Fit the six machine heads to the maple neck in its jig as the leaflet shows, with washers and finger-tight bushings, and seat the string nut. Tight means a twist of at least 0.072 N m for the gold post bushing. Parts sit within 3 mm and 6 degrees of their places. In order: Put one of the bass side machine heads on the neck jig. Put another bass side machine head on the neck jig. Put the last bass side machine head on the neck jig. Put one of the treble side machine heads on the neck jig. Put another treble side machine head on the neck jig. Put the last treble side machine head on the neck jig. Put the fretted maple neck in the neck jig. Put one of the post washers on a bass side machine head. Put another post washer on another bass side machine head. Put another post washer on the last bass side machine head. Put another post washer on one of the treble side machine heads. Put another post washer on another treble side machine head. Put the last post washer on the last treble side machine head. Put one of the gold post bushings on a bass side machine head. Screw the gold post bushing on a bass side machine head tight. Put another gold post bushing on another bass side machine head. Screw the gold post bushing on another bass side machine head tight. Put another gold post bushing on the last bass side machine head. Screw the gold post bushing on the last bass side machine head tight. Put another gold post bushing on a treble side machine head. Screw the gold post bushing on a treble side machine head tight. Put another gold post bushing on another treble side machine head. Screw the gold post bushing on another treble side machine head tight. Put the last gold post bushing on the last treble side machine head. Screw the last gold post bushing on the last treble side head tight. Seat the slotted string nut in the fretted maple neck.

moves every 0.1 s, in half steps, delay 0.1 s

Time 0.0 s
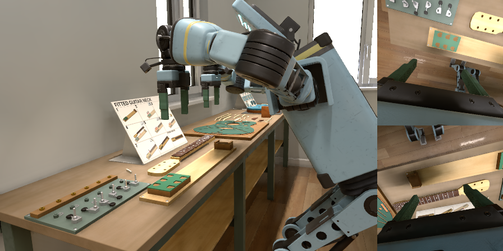C510 R523529544501600500456500410110e559506604 L490526451500600500544500590110e539491395

hold
B500501500
B500504500
B501508500
B501513500
B501517500
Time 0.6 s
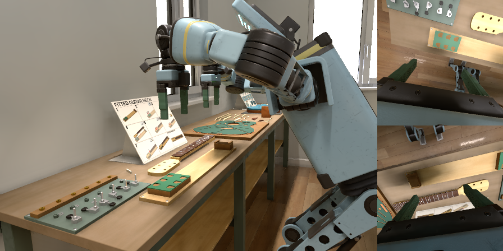C510 R523529543501600500456500410110e558506602 L489526450500600500544500590110e538491393

B501521500
B502524499
B502527499
B502530500
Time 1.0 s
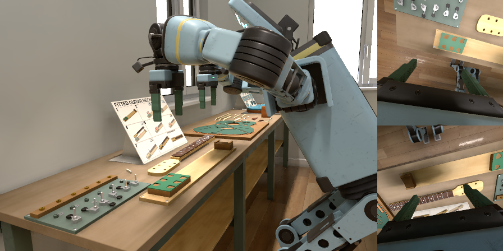C510 R518529535501600500456500410110e554506595 L485526443500600500544500590110e533491386

B502533500
B503535499
B503536499
B503537500
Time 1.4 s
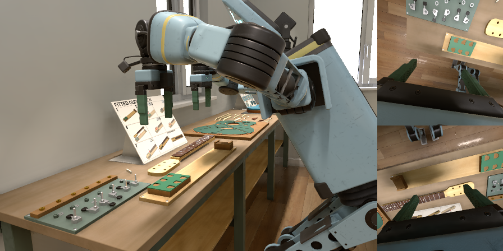C510 R511529523501600500456500410110e547506582 L478526430500600500544500590110e526491374

B502537500
B502537499
B503538499
B503537500
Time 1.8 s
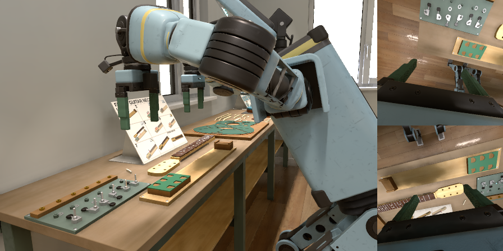C510 R504529511501600500456500410110e539506568 L470526418500600500544500590110e518491360

B503536500
B502534499
B502531499
B502529500
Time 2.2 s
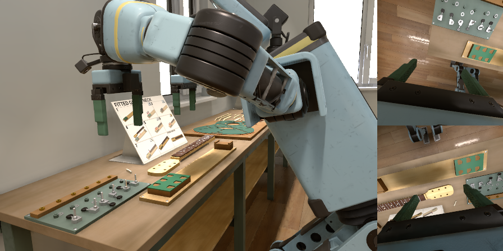C510 R495529495501600500456500410110e531506555 L461526403500600500544500590110e510491346

B502526500
B502523500
B501520500
B501516500
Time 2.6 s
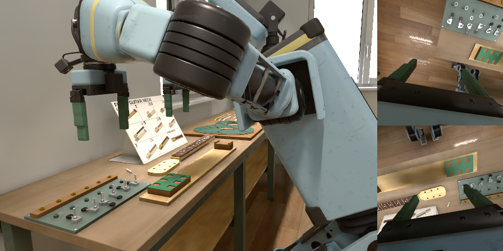C510 R490529486501600500456500410110e525506545 L456526394500600500544500590110e504491336

B501512499
B501508499
hold
hold
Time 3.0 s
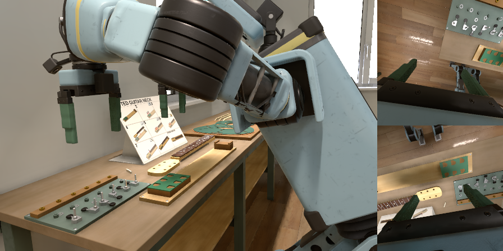C510 R486529481501600500456500410110e523506540 L452526388500600500545500590110e501491331

hold
R502502513500498500475e506488514
R505504526500494500500e515478534
R511504553500488500500e529470559
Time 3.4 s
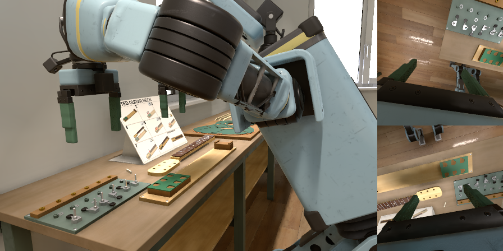C510 R487529482501600500456500410110e523505541 L452526388500600500545500590110e501490332

R517506576500482500500e545458580
R522508594500478500500e559454589
R523510599500474500500e568458587
R522510602501470498500e571460577
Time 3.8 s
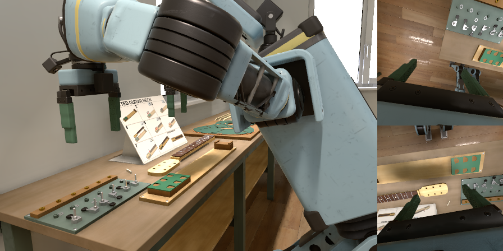C510 R490531497500600500468500405097e532497557 L452526388500600500545500590110e501490331

R524510603501468498500e567486570
R524506601500466500500e565510567
R524512603500464500500e561522560
R522510602500462500500
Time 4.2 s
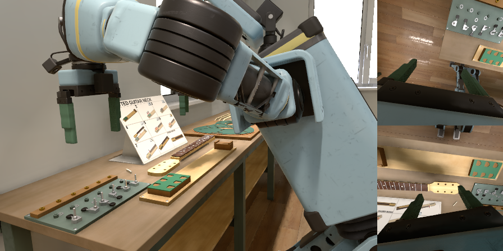C510 R496533519500600500491500400085e547494573 L452526388500600500545500590110e501491331

R522510601502462499500
R524510603502462499500
R522510602500460500500
R522510602500460500500e565516534
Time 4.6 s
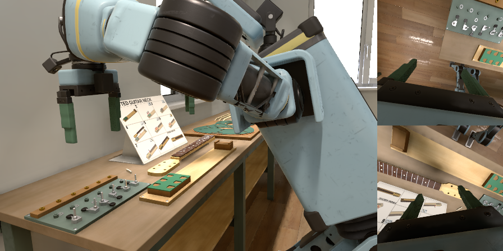C510 R501535541500600500520500402085e561499584 L452526388500600500545500590110e501491331

R522510601502460501500e560510528
R522508601502460501500e556512523
R524510603502460499500e553512518
R524510603501462498500
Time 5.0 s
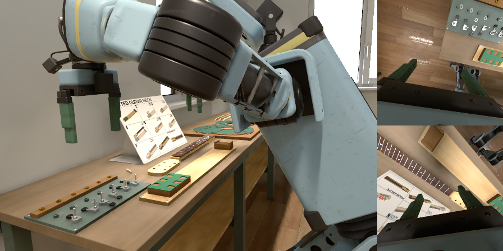C510 R506537563500600500548500413085e575503590 L452526388500600500545500590110e501491331

R522510602500462500500
R522510602502462501500
R524510603502464501500
R524510603502466501500
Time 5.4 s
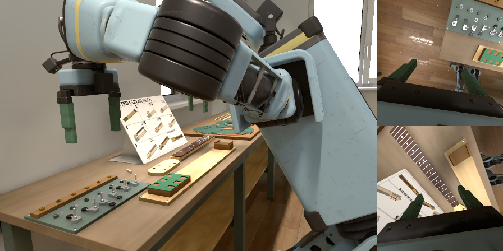C510 R511540586500600500571500430085e584506593 L452526388500600500545500590110e501491331

R524512603500468500500e522500504
R522512601502470501500e514500502
R522516596502472501500e508500502
R517532582502478501500
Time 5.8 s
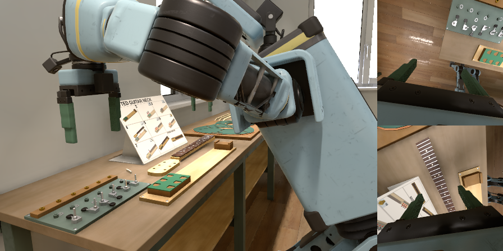C510 R516542608500600499586500449085e589507594 L452526388500600500545500590110e501491331

R512542564502484501500
R506540537502490501500
R502528515
R499514502
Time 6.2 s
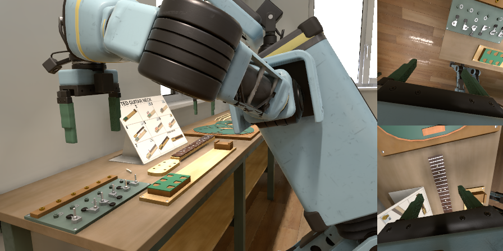C510 R520549622500600500592500460085e590509594 L452526388500600500545500590110e501491331

hold
R500502500
hold
hold
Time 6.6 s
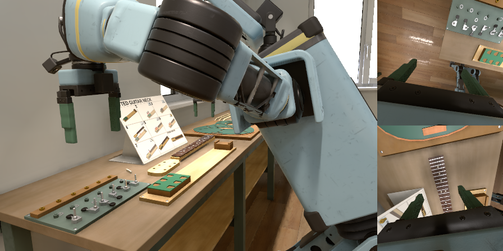C510 R520552622500600500592500461085e590510594 L452526388500600500545500590110e501491331

hold
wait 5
L501502498502502501500
L499502496
L500504494504504499500e506506493
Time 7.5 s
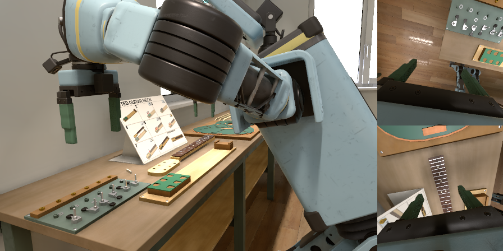C510 R520552623500600500592500461085e590510594 L452526388500600501545499589110e501491331

L500504494506506500500e509506492
L500506492506506500500
L500508492506506500500
L500510494509508498500e507518492
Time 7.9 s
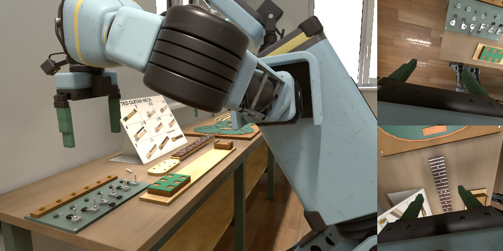C510 R520552622500600500592500461085e590509594 L452527386500600505549495587110e502494330

L500514494509510498500e509518490
L499516496510512501500e507524492
L498520499513512500500e505534491
L497522503513514500500e499534496
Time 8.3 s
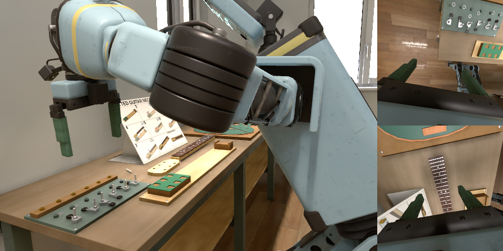C510 R520552622500600500592500461085e590509594 L452531385502599513556489582110e504499327

L496526507513514500500e497538497
L494530513515516498500e494544498
L494534519515518498500e493544504
L493540525515518498500e486546506
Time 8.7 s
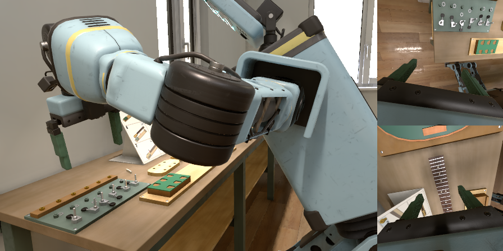C510 R520552622500600500592500461085e590509594 L451536388505597523564479574110e503507327

L492540535515520498500e483546509
L491540543515522498500e473546519
L493540552513522498500e473546521
L493538558513524500500e469538526
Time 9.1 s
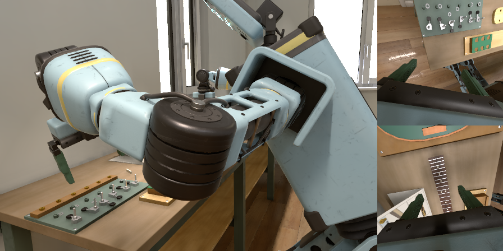C510 R520552622500600500592500461085e590509594 L449545396511594533574471560110e499518329

L493534565512526502500e466532530
L496532570512528502500e463528535
L499528575510530503500e458526542
L501522580507532504500e458516544
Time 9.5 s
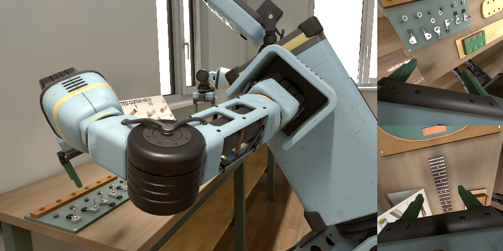C510 R520552622500600500592500461085e590510594 L449552408517591538584467543110e491525336

L501518580507532506500e457506546
L504514578504534507500e456500550
L506512577502534509500e458494550
L507508573501534511500e460488551
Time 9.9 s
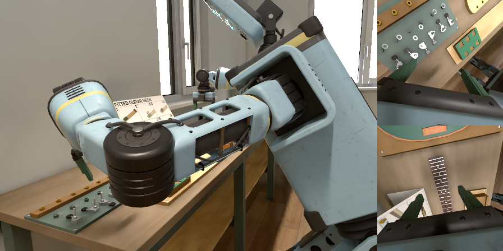C510 R520552622500600500592500461085e590509594 L449556428523590536594469516110e482528346

L507506569498534512500e462482551
L506504562496532513500e464476550
L506502558496530513500e469472547
L505500552494528515500e471466548
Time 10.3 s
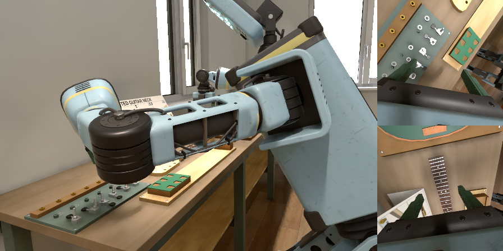C510 R520552623500600500592500461085e590509594 L451558442523593528597478492110e473524358

L503498545492528514500e474458546
L501500538492526514500e479460544
L499498533491524516500e485462537
L498496527489522516500e487460538
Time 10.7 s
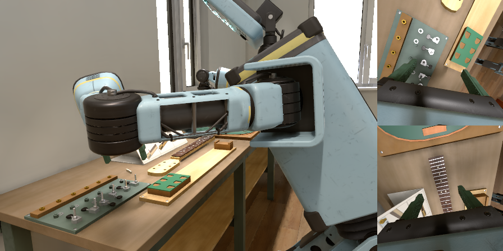C510 R520552623500600500592500461085e590510594 L452558452518597518596488473110e468516368

L498496520490520514500e490458535
L495496517490518512500e493460529
L492496512490516512500e494466527
L491496508490514512500e496472522
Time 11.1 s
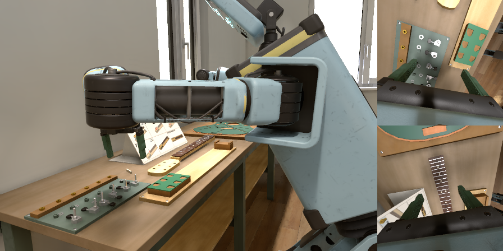C510 R520552623500600500592500461085e590509594 L451557456510599509591495460110e465507376

L492496506493512510500e497472518
L492492506493510508500e501468517
L493496502493506508500e500478513
L495498503494506507500
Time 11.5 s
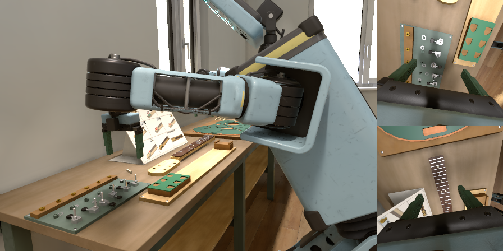C510 R520552622500600500592500461085e590509594 L449556457503600502588499452110e465500380

L498498501497504503500
L498498499e501490502
hold
hold
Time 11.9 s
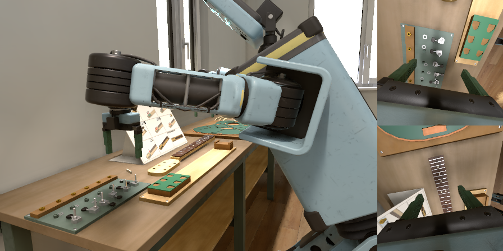C510 R520552623500600500592500461085e590509594 L448556457500600500587500450110e465498382

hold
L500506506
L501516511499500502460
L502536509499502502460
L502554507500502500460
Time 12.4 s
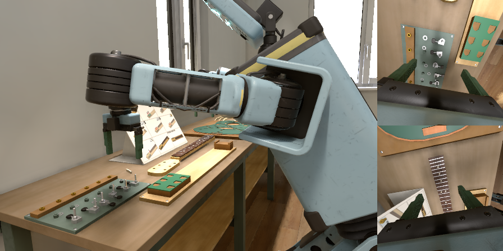C510 R520552622500600500592500461085e590510594 L448557458500600500587500450110e465499383

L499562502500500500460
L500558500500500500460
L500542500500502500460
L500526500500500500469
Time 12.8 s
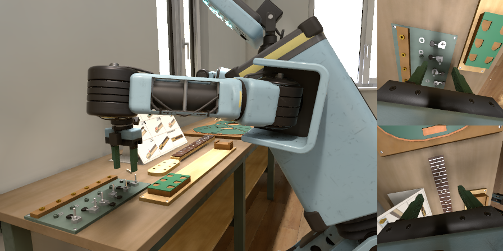C510 R520552622500600500592500461085e590510594 L449570459500600500587500450053e464505384

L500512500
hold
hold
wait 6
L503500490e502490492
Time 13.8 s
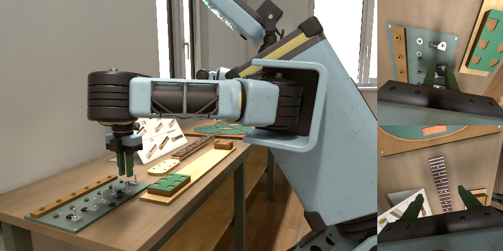C510 R520552622500600500592500461085e590510594 L449573459500600500586500450022e463506384

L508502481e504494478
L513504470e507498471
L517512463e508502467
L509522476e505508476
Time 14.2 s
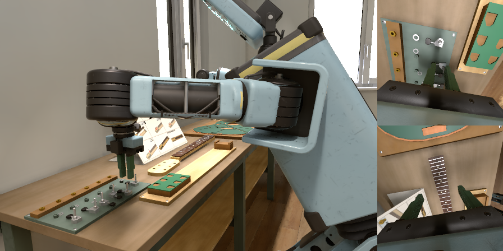C510 R520552622500600500592500461085e590509594 L450574455500600500586500450022e464506381

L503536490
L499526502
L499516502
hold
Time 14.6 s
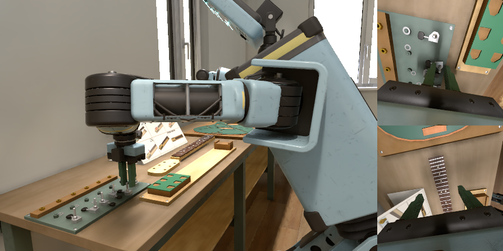C510 R520552623500600500592500461085e590509594 L451579452500600500587500450022e465508378

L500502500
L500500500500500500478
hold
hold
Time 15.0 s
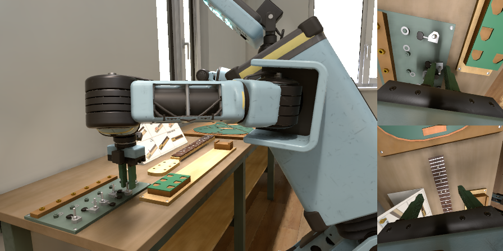C510 R520552622500600500592500461085e590509594 L452580452500600500587500450021e465509378

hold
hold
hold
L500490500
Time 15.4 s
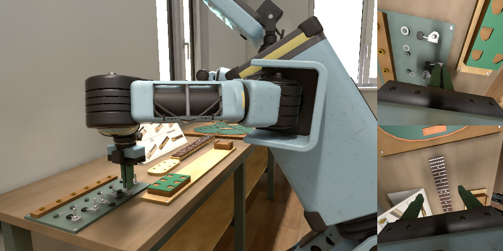C510 R520552622500600500592500461085e590509594 L452580452500600500587500450005e465509378

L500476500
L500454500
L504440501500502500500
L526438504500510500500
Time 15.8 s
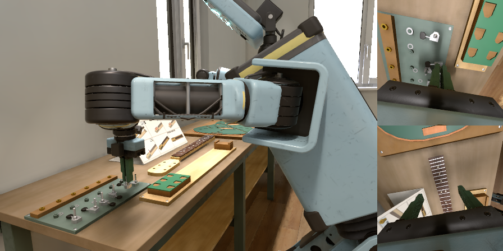C510 R520552622500600500592500461085e590509594 L452573452500600500586500450005e465506377

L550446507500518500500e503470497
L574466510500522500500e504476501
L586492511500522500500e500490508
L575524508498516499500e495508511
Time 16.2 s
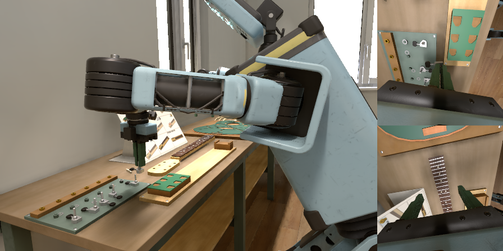C510 R520552622500600500592500461085e590509594 L464564454499600500579501439005e466501377

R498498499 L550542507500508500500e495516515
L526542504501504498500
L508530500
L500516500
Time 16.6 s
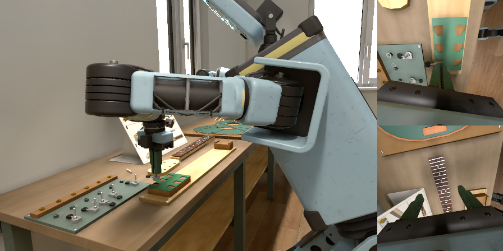C510 R520552622500600500592500461085e590509594 L474571455500600500575500434005e465503379

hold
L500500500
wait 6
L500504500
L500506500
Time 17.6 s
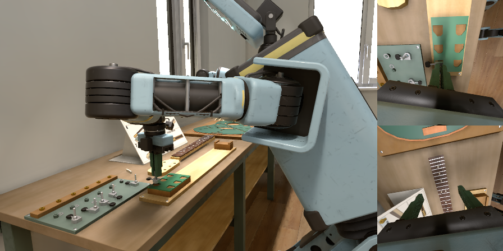C510 R520552622500600500592500461085e590509594 L473572455500600500575500434005e465504379

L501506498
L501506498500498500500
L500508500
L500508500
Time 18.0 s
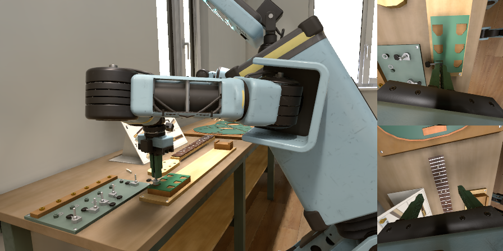C510 R520552622500600500592500461085e590509594 L474574454500600500575500434005e465505379

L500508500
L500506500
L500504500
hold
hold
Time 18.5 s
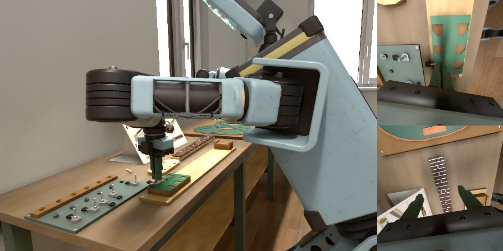C510 R520552622500600500592500461085e590509594 L474575455500600500576500435005e464506379

L500504500500500500517
hold
hold
hold
L500500500
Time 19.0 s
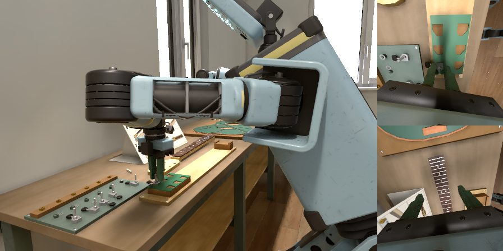C510 R520552622500600500592500461085e590509594 L474575455500600500576500435022e464506379

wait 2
L500490500
L498476499500498500500
L488462498500484500500
L474458496500468500500
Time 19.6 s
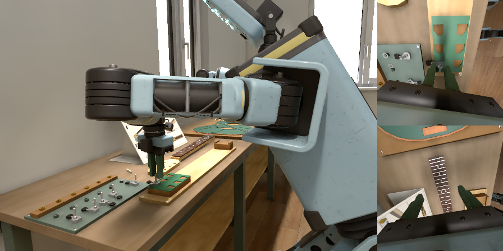C510 R520552622500600500592500461085e590509594 L473573454500600500576500435022e465505379

L456470493500450500500e503482490
L442486491500436500500e505488491
L440496492500430500500e502496494
L442500493500430500500e501500496
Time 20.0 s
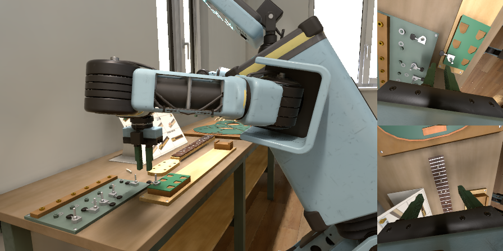C510 R520552622500600500592500461085e590509594 L463567453500600500596500472022e465502377

L444500492500430500500e501500498
L444500492500430500500
L442500491500430500500
L442506493499432502500
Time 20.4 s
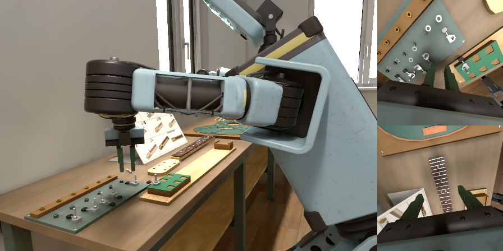C510 R520552622500600500592500461085e590509594 L450567451501600499597499525022e465502377

L450520493501442502500
L460534494502454501500e496508507
Re500500500 L478534496500474500500e498508508
L492524500
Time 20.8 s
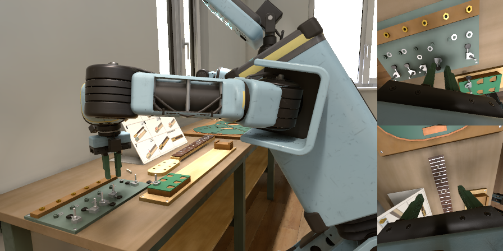C510 R520552622500600500592500461085e590510594 L440572450501600500580500561022e465504378

L498512501
hold
hold
L500500500
hold
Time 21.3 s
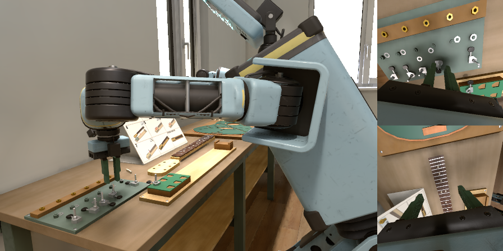C510 R520552622500600500592500461085e590509594 L440574450500600500579500561022e465505379

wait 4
L500506500
L498514501
L498522501
L500524500
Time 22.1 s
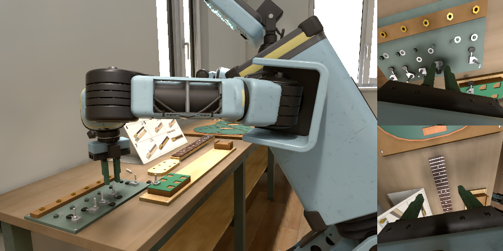C510 R520552622500600500592500461085e590509594 L440576450500600499579500561022e464506379

L500520500
L500512500
L500506500
hold
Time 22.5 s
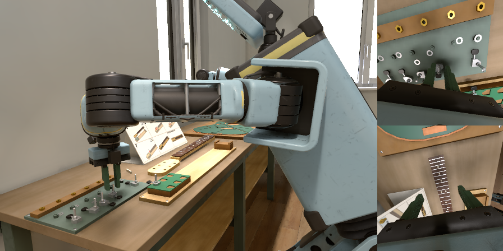C510 R520552622500600500592500461085e590509594 L440580450500600500579500561022e464508379

hold
L500500500500500500478
hold
hold
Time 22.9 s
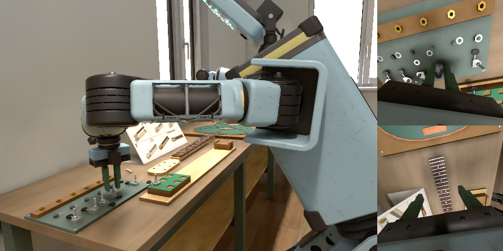C510 R520552622500600500592500461085e590509594 L440580450500600500579500561015e464508379

hold
hold
hold
L500486500
L500472500
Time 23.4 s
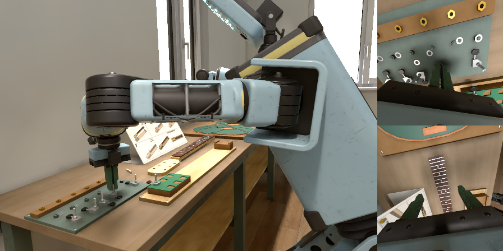C510 R520552622500600500592500461085e590509594 L440580450500600499579500561004e464508379

L500452500500504500500
L502438501500514500500e504470495
L510440503500538500500e503468497
L517454505498564499500
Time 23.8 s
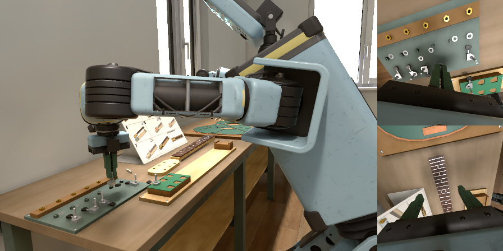C510 R520552622500600500592500461085e590510594 L440569451500600500584500554004e465504378

L525472507498574499500
L532486512500576500500
L534494512500576500500e500498500
L533498510500576500500e501494502
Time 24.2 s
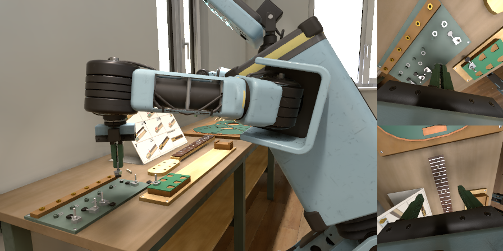C510 R520552622500600500592500461085e590510594 L446563452500600500600500502004e465502378

L532500512500576500500
L533502510498574499500
L531500509498574499500
L530500511500576500500e498502506
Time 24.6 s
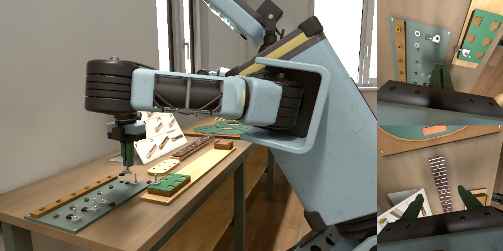C510 R520552622500600500592500461085e590510594 L453563454499600499585500447004e465502379

L530500511501576498500e497498503
L531500509500576500500e498498506
L531500509500576500500e498500506
L530498511500576500500e498500508
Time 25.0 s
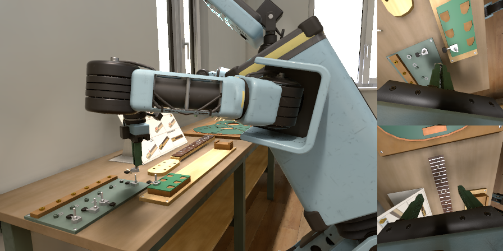C510 R520552622500600500592500461085e590509594 L460563457499600500543500409004e465502380

L532500512500576500500e499502510
L533500510500576500500e498500508
L535500510498576499500
L536500511498576499500
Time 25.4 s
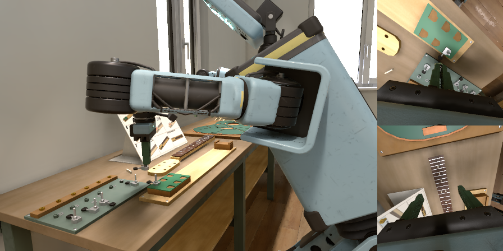C510 R520552622500600500592500461085e590510594 L467563459499600500487500401004e464502381

L538502513500576500500
L540508514500572500500e497500518
L536526511500560500500
L529542509500542500500
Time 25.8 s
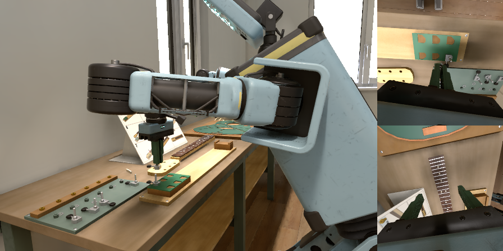C510 R520552622500600500592500461085e590510594 L475565461499600500436500423004e464502385

L517542505501522498500
L506532502
L500516500
L498506499
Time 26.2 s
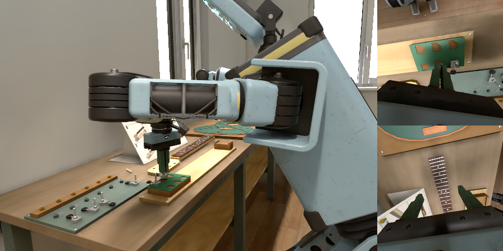C510 R520552622500600500592500461085e590510594 L478573462500600501426501433004e463507387

hold
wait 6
L500502500
L501506498499498502500
L501508498
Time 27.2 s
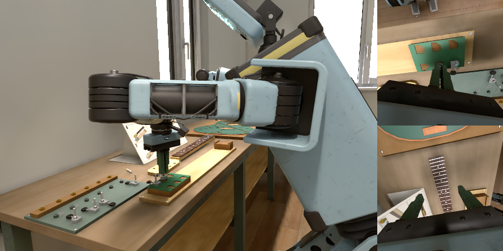C510 R520552622500600500592500461085e590510594 L478573462500600501426500432004e463507387

L500508500500500500500
L500508500
L500506500
L500504500
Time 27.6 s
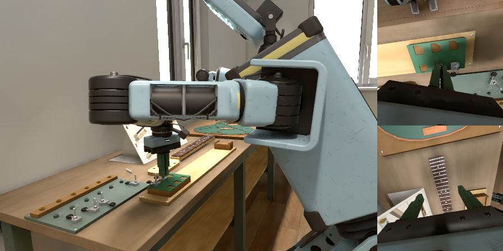C510 R520552622500600500592500461085e590510594 L478575462500600501427500432004e463508387

hold
hold
L500504500500500500518
hold
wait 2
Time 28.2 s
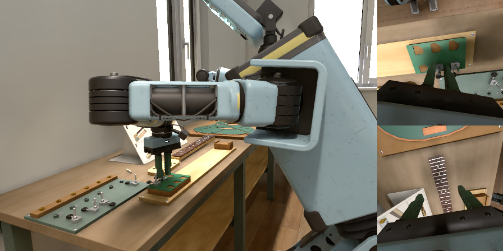C510 R520552622500600500592500461085e590510594 L478575462500600501427500432022e463508387

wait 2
L500486500
L497472497500498500500
L484462483500488500500
L468458468500476500500
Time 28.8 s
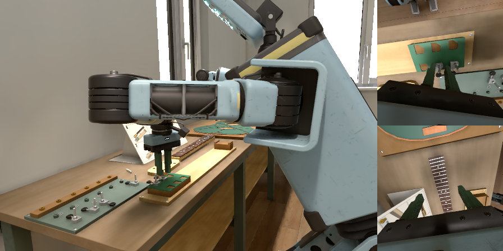C510 R520552622500600500592500461085e590510594 L478573462500600501427500432022e463507387

L447472447500460500500e514486438
L433490430500446500500e520490425
L427500424500438500500
L427500424500434500500
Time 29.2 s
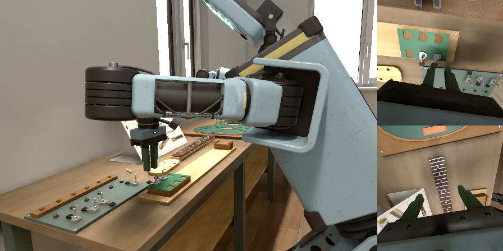C510 R520552622500600500592500461085e590510594 L467567451500600501449500414022e466504374

L427500424500430500500
L426500426500430500500
L424500425500430500500
L425500423500430500500e522498461
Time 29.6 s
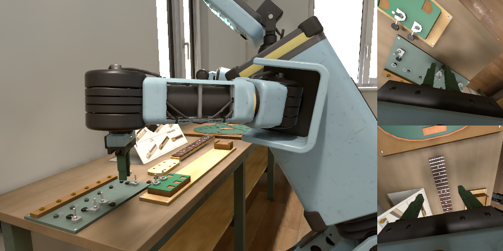C510 R520552622500600500592500461085e590510594 L451567435500600501499501400022e471506360

L427500424498436499500
L428502426498442501500
L440516436499454502500
L452528450499466502500
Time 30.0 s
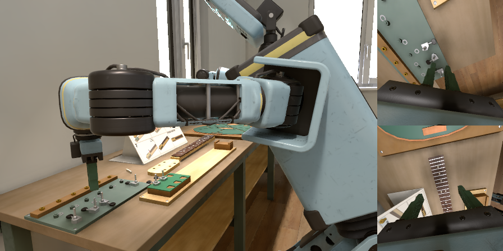C510 R520552622500600500592500461085e590509594 L435567419500600500546500411022e475507353

L473532471500482500500
L490526491
L498514499
L499506502
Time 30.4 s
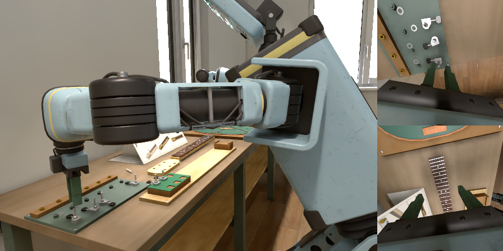C510 R520552622500600500592500461085e590509594 L428573412500600500560500420022e476509352

hold
hold
hold
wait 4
L499508502
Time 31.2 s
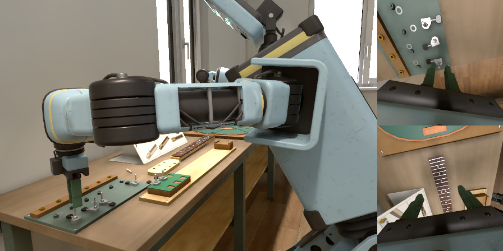C510 R520552622500600500592500461085e590509594 L428574412500600500560500420022e476510352

L499516502
L499522502
L499526502
L500522500
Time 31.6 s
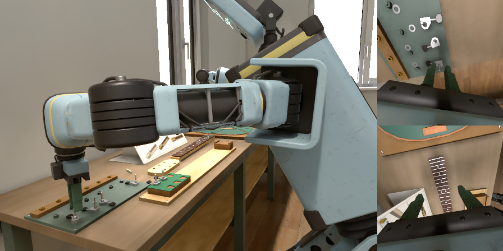C510 R520552622500600500592500461085e590509594 L428577412500600500560500420022e476511352

L500514500
L500506500
hold
L500500500500500500478
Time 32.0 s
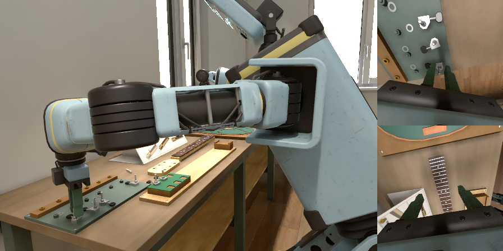C510 R520552622500600500592500461085e590509594 L428580412500600500560500420022e475512353

hold
hold
hold
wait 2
L500488500
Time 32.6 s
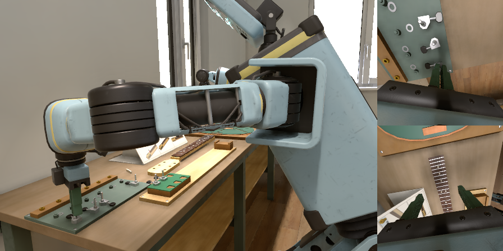C510 R520552622500600500592500461085e590509594 L428580412500600500560500420004e475512353

L500472500e500482500
L500450500
L505434504
L522436523
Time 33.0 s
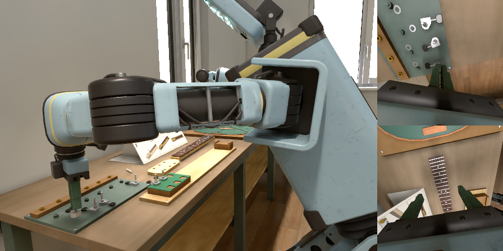C510 R520552622500600500592500461085e590509594 L428574412500600500560500420004e476509352

L544450549500498500500
L559472568
L565490576e481488528
L568500579e478488537
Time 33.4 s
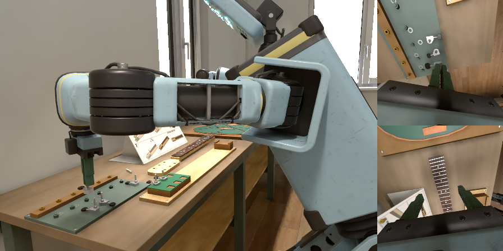C510 R520552622500600500592500461085e590509594 L436563421499600500561501420004e475506354

L570500579501498498500e477490543
L570500579e477492549
L570502579500498500500e475492555
L570500579500498500500e475492562
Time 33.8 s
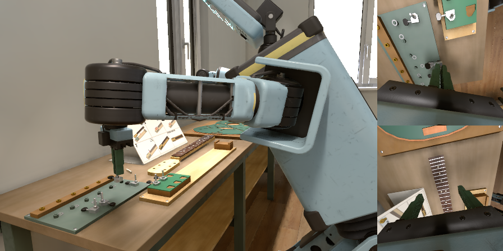C510 R520552622500600500592500461085e590509594 L451563438500600500561500421004e470504364

L568500579e478492567
L568500579500498500500e478492573
L570500579e480492580
L570500579e486492583
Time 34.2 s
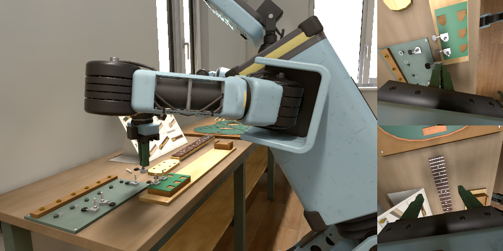C510 R520552622500600500592500461085e590509594 L467563455499600499563500422004e465502379

L568504574502498499500e490494583
L553526560
L536546540
L517546520
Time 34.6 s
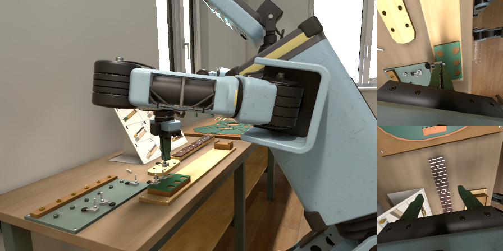C510 R520552623500600500592500461085e590510594 L481566471499600500563500423004e463501396

L505532506500500500500
L500516500
L500506500
hold
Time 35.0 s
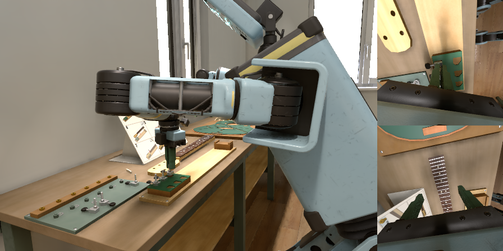C510 R520552622500600500592500461085e590510594 L483573473500600500564500423004e462505400

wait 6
L500502500
L500504500
L500506500
L502508501
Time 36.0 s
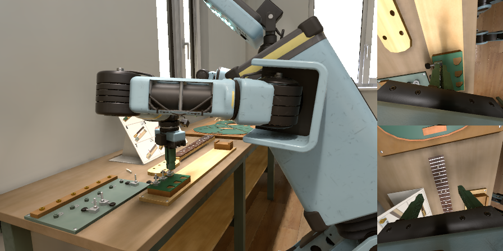C510 R520552622500600500592500461085e590510594 L483573473500600500564500423004e462506400

L502508501
L500506500
hold
hold
L500504500500500500518
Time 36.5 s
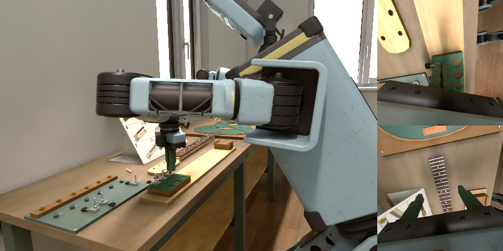C510 R520552622500600500592500461085e590510594 L483575473500600500564500423004e462507400

hold
hold
hold
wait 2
L500488500
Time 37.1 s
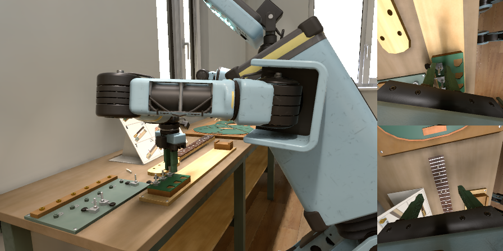C510 R520552622500600500592500461085e590510594 L483575473500600500564500423022e462507400

L496474499500504500500
L480460496500520500500
L460458494500538500500e502478480
L440472491500558500500e502484478
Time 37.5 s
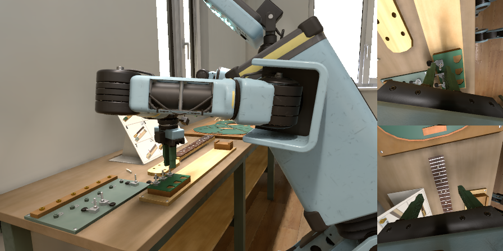C510 R520552622500600500592500461085e590510594 L481570473500600500558500419022e462504399

L428490489498570499500
L422498489500576500500
L424506488500576500500
L433520488499566502500
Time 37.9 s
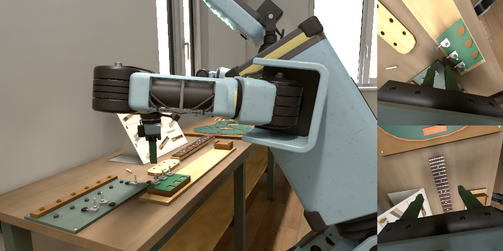C510 R520552622500600500592500461085e590510594 L467566471500600500513500401022e463504394

L446532492499552502500e499518498
L468534497500530500500e499512504
L488528498
L500516500
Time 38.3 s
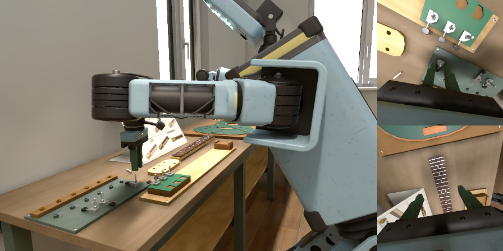C510 R520552622500600500592500461085e590509594 L455572469500600500475500403022e462507393

L500506500
hold
hold
L502500501
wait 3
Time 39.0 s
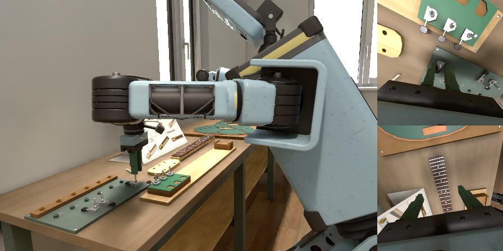C510 R520552622500600500592500461085e590509594 L455574469500600500475500403022e462508393

hold
L500508500
L500516500
L500522500
L500522500
L500518500
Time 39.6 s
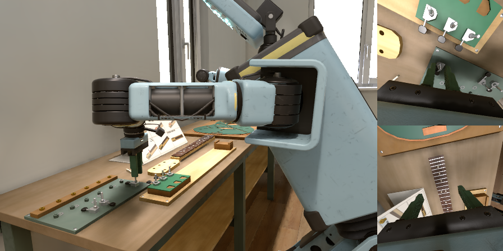C510 R520552622500600500592500461085e590509594 L455577469500600500475500403022e462510393

L500512500
L500506500
hold
L500500500500502500478
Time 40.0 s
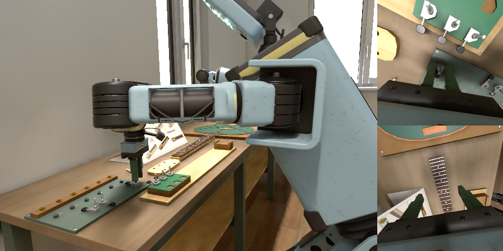C510 R520552622500600500592500461085e590509594 L455580469500600500475500403022e462511394

hold
hold
hold
hold
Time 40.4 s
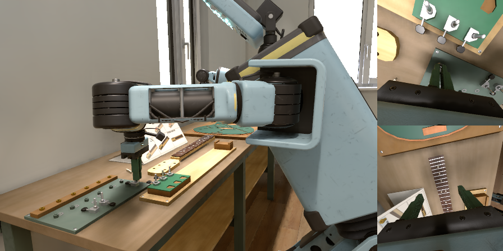C510 R520552622500600500592500461085e590509594 L455580469500600500474500403005e462511394

hold
L500488500
L500474500
L500454500500496500500
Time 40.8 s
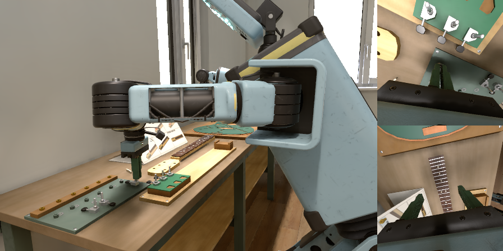C510 R520552622500600500592500461085e590509594 L455578469500600500474500403005e462511394

L500442500500488500500
L503444497500466500500e502464499
L508456494500440500500
L514470489500428500500
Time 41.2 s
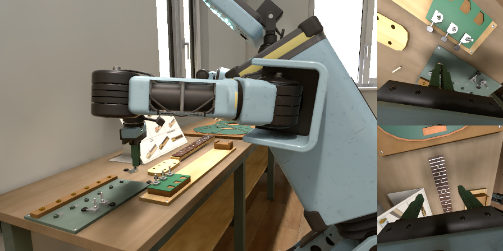C510 R520552622500600500592500461085e590509594 L456567469500600500493500400005e462505393

L519480487500426500500
L522488483500426500500
L522494483500426500500e503488484
L522498483500426500500e503488484
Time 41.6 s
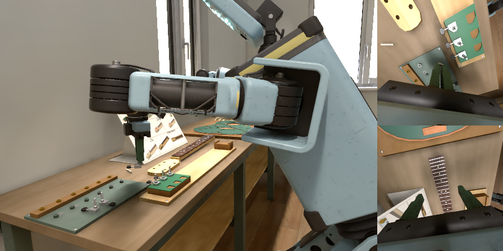C510 R520552622500600500592500461085e590509594 L459563466499600500541500409005e463503390

L522500483501426498500e503492484
L522500483501428498500e505492485
L519500485500426500500
L519500485500424500500
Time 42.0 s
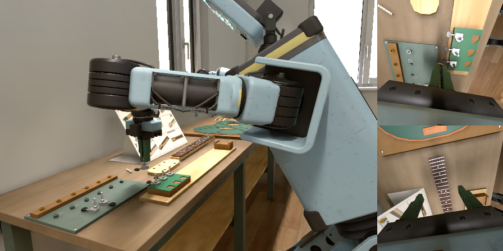C510 R520552622500600500592500461085e590509594 L464563462500600500586500450005e464500386

L521500485500426500500
L522500483500426500500
L520500483500426500500e505490485
L521500485500426500500e503492488
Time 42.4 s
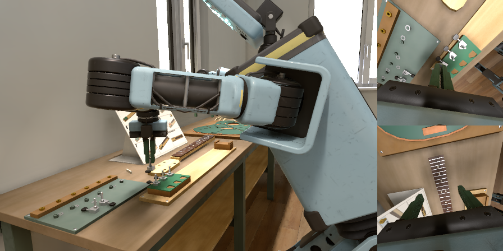C510 R520552622500600500592500461085e590509594 L469563459500600499600500504005e464500383

L521500485501426498500e504494487
L522500483501426498500e505494485
L522500482500424500500e505496485
L524502482500426500500e505496485
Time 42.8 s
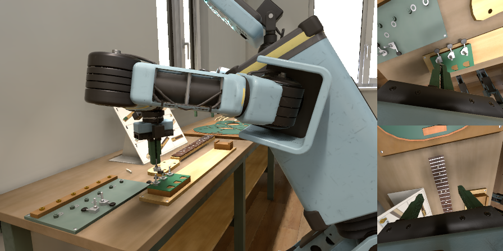C510 R520552622500600500592500461085e590509594 L473563455500600499583500556005e465498380

L524500482500426500500e505492483
L527502481500426500500
L527510481500430500500
L524528482500444500500
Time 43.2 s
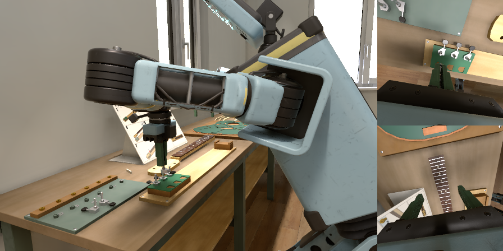C510 R520552622500600500592500461085e590509594 L479564451500600499541500591005e466497376

L517542486500460500500
L511542493501480498500
L503530497
L500516500502500501500
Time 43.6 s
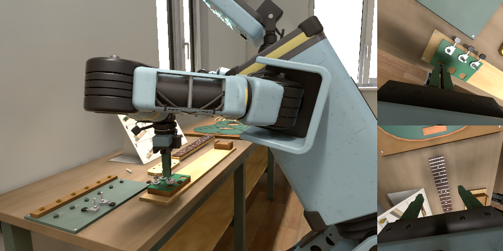C510 R520552622500600500592500461085e590509594 L482571449501600499517500599005e466501375

hold
L500500500
hold
hold
L500500500
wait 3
L500502500
L501504498
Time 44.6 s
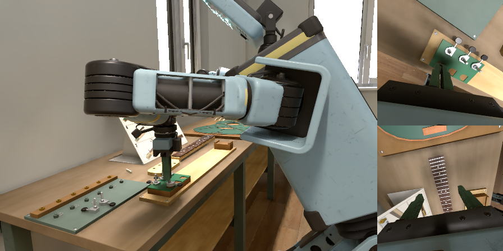C510 R520552622500600500592500461085e590509594 L482573449501600500517500599005e466503375

L501506498e499496504
L500506500
L499506502
L500508500
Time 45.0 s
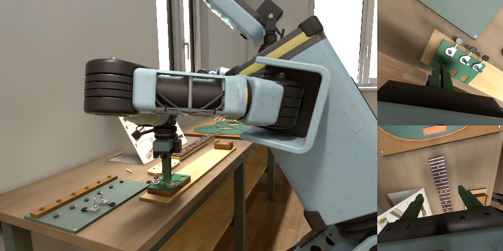C510 R520552622500600500592500461085e590509594 L482574449501600500517500599005e466502375

hold
hold
L500504500499500502517
hold
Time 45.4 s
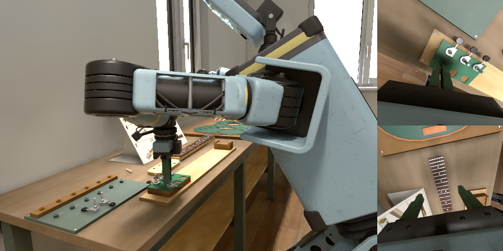C510 R520552622500600500592500461085e590509594 L482575449501600500517500599006e466503375

hold
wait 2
L500498500
hold
hold
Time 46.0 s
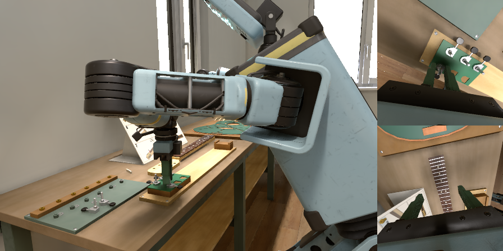C510 R520552622500600500592500461085e590509594 L482575449500600500517500599022e466503375

hold
L500488500
L498476499500502500500
L483464495500516500500
L462458489498532499500
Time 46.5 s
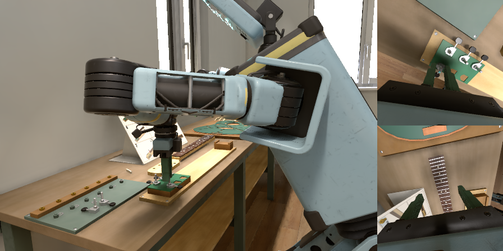C510 R520552622500600500592500461085e590509594 L482572449500600500518500598022e466502375

L437472481498550499500
L421490477498566499500
L417500477500572500500e509504478
L421500479500574500500
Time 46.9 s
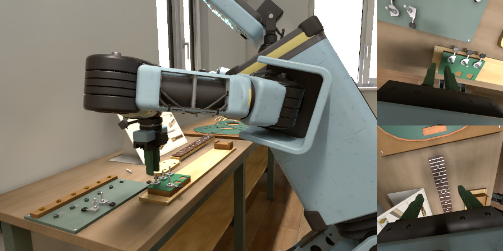C510 R520552622500600500592500461085e590509594 L472567446500600500545500589022e468501369

L425500478500574500500
L425500478498576499500
L421500479498574501500
L419502478499572502500e499502502
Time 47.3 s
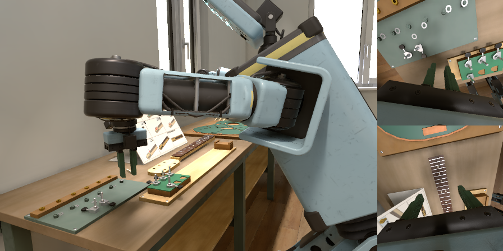C510 R520552622500600500592500461085e590510594 L453567440501600500589499546022e469502366

L433520480500560500500e497504503
L448534485500544500500
L471536493499524502500
L490528499
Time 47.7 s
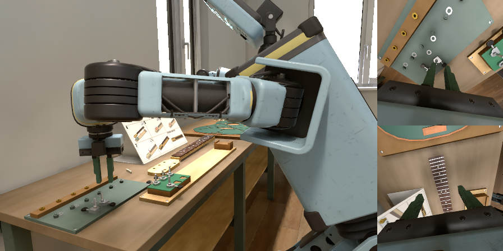C510 R520552622500600500592500461085e590510594 L438570436501600500600499503022e469504367

L500516500
hold
L500500500
hold
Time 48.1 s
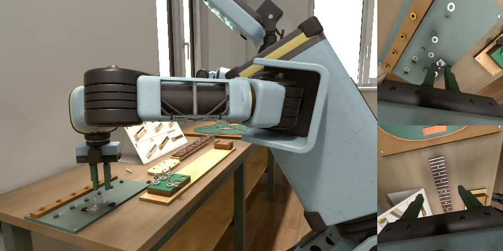C510 R520552622500600500592500461085e590510594 L437574436500600499600500500022e468506367

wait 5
L500508500
L500514500
L500520500
L500524500
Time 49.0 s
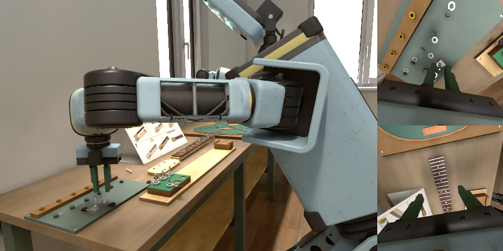C510 R520552622500600500592500461085e590510594 L437576436500600499600500500022e468507367

L500520500
L500512500
L500506500
hold
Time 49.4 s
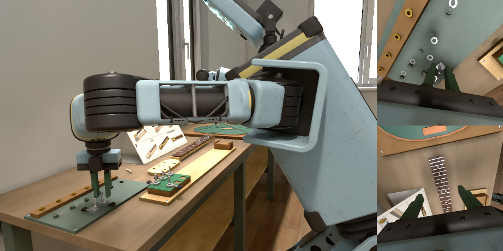C510 R520552622500600500592500461085e590510594 L437580436500600499600500500022e468508368

hold
L499500502500500500478
hold
L500500500
hold
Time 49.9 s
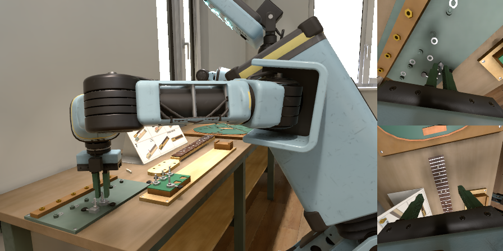C510 R520552622500600500592500461085e590510594 L436580436500600499600500500006e468509368

hold
hold
L500488500
L500474500
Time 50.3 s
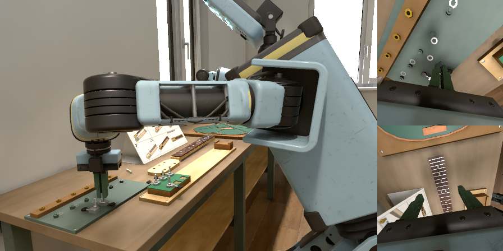C510 R520552622500600500592500461085e590510594 L437580436500600499600500500005e468509368

L500452500
L504438501e503470497
L526436512500498500500
L553446524500496500500
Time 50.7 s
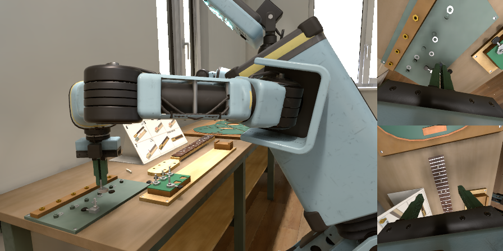C510 R520552622500600500592500461085e590510594 L437569437500600500600500500005e468505367

L574468532500496500500
L586488540501494498500
L592500542501494498500
L594502542500494500500e491486529
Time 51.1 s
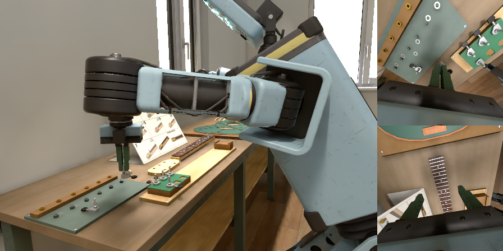C510 R520552622500600500592500461085e590510594 L452563443499600500600501504005e468501368

L594500542500494500500e490486535
L592500542501494498500e489486545
L594502542501494498500
L590504541501494498500
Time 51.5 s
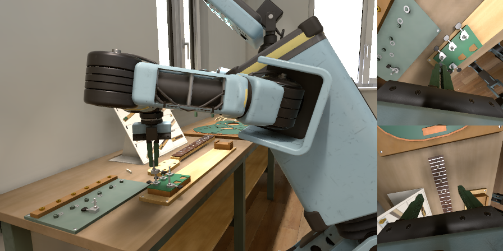C510 R520552622500600500592500461085e590510594 L475563453500600499600501509005e466499376

L568528531501496498500
L544548521
L522546511
L508530502
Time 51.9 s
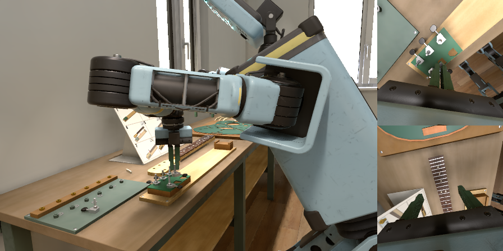C510 R520552622500600500592500461085e590509594 L488570459500600499599500511005e464500387

L500516500
hold
hold
hold
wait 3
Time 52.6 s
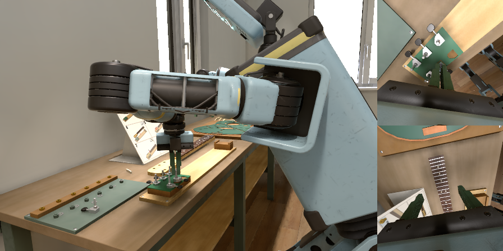C510 R520552622500600500592500461085e590509594 L488573459500600500599500511005e463502388

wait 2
L500502500
L500504500
L500506500
L500506500
L500508500
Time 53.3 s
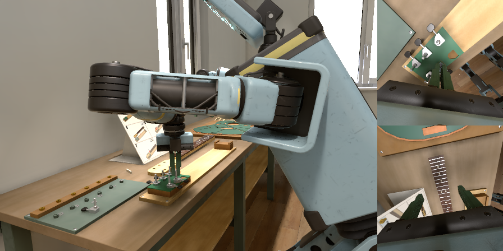C510 R520552622500600500592500461085e590509594 L488574459500600500599500511005e463503388

L500508500
hold
hold
L500504500500500500517
hold
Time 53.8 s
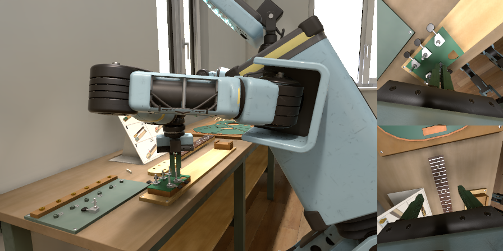C510 R520552622500600500592500461085e590509594 L488575459500600500599500511005e463503388

hold
L500500500
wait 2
L500486500e502484501
L497472497500504500500
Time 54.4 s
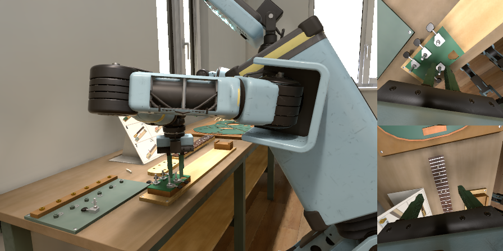C510 R520552622500600500592500461085e590509594 L488575459500600500599500511022e463504388

L479460485500516500500
L457458470500530500500
L432472455500546500500
L417492444498560499500
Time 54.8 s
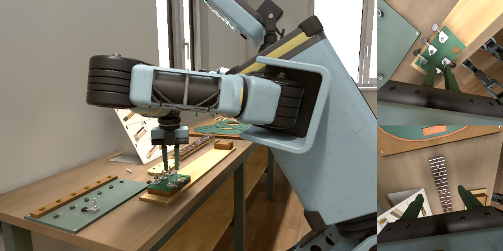C510 R520552623500600500592500461085e590509594 L483567456500600500600500499022e465499382

L411500442498570501500
L413500443499574502500e520508446
L413500443500576500500e520508447
L413500443500576500500e519506458
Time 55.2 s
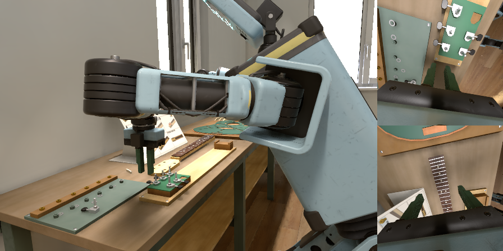C510 R520552622500600500592500461085e590510594 L465566444500600500588500452022e469502368

L413500443499572502500
L411502442499570502500
L421514449498560501500
L437530458498546501500
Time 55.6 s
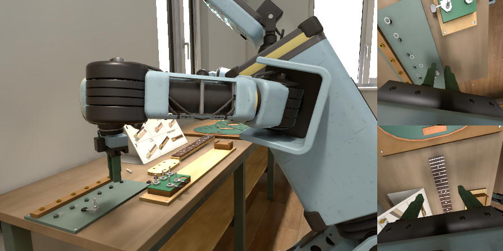C510 R520552622500600500592500461085e590510594 L445566431500600501550500413022e472504359

L464536475500526500500
L486530492500510500500
L498520499
hold
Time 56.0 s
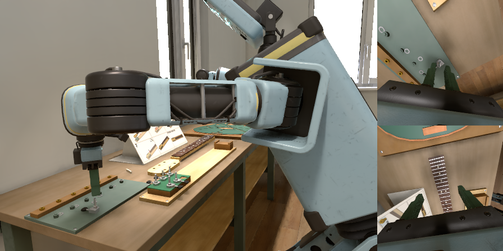C510 R520552622500600500592500461085e590510594 L436573425500600500529500404022e472507358

hold
hold
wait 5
L500508500
L500516500
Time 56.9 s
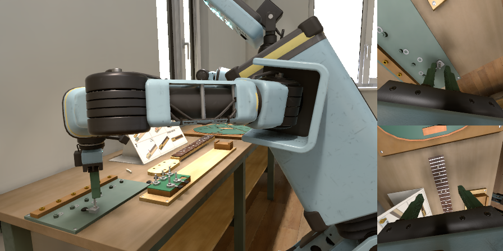C510 R520552622500600500592500461085e590510594 L436574426500600500529500404022e472508358

L500522500
L498522501
L498518499
L500512500e500500500
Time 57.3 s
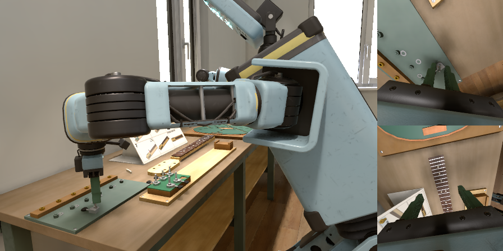C510 R520552622500600500592500461085e590510594 L436578426500600500529500404022e472509359

L500506500e499492502
Le499494502
hold
L500502500500500500478
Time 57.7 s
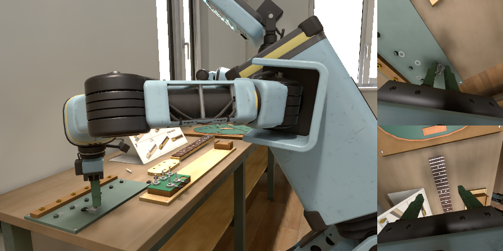C510 R520552622500600500592500461085e590509594 L436580426500600500529500404022e472509359

L500500500
hold
hold
hold
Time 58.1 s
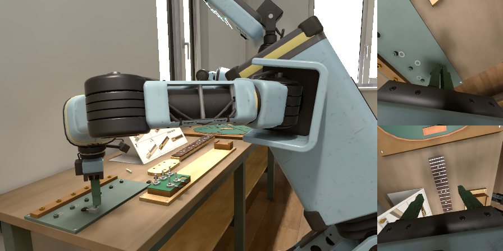C510 R520552622500600500592500461085e590509594 L436580426500600500529500404005e472509359

hold
L500488500
L500472500
L500450500500496500500
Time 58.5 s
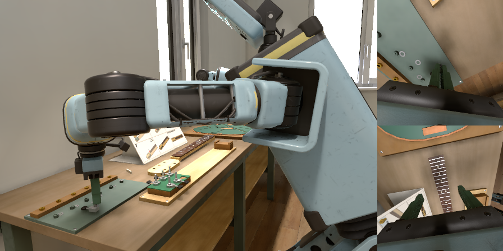C510 R520552622500600500592500461085e590509594 L436578426500600500529500404005e472509359

L504436501500488500500
L519436514500464500500
L536448527500438500500
L547472537500426500500e496480513
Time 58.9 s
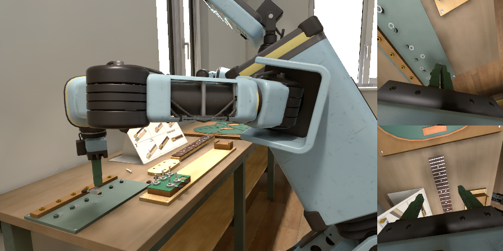C510 R520552622500600500592500461085e590509594 L439565428499600500547500412005e473505358

L551492538500424500500e492486519
L549500538500424500500e493488517
L548502535501424498500
L546498535502424499500
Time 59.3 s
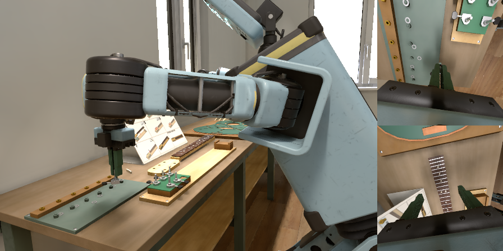C510 R520552622500600500592500461085e590510594 L450563436499600499587500451005e471502362

L544498534502424501500
L542500533500424500500e490490526
L544502534500422500500e490488526
L542500533500424500500e491488524
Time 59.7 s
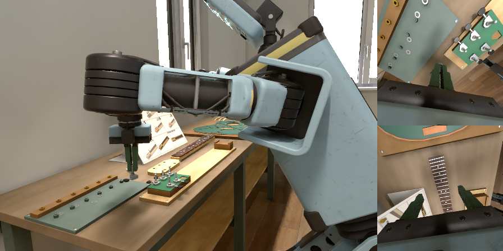C510 R520552622500600500592500461085e590510594 L459563443500600499600500507005e469500366

L543500531502424499500e492490527
L543500531502424499500e492492527
L544500534500424500500e490492535
L544498534500424500500e491486537
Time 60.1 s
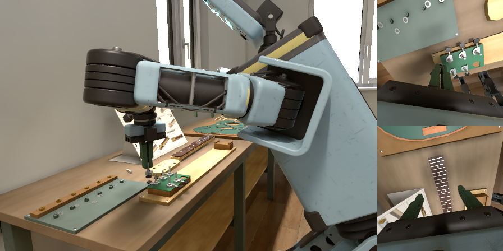C510 R520552622500600500592500461085e590510594 L469563450500600500580500560005e467498372

L546500535500422500500e492484541
L547500537502424499500e493486544
L549500538502424499500
L555500541500424500500
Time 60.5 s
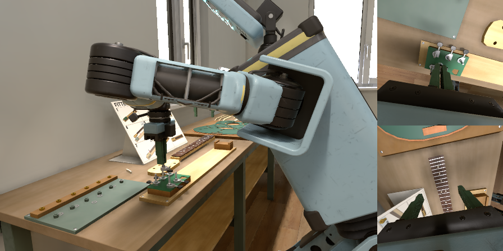C510 R520552622500600500592500461085e590509594 L479563457500600500535500594005e466495382

L558506544500426500500
L549526538502440501500
L536546527502460501500e495512546
L519544514501480498500e496514528
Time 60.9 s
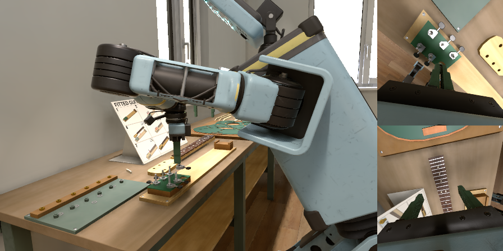C510 R520552623500600500592500461085e590509594 L490567466500600500488500599005e464494394

L507532504
L500516500500498500500
L500506500
hold
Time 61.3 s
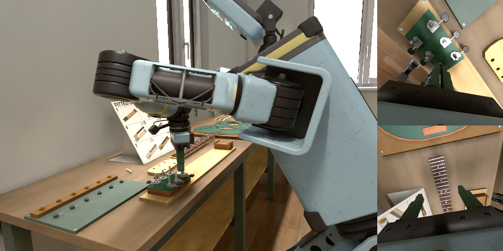C510 R520552622500600500592500461085e590510594 L492573467500600500482501598005e464497398

hold
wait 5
L500502500
L500504500
L500506500
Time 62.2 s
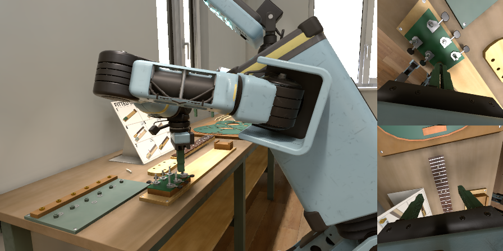C510 R520552622500600500592500461085e590510594 L492573467500600500482501598005e463497398

L500508500
L500508500
L500508500
hold
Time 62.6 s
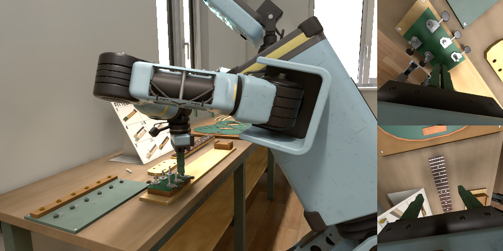C510 R520552622500600500592500461085e590510594 L492575467500600499482501598005e463498399

hold
L500504500500502500517
hold
hold
hold
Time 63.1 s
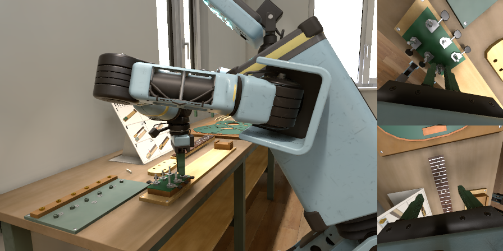C510 R520552622500600500592500461085e590510594 L492575467501600500483501598022e463498399

L500500500
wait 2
R500512500 L500488500
R500528500 L499474504500502500540
R500552500 L494462519500516500540
R500570500 L489460536500532500540
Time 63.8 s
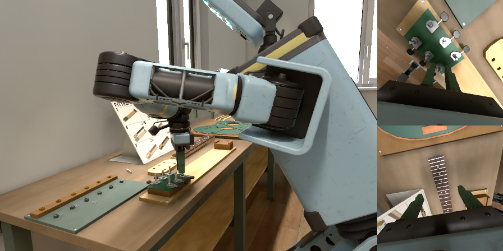C510 R520555622500600500592500461085e590511594 L492573467500600500483500599031e463497398

R498580501 L483472556500550500540
R498574501 L481490565500562500540e504498556
R498554499 L481498565500568500530
R500530500 L480498561500568500500
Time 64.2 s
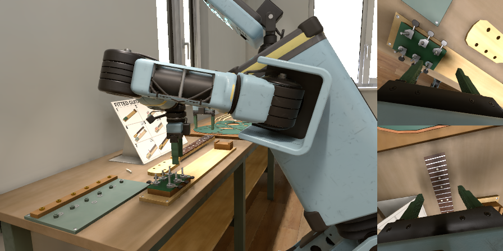C510 R519571622500600500592500461085e591516594 L488567478501600500518500598089e464495407

R500514500 L483500558500570500500
L483500558500570500500
R500502500 L483502556499570502500e509510547
L483500556501570502500e513510548
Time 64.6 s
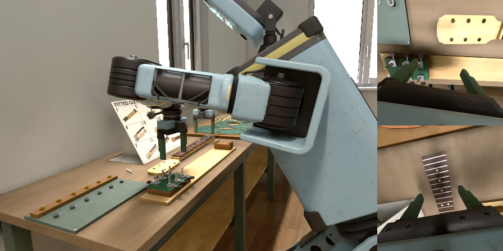C510 R519575622500600500592500461085e591518594 L484567491501600499565500576105e465498418

L484500554500570500500e512510543
L484500554500570500500e515510548
Re498492501 L483500558500570500500
L482500559500570500500
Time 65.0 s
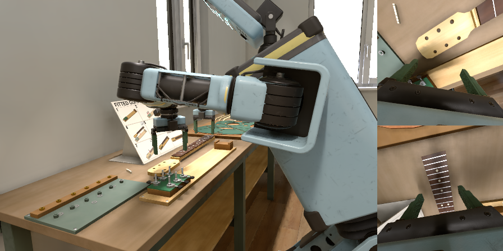C510 R519575622500600500592500461085e591518594 L481567503500600499594500533105e468501428

L482506561502570501500
L482518561502568501500
L486536546499558502500
L492552527499546502500
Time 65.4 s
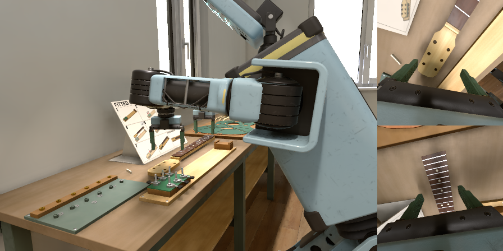C510 R519575622500600500592500461085e591517594 L477568517501600500598499481105e473505440

L495546511502526501500
L497530503502508501500e501512502
L500516500e501500502
hold
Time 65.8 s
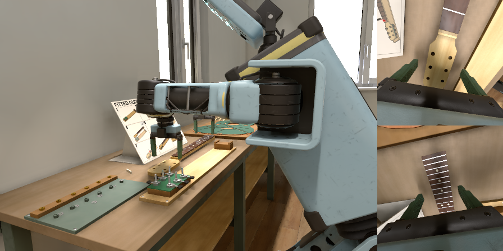C510 R519575622500600500592500461085e591517594 L476577520500600500592500460105e476511444

hold
hold
hold
hold
hold
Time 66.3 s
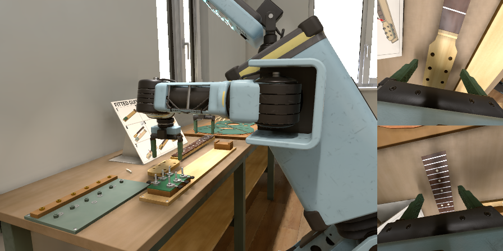C510 R519575622500600500592500461085e591517594 L476578520500600500592500461105e476511444

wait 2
R504510499 L498510499500502500500
R507524498 L498522501
R506538500498502499500 L499532502
R502544501 L500536500
R500538500 L500530500
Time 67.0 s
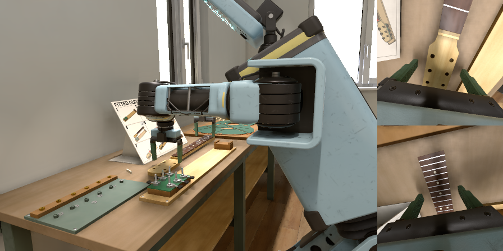C510 R520580622500600500592500460085e592518594 L476582520500600500592500460105e476513445

R498524499 L500520500
R500510500 L500510500
hold
R500500500
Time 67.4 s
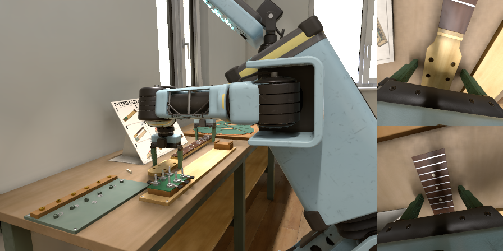C510 R520586622500600499592500460085e591521594 L476587520500600500592500460105e476516445

R500500500500500500460 L500500500500500500460
R500500500500500500460 L500500500500500500460
R500500500500500500460 L500500500500500500460
R500500500500500500460 L500500500500500500460
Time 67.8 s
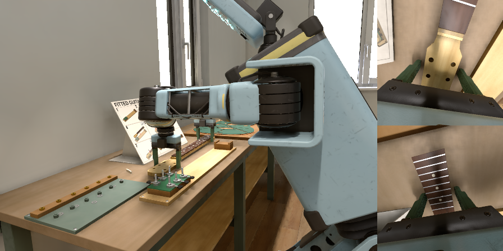C510 R520586622500600499592500460061e591521594 L476587520500600500592500460083e476516445

R500500500500500500460 L500500500500500500460
R500500500500500500490 L500500500500500500490
R500500500500500500490 L500500500500500500490
R500500500500500500490 L500500500500500500490
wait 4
R500492500 L500490500
R500482500 L500480500
R500462500 L500462500
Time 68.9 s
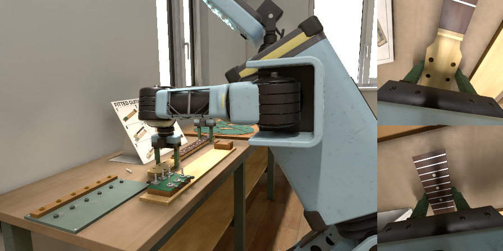C510 R520585622500600499592500460054e591520594 L476587520500600500592500460073e476516445

R500446500 L500448500
R503428497 L501428496e495458494
R506418487 L503418488e492450485
R511428462 L506428464500502500500e481456465
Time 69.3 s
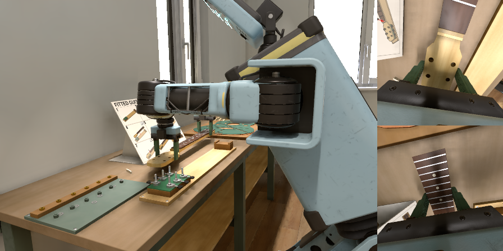C510 R520575622500600499592500460054e592517594 L476576520500600500592500460073e475510444

R517450436500502500500 L510450438500502500500e470466439
R521474416 L513472420500502500500e466476425
R523490409500502500500 L515490413500502500500e468482419
R524500407 L516500411e472488419
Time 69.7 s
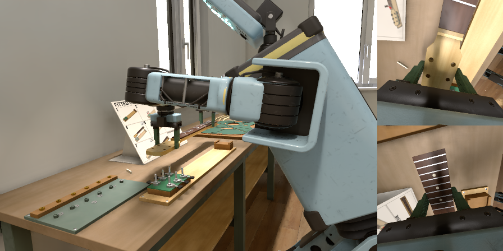C510 R523563610500600500591500459054e599514595 L478564508499600500591501459073e470502432

R524500405498500499500 L516500411499502498500e477492422
R524500405498500499500 L517500409499502498500
R524500405498500499500 L517502409
R524498407 L516498411500502500500
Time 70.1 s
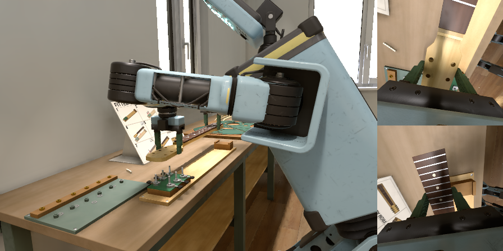C510 R529563590500600500590500457054e605514595 L481564489500600500590500457073e464500414

R524502407498500499500 L516502411
R520508418 L515508423e498498430
R515512436 L510512438
R508516461498498499500 L507516462498500499500
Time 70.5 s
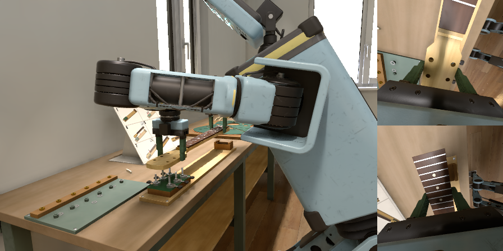C510 R533564570500600501589500455054e606514595 L484565470499600500590501456073e463500397

R504516480 L503516482
L502510494
R501502498 L501504498
R499500498
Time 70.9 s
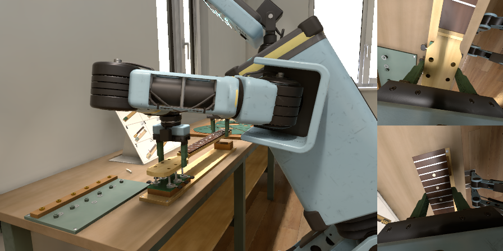C510 R534567565500600500589500455054e605515595 L485568465500600500589500455073e463502392

hold
hold
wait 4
R500500500 L500502500
L499506502
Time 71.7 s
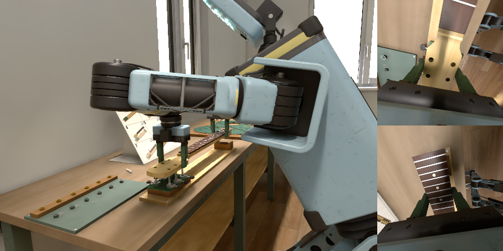C510 R534567565500600500589500455054e605515595 L485568465500600500590500456073e463502392

R498504499 L500508500
R498508499 L500508500
R500510500 L500512500
R500512500e502496501 L500514500
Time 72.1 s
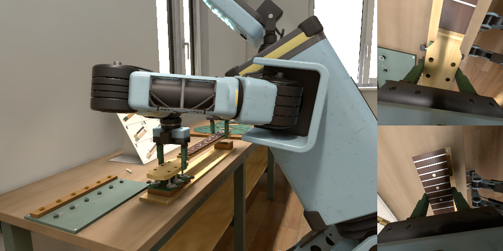C510 R534569565500600500590500456054e604516595 L485570465500600500590500456073e463503392

R501514498 L500514500
R500514500 L500514500
R500514500 L500514500
R500512500 L500514500
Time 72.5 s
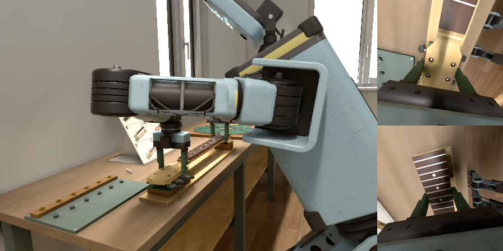C510 R534572565500600500590500456054e605516595 L485574465500600500590500456073e463505393

R501510498 L500512500
R501508498 L500510500
R500508500 L500508500
R500508500 L500508500
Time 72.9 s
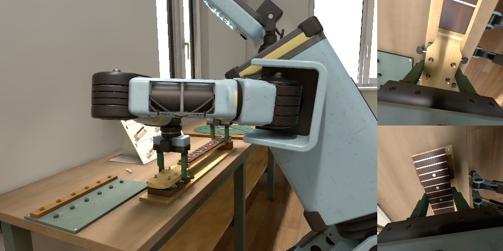C510 R534575565500600500590500455054e604517595 L485576465500600500590500456073e462507393

hold
hold
R501502498500498500521 L500504500500500500519
hold
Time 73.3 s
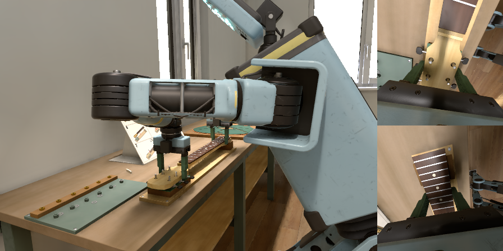C510 R534575565500600500590500455054e604517595 L485577465500600500590500456073e462507393

hold
hold
hold
hold
R499486502 L500488500
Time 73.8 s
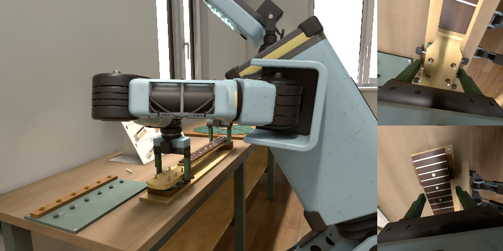C510 R534576565500600500590500456075e604517595 L485577465500600500590500456092e462507393

R499470502 L500474500500500500460e501478496
R500452500 L491456502500504500460
R502438499 L475446505500508500460
R500430500 L444460515500512500460
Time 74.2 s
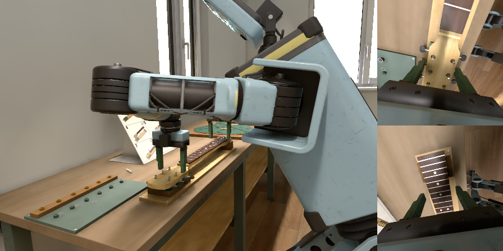C510 R534568565500600500590500456075e605516595 L484570465500600500589500454066e463504393

R500430500 L416482523500518500469
R500430500e494474500 L403498523500520500500e498502512
R500432500 L401500525500522500500
R500448500 L405498526499524502500
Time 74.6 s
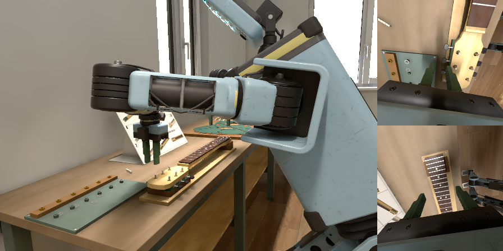C510 R534552565500600500590500456075e604511595 L465567470500600500582500442028e463502393

R500466500 L405502526499524502500
R500482500 L405512524500522500500
R500494500 L417528521500518500500e500518535
L448548514501514502500e499520531
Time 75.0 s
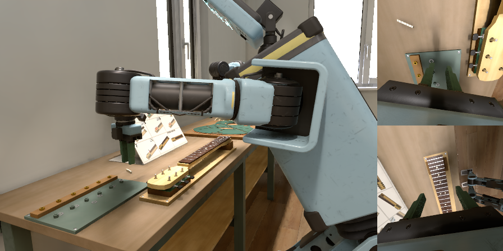C510 R534546565500600500590500456075e602509595 L445568476501600500571499429028e462505400

L479562506501512502500
L495554503
L500536500
L500514500499500502500
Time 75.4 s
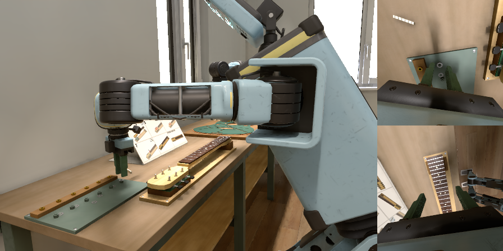C510 R534546565500600500590500456075e602508595 L440579477500600500566500425028e462511404

L500506500
hold
hold
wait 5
L500506500
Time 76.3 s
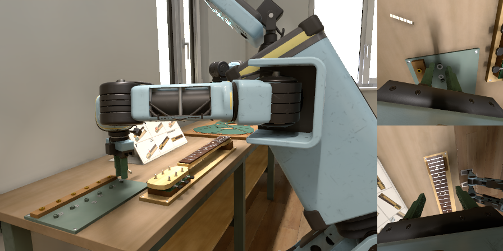C510 R534546565500600500590500456075e602508595 L440581477499600500566500425028e462512404

L500512500
L500514500
L499512502
hold
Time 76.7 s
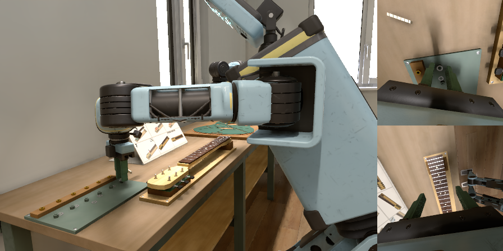C510 R534546565500600500590500456075e602508595 L440583477500600500566500425028e462513405

L500502500
L500500500500500500481
hold
hold
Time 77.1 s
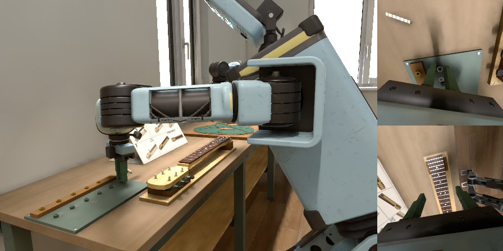C510 R534546565500600500590500456075e602508595 L440584477500600500566500425015e462513405

hold
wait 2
L500488500
L500474500
L500450500
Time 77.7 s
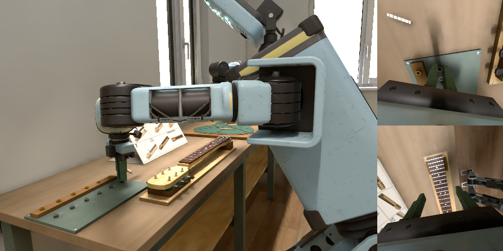C510 R534546565500600500590500456075e602508595 L440583477500600500566500425014e462513405

L506432495e499464489
L527434481e500460473
L553452463e502466452
L569472452
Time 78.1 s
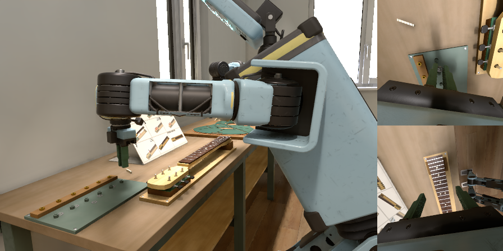C510 R534546565500600500590500456075e602509595 L443571476499600499566500425014e462507401

L579496444
L582500443
L582500443
L574504449e508498450
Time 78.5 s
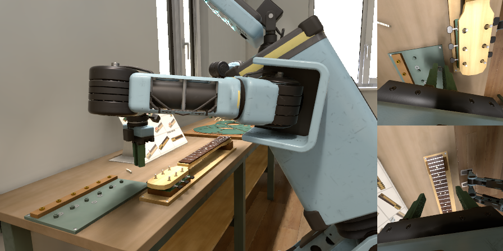C510 R534546565500600500590500456075e602508595 L461567463499600500566501425014e463504387

L563508456e508496459
L542512471e505502475
L521512485e502504486
L507510496
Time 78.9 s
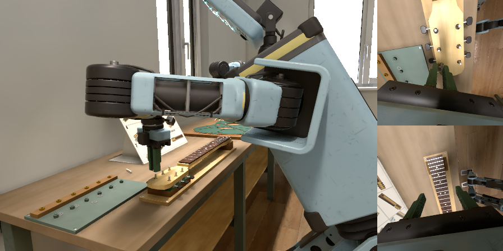C510 R534545565500600500590500456075e602509595 L473568454499600500566500425014e465503379

L502506499
hold
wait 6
L499502502
L501506502
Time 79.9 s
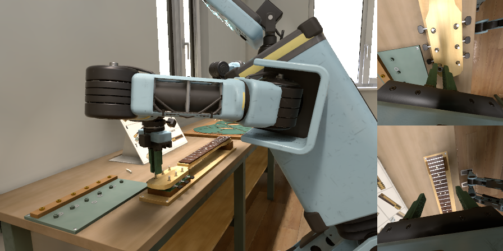C510 R534546565500600500590500456075e602509595 L473570454500600500566500425014e465504378

L502510501
L500512500
L498514499
L500514500
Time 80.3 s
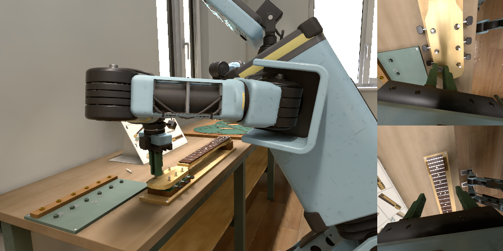C510 R534546565500600500590500456075e602509595 L473572454500600500566500425014e465505379

L500512500
L500508500
L500504500
hold
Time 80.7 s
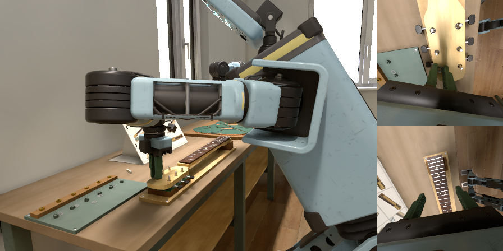C510 R534546565500600500590500456075e602509595 L473574454500600500566500425014e464506379

hold
L500500500500500500514
L500500500500500500512
hold
hold
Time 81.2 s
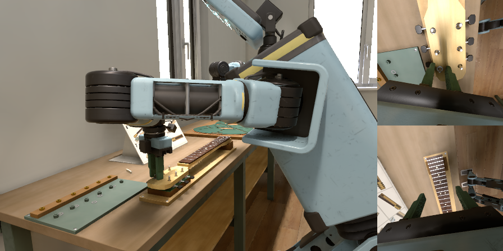C510 R534546565500600500590500456075e602509595 L473574454500600500566500425026e464506379

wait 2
L500488500
L495474503500498500503
L474466511500488500500
L450466521500478500500
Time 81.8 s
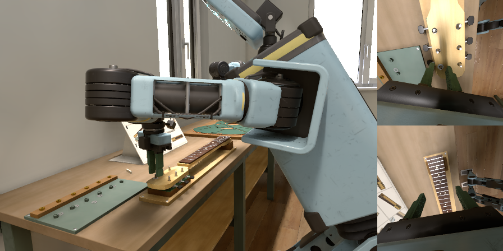C510 R534546565500600500590500456075e602509595 L472570455500600500567500426029e465505379

L434478526500470500500e496486520
L427492528500464500500e495492530
L429500529500462500500e494498534
L433500528502462501500
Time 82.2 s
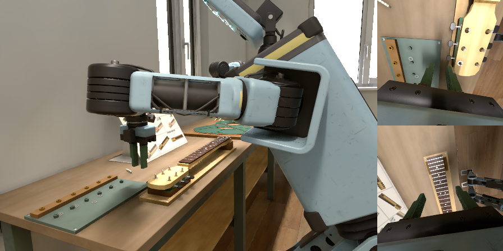C510 R534546565500600500590500456075e602509595 L460566460500600499581500441029e464503383

L434502526501462502500
L434500526499462502500
L434508526500462500500
L436518527500462500500
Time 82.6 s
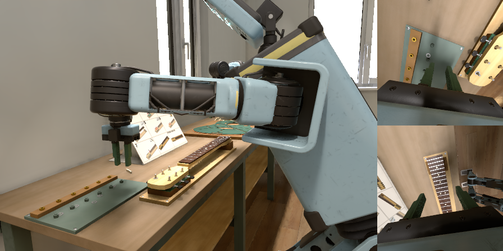C510 R534546565500600500590500456075e602508595 L443567467500600499595500470029e463504391

L455544518499466502500e497516537
L478566510501472502500
L493560502501484502500
L498538499
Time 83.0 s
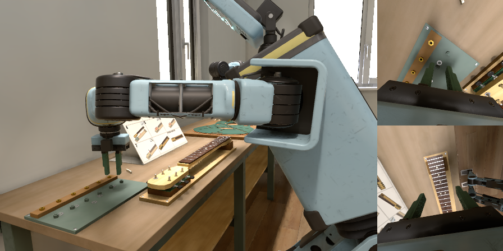C510 R534546565500600500590500456075e602508595 L435577470500600499600500493029e462508399

L500516500
hold
hold
L500500500
hold
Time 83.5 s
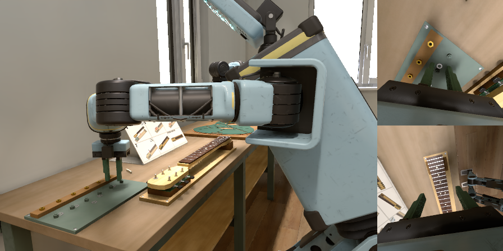C510 R534546565500600500590500456075e602508595 L435580470499600500600501493029e462511399

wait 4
L498506499500500500496
L498514499
L500520500500500500496
L500520500
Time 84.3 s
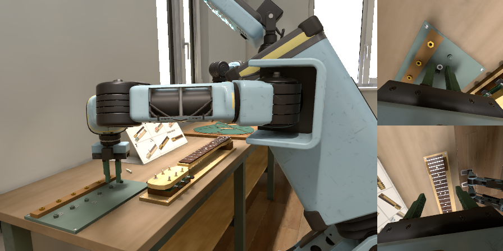C510 R534546565500600500590500456075e602508595 L435582470500600500600500493021e462512399

L500516500
L500512500
hold
hold
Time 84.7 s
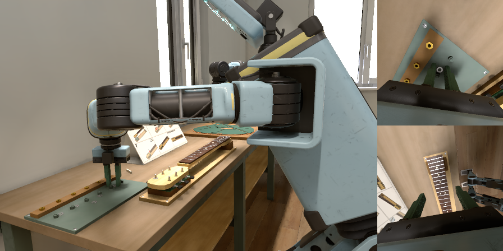C510 R534546565500600500590500456075e602508595 L435585470499600500600501493021e462513400

L500504500500500500496
hold
L500504500500500500496
L498504499500500500496
hold
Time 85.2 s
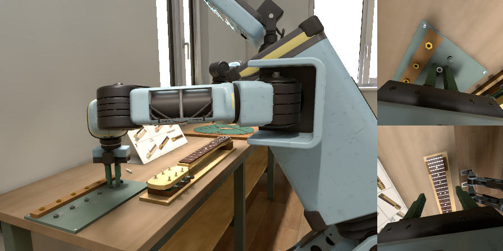C510 R534546565500600500590500456075e602508595 L435585470500600500600500493017e462514400

hold
L498502499500500500496
hold
L498502499500498500496
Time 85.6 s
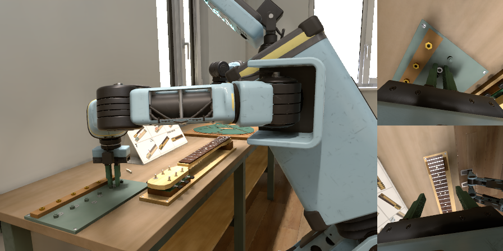C510 R534546565500600500590500456075e602508595 L435585470500600500600500493014e462514400

L498502499499498502505
L498502499499500502500
hold
hold
L498490499
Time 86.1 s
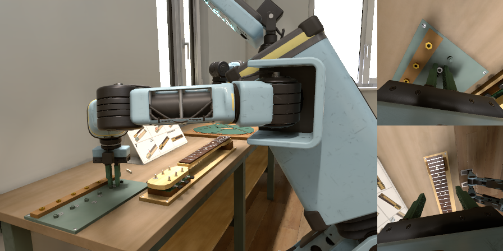C510 R534546565500600500590500456075e602508595 L435585470500600500600500493014e462514400

L498474499
L500444500e499470496
L506424500e501454496
L532424497e503456484
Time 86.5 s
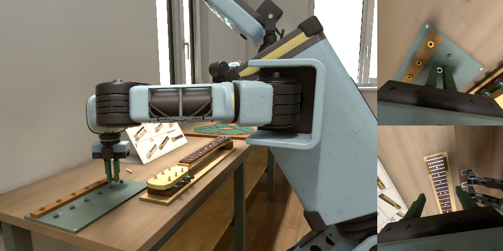C510 R534546565500600500590500456075e602509595 L435581470500600500600500493014e462510399

L561440493
L587472488
L600488488
L608500486e503490476
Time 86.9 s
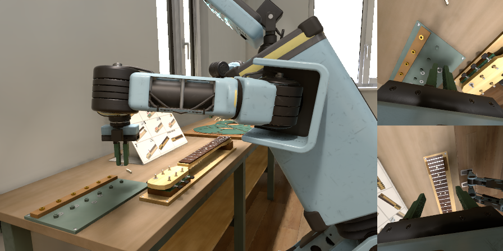C510 R534546565500600500590500456075e602508595 L447567468499600500600501493014e463503393

L606502488e503488484
L597504489e502496494
L584506490e500498494
L556508494
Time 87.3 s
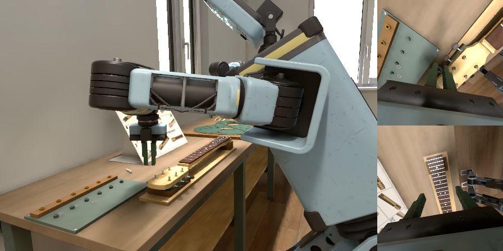C510 R534546565500600500590500456075e602508595 L469567465499600499600501493014e463501390

L530514496
L511512499
hold
hold
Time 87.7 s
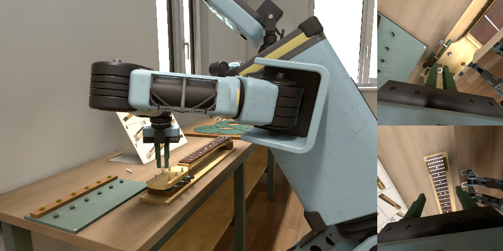C510 R534546565500600500590500456075e602508595 L477569464500600499600500493014e463502390

hold
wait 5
L502504501
L502508501
L500512500
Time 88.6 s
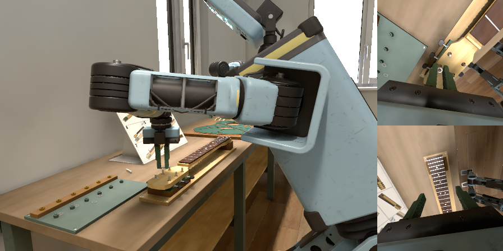C510 R534546565500600500590500456075e602508595 L478570464500600499600500493014e463502390

L498514499
L500516500
L500514500
L500510500
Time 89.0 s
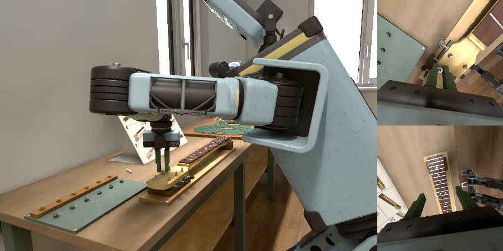C510 R534546565500600500590500456075e602508595 L478573464500600499600500493014e463504390

L500508500
hold
hold
L500502500500500500514
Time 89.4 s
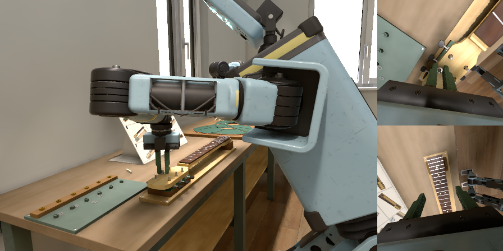C510 R534546565500600500590500456075e602508595 L478574464500600499600500493014e463505390

L500502500500500500512
hold
hold
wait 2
L501490498
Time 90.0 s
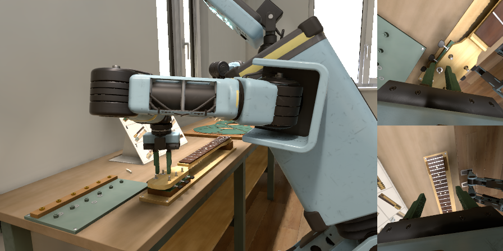C510 R534546565500600500590500456075e602508595 L478574464500600499600500493026e463505390

L497478497500500500503
L479466494500494500500
L458462487500486500500
L437474479500476500500e505486468
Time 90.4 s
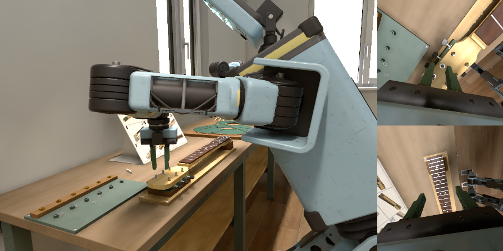C510 R534546565500600500590500456075e602508595 L474569463500600499600500496029e463503389

L422492475500468500500e505494470
L418500474500466500500e504500474
L422500475500466500500
L428500476500464500500
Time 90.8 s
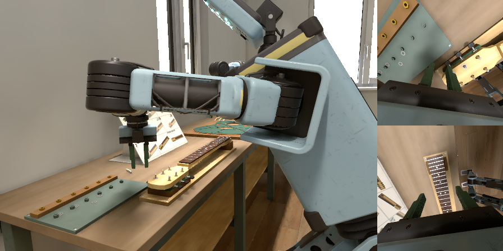C510 R534546565500600500590500456075e602508595 L458566458500600500598500520029e464502383

L430500475500464500500
L428500475499466502500
L428502476499466502500
L426514476500466500500
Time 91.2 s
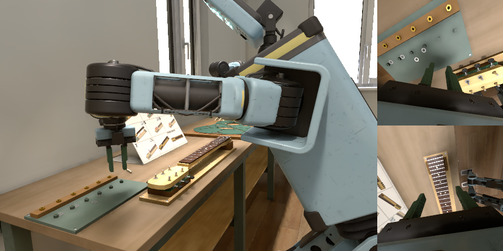C510 R534546565500600500590500456075e602508595 L442566453500600499589500545029e465503380

L432528478500468500500e499508504
L456548485499472502500
L484560497499480502500
L498552499499490502500
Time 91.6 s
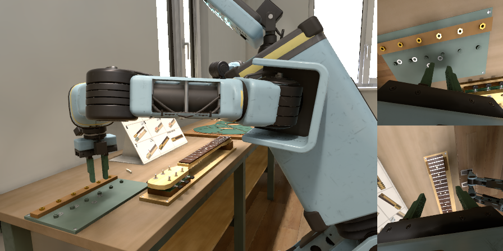C510 R534546565500600500590500456075e602508595 L430574449501600499577500564029e464506381

L500530500
L500514500
hold
hold
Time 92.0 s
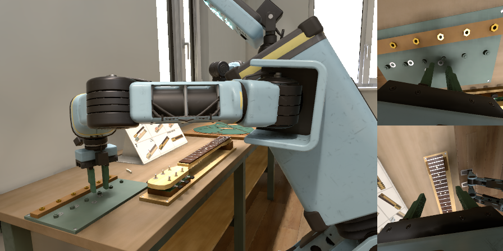C510 R534546565500600500590500456075e602508595 L430580449500600499575501566029e464509382

hold
L500500500
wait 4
L500506500500500500496
L500514500
L500520500500500500496
L500520500500500500496
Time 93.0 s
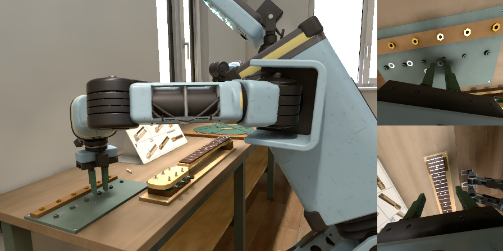C510 R534546565500600500590500456075e602508595 L430582449500600499575500566025e464510382

L500516500
L500512500
hold
L500504500
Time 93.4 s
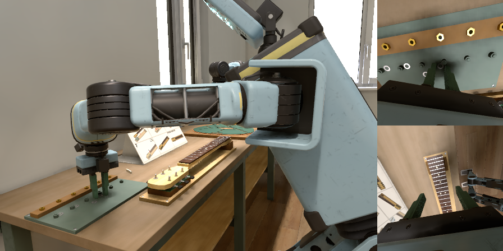C510 R534546565500600500590500456075e602508595 L431585449500600499575500566021e463512382

L500504500500500500496
hold
L498504499500500500496
hold
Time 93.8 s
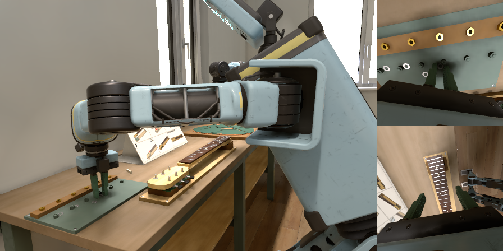C510 R534546565500600500590500456075e602508595 L431585449500600500575500566017e464512382

L498504499500500500496
hold
L498504499500500500496
L498504499500500500505
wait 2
L498490499
L498472499
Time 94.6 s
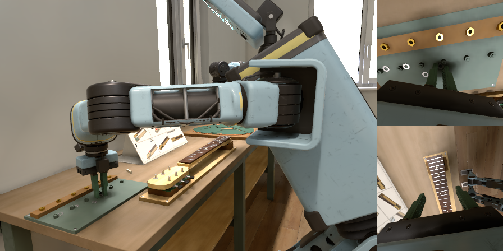C510 R534546565500600500590500456075e602508595 L431585449501600500576499566014e464512382

L500442500e501470498
L506420502e504456493
L533424514
L563446527
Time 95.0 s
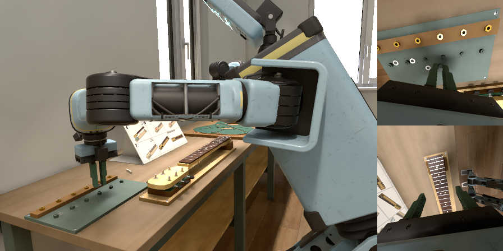C510 R534546565500600500590500456075e602508595 L431574449500600500575500566014e464506381

L585472538
L596490543
L601500545e495490524
L602502543e495488530
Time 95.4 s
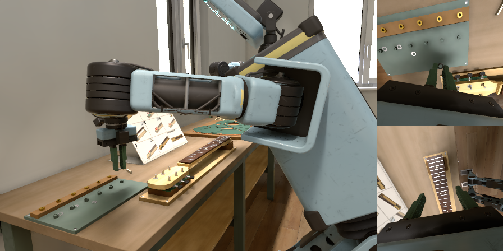C510 R534546565500600500590500456075e602508595 L448567457500600500576500566014e464502382

L602500543e496490541
L600500544e495492544
L592502542e496496549
L581504537e498494549
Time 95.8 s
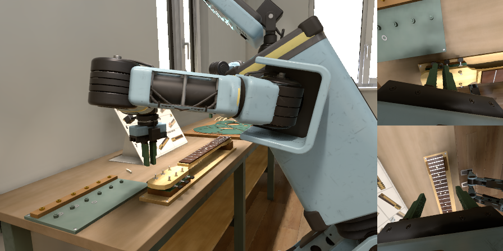C510 R534546565500600500590500456075e602508595 L470567466500600500575500566014e463500390

L556510523e498500535
L530514511
L512512503
hold
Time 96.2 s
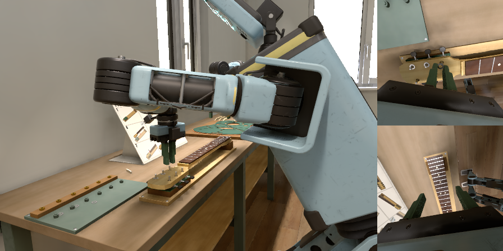C510 R534546565500600500590500456075e602508595 L483569471500600500575500566014e463500398

hold
hold
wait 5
L499504502
L499508502
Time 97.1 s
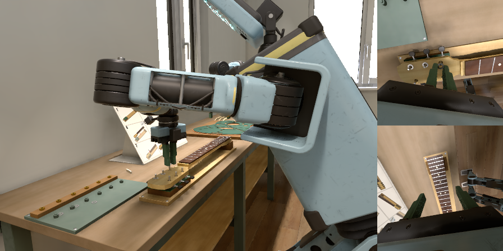C510 R534546565500600500590500456075e602508595 L483569471501600500575500566014e463500398

L500512500
L500514500
L500514500
L500512500
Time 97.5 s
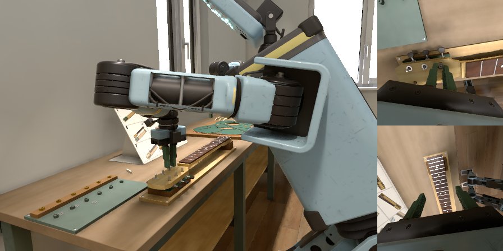C510 R534546565500600500590500456075e602508595 L483571471501600500575500566014e463502399

L500510500
L500508500
hold
hold
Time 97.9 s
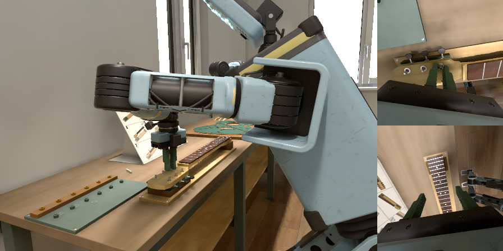C510 R534546565500600500590500456075e602508595 L483574471501600500575500566014e463503399

hold
L500500500500500500515
L500500500500500500512
hold
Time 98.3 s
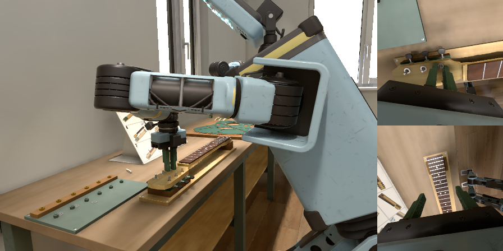C510 R534546565500600500590500456075e602508595 L483574471501600500575500566022e463503399

hold
hold
hold
L500488500
L497476497
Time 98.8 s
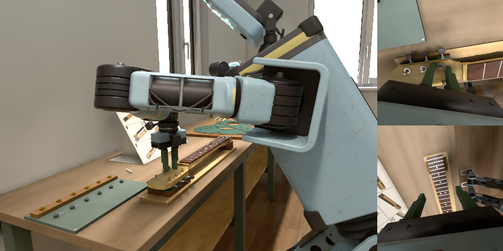C510 R534546565500600500590500456075e602508595 L483574471501600500575500566026e463503399

L479466485500500500503
L456464472
L433478459
L419492451e509496442
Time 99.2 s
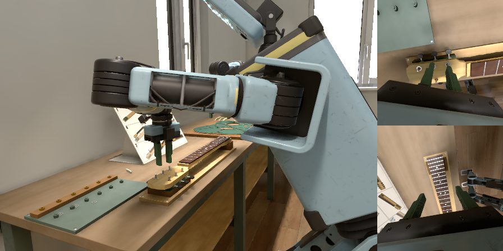C510 R534546565500600500590500456075e602508595 L476567467500600500576500566029e463500394

L412500447
L410500446
L412502445
L412500445
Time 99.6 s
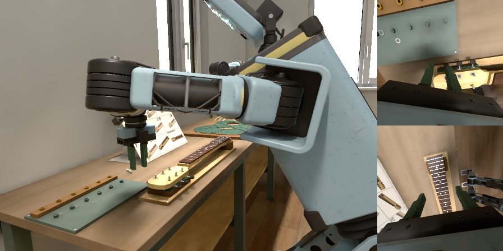C510 R534546565500600500590500456075e602508595 L457567456501600500576499566029e465501381

L412500447499498502500
L413502447e505500476
L415510448
L424522452
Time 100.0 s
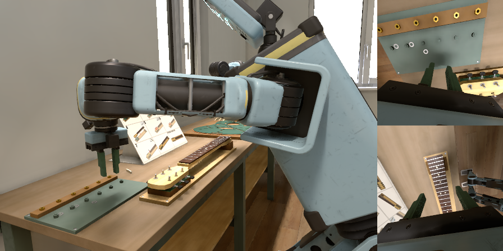C510 R534546565500600500590500456075e602508595 L438567445501600500575500566029e466503374

L451546469
L480564490
L496554499
L500534500
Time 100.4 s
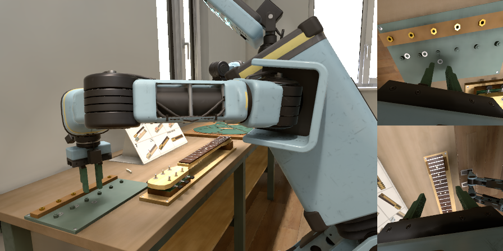C510 R534546565500600500590500456075e602508595 L429577439501600500575500566029e466508373

L500514500
L500506500
hold
hold
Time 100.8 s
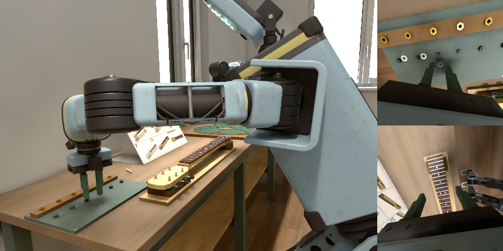C510 R534546565500600500590500456075e602508595 L429580439500600500575500566029e466510373

hold
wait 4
L499506502500502500496
L499512502
L500520500500500500496e499500504
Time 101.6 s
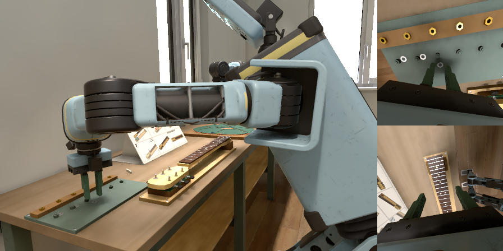C510 R534546565500600500590500456075e602508595 L429581439500600500576500566025e466510373

L500522500500500500500
L500516500
L500512500
hold
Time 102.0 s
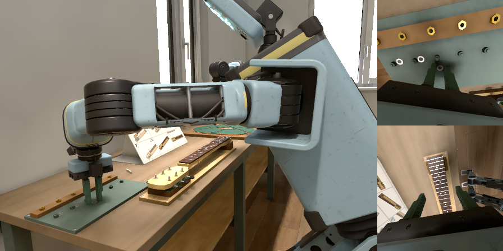C510 R534546565500600500590500456075e602508595 L429585439500600500576500565021e466511374

hold
L500504500500500500496
hold
L498504499500500500496
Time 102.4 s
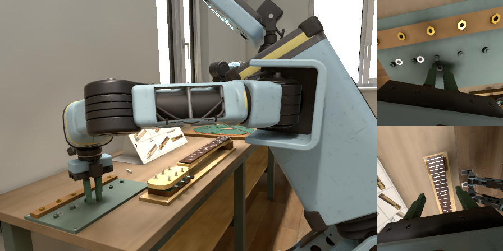C510 R534546565500600500590500456075e602508595 L429585439500600500576500565017e466511374

hold
L499504498498500501496
hold
L499504498500500500496
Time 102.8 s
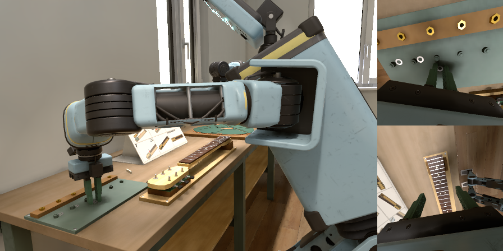C510 R534546565500600500590500456075e602508595 L429585440500600499576500565014e465511374

L499504498500500500505
hold
hold
L499490498
L499474498
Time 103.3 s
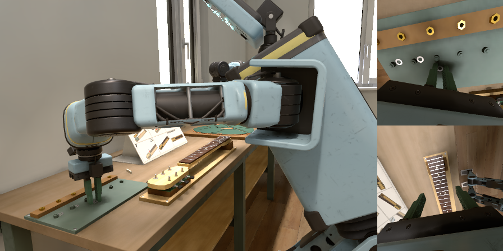C510 R534546565500600500590500456075e602508595 L429585440500600500576500565014e465511374

L500444500
L506422502
L532424505
L564444511e508468481
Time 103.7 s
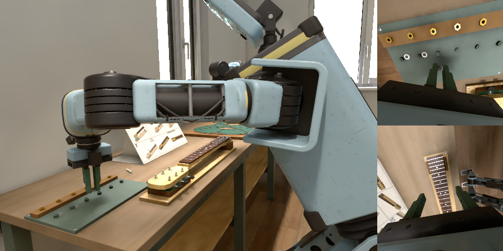C510 R534546565500600500590500456075e602508595 L429574439500600500576501565014e466507373

L587468515
L601490518
L605500519
L607502519
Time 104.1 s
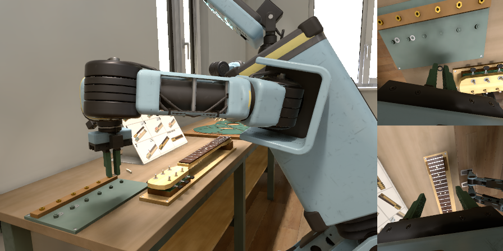C510 R534546565500600500590500456075e602508595 L447566442499600499576501565014e468503369

L607502519e499492504
L605502519e496490513
L597502518e494488521
L587506517501500498500
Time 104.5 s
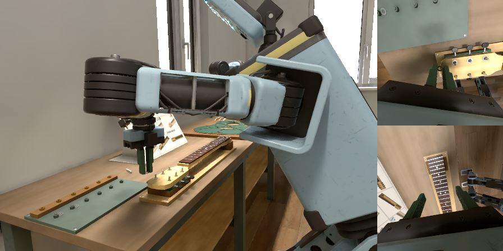C510 R534545565500600500590500456075e602508595 L470566446499600499576501565014e468501370

L557510511
L530514505
L512510502
L504506501
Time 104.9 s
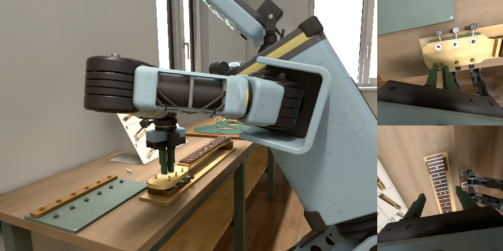C510 R534546565500600500590500456075e602508595 L483568448500600499576500565014e466501374

hold
hold
hold
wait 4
L500504500
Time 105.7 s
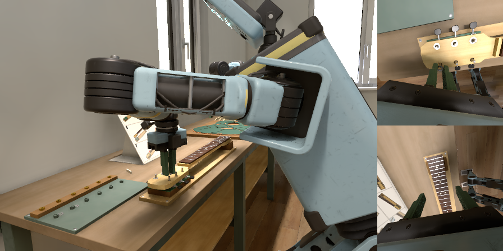C510 R534546565500600500590500456075e602508595 L484569448500600499576500565014e466501374

L499508502
L500512500
L500514500
L500514500
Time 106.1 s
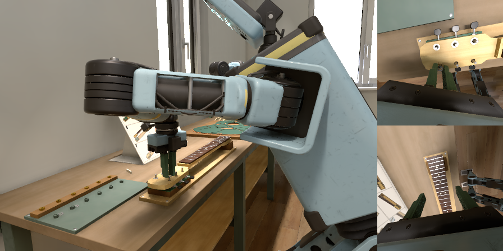C510 R534546565500600500590500456075e602508595 L483571448500600499576500565014e466502375

L500512500
L500510500
L500508500
hold
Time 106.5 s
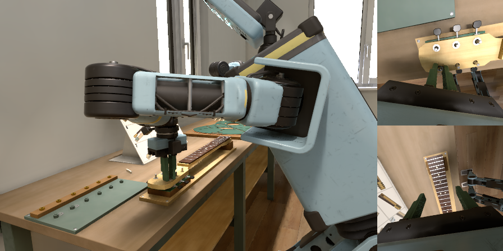C510 R534546565500600500590500456075e602508595 L483573448500600499576500565014e466504375

L500502500
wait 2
L500500500500500500515
L500500500500500500512
hold
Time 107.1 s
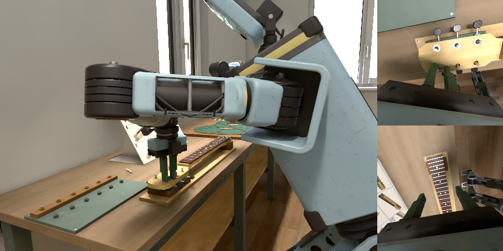C510 R534546565500600500590500456075e602508595 L483574448500600499576500565019e466504375

hold
hold
hold
hold
hold
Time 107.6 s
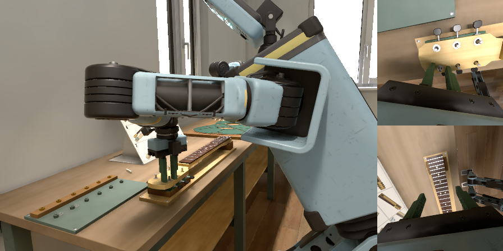C510 R534546565500600500590500456075e602508595 L483574448500600499576500565026e466504375

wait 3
L500488500500500500503
L494474498
L471466493500506500500
L443466487500514500500
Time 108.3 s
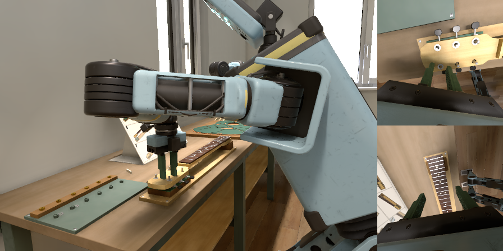C510 R534546565500600500590500456075e602508595 L482570448500600499576500565029e466503374

L420478482500522500500
L404492480500528500500e510498474
L396500477500532500500e507498483
L394500477499536502500
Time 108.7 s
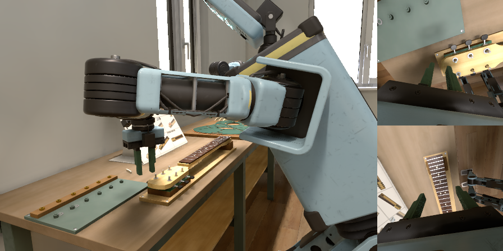C510 R534546565500600500590500456075e602508595 L467566445501600500585500553029e468502369

L396500477499538502500
L396500477500538500500
L396500477498536499500
L396502479498536501500
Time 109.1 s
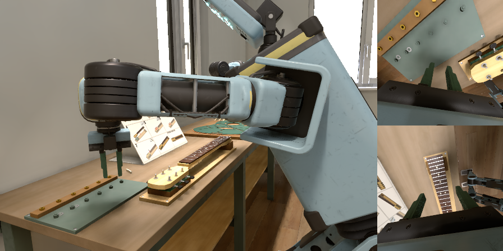C510 R534546565500600500590500456075e602508595 L441566440501600500597499525029e468503368

L397508480499536502500
L408520481499532502500e488506532
L437544488499526502500
L470566495499520502500
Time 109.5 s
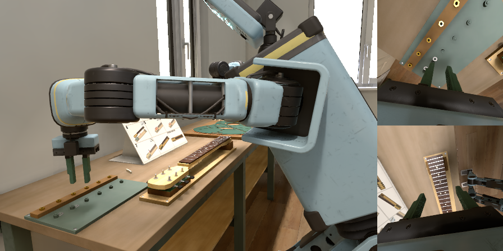C510 R534546565500600500590500456075e602508595 L422568436501600499600499502029e466505374

L492560498
L500538500
L499516502
L499506502
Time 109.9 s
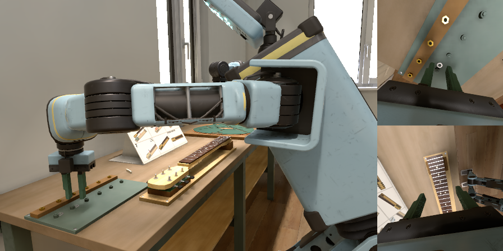C510 R534546565500600500590500456075e602508595 L418580435500600499600500494029e465510376

hold
hold
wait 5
L500506500500502500496
L500514500
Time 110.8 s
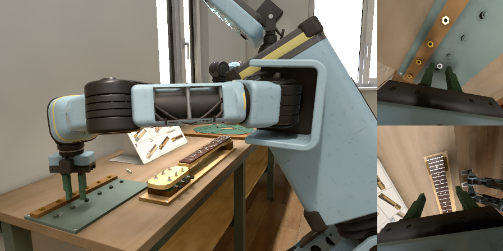C510 R534546565500600500590500456075e602508595 L418580435500600499600500494028e465511376

L500520500500502500496
L500522500
L500518500
L500512500
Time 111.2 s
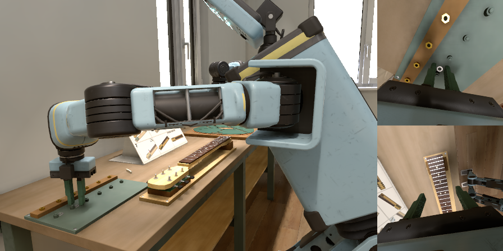C510 R534546565500600500590500456075e602508595 L418585435500600499600500492021e465512376

hold
hold
L500504500500500500496
hold
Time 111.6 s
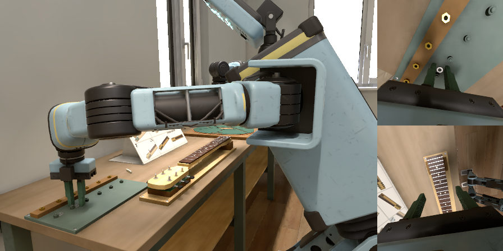C510 R534546565500600500590500456075e602508595 L418585435500600499600500492020e465513377

L498504499500498500496
hold
L498504499500500500496
hold
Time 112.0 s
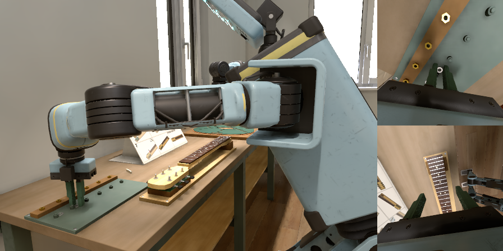C510 R534546565500600500590500456075e602508595 L418585435500600500600500493014e465513377

L500504500499500502496
L500504500499500502505
L500504500500500500500
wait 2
L500492500
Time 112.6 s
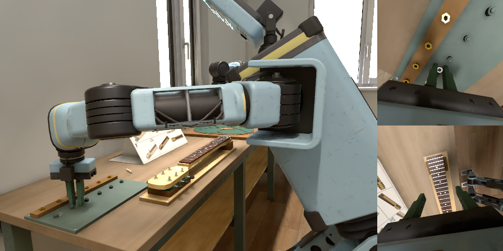C510 R534546565500600500590500456075e602508595 L418585435500600500600500493014e465513377

L500476500
L500446500e501470496
L504426501
L527424508
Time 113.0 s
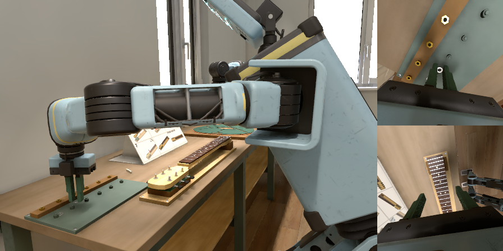C510 R534546565500600500590500456075e602508595 L418580435500600500600500493014e465510376

L551438517
L576464527
L591488531
L597500533e503488490
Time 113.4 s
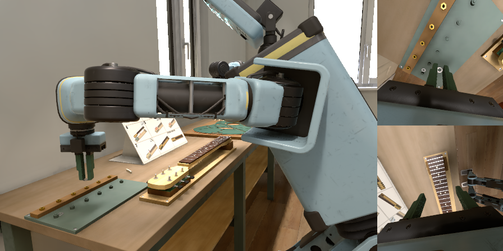C510 R534546565500600500590500456075e602508595 L426567438499600500600501493014e467504372

L598502535
L598502535
L598502535
L598502535
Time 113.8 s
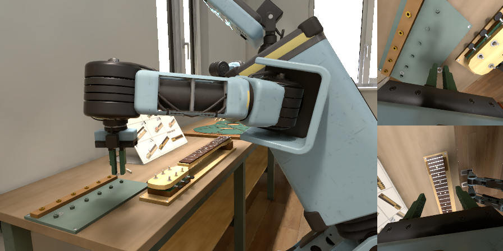C510 R534546565500600500590500456075e602508595 L450566446499600499600501493014e467503371

L598500535e493490529
L600500536e491488537
L596500535e490490541
L587504530e491494545
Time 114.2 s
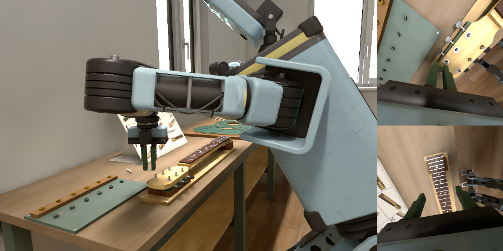C510 R534546565500600500590500456075e602508595 L471566453499600499600501493014e465501378

L576506527
L549510517
L526512510
L510510503
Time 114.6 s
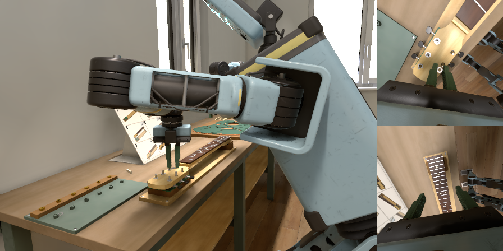C510 R534546565500600500590500456075e602508595 L487568458500600499600500493014e464500387

L502506501
L500502500502500501500
hold
hold
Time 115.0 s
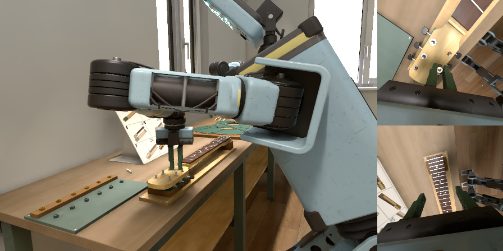C510 R534546565500600500590500456075e602508595 L488569459500600500600500493014e463501387

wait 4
L498504501
L498508501
L500512500
L502514501
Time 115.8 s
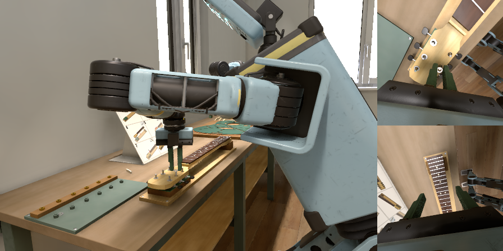C510 R534546565500600500590500456075e602508595 L488570459500600500600500493014e463502387

L502514501
L500514500
L500510500
L500506500
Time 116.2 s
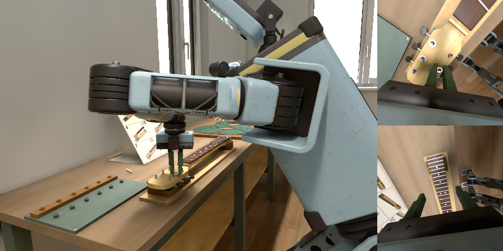C510 R534546565500600500590500456075e602508595 L488573459500600500600500493014e463503388

L500504500
hold
hold
L500500500500500500514
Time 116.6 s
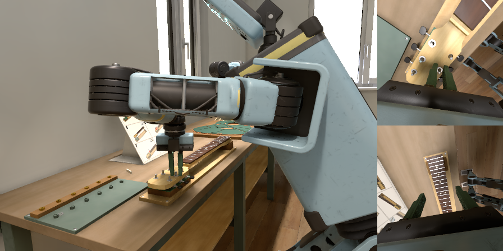C510 R534546565500600500590500456075e602508595 L488574459500600500600500493014e463504388

L500500500500500500512
hold
hold
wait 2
L500488500
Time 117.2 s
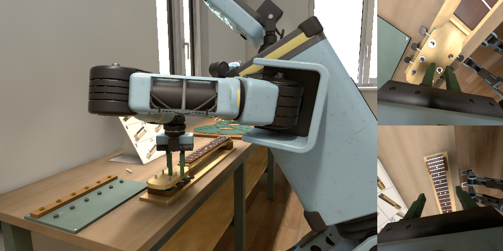C510 R534546565500600500590500456075e602508595 L488574459500600500600500493026e463504388

L494476498500500500503
L476466489
L454466478
L432478467e513486450
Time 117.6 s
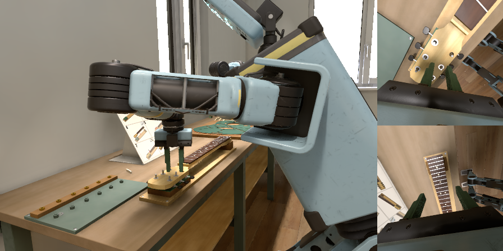C510 R534546565500600500590500456075e602508595 L486569458500600500600500493029e464502385

L414492458
L407498454
L407500456
L409500456
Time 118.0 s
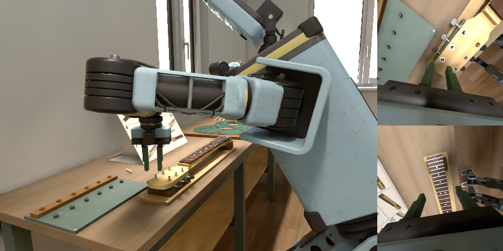C510 R534546565500600500590500456075e602509595 L469566450500600500600500493029e467501373

L409500456
L409500456e506504479
L409500456e506500487
L407500456e502500492
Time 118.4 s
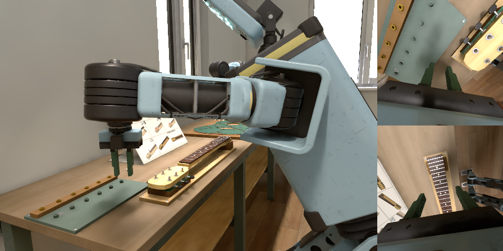C510 R534546565500600500590500456075e602508595 L449566441500600500600500493029e469504367

L407500454
L409500456
L411502457498498501500
L412510459
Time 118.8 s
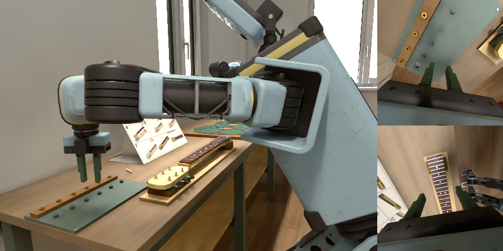C510 R534546565500600500590500456075e602508595 L429566431500600500600500493029e469504366

L419524463500500500500
L451548477
L479564492e494520513
L496554499
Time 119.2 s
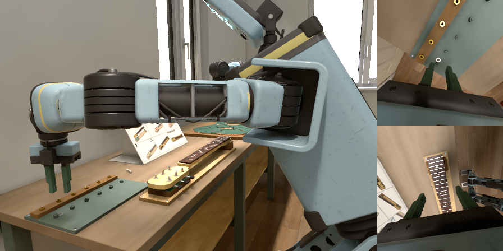C510 R534546565500600500590500456075e602508595 L412572423501600500600499493029e467508370

L499532502
L502518501
hold
hold
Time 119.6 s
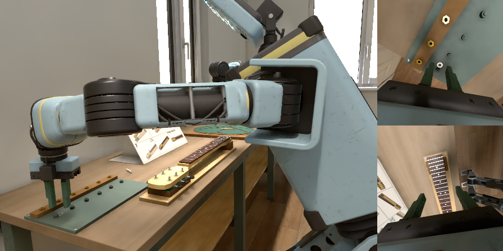C510 R534546565500600500590500456075e602508595 L412580423500600500600500493029e467511371

hold
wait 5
L500508500500500500496
L500514500
L500518500500500500496
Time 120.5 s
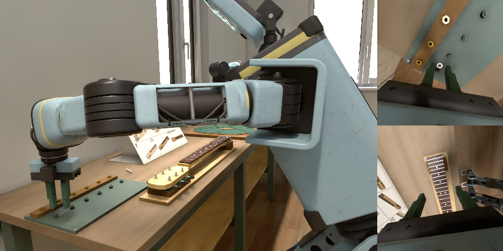C510 R534546565500600500590500456075e602508595 L412581423500600500600500493025e467511371

L500520500
L498518499
L498512499
hold
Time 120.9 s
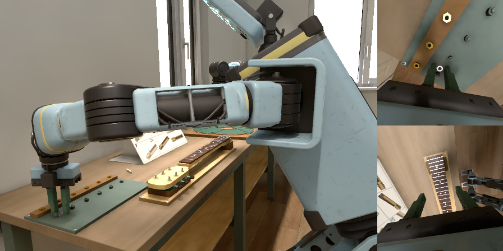C510 R534546565500600500590500456075e602508595 L412585423500600500600500493021e466513372

hold
L500502500500500500496
hold
L500502500500500500496
L500502500500500500496
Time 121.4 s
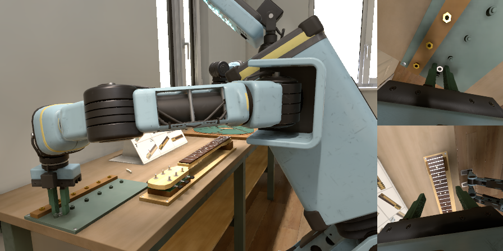C510 R534546565500600500590500456075e602508595 L412585423500600500600500493017e466513372

L500502500500500500496
hold
L500502500499500502496
L500502500499500502505
hold
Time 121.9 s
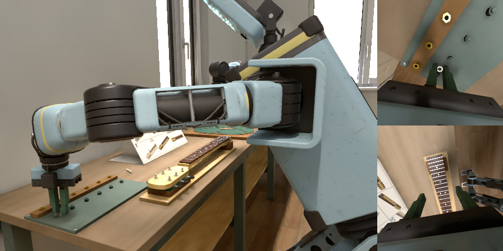C510 R534546565500600500590500456075e602508595 L412585423500600500600500493014e466513371

hold
L498490499
L498472499
L500442500
L507422504
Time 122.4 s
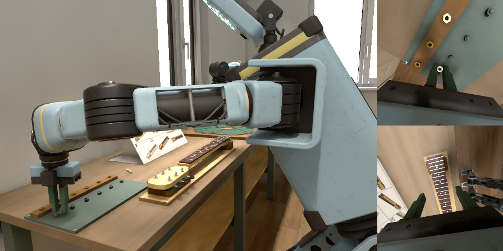C510 R534546565500600500590500456075e602508595 L412583423499600500600501493014e467512371

L530426517e505462489
L557444532
L579470544
L591490552
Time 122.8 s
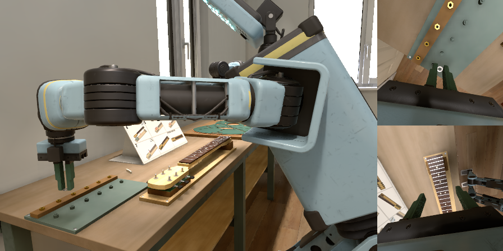C510 R534546565500600500590500456075e602508595 L418568427499600500600501493014e468505368

L595500553
L595502553e498490506
L597502554
L596500556
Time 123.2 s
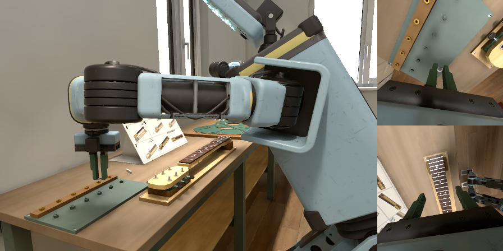C510 R534546565500600500590500456075e602508595 L439567438499600499600501493014e468504367

L596502556
L596500556e487492538
L597500554e486490546
L597500554e488488553
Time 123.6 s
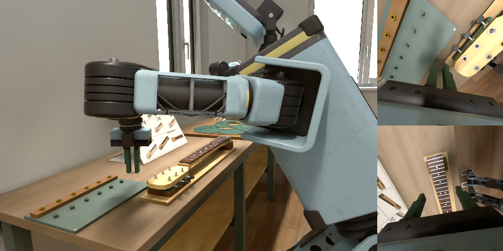C510 R534546565500600500590500456075e602508595 L460567449499600499600501493014e466502373

L594500555e488486563
L595500553
L588502549
L579506544
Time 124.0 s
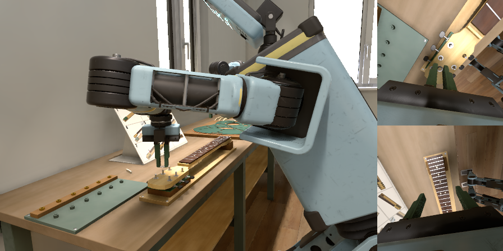C510 R534545565500600500590500456075e602508595 L480566461499600499600501493014e464499387

L554510531
L528512517
L511510505
L502506501
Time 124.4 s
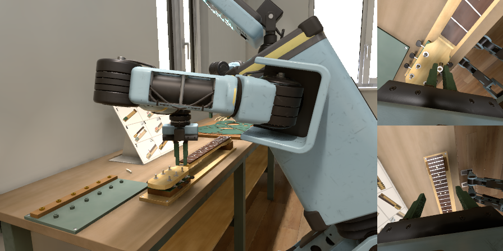C510 R534546565500600500590500456075e602508595 L493568468499600499600500493014e463500398

hold
hold
hold
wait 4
L499504502
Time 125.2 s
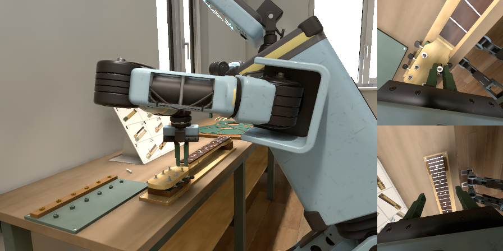C510 R534546565500600500590500456075e602508595 L493569468500600499600500493014e463501398

L499508502
L500512500
L500514500
L500514500
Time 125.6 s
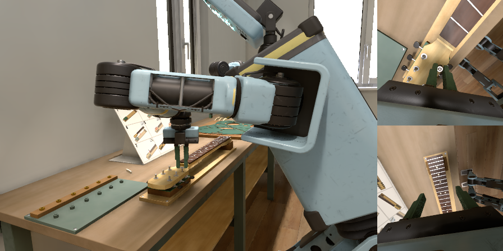C510 R534546565500600500590500456075e602508595 L493571468500600499600500493014e463502399

L500512500
L500510500
L500508500
hold
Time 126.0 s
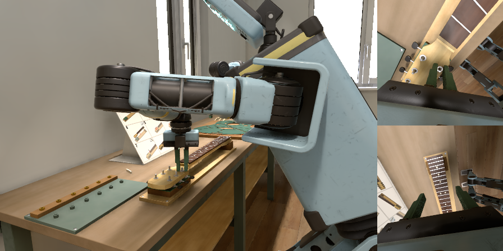C510 R534546565500600500590500456075e602508595 L493574468500600499600500493014e462503399

L500502500
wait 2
L500500500500500500514
L500500500500500500512
hold
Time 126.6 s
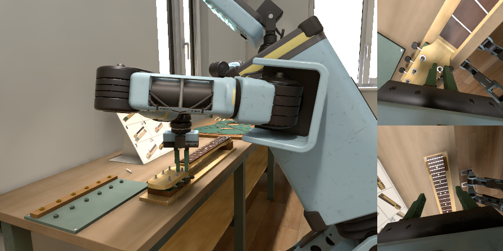C510 R534546565500600500590500456075e602508595 L493574468500600499600500493024e462504399

hold
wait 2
L500488500e502484501
L496476501500498500500
L473466507500490500500
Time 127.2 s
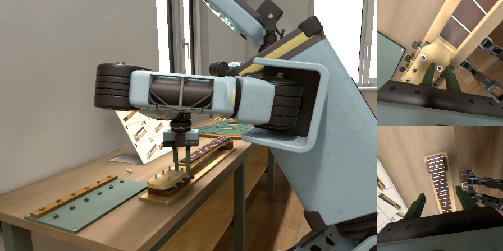C510 R534546565500600500590500456075e602508595 L493572468500600499600500493026e463502399

L448466512500480500500
L426478516500470500500
L418492517500464500500
L420498518500462500500
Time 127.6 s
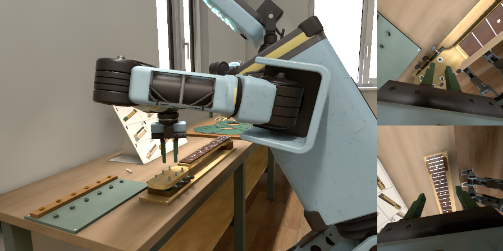C510 R534546565500600500590500456075e602508595 L480567471500600499599500511026e463500397

L425500515500464500500e499500504
L429500514502464501500e500498508
L431500515501462502500e501502511
L433500515499462502500e500502515
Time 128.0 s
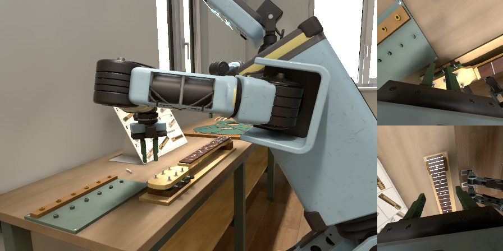C510 R534546565500600500590500456075e602508595 L464566474500600500593500538026e463500398

L433500515500464500500e500502521
L433500514500464500500
L431500513500462500500
L431500515502462501500
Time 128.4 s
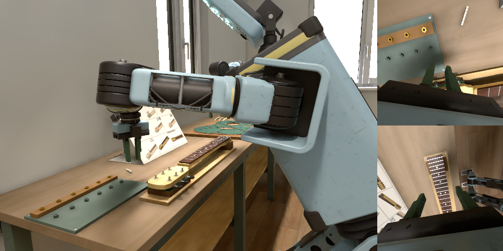C510 R534546565500600500590500456075e602508595 L449566478501600499578500562026e463501402

L428500516501464502500
L424506517499464502500
L426516518500464500500
L448542512500468500500e505522539
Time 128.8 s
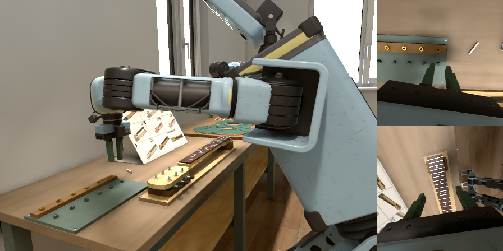C510 R534546565500600500590500456075e602508595 L433567481501600499558500582026e463504410

L473564507499474502500
L489554503501486502500
L498536501501494502500
L500516500
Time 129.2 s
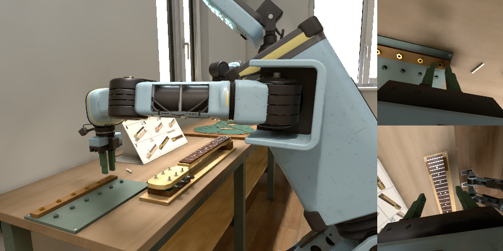C510 R534546565500600500590500456075e602508595 L428578483501600500544500590026e464510416

hold
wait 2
L500502500
hold
hold
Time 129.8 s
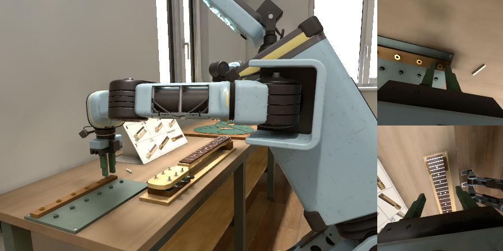C510 R534546565500600500590500456075e602508595 L428580483500600500544500590026e464511416

hold
hold
L498506499500502500500
L498512499
L500514500
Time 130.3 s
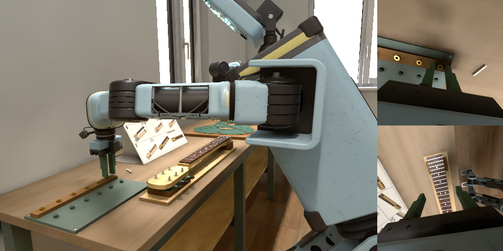C510 R534546565500600500590500456075e602508595 L428581483500600500545500589026e464511416

L500510500
L500506500
hold
hold
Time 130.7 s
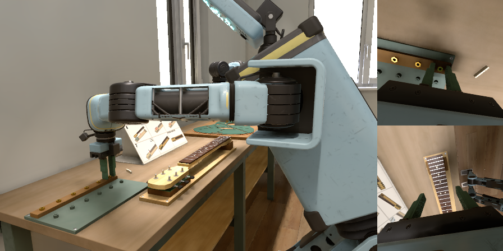C510 R534546565500600500590500456075e602508595 L428583483500600500545500589026e464513416

L500500500500500500482
hold
hold
hold
hold
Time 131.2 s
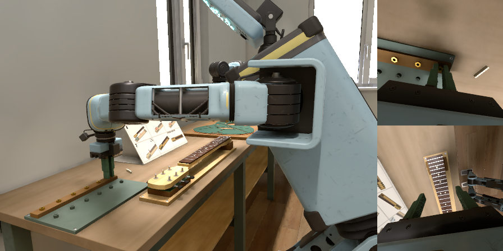C510 R534546565500600500590500456075e602508595 L428583483500600500545500589011e464513416

hold
L500488500
L500472500
L500448500500490500500
L502430499500478500500e500462494
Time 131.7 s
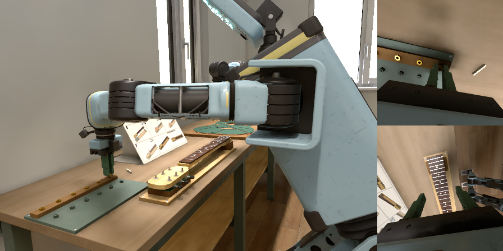C510 R534546565500600500590500456075e602508595 L428578483500600500544500590011e464511416

L518432489500470500500e498454479
L535444479501466498500
L546468470501464498500
L555490464501464498500
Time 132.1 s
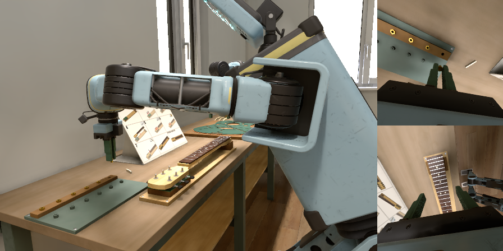C510 R534546565500600500590500456075e602508595 L433565480500600500522500598011e463503411

L556500465500464500500
Re498500499 L556500465500464500500e502484451
L555502464499464498500e504484453
L555500464501462498500e504490453
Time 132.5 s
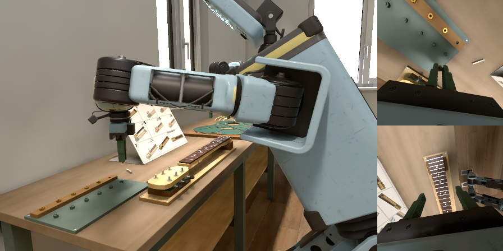C510 R534546565500600500590500456075e602508595 L445565471500600500495500600011e463499399

L555500464500462500500e505490456
L557500463500464500500e506488458
L561502462501464498500e508490461
L564500459501464498500
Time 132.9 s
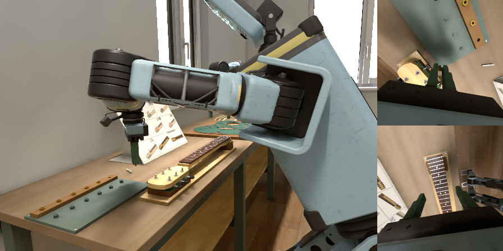C510 R534546565500600500590500456075e602508595 L457565463500600500467500594011e464497389

L565502457499468498500
L559504461500474500500
L543512473500484500500
L523512486
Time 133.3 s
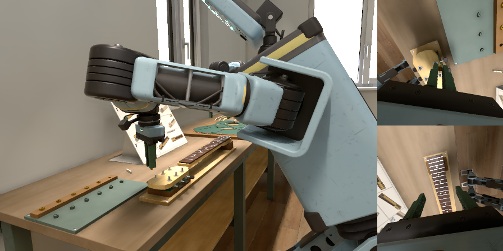C510 R534546565500600500590500456075e602509595 L471566455500600501447499585011e466496379

L507510496
hold
L500502500
hold
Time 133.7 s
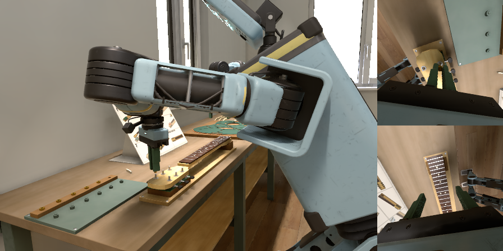C510 R534546565500600500590500456075e602509595 L472567454500600500446500584011e466497378

hold
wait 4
L500502500500486500500
L500506500500472500500
L500512500500468500500e499496502
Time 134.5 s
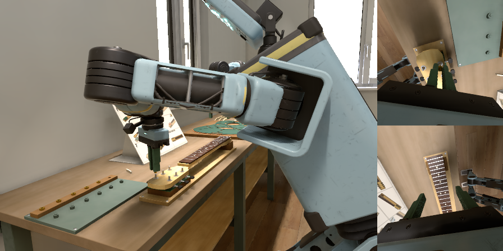C510 R534546565500600500590500456075e602509595 L472568453500600500441500580011e466497378

L500514500500468500500
L499512502500468500500
L501514502500468500500
L501510502500468500500
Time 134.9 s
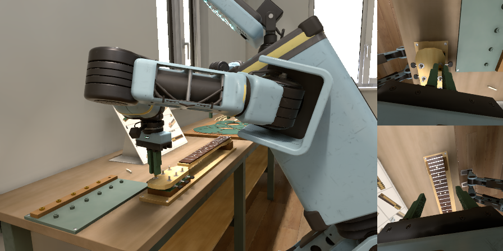C510 R534546565500600500590500456075e602508595 L473570454500600500425500566011e466497379

L499506502502470501500
L499506502502470501500
L499506502500470500500
L500506500500482500500
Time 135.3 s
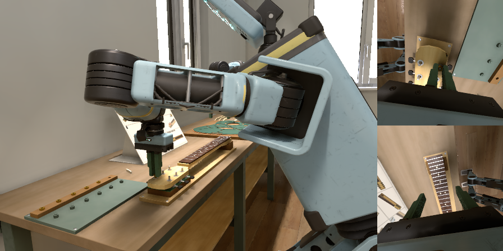C510 R534546565500600500590500456075e602508595 L473572454500600500410500544011e466498379

L500506500
L500506500
hold
hold
L498502499500542500500e501498498
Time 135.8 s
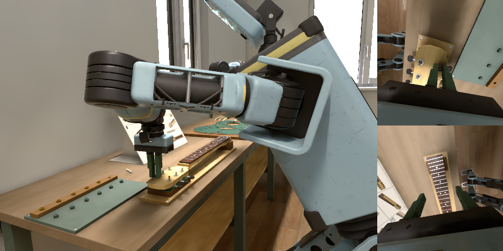C510 R534546565500600500590500456075e602508595 L473573453500600500408500539011e465499379

L498502499500586500500
L500502500500602500500e500502500
L500502500500604500500
L500502500498604499500
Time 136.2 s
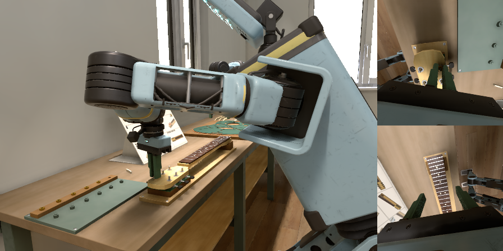C510 R534546565500600500590500456075e602508595 L473573454500600501438500579011e465499379

L500502500498606501500e499502504
L501502498499604502500
L501502498500604500500e501502498
L501502498498602499500
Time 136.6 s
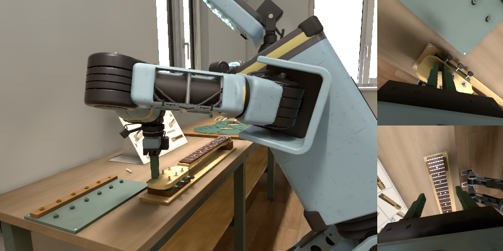C510 R534546565500600500590500456075e602508595 L473573454500600500512500599011e465500379

L501502498498604499500e499502502
L499502498498604501500
L499502498498604501500
L499502498498604501500e500498500
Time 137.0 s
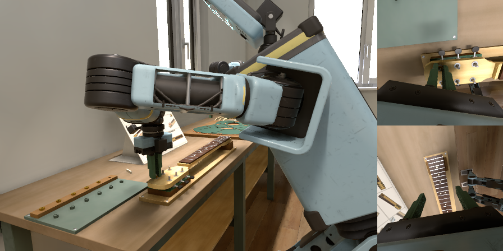C510 R534546565500600500590500456075e602508595 L473573454500600500578500562011e465500379

L499502498498602499500
L499502498498604501500
L499502498498602501500e500498500
L497502497498604501500
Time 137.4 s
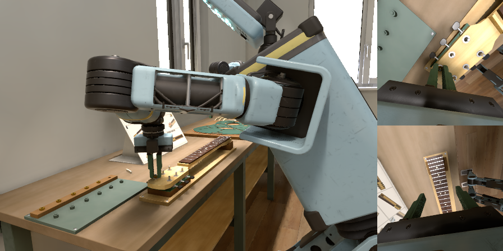C510 R534546565500600500590500456075e602508595 L473573454500600500599500489011e465501379

L497502497498604501500
L497502497499602502500e501502498
L497502497499602502500
L496502499498604501500
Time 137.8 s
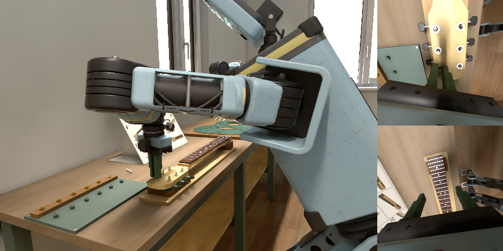C510 R534546565500600500590500456075e602508595 L473573454500600500563500422011e465501379

L496502499498604501500e498502499
L496502499500602500500
L496502499500602500500e499502498
L496502499499604502500
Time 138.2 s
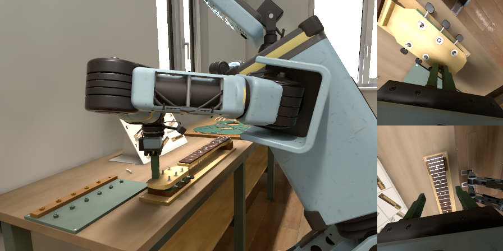C510 R534546565500600500590500456075e602508595 L473573454500600500491500400011e465502378

L498502499499604502500e499498502
L498502499499604502500
L498502501498604501500
L498502501498602499500e498500501
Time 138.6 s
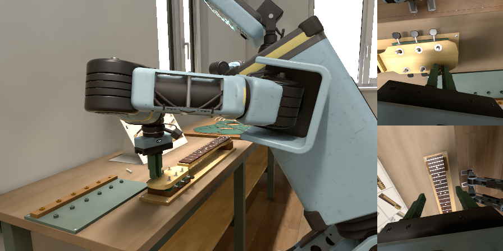C510 R534546565500600500590500456075e602508595 L473573453500600501423500436011e465502378

L498502501500596500500
L498502499500560500500
L498502499500522500500
hold
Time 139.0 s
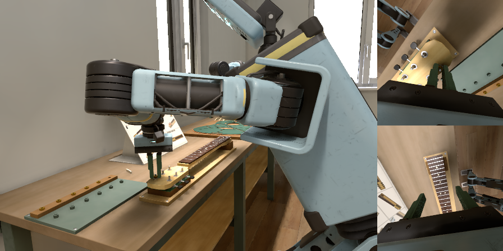C510 R534546565500600500590500456075e602509595 L473573453500600500400500495011e465503378

hold
L498502501499498502515
L498502501499498502509
hold
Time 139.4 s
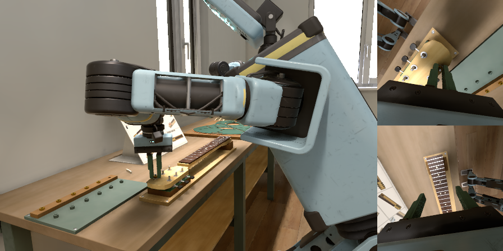C510 R534546565500600500590500456075e602509595 L473573453500600500400500496011e465503378

L500500500500500500500
L502498501500492500500
L500498500500456500500
L500500500500416500500e499494502
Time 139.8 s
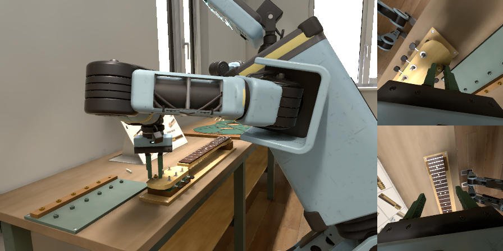C510 R534546565500600500590500456075e602509595 L472573453500600500400500494020e465503378

L500500500502396501500
L500500500502394501500
L500500500500392500500e498498499
L500500500500394500500
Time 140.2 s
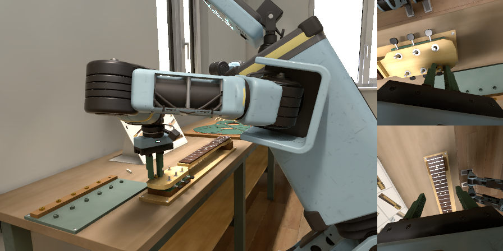C510 R534546565500600500590500456075e602508595 L473573453500600500428500431020e465503378

L500500500502394501500e499496502
L500500500502394501500
L500498500500394500500e498496501
L500500500501392498500
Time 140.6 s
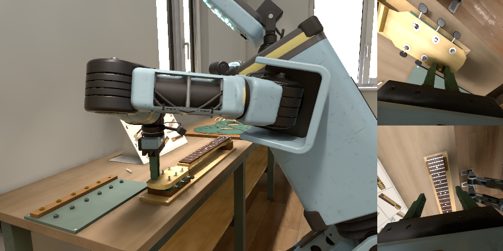C510 R534546565500600500590500456075e602508595 L472573453499600500500500400020e465502378

L500500500502394501500e499496502
L500500500500392500500
Re498500499 L500498500500392500500e501492504
L500502500500394500500
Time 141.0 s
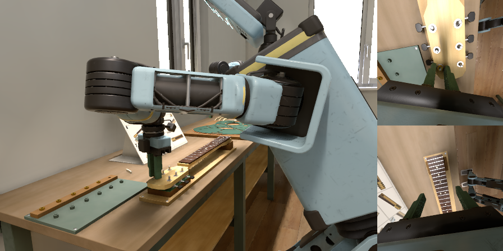C510 R534546565500600500590500456075e602508595 L472573453499600500572500431020e465501379

L500500500502394501500e501496502
L500500500502392501500
L500498500502392499500
L500498500501394498500e501496498
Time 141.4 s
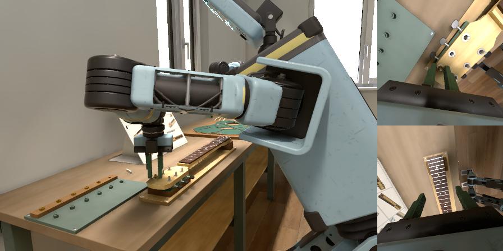C510 R534546565500600500590500456075e602509595 L472573453499600500600501505020e465501379

L500500500500392500500
L500500500500394500500e501494504
L500500500500394500500
L500500500502394501500
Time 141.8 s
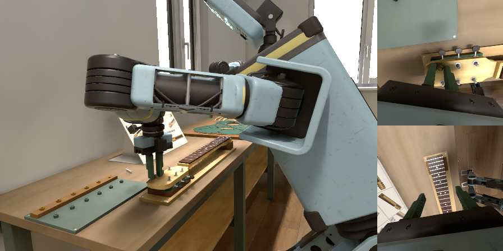C510 R534546565500600500590500456075e602509595 L473573453500600499566500575020e465500379

L500500500502392501500e501496496
L500500500500394500500
L500500500500394500500e501492504
L500500500502402501500
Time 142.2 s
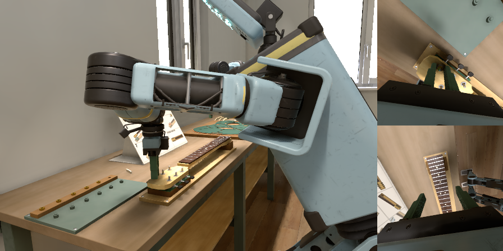C510 R534546565500600500590500456075e602509595 L472573453500600500491500600020e465499379

L500498500502438501500
L500500500500476500500
hold
L502500501500500500488
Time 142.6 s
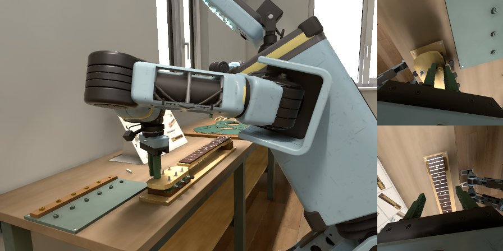C510 R534546565500600500590500456075e602508595 L472573453500600500446500584020e465499379

hold
L500500500
hold
L500500500500508500500
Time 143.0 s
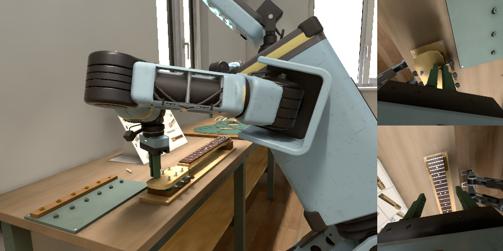C510 R534546565500600500590500456075e602508595 L473573453500600500446500584011e465499379

L500500500500546500497
L500500500500586500497e500502500
L500500500500602500497
L500500500498606499497e499500502
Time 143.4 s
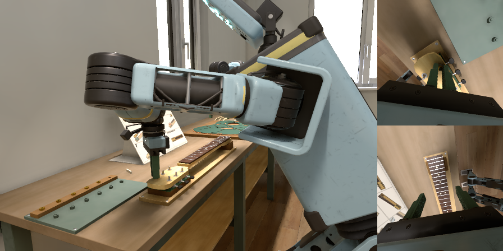C510 R534546565500600500590500456075e602508595 L473573453500600500477500597011e465499379

L500500500498608499504
L500500500498606499500e499500502
L499500498500606500500
L499500498500608500500
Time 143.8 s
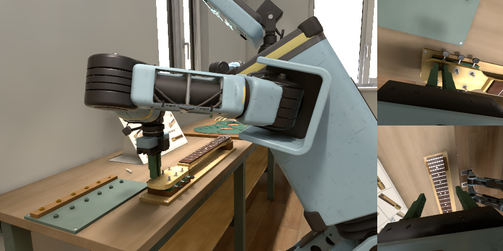C510 R534546565500600500590500456075e602509595 L473573454500600500554500584011e465500379

L499500498498608501500e499500502
L499500498498606501500
L498500499498606501500
L499500498498606501500e500500500
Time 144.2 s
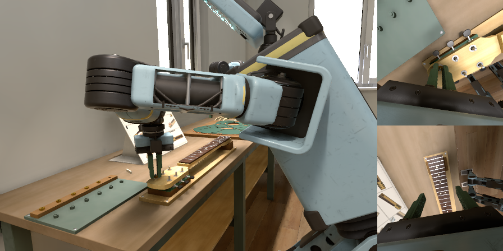C510 R534546565500600500590500456075e602508595 L473573454500600500598500519011e465501379

L499500498498606501500
L498500499500606500500e501500498
L498500499500606500500
L498500499499606502500
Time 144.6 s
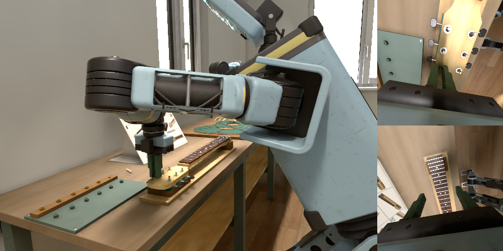C510 R534546565500600500590500456075e602508595 L473573454500600500582500442011e465501379

L498500499499606502500e498500499
L498500499498606501500
L498500499498608501500
L498500499500608500500e499502498
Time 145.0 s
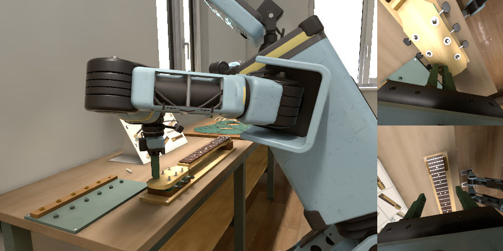C510 R534546565500600500590500456075e602508595 L473573454500600500516500401011e465502378

L498500499500606500500
L498500499499608502500e499498498
L498500499499608502500
L498500499500606500500e500498500
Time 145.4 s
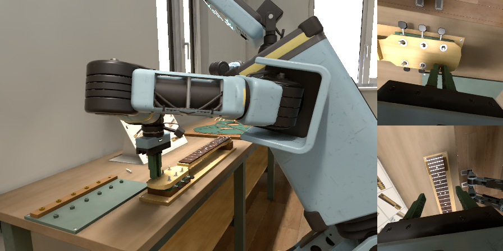C510 R534546565500600500590500456075e602508595 L473573454500600500439500421011e465502378

L498500499498606499500
L498500499499600502500
L498500499499564502500
hold
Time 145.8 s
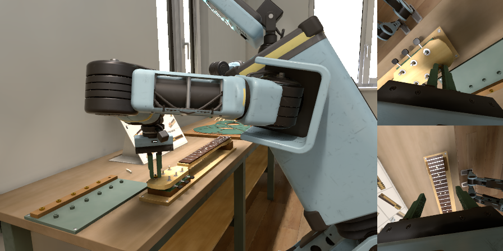C510 R534546565500600500590500456075e602508595 L473573453500600501401500487011e465503378

hold
L498500499500500500500
hold
hold
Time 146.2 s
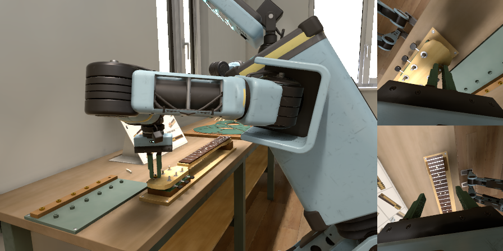C510 R534546565500600500590500456075e602508595 L473573453500600501400500496011e465503378

L498500499499498502514
L498500499499498502509
L500500500
hold
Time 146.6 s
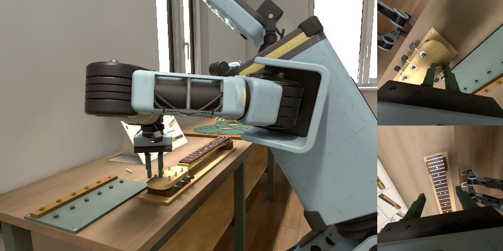C510 R534546565500600500590500456075e602508595 L472573453500600501400500496020e465503378

L502500501500492500500
L500500500500456500500e499494502
L500502500500416500500
L500500500500398500500e499496502
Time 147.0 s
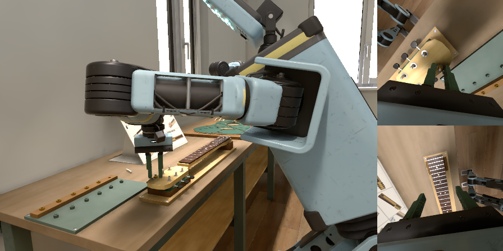C510 R534546565500600500590500456075e602508595 L472573453500600501402500482020e465503378

L500500500500394500500
L500500500502392501500e498496499
L500500500502394501500
L500498500502392501500e498496499
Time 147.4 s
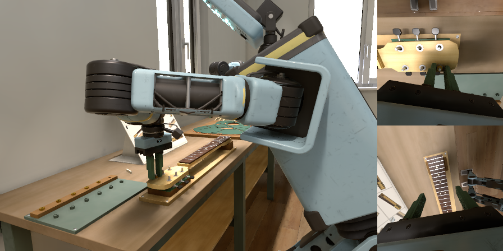C510 R534546565500600500590500456075e602508595 L473573453500600500443500418020e465502378

L500500500501392498500
L500500500500392500500e497496503
L500500500500394500500
L500500500502394501500e499496502
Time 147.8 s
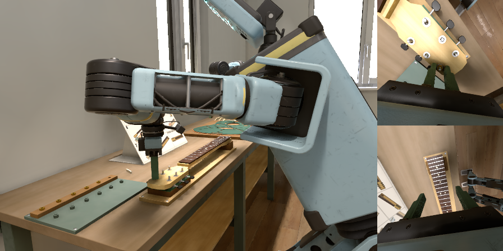C510 R534546565500600500590500456075e602508595 L472573453500600500521500402020e465502378

L500502500502392501500
L500500500500394500500e499494502
L500500500501392498500
Re499498502 L500500500502394501500e500494500
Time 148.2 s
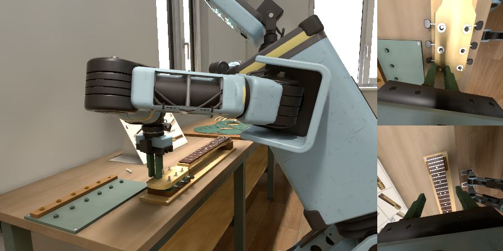C510 R534546565500600500590500456075e602508595 L473573453499600500585500447020e465501379

L500502500500394500500
L500498500500394500500
L500496500502394501500e501494502
L500500500502392501500
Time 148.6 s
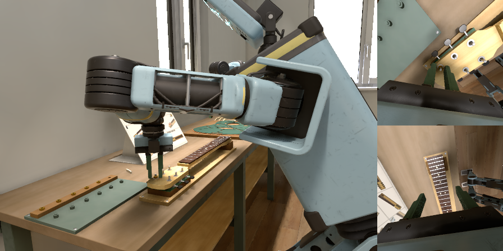C510 R534546565500600500590500456075e603508595 L472573453500600499599500514020e465501379

L500500500502394499500
L500502500501392498500e501496498
L500500500500394500500
L500500500500394500500
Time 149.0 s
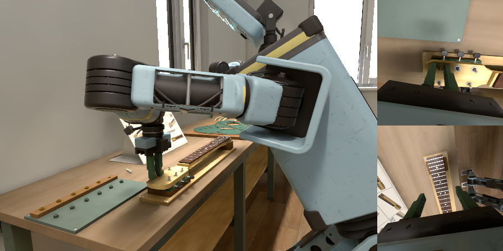C510 R534546565500600500590500456075e603507595 L472573453501600500549500587020e465500379

L500500500502392501500e501496496
L500500500502394501500
L500500500500402500500
L500500500500440500500e501494498
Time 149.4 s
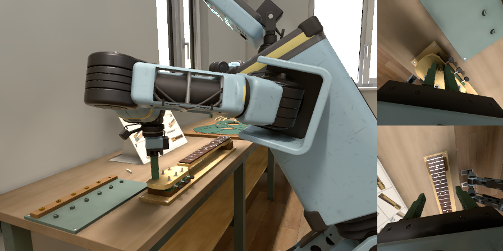C510 R534546565500600500590500456075e603508595 L472573453500600500471500596020e465499379

L500500500500478500500
hold
L500500500500500500488
hold
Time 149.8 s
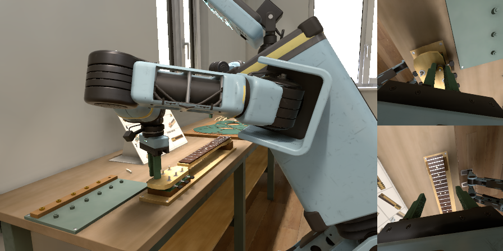C510 R534546565500600500590500456075e603508595 L472573453500600500446500584020e465499379

hold
hold
L500500500500508500500
L500500500500546500497
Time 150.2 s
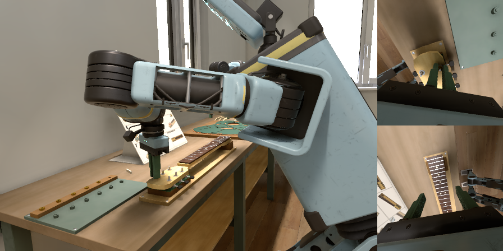C510 R534546565500600500590500456075e603508595 L472573453500600500446500584011e465499379

L500500500500586500497
L500500500500602500497e500502500
L500500500498606499504
L501500498498608499500
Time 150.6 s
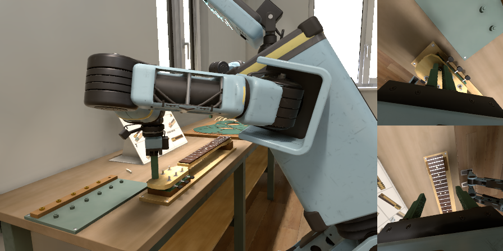C510 R534546565500600500590500456075e603508595 L472573454500600500496500600011e465500379

L501500498498608499500e500500500
L501500498498606499500
L501500498498606501500
L501500498498608501500e499500502
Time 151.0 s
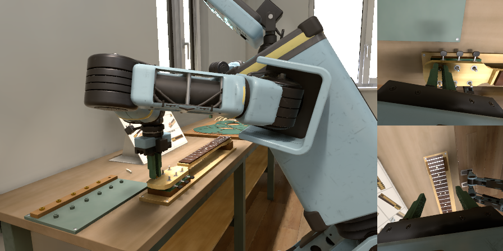C510 R534546565500600500590500456075e603508595 L472573454500600500562500578011e465500379

L499500498498608499500
L499500498498606499500
L499500498498608501500e500498500
L499500498499606502500
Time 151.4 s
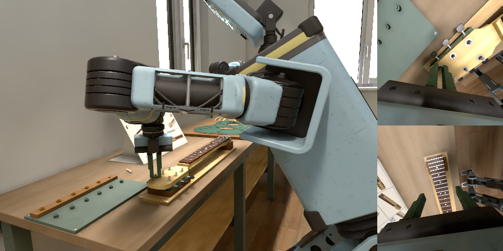C510 R534546565500600500590500456075e603507595 L473573454501600500600499509011e465501379

L497500497498606501500
L497500497498606501500e501500502
L497500497499606502500
L496500499499606502500e501498496
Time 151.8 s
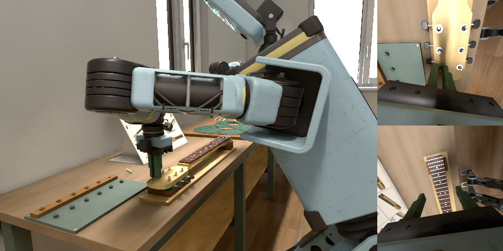C510 R534546565500600500590500456075e603507595 L473573454500600500569500427011e465501379

L496500499498608501500
L496500499498608501500
L496500499499606502500e499502498
L498500499500606500500
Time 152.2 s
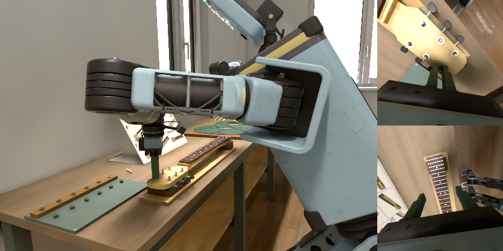C510 R534546565500600500590500456075e603508595 L473573454500600500495500400011e465502378

L498500499500606500500e500498500
L498500499499606502500
L498500499499606502500
L498500499500606500500e500500500
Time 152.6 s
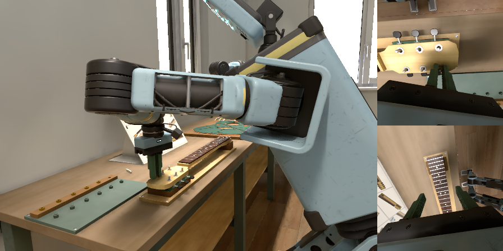C510 R534546565500600500590500456075e603507595 L473573453500600501425500434011e465502378

L498500501498600499500
L498500501499562502500
L498500501499522502500
L498500499500504500500
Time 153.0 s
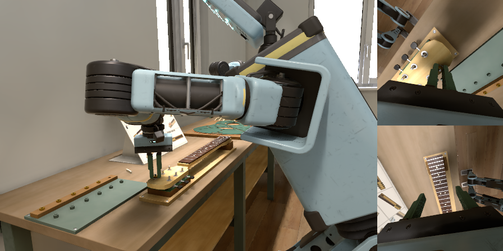C510 R534546565500600500590500456075e603508595 L473573453500600500400500494011e465503378

hold
hold
L500500500499498502514
L500500500499498502509
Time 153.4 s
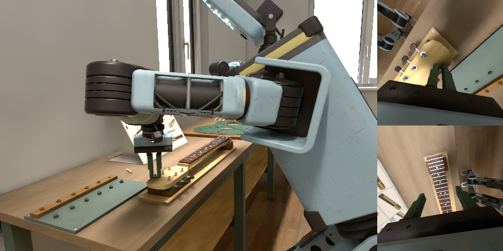C510 R534546565500600500590500456075e603508595 L473573453501600500400501497011e465503378

L498500501500500500500
hold
L500500500500492500500
L502500499500454500500
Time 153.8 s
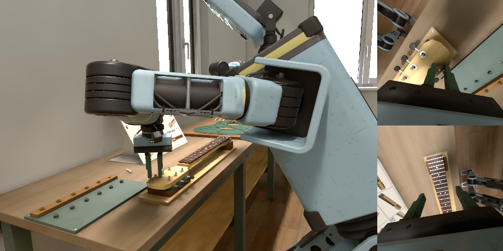C510 R534546565500600500590500456075e603508595 L472573454500600500400500496020e465503378

L502500501500416500500e499496502
L500502500500398500500
L500500500502394501500e500494500
L500500500502392501500
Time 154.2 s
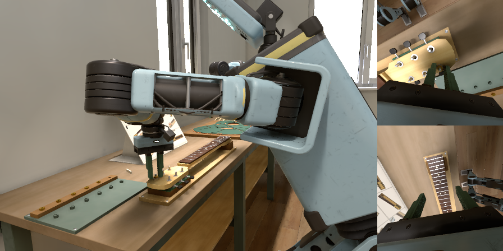C510 R534546565500600500590500456075e603508595 L473573454500600500415500447020e465503378

L500498500500392500500
L500500500500392500500e498498501
L500500500500392500500
L500500500500394500500e498496501
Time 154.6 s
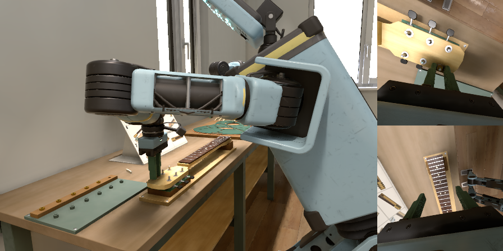C510 R534546565500600500590500456075e603508595 L472573453500600500480500402020e465502378

L500500500502394501500
L500500500502392501500e499494502
Re500506500 L500500500500394500500
L500500500500394500500
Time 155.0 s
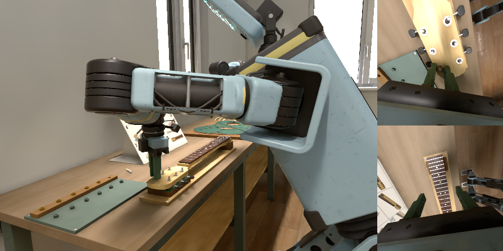C510 R534546565500600500590500456075e603507595 L473573453499600500557500418020e465502378

L500502500501392498500e502496501
L500500500502392501500
L500500500500392500500
L500500500500394500500e500500500
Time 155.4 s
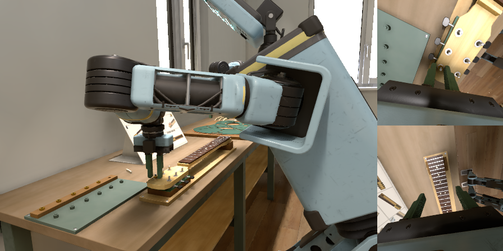C510 R534546565500600500590500456075e602508595 L472573454500600500599500484020e465501379

L500500500502394501500
L500498500502394501500e501496496
L500498500502392499500
L500500500501394498500e501490502
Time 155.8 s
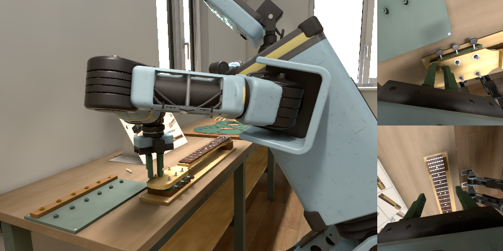C510 R534546565500600500590500456075e602508595 L472573453500600500580500560020e465501379

L500502500500392500500
L500500500500392500500
L500500500500394500500
L500500500500394500500e501494498
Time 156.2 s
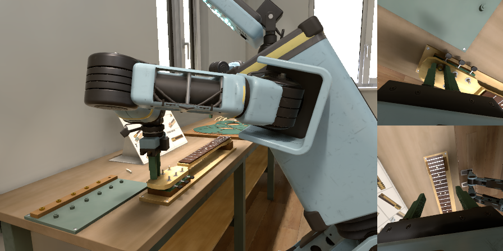C510 R534546565500600500590500456075e602508595 L473573454501600500511500599020e465500379

L500500500502400501500
L500500500502438501500
L500500500500480500500
L500500500
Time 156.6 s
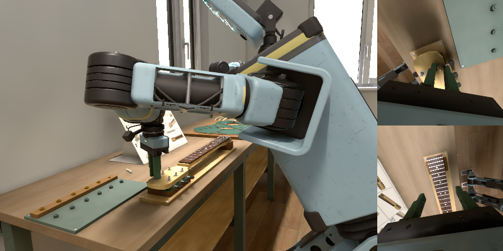C510 R534546565500600500590500456075e602509595 L472573453500600500448500585020e465499379

L500500500500500500488
hold
hold
hold
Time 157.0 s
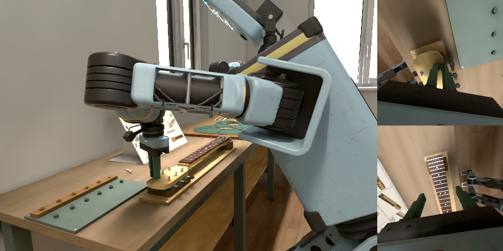C510 R534546565500600500590500456075e602509595 L472573453500600500447500584012e465499379

L500500500500508500500
L500500500500544500497
L500500500500584500497e500500500
L500500500500604500497
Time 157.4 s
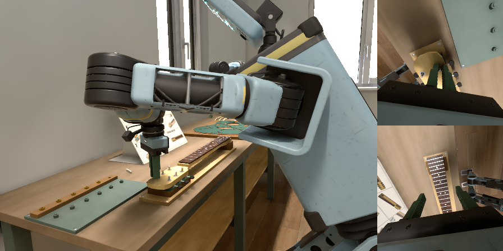C510 R534546565500600500590500456075e602509595 L472573453500600500459500591011e465500379

L500500500498606499504e499498502
L501500498498606499500
L501500498498606499500
L501500498498608499500e500498500
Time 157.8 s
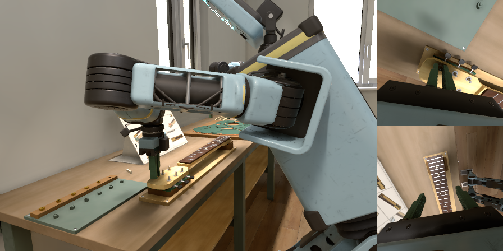C510 R534546565500600500590500456075e602508595 L472573454501600500536500593011e465500379

L501500498498608501500
L501500498498606501500
L499500498498608499500e499504502
L499500498498606499500
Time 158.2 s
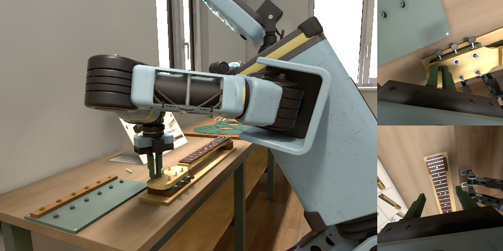C510 R534546565500600500590500456075e602509595 L473573454500600500592500539011e465501379

L499500498499606502500e501500498
L499500498499606502500
L497500497498606501500
L497500497498606501500e502498501
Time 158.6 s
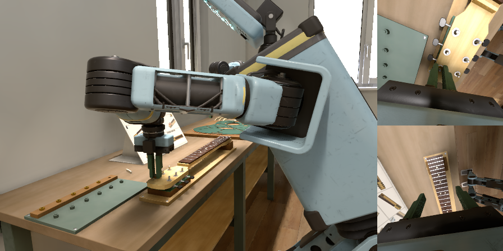C510 R534546565500600500590500456075e602508595 L473573454500600500592500460011e465501379

L497500497498606501500
L497500497499606502500
L496500499499606502500e501500498
L496500499499608502500
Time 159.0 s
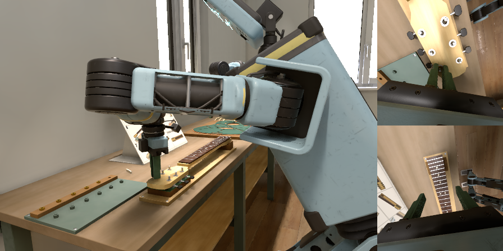C510 R534546565500600500590500456075e602509595 L473573454500600500535500406011e465502378

L496500499498608501500
L496500499498606501500e498498499
L496500499499606502500
L498500499500606500500
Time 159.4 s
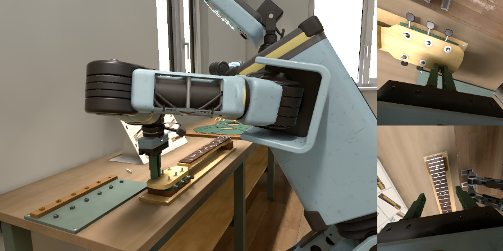C510 R534546565500600500590500456075e602508595 L473573453500600500457500410011e465502378

L498500499498606499500e499498504
L498500501499608502500
L498500501499600502500
L498500501500562500500
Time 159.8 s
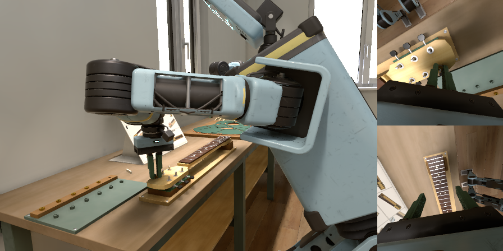C510 R534546565500600500590500456075e602508595 L473573453500600500405500469011e465502378

L498500501500522500500
hold
hold
L500500500499498502515
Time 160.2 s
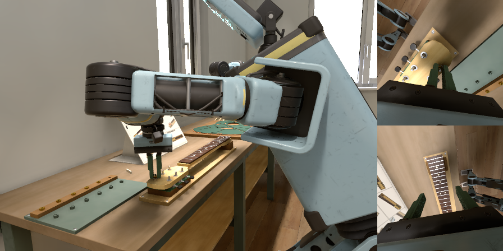C510 R534546565500600500590500456075e602508595 L473573453501600500400501497011e465503378

L500500500499498502509
L500500500500500500500
L500500500
L500500500500492500500
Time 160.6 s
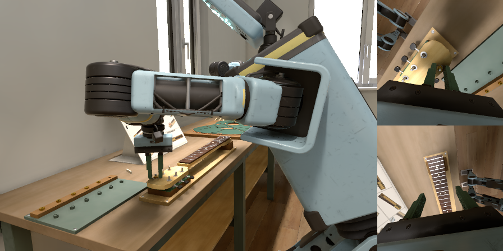C510 R534546565500600500590500456075e602508595 L473573453500600500400500496020e465503378

L500500500500454500500e500492500
L500500500502416501500
L500500500502396501500
L500500500500394500500e498496501
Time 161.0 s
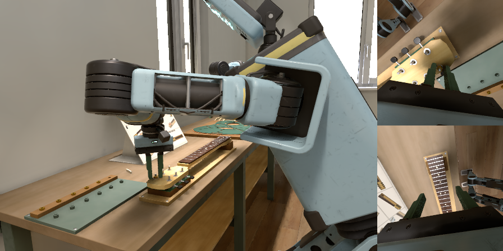C510 R534546565500600500590500456075e602508595 L473573453500600500407500464020e465502378

L500500500500392500500
L499498502500392500500e499496504
L500500500502394501500
L500500500502392501500e498496499
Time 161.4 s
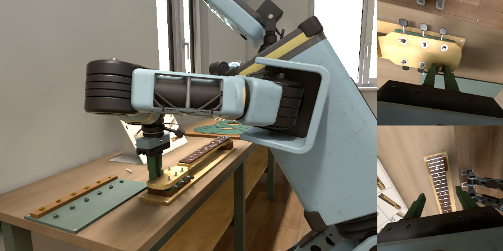C510 R534546565500600500590500456075e602508595 L473573453500600500461500408020e465502378

L500500500500394500500
L499500502500392500500e497496503
L500502500500392500500
L500500500502394501500e498496499
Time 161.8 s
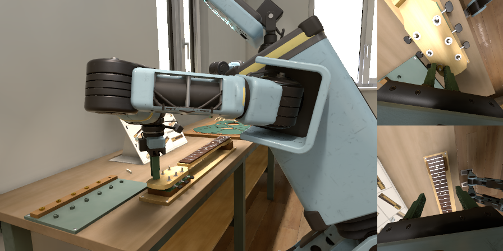C510 R534546565500600500590500456075e602508595 L473573454499600500540500408020e465502379

L501500498502394501500
Re500498500 L500498500500394500500e500494500
L500500500501392498500
L500500500502394499500e502494499
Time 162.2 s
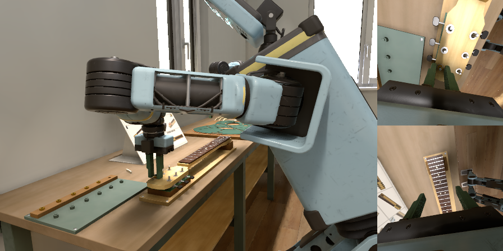C510 R534546565500600500590500456075e602508595 L473573453499600499594500465020e465501379

L501500498502392501500
L500500500500394500500
L500500500500392500500e500496500
L500500500500392500500
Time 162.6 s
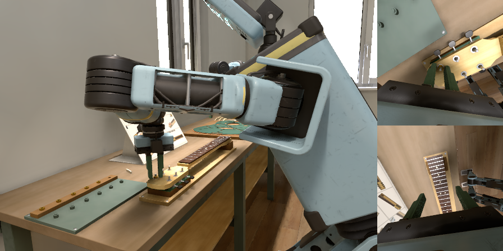C510 R534546565500600500590500456075e602508595 L473573453500600500590500543020e465501379

L500498500502394501500
L500500500502394499500e502494501
L500500500501394498500
L500500500500394500500
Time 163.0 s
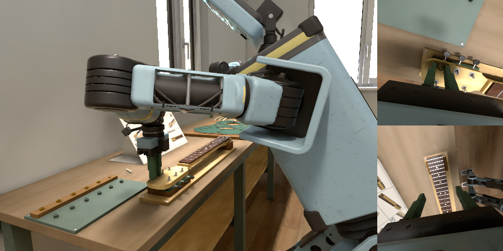C510 R534546565500600500590500456075e602508595 L473573453500600500531500595020e465500379

L500500500500394500500e501496498
L500500500502400501500
L499500502502436501500
hold
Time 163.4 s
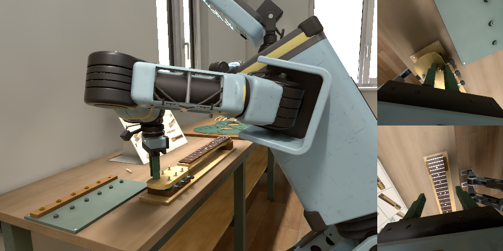C510 R534546565500600500590500456075e602508595 L472573453500600500455500589020e465499379

L500500500
L500500500500500500488
hold
hold
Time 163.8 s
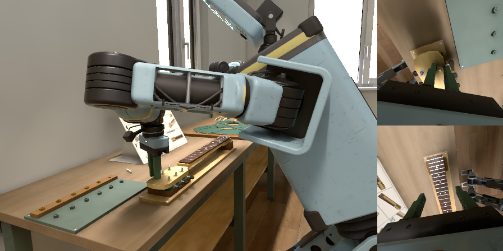C510 R534546565500600500590500456075e602508595 L472573453500600500447500585020e465499379

hold
L500500500500508500500
L500500500500544500497
L500500500498582499497e499498502
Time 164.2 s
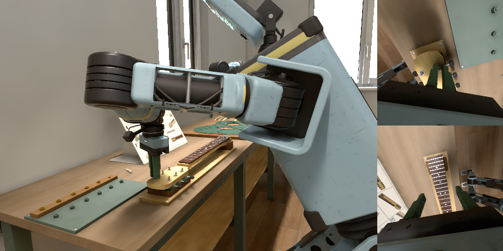C510 R534546565500600500590500456075e602508595 L472573454500600500448500586011e465499379

L500500500498602499497
L501500498500604500504
L501500498500604500500e501502498
L501500498498604501500
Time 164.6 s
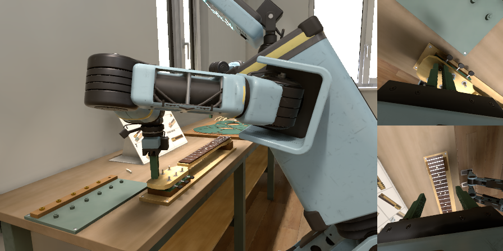C510 R534546565500600500590500456075e602508595 L472573454501600500515500599011e465500379

L501500498498604501500
L501500498498606499500e499502502
L501500498498606499500
L499500498498604501500e499500502
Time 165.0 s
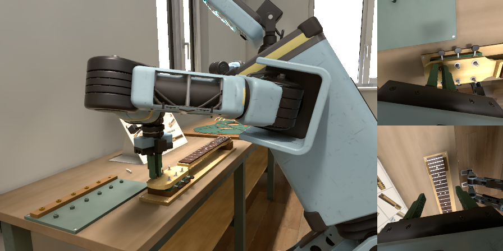C510 R534546565500600500590500456075e602508595 L473573454500600500581500559011e465501379

L499500498498604501500
L499500498498604501500e500498500
L499500498498604501500
L499500498498604501500e500498500
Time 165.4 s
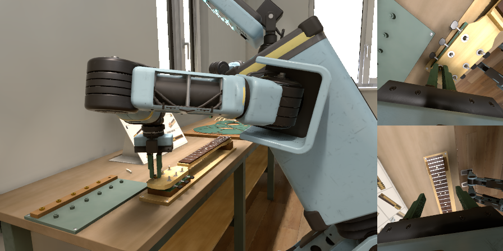C510 R534546565500600500590500456075e602508595 L473573454500600500599500485011e465501379

L497500497500604500500
L497500497500602500500
L497500497499604502500e498500499
L497500497499604502500
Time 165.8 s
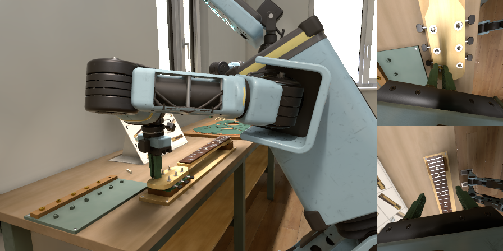C510 R534546565500600500590500456075e602508595 L473573454501600500559500420011e465502378

L496500499498604501500e498498499
L496500499499604502500
L496500499499604502500e500498500
L496500499499604502500
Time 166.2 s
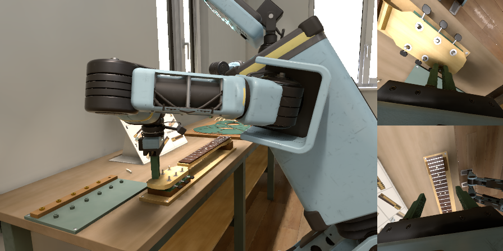C510 R534546565500600500590500456075e602508595 L473573454500600500485500401011e465502378

L496500499499604502500
L496500499499598502500e500498500
L498500499499562502500
L498500499500524500504
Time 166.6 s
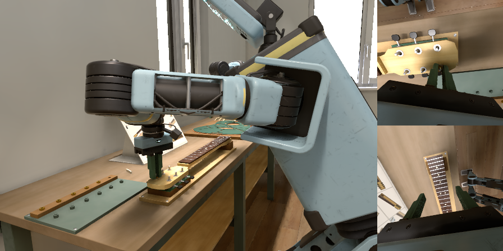C510 R534546565500600500590500456075e602508595 L473573453500600501427501432012e465502378

hold
hold
hold
hold
L498500499499500502515
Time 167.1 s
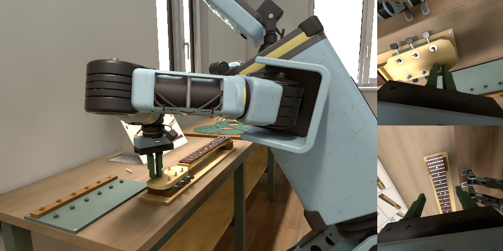C510 R534546565500600500590500456075e602508595 L473573454500600501415501447012e465502378

L498500499499500502510
hold
hold
hold
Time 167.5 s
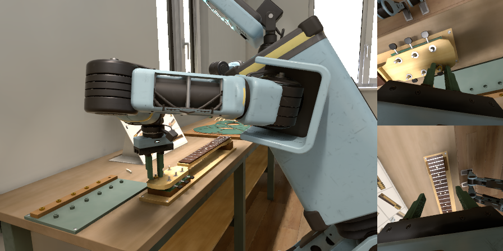C510 R534546565500600500590500456075e602508595 L472573453500600501415500447022e465502378

hold
L498488499
L493476502500496500500
L477470508500478500500
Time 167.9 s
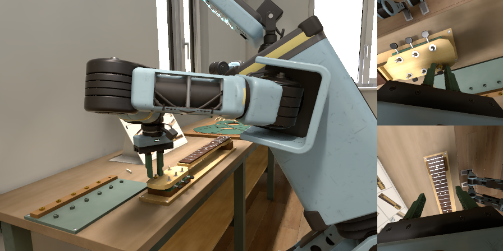C510 R534546565500600500590500456075e602508595 L472571454499600501415500447022e465502378

L460472515501458498500
L446482519501442498500
L440492520500432500500e496494522
L442500518500426500500e496490526
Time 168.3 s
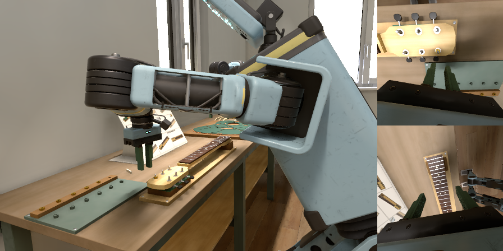C510 R534546565500600500590500456075e602508595 L464567456500600501433501425022e465500380

L447500518500426500500
L449500516500426500500
L451498517499426502500
L454500515499426502500e497498524
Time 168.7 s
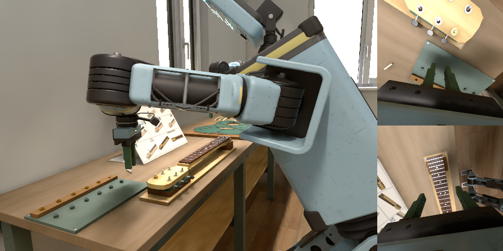C510 R534546565500600500590500456075e602508595 L451567461500600500491500400022e464499385

L453500517502426501500e496498526
L453500517502426501500e497496530
L454500515500426500500
L454502515500426500500
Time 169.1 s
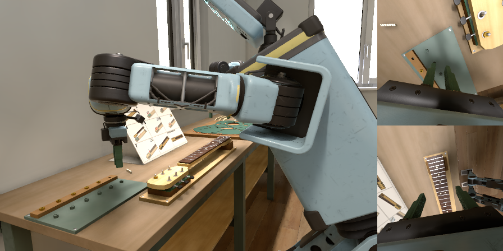C510 R534546565500600500590500456075e602508595 L441567465500600500546500411022e463499391

L453498517499426502500
L451500517499426502500e501500538
L451502517500426500500e499500539
L451512517502428501500e498512541
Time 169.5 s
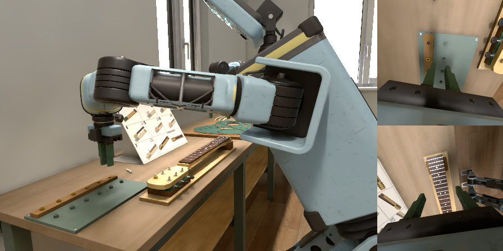C510 R534546565500600500590500456075e602508595 L430567468500600499586500449022e463500399

L454526515502428501500e498522541
L468546509499434502500e499526533
L486554504499448502500e499526518
L498548501500470500500e500522508
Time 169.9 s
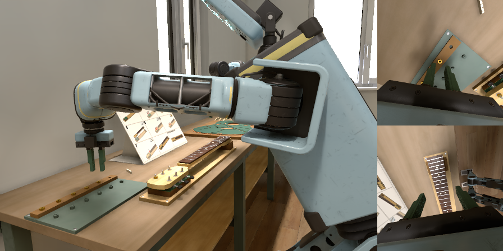C510 R534546565500600500590500456075e602509595 L422574471500600499600500498022e463503407

L500530500
L502516501
L500506500
hold
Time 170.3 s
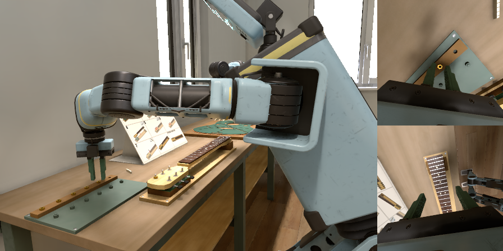C510 R534546565500600500590500456075e602508595 L422580471500600499600500507022e463507408

hold
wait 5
L500506500
L500510500
L500512500
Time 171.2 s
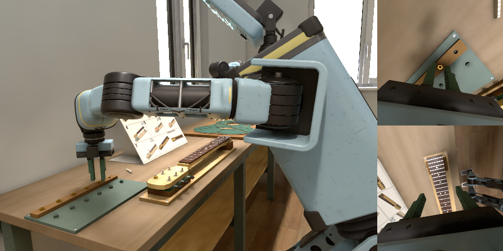C510 R534546565500600500590500456075e602508595 L422581471500600499600500507022e463507408

L500510500
hold
L500502500
L500500500500500500486
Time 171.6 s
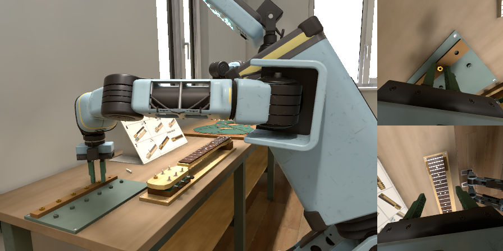C510 R534546565500600500590500456075e602508595 L422582471500600499600500507022e463509409

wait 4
L500500500500500500497
L500500500500500500497
L500500500500500500497
L500500500500500500497
L500498500500500500497
L500490500500500500497
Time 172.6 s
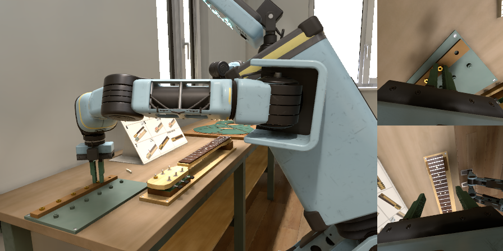C510 R534546565500600500590500456075e602508595 L422582471500600499600500507011e463509409

L500474500500498500497
L500452500500482500497
L504434499500464500497
L520432497500446500497e503450482
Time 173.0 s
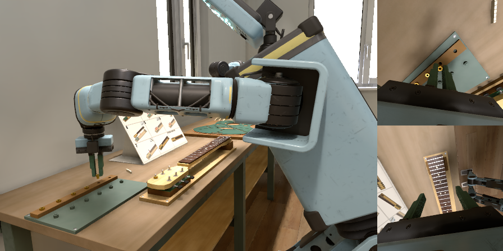C510 R534546565500600500590500456075e602508595 L422575471500600500599500516011e463506408

L539440495500432500497
L559464492500428500497
L570488489500428500504
L570500489500428500500e505474468
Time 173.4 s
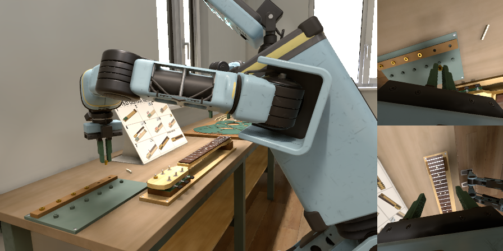C510 R534546565500600500590500456075e602508595 L432564470500600499579501561011e464496402

L570500489501426498500e506474473
L570500489502426499500e507472475
L569502491501426498500
L572500490501426498500
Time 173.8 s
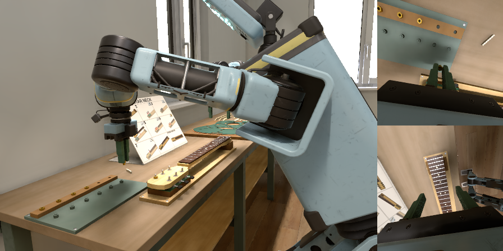C510 R534546565500600500590500456075e602508595 L447564467500600500536500593011e465490395

L574500491500426500500
L578500490500426500500e509474490
L583502489501428498500e511472493
L579502488501438498500e510474495
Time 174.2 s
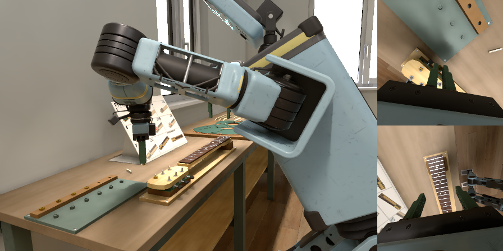C510 R534546565500600500590500456075e602508595 L464564465500600500481500598011e467486392

L568504489500452500500
L546508493500472500500
L524514497
L510510501501498498500
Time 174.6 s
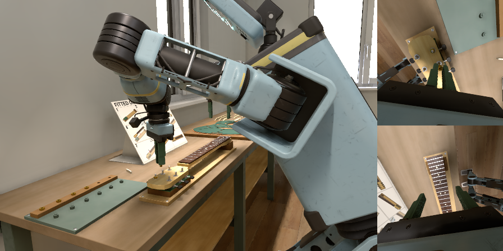C510 R534546565500600500590500456075e602508595 L476566463500600500453500588011e468481392

L502504501
hold
L500502500
hold
L500500500
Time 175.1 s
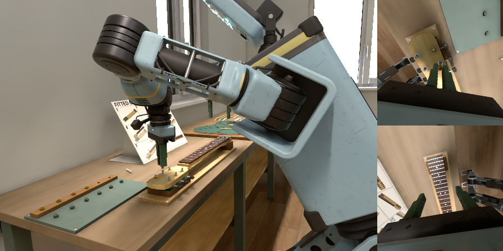C510 R534546565500600500590500456075e602508595 L477567463501600500453500588011e468482392

hold
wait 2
L498504501500486500500
L498508501500472500500
L499512502500466500500
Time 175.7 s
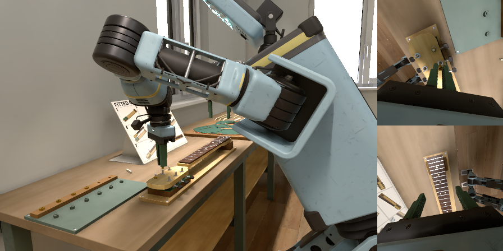C510 R534546565500600500590500456075e602508595 L477567463501600500449500586011e468482392

L500512500500466500500
L500514500500466500500e500498506
L500514500502468501500e502494507
L498510499501468502500
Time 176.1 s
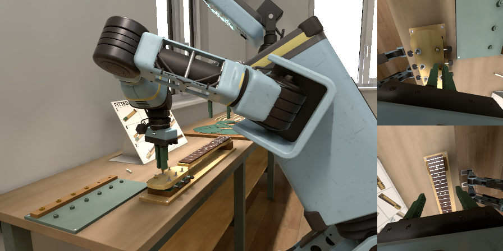C510 R534546565500600500590500456075e602508595 L477570463501600500429501571011e468482394

L498506499500466500500
L500504500500466500500
L500506500500470500500
L499508502500482500500
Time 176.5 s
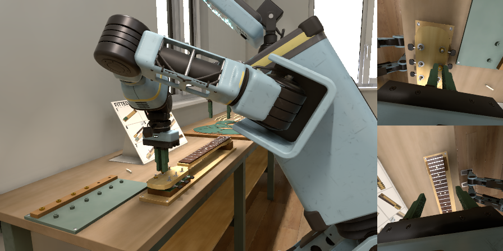C510 R534546565500600500590500456075e602508595 L477572463501600500414500550011e468482394

L498508501
L498504501
hold
hold
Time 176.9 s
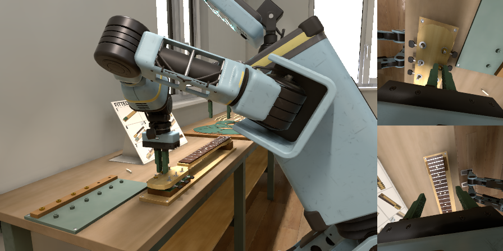C510 R534546565500600500590500456075e602508595 L477573463501600500410501543011e468482395

L498502501499546502500
L498502501499592502500e497510497
L498502501500610500500
L498502501500614500500e495514494
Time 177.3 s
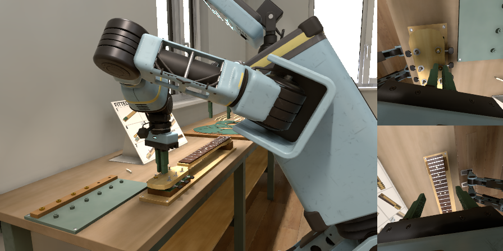C510 R534546565500600500590500456075e602508595 L477573463501600500436501577011e467483395

L498502501500612500500
L498502499500612500500e495514494
L498502499500612500500
L498502499499612502500e498510501
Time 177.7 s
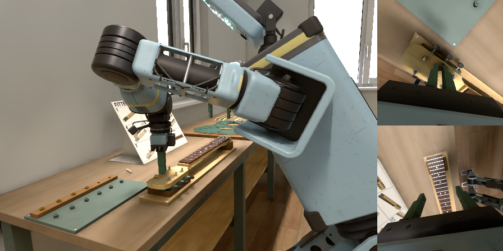C510 R534546565500600500590500456075e602508595 L477573463501600500515500599011e466487393

L498502499499612502500
L498502499499612502500
L498502499498610501500e497510497
L498502499498612501500
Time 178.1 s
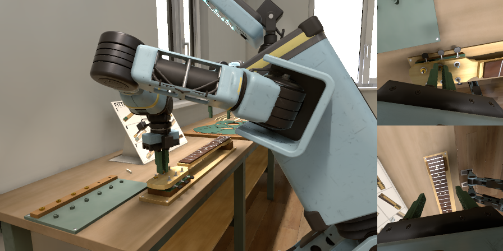C510 R534546565500600500590500456075e602508595 L477573463500600500583500556011e465489392

L498502499498612501500e498510501
L498502499500612500500e499506498
L496502499500612500500
L496502499499612502500e499508498
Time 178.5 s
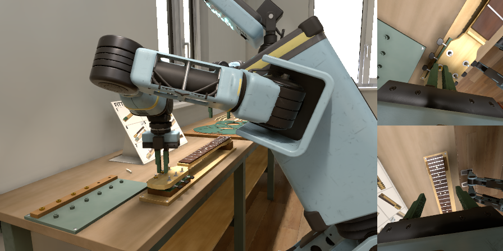C510 R534546565500600500590500456075e602508595 L477573463501600500597500476011e465491392

L496502499499610504500
L496502499499610502500e499506502
L496502499498612501500
L496502499499612502500
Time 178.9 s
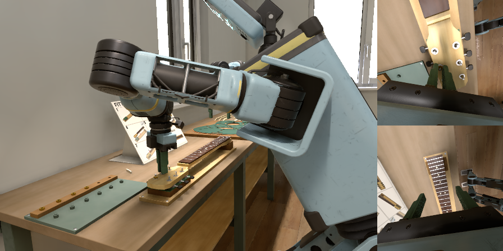C510 R534545565500600500590500456075e602508595 L477573463500600500547500412011e465493391

L496502501499612502500e499506498
L496502501499612502500
L496504501499610502500e499506498
L496504501500610500500
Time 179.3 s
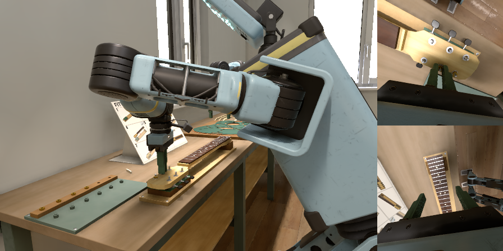C510 R534546565500600500590500456075e602508595 L477573463500600500467500406011e464495391

L496504501500612500500e499508498
L498504501499612502500
L498504501499612502500e499504498
L498504501500602500500
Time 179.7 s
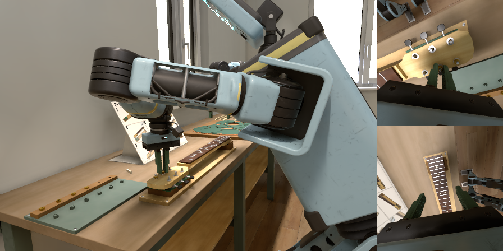C510 R534546565500600500590500456075e602508595 L477573463500600500408500462011e464496390

L498502501500564500500
L498502501499524502500
hold
hold
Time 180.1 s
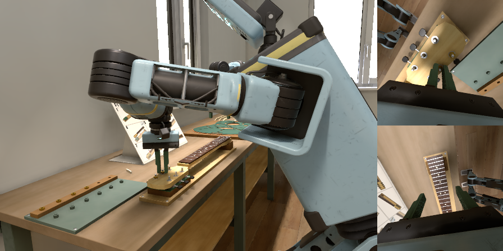C510 R534546565500600500590500456075e602508595 L477573463500600500400500500011e464497390

L498502501502500501514
L498502501502500501509
hold
hold
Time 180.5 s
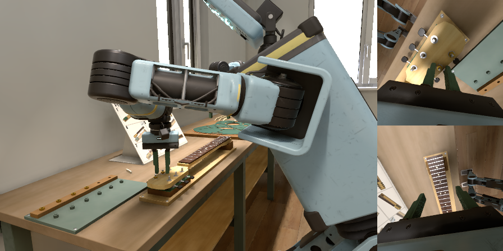C510 R534546565500600500590500456075e602508595 L477573463500600501400500500020e464497389

L500500500500476500500
L500500500500432500500e501490502
L500500500500402500500
L500500500500396500500
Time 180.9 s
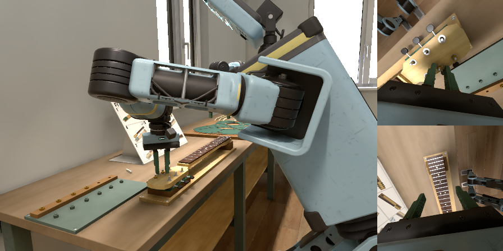C510 R534546565500600500590500456075e602508595 L477573463500600501406500467020e464497390

L500500500500394500500e501494504
L500500500502392501500
L500500500502394501500e502488501
L500500500501394498500
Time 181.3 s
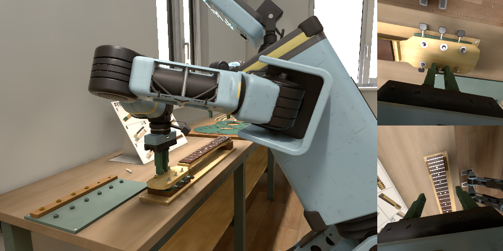C510 R534546565500600500590500456075e602508595 L477573463499600500458500409020e464495390

L500498500500394500500
L500502500500394500500e501490502
L500500500502392501500
L500500500502392501500
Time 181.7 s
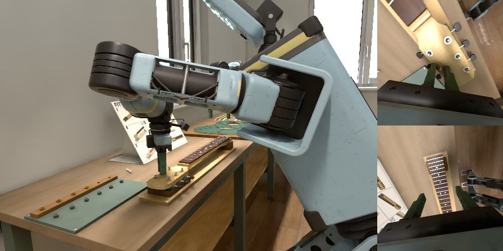C510 R534546565500600500590500456075e602508595 L477573463499600500536500407020e464494391

L500500500500394500500e501490502
L500500500501392498500
L500498500500394500500e503488505
L500500500500394500500
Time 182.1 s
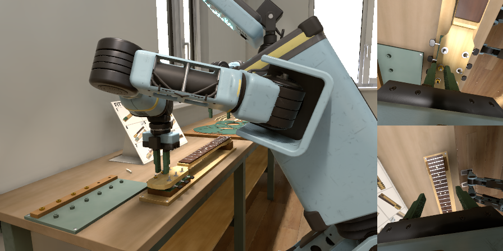C510 R534546565500600500590500456075e602508595 L477573463500600500592500462020e465492392

L500500500502394501500e502492501
L500500500502392501500
L500500500500394500500e503488505
L500500500501394498500
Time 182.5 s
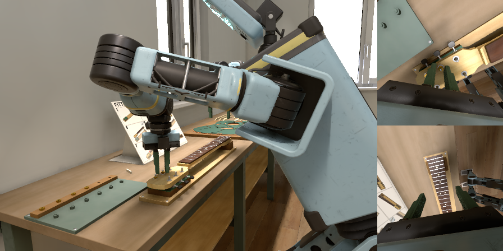C510 R534546565500600500590500456075e602508595 L477573463500600500595501531020e465490392

L500500500502394499500e504488501
L500500500502392501500
L500498500500392500500
L502500501500394500500e503490505
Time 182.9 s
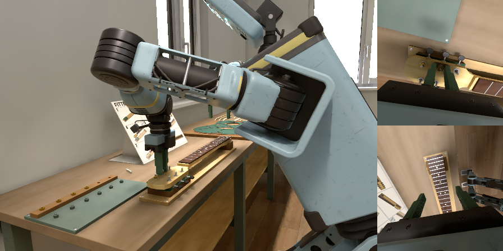C510 R534546565500600500590500456075e602508595 L477573463500600500535500594020e466488393

L500500500502394501500
L500500500502394501500e505484504
L500500500500416500500
L500500500500460500500
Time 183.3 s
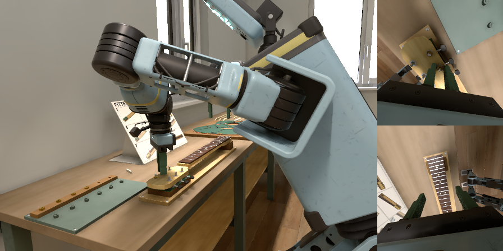C510 R534546565500600500590500456075e602508595 L477573463500600500459500591020e467485394

hold
hold
L500500500500500500488
hold
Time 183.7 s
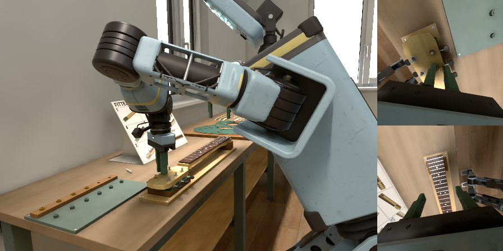C510 R534546565500600500590500456075e602508595 L477573463500600500450500587019e467485394

hold
hold
L499500502500524500497
L499500502500566500497e498506499
L500500500500596500497
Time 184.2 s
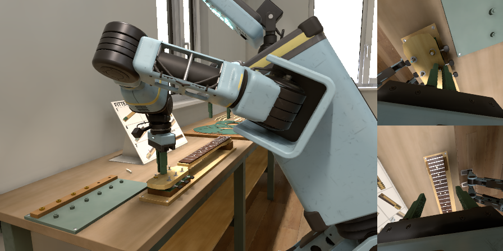C510 R534546565500600500590500456075e602508595 L477573463500600500456500590011e467485394

L500500500500608500504
L500500500498608499500e497510497
L500500500498608499500
L500500500498606499500e498506499
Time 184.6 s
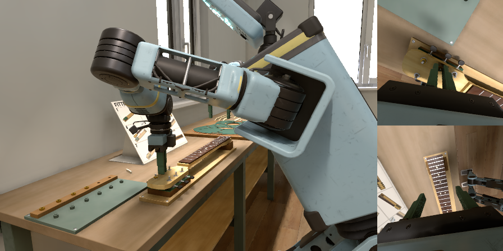C510 R534546565500600500590500456075e602508595 L477573463500600500530500595011e466488393

L498500499498606499500
L499500498499606502500
L499500498499606502500e498510499
L498500499498608501500
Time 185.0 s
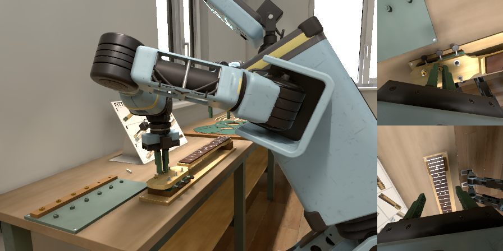C510 R534546565500600500590500456075e602508595 L477573463501600500589499545011e465490392

L498500499498608501500e498504499
L496500499499606502500
L496500499499606502500e499504496
L496500499499608502500
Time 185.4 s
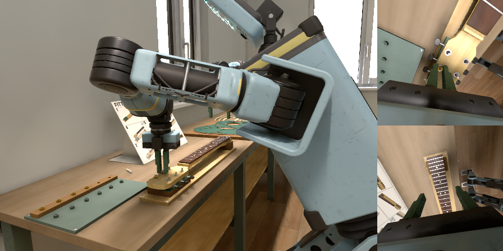C510 R534546565500600500590500456075e602508595 L477573463500600500594500466011e465492392

L496500499499608502500e499502496
L496500499499606502500
L496500499499606502500
L496500501499606502500e499506498
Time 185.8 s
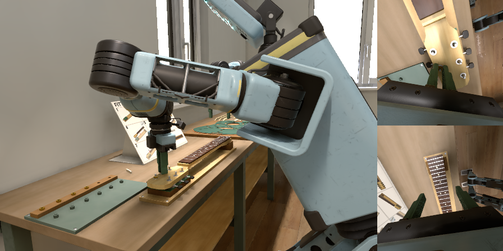C510 R534545565500600500590500456075e602508595 L477573463500600500541500409011e465493391

L496500501499606502500
L496500501499608502500e499506498
L496500501499606502500
L496500501499606502500e499502496
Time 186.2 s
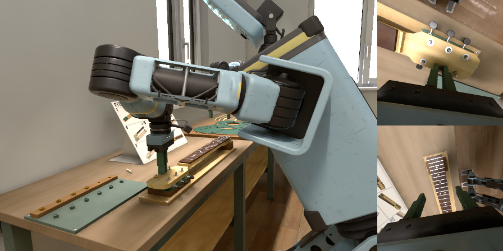C510 R534546565500600500590500456075e602508595 L477573463500600500462500407011e464495390

L496500501499606502500
L498500501499608502500e500500500
L498500501500606500500
L498500501500582500500
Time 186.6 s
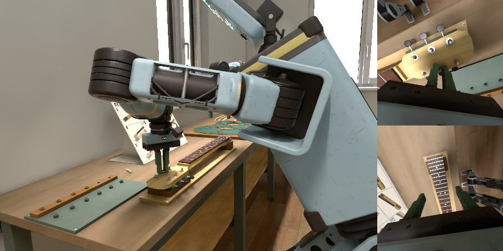C510 R534546565500600500590500456075e602508595 L477573463500600500407500463011e464496390

L498500501502540501500
hold
L498500501499502502500
hold
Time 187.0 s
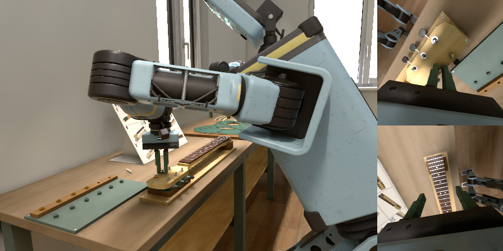C510 R534546565500600500590500456075e602508595 L477573463501600501400501500011e464498389

hold
L498500501502498501514
L498500501502498501509
hold
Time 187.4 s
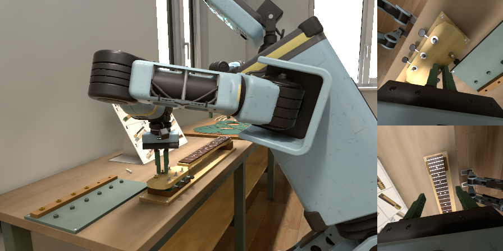C510 R534546565500600500590500456075e602508595 L477573463500600501400500500020e464497389

hold
L502500501500476500500
L500500500500434500500e502488507
L500500500500404500500
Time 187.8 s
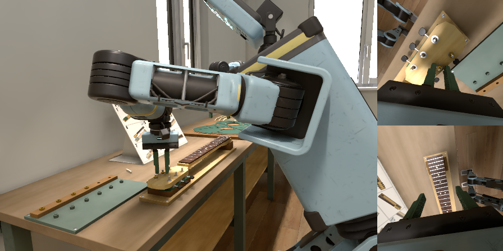C510 R534546565500600500590500456075e602508595 L477573463500600501400500498020e464498389

L499500502500394500500
L500502500500392500500e501494504
L500500500500392500500
L500500500502392501500
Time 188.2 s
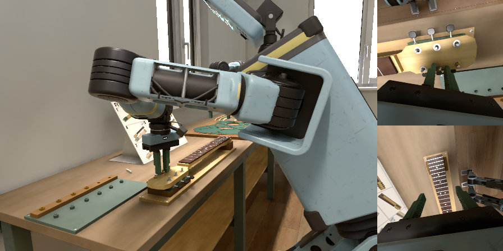C510 R534546565500600500590500456075e602508595 L477573463500600500432500426020e464496390

L500500500502394501500e501494502
L500500500500394500500
L500498500500392500500e502490507
L500500500501392498500
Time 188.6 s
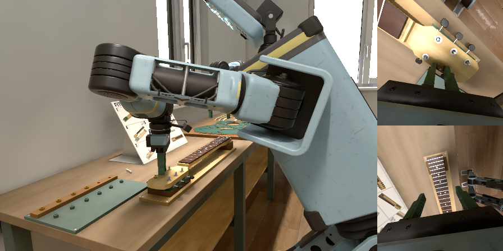C510 R534546565500600500590500456075e602508595 L477573463499600500506500400020e464494391

L500500500502392501500e502490501
L500500500502392501500
L500500500500394500500e501490502
L500500500501394498500
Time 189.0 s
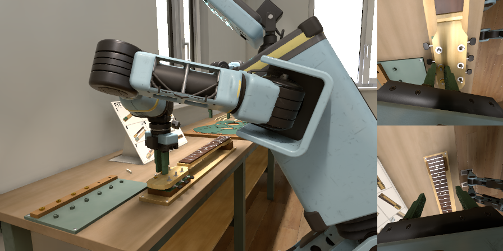C510 R534546565500600500590500456075e602508595 L477573463499600500577501436020e465493391

L500500500500394500500e503486505
L500500500500394500500
L500500500502394501500
L500500500502394501500e502494501
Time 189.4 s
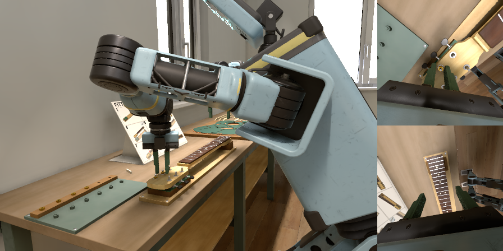C510 R534546565500600500590500456075e602508595 L477573463500600499599500511020e465491392

L501500498500394500500e503486503
L500498500501394498500
L500500500502392499500e504488501
L500500500502392501500
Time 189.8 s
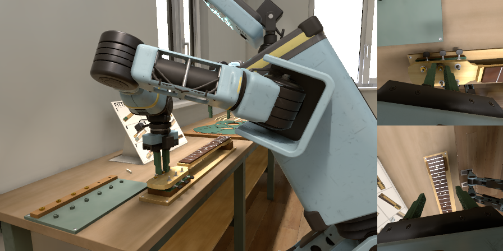C510 R534546565500600500590500456075e602508595 L477573463500600499561500579020e466489393

L502500501500394500500
L500500500500392500500e503490505
L500500500500392500500e505484506
L500500500502418501500
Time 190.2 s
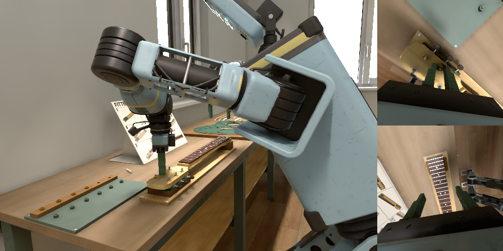C510 R534546565500600500590500456075e602508595 L477573463500600500485500599020e466487393

L500500500502460501500
hold
hold
L500500500500502500488
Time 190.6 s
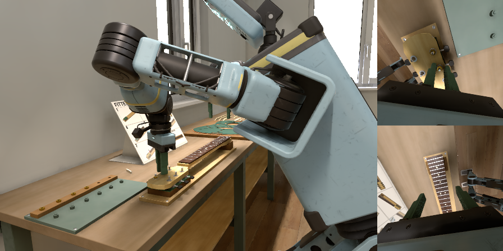C510 R534546565500600500590500456075e602508595 L477573463500600500449500586020e467485394

hold
hold
hold
L499500502500524500500
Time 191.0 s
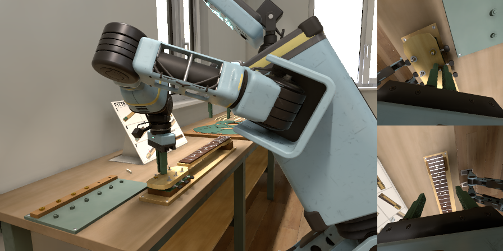C510 R534546565500600500590500456075e602508595 L477573463500600500450500587012e467485393

L499500502498566499497e498506501
L499500502498596499497
L500500500500606500504e497510495
L500500500500606500500
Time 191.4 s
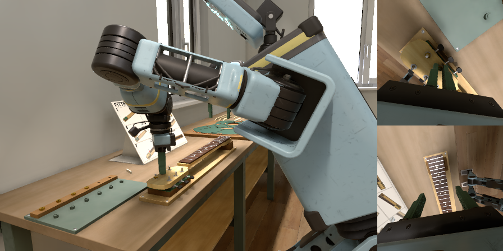C510 R534546565500600500590500456075e602508595 L477573463500600500481501598011e466487393

L500500500500606500500e498508499
L500500500498606499500
L498500499498606501500
L498500499499608502500e498510499
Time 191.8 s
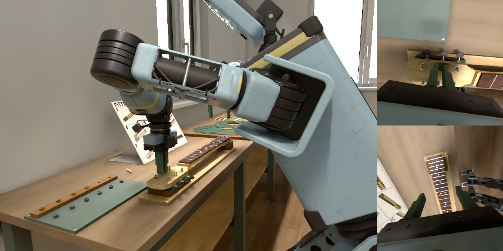C510 R534546565500600500590500456075e602508595 L477573463501600500565500576011e466489393

L499500498500608500500
L499500498498606501500e499504498
L498500499498606501500
L496500499498606501500e498506499
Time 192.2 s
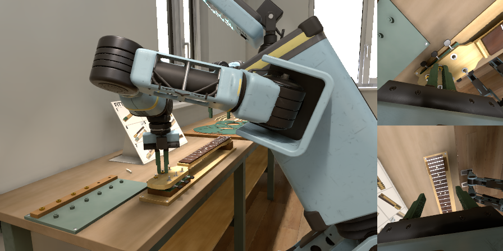C510 R534546565500600500590500456075e602508595 L477573463500600500600500505011e465491392

L496500499499608502500
L496502499499606502500e499502496
L496502499499606502500
L496502499499606502500
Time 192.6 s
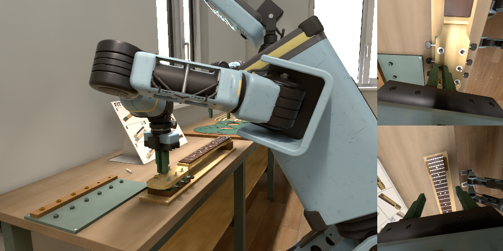C510 R534546565500600500590500456075e602508595 L477573463500600500573500432011e465493391

L496500499499606502500e499508498
L496502501499606502500
L496502501499608502500e500500500
L496502501499606502500
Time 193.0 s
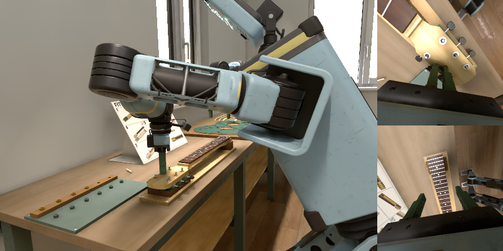C510 R534545565500600500590500456075e602508595 L477573463500600500502500400011e464495391

L496502501499606502500
L496502501500606500500e499504496
L496502501500606500500
L498502501499606502500
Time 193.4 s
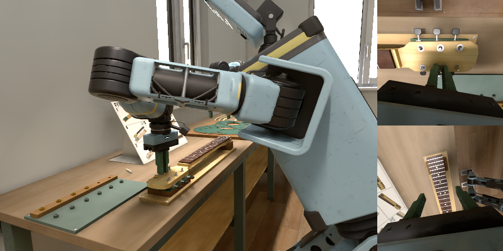C510 R534546565500600500590500456075e602508595 L477573463501600500429501429011e464496390

L498502501499608502500e499504498
L498502501500584500500
L498502501500540500500
hold
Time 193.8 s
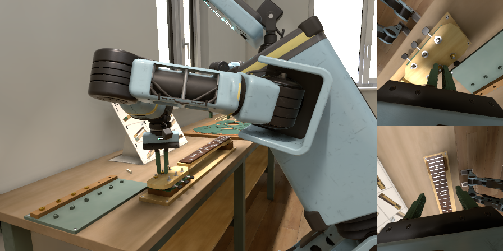C510 R534546565500600500590500456075e602508595 L477573463501600500400501496011e464497390

hold
L498502501501500502515
L498502501501500502509
hold
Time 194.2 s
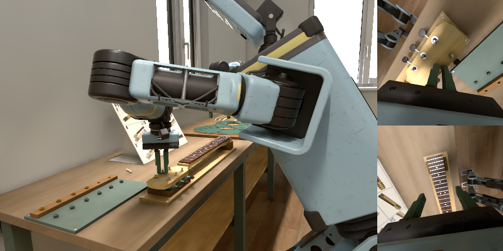C510 R534546565500600500590500456075e602508595 L477573463500600500400500500011e464497389

hold
L502498501500492500500
L500498500500454500500
L500500500500416500500e501490502
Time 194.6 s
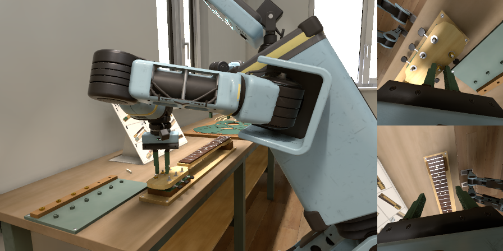C510 R534546565500600500590500456075e602508595 L477573463500600501400500499020e464497390

L500502500501398498500
L500500500500392500500
L500500500500392500500e501494504
L500500500502392501500
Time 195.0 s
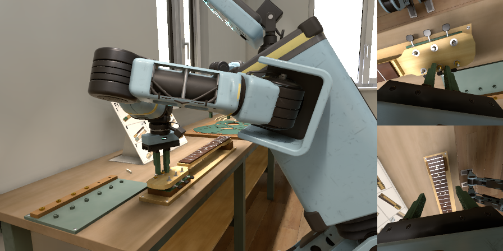C510 R534546565500600500590500456075e602508595 L477573463500600500419500441020e464496390

L500500500502394501500e502490501
L500500500500394500500
L499498502500394500500e501492504
L500500500500394500500
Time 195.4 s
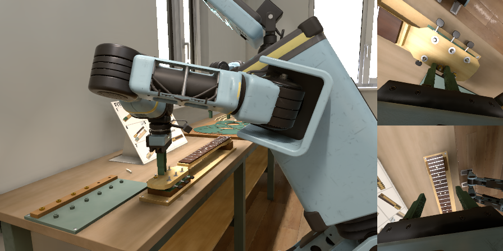C510 R534546565500600500590500456075e602508595 L477573463499600500497500400020e464495391

L500500500502392501500e502488501
L500500500502392499500
L500500500501394498500e501494502
L500500500500394500500
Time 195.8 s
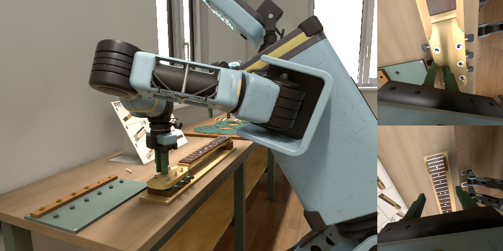C510 R534546565500600500590500456075e602508595 L477573463499600500570501428020e465493391

L500500500500394500500e503488505
L500500500500392500500
L500500500500394500500
L500500500502394501500e503488503
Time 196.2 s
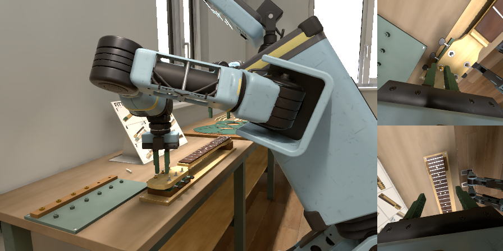C510 R534546565500600500590500456075e602508595 L477573463500600499600500500020e465491392

L500500500502394501500
L500498500500392500500
L500500500501392498500e503488503
L500500500502394501500
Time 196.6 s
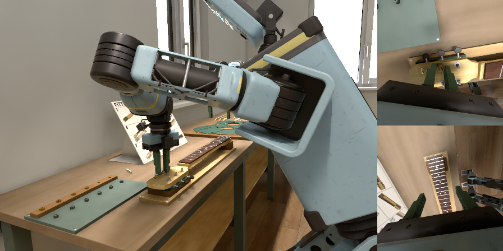C510 R534546565500600500590500456075e602508595 L477573463500600499569501573020e465490393

L500500500502394501500
L502500501502392501500e503490503
L500500500501394498500
L500500500501400498500e503488503
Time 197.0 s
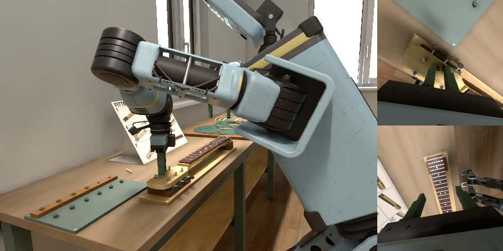C510 R534546565500600500590500456075e602508595 L477573463500600500495500600020e466487393

L500500500500438500500
L500500500500478500500
hold
L500500500500500500488
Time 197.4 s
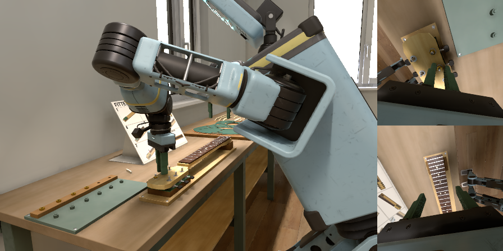C510 R534546565500600500590500456075e602508595 L477573463501600500450500587020e467485394

hold
hold
hold
L499500502500508500497
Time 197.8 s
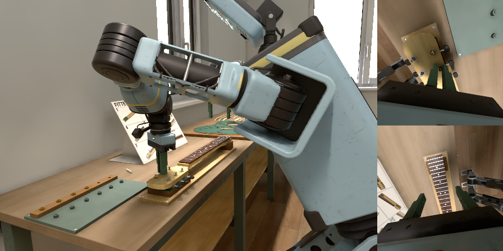C510 R534546565500600500590500456075e602508595 L477573463501600500450501586012e467485394

L499500502500544500497
L500500500500584500497e497508495
L500500500500604500504
L500500500500608500500
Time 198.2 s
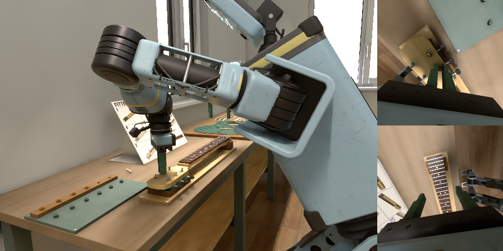C510 R534546565500600500590500456075e602508595 L477573463501600500480500598011e466486393

L498500499500606500500e499508498
L498500499500606500500
L498500499498608501500
L498500499498606501500e498508501
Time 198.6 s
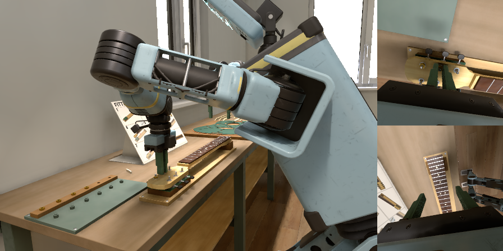C510 R534546565500600500590500456075e602508595 L477573463501600500557499582011e466489392

L498500499499606502500
L498500499499606502500e499504498
L498500499499608502500
L496500499498608501500
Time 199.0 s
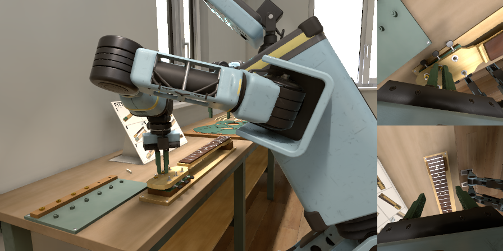C510 R534546565500600500590500456075e602508595 L477573463500600500599500516011e465491392

L496500499498608501500e498508499
L496500499499606502500
L496500499499606502500e500502500
L496500499499606502500
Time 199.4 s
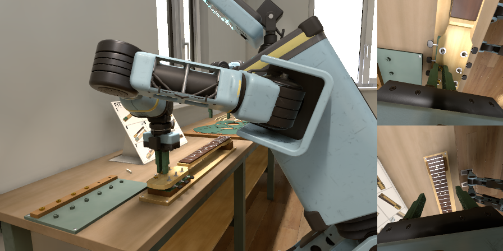C510 R534546565500600500590500456075e602508595 L477573463500600500580500440011e464493391

L496500499499606502500e499504496
L496500499499606502500
L496500501499608502500e499506498
L496500501499608502500
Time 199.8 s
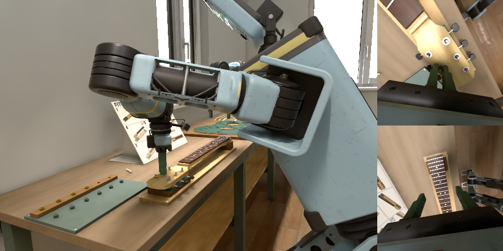C510 R534546565500600500590500456075e602508595 L477573463500600500512500401011e464495391

L496500501499606502500e499502496
L496500501499606502500
L496500501500606500500e500502500
L496500501500608500500
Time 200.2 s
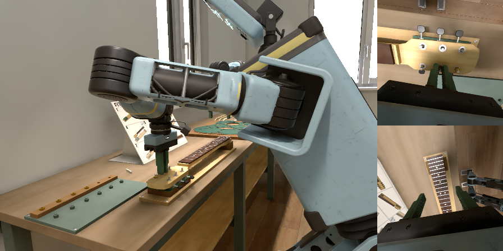C510 R534546565500600500590500456075e602508595 L477573463500600500437500422011e464496390

L498500501499606502500
L498500501499600502500e499504502
L498500501500562500500
L498500501502522501500
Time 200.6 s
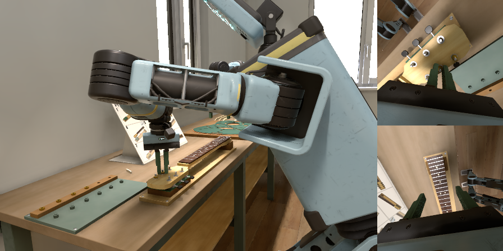C510 R534546565500600500590500456075e602508595 L477573463500600500400500490011e464497390

hold
hold
L498500501499498502514
L498500501499498502509
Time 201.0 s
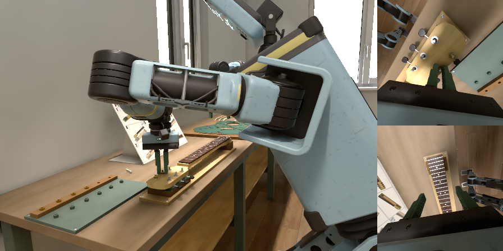C510 R534546565500600500590500456075e602508595 L477573463501600501400501500011e464497389

hold
L500500500500500500500
L502500501500494500500
L500500500500456500500
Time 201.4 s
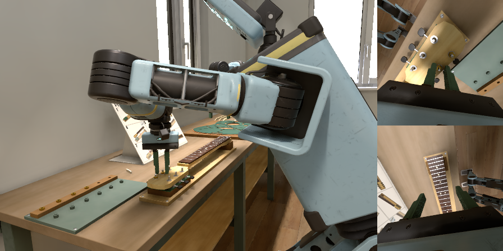C510 R534546565500600500590500456075e602508595 L477573463500600500400500500020e464497390

L500500500500414500500e501496504
L500500500502396501500
L499500502502394501500e501492502
L500500500501394498500
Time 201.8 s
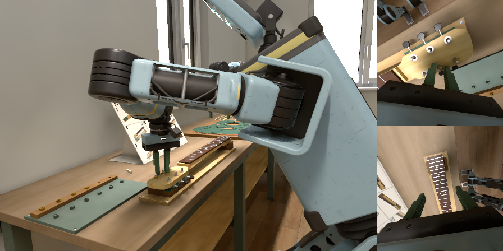C510 R534546565500600500590500456075e602508595 L477573463500600500414500449020e464497390

L500500500500394500500e501490502
L500502500500392500500
L500500500502394501500e502490501
L500498500502394501500
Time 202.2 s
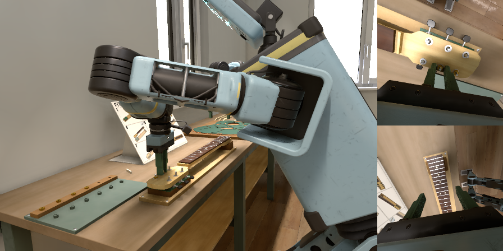C510 R534546565500600500590500456075e602508595 L477573463500600500477500403020e464495391

L500498500500394500500e501494504
L500500500500394500500e501494504
L500500500500392500500e501490502
L501500498501392498500
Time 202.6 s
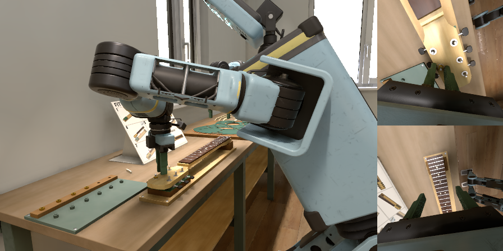C510 R534546565500600500590500456075e602508595 L477573463499600500554500416020e464494391

L500500500502394501500e502490501
L500500500502394501500
L500500500500394500500e502492507
L500500500501392498500
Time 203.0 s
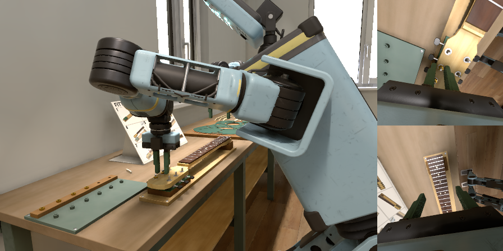C510 R534546565500600500590500456075e602508595 L477573463499600500598501480020e465492392

L500500500502394501500e503488503
L500500500500392500500
L502500501501394498500e503488505
L500500500502394501500
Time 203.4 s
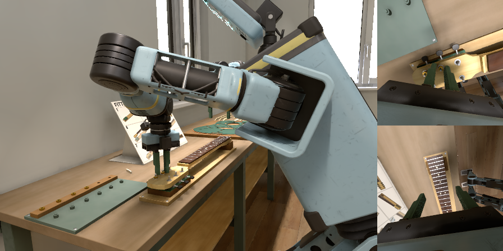C510 R534546565500600500590500456075e602508595 L477573463500600499587501549020e465490392

L500500500502394501500
L500500500500394500500e503488503
L500498500500392500500
L499498502502392501500e504486501
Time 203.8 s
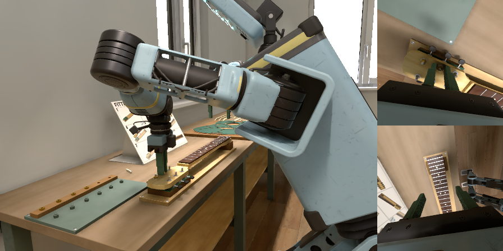C510 R534546565500600500590500456075e602508595 L477573463500600500516500599020e466488393

L500500500502402501500
L500500500500440500500
L500502500501478498500
hold
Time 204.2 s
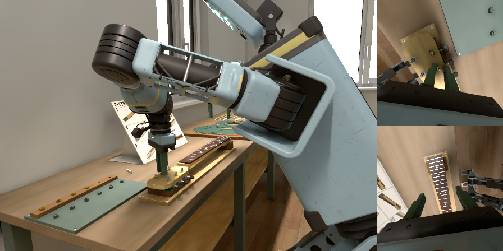C510 R534546565500600500590500456075e602508595 L477573463500600500451500587020e466486394

L500500500500500500488
hold
hold
hold
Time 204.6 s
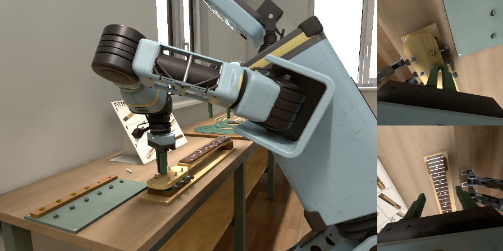C510 R534546565500600500590500456075e602508595 L477573463501600500450500586012e466486394

L499500502500508500500
L499500502500544500497e500500500
L499500502500582500497
L500500500500602500504e497510495
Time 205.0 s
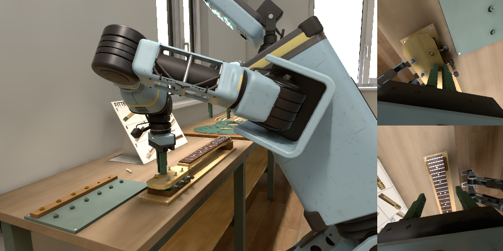C510 R534546565500600500590500456075e602508595 L477573463501600500462501592011e466486394

L500500500500606500500
L500500500500604500500e497508495
L500500500498604499500
L500500500498604501500
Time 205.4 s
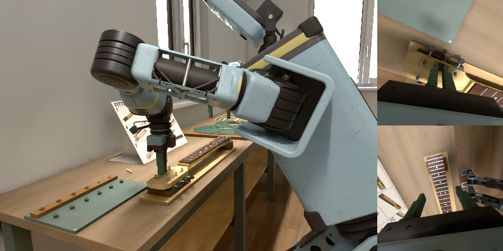C510 R534546565500600500590500456075e602508595 L477573463501600500529500596011e466489393

L498500499499604502500e499506498
L499500498500604500500
L499500498498604499500
L498500499498604501500e498504499
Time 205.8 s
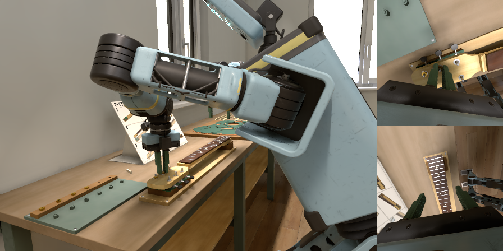C510 R534546565500600500590500456075e602508595 L477573463500600500588500548011e465491392

L498500499499604502500
L496500499499606502500
L496500499499604502500e499504496
L496500499499604502500
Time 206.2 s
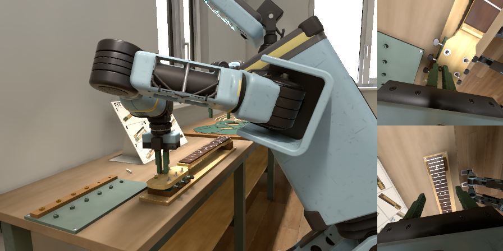C510 R534546565500600500590500456075e602508595 L477573463501600500592499462011e465493391

L494500498499604504500
L494500498499604502500e500502500
L494500500499604502500
L494500500499604502500
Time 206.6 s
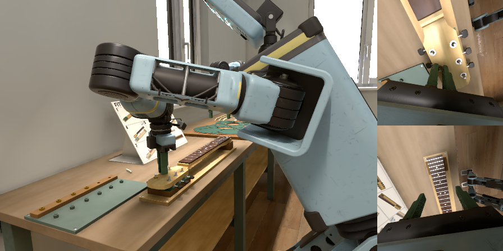C510 R534545565500600500590500456075e602508595 L478573463501600500538500408011e464494391

L494500500499604502500e499502496
L494500500501606502500
L496500501501606502500
L495500503499606502500e499502502
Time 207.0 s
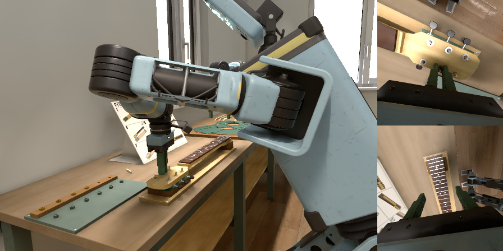C510 R534546565500600500590500456075e602508595 L478573463501600500462500407011e464496390

L495500503499598502500
L496500501501562502500
L498500499500522500504
L498500499
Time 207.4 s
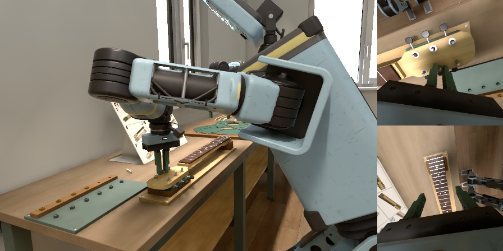C510 R534546565500600500590500456075e602508595 L477573463500600501414500449013e464497390

hold
hold
hold
L498500499499500502514
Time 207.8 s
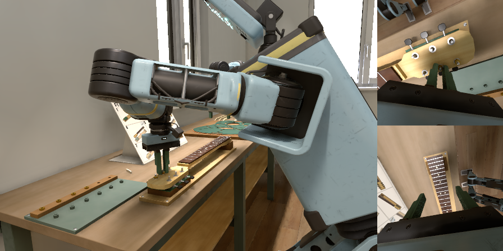C510 R534546565500600500590500456075e602508595 L477573463501600500413501451013e464497390

L498500499499500502509
hold
hold
L500500500
hold
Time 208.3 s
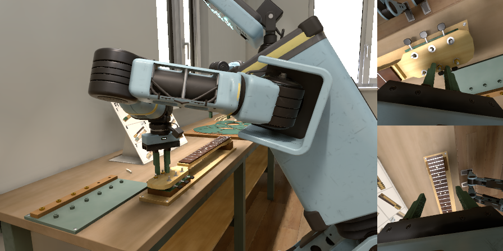C510 R534546565500600500590500456075e602508595 L477573463500600500413500451022e464497390

hold
L498488499500500500503
L494474500500496500500
L473468498502480501500
L453470496500460500500e505486485
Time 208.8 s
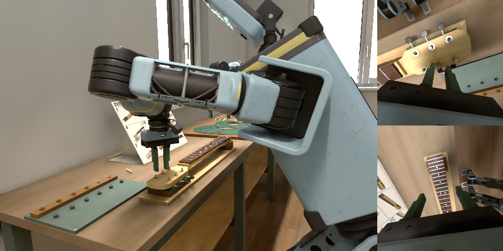C510 R534546565500600500590500456075e602508595 L476570463500600500414500448025e464495390

L437482494500440500500e504488487
L430494496501428498500e502496494
L432500497500426500500e500500500
L437500496500426500500e499502502
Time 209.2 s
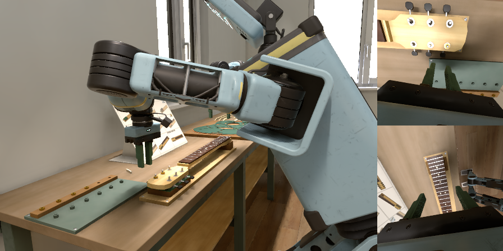C510 R534546565500600500590500456075e602508595 L462567462500600500447500415025e465494387

L441500495502424501500e500500500
L443500496502424501500e499502504
L444498498499424502500e499498510
L445500496499426502500e498500514
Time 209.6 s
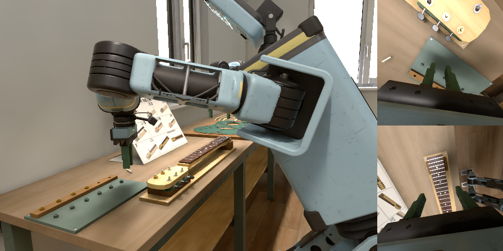C510 R534546565500600500590500456075e602508595 L449566461500600501502501400025e465494387

L445500496500426500500e498502512
L445500496500424500500e497504516
L445500496500424500500e497504518
L445500496500424500500e498500520
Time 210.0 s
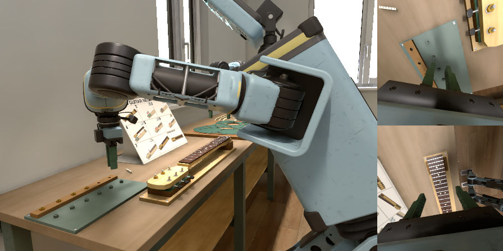C510 R534545565500600500590500456075e602508595 L436566461500600500556500417025e464494390

L443502496500426500500e497504524
L438502496499426502500e498506527
L437508496499424502500e497512530
L443520496500426500500e497518532
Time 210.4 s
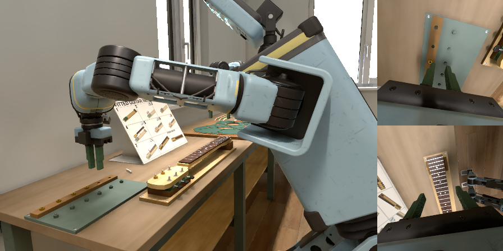C510 R534546565500600500590500456075e602508595 L423567460500600499592500461025e464495396

L461542499502434501500
L482560499499448502500
L494552500499470502500
L498532499
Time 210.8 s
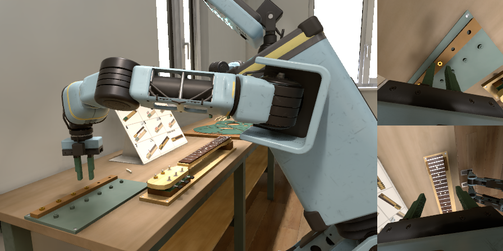C510 R534546565500600500590500456075e602508595 L416577460500600499600500505025e463501402

L500516500
L501506498500500500500
hold
L500500500
hold
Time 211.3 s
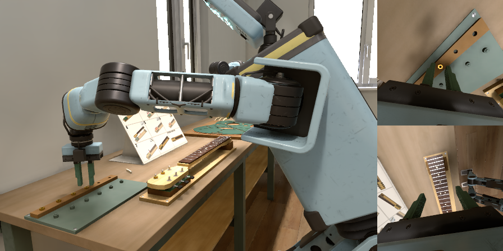C510 R534546565500600500590500456075e602508595 L416580460500600499600500506025e463503402

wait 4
L500506500
L500510500
L500512500
L500510500
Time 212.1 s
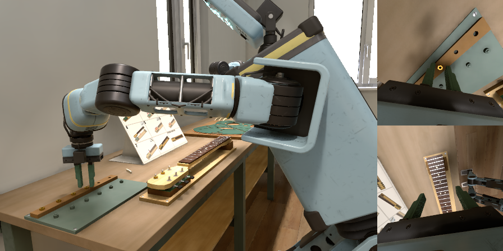C510 R534546565500600500590500456075e602508595 L416581460500600499600500506025e462504402

hold
hold
L500500500500500500483
hold
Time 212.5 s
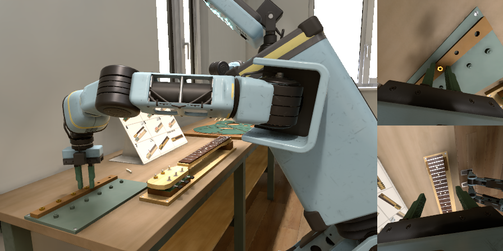C510 R534546565500600500590500456075e602508595 L416582460500600499600500506025e462505402

hold
hold
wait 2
L500488500
L500474500500498500500
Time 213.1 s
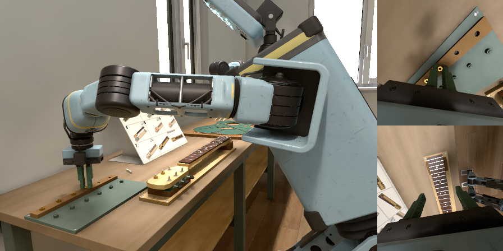C510 R534546565500600500590500456075e602508595 L416582460500600499600500506011e462505402

L500450500500484500500e503470497
Re499500502 L506434502500468500500e506456493
L527430506500452500500e510452482
L553442510500438500500e511448478
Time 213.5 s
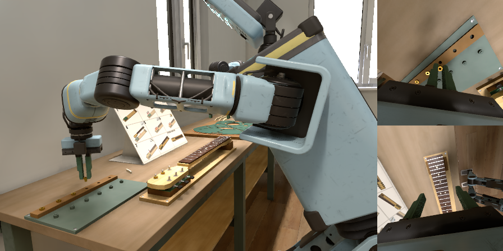C510 R534546565500600500590500456075e602508595 L417572460500600500598500519011e463499401

L573466515500430500500e513450479
L585490517501428498500
L587500517501428498500
L585500517501426498500e506484487
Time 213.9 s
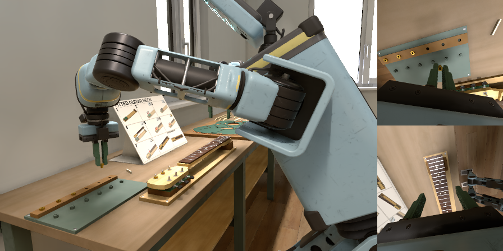C510 R534546565500600500590500456075e603508595 L431564463500600499577501563011e465489397

L584500519502424501500e505488491
L584500519502426501500e506482500
L587500517501426498500e505484504
L589500518501426498500e504488507
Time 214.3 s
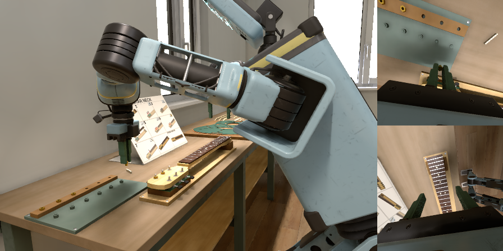C510 R534546565500600500590500456075e602508595 L450564466500600500532500595011e467485395

L592500519501428498500
L596500520500430500500
L589502518500442500500
L575506516502456499500e500502521
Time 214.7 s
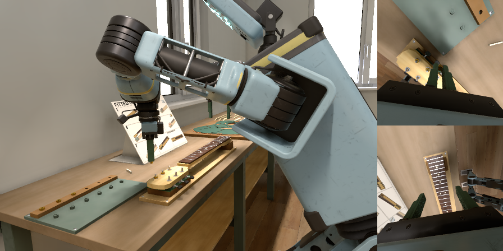C510 R534546565500600500590500456075e602508595 L470564470500600499479501598011e468480399

L547510510502476499500e493518510
L524514505e495512509
L510510503
hold
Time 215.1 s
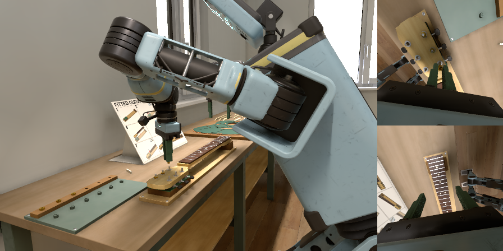C510 R534546565500600500590500456075e602508595 L482566472500600500459500591011e468481402

hold
hold
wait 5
L498504499500484500500
L498508499500470500500
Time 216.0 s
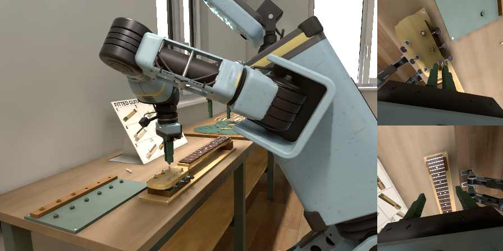C510 R534546565500600500590500456075e602508595 L482567472500600500459500591011e468481402

L500512500500468500500
L500514500500468500500
L500514500500466500500
L499512502500466500500e502496509
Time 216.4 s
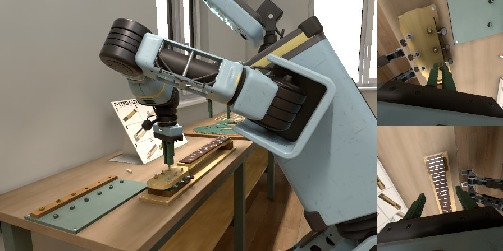C510 R534546565500600500590500456075e602508595 L482569472500600500442500581011e468482403

L499510502500468500500e503494509
L498506501500468500500e503494505
L498506501502466501500
L499504502502468501500
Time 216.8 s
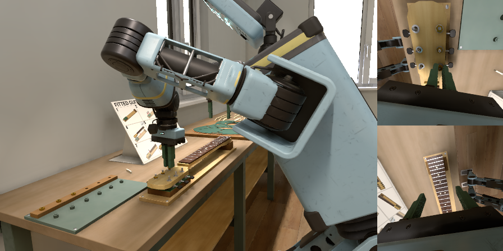C510 R534546565500600500590500456075e602508595 L482571472501600500421501562011e468481405

L499506502502480501500
L500508500
hold
hold
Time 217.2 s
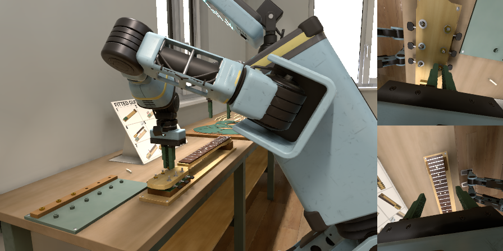C510 R534546565500600500590500456075e602508595 L482573472500600501413500549011e468481405

L500502500500544500500
L500502500498588501500e494514498
L500502500498604501500
L500502500500604500500e495516496
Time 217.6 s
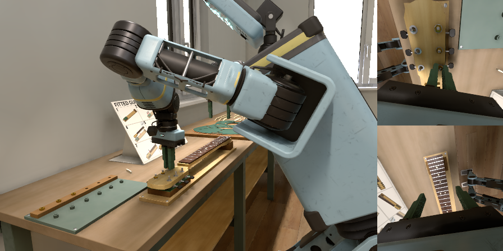C510 R534546565500600500590500456075e602508595 L482573472500600501425500567011e468483405

L500502500500604500500
L500502500498604499500
L500502500498604499500e496514501
L501502498500604500500
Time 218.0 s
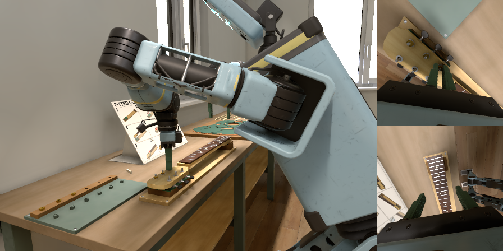C510 R534546565500600500590500456075e602508595 L482573472500600500503500600011e466486403

L501502498500604500500
L501502498498604501500e496512499
L499502498498602501500
L499502498498602501500e498506499
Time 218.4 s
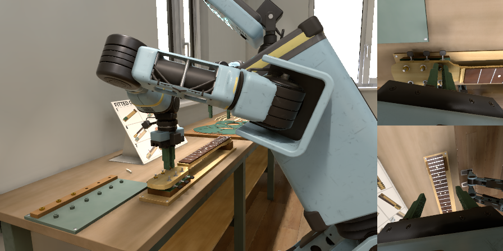C510 R534546565500600500590500456075e602508595 L482573472500600500573500568011e465489402

L499502498498602499500
L499502498498604501500
L499502498498604501500e498512501
L499502498498604501500
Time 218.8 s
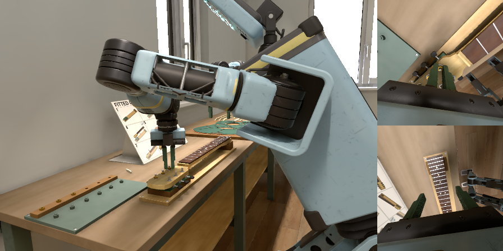C510 R534546565500600500590500456075e603508595 L482573472500600500600500498011e465492402

L499502498499602502500e499506498
L497502497500602500500
L496502499498602499500e499504498
L496502499498604501500
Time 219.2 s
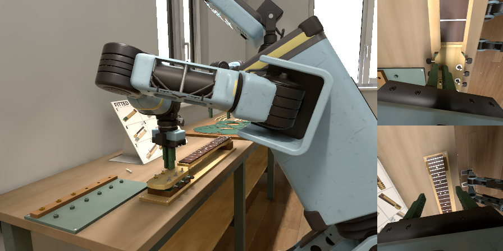C510 R534546565500600500590500456075e603508595 L482573472500600500569500428011e464494401

L496502499499604502500
L496502499499604502500e499506498
L496502499499602502500
L496502499499602502500
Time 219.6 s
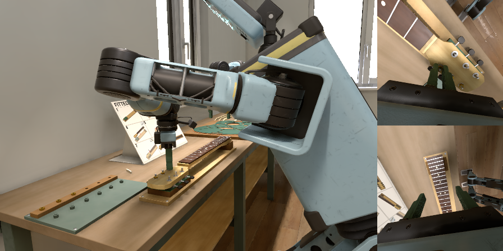C510 R534546565500600500590500456075e602508595 L482573472500600500498500400011e464495401

L496502499499604502500e499508498
L496502501499604502500
L498502501499602502500e499506502
L498502501500604500500
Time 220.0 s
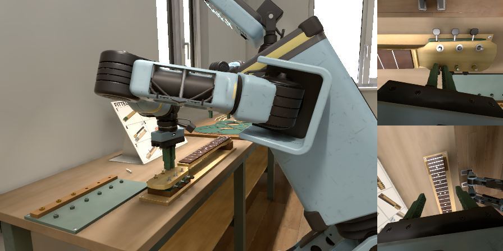C510 R534546565500600500590500456075e602508595 L482573472500600500429500430011e463497400

L498502501500604500500e500502500
L498502501500596500500
L498502501499560502500
hold
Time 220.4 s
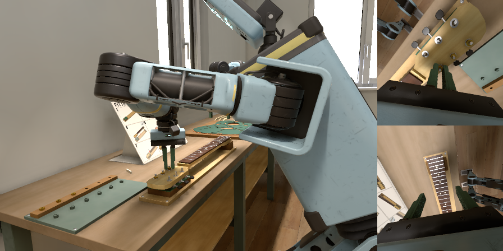C510 R534546565500600500590500456075e602508595 L482573472501600500400501498011e463498400

L498502501500504500500
hold
hold
L498502501499498502514
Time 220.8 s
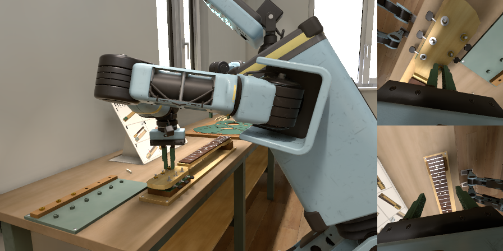C510 R534546565500600500590500456075e602508595 L482573472501600500400501508011e463498400

L498502501499498502509
L500502500
hold
L500500500502492501500
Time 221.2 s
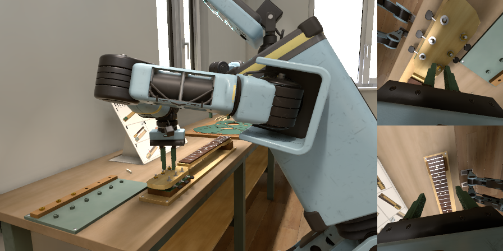C510 R534546565500600500590500456075e602508595 L482573472500600500400500508020e463498400

L500500500502454501500
L500500500501416498500e501494502
L500500500501396498500
L500498500500394500500e503488505
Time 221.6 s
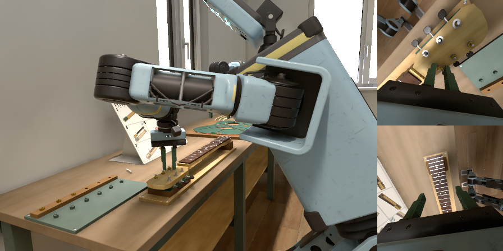C510 R534546565500600500590500456075e602508595 L482573472500600500403500475020e463498400

L500500500500394500500
L499498502502394501500
L500500500502392501500e502490501
L500500500500392500500
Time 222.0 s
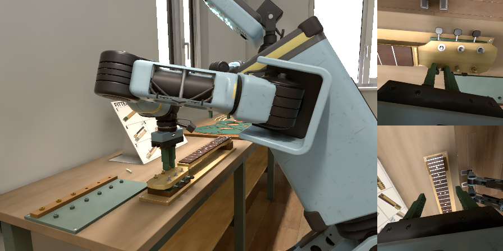C510 R534546565500600500590500456075e602508595 L482573472500600500450500413020e463497400

L500500500500394500500e502492507
L500500500500394500500
L500500500500392500500e501492502
L500500500502392499500e503488503
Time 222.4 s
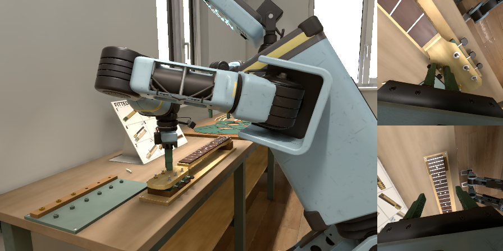C510 R534545565500600500590500456075e602508595 L482573472499600500528500404020e464495401

L500500500502394501500
L501500498500394500500e502490501
L500500500500392500500
L500498500500392500500e503486503
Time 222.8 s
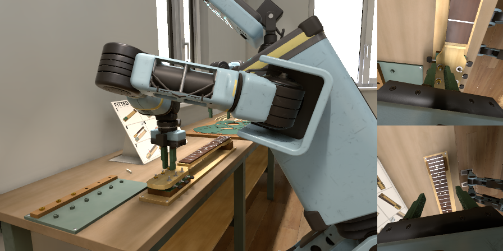C510 R534546565500600500590500456075e602508595 L482573472500600500589500454020e464493402

L500500500501394498500
L500500500502394501500e503490503
L500500500502392501500
L502500501500394500500e503486503
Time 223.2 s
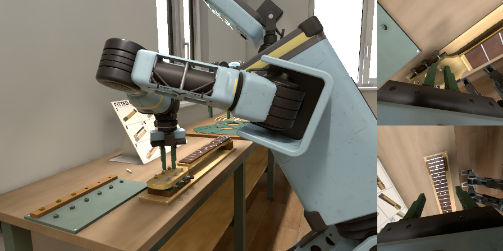C510 R534546565500600500590500456075e602508595 L482573472500600499594500533020e465490402

L500500500501392498500
L499500502502394501500e505486506
L500500500502394501500
L500500500500394500500e505482504
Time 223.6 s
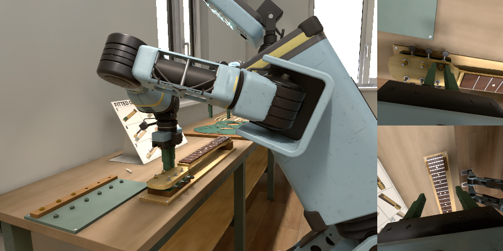C510 R534546565500600500590500456075e602508595 L482573472500600500542500591020e466488403

L500500500501394498500
L500500500502402501500
L500500500502436501500
hold
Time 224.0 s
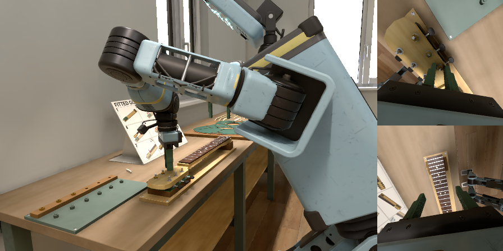C510 R534546565500600500590500456075e602508595 L482573472500600500466500594020e467485404

Le503492503
L500500500500500500488
hold
hold
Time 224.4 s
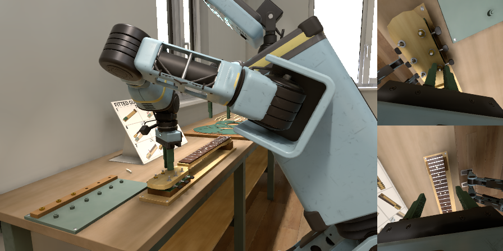C510 R534546565500600500590500456075e602508595 L482573472500600500456500590012e467484404

hold
L500500500500508500497
L500500500498546499497
L500500500498584499497
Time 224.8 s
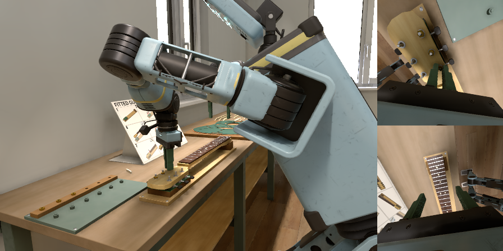C510 R534546565500600500590500456075e602508595 L482573472500600500462500593011e467484404

L500500500500602500504e495514494
L500500500500606500500
L501500498498606499500e496512499
L501500498498606499500
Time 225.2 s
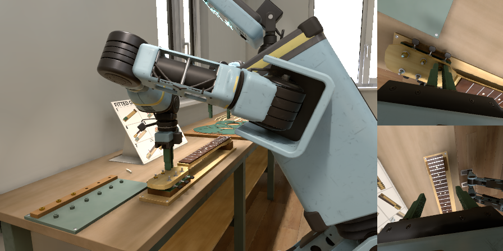C510 R534546565500600500590500456075e602508595 L482573472500600500537500593011e466488403

L501500498499606502500e497512497
L501500498499608502500
L499500498498608501500e498508499
L499500498498608499500
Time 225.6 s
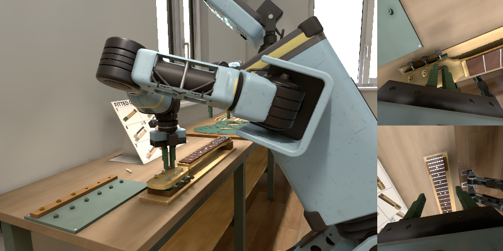C510 R534546565500600500590500456075e602508595 L482573472500600500593500537011e465490402

L499500498498606501500e498508499
L499500498498606501500
L499500498498608501500e498506499
L497500497498608501500
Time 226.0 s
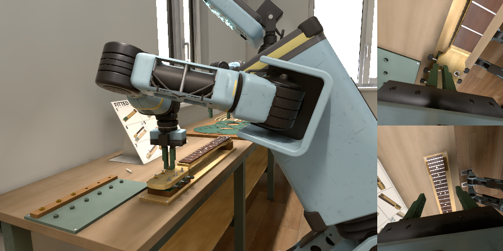C510 R534546565500600500590500456075e602508595 L482573472500600500591500459011e464493402

L497500497499606502500
L496500499499606502500e499508498
L496500499499606502500
L496500499499608502500e500502500
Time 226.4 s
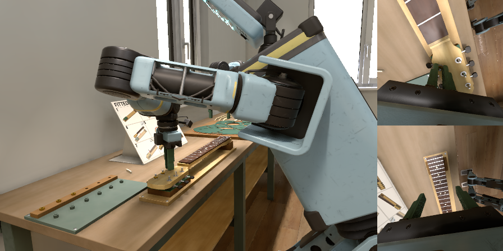C510 R534546565500600500590500456075e602508595 L482573472500600500534500406011e464495401

L496500499499606502500
L496500499499606502500
L496500501499608502500e499508498
L496500501499608502500
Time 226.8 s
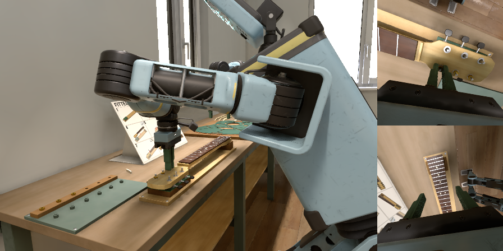C510 R534546565500600500590500456075e602508595 L482573472500600501455501410011e464497400

L496500501499606502500e500500500
L498500501499606502500
L498500501499606502500
L498500501500600500500e500504500
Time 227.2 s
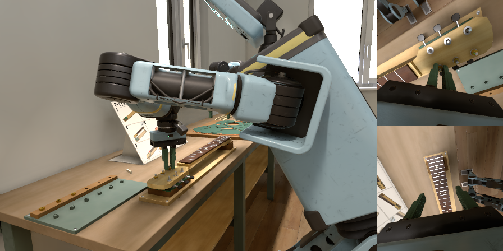C510 R534546565500600500590500456075e602508595 L482573472500600500405500470011e463498400

L498500501500562500500
hold
hold
hold
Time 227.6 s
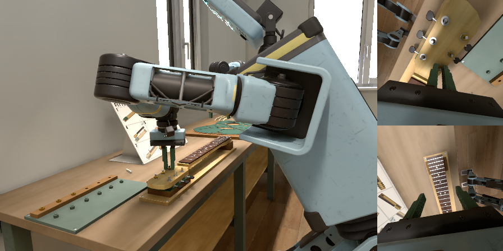C510 R534546565500600500590500456075e602508595 L482573472501600500400501507011e463498400

L498500501500500500514
L498500501500500500509
hold
hold
L500500500499492502500
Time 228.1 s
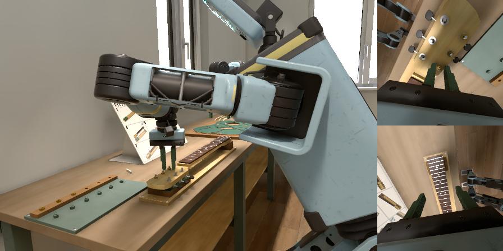C510 R534546565500600500590500456075e602508595 L482573472501600500400501508020e463498400

L500500500500456500500
L500500500500416500500
L501500498502396501500e502492501
L502500501502392501500
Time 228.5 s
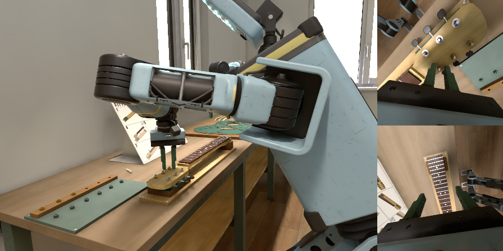C510 R534546565500600500590500456075e602508595 L482573472500600500401500485020e463498400

L500500500500392500500e501490502
L500500500500392500500
L500500500502394501500e502490501
L502502501500394500500
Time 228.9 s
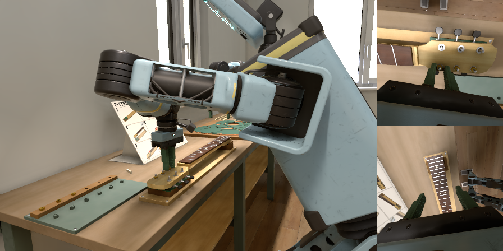C510 R534545565500600500590500456075e602508595 L482573472499600500451500413020e464496400

L500498500500394500500e501492502
L500498500502392501500
L500500500502394499500e502492501
L500502500501394498500
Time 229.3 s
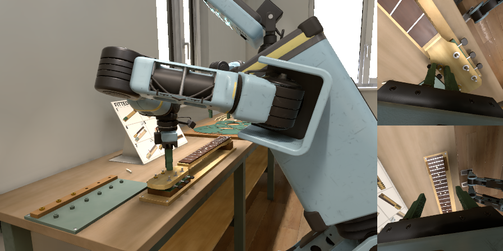C510 R534546565500600500590500456075e602508595 L482573472499600500519500402020e464495401

L500500500500394500500e503488505
L500500500500392500500
L500498500500392500500e503490505
L500500500500392500500
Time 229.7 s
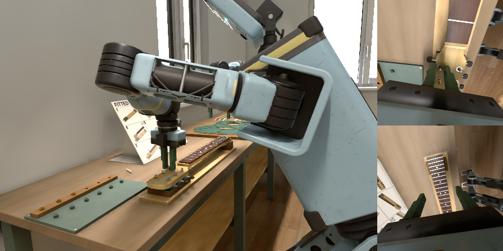C510 R534546565500600500590500456075e602508595 L482573472500600500589500454020e464493402

L500500500502394501500e503488503
L500500500502394501500
L500500500502392499500e505484504
L500500500501392498500
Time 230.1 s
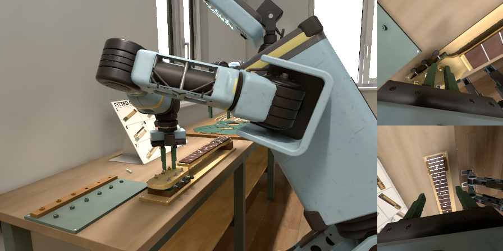C510 R534546565500600500590500456075e602508595 L482573472500600500595501532020e465491402

L500500500500392500500
L500500500500394500500e503488503
L500500500502394501500
L500500500502394501500e505486504
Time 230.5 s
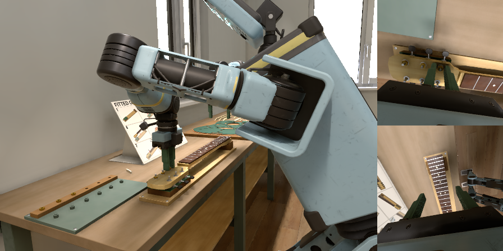C510 R534546565500600500590500456075e602508595 L482573472500600499542500591020e466488403

L500500500500392500500
L500498500500400500500
L500500500502438501500e503492503
hold
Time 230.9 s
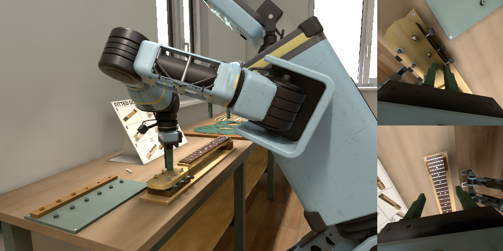C510 R534546565500600500590500456075e602508595 L482573472500600499466501594020e467486404

L500500500
L500500500501500498488
hold
L500500500
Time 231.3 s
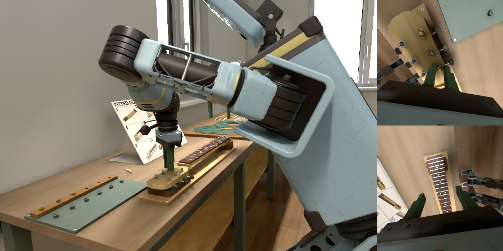C510 R534546565500600500590500456075e602508595 L482573472500600500456500590013e467485404

hold
L500500500499508502500
L500500500499546502497
L500500500498586499497e497508497
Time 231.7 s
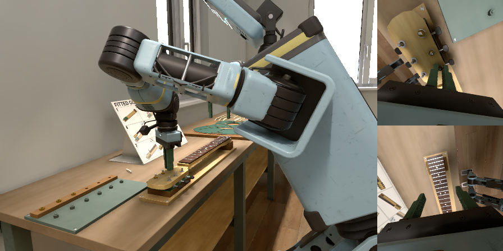C510 R534546565500600500590500456075e602508595 L482573472500600500458500591011e467485404

L500500500498604499504
L500500500500606500500
L500500500500606500500e497510497
L501500498498606499500
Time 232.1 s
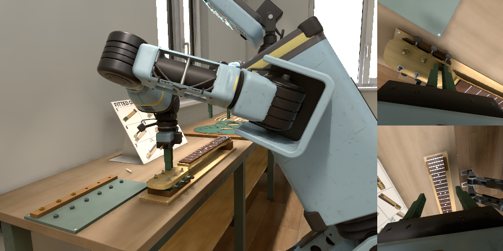C510 R534546565500600500590500456075e602508595 L482573472500600500528500596011e466488403

L501500498498606501500
L501500498498608501500e497510497
L499500498498608499500
L499500498498608499500e498508499
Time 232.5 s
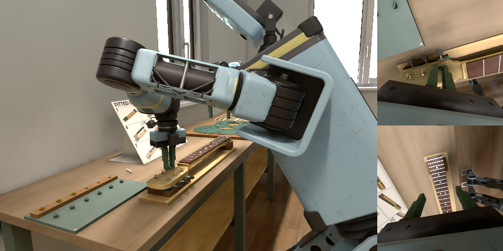C510 R534546565500600500590500456075e602508595 L482573473500600500588500547011e465491402

L499500498499606502500
L499500498499606502500
L499500498498608501500e498508499
L497500497498608501500
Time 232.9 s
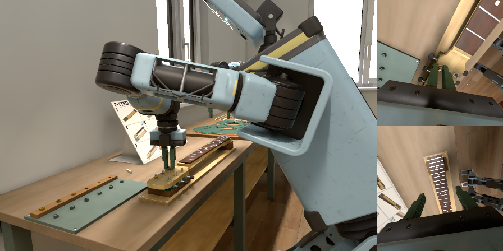C510 R534546565500600500590500456075e602508595 L482573473500600500595500469011e464493401

L497500497499606502500e500504500
L496500499499606502500
L496500499499608502500
L496500499499606502500e499506498
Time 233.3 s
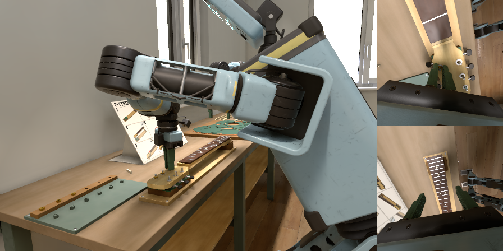C510 R534546565500600500590500456075e602508595 L482573472500600500543500410011e464495401

L496500499499606502500
L496500499499606502500e500502500
L496500501499608502500
L496500501499608502500
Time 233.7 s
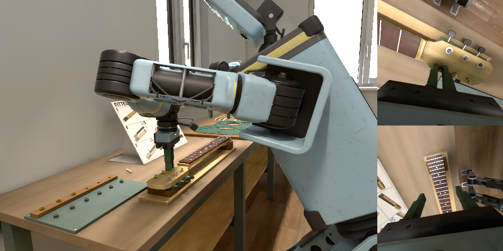C510 R534546565500600500590500456075e602508595 L482573472500600500465501406011e464496400

L496500501499608502500e499506498
L498500501499606502500
L498500501499608502500e500500500
L498500501500600500500
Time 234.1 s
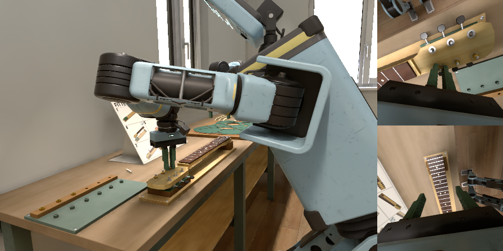C510 R534546565500600500590500456075e603508595 L482573472500600500408500460011e463498400

L498500501500562500500
hold
hold
hold
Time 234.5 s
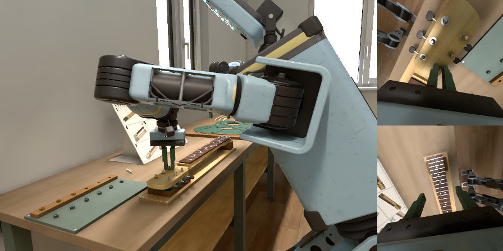C510 R534546565500600500590500456075e602508595 L482573472501600500400501508011e463499400

L498500501500500500514
L498500501500500500509
hold
hold
L498500501501498502500
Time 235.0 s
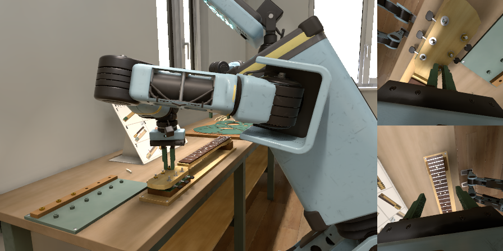C510 R534546565500600500590500456075e602508595 L482573472501600500400501508011e463499400

hold
hold
hold
L502500501500476500500
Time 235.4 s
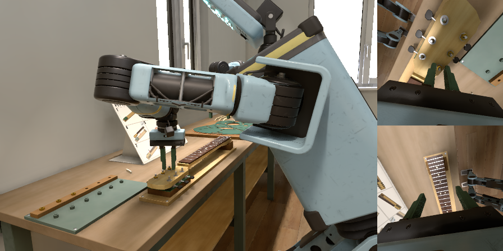C510 R534546565500600500590500456075e602508595 L482573472500600501400500507020e463499400

L502500501500434500500e501492502
L500500500500404500500
L500500500500394500500e501490502
L500500500502392499500
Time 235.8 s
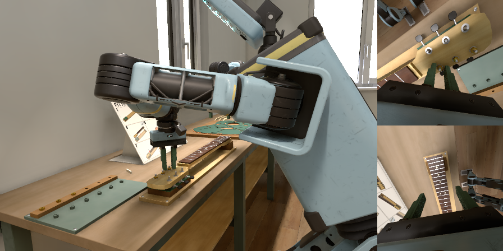C510 R534546565500600500590500456075e602508595 L482573472500600500410500456020e463498400

L500500500502394501500
L500500500500394500500e501492502
L500498500500392500500
L500500500500392500500e501492502
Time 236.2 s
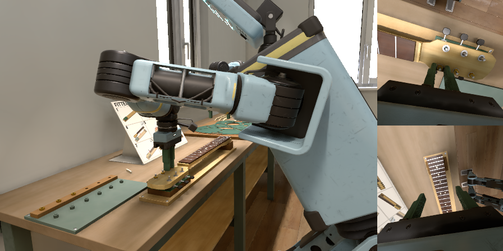C510 R534546565500600500590500456075e602508595 L482573472500600500470500405020e464497400

L500500500500394500500
L500500500502394501500e503490505
L500500500502394501500
L500500500501392498500e503486503
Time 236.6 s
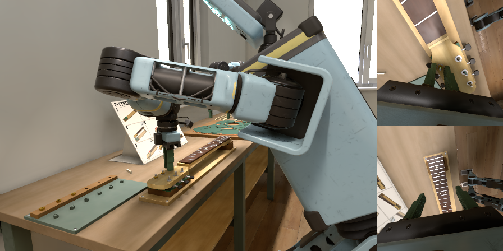C510 R534546565500600500590500456075e602508595 L482573472499600500547500412020e464495401

L500500500501394498500
L500498500500394500500
L500500500500394500500e501494502
L500502500502394501500
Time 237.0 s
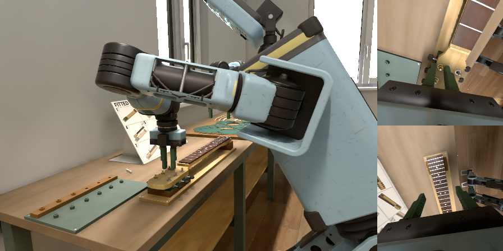C510 R534546565500600500590500456075e602508595 L482573472500600499596500473020e464493402

L500500500502392501500e504484501
L501500498500392500500
L500498500500392500500
L500500500501394498500e503490503
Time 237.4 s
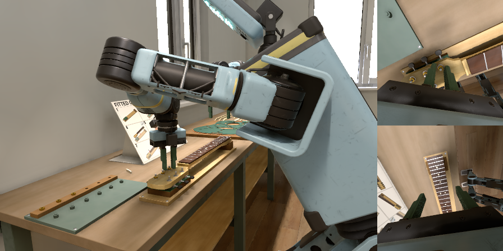C510 R534546565500600500590500456075e602508595 L482573472500600499586501551020e465490402

L500500500502394499500
L500500500502392501500e505488506
L500500500500394500500
L500500500500394500500e505486506
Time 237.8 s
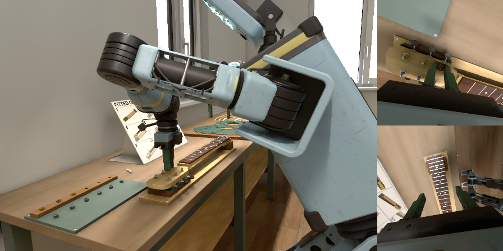C510 R534546565500600500590500456075e602508595 L482573472500600500532500595020e466488403

L500500500502392501500
L500500500502418501500e505486504
L500500500501460498500
hold
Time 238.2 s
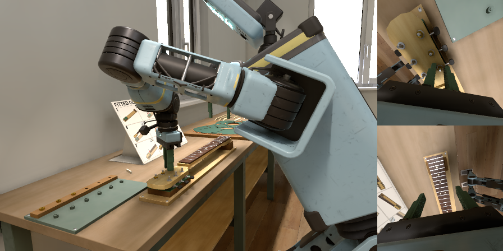C510 R534546565500600500590500456075e602508595 L482573472500600500458500591020e467485404

L500500500500500500500
L500500500499502502488
hold
L500500500500500500500
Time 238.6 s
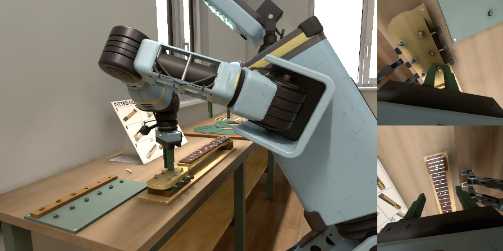C510 R534546565500600500590500456075e602508595 L482573472500600500457500590013e467485404

hold
L500500500500524500500
L500500500500568500497
L500500500498596499497e495514496
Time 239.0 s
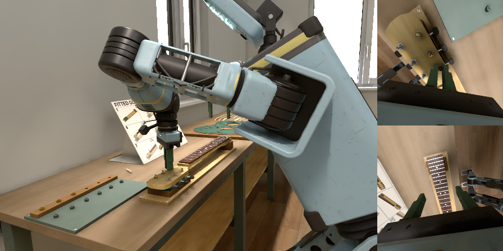C510 R534546565500600500590500456075e602508595 L482573472500600500463500593011e467485404

L500500500498604499497
L500500500500608500504e497510497
L501500498500608500500
L501500498498606499500
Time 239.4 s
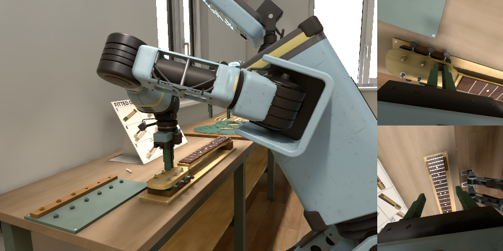C510 R534546565500600500590500456075e602508595 L482573472500600500537500593011e466488403

L501500498498608501500e498508499
L501500498498608501500
L499500498498606501500
L499500498498606499500e498508499
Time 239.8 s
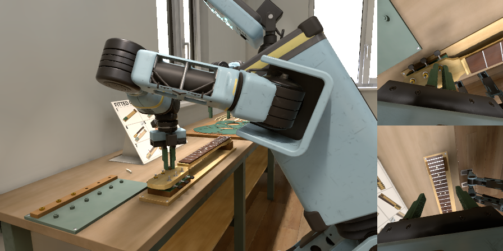C510 R534546565500600500590500456075e602508595 L482573473500600500596500528011e465491402

L499500498498606499500
L499500498499608502500
L497500497499606502500e499508498
L497500497498608501500
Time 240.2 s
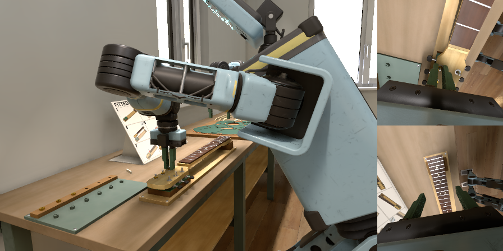C510 R534546565500600500590500456075e603508595 L482573472500600500586500450011e464494401

L496500499498606501500e499502502
L496500499499606502500
L496500499499606502500
L496500499499608502500e499508498
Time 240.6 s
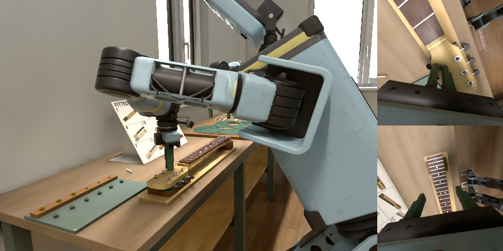C510 R534546565500600500590500456075e602508595 L482573472500600500524500403011e464495401

L496500499499608502500
L496500499499608502500e499502496
L496500501499606502500
L496500501499606502500e499506498
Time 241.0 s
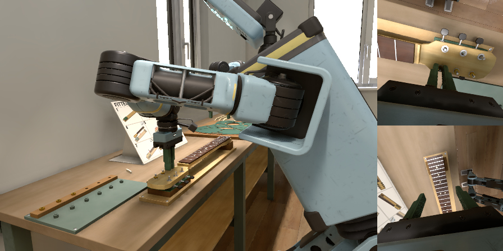C510 R534546565500600500590500456075e602508595 L482573472500600500446500416011e463497400

L496500501500606500500
L498500501500606500500e500500500
L498500501499608502500
L498500501499584502500
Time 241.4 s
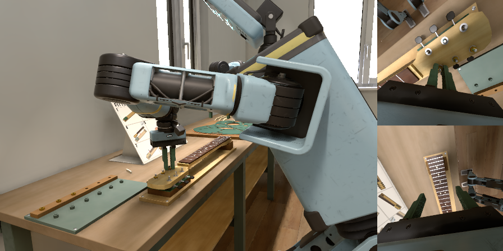C510 R534545565500600500590500456075e602508595 L482573472501600500402501480011e463498400

L498500501500540500500
hold
hold
L498500501501498502515
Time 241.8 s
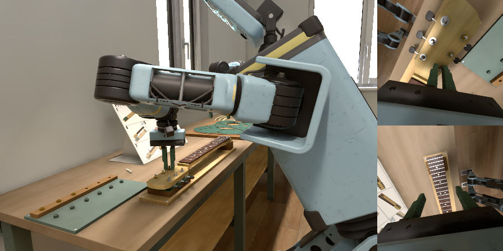C510 R534546565500600500590500456075e602508595 L482573472501600500400501508011e463499400

L498500501501498502509
hold
hold
L502500501500492500500
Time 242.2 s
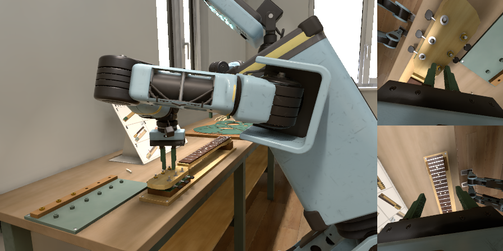C510 R534546565500600500590500456075e603508595 L482573472500600501400500508020e463499400

L502500501501456498500e501496502
L500500500501416498500
L498500499500396500500e501492502
L500500500500392500500
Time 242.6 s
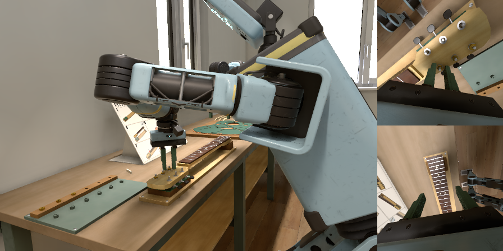C510 R534546565500600500590500456075e602508595 L482573472500600501406500466020e463498400

L500500500500394500500e501492502
L500500500500394500500
L500498500502392501500e502492501
L500500500502394501500
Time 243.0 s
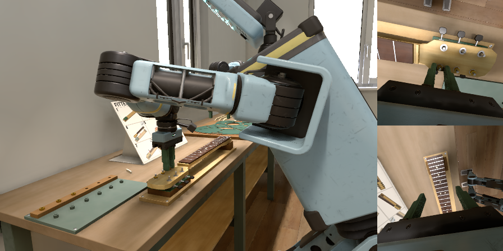C510 R534546565500600500590500456075e602508595 L482573472500600500460500408020e463497400

L500500500500394500500e502492507
L500500500500392500500
L500500500500392500500e503488505
L501502498501392498500
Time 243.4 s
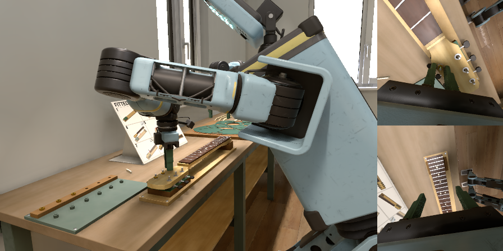C510 R534546565500600500590500456075e602508595 L482573472499600500539500408020e464495401

L500498500502394501500e503492505
L500500500502394501500
L500500500500392500500e503488505
L500500500501394498500
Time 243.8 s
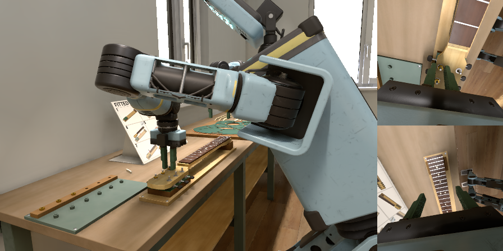C510 R534546565500600500590500456075e602508595 L482573472500600500593500464020e464494401

L499498502502394501500e503488503
L500502500500392500500
L501500498500394500500e503488503
L500500500502394501500
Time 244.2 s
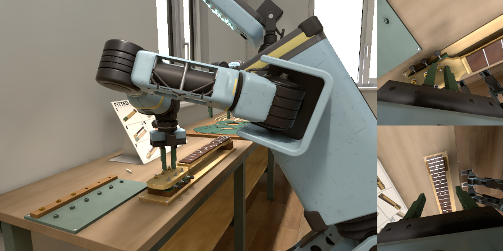C510 R534546565500600500590500456075e602508595 L482573472500600499591500543020e465492402

L502500501502394501500e505486506
L502500501501394498500
L500498500501394498500e504486501
L498500499502392501500
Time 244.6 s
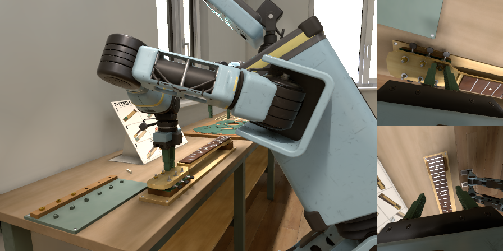C510 R534546565500600500590500456075e602508595 L482573472501600499533500595020e466489403

L500500500502394501500e505484504
L500500500500402500500
L500500500500438500500
L500500500500478500500
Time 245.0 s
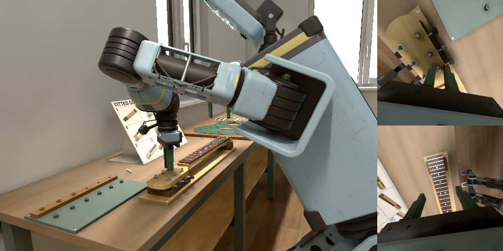C510 R534546565500600500590500456075e602508595 L482573472500600500460500592020e467486404

hold
L500500500500500500488
hold
hold
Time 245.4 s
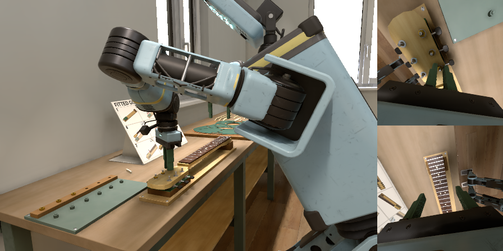C510 R534546565500600500590500456075e602508595 L482573472500600500456500590015e467486404

hold
L502500501500508500500
L502500501500544500497
L500500500500584500497e497508495
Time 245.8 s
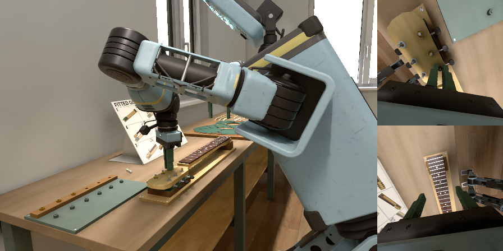C510 R534546565500600500590500456075e603508595 L482573472500600500462500593011e467486404

L500500500500602500504
L500500500498604499500
L500500500498602499500e497508497
L501500498498604499500
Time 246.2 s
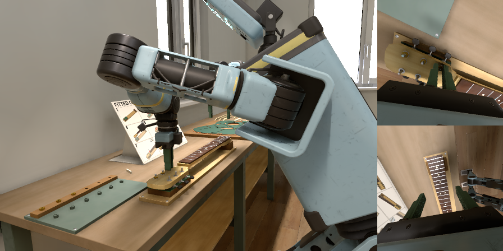C510 R534546565500600500590500456075e602508595 L482573472500600500526500596011e466489403

L501500498498604499500
L501500498498604499500e497510497
L501500498498602501500
L499500498498604501500
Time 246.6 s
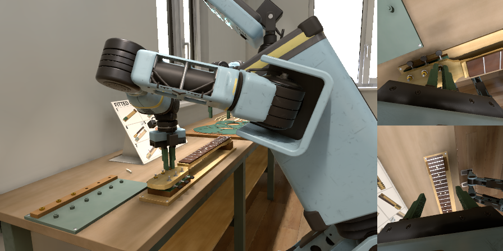C510 R534546565500600500590500456075e602508595 L482573473500600500591500541011e465491402

L499500498498604499500e497508495
L499500498498606499500
L499500498499604502500e499506498
L497500497499604502500
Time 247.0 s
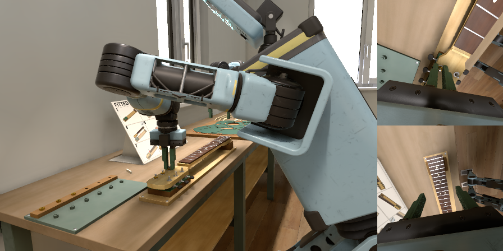C510 R534546565500600500590500456075e602508595 L482573473500600500594500465011e464493402

L497500497499604502500e499502496
L497500497499604502500
L496500499499604502500
L496500499499604502500e499506498
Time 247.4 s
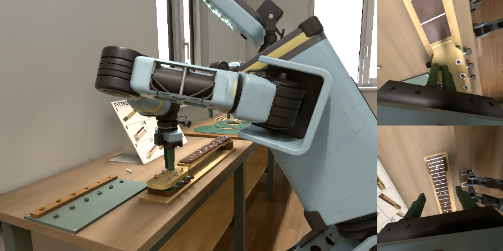C510 R534546565500600500590500456075e602508595 L482573472500600500541500409011e464495401

L496500499499604502500
L496500499499604502500
L496500501499604502500e500502500
L496500501499606502500
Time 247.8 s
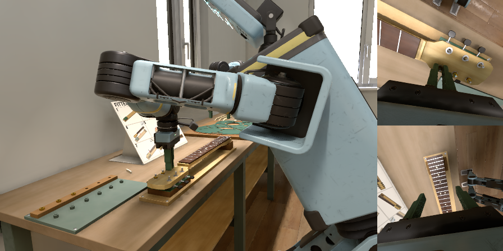C510 R534546565500600500590500456075e602508595 L482573472501600500465501406011e463497400

L496500501499606502500
L496500501499598502500e499504498
L498500501502562501500
L498500499500522500504
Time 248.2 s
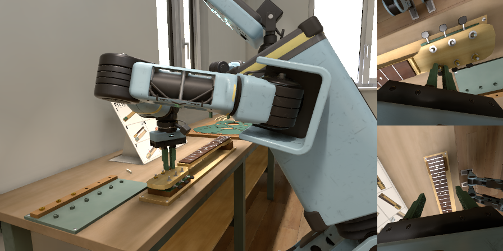C510 R534545565500600500590500456075e602508595 L482573472500600500412500453013e463498400

hold
L498500499499502502500
hold
hold
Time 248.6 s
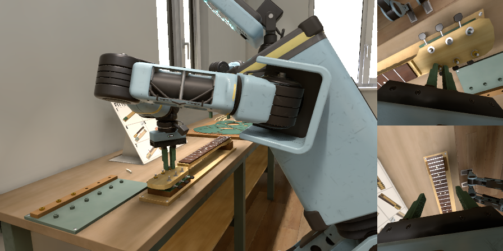C510 R534546565500600500590500456075e602508595 L482573472500600501410500457012e463498400

L498500499500500500514
L498500499500500500510
hold
hold
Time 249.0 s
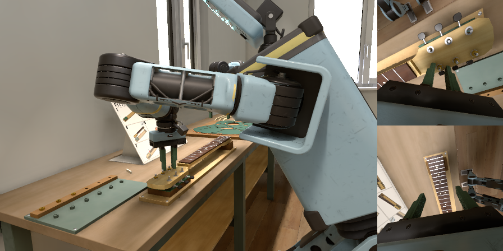C510 R534546565500600500590500456075e602508595 L482573472500600501410501457022e463498400

hold
hold
L498488499
L493474496500496500500
L472468490500480500500
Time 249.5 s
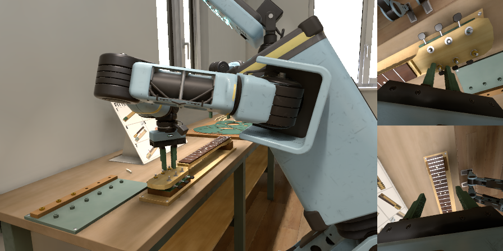C510 R534546565500600500590500456075e603508595 L482572472500600501410500457023e463498400

L447470480500460500500
L428482475500440500500e505486464
L421494472500426500500
L421500472500422500500
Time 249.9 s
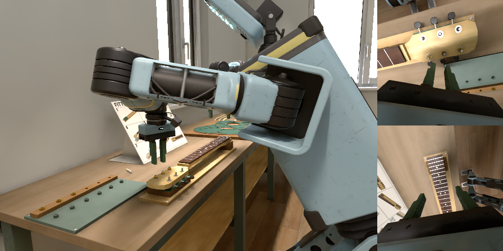C510 R534546565500600500590500456075e603508595 L471567469500600501425500434023e464495393

L426500474500422500500
L430500475500422500500e502498486
L432500476500422500500e503494490
L434500476499422502500
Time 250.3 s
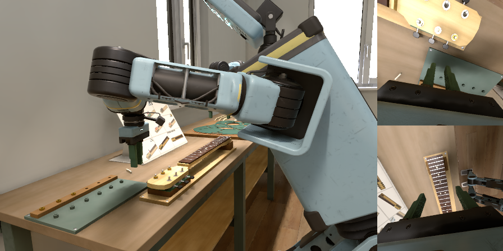C510 R534546565500600500590500456075e602508595 L455567463500600500475500403023e464495388

L436500477500422500500
L435498479500422500500
L435500479500422500500e499500502
L436500477499422502500e501494502
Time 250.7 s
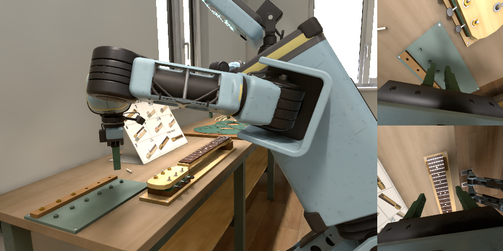C510 R534546565500600500590500456075e602508595 L440566458500600500534500406023e464496386

L436500477499422502500e498502508
L432502476500422500500e497508510
L428500476502422501500e497502516
L426510474500422500500
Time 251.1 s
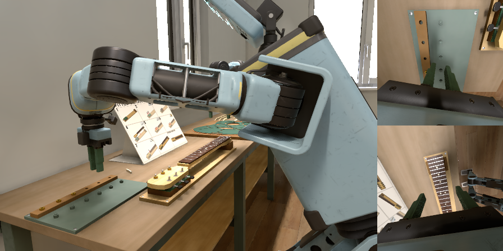C510 R534545565500600500590500456075e603508595 L428566454500600500576500436023e464496388

L426514474499424502500
L451542483499436502500
L476562491499448502500
L492556498499470502500
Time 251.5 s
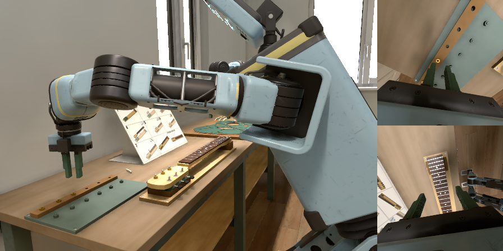C510 R534546565500600500590500456075e602508595 L412571448500600500600500493023e463501393

L498534499
L500514500
L500506500
hold
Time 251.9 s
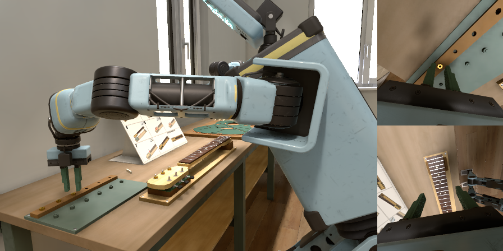C510 R534546565500600500590500456075e602508595 L411579448500600499600500506023e462505394

hold
hold
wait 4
L500506500
L500510500500498500500
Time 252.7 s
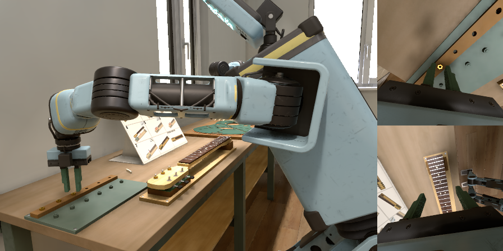C510 R534546565500600500590500456075e602508595 L411580448499600499600501506023e462505394

L500512500
L500510500e501496502
L500506500
hold
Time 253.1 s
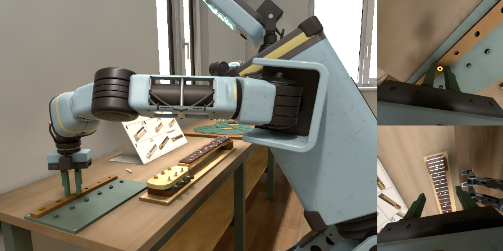C510 R534546565500600500590500456075e602508595 L411582448499600499600501507023e462506395

hold
L500500500501500498486
hold
hold
hold
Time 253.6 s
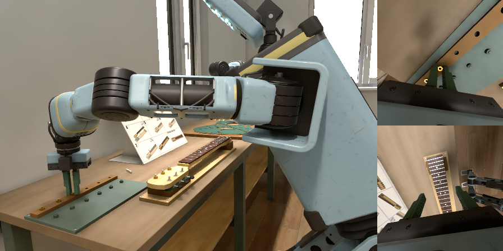C510 R534546565500600500590500456075e602508595 L410582448500600500600500507012e462506395

hold
L500500500500500500497
L500500500500500500497
L500500500500500500497
L500500500499500502497
L500500500500500500497
L500498500500500500497
L500488500500500500497
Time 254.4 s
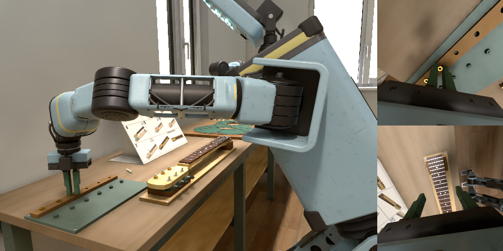C510 R534546565500600500590500456075e602508595 L411582448500600500600500507011e462506395

L500472500500498500497
L501448498500484500497
L506430500500468500497
L531430501500450500497
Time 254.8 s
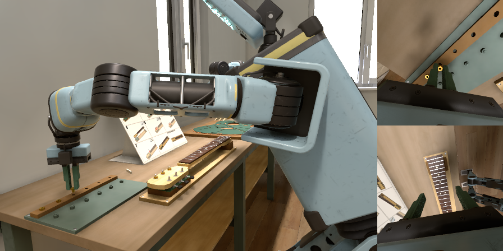C510 R534546565500600500590500456075e602508595 L411576448500600500599500512011e463503394

L562446502500438500497e514448460
L584470500500430500497e517454451
L596490499500426500504e517466451
L598500500501424498500e516470461
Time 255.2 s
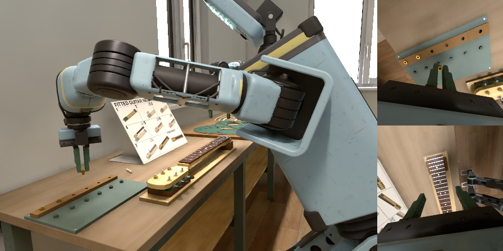C510 R534546565500600500590500456075e602508595 L422564448499600499585501553011e465493386

L596502501502424499500e515470469
L596502501502424499500
L596502501501424498500e509492478
L596502501501424498500e506500479
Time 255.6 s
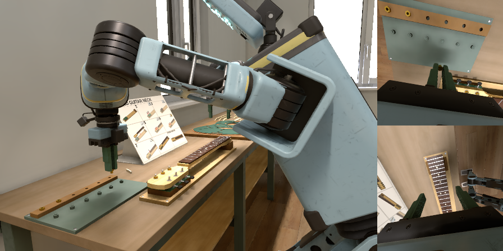C510 R534546565500600500590500456075e603508595 L443564448499600500543500590011e469487378

L596500501501426498500e507494483
L599500502501428498500e503500488
L604502502501432498500e501504496
L596502501500442500500
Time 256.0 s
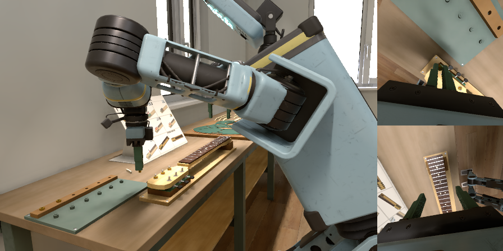C510 R534546565500600500590500456075e602508595 L465564448500600500489500599011e470486375

L581504501500456500500
L554508501501474498500
L529512502
L512512502
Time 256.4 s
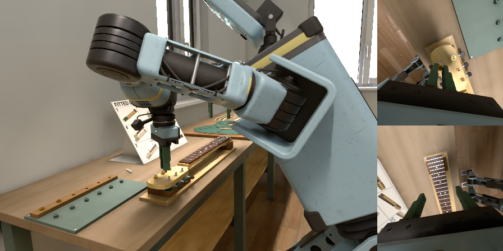C510 R534546565500600500590500456075e602508595 L482565448500600500457500590011e470485376

hold
L500502500500498500500
hold
hold
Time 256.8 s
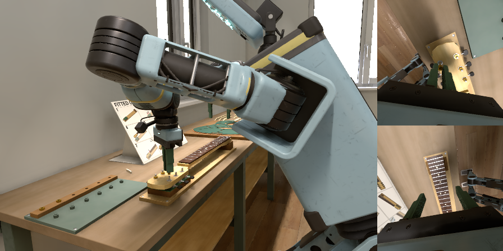C510 R534546565500600500590500456075e602508595 L483567448501600500456500590011e469486377

hold
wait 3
L500504500500488500500
L500508500500474500500
L500512500500468500500
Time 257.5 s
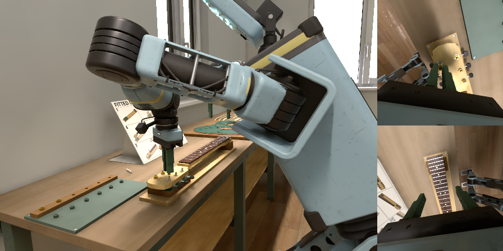C510 R534546565500600500590500456075e602508595 L483567448501600500450501587011e469486377

L500512500502468501500e499500502
L498512499502468501500e501496504
L498512499500470500500
L500510500500470500500
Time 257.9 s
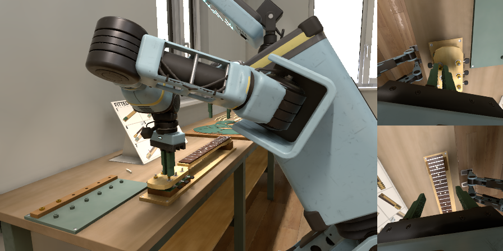C510 R534546565500600500590500456075e602508595 L483570448501600500431500572011e469486378

L500508500500468500500
L500504500500468500500
L500504500500472500500
L500506500500482500500
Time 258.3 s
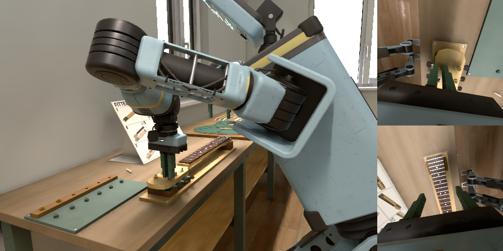C510 R534546565500600500590500456075e602508595 L483571448501600500416500554011e469487378

L500508500
hold
L500502500
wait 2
L500502500500544500500e500500500
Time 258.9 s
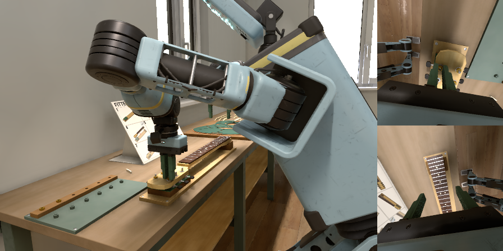C510 R534546565500600500590500456075e602508595 L483572448501600500413500549011e468487378

L500502500500586500500
L500502500499604502500e499502498
L500502500500604500500
L500502500498604499500
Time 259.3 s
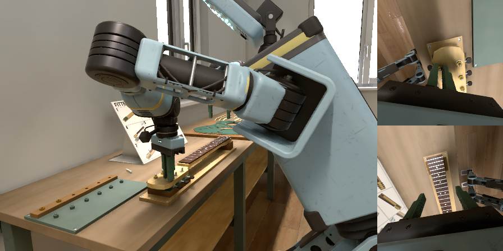C510 R534546565500600500590500456075e602508595 L483572448500600500448500585011e468488378

L500502500498602499500e498502499
L500502500498604501500
L501502498498606501500
L501502498498604499500e498506499
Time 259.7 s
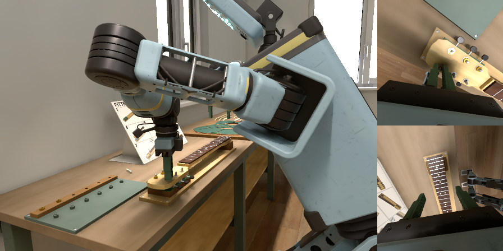C510 R534546565500600500590500456075e602508595 L483572448500600500523500597011e468489378

L501502498498602499500
L501502498498602499500e499502498
L501502498498604499500
L499502498498604501500e499502498
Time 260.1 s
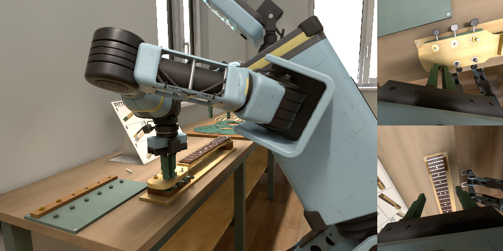C510 R534546565500600500590500456075e602508595 L483573448500600500585500553011e468490378

L499502498498604501500
L499502498498602501500e499500502
L499502498498602499500
L499502498498604499500
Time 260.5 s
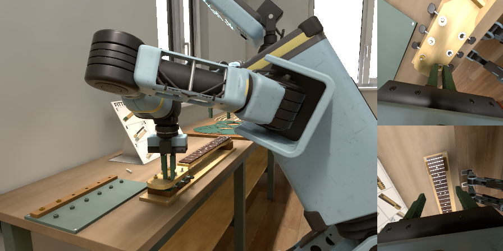C510 R534546565500600500590500456075e602508595 L484573448500600500598500478011e468491378

L499502498499604502500e500506500
L499502498499602502500
L496502499498602501500e499500502
L496502499498604501500
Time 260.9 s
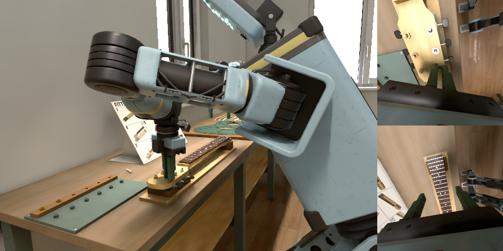C510 R534546565500600500590500456075e602508595 L484573448500600500554500416011e467492377

L496502499499604502500e501502498
L496502499500604500500
L496502499500604500500e501504498
L498502499499602502500
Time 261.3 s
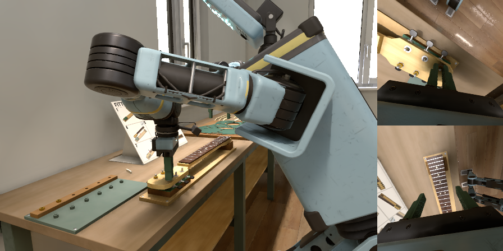C510 R534546565500600500590500456075e602508595 L484573448500600500479500402011e467493377

L498502499499602502500
L498502499499604502500e500502500
L498502501499604502500
L498502501498604501500
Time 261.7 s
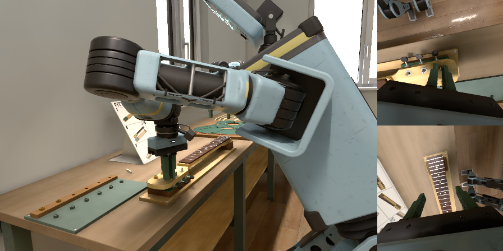C510 R534546565500600500590500456075e602508595 L484573448500600501417500445011e467493376

L498502501498598499500e499502504
L498502501500560500500
L498502499502522501500
hold
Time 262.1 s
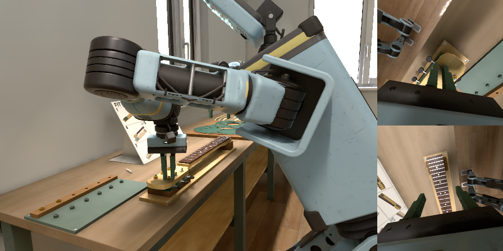C510 R534546565500600500590500456075e602508595 L483573448500600500400500506011e467494376

hold
L499502502498498499515
L499502502498498499509
L498502499499500502500
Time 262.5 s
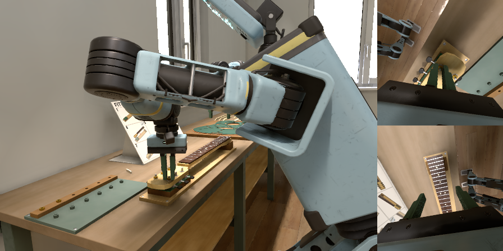C510 R534546565500600500590500456075e602508595 L483573448501600500400501508014e467494376

hold
L500498500500492500500
L499500502500454500500
L499500502502414501500e501494502
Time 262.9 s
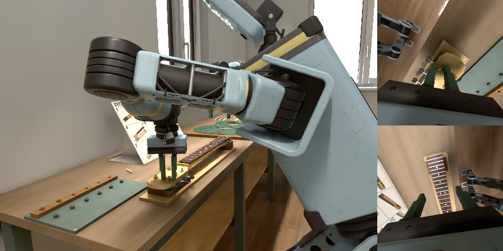C510 R534546565500600500590500456075e602508595 L483573448500600500400500506020e467494376

L500500500502396501500
L501500498500394500500
L500500500500394500500e499496502
L500500500502392501500
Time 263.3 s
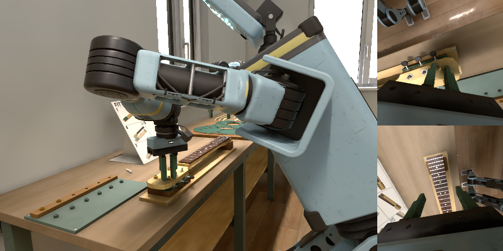C510 R534546565500600500590500456075e602508595 L483573448500600500420500440020e467493377

L500500500502392501500e501494502
L500500500501392498500
L500500500501394498500e501492502
L500500500500394500500
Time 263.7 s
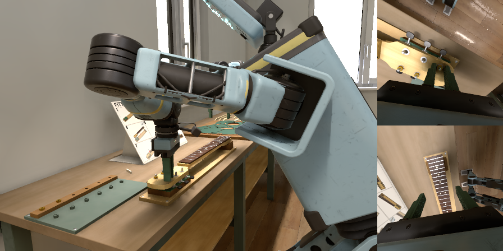C510 R534546565500600500590500456075e602508595 L483573448500600500489500401020e467492377

L500498500500394500500
L500500500502394501500e501494502
L500502500502392501500
L500500500500394500500
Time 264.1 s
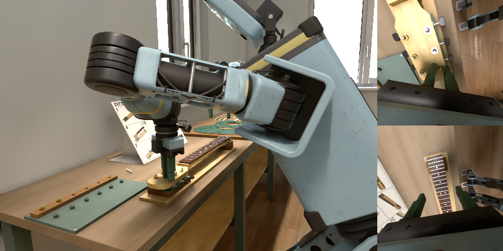C510 R534546565500600500590500456075e602508595 L483573448500600500564500423020e468491377

L500500500500394500500e499498502
L500500500500394500500
L500500500500392500500e501494504
L500500500502394501500
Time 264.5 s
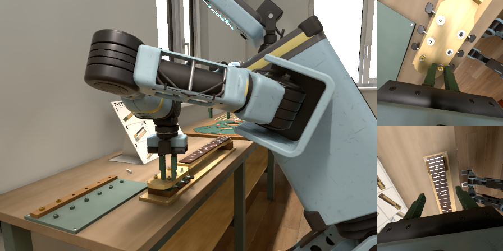C510 R534546565500600500590500456075e602508595 L483573448500600499600500493020e467491378

L500500500502394501500e502494501
L500500500502392499500
L500498500501394498500e502494501
L502500501500392500500
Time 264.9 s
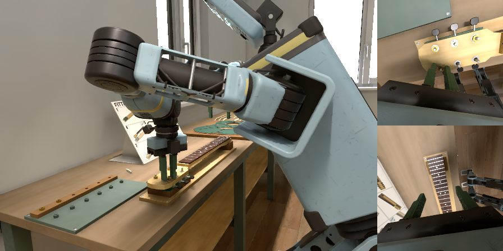C510 R534546565500600500590500456075e602508595 L483573448500600500575500567020e468490378

L502500501500394500500e501492502
L500500500502394501500
L498500499502392501500
L500500500502400501500e502494501
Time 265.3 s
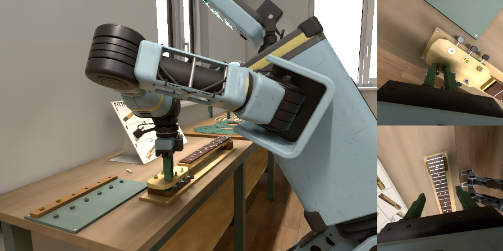C510 R534546565500600500590500456075e602508595 L483573448500600500503500600020e468489378

L500500500500440500500
L500500500500478500500
L500500500
L500500500500500500488
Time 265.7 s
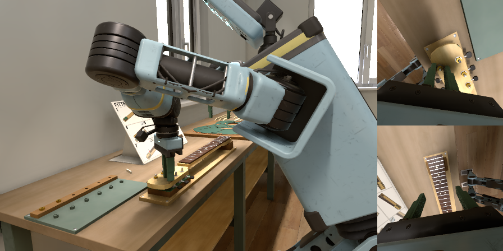C510 R534546565500600500590500456075e602508595 L483573448500600500457500590020e468488379

hold
hold
hold
L500500500500508500500
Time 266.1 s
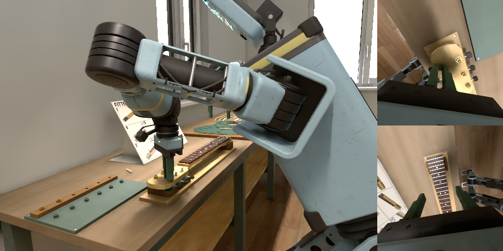C510 R534546565500600500590500456075e602508595 L483573448500600500457500590011e468488379

L500500500500546500497
L500500500500584500497e499502496
L500500500500602500504
L500500500498606499500
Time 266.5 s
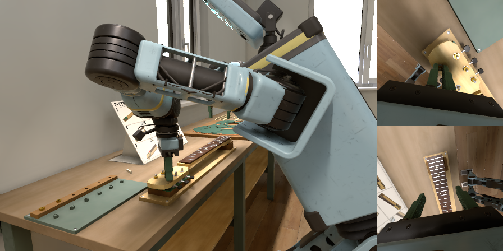C510 R534546565500600500590500456075e602508595 L483573448500600500489500599011e468489378

L500500500498608499500e499504504
L501500498498608499500
L501500498499606502500e500502500
L501500498498606501500
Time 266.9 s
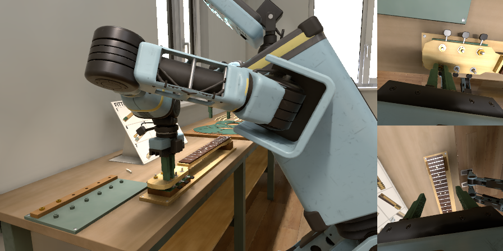C510 R534546565500600500590500456075e602508595 L483573448501600500564500577011e468490378

L499500498498606499500
L499500498498608499500e500502500
L499500498498608501500
L499500498498606501500
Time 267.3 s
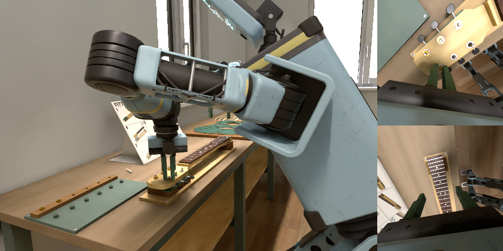C510 R534546565500600500590500456075e602508595 L483573448501600500600499508011e468491378

L499500498498606501500e499502502
L499500498499606502500
L499500498499608502500e501502498
L496500499498608501500
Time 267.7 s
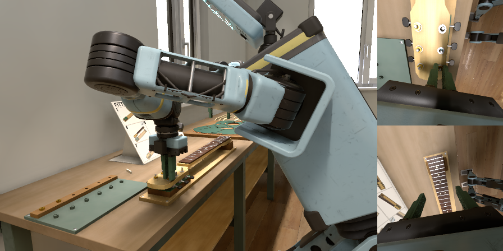C510 R534546565500600500590500456075e602508595 L484573448500600500575500434011e467492377

L496500499498608501500e499502502
L496500499499606502500
L496500499500604500500e501500496
L498500499500606500500
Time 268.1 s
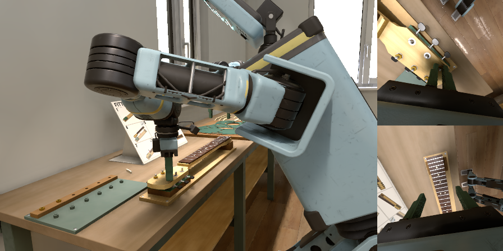C510 R534546565500600500590500456075e602508595 L484573448500600500503500400011e467493377

L498500499499608502500e500502500
L498500499499606502500
L498500499499606502500e501498498
L498500501500606500500
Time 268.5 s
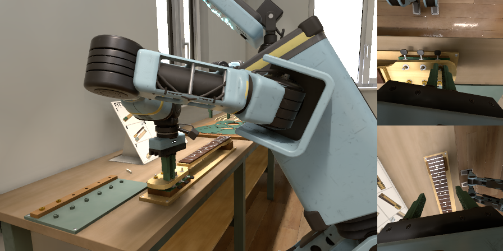C510 R534546565500600500590500456075e602508595 L484573448500600500430500428011e467493377

L498500501498606501500
L498500499499598502500e500502500
L498500499500562500500
L498500499500522500500
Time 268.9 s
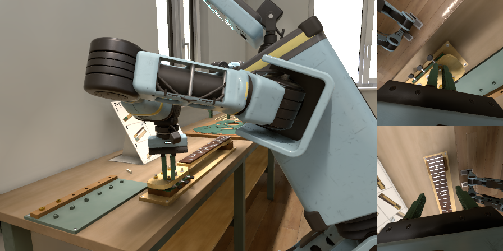C510 R534546565500600500590500456075e602508595 L483573448500600500400500498011e467494376

hold
hold
L499500502499500502514
L499500502499500502509
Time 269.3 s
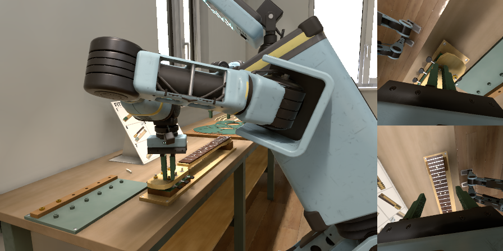C510 R534546565500600500590500456075e602508595 L483573448501600501400500508011e467494376

L500500500500500500500
hold
L500500500500476500500
L500500500500434500500
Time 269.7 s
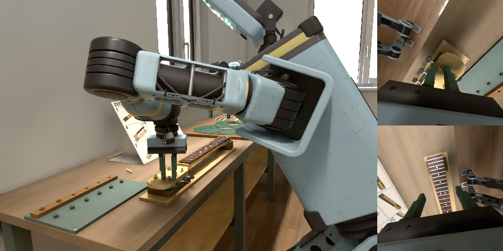C510 R534546565500600500590500456075e602508595 L483573448500600500400500506020e467494376

L500500500500404500500e501494504
L500500500502394501500
L500500500502392501500e501496502
L500500500500392500500
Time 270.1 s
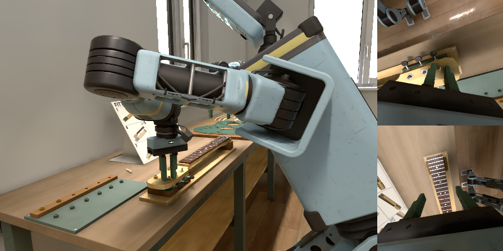C510 R534546565500600500590500456075e602508595 L483573448500600501421500439020e467493377

L500500500500394500500e499496502
L500500500502394501500
L500500500502394501500e501494502
L500500500501394498500
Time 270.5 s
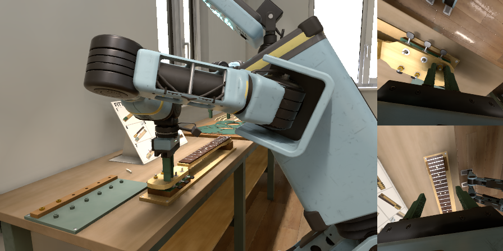C510 R534546565500600500590500456075e602508595 L483573448499600500489500401020e467493377

L500500500501394498500e501496504
L500500500500392500500
L500500500502394501500e501496502
L500500500502394501500
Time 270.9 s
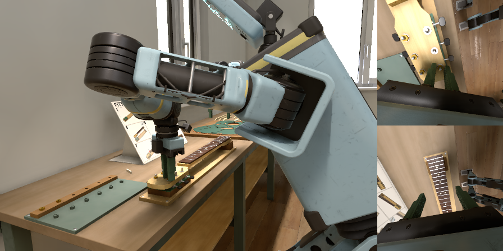C510 R534546565500600500590500456075e602508595 L483573448500600500564500423020e467492377

L500500500500392500500e501492504
L500500500500392500500
L500500500500394500500
L500500500502394499500e502496501
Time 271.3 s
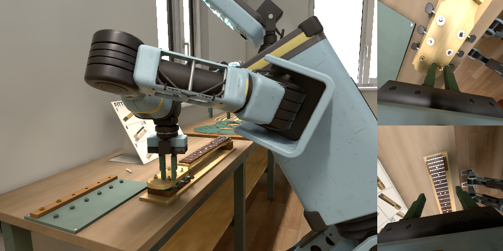C510 R534546565500600500590500456075e602508595 L483573448499600499600500493020e467491378

L500500500502392501500
L500500500500394500500e501492502
L500500500501394498500
L500500500502392501500
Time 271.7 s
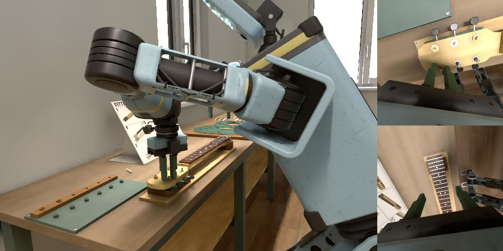C510 R534546565500600500590500456075e602508595 L483573448500600499575500566020e468490378

L500500500502392501500e502492501
L500500500501392498500
L500498500501392498500
L500500500500394500500e501494502
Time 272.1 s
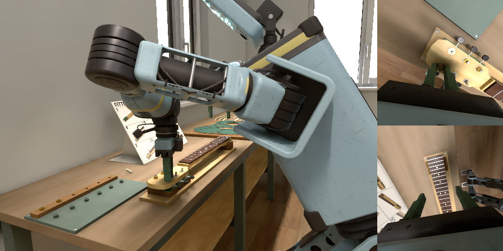C510 R534546565500600500590500456075e602508595 L483573448501600500503500600020e468489378

L500500500500416500500
L500500500500460500500
hold
hold
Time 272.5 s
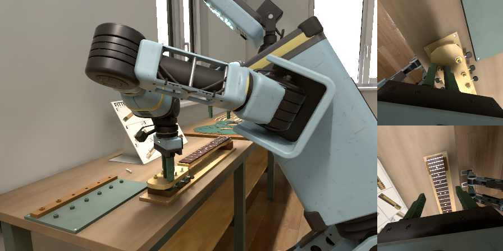C510 R534546565500600500590500456075e602508595 L483573448501600500456501590020e468488378

L500500500500502500488
hold
hold
hold
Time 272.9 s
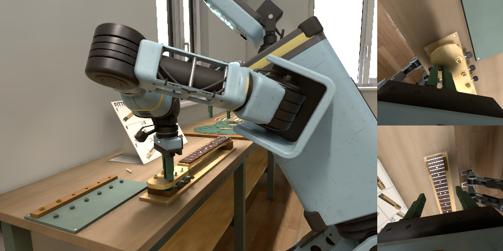C510 R534546565500600500590500456075e602508595 L483573448501600500457501590011e468488378

L500500500500524500500
L500500500500566500497e500500500
L500500500500596500497
L500500500500606500497
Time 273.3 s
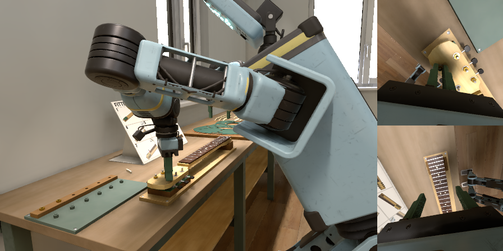C510 R534546565500600500590500456075e602508595 L483573448501600500479500598011e468488378

L501500498500606500504e500504500
L501500498498606501500
L501500498498608501500
L501500498498606499500e499502502
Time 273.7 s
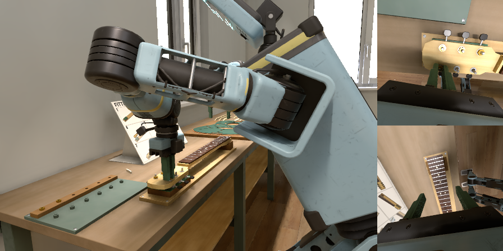C510 R534546565500600500590500456075e602508595 L483573448500600500555500583011e468490378

L501500498498606499500
L499500498498608501500
L499500498498606501500e499502502
L499500498498606501500
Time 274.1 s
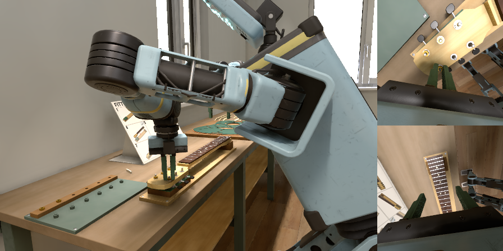C510 R534546565500600500590500456075e603508595 L483573448500600500598500518011e467491378

L499500498498606501500e500498500
L499500498498606499500
L499500498498608501500
L497500497499608502500e501502498
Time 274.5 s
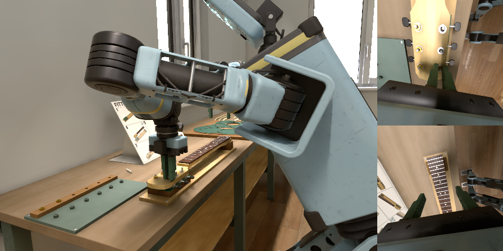C510 R534546565500600500590500456075e602508595 L484573448500600500575500434011e467491378

L496500499500608500500
L496500499499606502500
L496500499499606502500e501500498
L496500499499608502500
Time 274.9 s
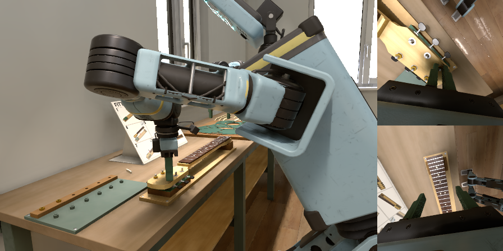C510 R534546565500600500590500456075e602508595 L484573448500600501504501400011e467493377

L498500499498606501500
L498500499499608502500e500502500
L498500499499608502500
L498500501499606502500e500500500
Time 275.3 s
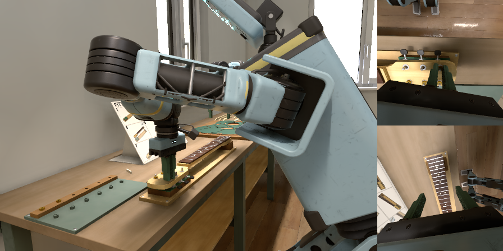C510 R534546565500600500590500456075e602508595 L484573448500600500438500421011e467493377

L498500501498606499500
L498500501498608499500e499500502
L498500499500584500500
L498500499501540502500
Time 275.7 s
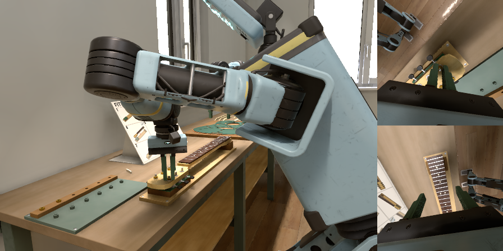C510 R534546565500600500590500456075e602508595 L483573448501600500400501490011e467494377

hold
L499500502500500500500
hold
hold
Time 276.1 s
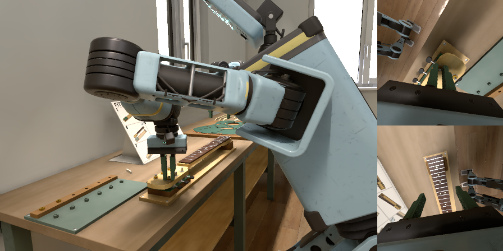C510 R534546565500600500590500456075e602508595 L483573448501600500400501508011e467494376

hold
L498500499500500500515
L498500499500500500509
hold
hold
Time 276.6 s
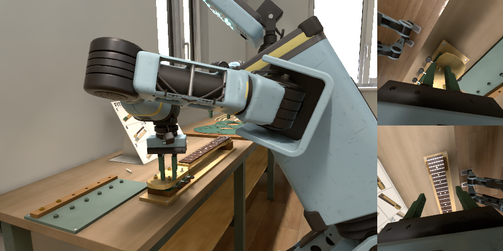C510 R534546565500600500590500456075e602508595 L483573448501600500400501508023e467494376

L502500501500476500500
L502500501500434500500e501494504
L500500500500404500500
L500500500502394501500
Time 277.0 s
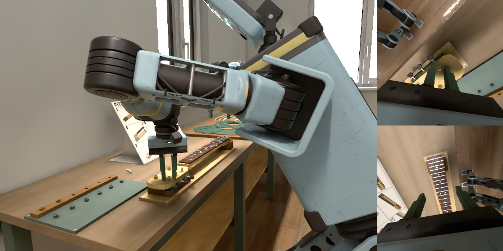C510 R534546565500600500590500456075e602508595 L483573448500600500403500475020e467494377

L500500500502394501500e501496502
L500500500500394500500
L500500500500392500500
L500502500500394500500e499496502
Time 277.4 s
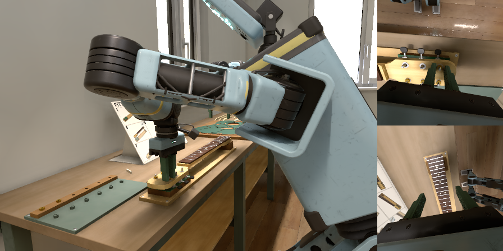C510 R534546565500600500590500456075e602508595 L483573448500600500451500413020e467493377

L500500500500394500500
L500500500502394501500e501492502
L500500500502392501500
L500500500500392500500
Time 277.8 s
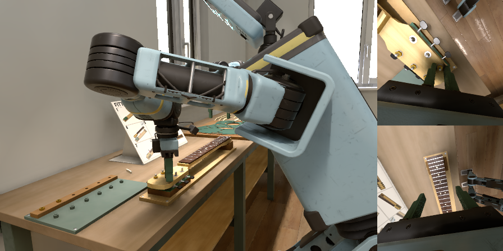C510 R534546565500600500590500456075e602508595 L483573448499600500528500404020e467492377

L500500500501392498500e501496504
L500500500502394501500
L500498500502394501500e502494501
L500500500501392498500
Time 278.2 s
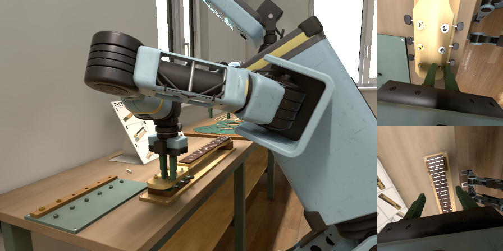C510 R534546565500600500590500456075e602508595 L483573448499600500589501454020e467491378

L500500500501394498500e501494502
L500500500500394500500
L500500500500394500500
L500500500500394500500e500496500
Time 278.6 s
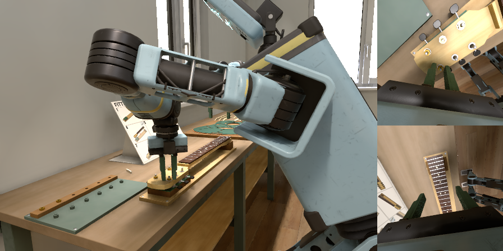C510 R534546565500600500590500456075e602508595 L483573448500600499595500532020e468490378

L500500500502392501500
L500500500502394501500e502494501
L500500500500392500500
L500500500500392500500e501492502
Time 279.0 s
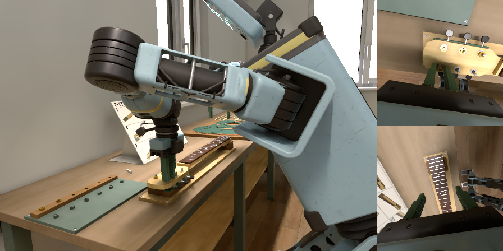C510 R534546565500600500590500456075e602508595 L483573448500600500542500591020e468490378

L500500500502394501500
L500500500502394501500e502494501
L500500500502416499500
L500500500500460500500
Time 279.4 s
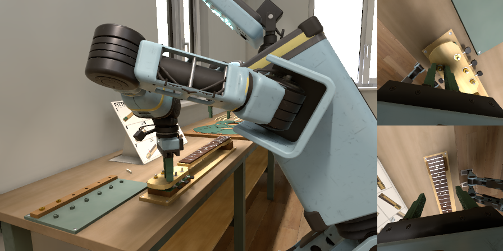C510 R534545565500600500590500456075e602508595 L483573448500600500466500594020e468489378

hold
hold
L500500500500502500488
hold
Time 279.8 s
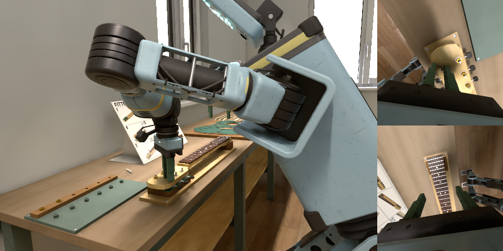C510 R534546565500600500590500456075e602508595 L483573448500600500457500590020e468488379

hold
hold
L500500500500524500500
L500500500500566500497e500502500
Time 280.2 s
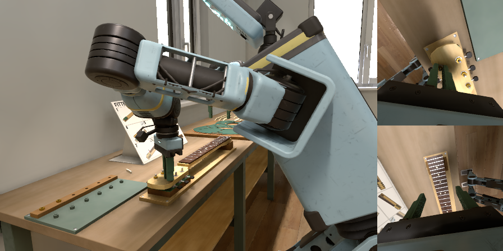C510 R534546565500600500590500456075e602508595 L483573448500600500459500591011e468488379

L500500500500596500497
L500500500498606499497e498504499
L500500500498606499504
L501500498498606499500e499504502
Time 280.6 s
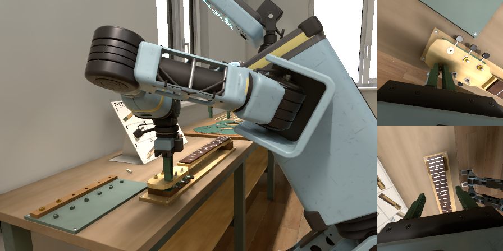C510 R534546565500600500590500456075e602508595 L483573448500600500528500596011e468489378

L501500498500606500500
L501500498498606499500e499502502
L501500498498608501500
L499500498498608501500e499500502
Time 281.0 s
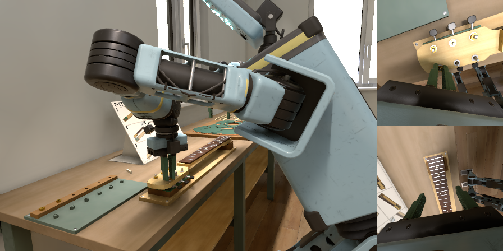C510 R534546565500600500590500456075e602508595 L483573448500600500589500546011e468491378

L499500498498606499500
L499500498498606501500e500498500
L499500498499606502500
L499500498498608501500
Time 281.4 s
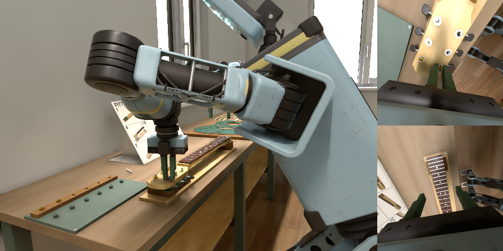C510 R534546565500600500590500456075e602508595 L484573448500600500595500468011e467491378

L499500498498608501500e499502502
L496500499498606501500
L496500499499606502500e501500498
L496500499500606500500
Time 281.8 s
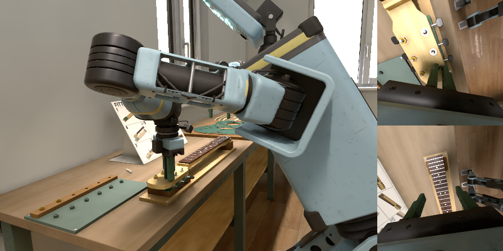C510 R534546565500600500590500456075e602508595 L484573448500600500543500410011e467492378

L496500499499608502500
L498500499499606502500e500502500
L498500499499606502500
L498500499499606502500e501500498
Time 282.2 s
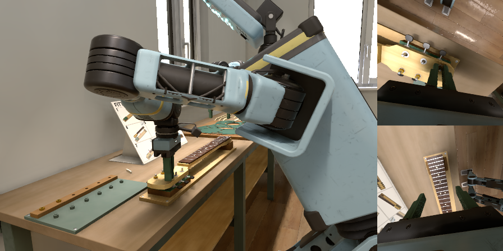C510 R534546565500600500590500456075e602508595 L484573448500600500464500407011e467493377

L498500499499606502500
L498500501498606499500e499498502
L498500501498606499500
L498500499499606502500
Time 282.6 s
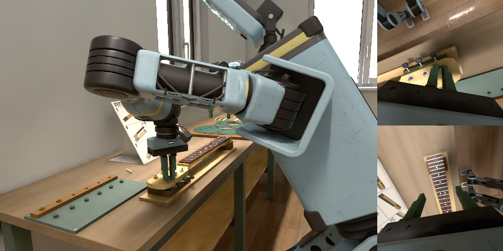C510 R534546565500600500590500456075e602508595 L484573448501600500408501461011e467493377

L498500499499584502500e499502496
L498500499500540500500
L499500502500510500500
hold
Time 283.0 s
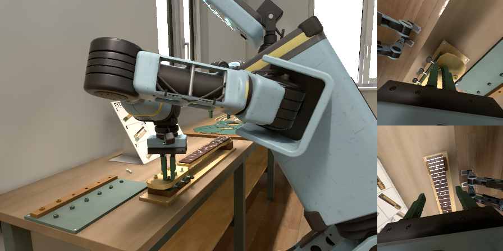C510 R534546565500600500590500456075e602508595 L483573448501600500400501508011e467494376

hold
L498500499500500500515
L498500499500500500509
L500500500
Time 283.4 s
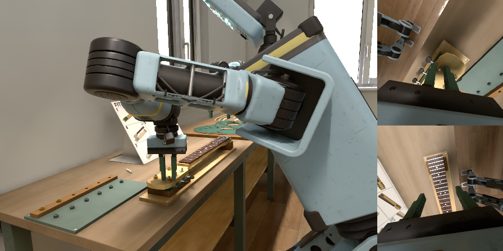C510 R534546565500600500590500456075e602508595 L483573448500600500400500508022e467494376

hold
L502500501500476500500
L500500500502434501500e502494501
L500500500502404501500
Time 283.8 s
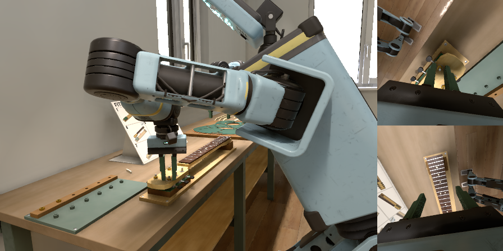C510 R534546565500600500590500456075e602508595 L483573448500600500400500494020e467494376

L500500500500394500500
L500500500500392500500e499496502
L500500500500392500500
L500500500500394500500e499496502
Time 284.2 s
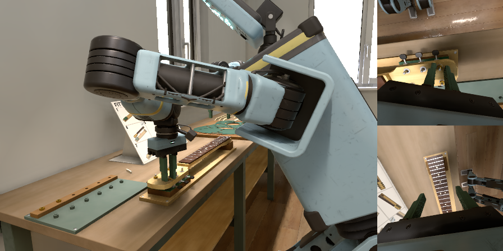C510 R534546565500600500590500456075e602508595 L483573448499600500434500425020e467493377

L500500500502394501500
L500500500502392501500e501494502
L500500500501392498500
L500500500500392500500e501492504
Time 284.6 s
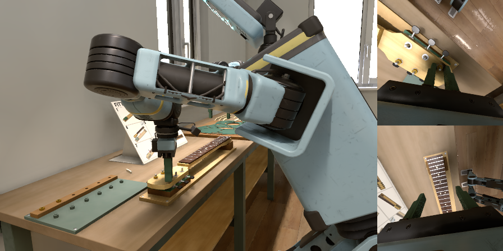C510 R534546565500600500590500456075e602508595 L483573448499600500508500400020e467493377

L500500500502394501500
L500500500502394501500
L500500500500392500500e499494502
L500500500500394500500
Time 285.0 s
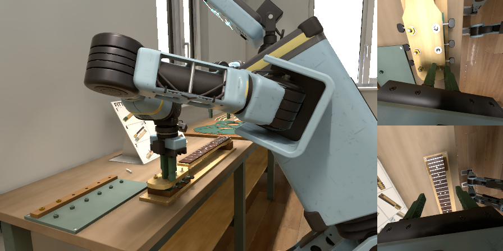C510 R534546565500600500590500456075e602508595 L483573448499600500578500437020e467492377

L500500500502392501500e501494502
L500500500502392499500
L500500500501394498500e501494502
L500500500500394500500
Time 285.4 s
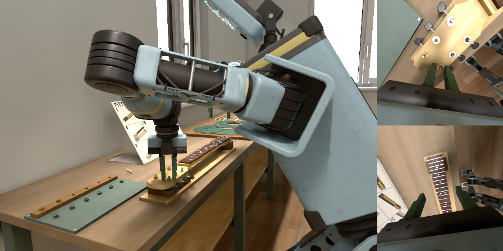C510 R534546565500600500590500456075e602508595 L483573448500600500599500513020e467491378

L500500500500394500500
L500500500502394501500e502494501
L500500500502392501500
L502498501501392498500e501494502
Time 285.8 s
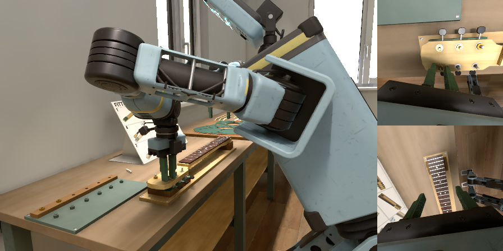C510 R534546565500600500590500456075e602508595 L483573448500600500560500580020e468490378

L500500500501394498500
L500500500502394501500e502494501
L500500500502394501500
L500500500500416500500
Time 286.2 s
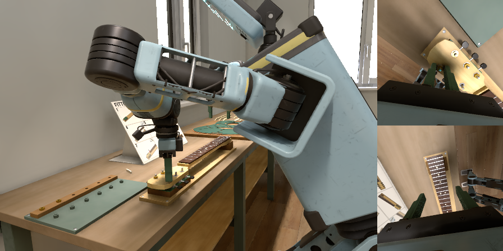C510 R534546565500600500590500456075e602508595 L483573448500600500484500599020e468489378

L500500500500458500500
L500500500
hold
L500500500500502500488
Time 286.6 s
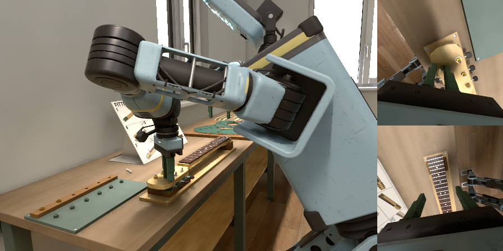C510 R534546565500600500590500456075e602508595 L483573448500600500456500590020e468489378

hold
hold
hold
L500500500500524500497e501496502
L500500500500564500497
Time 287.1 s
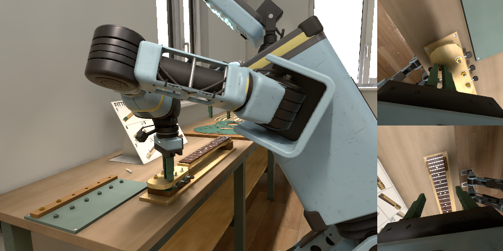C510 R534546565500600500590500456075e602508595 L483573448500600500457500590011e468489378

L500500500498594499497
L500500500498602499504e499502504
L500500500498604499500
L501500498500604500500e501502498
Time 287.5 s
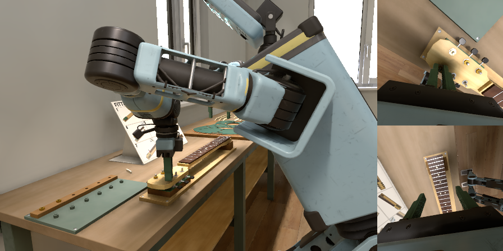C510 R534546565500600500590500456075e602508595 L483573448501600500517500599011e468489378

L501500498500602500500
L501500498498604501500
L499500498498606501500e499500502
L499500498498604499500
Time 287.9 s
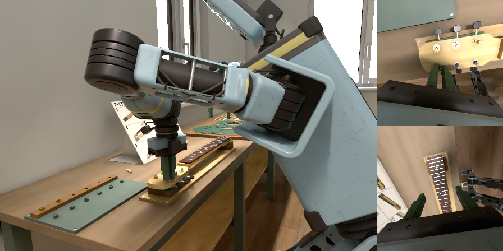C510 R534546565500600500590500456075e602508595 L483573448500600500581500558011e468491378

L499500498498602501500
L499500498498604501500e499500502
L499500498498606501500
L499500498498604501500
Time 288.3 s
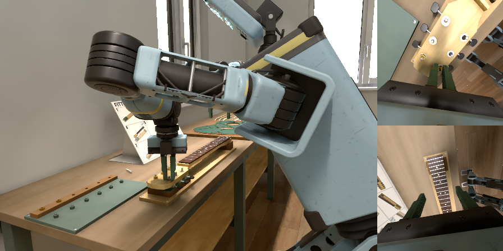C510 R534546565500600500590500456075e602508595 L483573448500600500600500493011e467491378

L499500498499604502500e501502498
L499500498500604500500
L496500499498604501500
L496500499498604501500e499500502
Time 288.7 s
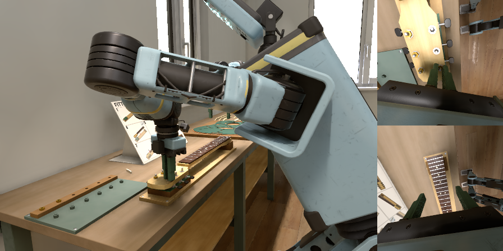C510 R534546565500600500590500456075e602508595 L484573448500600500558500419011e467492377

L496500499499604502500
L496500499500604500500e501500496
L496500499500604500500
L498500499499604502500
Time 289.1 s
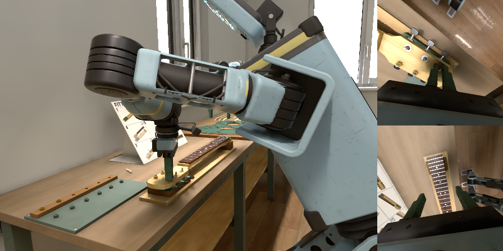C510 R534546565500600500590500456075e602508595 L484573448500600500484500401011e467493377

L498500499499606502500e500502500
L498500499500606500500
L498500499500582500500
L498500499499542502500
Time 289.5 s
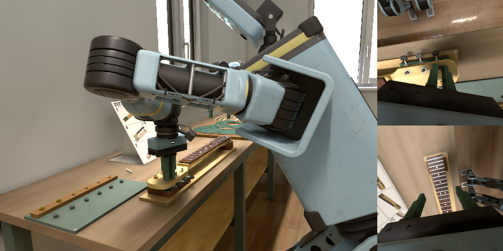C510 R534546565500600500590500456075e602508595 L484573448500600500419500441012e467494376

L498500499499512502504
hold
hold
hold
hold
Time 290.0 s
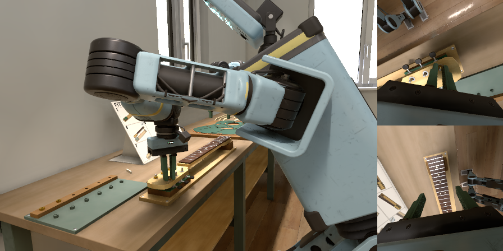C510 R534546565500600500590500456075e602508595 L483573448500600501410500457012e467494376

L498500499500500500514
L498500499500500500510
hold
hold
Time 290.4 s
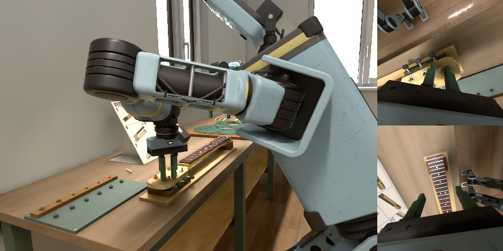C510 R534546565500600500590500456075e602508595 L483573448500600501410500457022e467494376

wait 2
L500488500e504484501
L492474498500496500500e507480496
L468468495500480500500
L442472491500460500500
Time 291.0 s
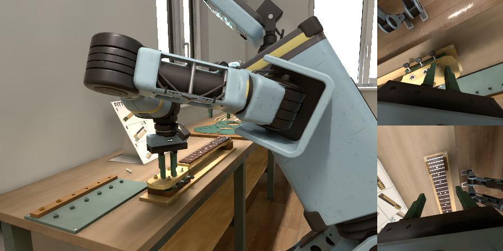C510 R534546565500600500590500456075e602508595 L483570448500600501410500456022e468492376

L422484487500440500500
L410494486500428500500e505502483
L413498485500422500500e503502488
L419500486500422500500e501502496
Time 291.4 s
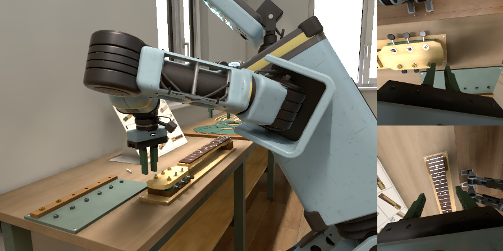C510 R534546565500600500590500456075e602508595 L467567446500600500435500424022e469492371

L424500488500422500500e499500504
L426500489500422500500e498498506
L428500489499422502500
L428500489499422502500
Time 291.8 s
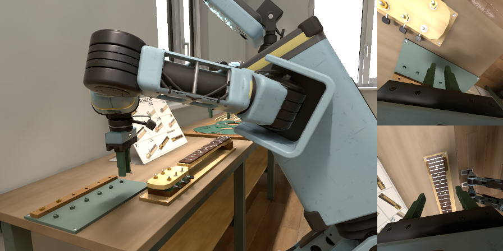C510 R534546565500600500590500456075e602508595 L452566443500600500482500402022e469492371

L428498489499422502500
L431500488500422500500e495498517
L430500490502422501500
L428500489501422502500
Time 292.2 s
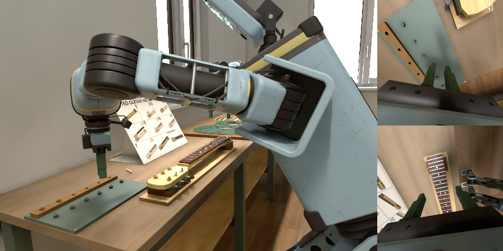C510 R534546565500600500590500456075e602508595 L434567441500600500547499412022e468493374

L427500487499422502500
L422500487500422500500e489508536
L416506488500422500500e488510548
L418516488499426502500e487520552
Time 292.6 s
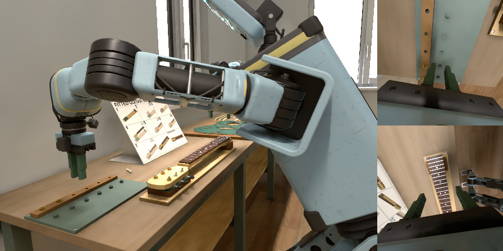C510 R534546565500600500590500456075e602508595 L418566438500600500589500454022e466494381

L444540492499434502500e488530540
L471562493500446500500e490534526
L490558497500470500500
L498538499
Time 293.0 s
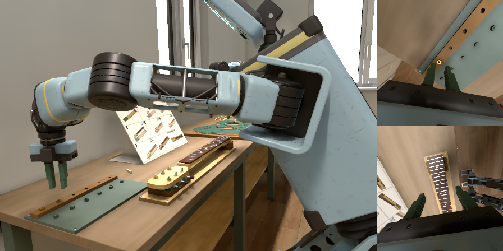C510 R534546565500600500590500456075e602508595 L405574436501600500600499502022e463500390

L499516502
hold
hold
L500500500
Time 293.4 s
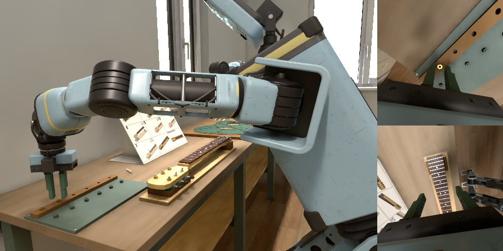C510 R534546565500600500590500456075e602508595 L405580436500600499600500506022e463503391

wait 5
L500506500
L499512498
L499514498
L500510500
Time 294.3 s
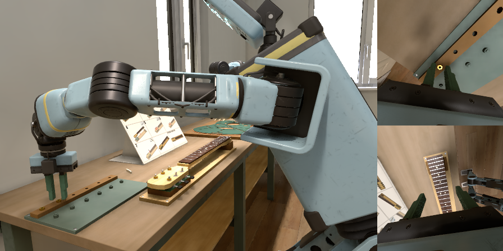C510 R534546565500600500590500456075e602508595 L405581436500600499600500506022e463504391

L500506500
hold
hold
L502500501500500500486
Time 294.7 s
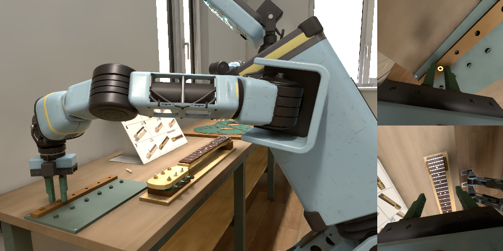C510 R534546565500600500590500456075e602508595 L405582436500600499600500506022e463505391

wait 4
L500500500500500500497
L500500500500500500497
L500500500500500500504
hold
hold
hold
L500488500
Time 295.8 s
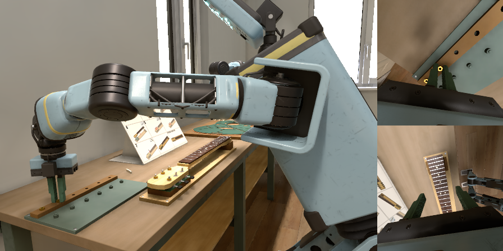C510 R534546565500600500590500456075e602508595 L405582436500600499600500506011e463505391

L500472500500498500500
L500446500500486500500
L506430502500474500500
L529432509500462500500
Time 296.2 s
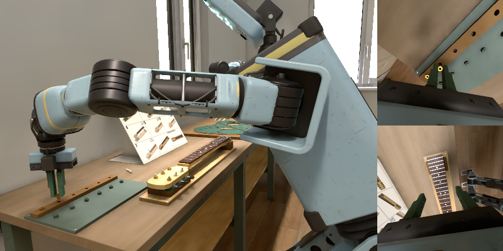C510 R534546565500600500590500456075e602508595 L405576436500600499599500511011e463502390

L558446515500452500500
L582468520500446500500
L593490524500442500500
L598502527501438498500e512486466
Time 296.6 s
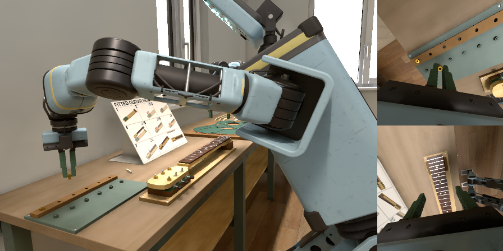C510 R534546565500600500590500456075e602508595 L416564439499600499590501543011e466493383

L600502528501434498500e509496471
L603502526501432498500e508490479
L600500528502432499500e507484490
L598500527502432499500e504494493
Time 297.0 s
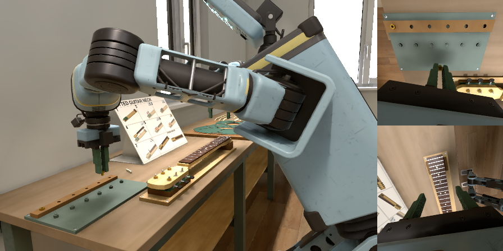C510 R534546565500600500590500456075e602508595 L438564445500600499559501581011e468490377

L600502528501432498500
L600502528500434500500
L600500528500438500500
L601500526501442498500
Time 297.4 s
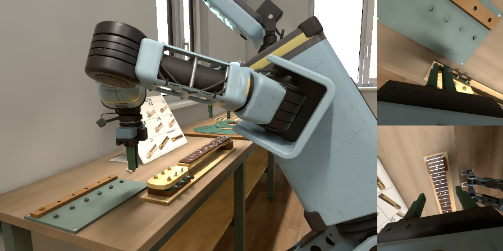C510 R534546565500600500590500456075e602508595 L460564450500600500513500599011e469487377

L598500527502448499500
L589502524502456499500
L575506520501466498500
L550510515501480498500
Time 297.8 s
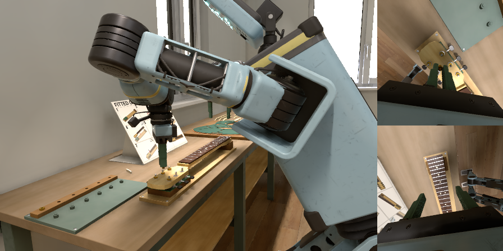C510 R534546565500600500590500456075e602508595 L481565456500600500475500597011e469483384

L525512507
L510510501
hold
L500502500
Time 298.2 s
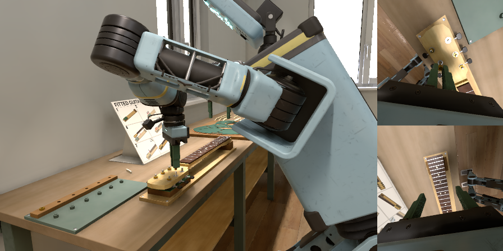C510 R534546565500600500590500456075e602508595 L488567457501600500466500594011e468483388

hold
hold
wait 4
L499504502500486500500e502492507
L498508501500472500500
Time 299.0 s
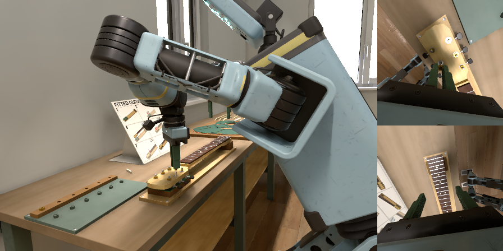C510 R534546565500600500590500456075e602508595 L488567457501600500466500594011e468483388

L498512499500468500500
L500514500500468500500
L500514500500468500500
L498512501500466500500
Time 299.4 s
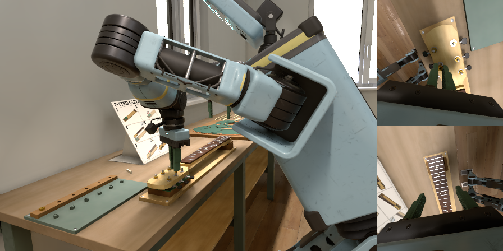C510 R534546565500600500590500456075e602508595 L488569458501600500446500584011e468483390

L496510501500466500500
L498506501499468502500
L498506499501468502500e503494505
L498506499502470501500
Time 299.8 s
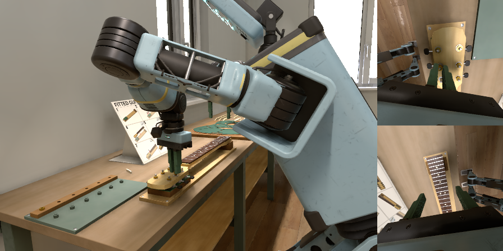C510 R534546565500600500590500456075e602508595 L488571458501600500427501568011e468483391

L500506500500482500500
L500508500
hold
hold
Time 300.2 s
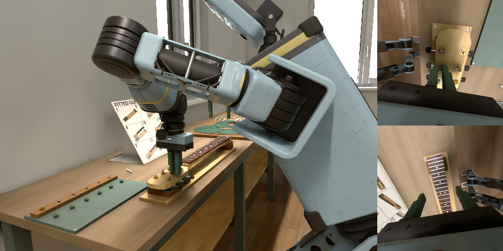C510 R534546565500600500590500456075e602508595 L488573457501600500418501557011e468483391

L500502500500542500500
L500502500500586500500e497508497
L500502500500604500500
L500502500500604500500e498508499
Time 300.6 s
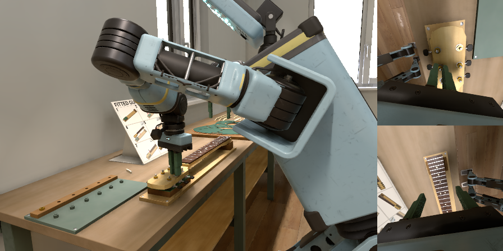C510 R534546565500600500590500456075e602508595 L488573458501600500439500579011e467484391

L500502500500604500500
L500502500499604502500
L500502500498604501500e497508503
L500502500498604499500
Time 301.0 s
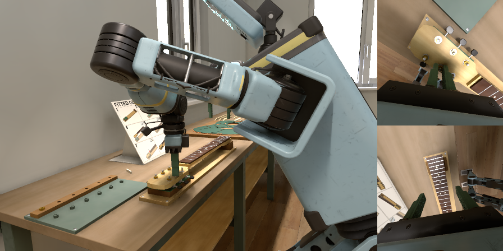C510 R534546565500600500590500456075e602508595 L488573458500600500512500599011e467486390

L500502500498604499500e498506499
L499502498500604500500
L499502498499604502500e499506498
L498502499498602501500
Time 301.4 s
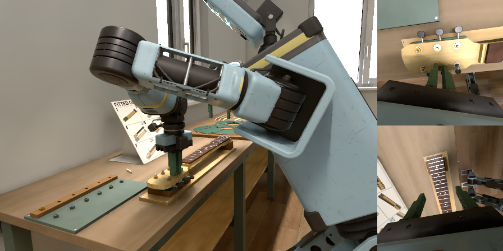C510 R534546565500600500590500456075e602508595 L488573458501600500579500562011e466488390

L498502499498604501500e499504504
L498502499498604501500
L498502499499604502500
L498502499500602500500e499506498
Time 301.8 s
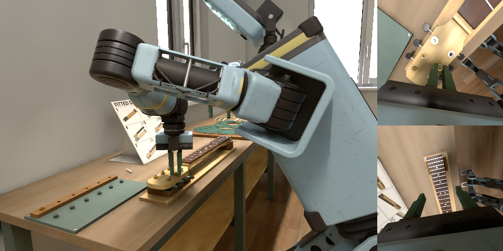C510 R534546565500600500590500456075e602508595 L488573458500600500599500488011e466489390

L498502499500602500500
L498502499499604502500e500502500
L498502499499604502500
L498502499499604502500
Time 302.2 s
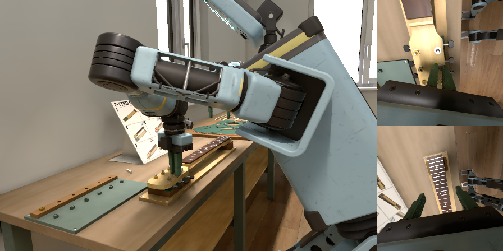C510 R534546565500600500590500456075e602508595 L488573458500600500563500422011e466490389

L498502499499602502500e499502498
L498502499499602502500
L498502499499604502500
L498502499498604501500e498506499
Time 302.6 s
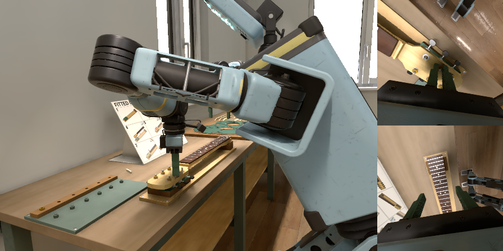C510 R534545565500600500590500456075e602508595 L488573458500600501490500400011e465491388

L498502501498602501500
L498502501500602500500e500502500
L498502501500604500500
L498502501500602500500
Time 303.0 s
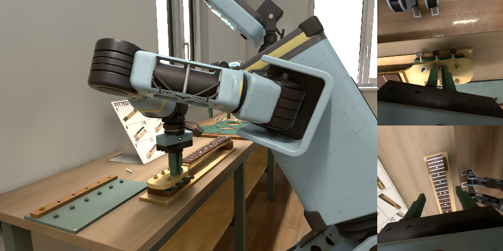C510 R534546565500600500590500456075e602508595 L488573458500600500429500429011e465493388

L498502501500604500500e500504500
L498502499500596500500
L498502499499560502500
hold
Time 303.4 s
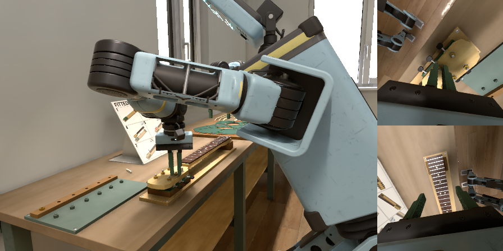C510 R534546565500600500590500456075e602508595 L488573458501600500400501507011e465494388

L499502502500504500500
hold
hold
L500502500500498500514
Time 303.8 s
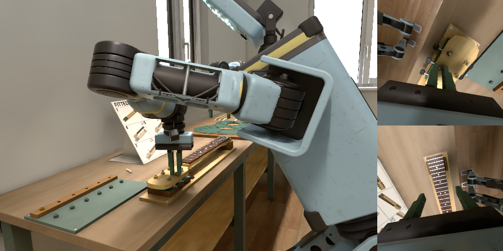C510 R534546565500600500590500456075e602508595 L488573458501600500401501517011e465494388

L498502499500498500509
hold
L500500500
L502500501502492501500
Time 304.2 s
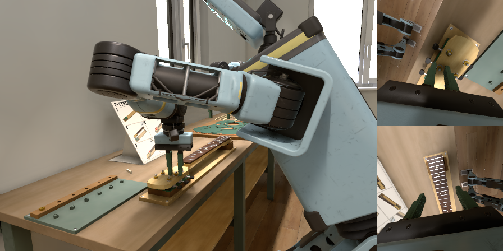C510 R534546565500600500590500456075e602508595 L488573458501600500401501517020e465494388

L502500501502456501500e502492501
L500500500500416500500
L499500502500396500500
L499500502500392500500e501492504
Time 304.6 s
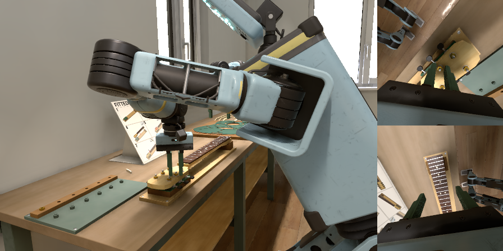C510 R534546565500600500590500456075e602508595 L488573457500600501401500484020e465493388

L498500499500392500500
L500498500502392501500
L500500500502394501500e501496502
L500500500500394500500
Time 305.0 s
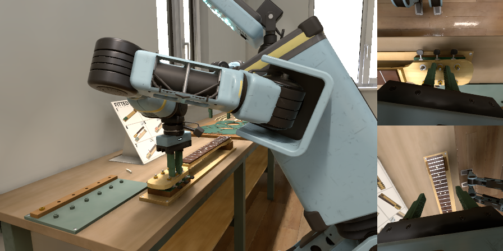C510 R534546565500600500590500456075e602508595 L488573458500600500444500417020e465493388

L500500500500394500500e501494504
L500500500500394500500
L500500500502392501500e501494502
L500500500502394501500e503490505
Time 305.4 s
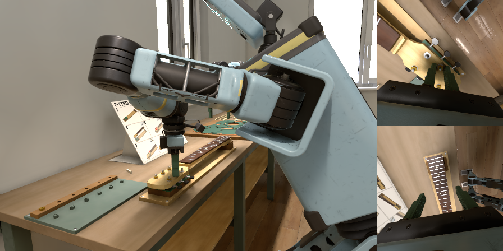C510 R534546565500600500590500456075e602508595 L488573458499600500520500402020e465491389

L500500500501394498500
L500500500501394498500e501496502
L501500498500394500500
L501500498502394501500e503492503
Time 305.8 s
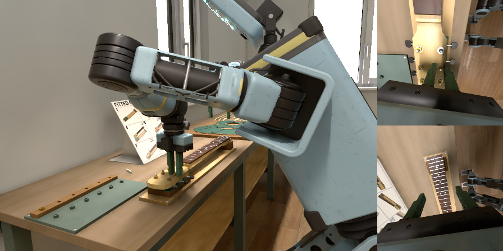C510 R534546565500600500590500456075e602508595 L488573458500600500585500447020e466490389

L500500500502392501500
L500498500500392500500e503490505
L500498500501392498500
L500500500502394501500e502492501
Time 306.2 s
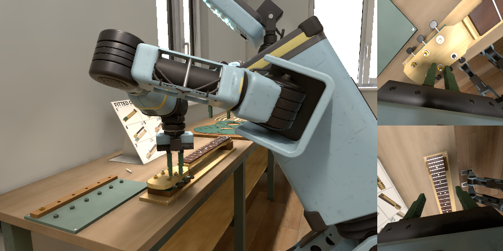C510 R534546565500600500590500456075e602508595 L488573457500600499597500525020e466488390

L500502500502394501500
L502500501501394498500e503490503
L500500500501392498500
L500498500500394500500
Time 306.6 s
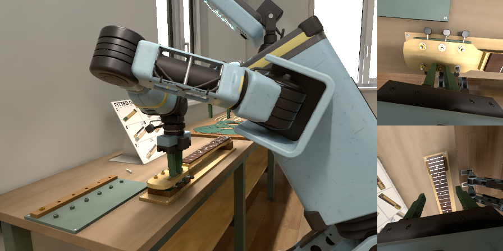C510 R534546565500600500590500456075e602508595 L488573457501600500549500587020e466487390

L500500500502394501500e503490503
L500500500502402501500
L500500500500438500500
L500500500
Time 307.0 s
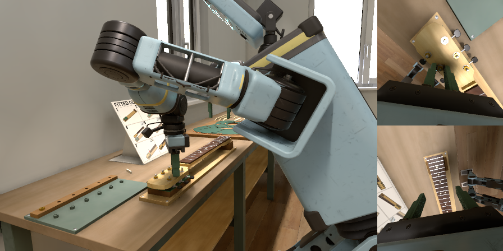C510 R534545565500600500590500456075e602508595 L488573457500600500474500597020e467485391

hold
L500500500500500500488
hold
hold
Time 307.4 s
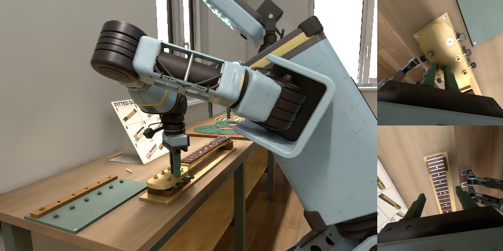C510 R534546565500600500590500456075e602508595 L488573457501600500465500593016e467485391

hold
L500500500500508500500
L500500500500546500497
L500500500500584500497e499504498
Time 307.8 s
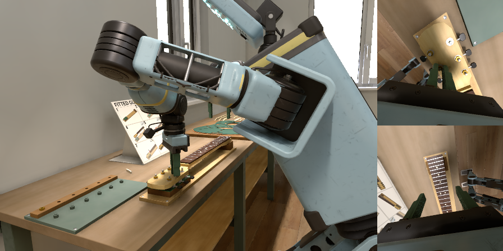C510 R534546565500600500590500456075e602508595 L488573457501600500467500594011e467485391

L500500500500602500504
L500500500500606500500e499506498
L500500500498608499500
L500500500498608501500
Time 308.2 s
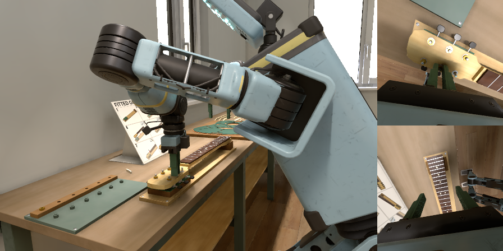C510 R534546565500600500590500456075e602508595 L488573458500600500526500597011e467487390

L500500500499608502500e498506499
L500500500500606500500
L498500499498606499500e499504498
L499500498498606501500
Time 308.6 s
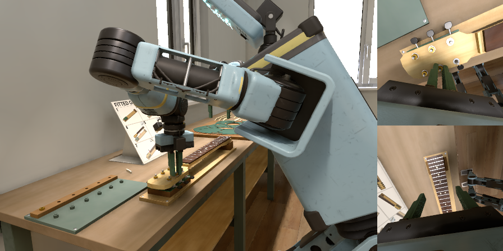C510 R534546565500600500590500456075e602508595 L488573458500600500592500539011e466488390

L499500498499606502500e500504500
L498500499499606502500
L498500499498608501500
L498500499498608501500e499502502
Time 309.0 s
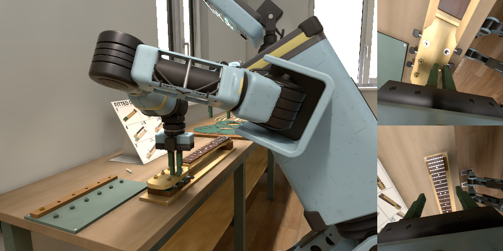C510 R534546565500600500590500456075e602508595 L488573458500600500592500461011e466490389

L498500499499608502500
L498500499499608502500
L496500499500606500500e501504498
L496500499500606500500
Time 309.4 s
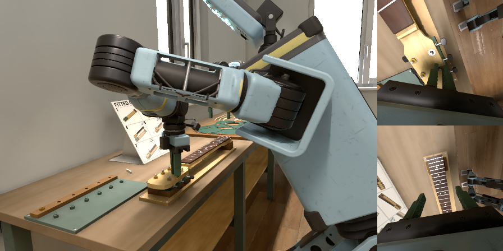C510 R534546565500600500590500456075e602508595 L488573458500600500535500406011e465491389

L498500499499606502500
L498500501499608502500e499502502
L498500501499606502500
L498500501499608502500
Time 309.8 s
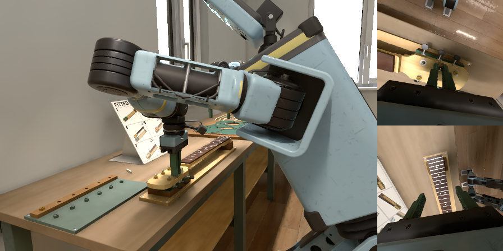C510 R534546565500600500590500456075e602508595 L488573458500600500457500410011e465492388

L498500501499608502500e499504498
L498500501500608500500
L498500501500606500500e501498498
L498500501500600500500
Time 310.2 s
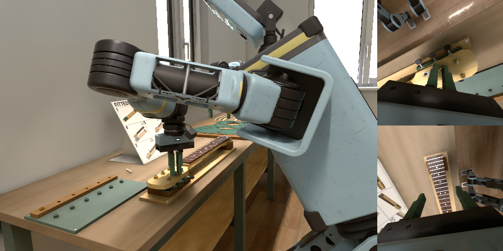C510 R534546565500600500590500456075e602508595 L488573457500600500405500469011e465494388

L498500501499562502500
hold
hold
L500500500500500500500
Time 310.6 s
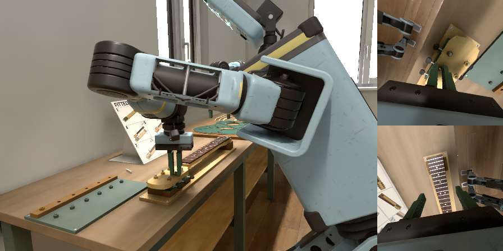C510 R534546565500600500590500456075e602508595 L488573457500600500401500516011e465494388

hold
hold
L499500502500500500514
L499500502500500500509
hold
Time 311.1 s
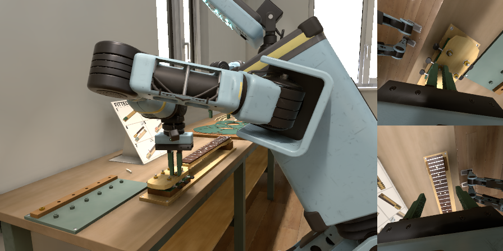C510 R534546565500600500590500456075e602508595 L488573458501600500401501516019e465494388

hold
L501500498500492500500
L501500498500456500500
L500500500502416501500e502492501
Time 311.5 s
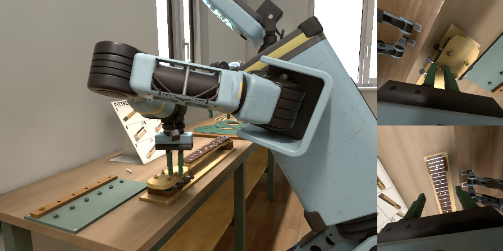C510 R534546565500600500590500456075e602508595 L488573458501600500400501510020e465494388

L500500500502396501500
L500500500500392500500
L500500500500394500500e501494504
L498500501500392500500
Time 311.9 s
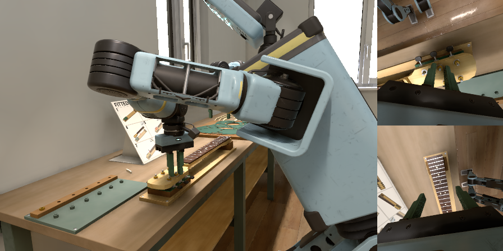C510 R534546565500600500590500456075e602508595 L488573457500600501416500446020e465493388

L500500500500392500500e501490502
L500500500500394500500
L500500500502394501500
L500500500502394501500e501494502
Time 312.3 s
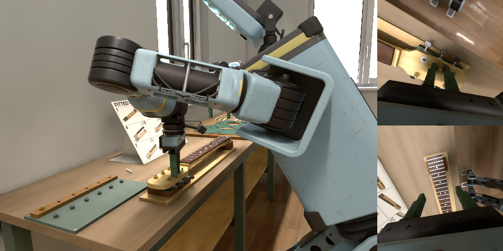C510 R534546565500600500590500456075e602508595 L488573458500600500490500400020e465492389

L500500500500392500500
L500498500500394500500e501492502
L502500501502394499500
L500500500502394501500e502490501
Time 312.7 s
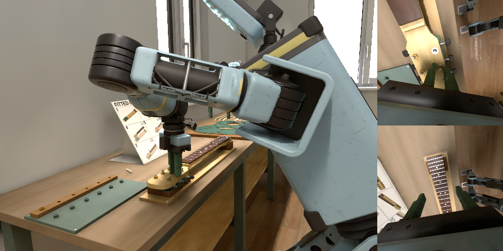C510 R534546565500600500590500456075e602508595 L488573458499600500565500424020e465491389

L500500500500394500500
L500500500500394500500
L500500500501394498500e502494501
L500500500502392499500
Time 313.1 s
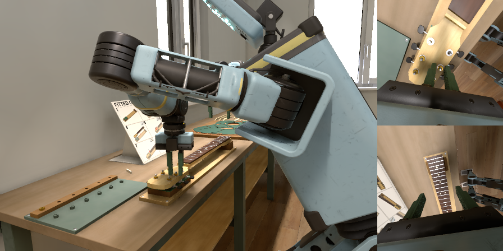C510 R534546565500600500590500456075e602508595 L488573458500600499600500494020e466490390

L500500500502394501500e503490503
L500500500500394500500
L500500500500392500500
L500500500500392500500e501492502
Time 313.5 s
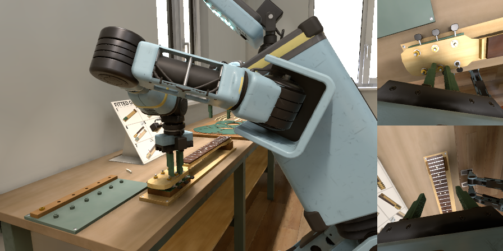C510 R534546565500600500590500456075e602508595 L488573458500600499574500567020e466488390

L500500500502392499500
L500500500502394501500e504488501
L501500498500394500500
L502500501500400500500
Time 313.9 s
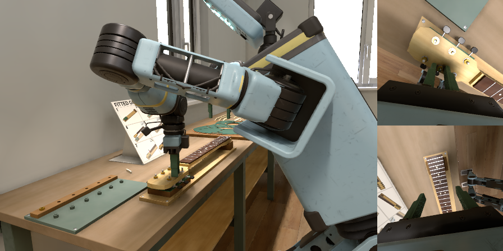C510 R534546565500600500590500456075e602508595 L488573457500600500502500600020e467486391

L499500502502438501500e502492501
L500500500502480501500
L500498500500496500500
L500500500500500500488
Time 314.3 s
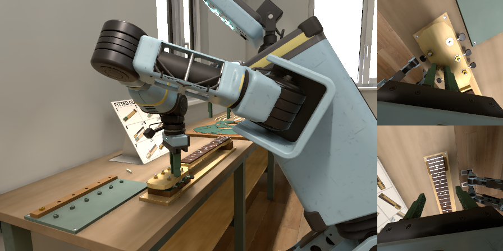C510 R534546565500600500590500456075e602508595 L488573458500600500465500594020e467485391

hold
hold
hold
L500500500500508500497
L500500500498544499497
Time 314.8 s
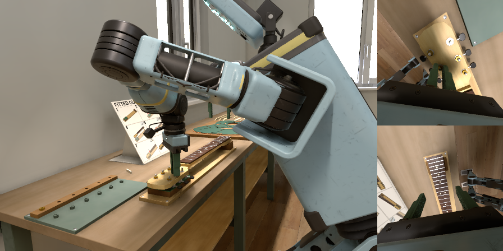C510 R534546565500600500590500456075e602508595 L488573458500600500465500594011e467485391

L500500500498584499497
L500500500498604499504e497506497
L500500500500608500500
L500500500500606500500e499506498
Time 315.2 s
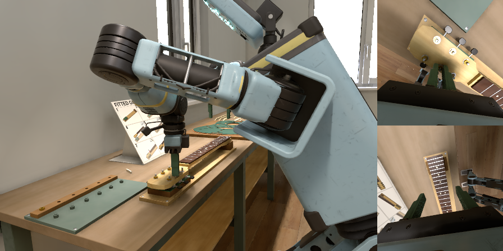C510 R534546565500600500590500456075e602508595 L488573458500600500517500599011e467486390

L500500500498606499500
L498500499498606501500e498508501
L498500499499606502500e499504498
L498500499500606500500
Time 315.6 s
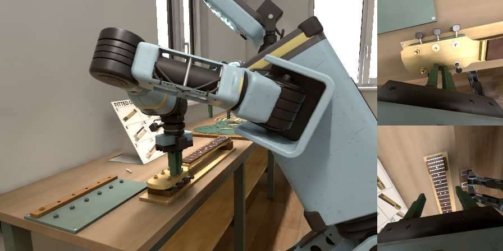C510 R534546565500600500590500456075e602508595 L488573458500600500583500556011e466488390

L498500499498608501500e498504499
L498500499499608502500
L498502499499608502500e500500500
L498500499499606502500
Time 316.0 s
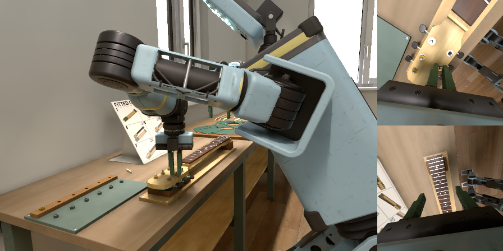C510 R534546565500600500590500456075e602508595 L488573458500600500598500479011e466490389

L498500499498606501500
L498502499498606501500e497506497
L498502499499608502500
L498502499499608502500e499504498
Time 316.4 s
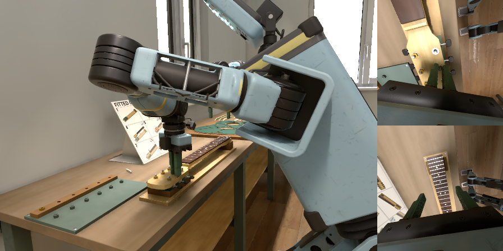C510 R534546565500600500590500456075e602508595 L488573458500600500553500415011e465491389

L498500499500606500500
L498500499500608500500e501502498
L498502499499606502500
L498502501499608502500
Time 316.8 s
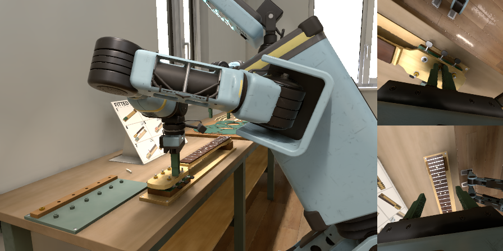C510 R534546565500600500590500456075e602508595 L488573458500600500476501403011e465492388

L498500501499608502500e500502500
L498500501500606500500
L498502501500606500500e500502500
L498502501499606502500
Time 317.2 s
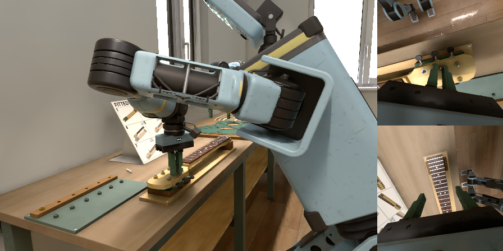C510 R534546565500600500590500456075e602508595 L488573457500600500413500450011e465493388

L498502501499598502500
L498500501500564500500
L498500501500524500500
hold
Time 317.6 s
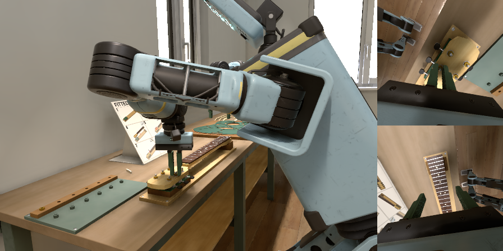C510 R534546565500600500590500456075e602508595 L488573458501600500401501515011e465494388

hold
L499502502499498502514
L500502500499498502509
L500500500
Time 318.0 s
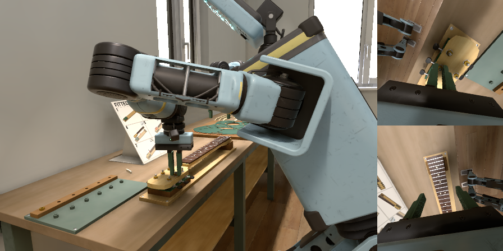C510 R534546565500600500590500456075e602508595 L488573458500600500401500517015e465494388

hold
L500500500502492501500
L500500500502456501500e502494501
L500500500501416498500
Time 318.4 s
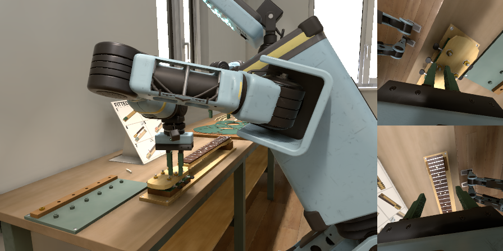C510 R534546565500600500590500456075e602508595 L488573458500600500401500514020e465494388

L500500500501396498500e502490501
L498500499500392500500
L500500500500392500500
L502500501502394501500e502496507
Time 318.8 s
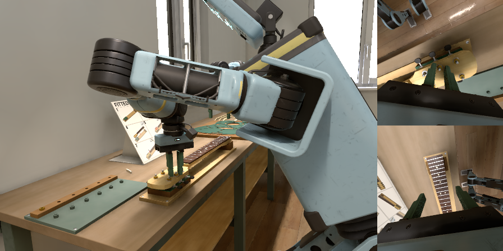C510 R534546565500600500590500456075e602508595 L488573457500600500416500446020e465493388

L500500500502392501500
L500500500500392500500e501494504
L500500500500394500500
L500500500500394500500e501494504
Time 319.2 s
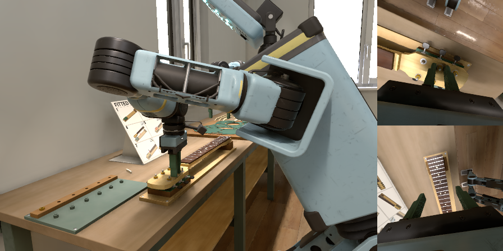C510 R534546565500600500590500456075e602508595 L488573457500600500481500402020e465492388

L500500500500392500500
L500500500502394501500e503492505
L500500500502394501500
L500498500501394498500e502492501
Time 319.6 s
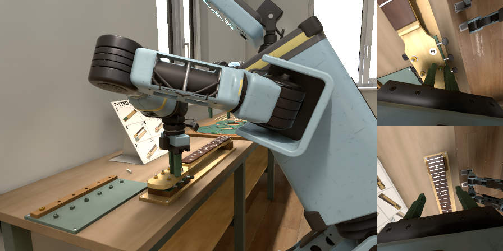C510 R534546565500600500590500456075e602508595 L488573458499600500557500418020e465491389

L500500500501392498500
L500500500500394500500e501492502
L500500500502394501500
L500500500502392501500e502492501
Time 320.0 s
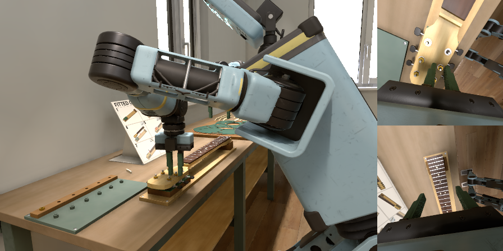C510 R534546565500600500590500456075e602508595 L488573457500600499599500484020e466489390

L500500500500394500500
L500500500500392500500e501492502
L500500500501394498500
L500500500502394499500e504490501
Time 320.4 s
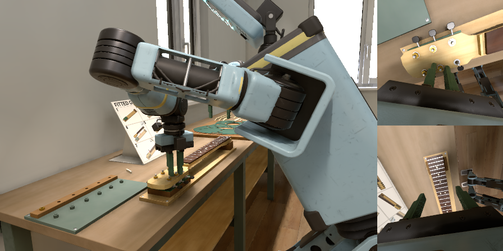C510 R534546565500600500590500456075e602508595 L488573458500600499585500552020e466488390

L500500500502392501500
L500500500500394500500
L500500500500394500500e503492505
L500500500500400500500
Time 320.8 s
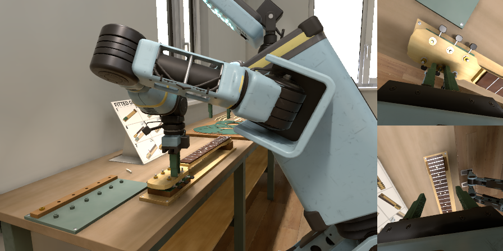C510 R534546565500600500590500456075e602508595 L488573458500600500512500599020e467487390

L502500501502438501500
hold
hold
L500500500500500500488
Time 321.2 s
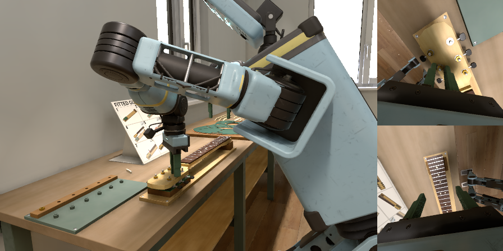C510 R534546565500600500590500456075e602508595 L488573458500600500465500594020e467486391

hold
hold
hold
L500500500500508500500
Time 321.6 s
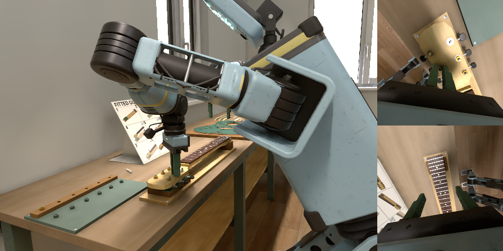C510 R534546565500600500590500456075e602508595 L488573458500600500465500594011e467486391

L500500500498544499497e499500502
L500500500498584499497
L500500500500604500497e499506498
L498500499500608500497
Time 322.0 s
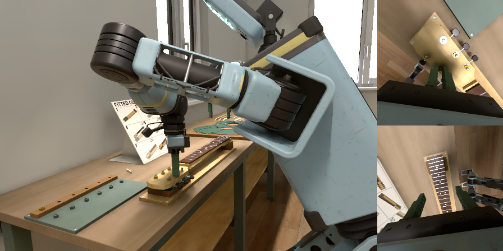C510 R534546565500600500590500456075e602508595 L488573458500600500496500600011e467486391

L498500499498608499497
L498500499498606499504e498506499
L498500499499606502500
L500500500499606502500
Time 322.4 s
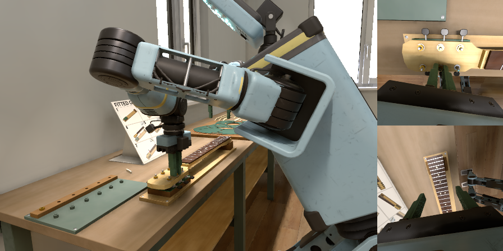C510 R534546565500600500590500456075e602508595 L488573458501600500570500572011e466488390

L498500499498608501500e498504499
L498500499498608501500
L498500499499608502500e500502500
L498500499500606500500
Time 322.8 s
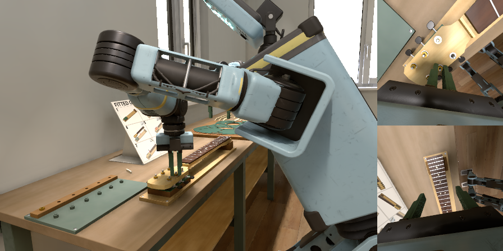C510 R534546565500600500590500456075e602508595 L488573458500600499600500499011e466490390

L498500499499606502500
L498500499499608502500e500502500
L498500499498608501500
L498500499498606501500
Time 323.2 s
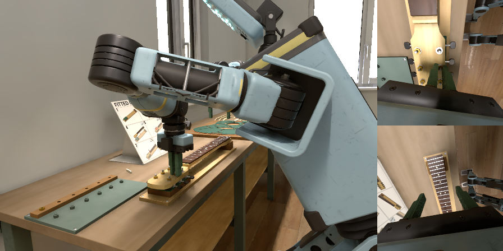C510 R534546565500600500590500456075e602508595 L488573458500600500576500435011e465491389

L498500499499606502500e499506498
L498500499500608500500
L498500499500606500500e501502498
L498500499499606502500
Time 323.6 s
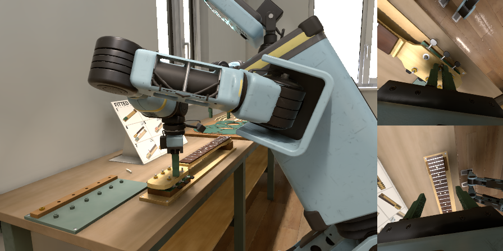C510 R534546565500600500590500456075e602508595 L488573458500600500495500400011e465492389

L498500499499608502500e500502500
L498500499500606500500
L498500501500606500500e500504500
L498500501499606502500
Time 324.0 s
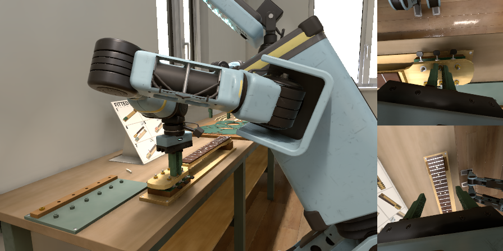C510 R534546565500600500590500456075e603508595 L488573458500600501425501434011e465493388

L498500499499606502500e500502500
L498500499499598502500
L498500499499562502500
L498500501500524500500
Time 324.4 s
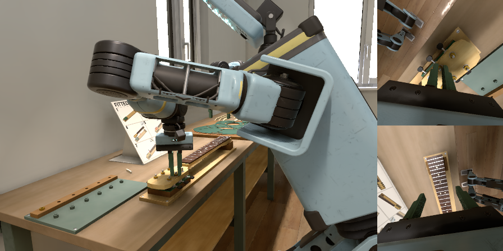C510 R534546565500600500590500456075e603508595 L488573458500600501400500506011e465494388

hold
hold
L500500500499498502515
L500500500499498502509
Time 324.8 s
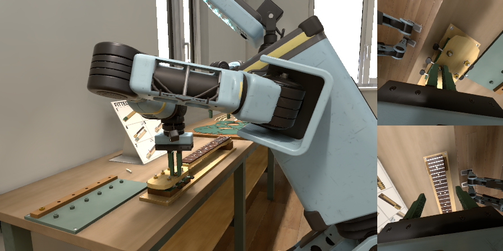C510 R534546565500600500590500456075e602508595 L488573458501600501401501517011e465494387

L500500500
hold
L500500500500492500500
L500500500500454500500e501494502
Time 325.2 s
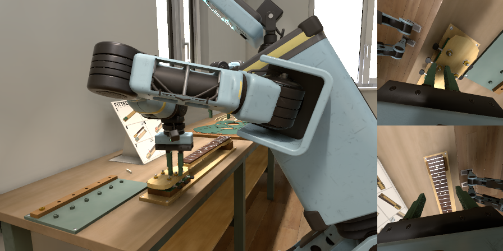C510 R534546565500600500590500456075e602508595 L488573458500600500401500516020e465494388

L500500500500416500500
L500500500502396501500e502492501
L500500500502394501500
L500500500500394500500
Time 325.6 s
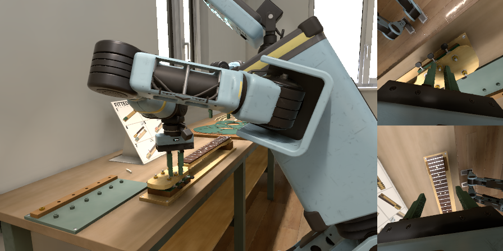C510 R534546565500600500590500456075e602508595 L488573458500600500407500464020e465493388

L500500500501392498500e501492502
L500500500502394501500
L500500500502394501500
L500500500500394500500e501494504
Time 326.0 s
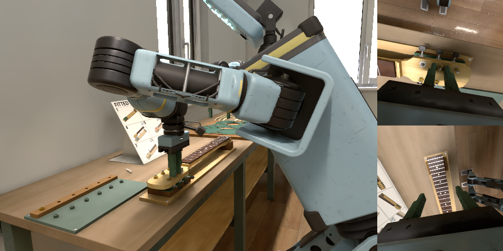C510 R534546565500600500590500456075e602508595 L488573458499600500461500408020e465492388

L500500500500392500500
L500500500500392500500
L500500500502394499500e502494501
L500500500502394501500
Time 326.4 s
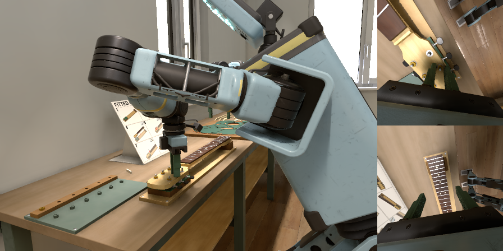C510 R534546565500600500590500456075e602508595 L488573457499600500539500408020e465492389

L500498500500394500500
L502500501501392498500e501494502
L500500500502392499500
L500500500500392500500e503490505
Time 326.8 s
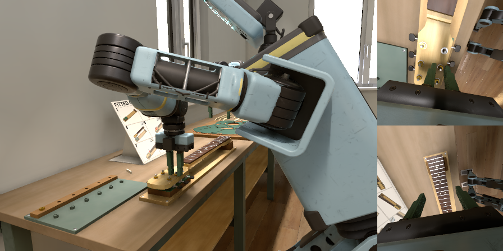C510 R534546565500600500590500456075e603508595 L488573458500600500593500464020e466490389

L500500500500394500500
L500500500500392500500
L500500500502392501500e502492501
L500500500502392501500
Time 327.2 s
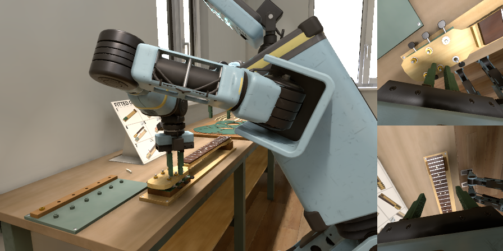C510 R534546565500600500590500456075e602508595 L488573458500600499594500533020e466489390

L500500500500394500500e503490505
L500500500501394498500
L500498500502392499500e504488499
L500500500502394501500
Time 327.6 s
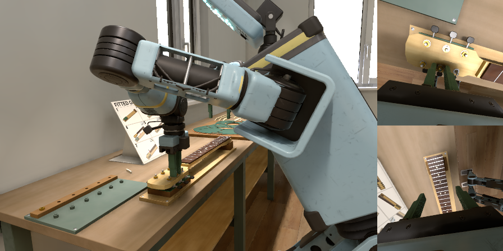C510 R534546565500600500590500456075e602508595 L488573458500600499531500595020e466487390

L500500500500402500500
L502500501500438500500
L500500500500478500500
hold
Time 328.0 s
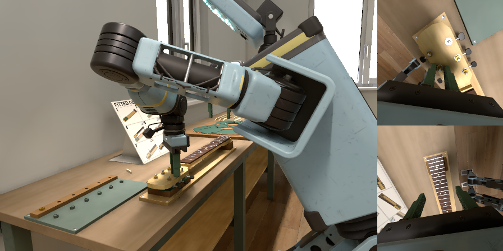C510 R534546565500600500590500456075e602508595 L488573458500600500466500594020e467486391

L500500500500500500488
hold
hold
hold
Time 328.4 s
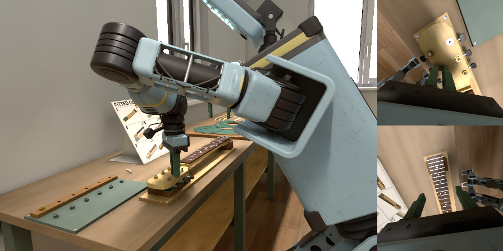C510 R534546565500600500590500456075e602508595 L488573457500600500464500593011e467486391

L500500500500508500497
L500500500500544500497e500500500
L500500500500582500497
L500500500500600500504e499506498
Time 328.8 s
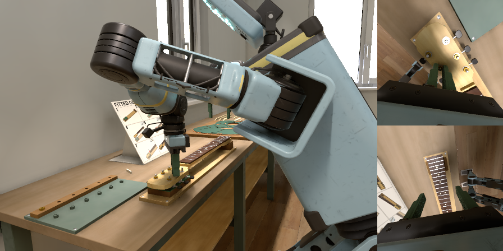C510 R534546565500600500590500456075e602508595 L488573458500600500486500599011e467486391

L500500500498604499500
L500500500498604499500
L500500500500604500500e500502500
L500500500500604500500
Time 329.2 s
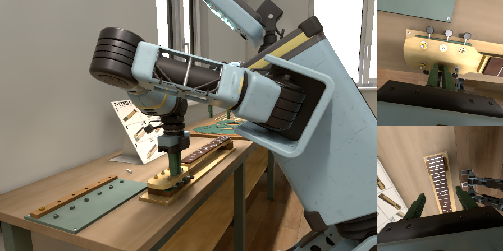C510 R534546565500600500590500456075e602508595 L488573458501600500560500580011e466488390

L501500498498606501500
L499500498498604501500
L499500498500604500500e499506496
L498500499500604500500
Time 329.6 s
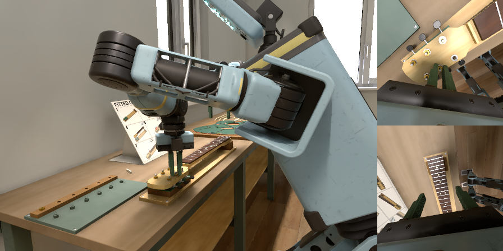C510 R534546565500600500590500456075e602508595 L488573458500600500599500514011e466489390

L498500499498606501500e499502504
L498500499498606501500
L498500499499604502500e500502500
L498500499499604502500
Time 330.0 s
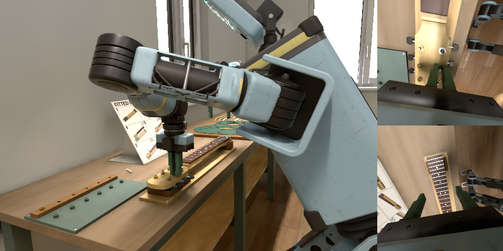C510 R534546565500600500590500456075e602508595 L488573458500600499585499448011e465491389

L496500499499604502500
L496500499499606502500e499502496
L496500499499604502500
L496500499499602502500e501500498
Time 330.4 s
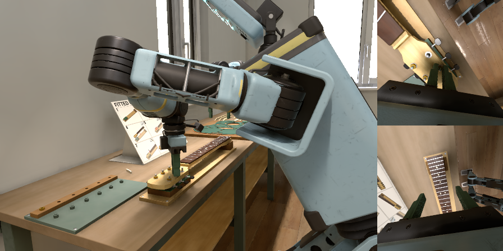C510 R534545565500600500590500456075e602508595 L488573458500600500514500401011e465492389

L496500501499604502500
L496500501499606502500
L498500501500606500500e500502500
L498500501500604500500
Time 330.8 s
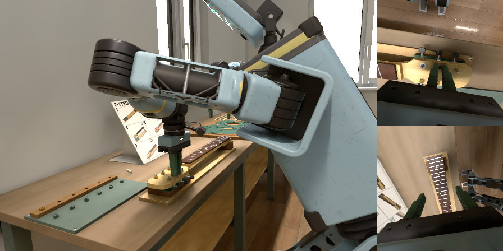C510 R534546565500600500590500456075e602508595 L488573457500600500440500420011e465493388

L498500501499598502500
L498500501499562502500
L498500499500524500504
hold
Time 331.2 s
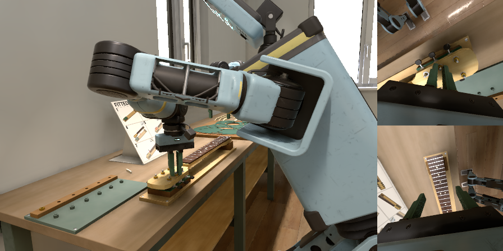C510 R534546565500600500590500456075e602508595 L488573458500600500407500464012e465494388

hold
hold
hold
L498500499500498500514
L498500499500498500510
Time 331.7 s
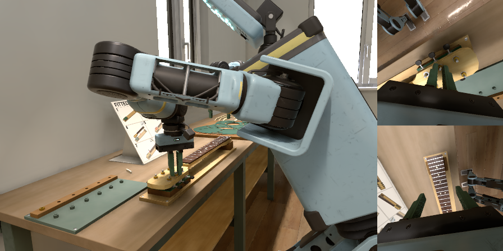C510 R534546565500600500590500456075e602508595 L488573458500600501406501465012e465494388

hold
hold
hold
hold
L501488498e504484499
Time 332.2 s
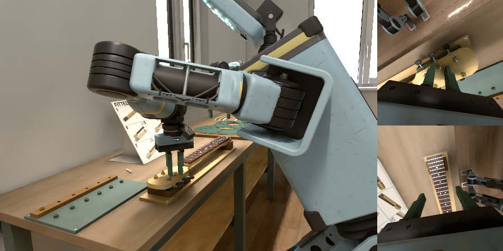C510 R534546565500600500590500456075e602508595 L488573458500600501407501464022e465494388

L493474496e507480492
L468468488500490500500
L440470478500476500500
L418482467500462500500
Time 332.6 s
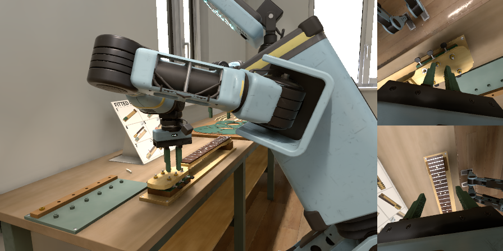C510 R534546565500600500590500456075e603508595 L485569457500600501408500462022e466491385

L405494461500454500500
L399500460500448500500e510510459
L397500461500442500500e509504469
L397498461499438502500e506506479
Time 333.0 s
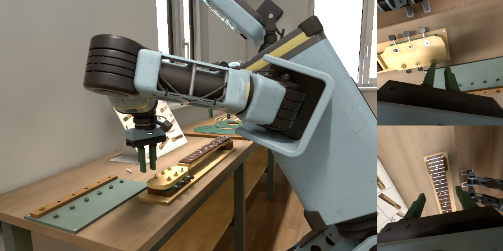C510 R534546565500600500590500456075e603508595 L468566450500600501422501438022e468493374

L397500461499436502500e505506485
L399500462500436500500e500510492
L399498462500434500500e498508499
L397500461499434502500e495506509
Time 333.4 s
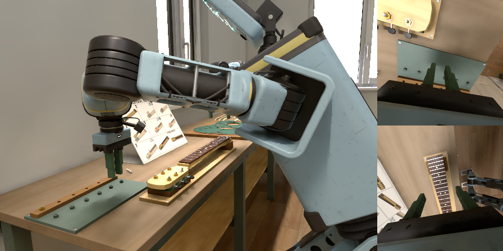C510 R534546565500600500590500456075e602508595 L443566441500600501464501407022e469495370

L399502460499436502500e494506515
L399500462500438500500e491508522
L399500462500442500500e485512535
L399504462499444502500e486514542
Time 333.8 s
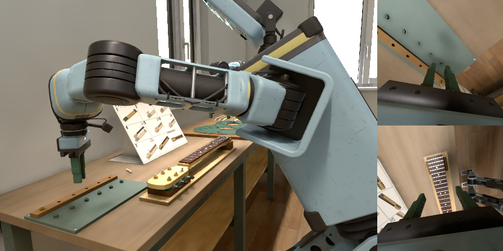C510 R534546565500600500590500456075e602508595 L420566432500600500513500401022e468496373

L406514466499450502500
L434540476499458502500
L466566488499468502500
L488560497499484502500
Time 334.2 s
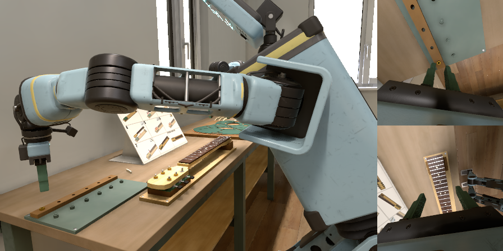C510 R534546565500600500590500456075e602508595 L401570425500600500549500413022e464502383

L496536501
L499516502
L501508502500500500500
hold
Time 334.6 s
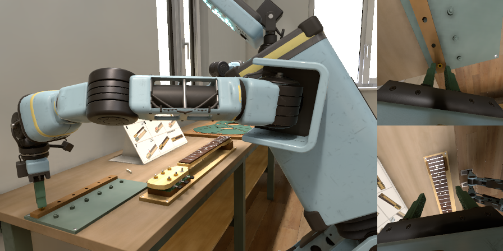C510 R534546565500600500590500456075e602508595 L399579424500600500555500417022e463507385

hold
L500500500
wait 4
L500506500
L500510500
L500512500
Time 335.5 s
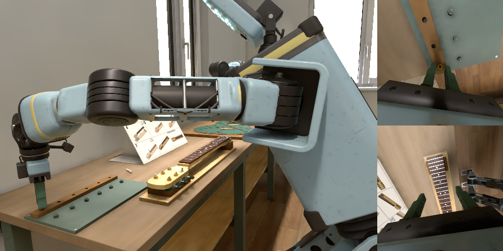C510 R534546565500600500590500456075e602508595 L399580425500600500555500417022e463507385

L498510499
hold
L500502500
L500502500500500500486
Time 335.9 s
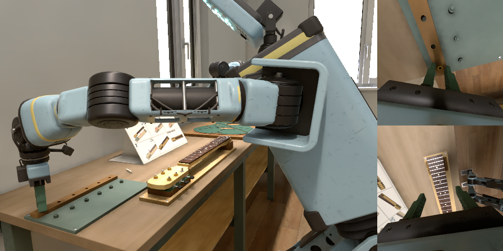C510 R534546565500600500590500456075e602508595 L399582424500600500555500417022e463508385

hold
L500500500
hold
hold
L500500500500500500497
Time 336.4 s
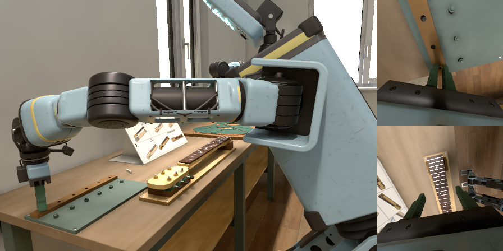C510 R534546565500600500590500456075e602508595 L399582425500600500555500417011e463508385

L500500500500500500504
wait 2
L500488500
L500472500500498500500
L500446500500484500500e502464499
L506428502500466500500e507454492
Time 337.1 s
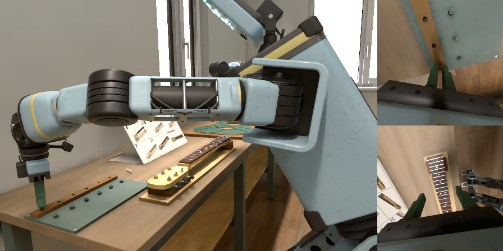C510 R534546565500600500590500456075e602508595 L399578424500600500557500418011e463507385

L531430514500450500500e511452476
L559448526500440500500
L575472535500434500500
L584492540501428498500
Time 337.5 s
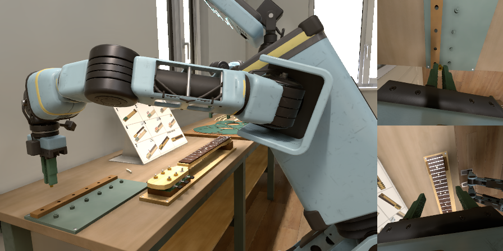C510 R534546565500600500590500456075e603508595 L408565428499600500584501446011e466497380

L588500541501426498500e511472483
L586502540501424498500e512470489
L584500540501424498500e509472497
L584500540501422498500e504494493
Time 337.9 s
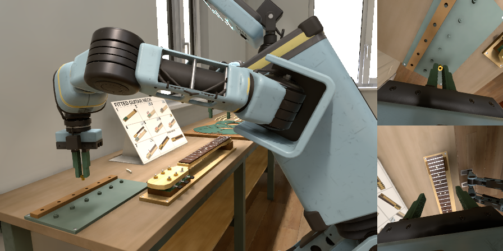C510 R534546565500600500590500456075e602508595 L426564437499600499600501499011e468491375

L582502539501422498500e500508492
L579502536500424500500e499506498
L578500538502422501500
L582500539502422499500
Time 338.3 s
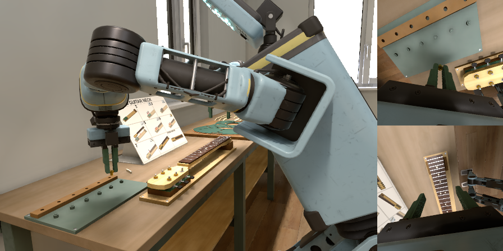C510 R534545565500600500590500456075e602508595 L444564445500600499584501554011e469490374

L584500540501424498500
L584500540500424500500e499476531
L588500541502422501500e501472540
L592500542502424499500e501474546
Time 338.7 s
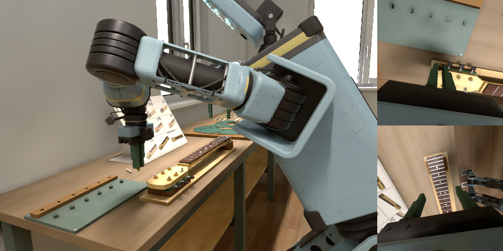C510 R534546565500600500590500456075e602508595 L463564453500600499541501591011e468486379

L593500544501426498500e494492548
L593500544501430498500e494494555
L586502540502442499500e499488558
L575504535502456501500
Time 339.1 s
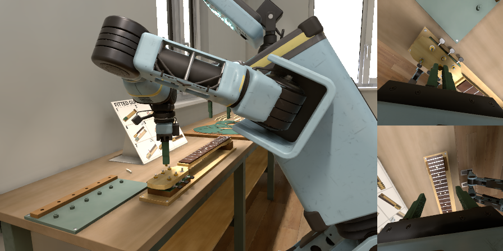C510 R534546565500600500590500456075e602508595 L483565462500600499489501599011e468483390

L551508524500472500500
L530512513501488498500
L511512505
hold
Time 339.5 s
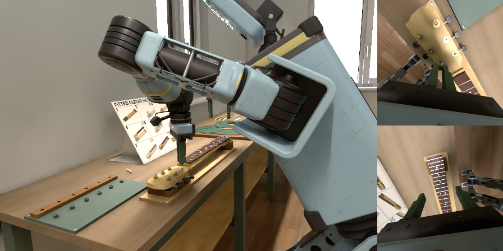C510 R534546565500600500590500456075e602508595 L493566467501600500473500596011e468481400

hold
hold
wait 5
L500504500500486500500
L499508502500472500500
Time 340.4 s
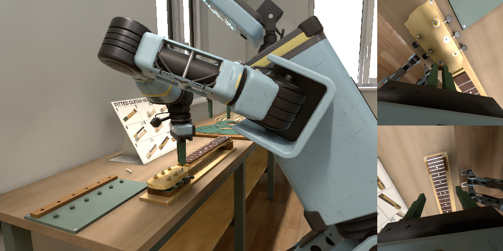C510 R534546565500600500590500456075e602508595 L493567467501600500473500596011e468481400

L499512502500466500500
L500514500500468500500
L498514499500468500500
L496512501502468501500e503496505
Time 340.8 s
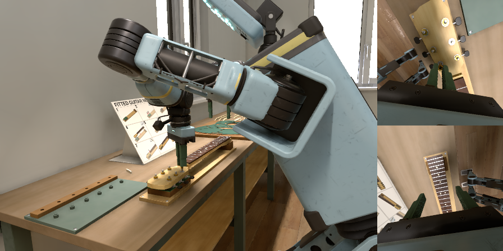C510 R534546565500600500590500456075e602508595 L493569467501600500452501588011e468482401

L496510501502466501500
L496506501499468502500
L496506499499468502500
L498506499500470500500
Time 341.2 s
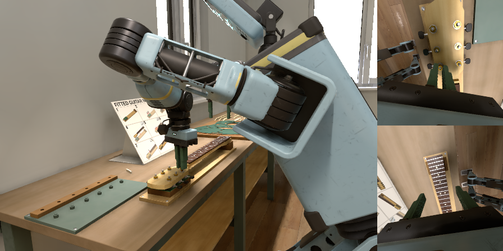C510 R534546565500600500590500456075e602508595 L493571467501600500434500575011e468482402

L500508500500480500500
L500508500
hold
L500502500
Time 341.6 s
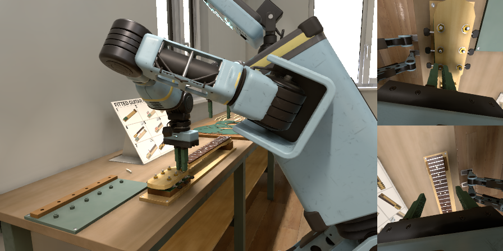C510 R534546565500600500590500456075e602508595 L493573467501600500422501562011e468482403

hold
hold
L500502500500544500500
L500502500499586502500e496508499
L500502500500602500500
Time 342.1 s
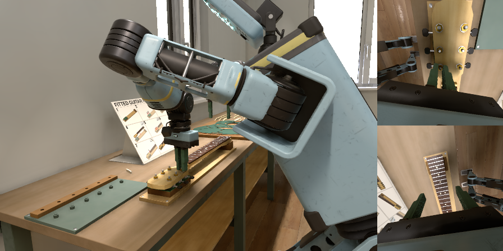C510 R534546565500600500590500456075e602508595 L493573467501600500430500571011e468483403

L500504500500606500500e496512499
L500504500500604500500
L500502500500604500500
L500502500498604499500e496510499
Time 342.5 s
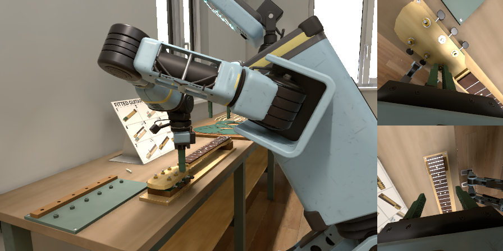C510 R534546565500600500590500456075e602508595 L493573467500600500500500600011e467485402

L500504500498604501500
L500504500499604502500
L500502500500604500500e497512497
L500502500498604499500
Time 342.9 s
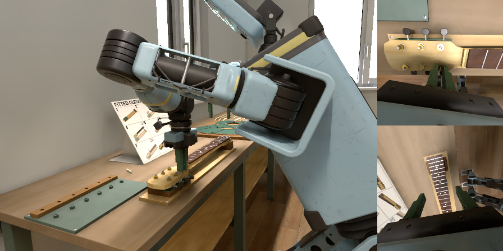C510 R534546565500600500590500456075e603508595 L493573467500600500563500578011e466487401

L500504500498604499500e498510501
L500504500500604500500
L500502500500606500500e499504498
L500504500499604502500
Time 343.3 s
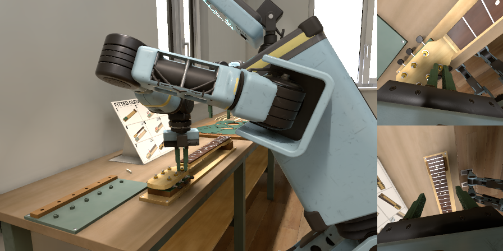C510 R534546565500600500590500456075e602508595 L493573467500600500600500502011e465489401

L499504502499604502500
L500502500498604499500e498512501
L500502500498604499500
L500504500500604500500e499504498
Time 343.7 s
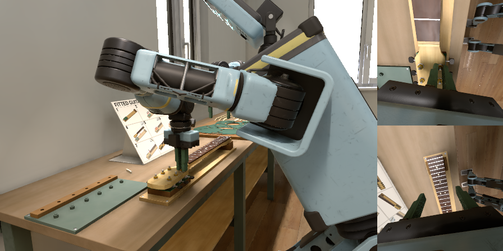C510 R534546565500600500590500456075e602508595 L493573467500600500579500438011e465491400

L500504500500604500500
L500504500499604502500
L500504500499602502500e498508499
L500504500500604500500
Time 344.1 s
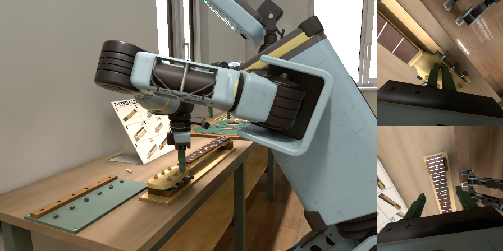C510 R534546565500600500590500456075e602508595 L493573467499600500503500400011e464492400

L500504500498604499500e499506502
L500504500498604499500
L500502500500604500500
L500502500500604500500e499506498
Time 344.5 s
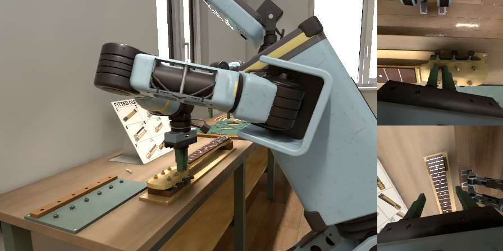C510 R534546565500600500590500456075e602508595 L493573467500600500432500427011e464494399

L500504500500604500500
L500504500498602499500e498506499
L500502500498596501500
L500502500499560502500
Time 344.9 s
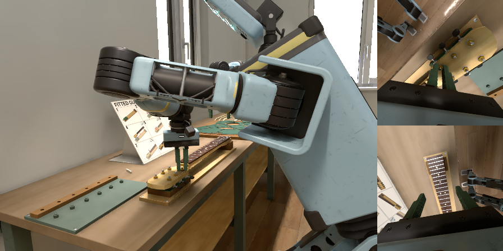C510 R534546565500600500590500456075e602508595 L493573467500600501400500497011e464495399

L500502500500522500500
hold
hold
L500502500500500500515
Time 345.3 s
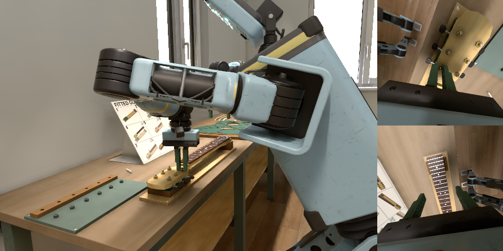C510 R534546565500600500590500456075e602508595 L493573467500600500403500524011e464496399

L500502500500500500509
hold
hold
L500500500500492500500
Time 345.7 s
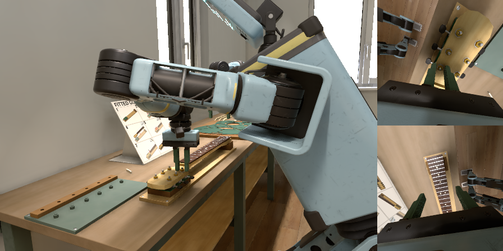C510 R534546565500600500590500456075e602508595 L493573467500600500403500524020e464496399

L500500500500454500500e501494502
L498500499502414501500
L498500499502398501500e503490503
L500500500500394500500
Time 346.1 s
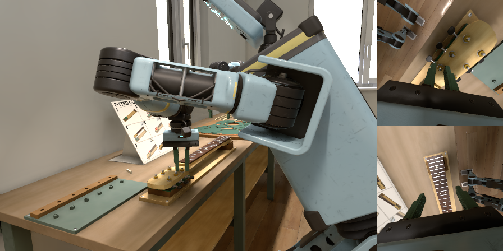C510 R534546565500600500590500456075e602508595 L493573467500600500400500491020e464495399

L500498500500394500500
L500500500502392499500e503494503
L500500500502392499500
L500500500500392500500
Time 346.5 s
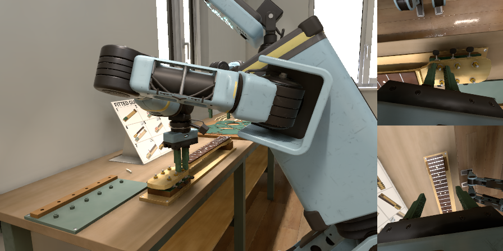C510 R534546565500600500590500456075e602508595 L493573467500600501437500422020e464494399

L500500500500394500500e503490505
L500500500500392500500
L500500500500394500500
L500500500502394501500e503492505
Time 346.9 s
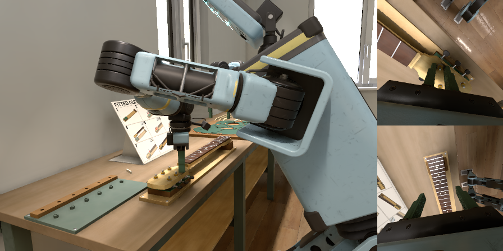C510 R534546565500600500590500456075e602508595 L493573467500600500513500401020e465492400

L500500500502392501500
L500498500500392500500e503492505
L500500500501394498500
L500500500502394499500e504488501
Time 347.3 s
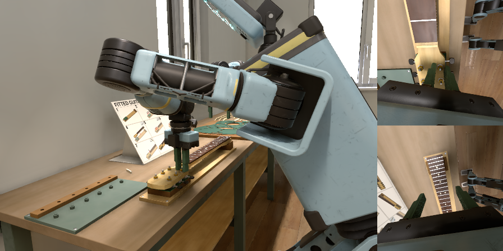C510 R534546565500600500590500456075e602508595 L493573467499600500580500441020e465491401

L501500498500392500500
L502500501500392500500
L500500500500394500500e503494505
L500500500502394501500
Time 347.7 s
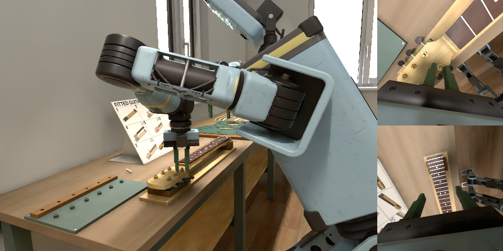C510 R534546565500600500590500456075e602508595 L493573467500600499598500518020e465489401

L500498500502392501500e504486501
L500500500502394499500
L499500502502394499500e505488504
L500500500501394498500
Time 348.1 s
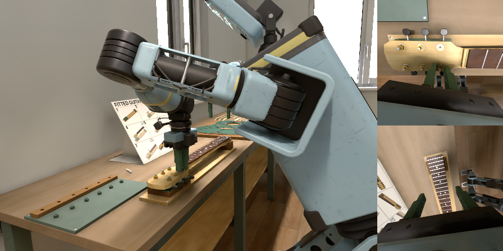C510 R534546565500600500590500456075e602508595 L493573467500600500556500583020e466487401

L500498500500392500500
L500500500500400500500e505486506
L500500500500438500500
L500500500500478500500
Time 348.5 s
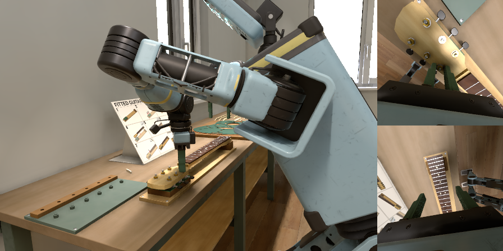C510 R534546565500600500590500456075e602508595 L493573467501600500481500598020e467484402

hold
L500500500500500500488
hold
hold
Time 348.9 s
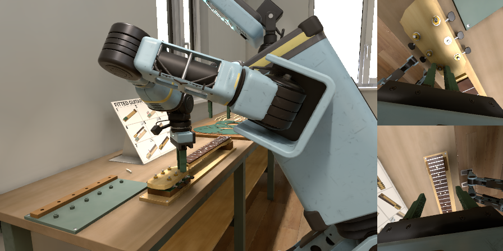C510 R534546565500600500590500456075e602508595 L493573467500600500471501596015e467484403

hold
L500500500500508500500
L500500500500546500497
L500500500500586500497
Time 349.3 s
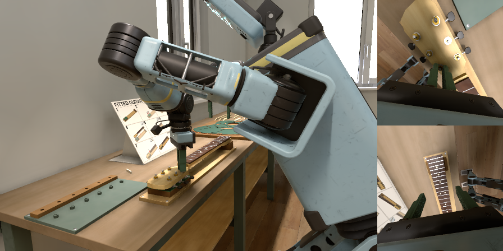C510 R534546565500600500590500456075e602508595 L493573467500600500473501596011e467484403

L500500500500604500504e497510497
L500500500500606500500
L500500500498606499500
L500500500498606501500e498508501
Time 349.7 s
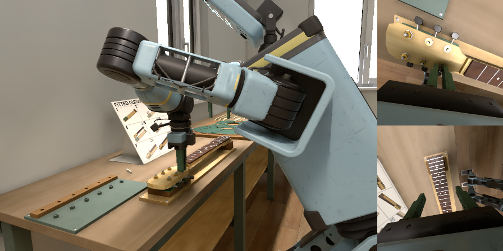C510 R534546565500600500590500456075e603508595 L493573467500600500543500590011e466486401

L500500500499606502500
L500500500500606500500e499506498
L500500500498608499500
L500500500498608501500
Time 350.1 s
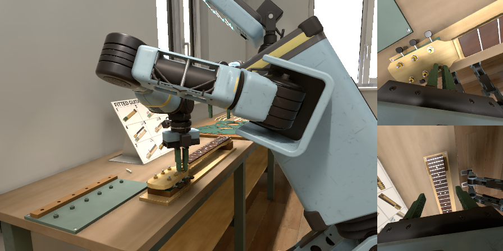C510 R534546565500600500590500456075e602508595 L493573467500600500595500532011e466489401

L500500500499606502500e498506499
L498500499500606500500
L498500499500608500500e499502496
L498500499499608502500
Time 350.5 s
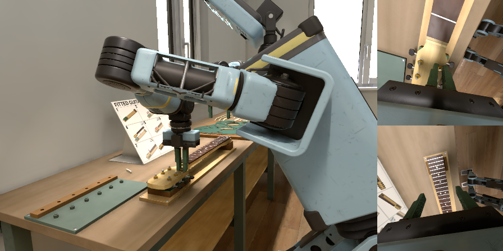C510 R534545565500600500590500456075e602508595 L493573467500600500589500454011e465491400

L498500499499608502500
L498500499499606502500e499506498
L498500499499606502500
L498500499499608502500
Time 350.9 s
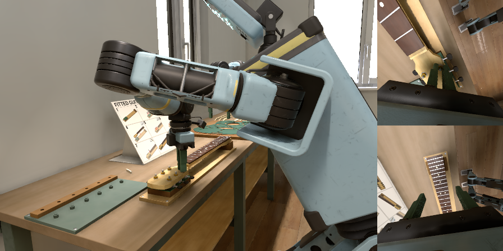C510 R534546565500600500590500456075e602508595 L493573467500600500538500407011e465492400

L498500501499608502500e499502498
L498500501499608502500
L499500502499606502500
L499500502500608500500e499506498
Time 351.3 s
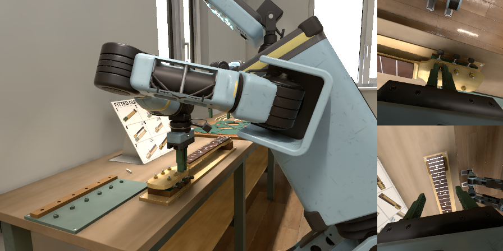C510 R534545565500600500590500456075e602508595 L493573467500600500450500413011e464493399

L499500502500608500500
L499500502500606500500e500502500
L500500500500606500500
L500500500499598502500
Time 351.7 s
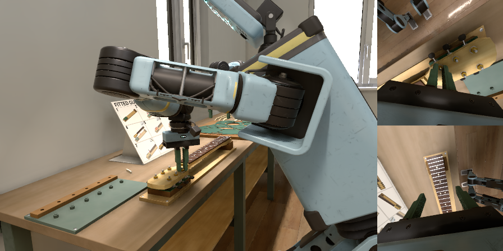C510 R534546565500600500590500456075e602508595 L493573467500600500403500476011e464495399

L499500502499562502500
L499500502500522500500
hold
hold
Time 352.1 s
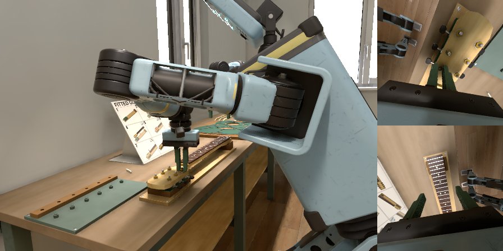C510 R534546565500600500590500456075e602508595 L493573467500600500403500523011e464496399

L500500500500500500514
L500500500500500500509
hold
hold
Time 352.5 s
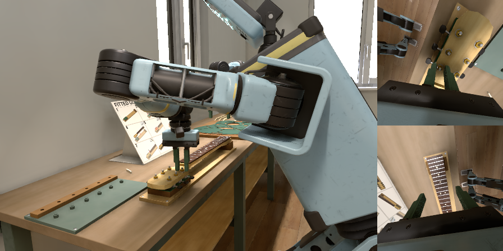C510 R534546565500600500590500456075e602508595 L493573467500600500403500523025e464496399

L500500500500492500500
L500500500500456500500e501494502
L500500500500416500500
L500500500502396501500e502492501
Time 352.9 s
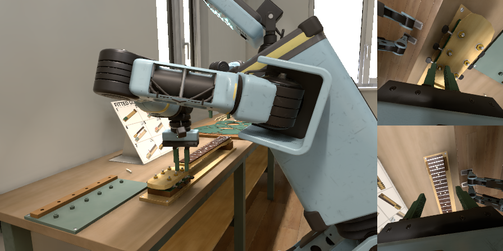C510 R534546565500600500590500456075e602508595 L493573467500600500400500510020e464496399

L500500500502394501500
L500500500500392500500e503490505
L500500500500392500500
L500500500500394500500e501492502
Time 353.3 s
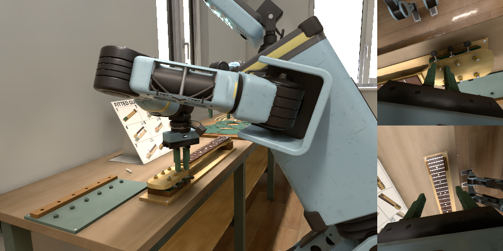C510 R534546565500600500590500456075e602508595 L493573467500600501417500444020e464494399

L500500500502394501500
L500500500502392501500e503492505
L500500500501392498500
L500500500501394498500e503492505
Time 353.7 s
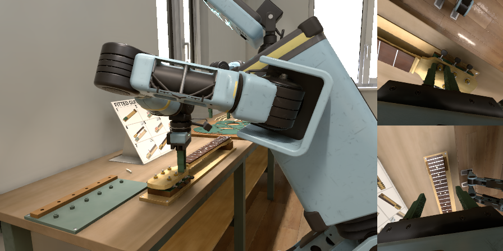C510 R534546565500600500590500456075e602508595 L493573467499600500493500400020e464493400

L500500500500392500500
L500500500502392501500
L500500500502394501500e503490503
L500500500500392500500
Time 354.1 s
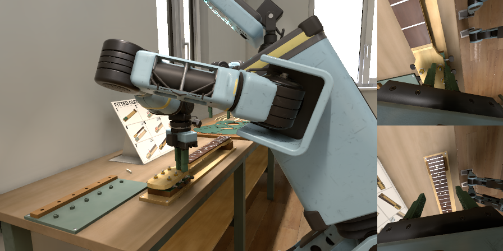C510 R534546565500600500590500456075e602508595 L493573467499600500567500426020e465492400

L500500500500394500500
L500500500501392498500e502492501
L500500500502394499500
L500498500502392501500e504486501
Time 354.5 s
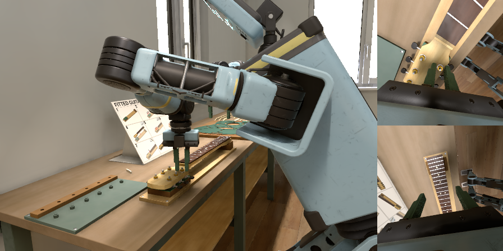C510 R534546565500600500590500456075e602508595 L493573467500600499600500497020e465490401

L501500498500394500500
L500500500500394500500e503488503
L500500500501394498500
L499500502502394499500
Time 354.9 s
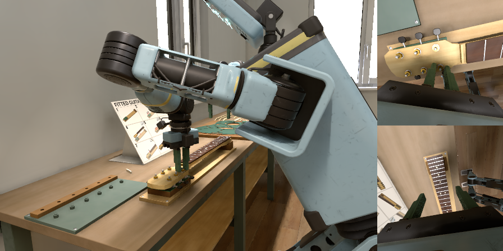C510 R534546565500600500590500456075e602508595 L493573467500600499571500570020e466487402

L500500500502394501500e505486504
L500500500500394500500
L502500501500400500500
L500500500500438500500
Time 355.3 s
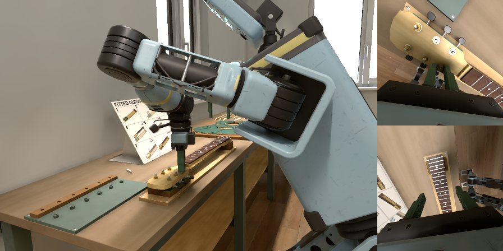C510 R534546565500600500590500456075e602508595 L493573467500600500499500600020e467485402

L500500500500478500500
hold
L500500500500500500488
hold
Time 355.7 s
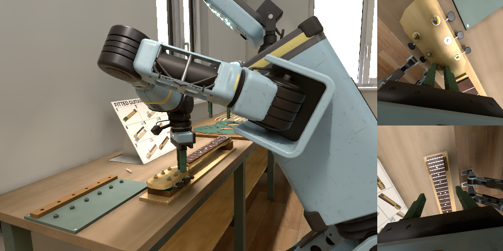C510 R534546565500600500590500456075e602508595 L493573467500600500471500596020e467485402

hold
hold
L500500500500508500500e502494501
L500500500500546500497e500500500
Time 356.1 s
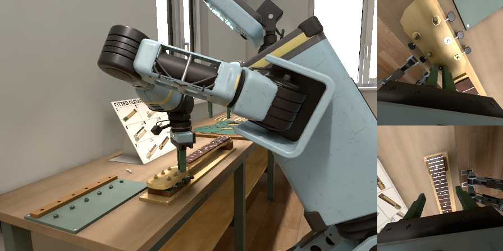C510 R534546565500600500590500456075e602508595 L493573467500600500471500596011e467485402

L500500500500584500497
L500500500500604500504e497510497
L500500500500608500500
L500500500498606501500
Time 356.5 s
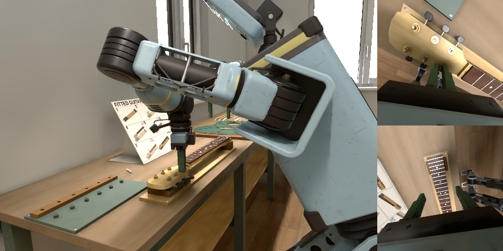C510 R534546565500600500590500456075e602508595 L493573467501600500524500597011e466486402

L500500500498606501500e496508499
L500500500498608499500
L500500500500608500500e499506498
L500500500500606500500
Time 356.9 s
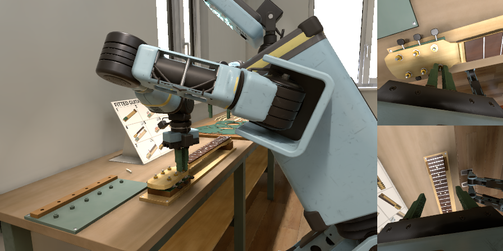C510 R534546565500600500590500456075e602508595 L493573467500600499587500550011e466489401

L500500500499606502500
L500500500498606501500e498508501
L500500500498606499500
L500500500500606500500e500504500
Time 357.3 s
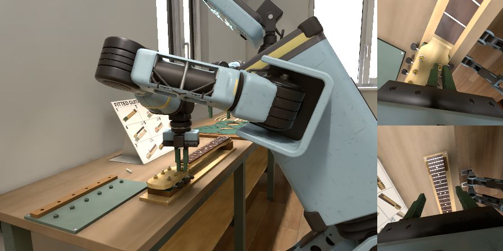C510 R534546565500600500590500456075e602508595 L493573467500600500596500472011e465490401

L500500500500606500500
L500500500499608502500
L500500500499608502500e499504498
L500500500500606500500
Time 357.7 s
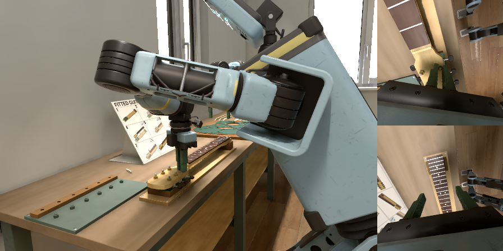C510 R534546565500600500590500456075e602508595 L493573467500600500547500412011e464492400

L500500500498608499500
L500500500500606500500e500504500
L500500500500608500500
L500500500499606502500
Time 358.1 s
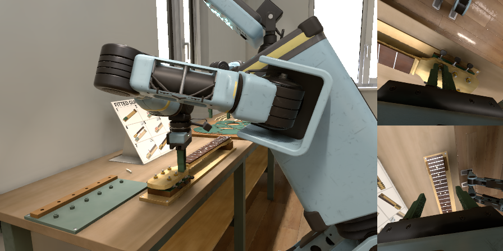C510 R534546565500600500590500456075e602508595 L493573467500600500469500405011e464493399

L500500500499608502500e499504498
L500500500500606500500
L500500500498608499500
L500500500498606499500e499506502
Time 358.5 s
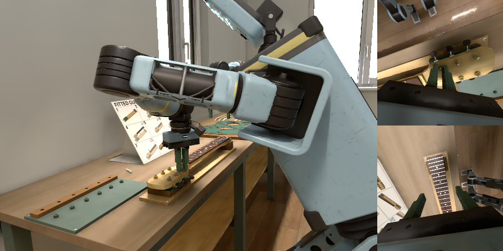C510 R534546565500600500590500456075e602508595 L493573467500600501410500457011e464495399

L500500500500600500500
L500500500500562500500
L500500500500522500500
hold
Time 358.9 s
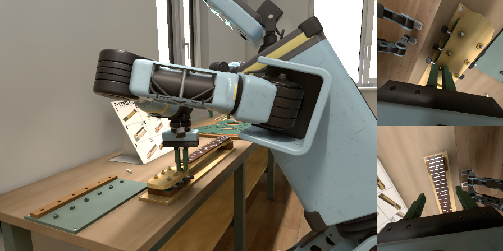C510 R534546565500600500590500456075e602508595 L493573467501600501402500522011e464496398

hold
L500500500499500502515
L500500500499500502509
L500500500500500500500
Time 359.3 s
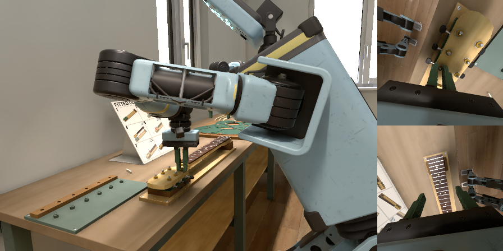C510 R534546565500600500590500456075e602508595 L493573467500600500403500523017e464496399

hold
L498500499500492500500
L500500500500456500500e503490505
L500500500500416500500
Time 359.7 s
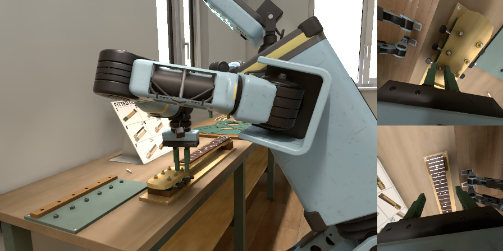C510 R534546565500600500590500456075e602508595 L493573467500600500402500521020e464496399

L500500500500396500500
L500500500502392501500e501496502
L500500500502392501500
L500500500502394499500e503492503
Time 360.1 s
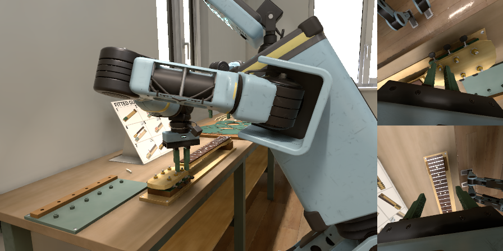C510 R534546565500600500590500456075e602508595 L493573467500600500412500452020e464495399

L500500500501394498500
L500498500500394500500e503490505
L500500500500394500500
L500500500500392500500e501492502
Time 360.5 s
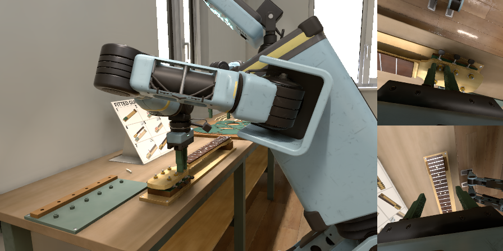C510 R534546565500600500590500456075e602508595 L493573467500600500473500404020e464493400

L500500500500394500500
L500500500502394501500e502490501
L500500500502394501500
L500500500500392500500e501492502
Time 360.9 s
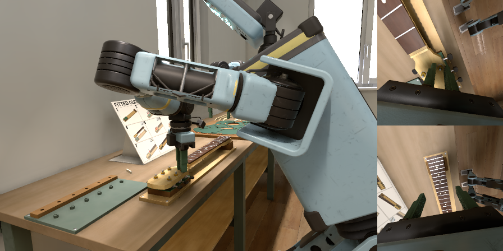C510 R534546565500600500590500456075e602508595 L493573467499600500551500414020e465492400

L500500500501392498500
L500500500500392500500e503490505
L500500500500394500500
L500500500502394501500e503490503
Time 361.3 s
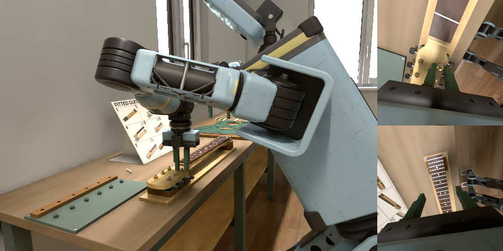C510 R534546565500600500590500456075e602508595 L493573467500600499597500477020e465490401

L500500500502394499500
L500500500501394498500e503492503
L500500500500392500500
L500500500502392501500e505486504
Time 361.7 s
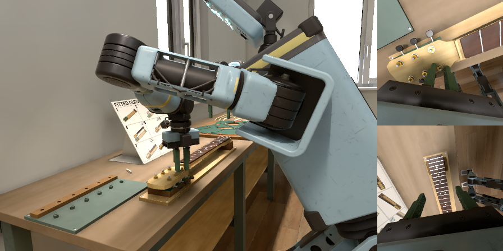C510 R534546565500600500590500456075e602508595 L493573467500600499584500554020e466488401

L502500501502394501500
L500500500500394500500
L500500500501392498500e503492503
L500500500502402499500
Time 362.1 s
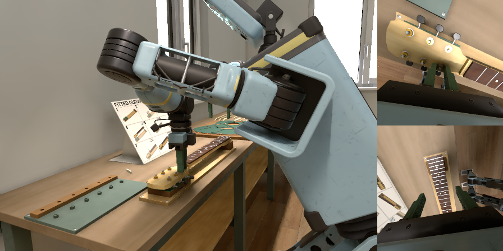C510 R534546565500600500590500456075e602508595 L493573467500600500519500598020e466486402

L500500500502440501500
L500500500500478500500
hold
L500500500500500500488
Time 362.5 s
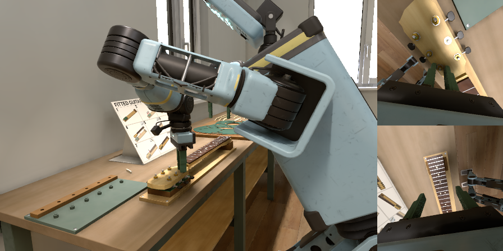C510 R534546565500600500590500456075e602508595 L493573467500600500472500596020e467485402

hold
hold
hold
L500500500500508500500
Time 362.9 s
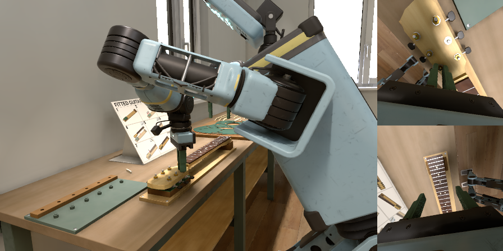C510 R534546565500600500590500456075e602508595 L493573467501600500471500596011e467485402

L500500500500544500497e501500502
L500500500498584499497
L500500500498604501504
L500500500500608500500e497510497
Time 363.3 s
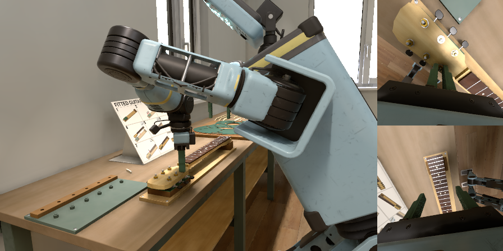C510 R534546565500600500590500456075e602508595 L493573467501600500504500600011e467486402

L500500500500606500500
L500500500500606500500
L500500500498606501500e498508501
L500500500498606501500
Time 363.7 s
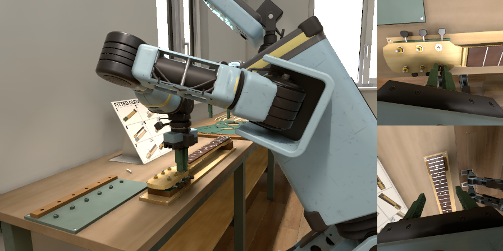C510 R534546565500600500590500456075e602508595 L493573467500600500575500566011e466489401

L500500500500608500500e500502500
L500500500500608500500
L500500500499608502500
L500500500498606501500
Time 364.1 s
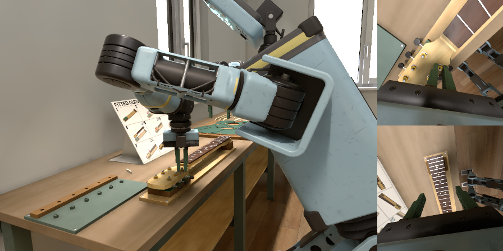C510 R534546565500600500590500456075e602508595 L493573467500600500600500492011e465490401

L500500500498606499500e498508499
L500500500500606500500
L500500500500606500500e499500496
L500500500499608502500
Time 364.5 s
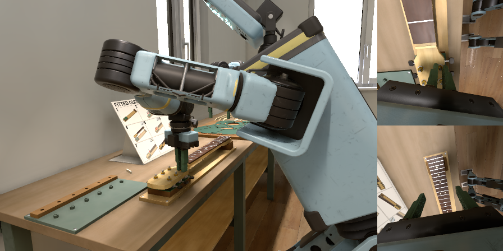C510 R534546565500600500590500456075e602508595 L493573467500600500564500423011e465492400

L500500500499606502500
L500500500500608500500e499506498
L500500500498606499500
L500500500500606500500
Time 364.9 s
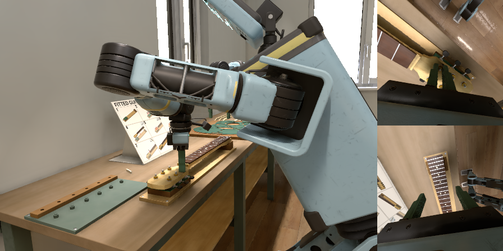C510 R534546565500600500590500456075e602508595 L493573467500600500488500401011e464493400

L500500500500606500500e499502496
L500500500500608500500
L500500500499608502500
L500500500499606502500e499504498
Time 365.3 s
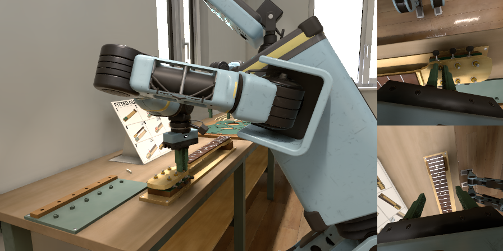C510 R534546565500600500590500456075e602508595 L493573467500600500420500440011e464494399

L500500500500608500500
L500500500498600499500
L500500500500562500500
L500500500500522500500
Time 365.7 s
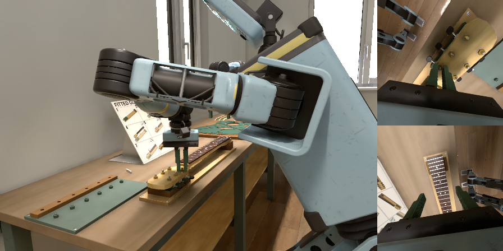C510 R534546565500600500590500456075e602508595 L493573467500600500401500513011e464496399

L500500500500504500500
hold
L500500500499500502514
L500500500499500502509e502492507
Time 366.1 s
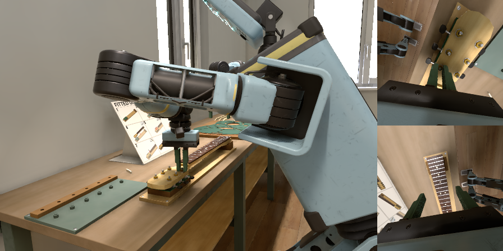C510 R534546565500600500590500456075e602508595 L493573467501600501403500523011e464497398

L500500500500500500500
hold
hold
hold
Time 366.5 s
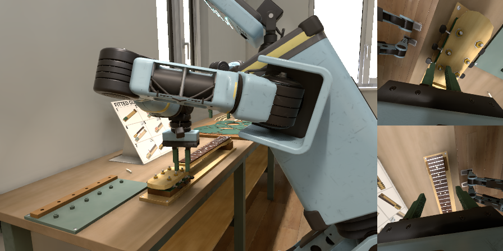C510 R534546565500600500590500456075e603508595 L493573467500600500403500523025e464496399

hold
hold
L500500500500492500500
L500500500500456500500
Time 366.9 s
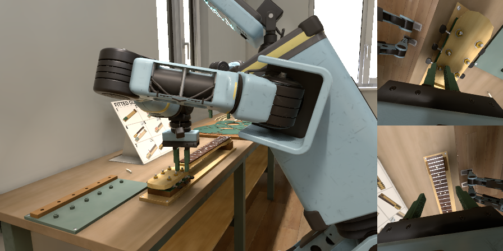C510 R534546565500600500590500456075e603508595 L493573467500600500403500523020e464496399

L500500500500416500500e501494502
L499500502500396500500
L499498502502394501500e502490501
L500500500502394501500
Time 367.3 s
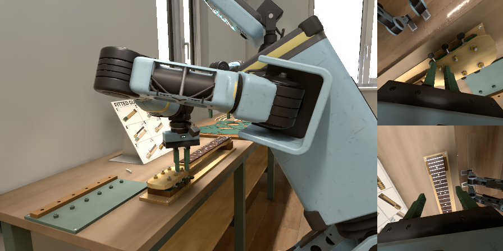C510 R534546565500600500590500456075e603508595 L493573467500600500404500471020e464495399

L501500498500392500500
L500500500501394498500e501494502
L500500500502394499500
L500500500502392501500e502490501
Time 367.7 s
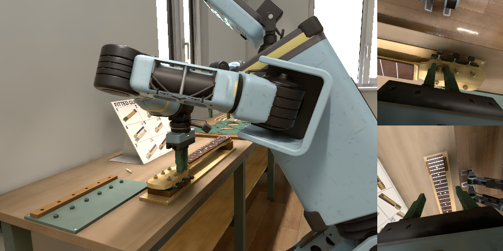C510 R534545565500600500590500456075e602508595 L493573467500600500464500407020e464494399

L500500500500394500500
L500498500500394500500e501492502
L500500500500394500500
L500502500500394500500e502492507
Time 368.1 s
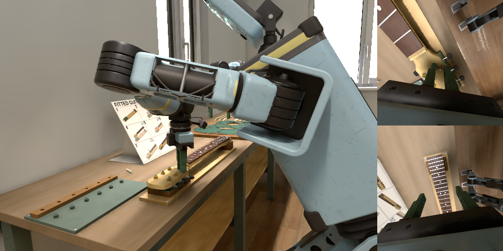C510 R534546565500600500590500456075e602508595 L493573467499600500542500409020e464492400

L500500500501394498500
L500498500502392499500e504490501
L500500500502392501500
L500500500500392500500e503490505
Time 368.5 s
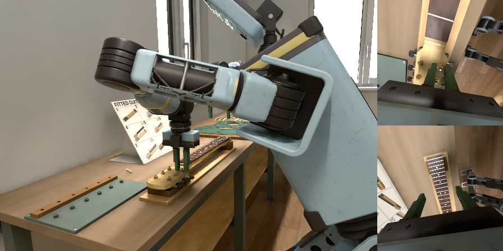C510 R534546565500600500590500456075e602508595 L493573467500600500591500458020e465491400

L500500500500394500500
L500500500500394500500e503492505
L500500500501394498500
L500500500502392499500e504486499
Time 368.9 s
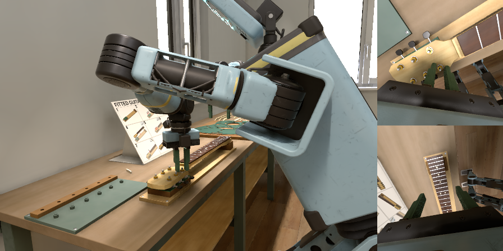C510 R534546565500600500590500456075e602508595 L493573467500600499589500545020e465489401

L500500500502394501500
L502500501500394500500
L500500500500392500500e503488503
L500500500500392500500
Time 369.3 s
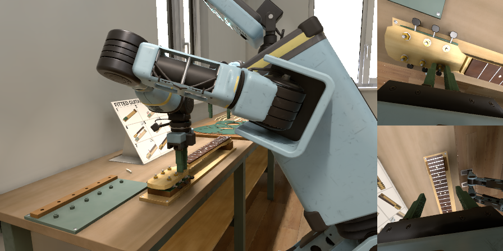C510 R534546565500600500590500456075e602508595 L493573467500600500528500596020e466487402

L502500501502402501500
L500500500502438501500
hold
hold
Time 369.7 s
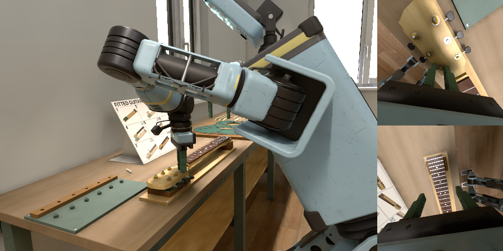C510 R534546565500600500590500456075e602508595 L493573467500600500472500596020e467485402

L500500500500500500488
hold
hold
hold
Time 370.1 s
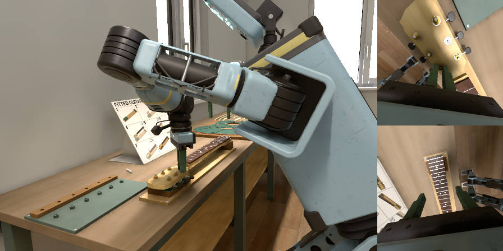C510 R534546565500600500590500456075e602508595 L493573467500600500471500596012e467485402

L500500500500508500500
L500500500500544500497e500500500
L500500500498582499497
L500500500498600499504
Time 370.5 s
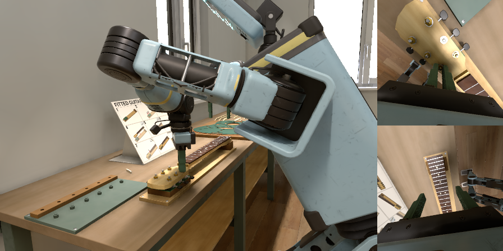C510 R534546565500600500590500456075e602508595 L493573467500600500494500600011e467485402

L500500500498604499500e497508497
L500500500500604500500
L500500500500604500500
L500500500498604501500e498506501
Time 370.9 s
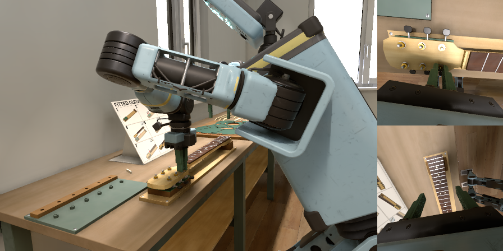C510 R534546565500600500590500456075e602508595 L493573467500600500565500576011e466488401

L500500500498604501500
L500500500500604500500e499506498
L500500500500606500500
L500500500499606502500e498508499
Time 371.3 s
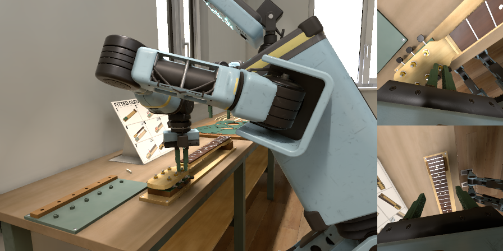C510 R534546565500600500590500456075e602508595 L493573467500600500599500517011e465490401

L500500500498604501500
L500500500498604499500e499504502
L498500499500604500500
L498500499500604500500
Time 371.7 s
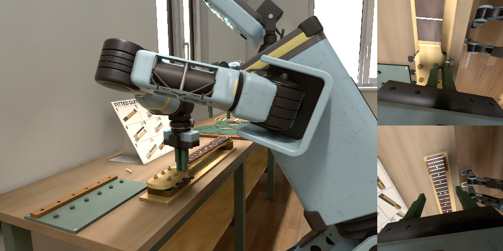C510 R534546565500600500590500456075e602508595 L493573467500600500575500434011e465491401

L498500499499604502500e499506498
L500500500499604502500
L500500500499604502500e500500500
L500500500500604500500
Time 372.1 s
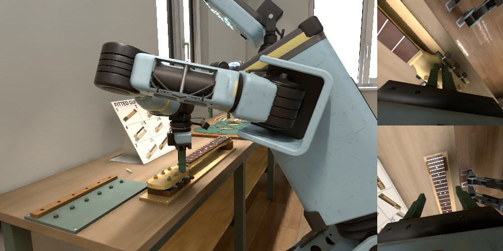C510 R534546565500600500590500456075e602508595 L493573467500600500507500400011e464493400

L500500500498604499500
L499500502498604499500e499504502
L499500502500606500500
L499500502502606501500
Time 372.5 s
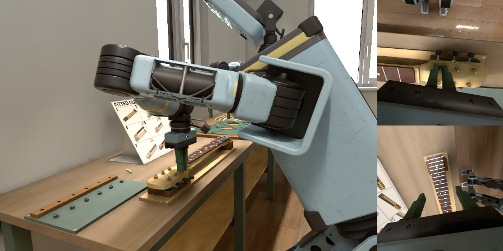C510 R534546565500600500590500456075e602508595 L493573467500600500435500424011e464494400

L500500500500598500500e500502500
L500500500500562500500
hold
L500500500500504500504
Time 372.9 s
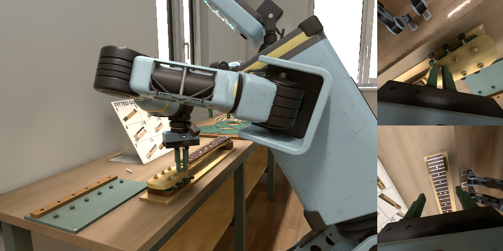C510 R534546565500600500590500456075e602508595 L493573467500600500404500471012e464495399

hold
hold
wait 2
L500500500500502500514
L500500500500502500510
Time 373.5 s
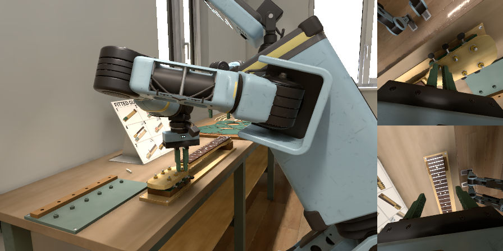C510 R534546565500600500590500456075e603508595 L493573467500600500404500471019e464495399

hold
hold
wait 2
L500490500
L500478500
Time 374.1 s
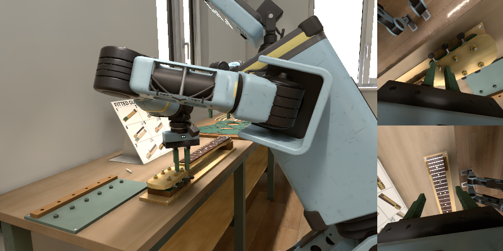C510 R534546565500600500590500456075e603508595 L493573467500600500404501472022e464495399

L500464500
L500454500
L500458500
L500472500
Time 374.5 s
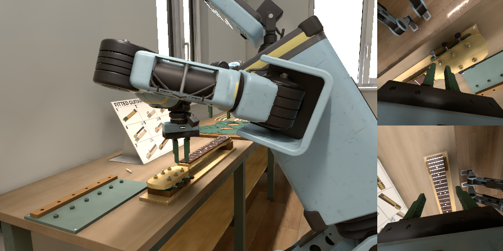C510 R534546565500600500590500456075e603508595 L493565467500600501404500472022e465491397

L500486500
L500496500
hold
hold
B505500500
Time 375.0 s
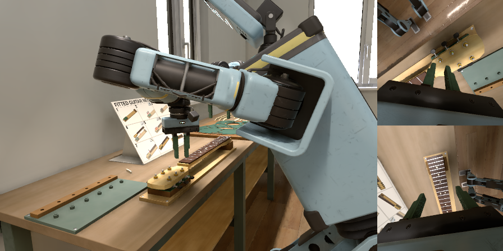C510 R534546565500600500590500456075e603508595 L493562467500600500404500472022e465490397

B517500500
B530500500
B537500500
B533500500
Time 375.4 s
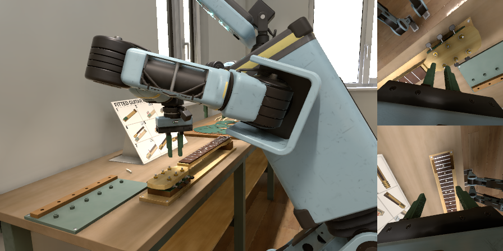C510 R526545569500600500590500456075e597508598 L485562471500600501404500472022e459490400

B519500500
hold
hold
hold
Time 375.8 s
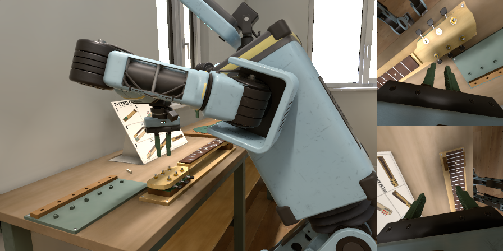C510 R519546572501600500590499456075e588508602 L477562474501600500404501472022e451490404

hold
hold
hold
hold
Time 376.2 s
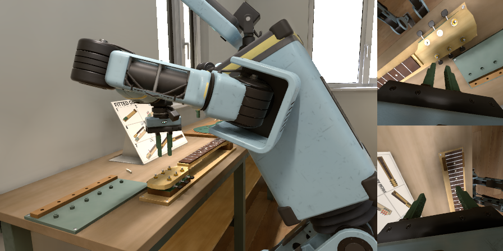C510 R520546572500600500590500456075e588508602 L478562474500600500404500472022e451490404

L491500508500494500500
L478502518500484500529
L463506533500466500500
L451506546500448500500
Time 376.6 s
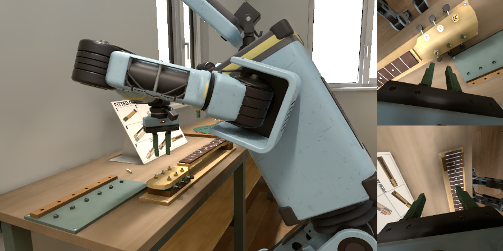C510 R520546572500600500590500456075e588508602 L475562477500600500407500463035e451490405

L442506554500434500500e501500538
L440506555500426500500e503498540
L440506553500424500500e504500543
L443506550501422502500
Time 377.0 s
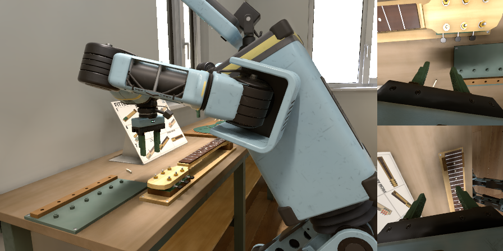C510 R520546572500600500590500456075e588508602 L465564487501600500431500428051e451491413

L446508549501422502500
L445506551502422501500
L446506549500424500500e509508553
L446508549500424500500e513506556
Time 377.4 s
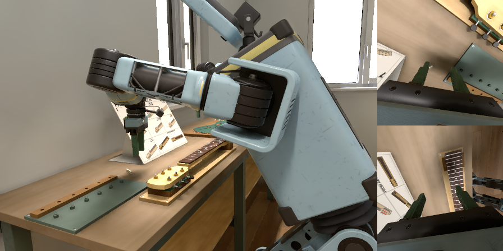C510 R520546572500600500590500456075e588508602 L451565499500600500491500400051e452493423

L448522549501424502500e512518558
L454542543502426501500e510532551
L472560525502436501500e506536535
L489570507500450500500e502534521
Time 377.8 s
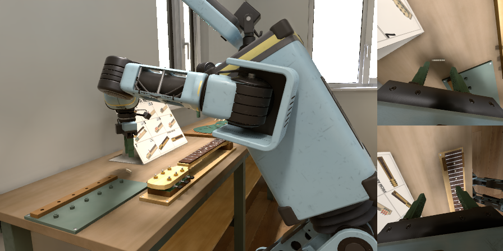C510 R520546572500600500590500456075e588508602 L440572509501600500545500411051e455497435

L499556502499470502500e501526511
L500536500
L500518500
hold
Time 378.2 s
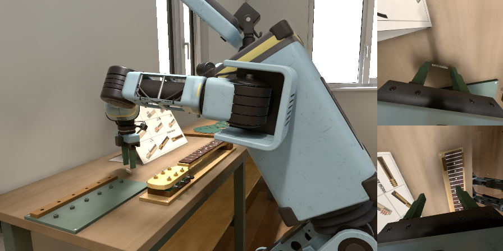C510 R520546572500600500590500456075e588508602 L440582510500600499561500421051e455503438

hold
hold
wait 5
L500508500
L501516498500502500500
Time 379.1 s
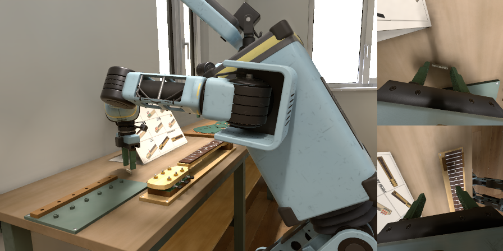C510 R520546572500600500590500456075e588508602 L440583510500600500561500421051e455504438

L502518499
L500512500
L499506502
L500502500
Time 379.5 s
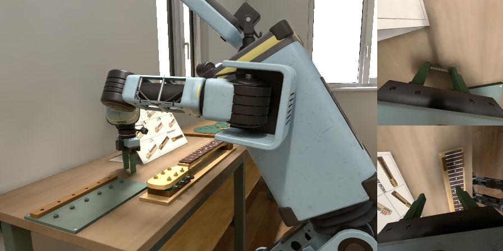C510 R520546572500600500590500456075e588508602 L440586509500600500560500420051e455506438

hold
L500500500500500500486
hold
hold
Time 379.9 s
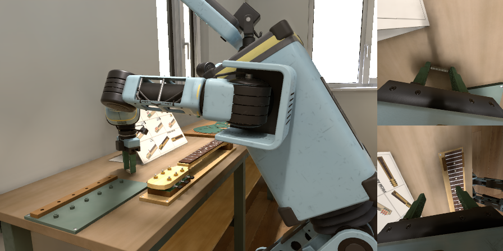C510 R520546572500600500590500456075e588508602 L440586509500600500560500420042e455506438

hold
hold
L500500500500500500495
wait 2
L500488500
L500472500
L500448500500496500500
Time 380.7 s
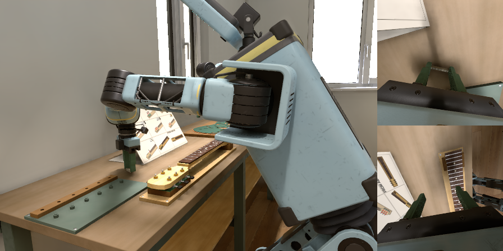C510 R520546572500600500590500456075e588508602 L440584509500600500560500420042e455505438

L502428499500490500500e503454490
L515418492501486498500e504442480
L534424483501484498500
L561452470500480500500
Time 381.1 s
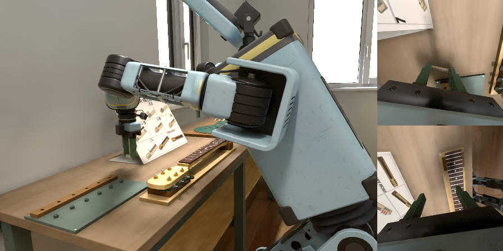C510 R520546572500600500590500456075e588508602 L442569508500600500566500425042e455496435

L580482461500478500500e499456460
L590500456501480498500
L595500455499478498500
L594500457498478499500e505466475
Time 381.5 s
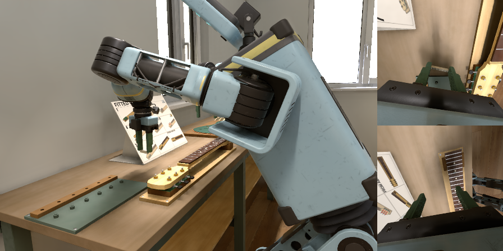C510 R520546572500600500590500456075e588508602 L457565501500600501576501435042e455487427

L592502456500478500500e509466484
L595502455501480498500e510470488
L590502456499482498500e510474495
L583502460499486498500e512476502
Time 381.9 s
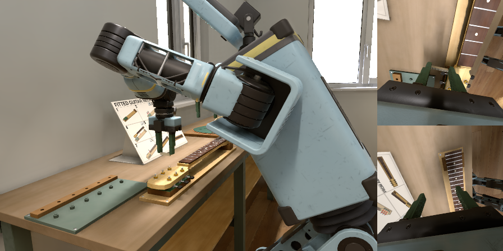C510 R520546572500600500590500456075e588508602 L480565490500600500586500449042e457480423

L572506467501488498500
L549510477
L526514489
L509510497
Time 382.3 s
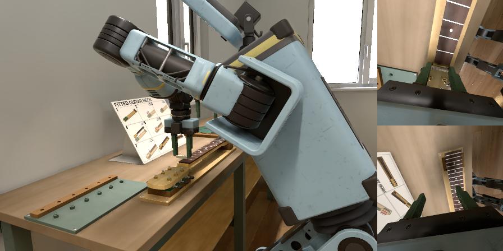C510 R520546572500600500590500456075e588508602 L493566483500600500590500456042e459476423

hold
L500502500
hold
hold
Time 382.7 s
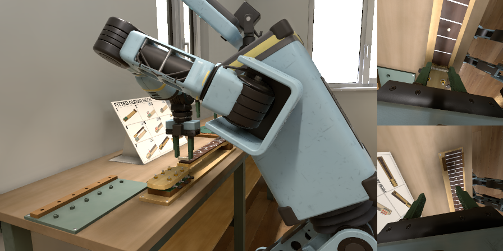C510 R520546572500600500590500456075e588508602 L494567483500600500590500456042e459476424

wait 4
L498506499
L499510498
L499512498
L500508500
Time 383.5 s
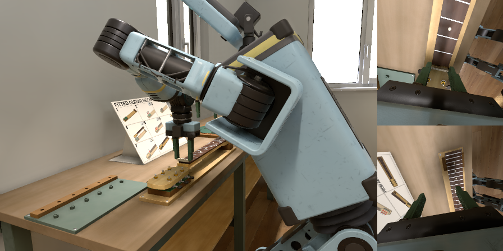C510 R520546572500600500590500456075e588508602 L494569483500600500590500456042e458477424

L501504502
L501502504
L501502504
L501502502
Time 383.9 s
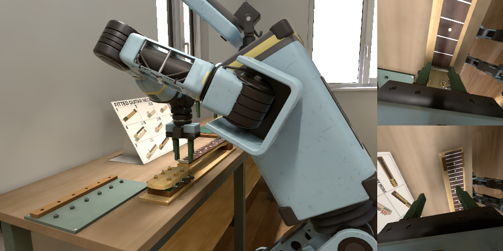C510 R520546572500600500590500456075e588508602 L494570483500600500590500456042e458478425

L502502501
L500504500
L500506500
L500506500
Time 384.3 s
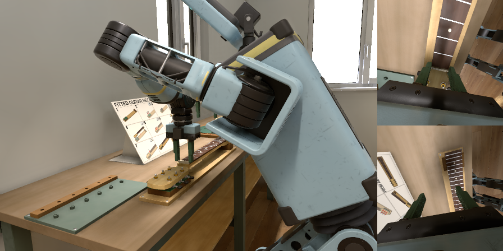C510 R520546572500600500590500456075e588508602 L494570483500600500590500456042e458478426

hold
hold
L501502498500500500514
L501502498500500500511
hold
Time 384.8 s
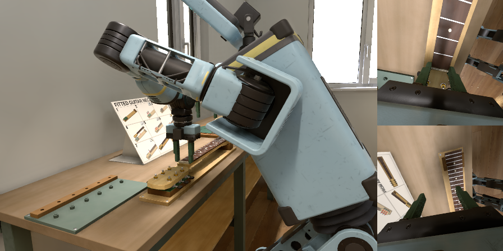C510 R520546572500600500590500456075e588508602 L494571483500600500590500455046e458478426

hold
hold
hold
L500490500
L500476500
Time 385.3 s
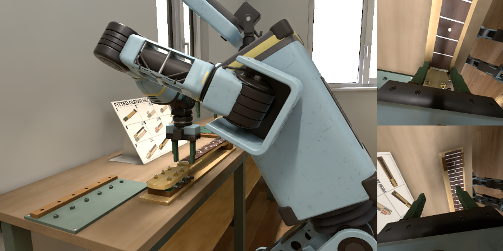C510 R520546572500600500590500456075e588508602 L494571483500600500590500456053e458479426

L500456500e510472486
L500438500
L500426500
L500420500e505482470
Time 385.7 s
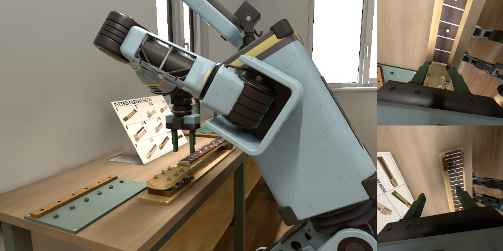C510 R520546572500600500590500456075e588508602 L494560483500600500590500456053e460473423

L500422500e500492473
L500430500e497500480
L500448500e495506488
L500470500e495508494
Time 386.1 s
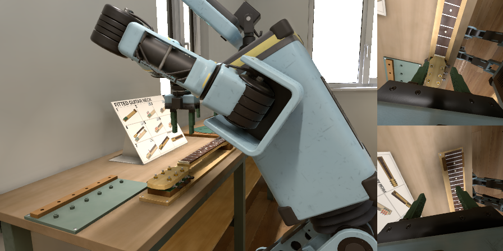C510 R520546572500600500590500456075e588508602 L494544483500600500590500456053e460471417

L500486500e498504499
Le499502502
hold
hold
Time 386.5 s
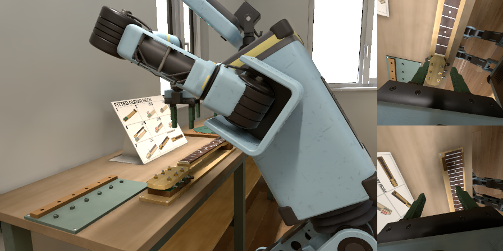C510 R520546572500600500590500456075e588508602 L494541483500600500590500455053e459472416

hold
hold
hold
hold
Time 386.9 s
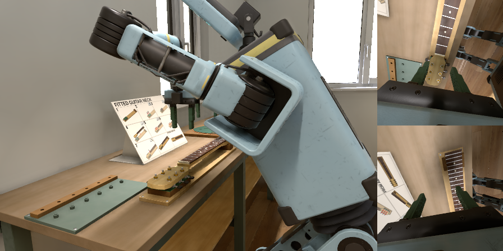C510 R520546572500600500590500456075e588508602 L494541483500600500590500455053e459472416

hold
hold
hold
hold
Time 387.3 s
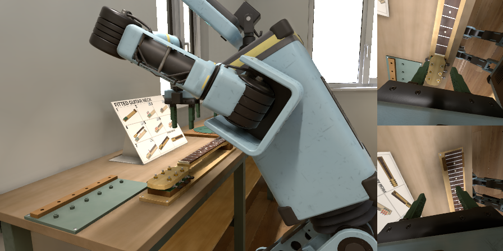C510 R520546572500600500590500456075e588508602 L494541483500600500590500455053e459472416

done
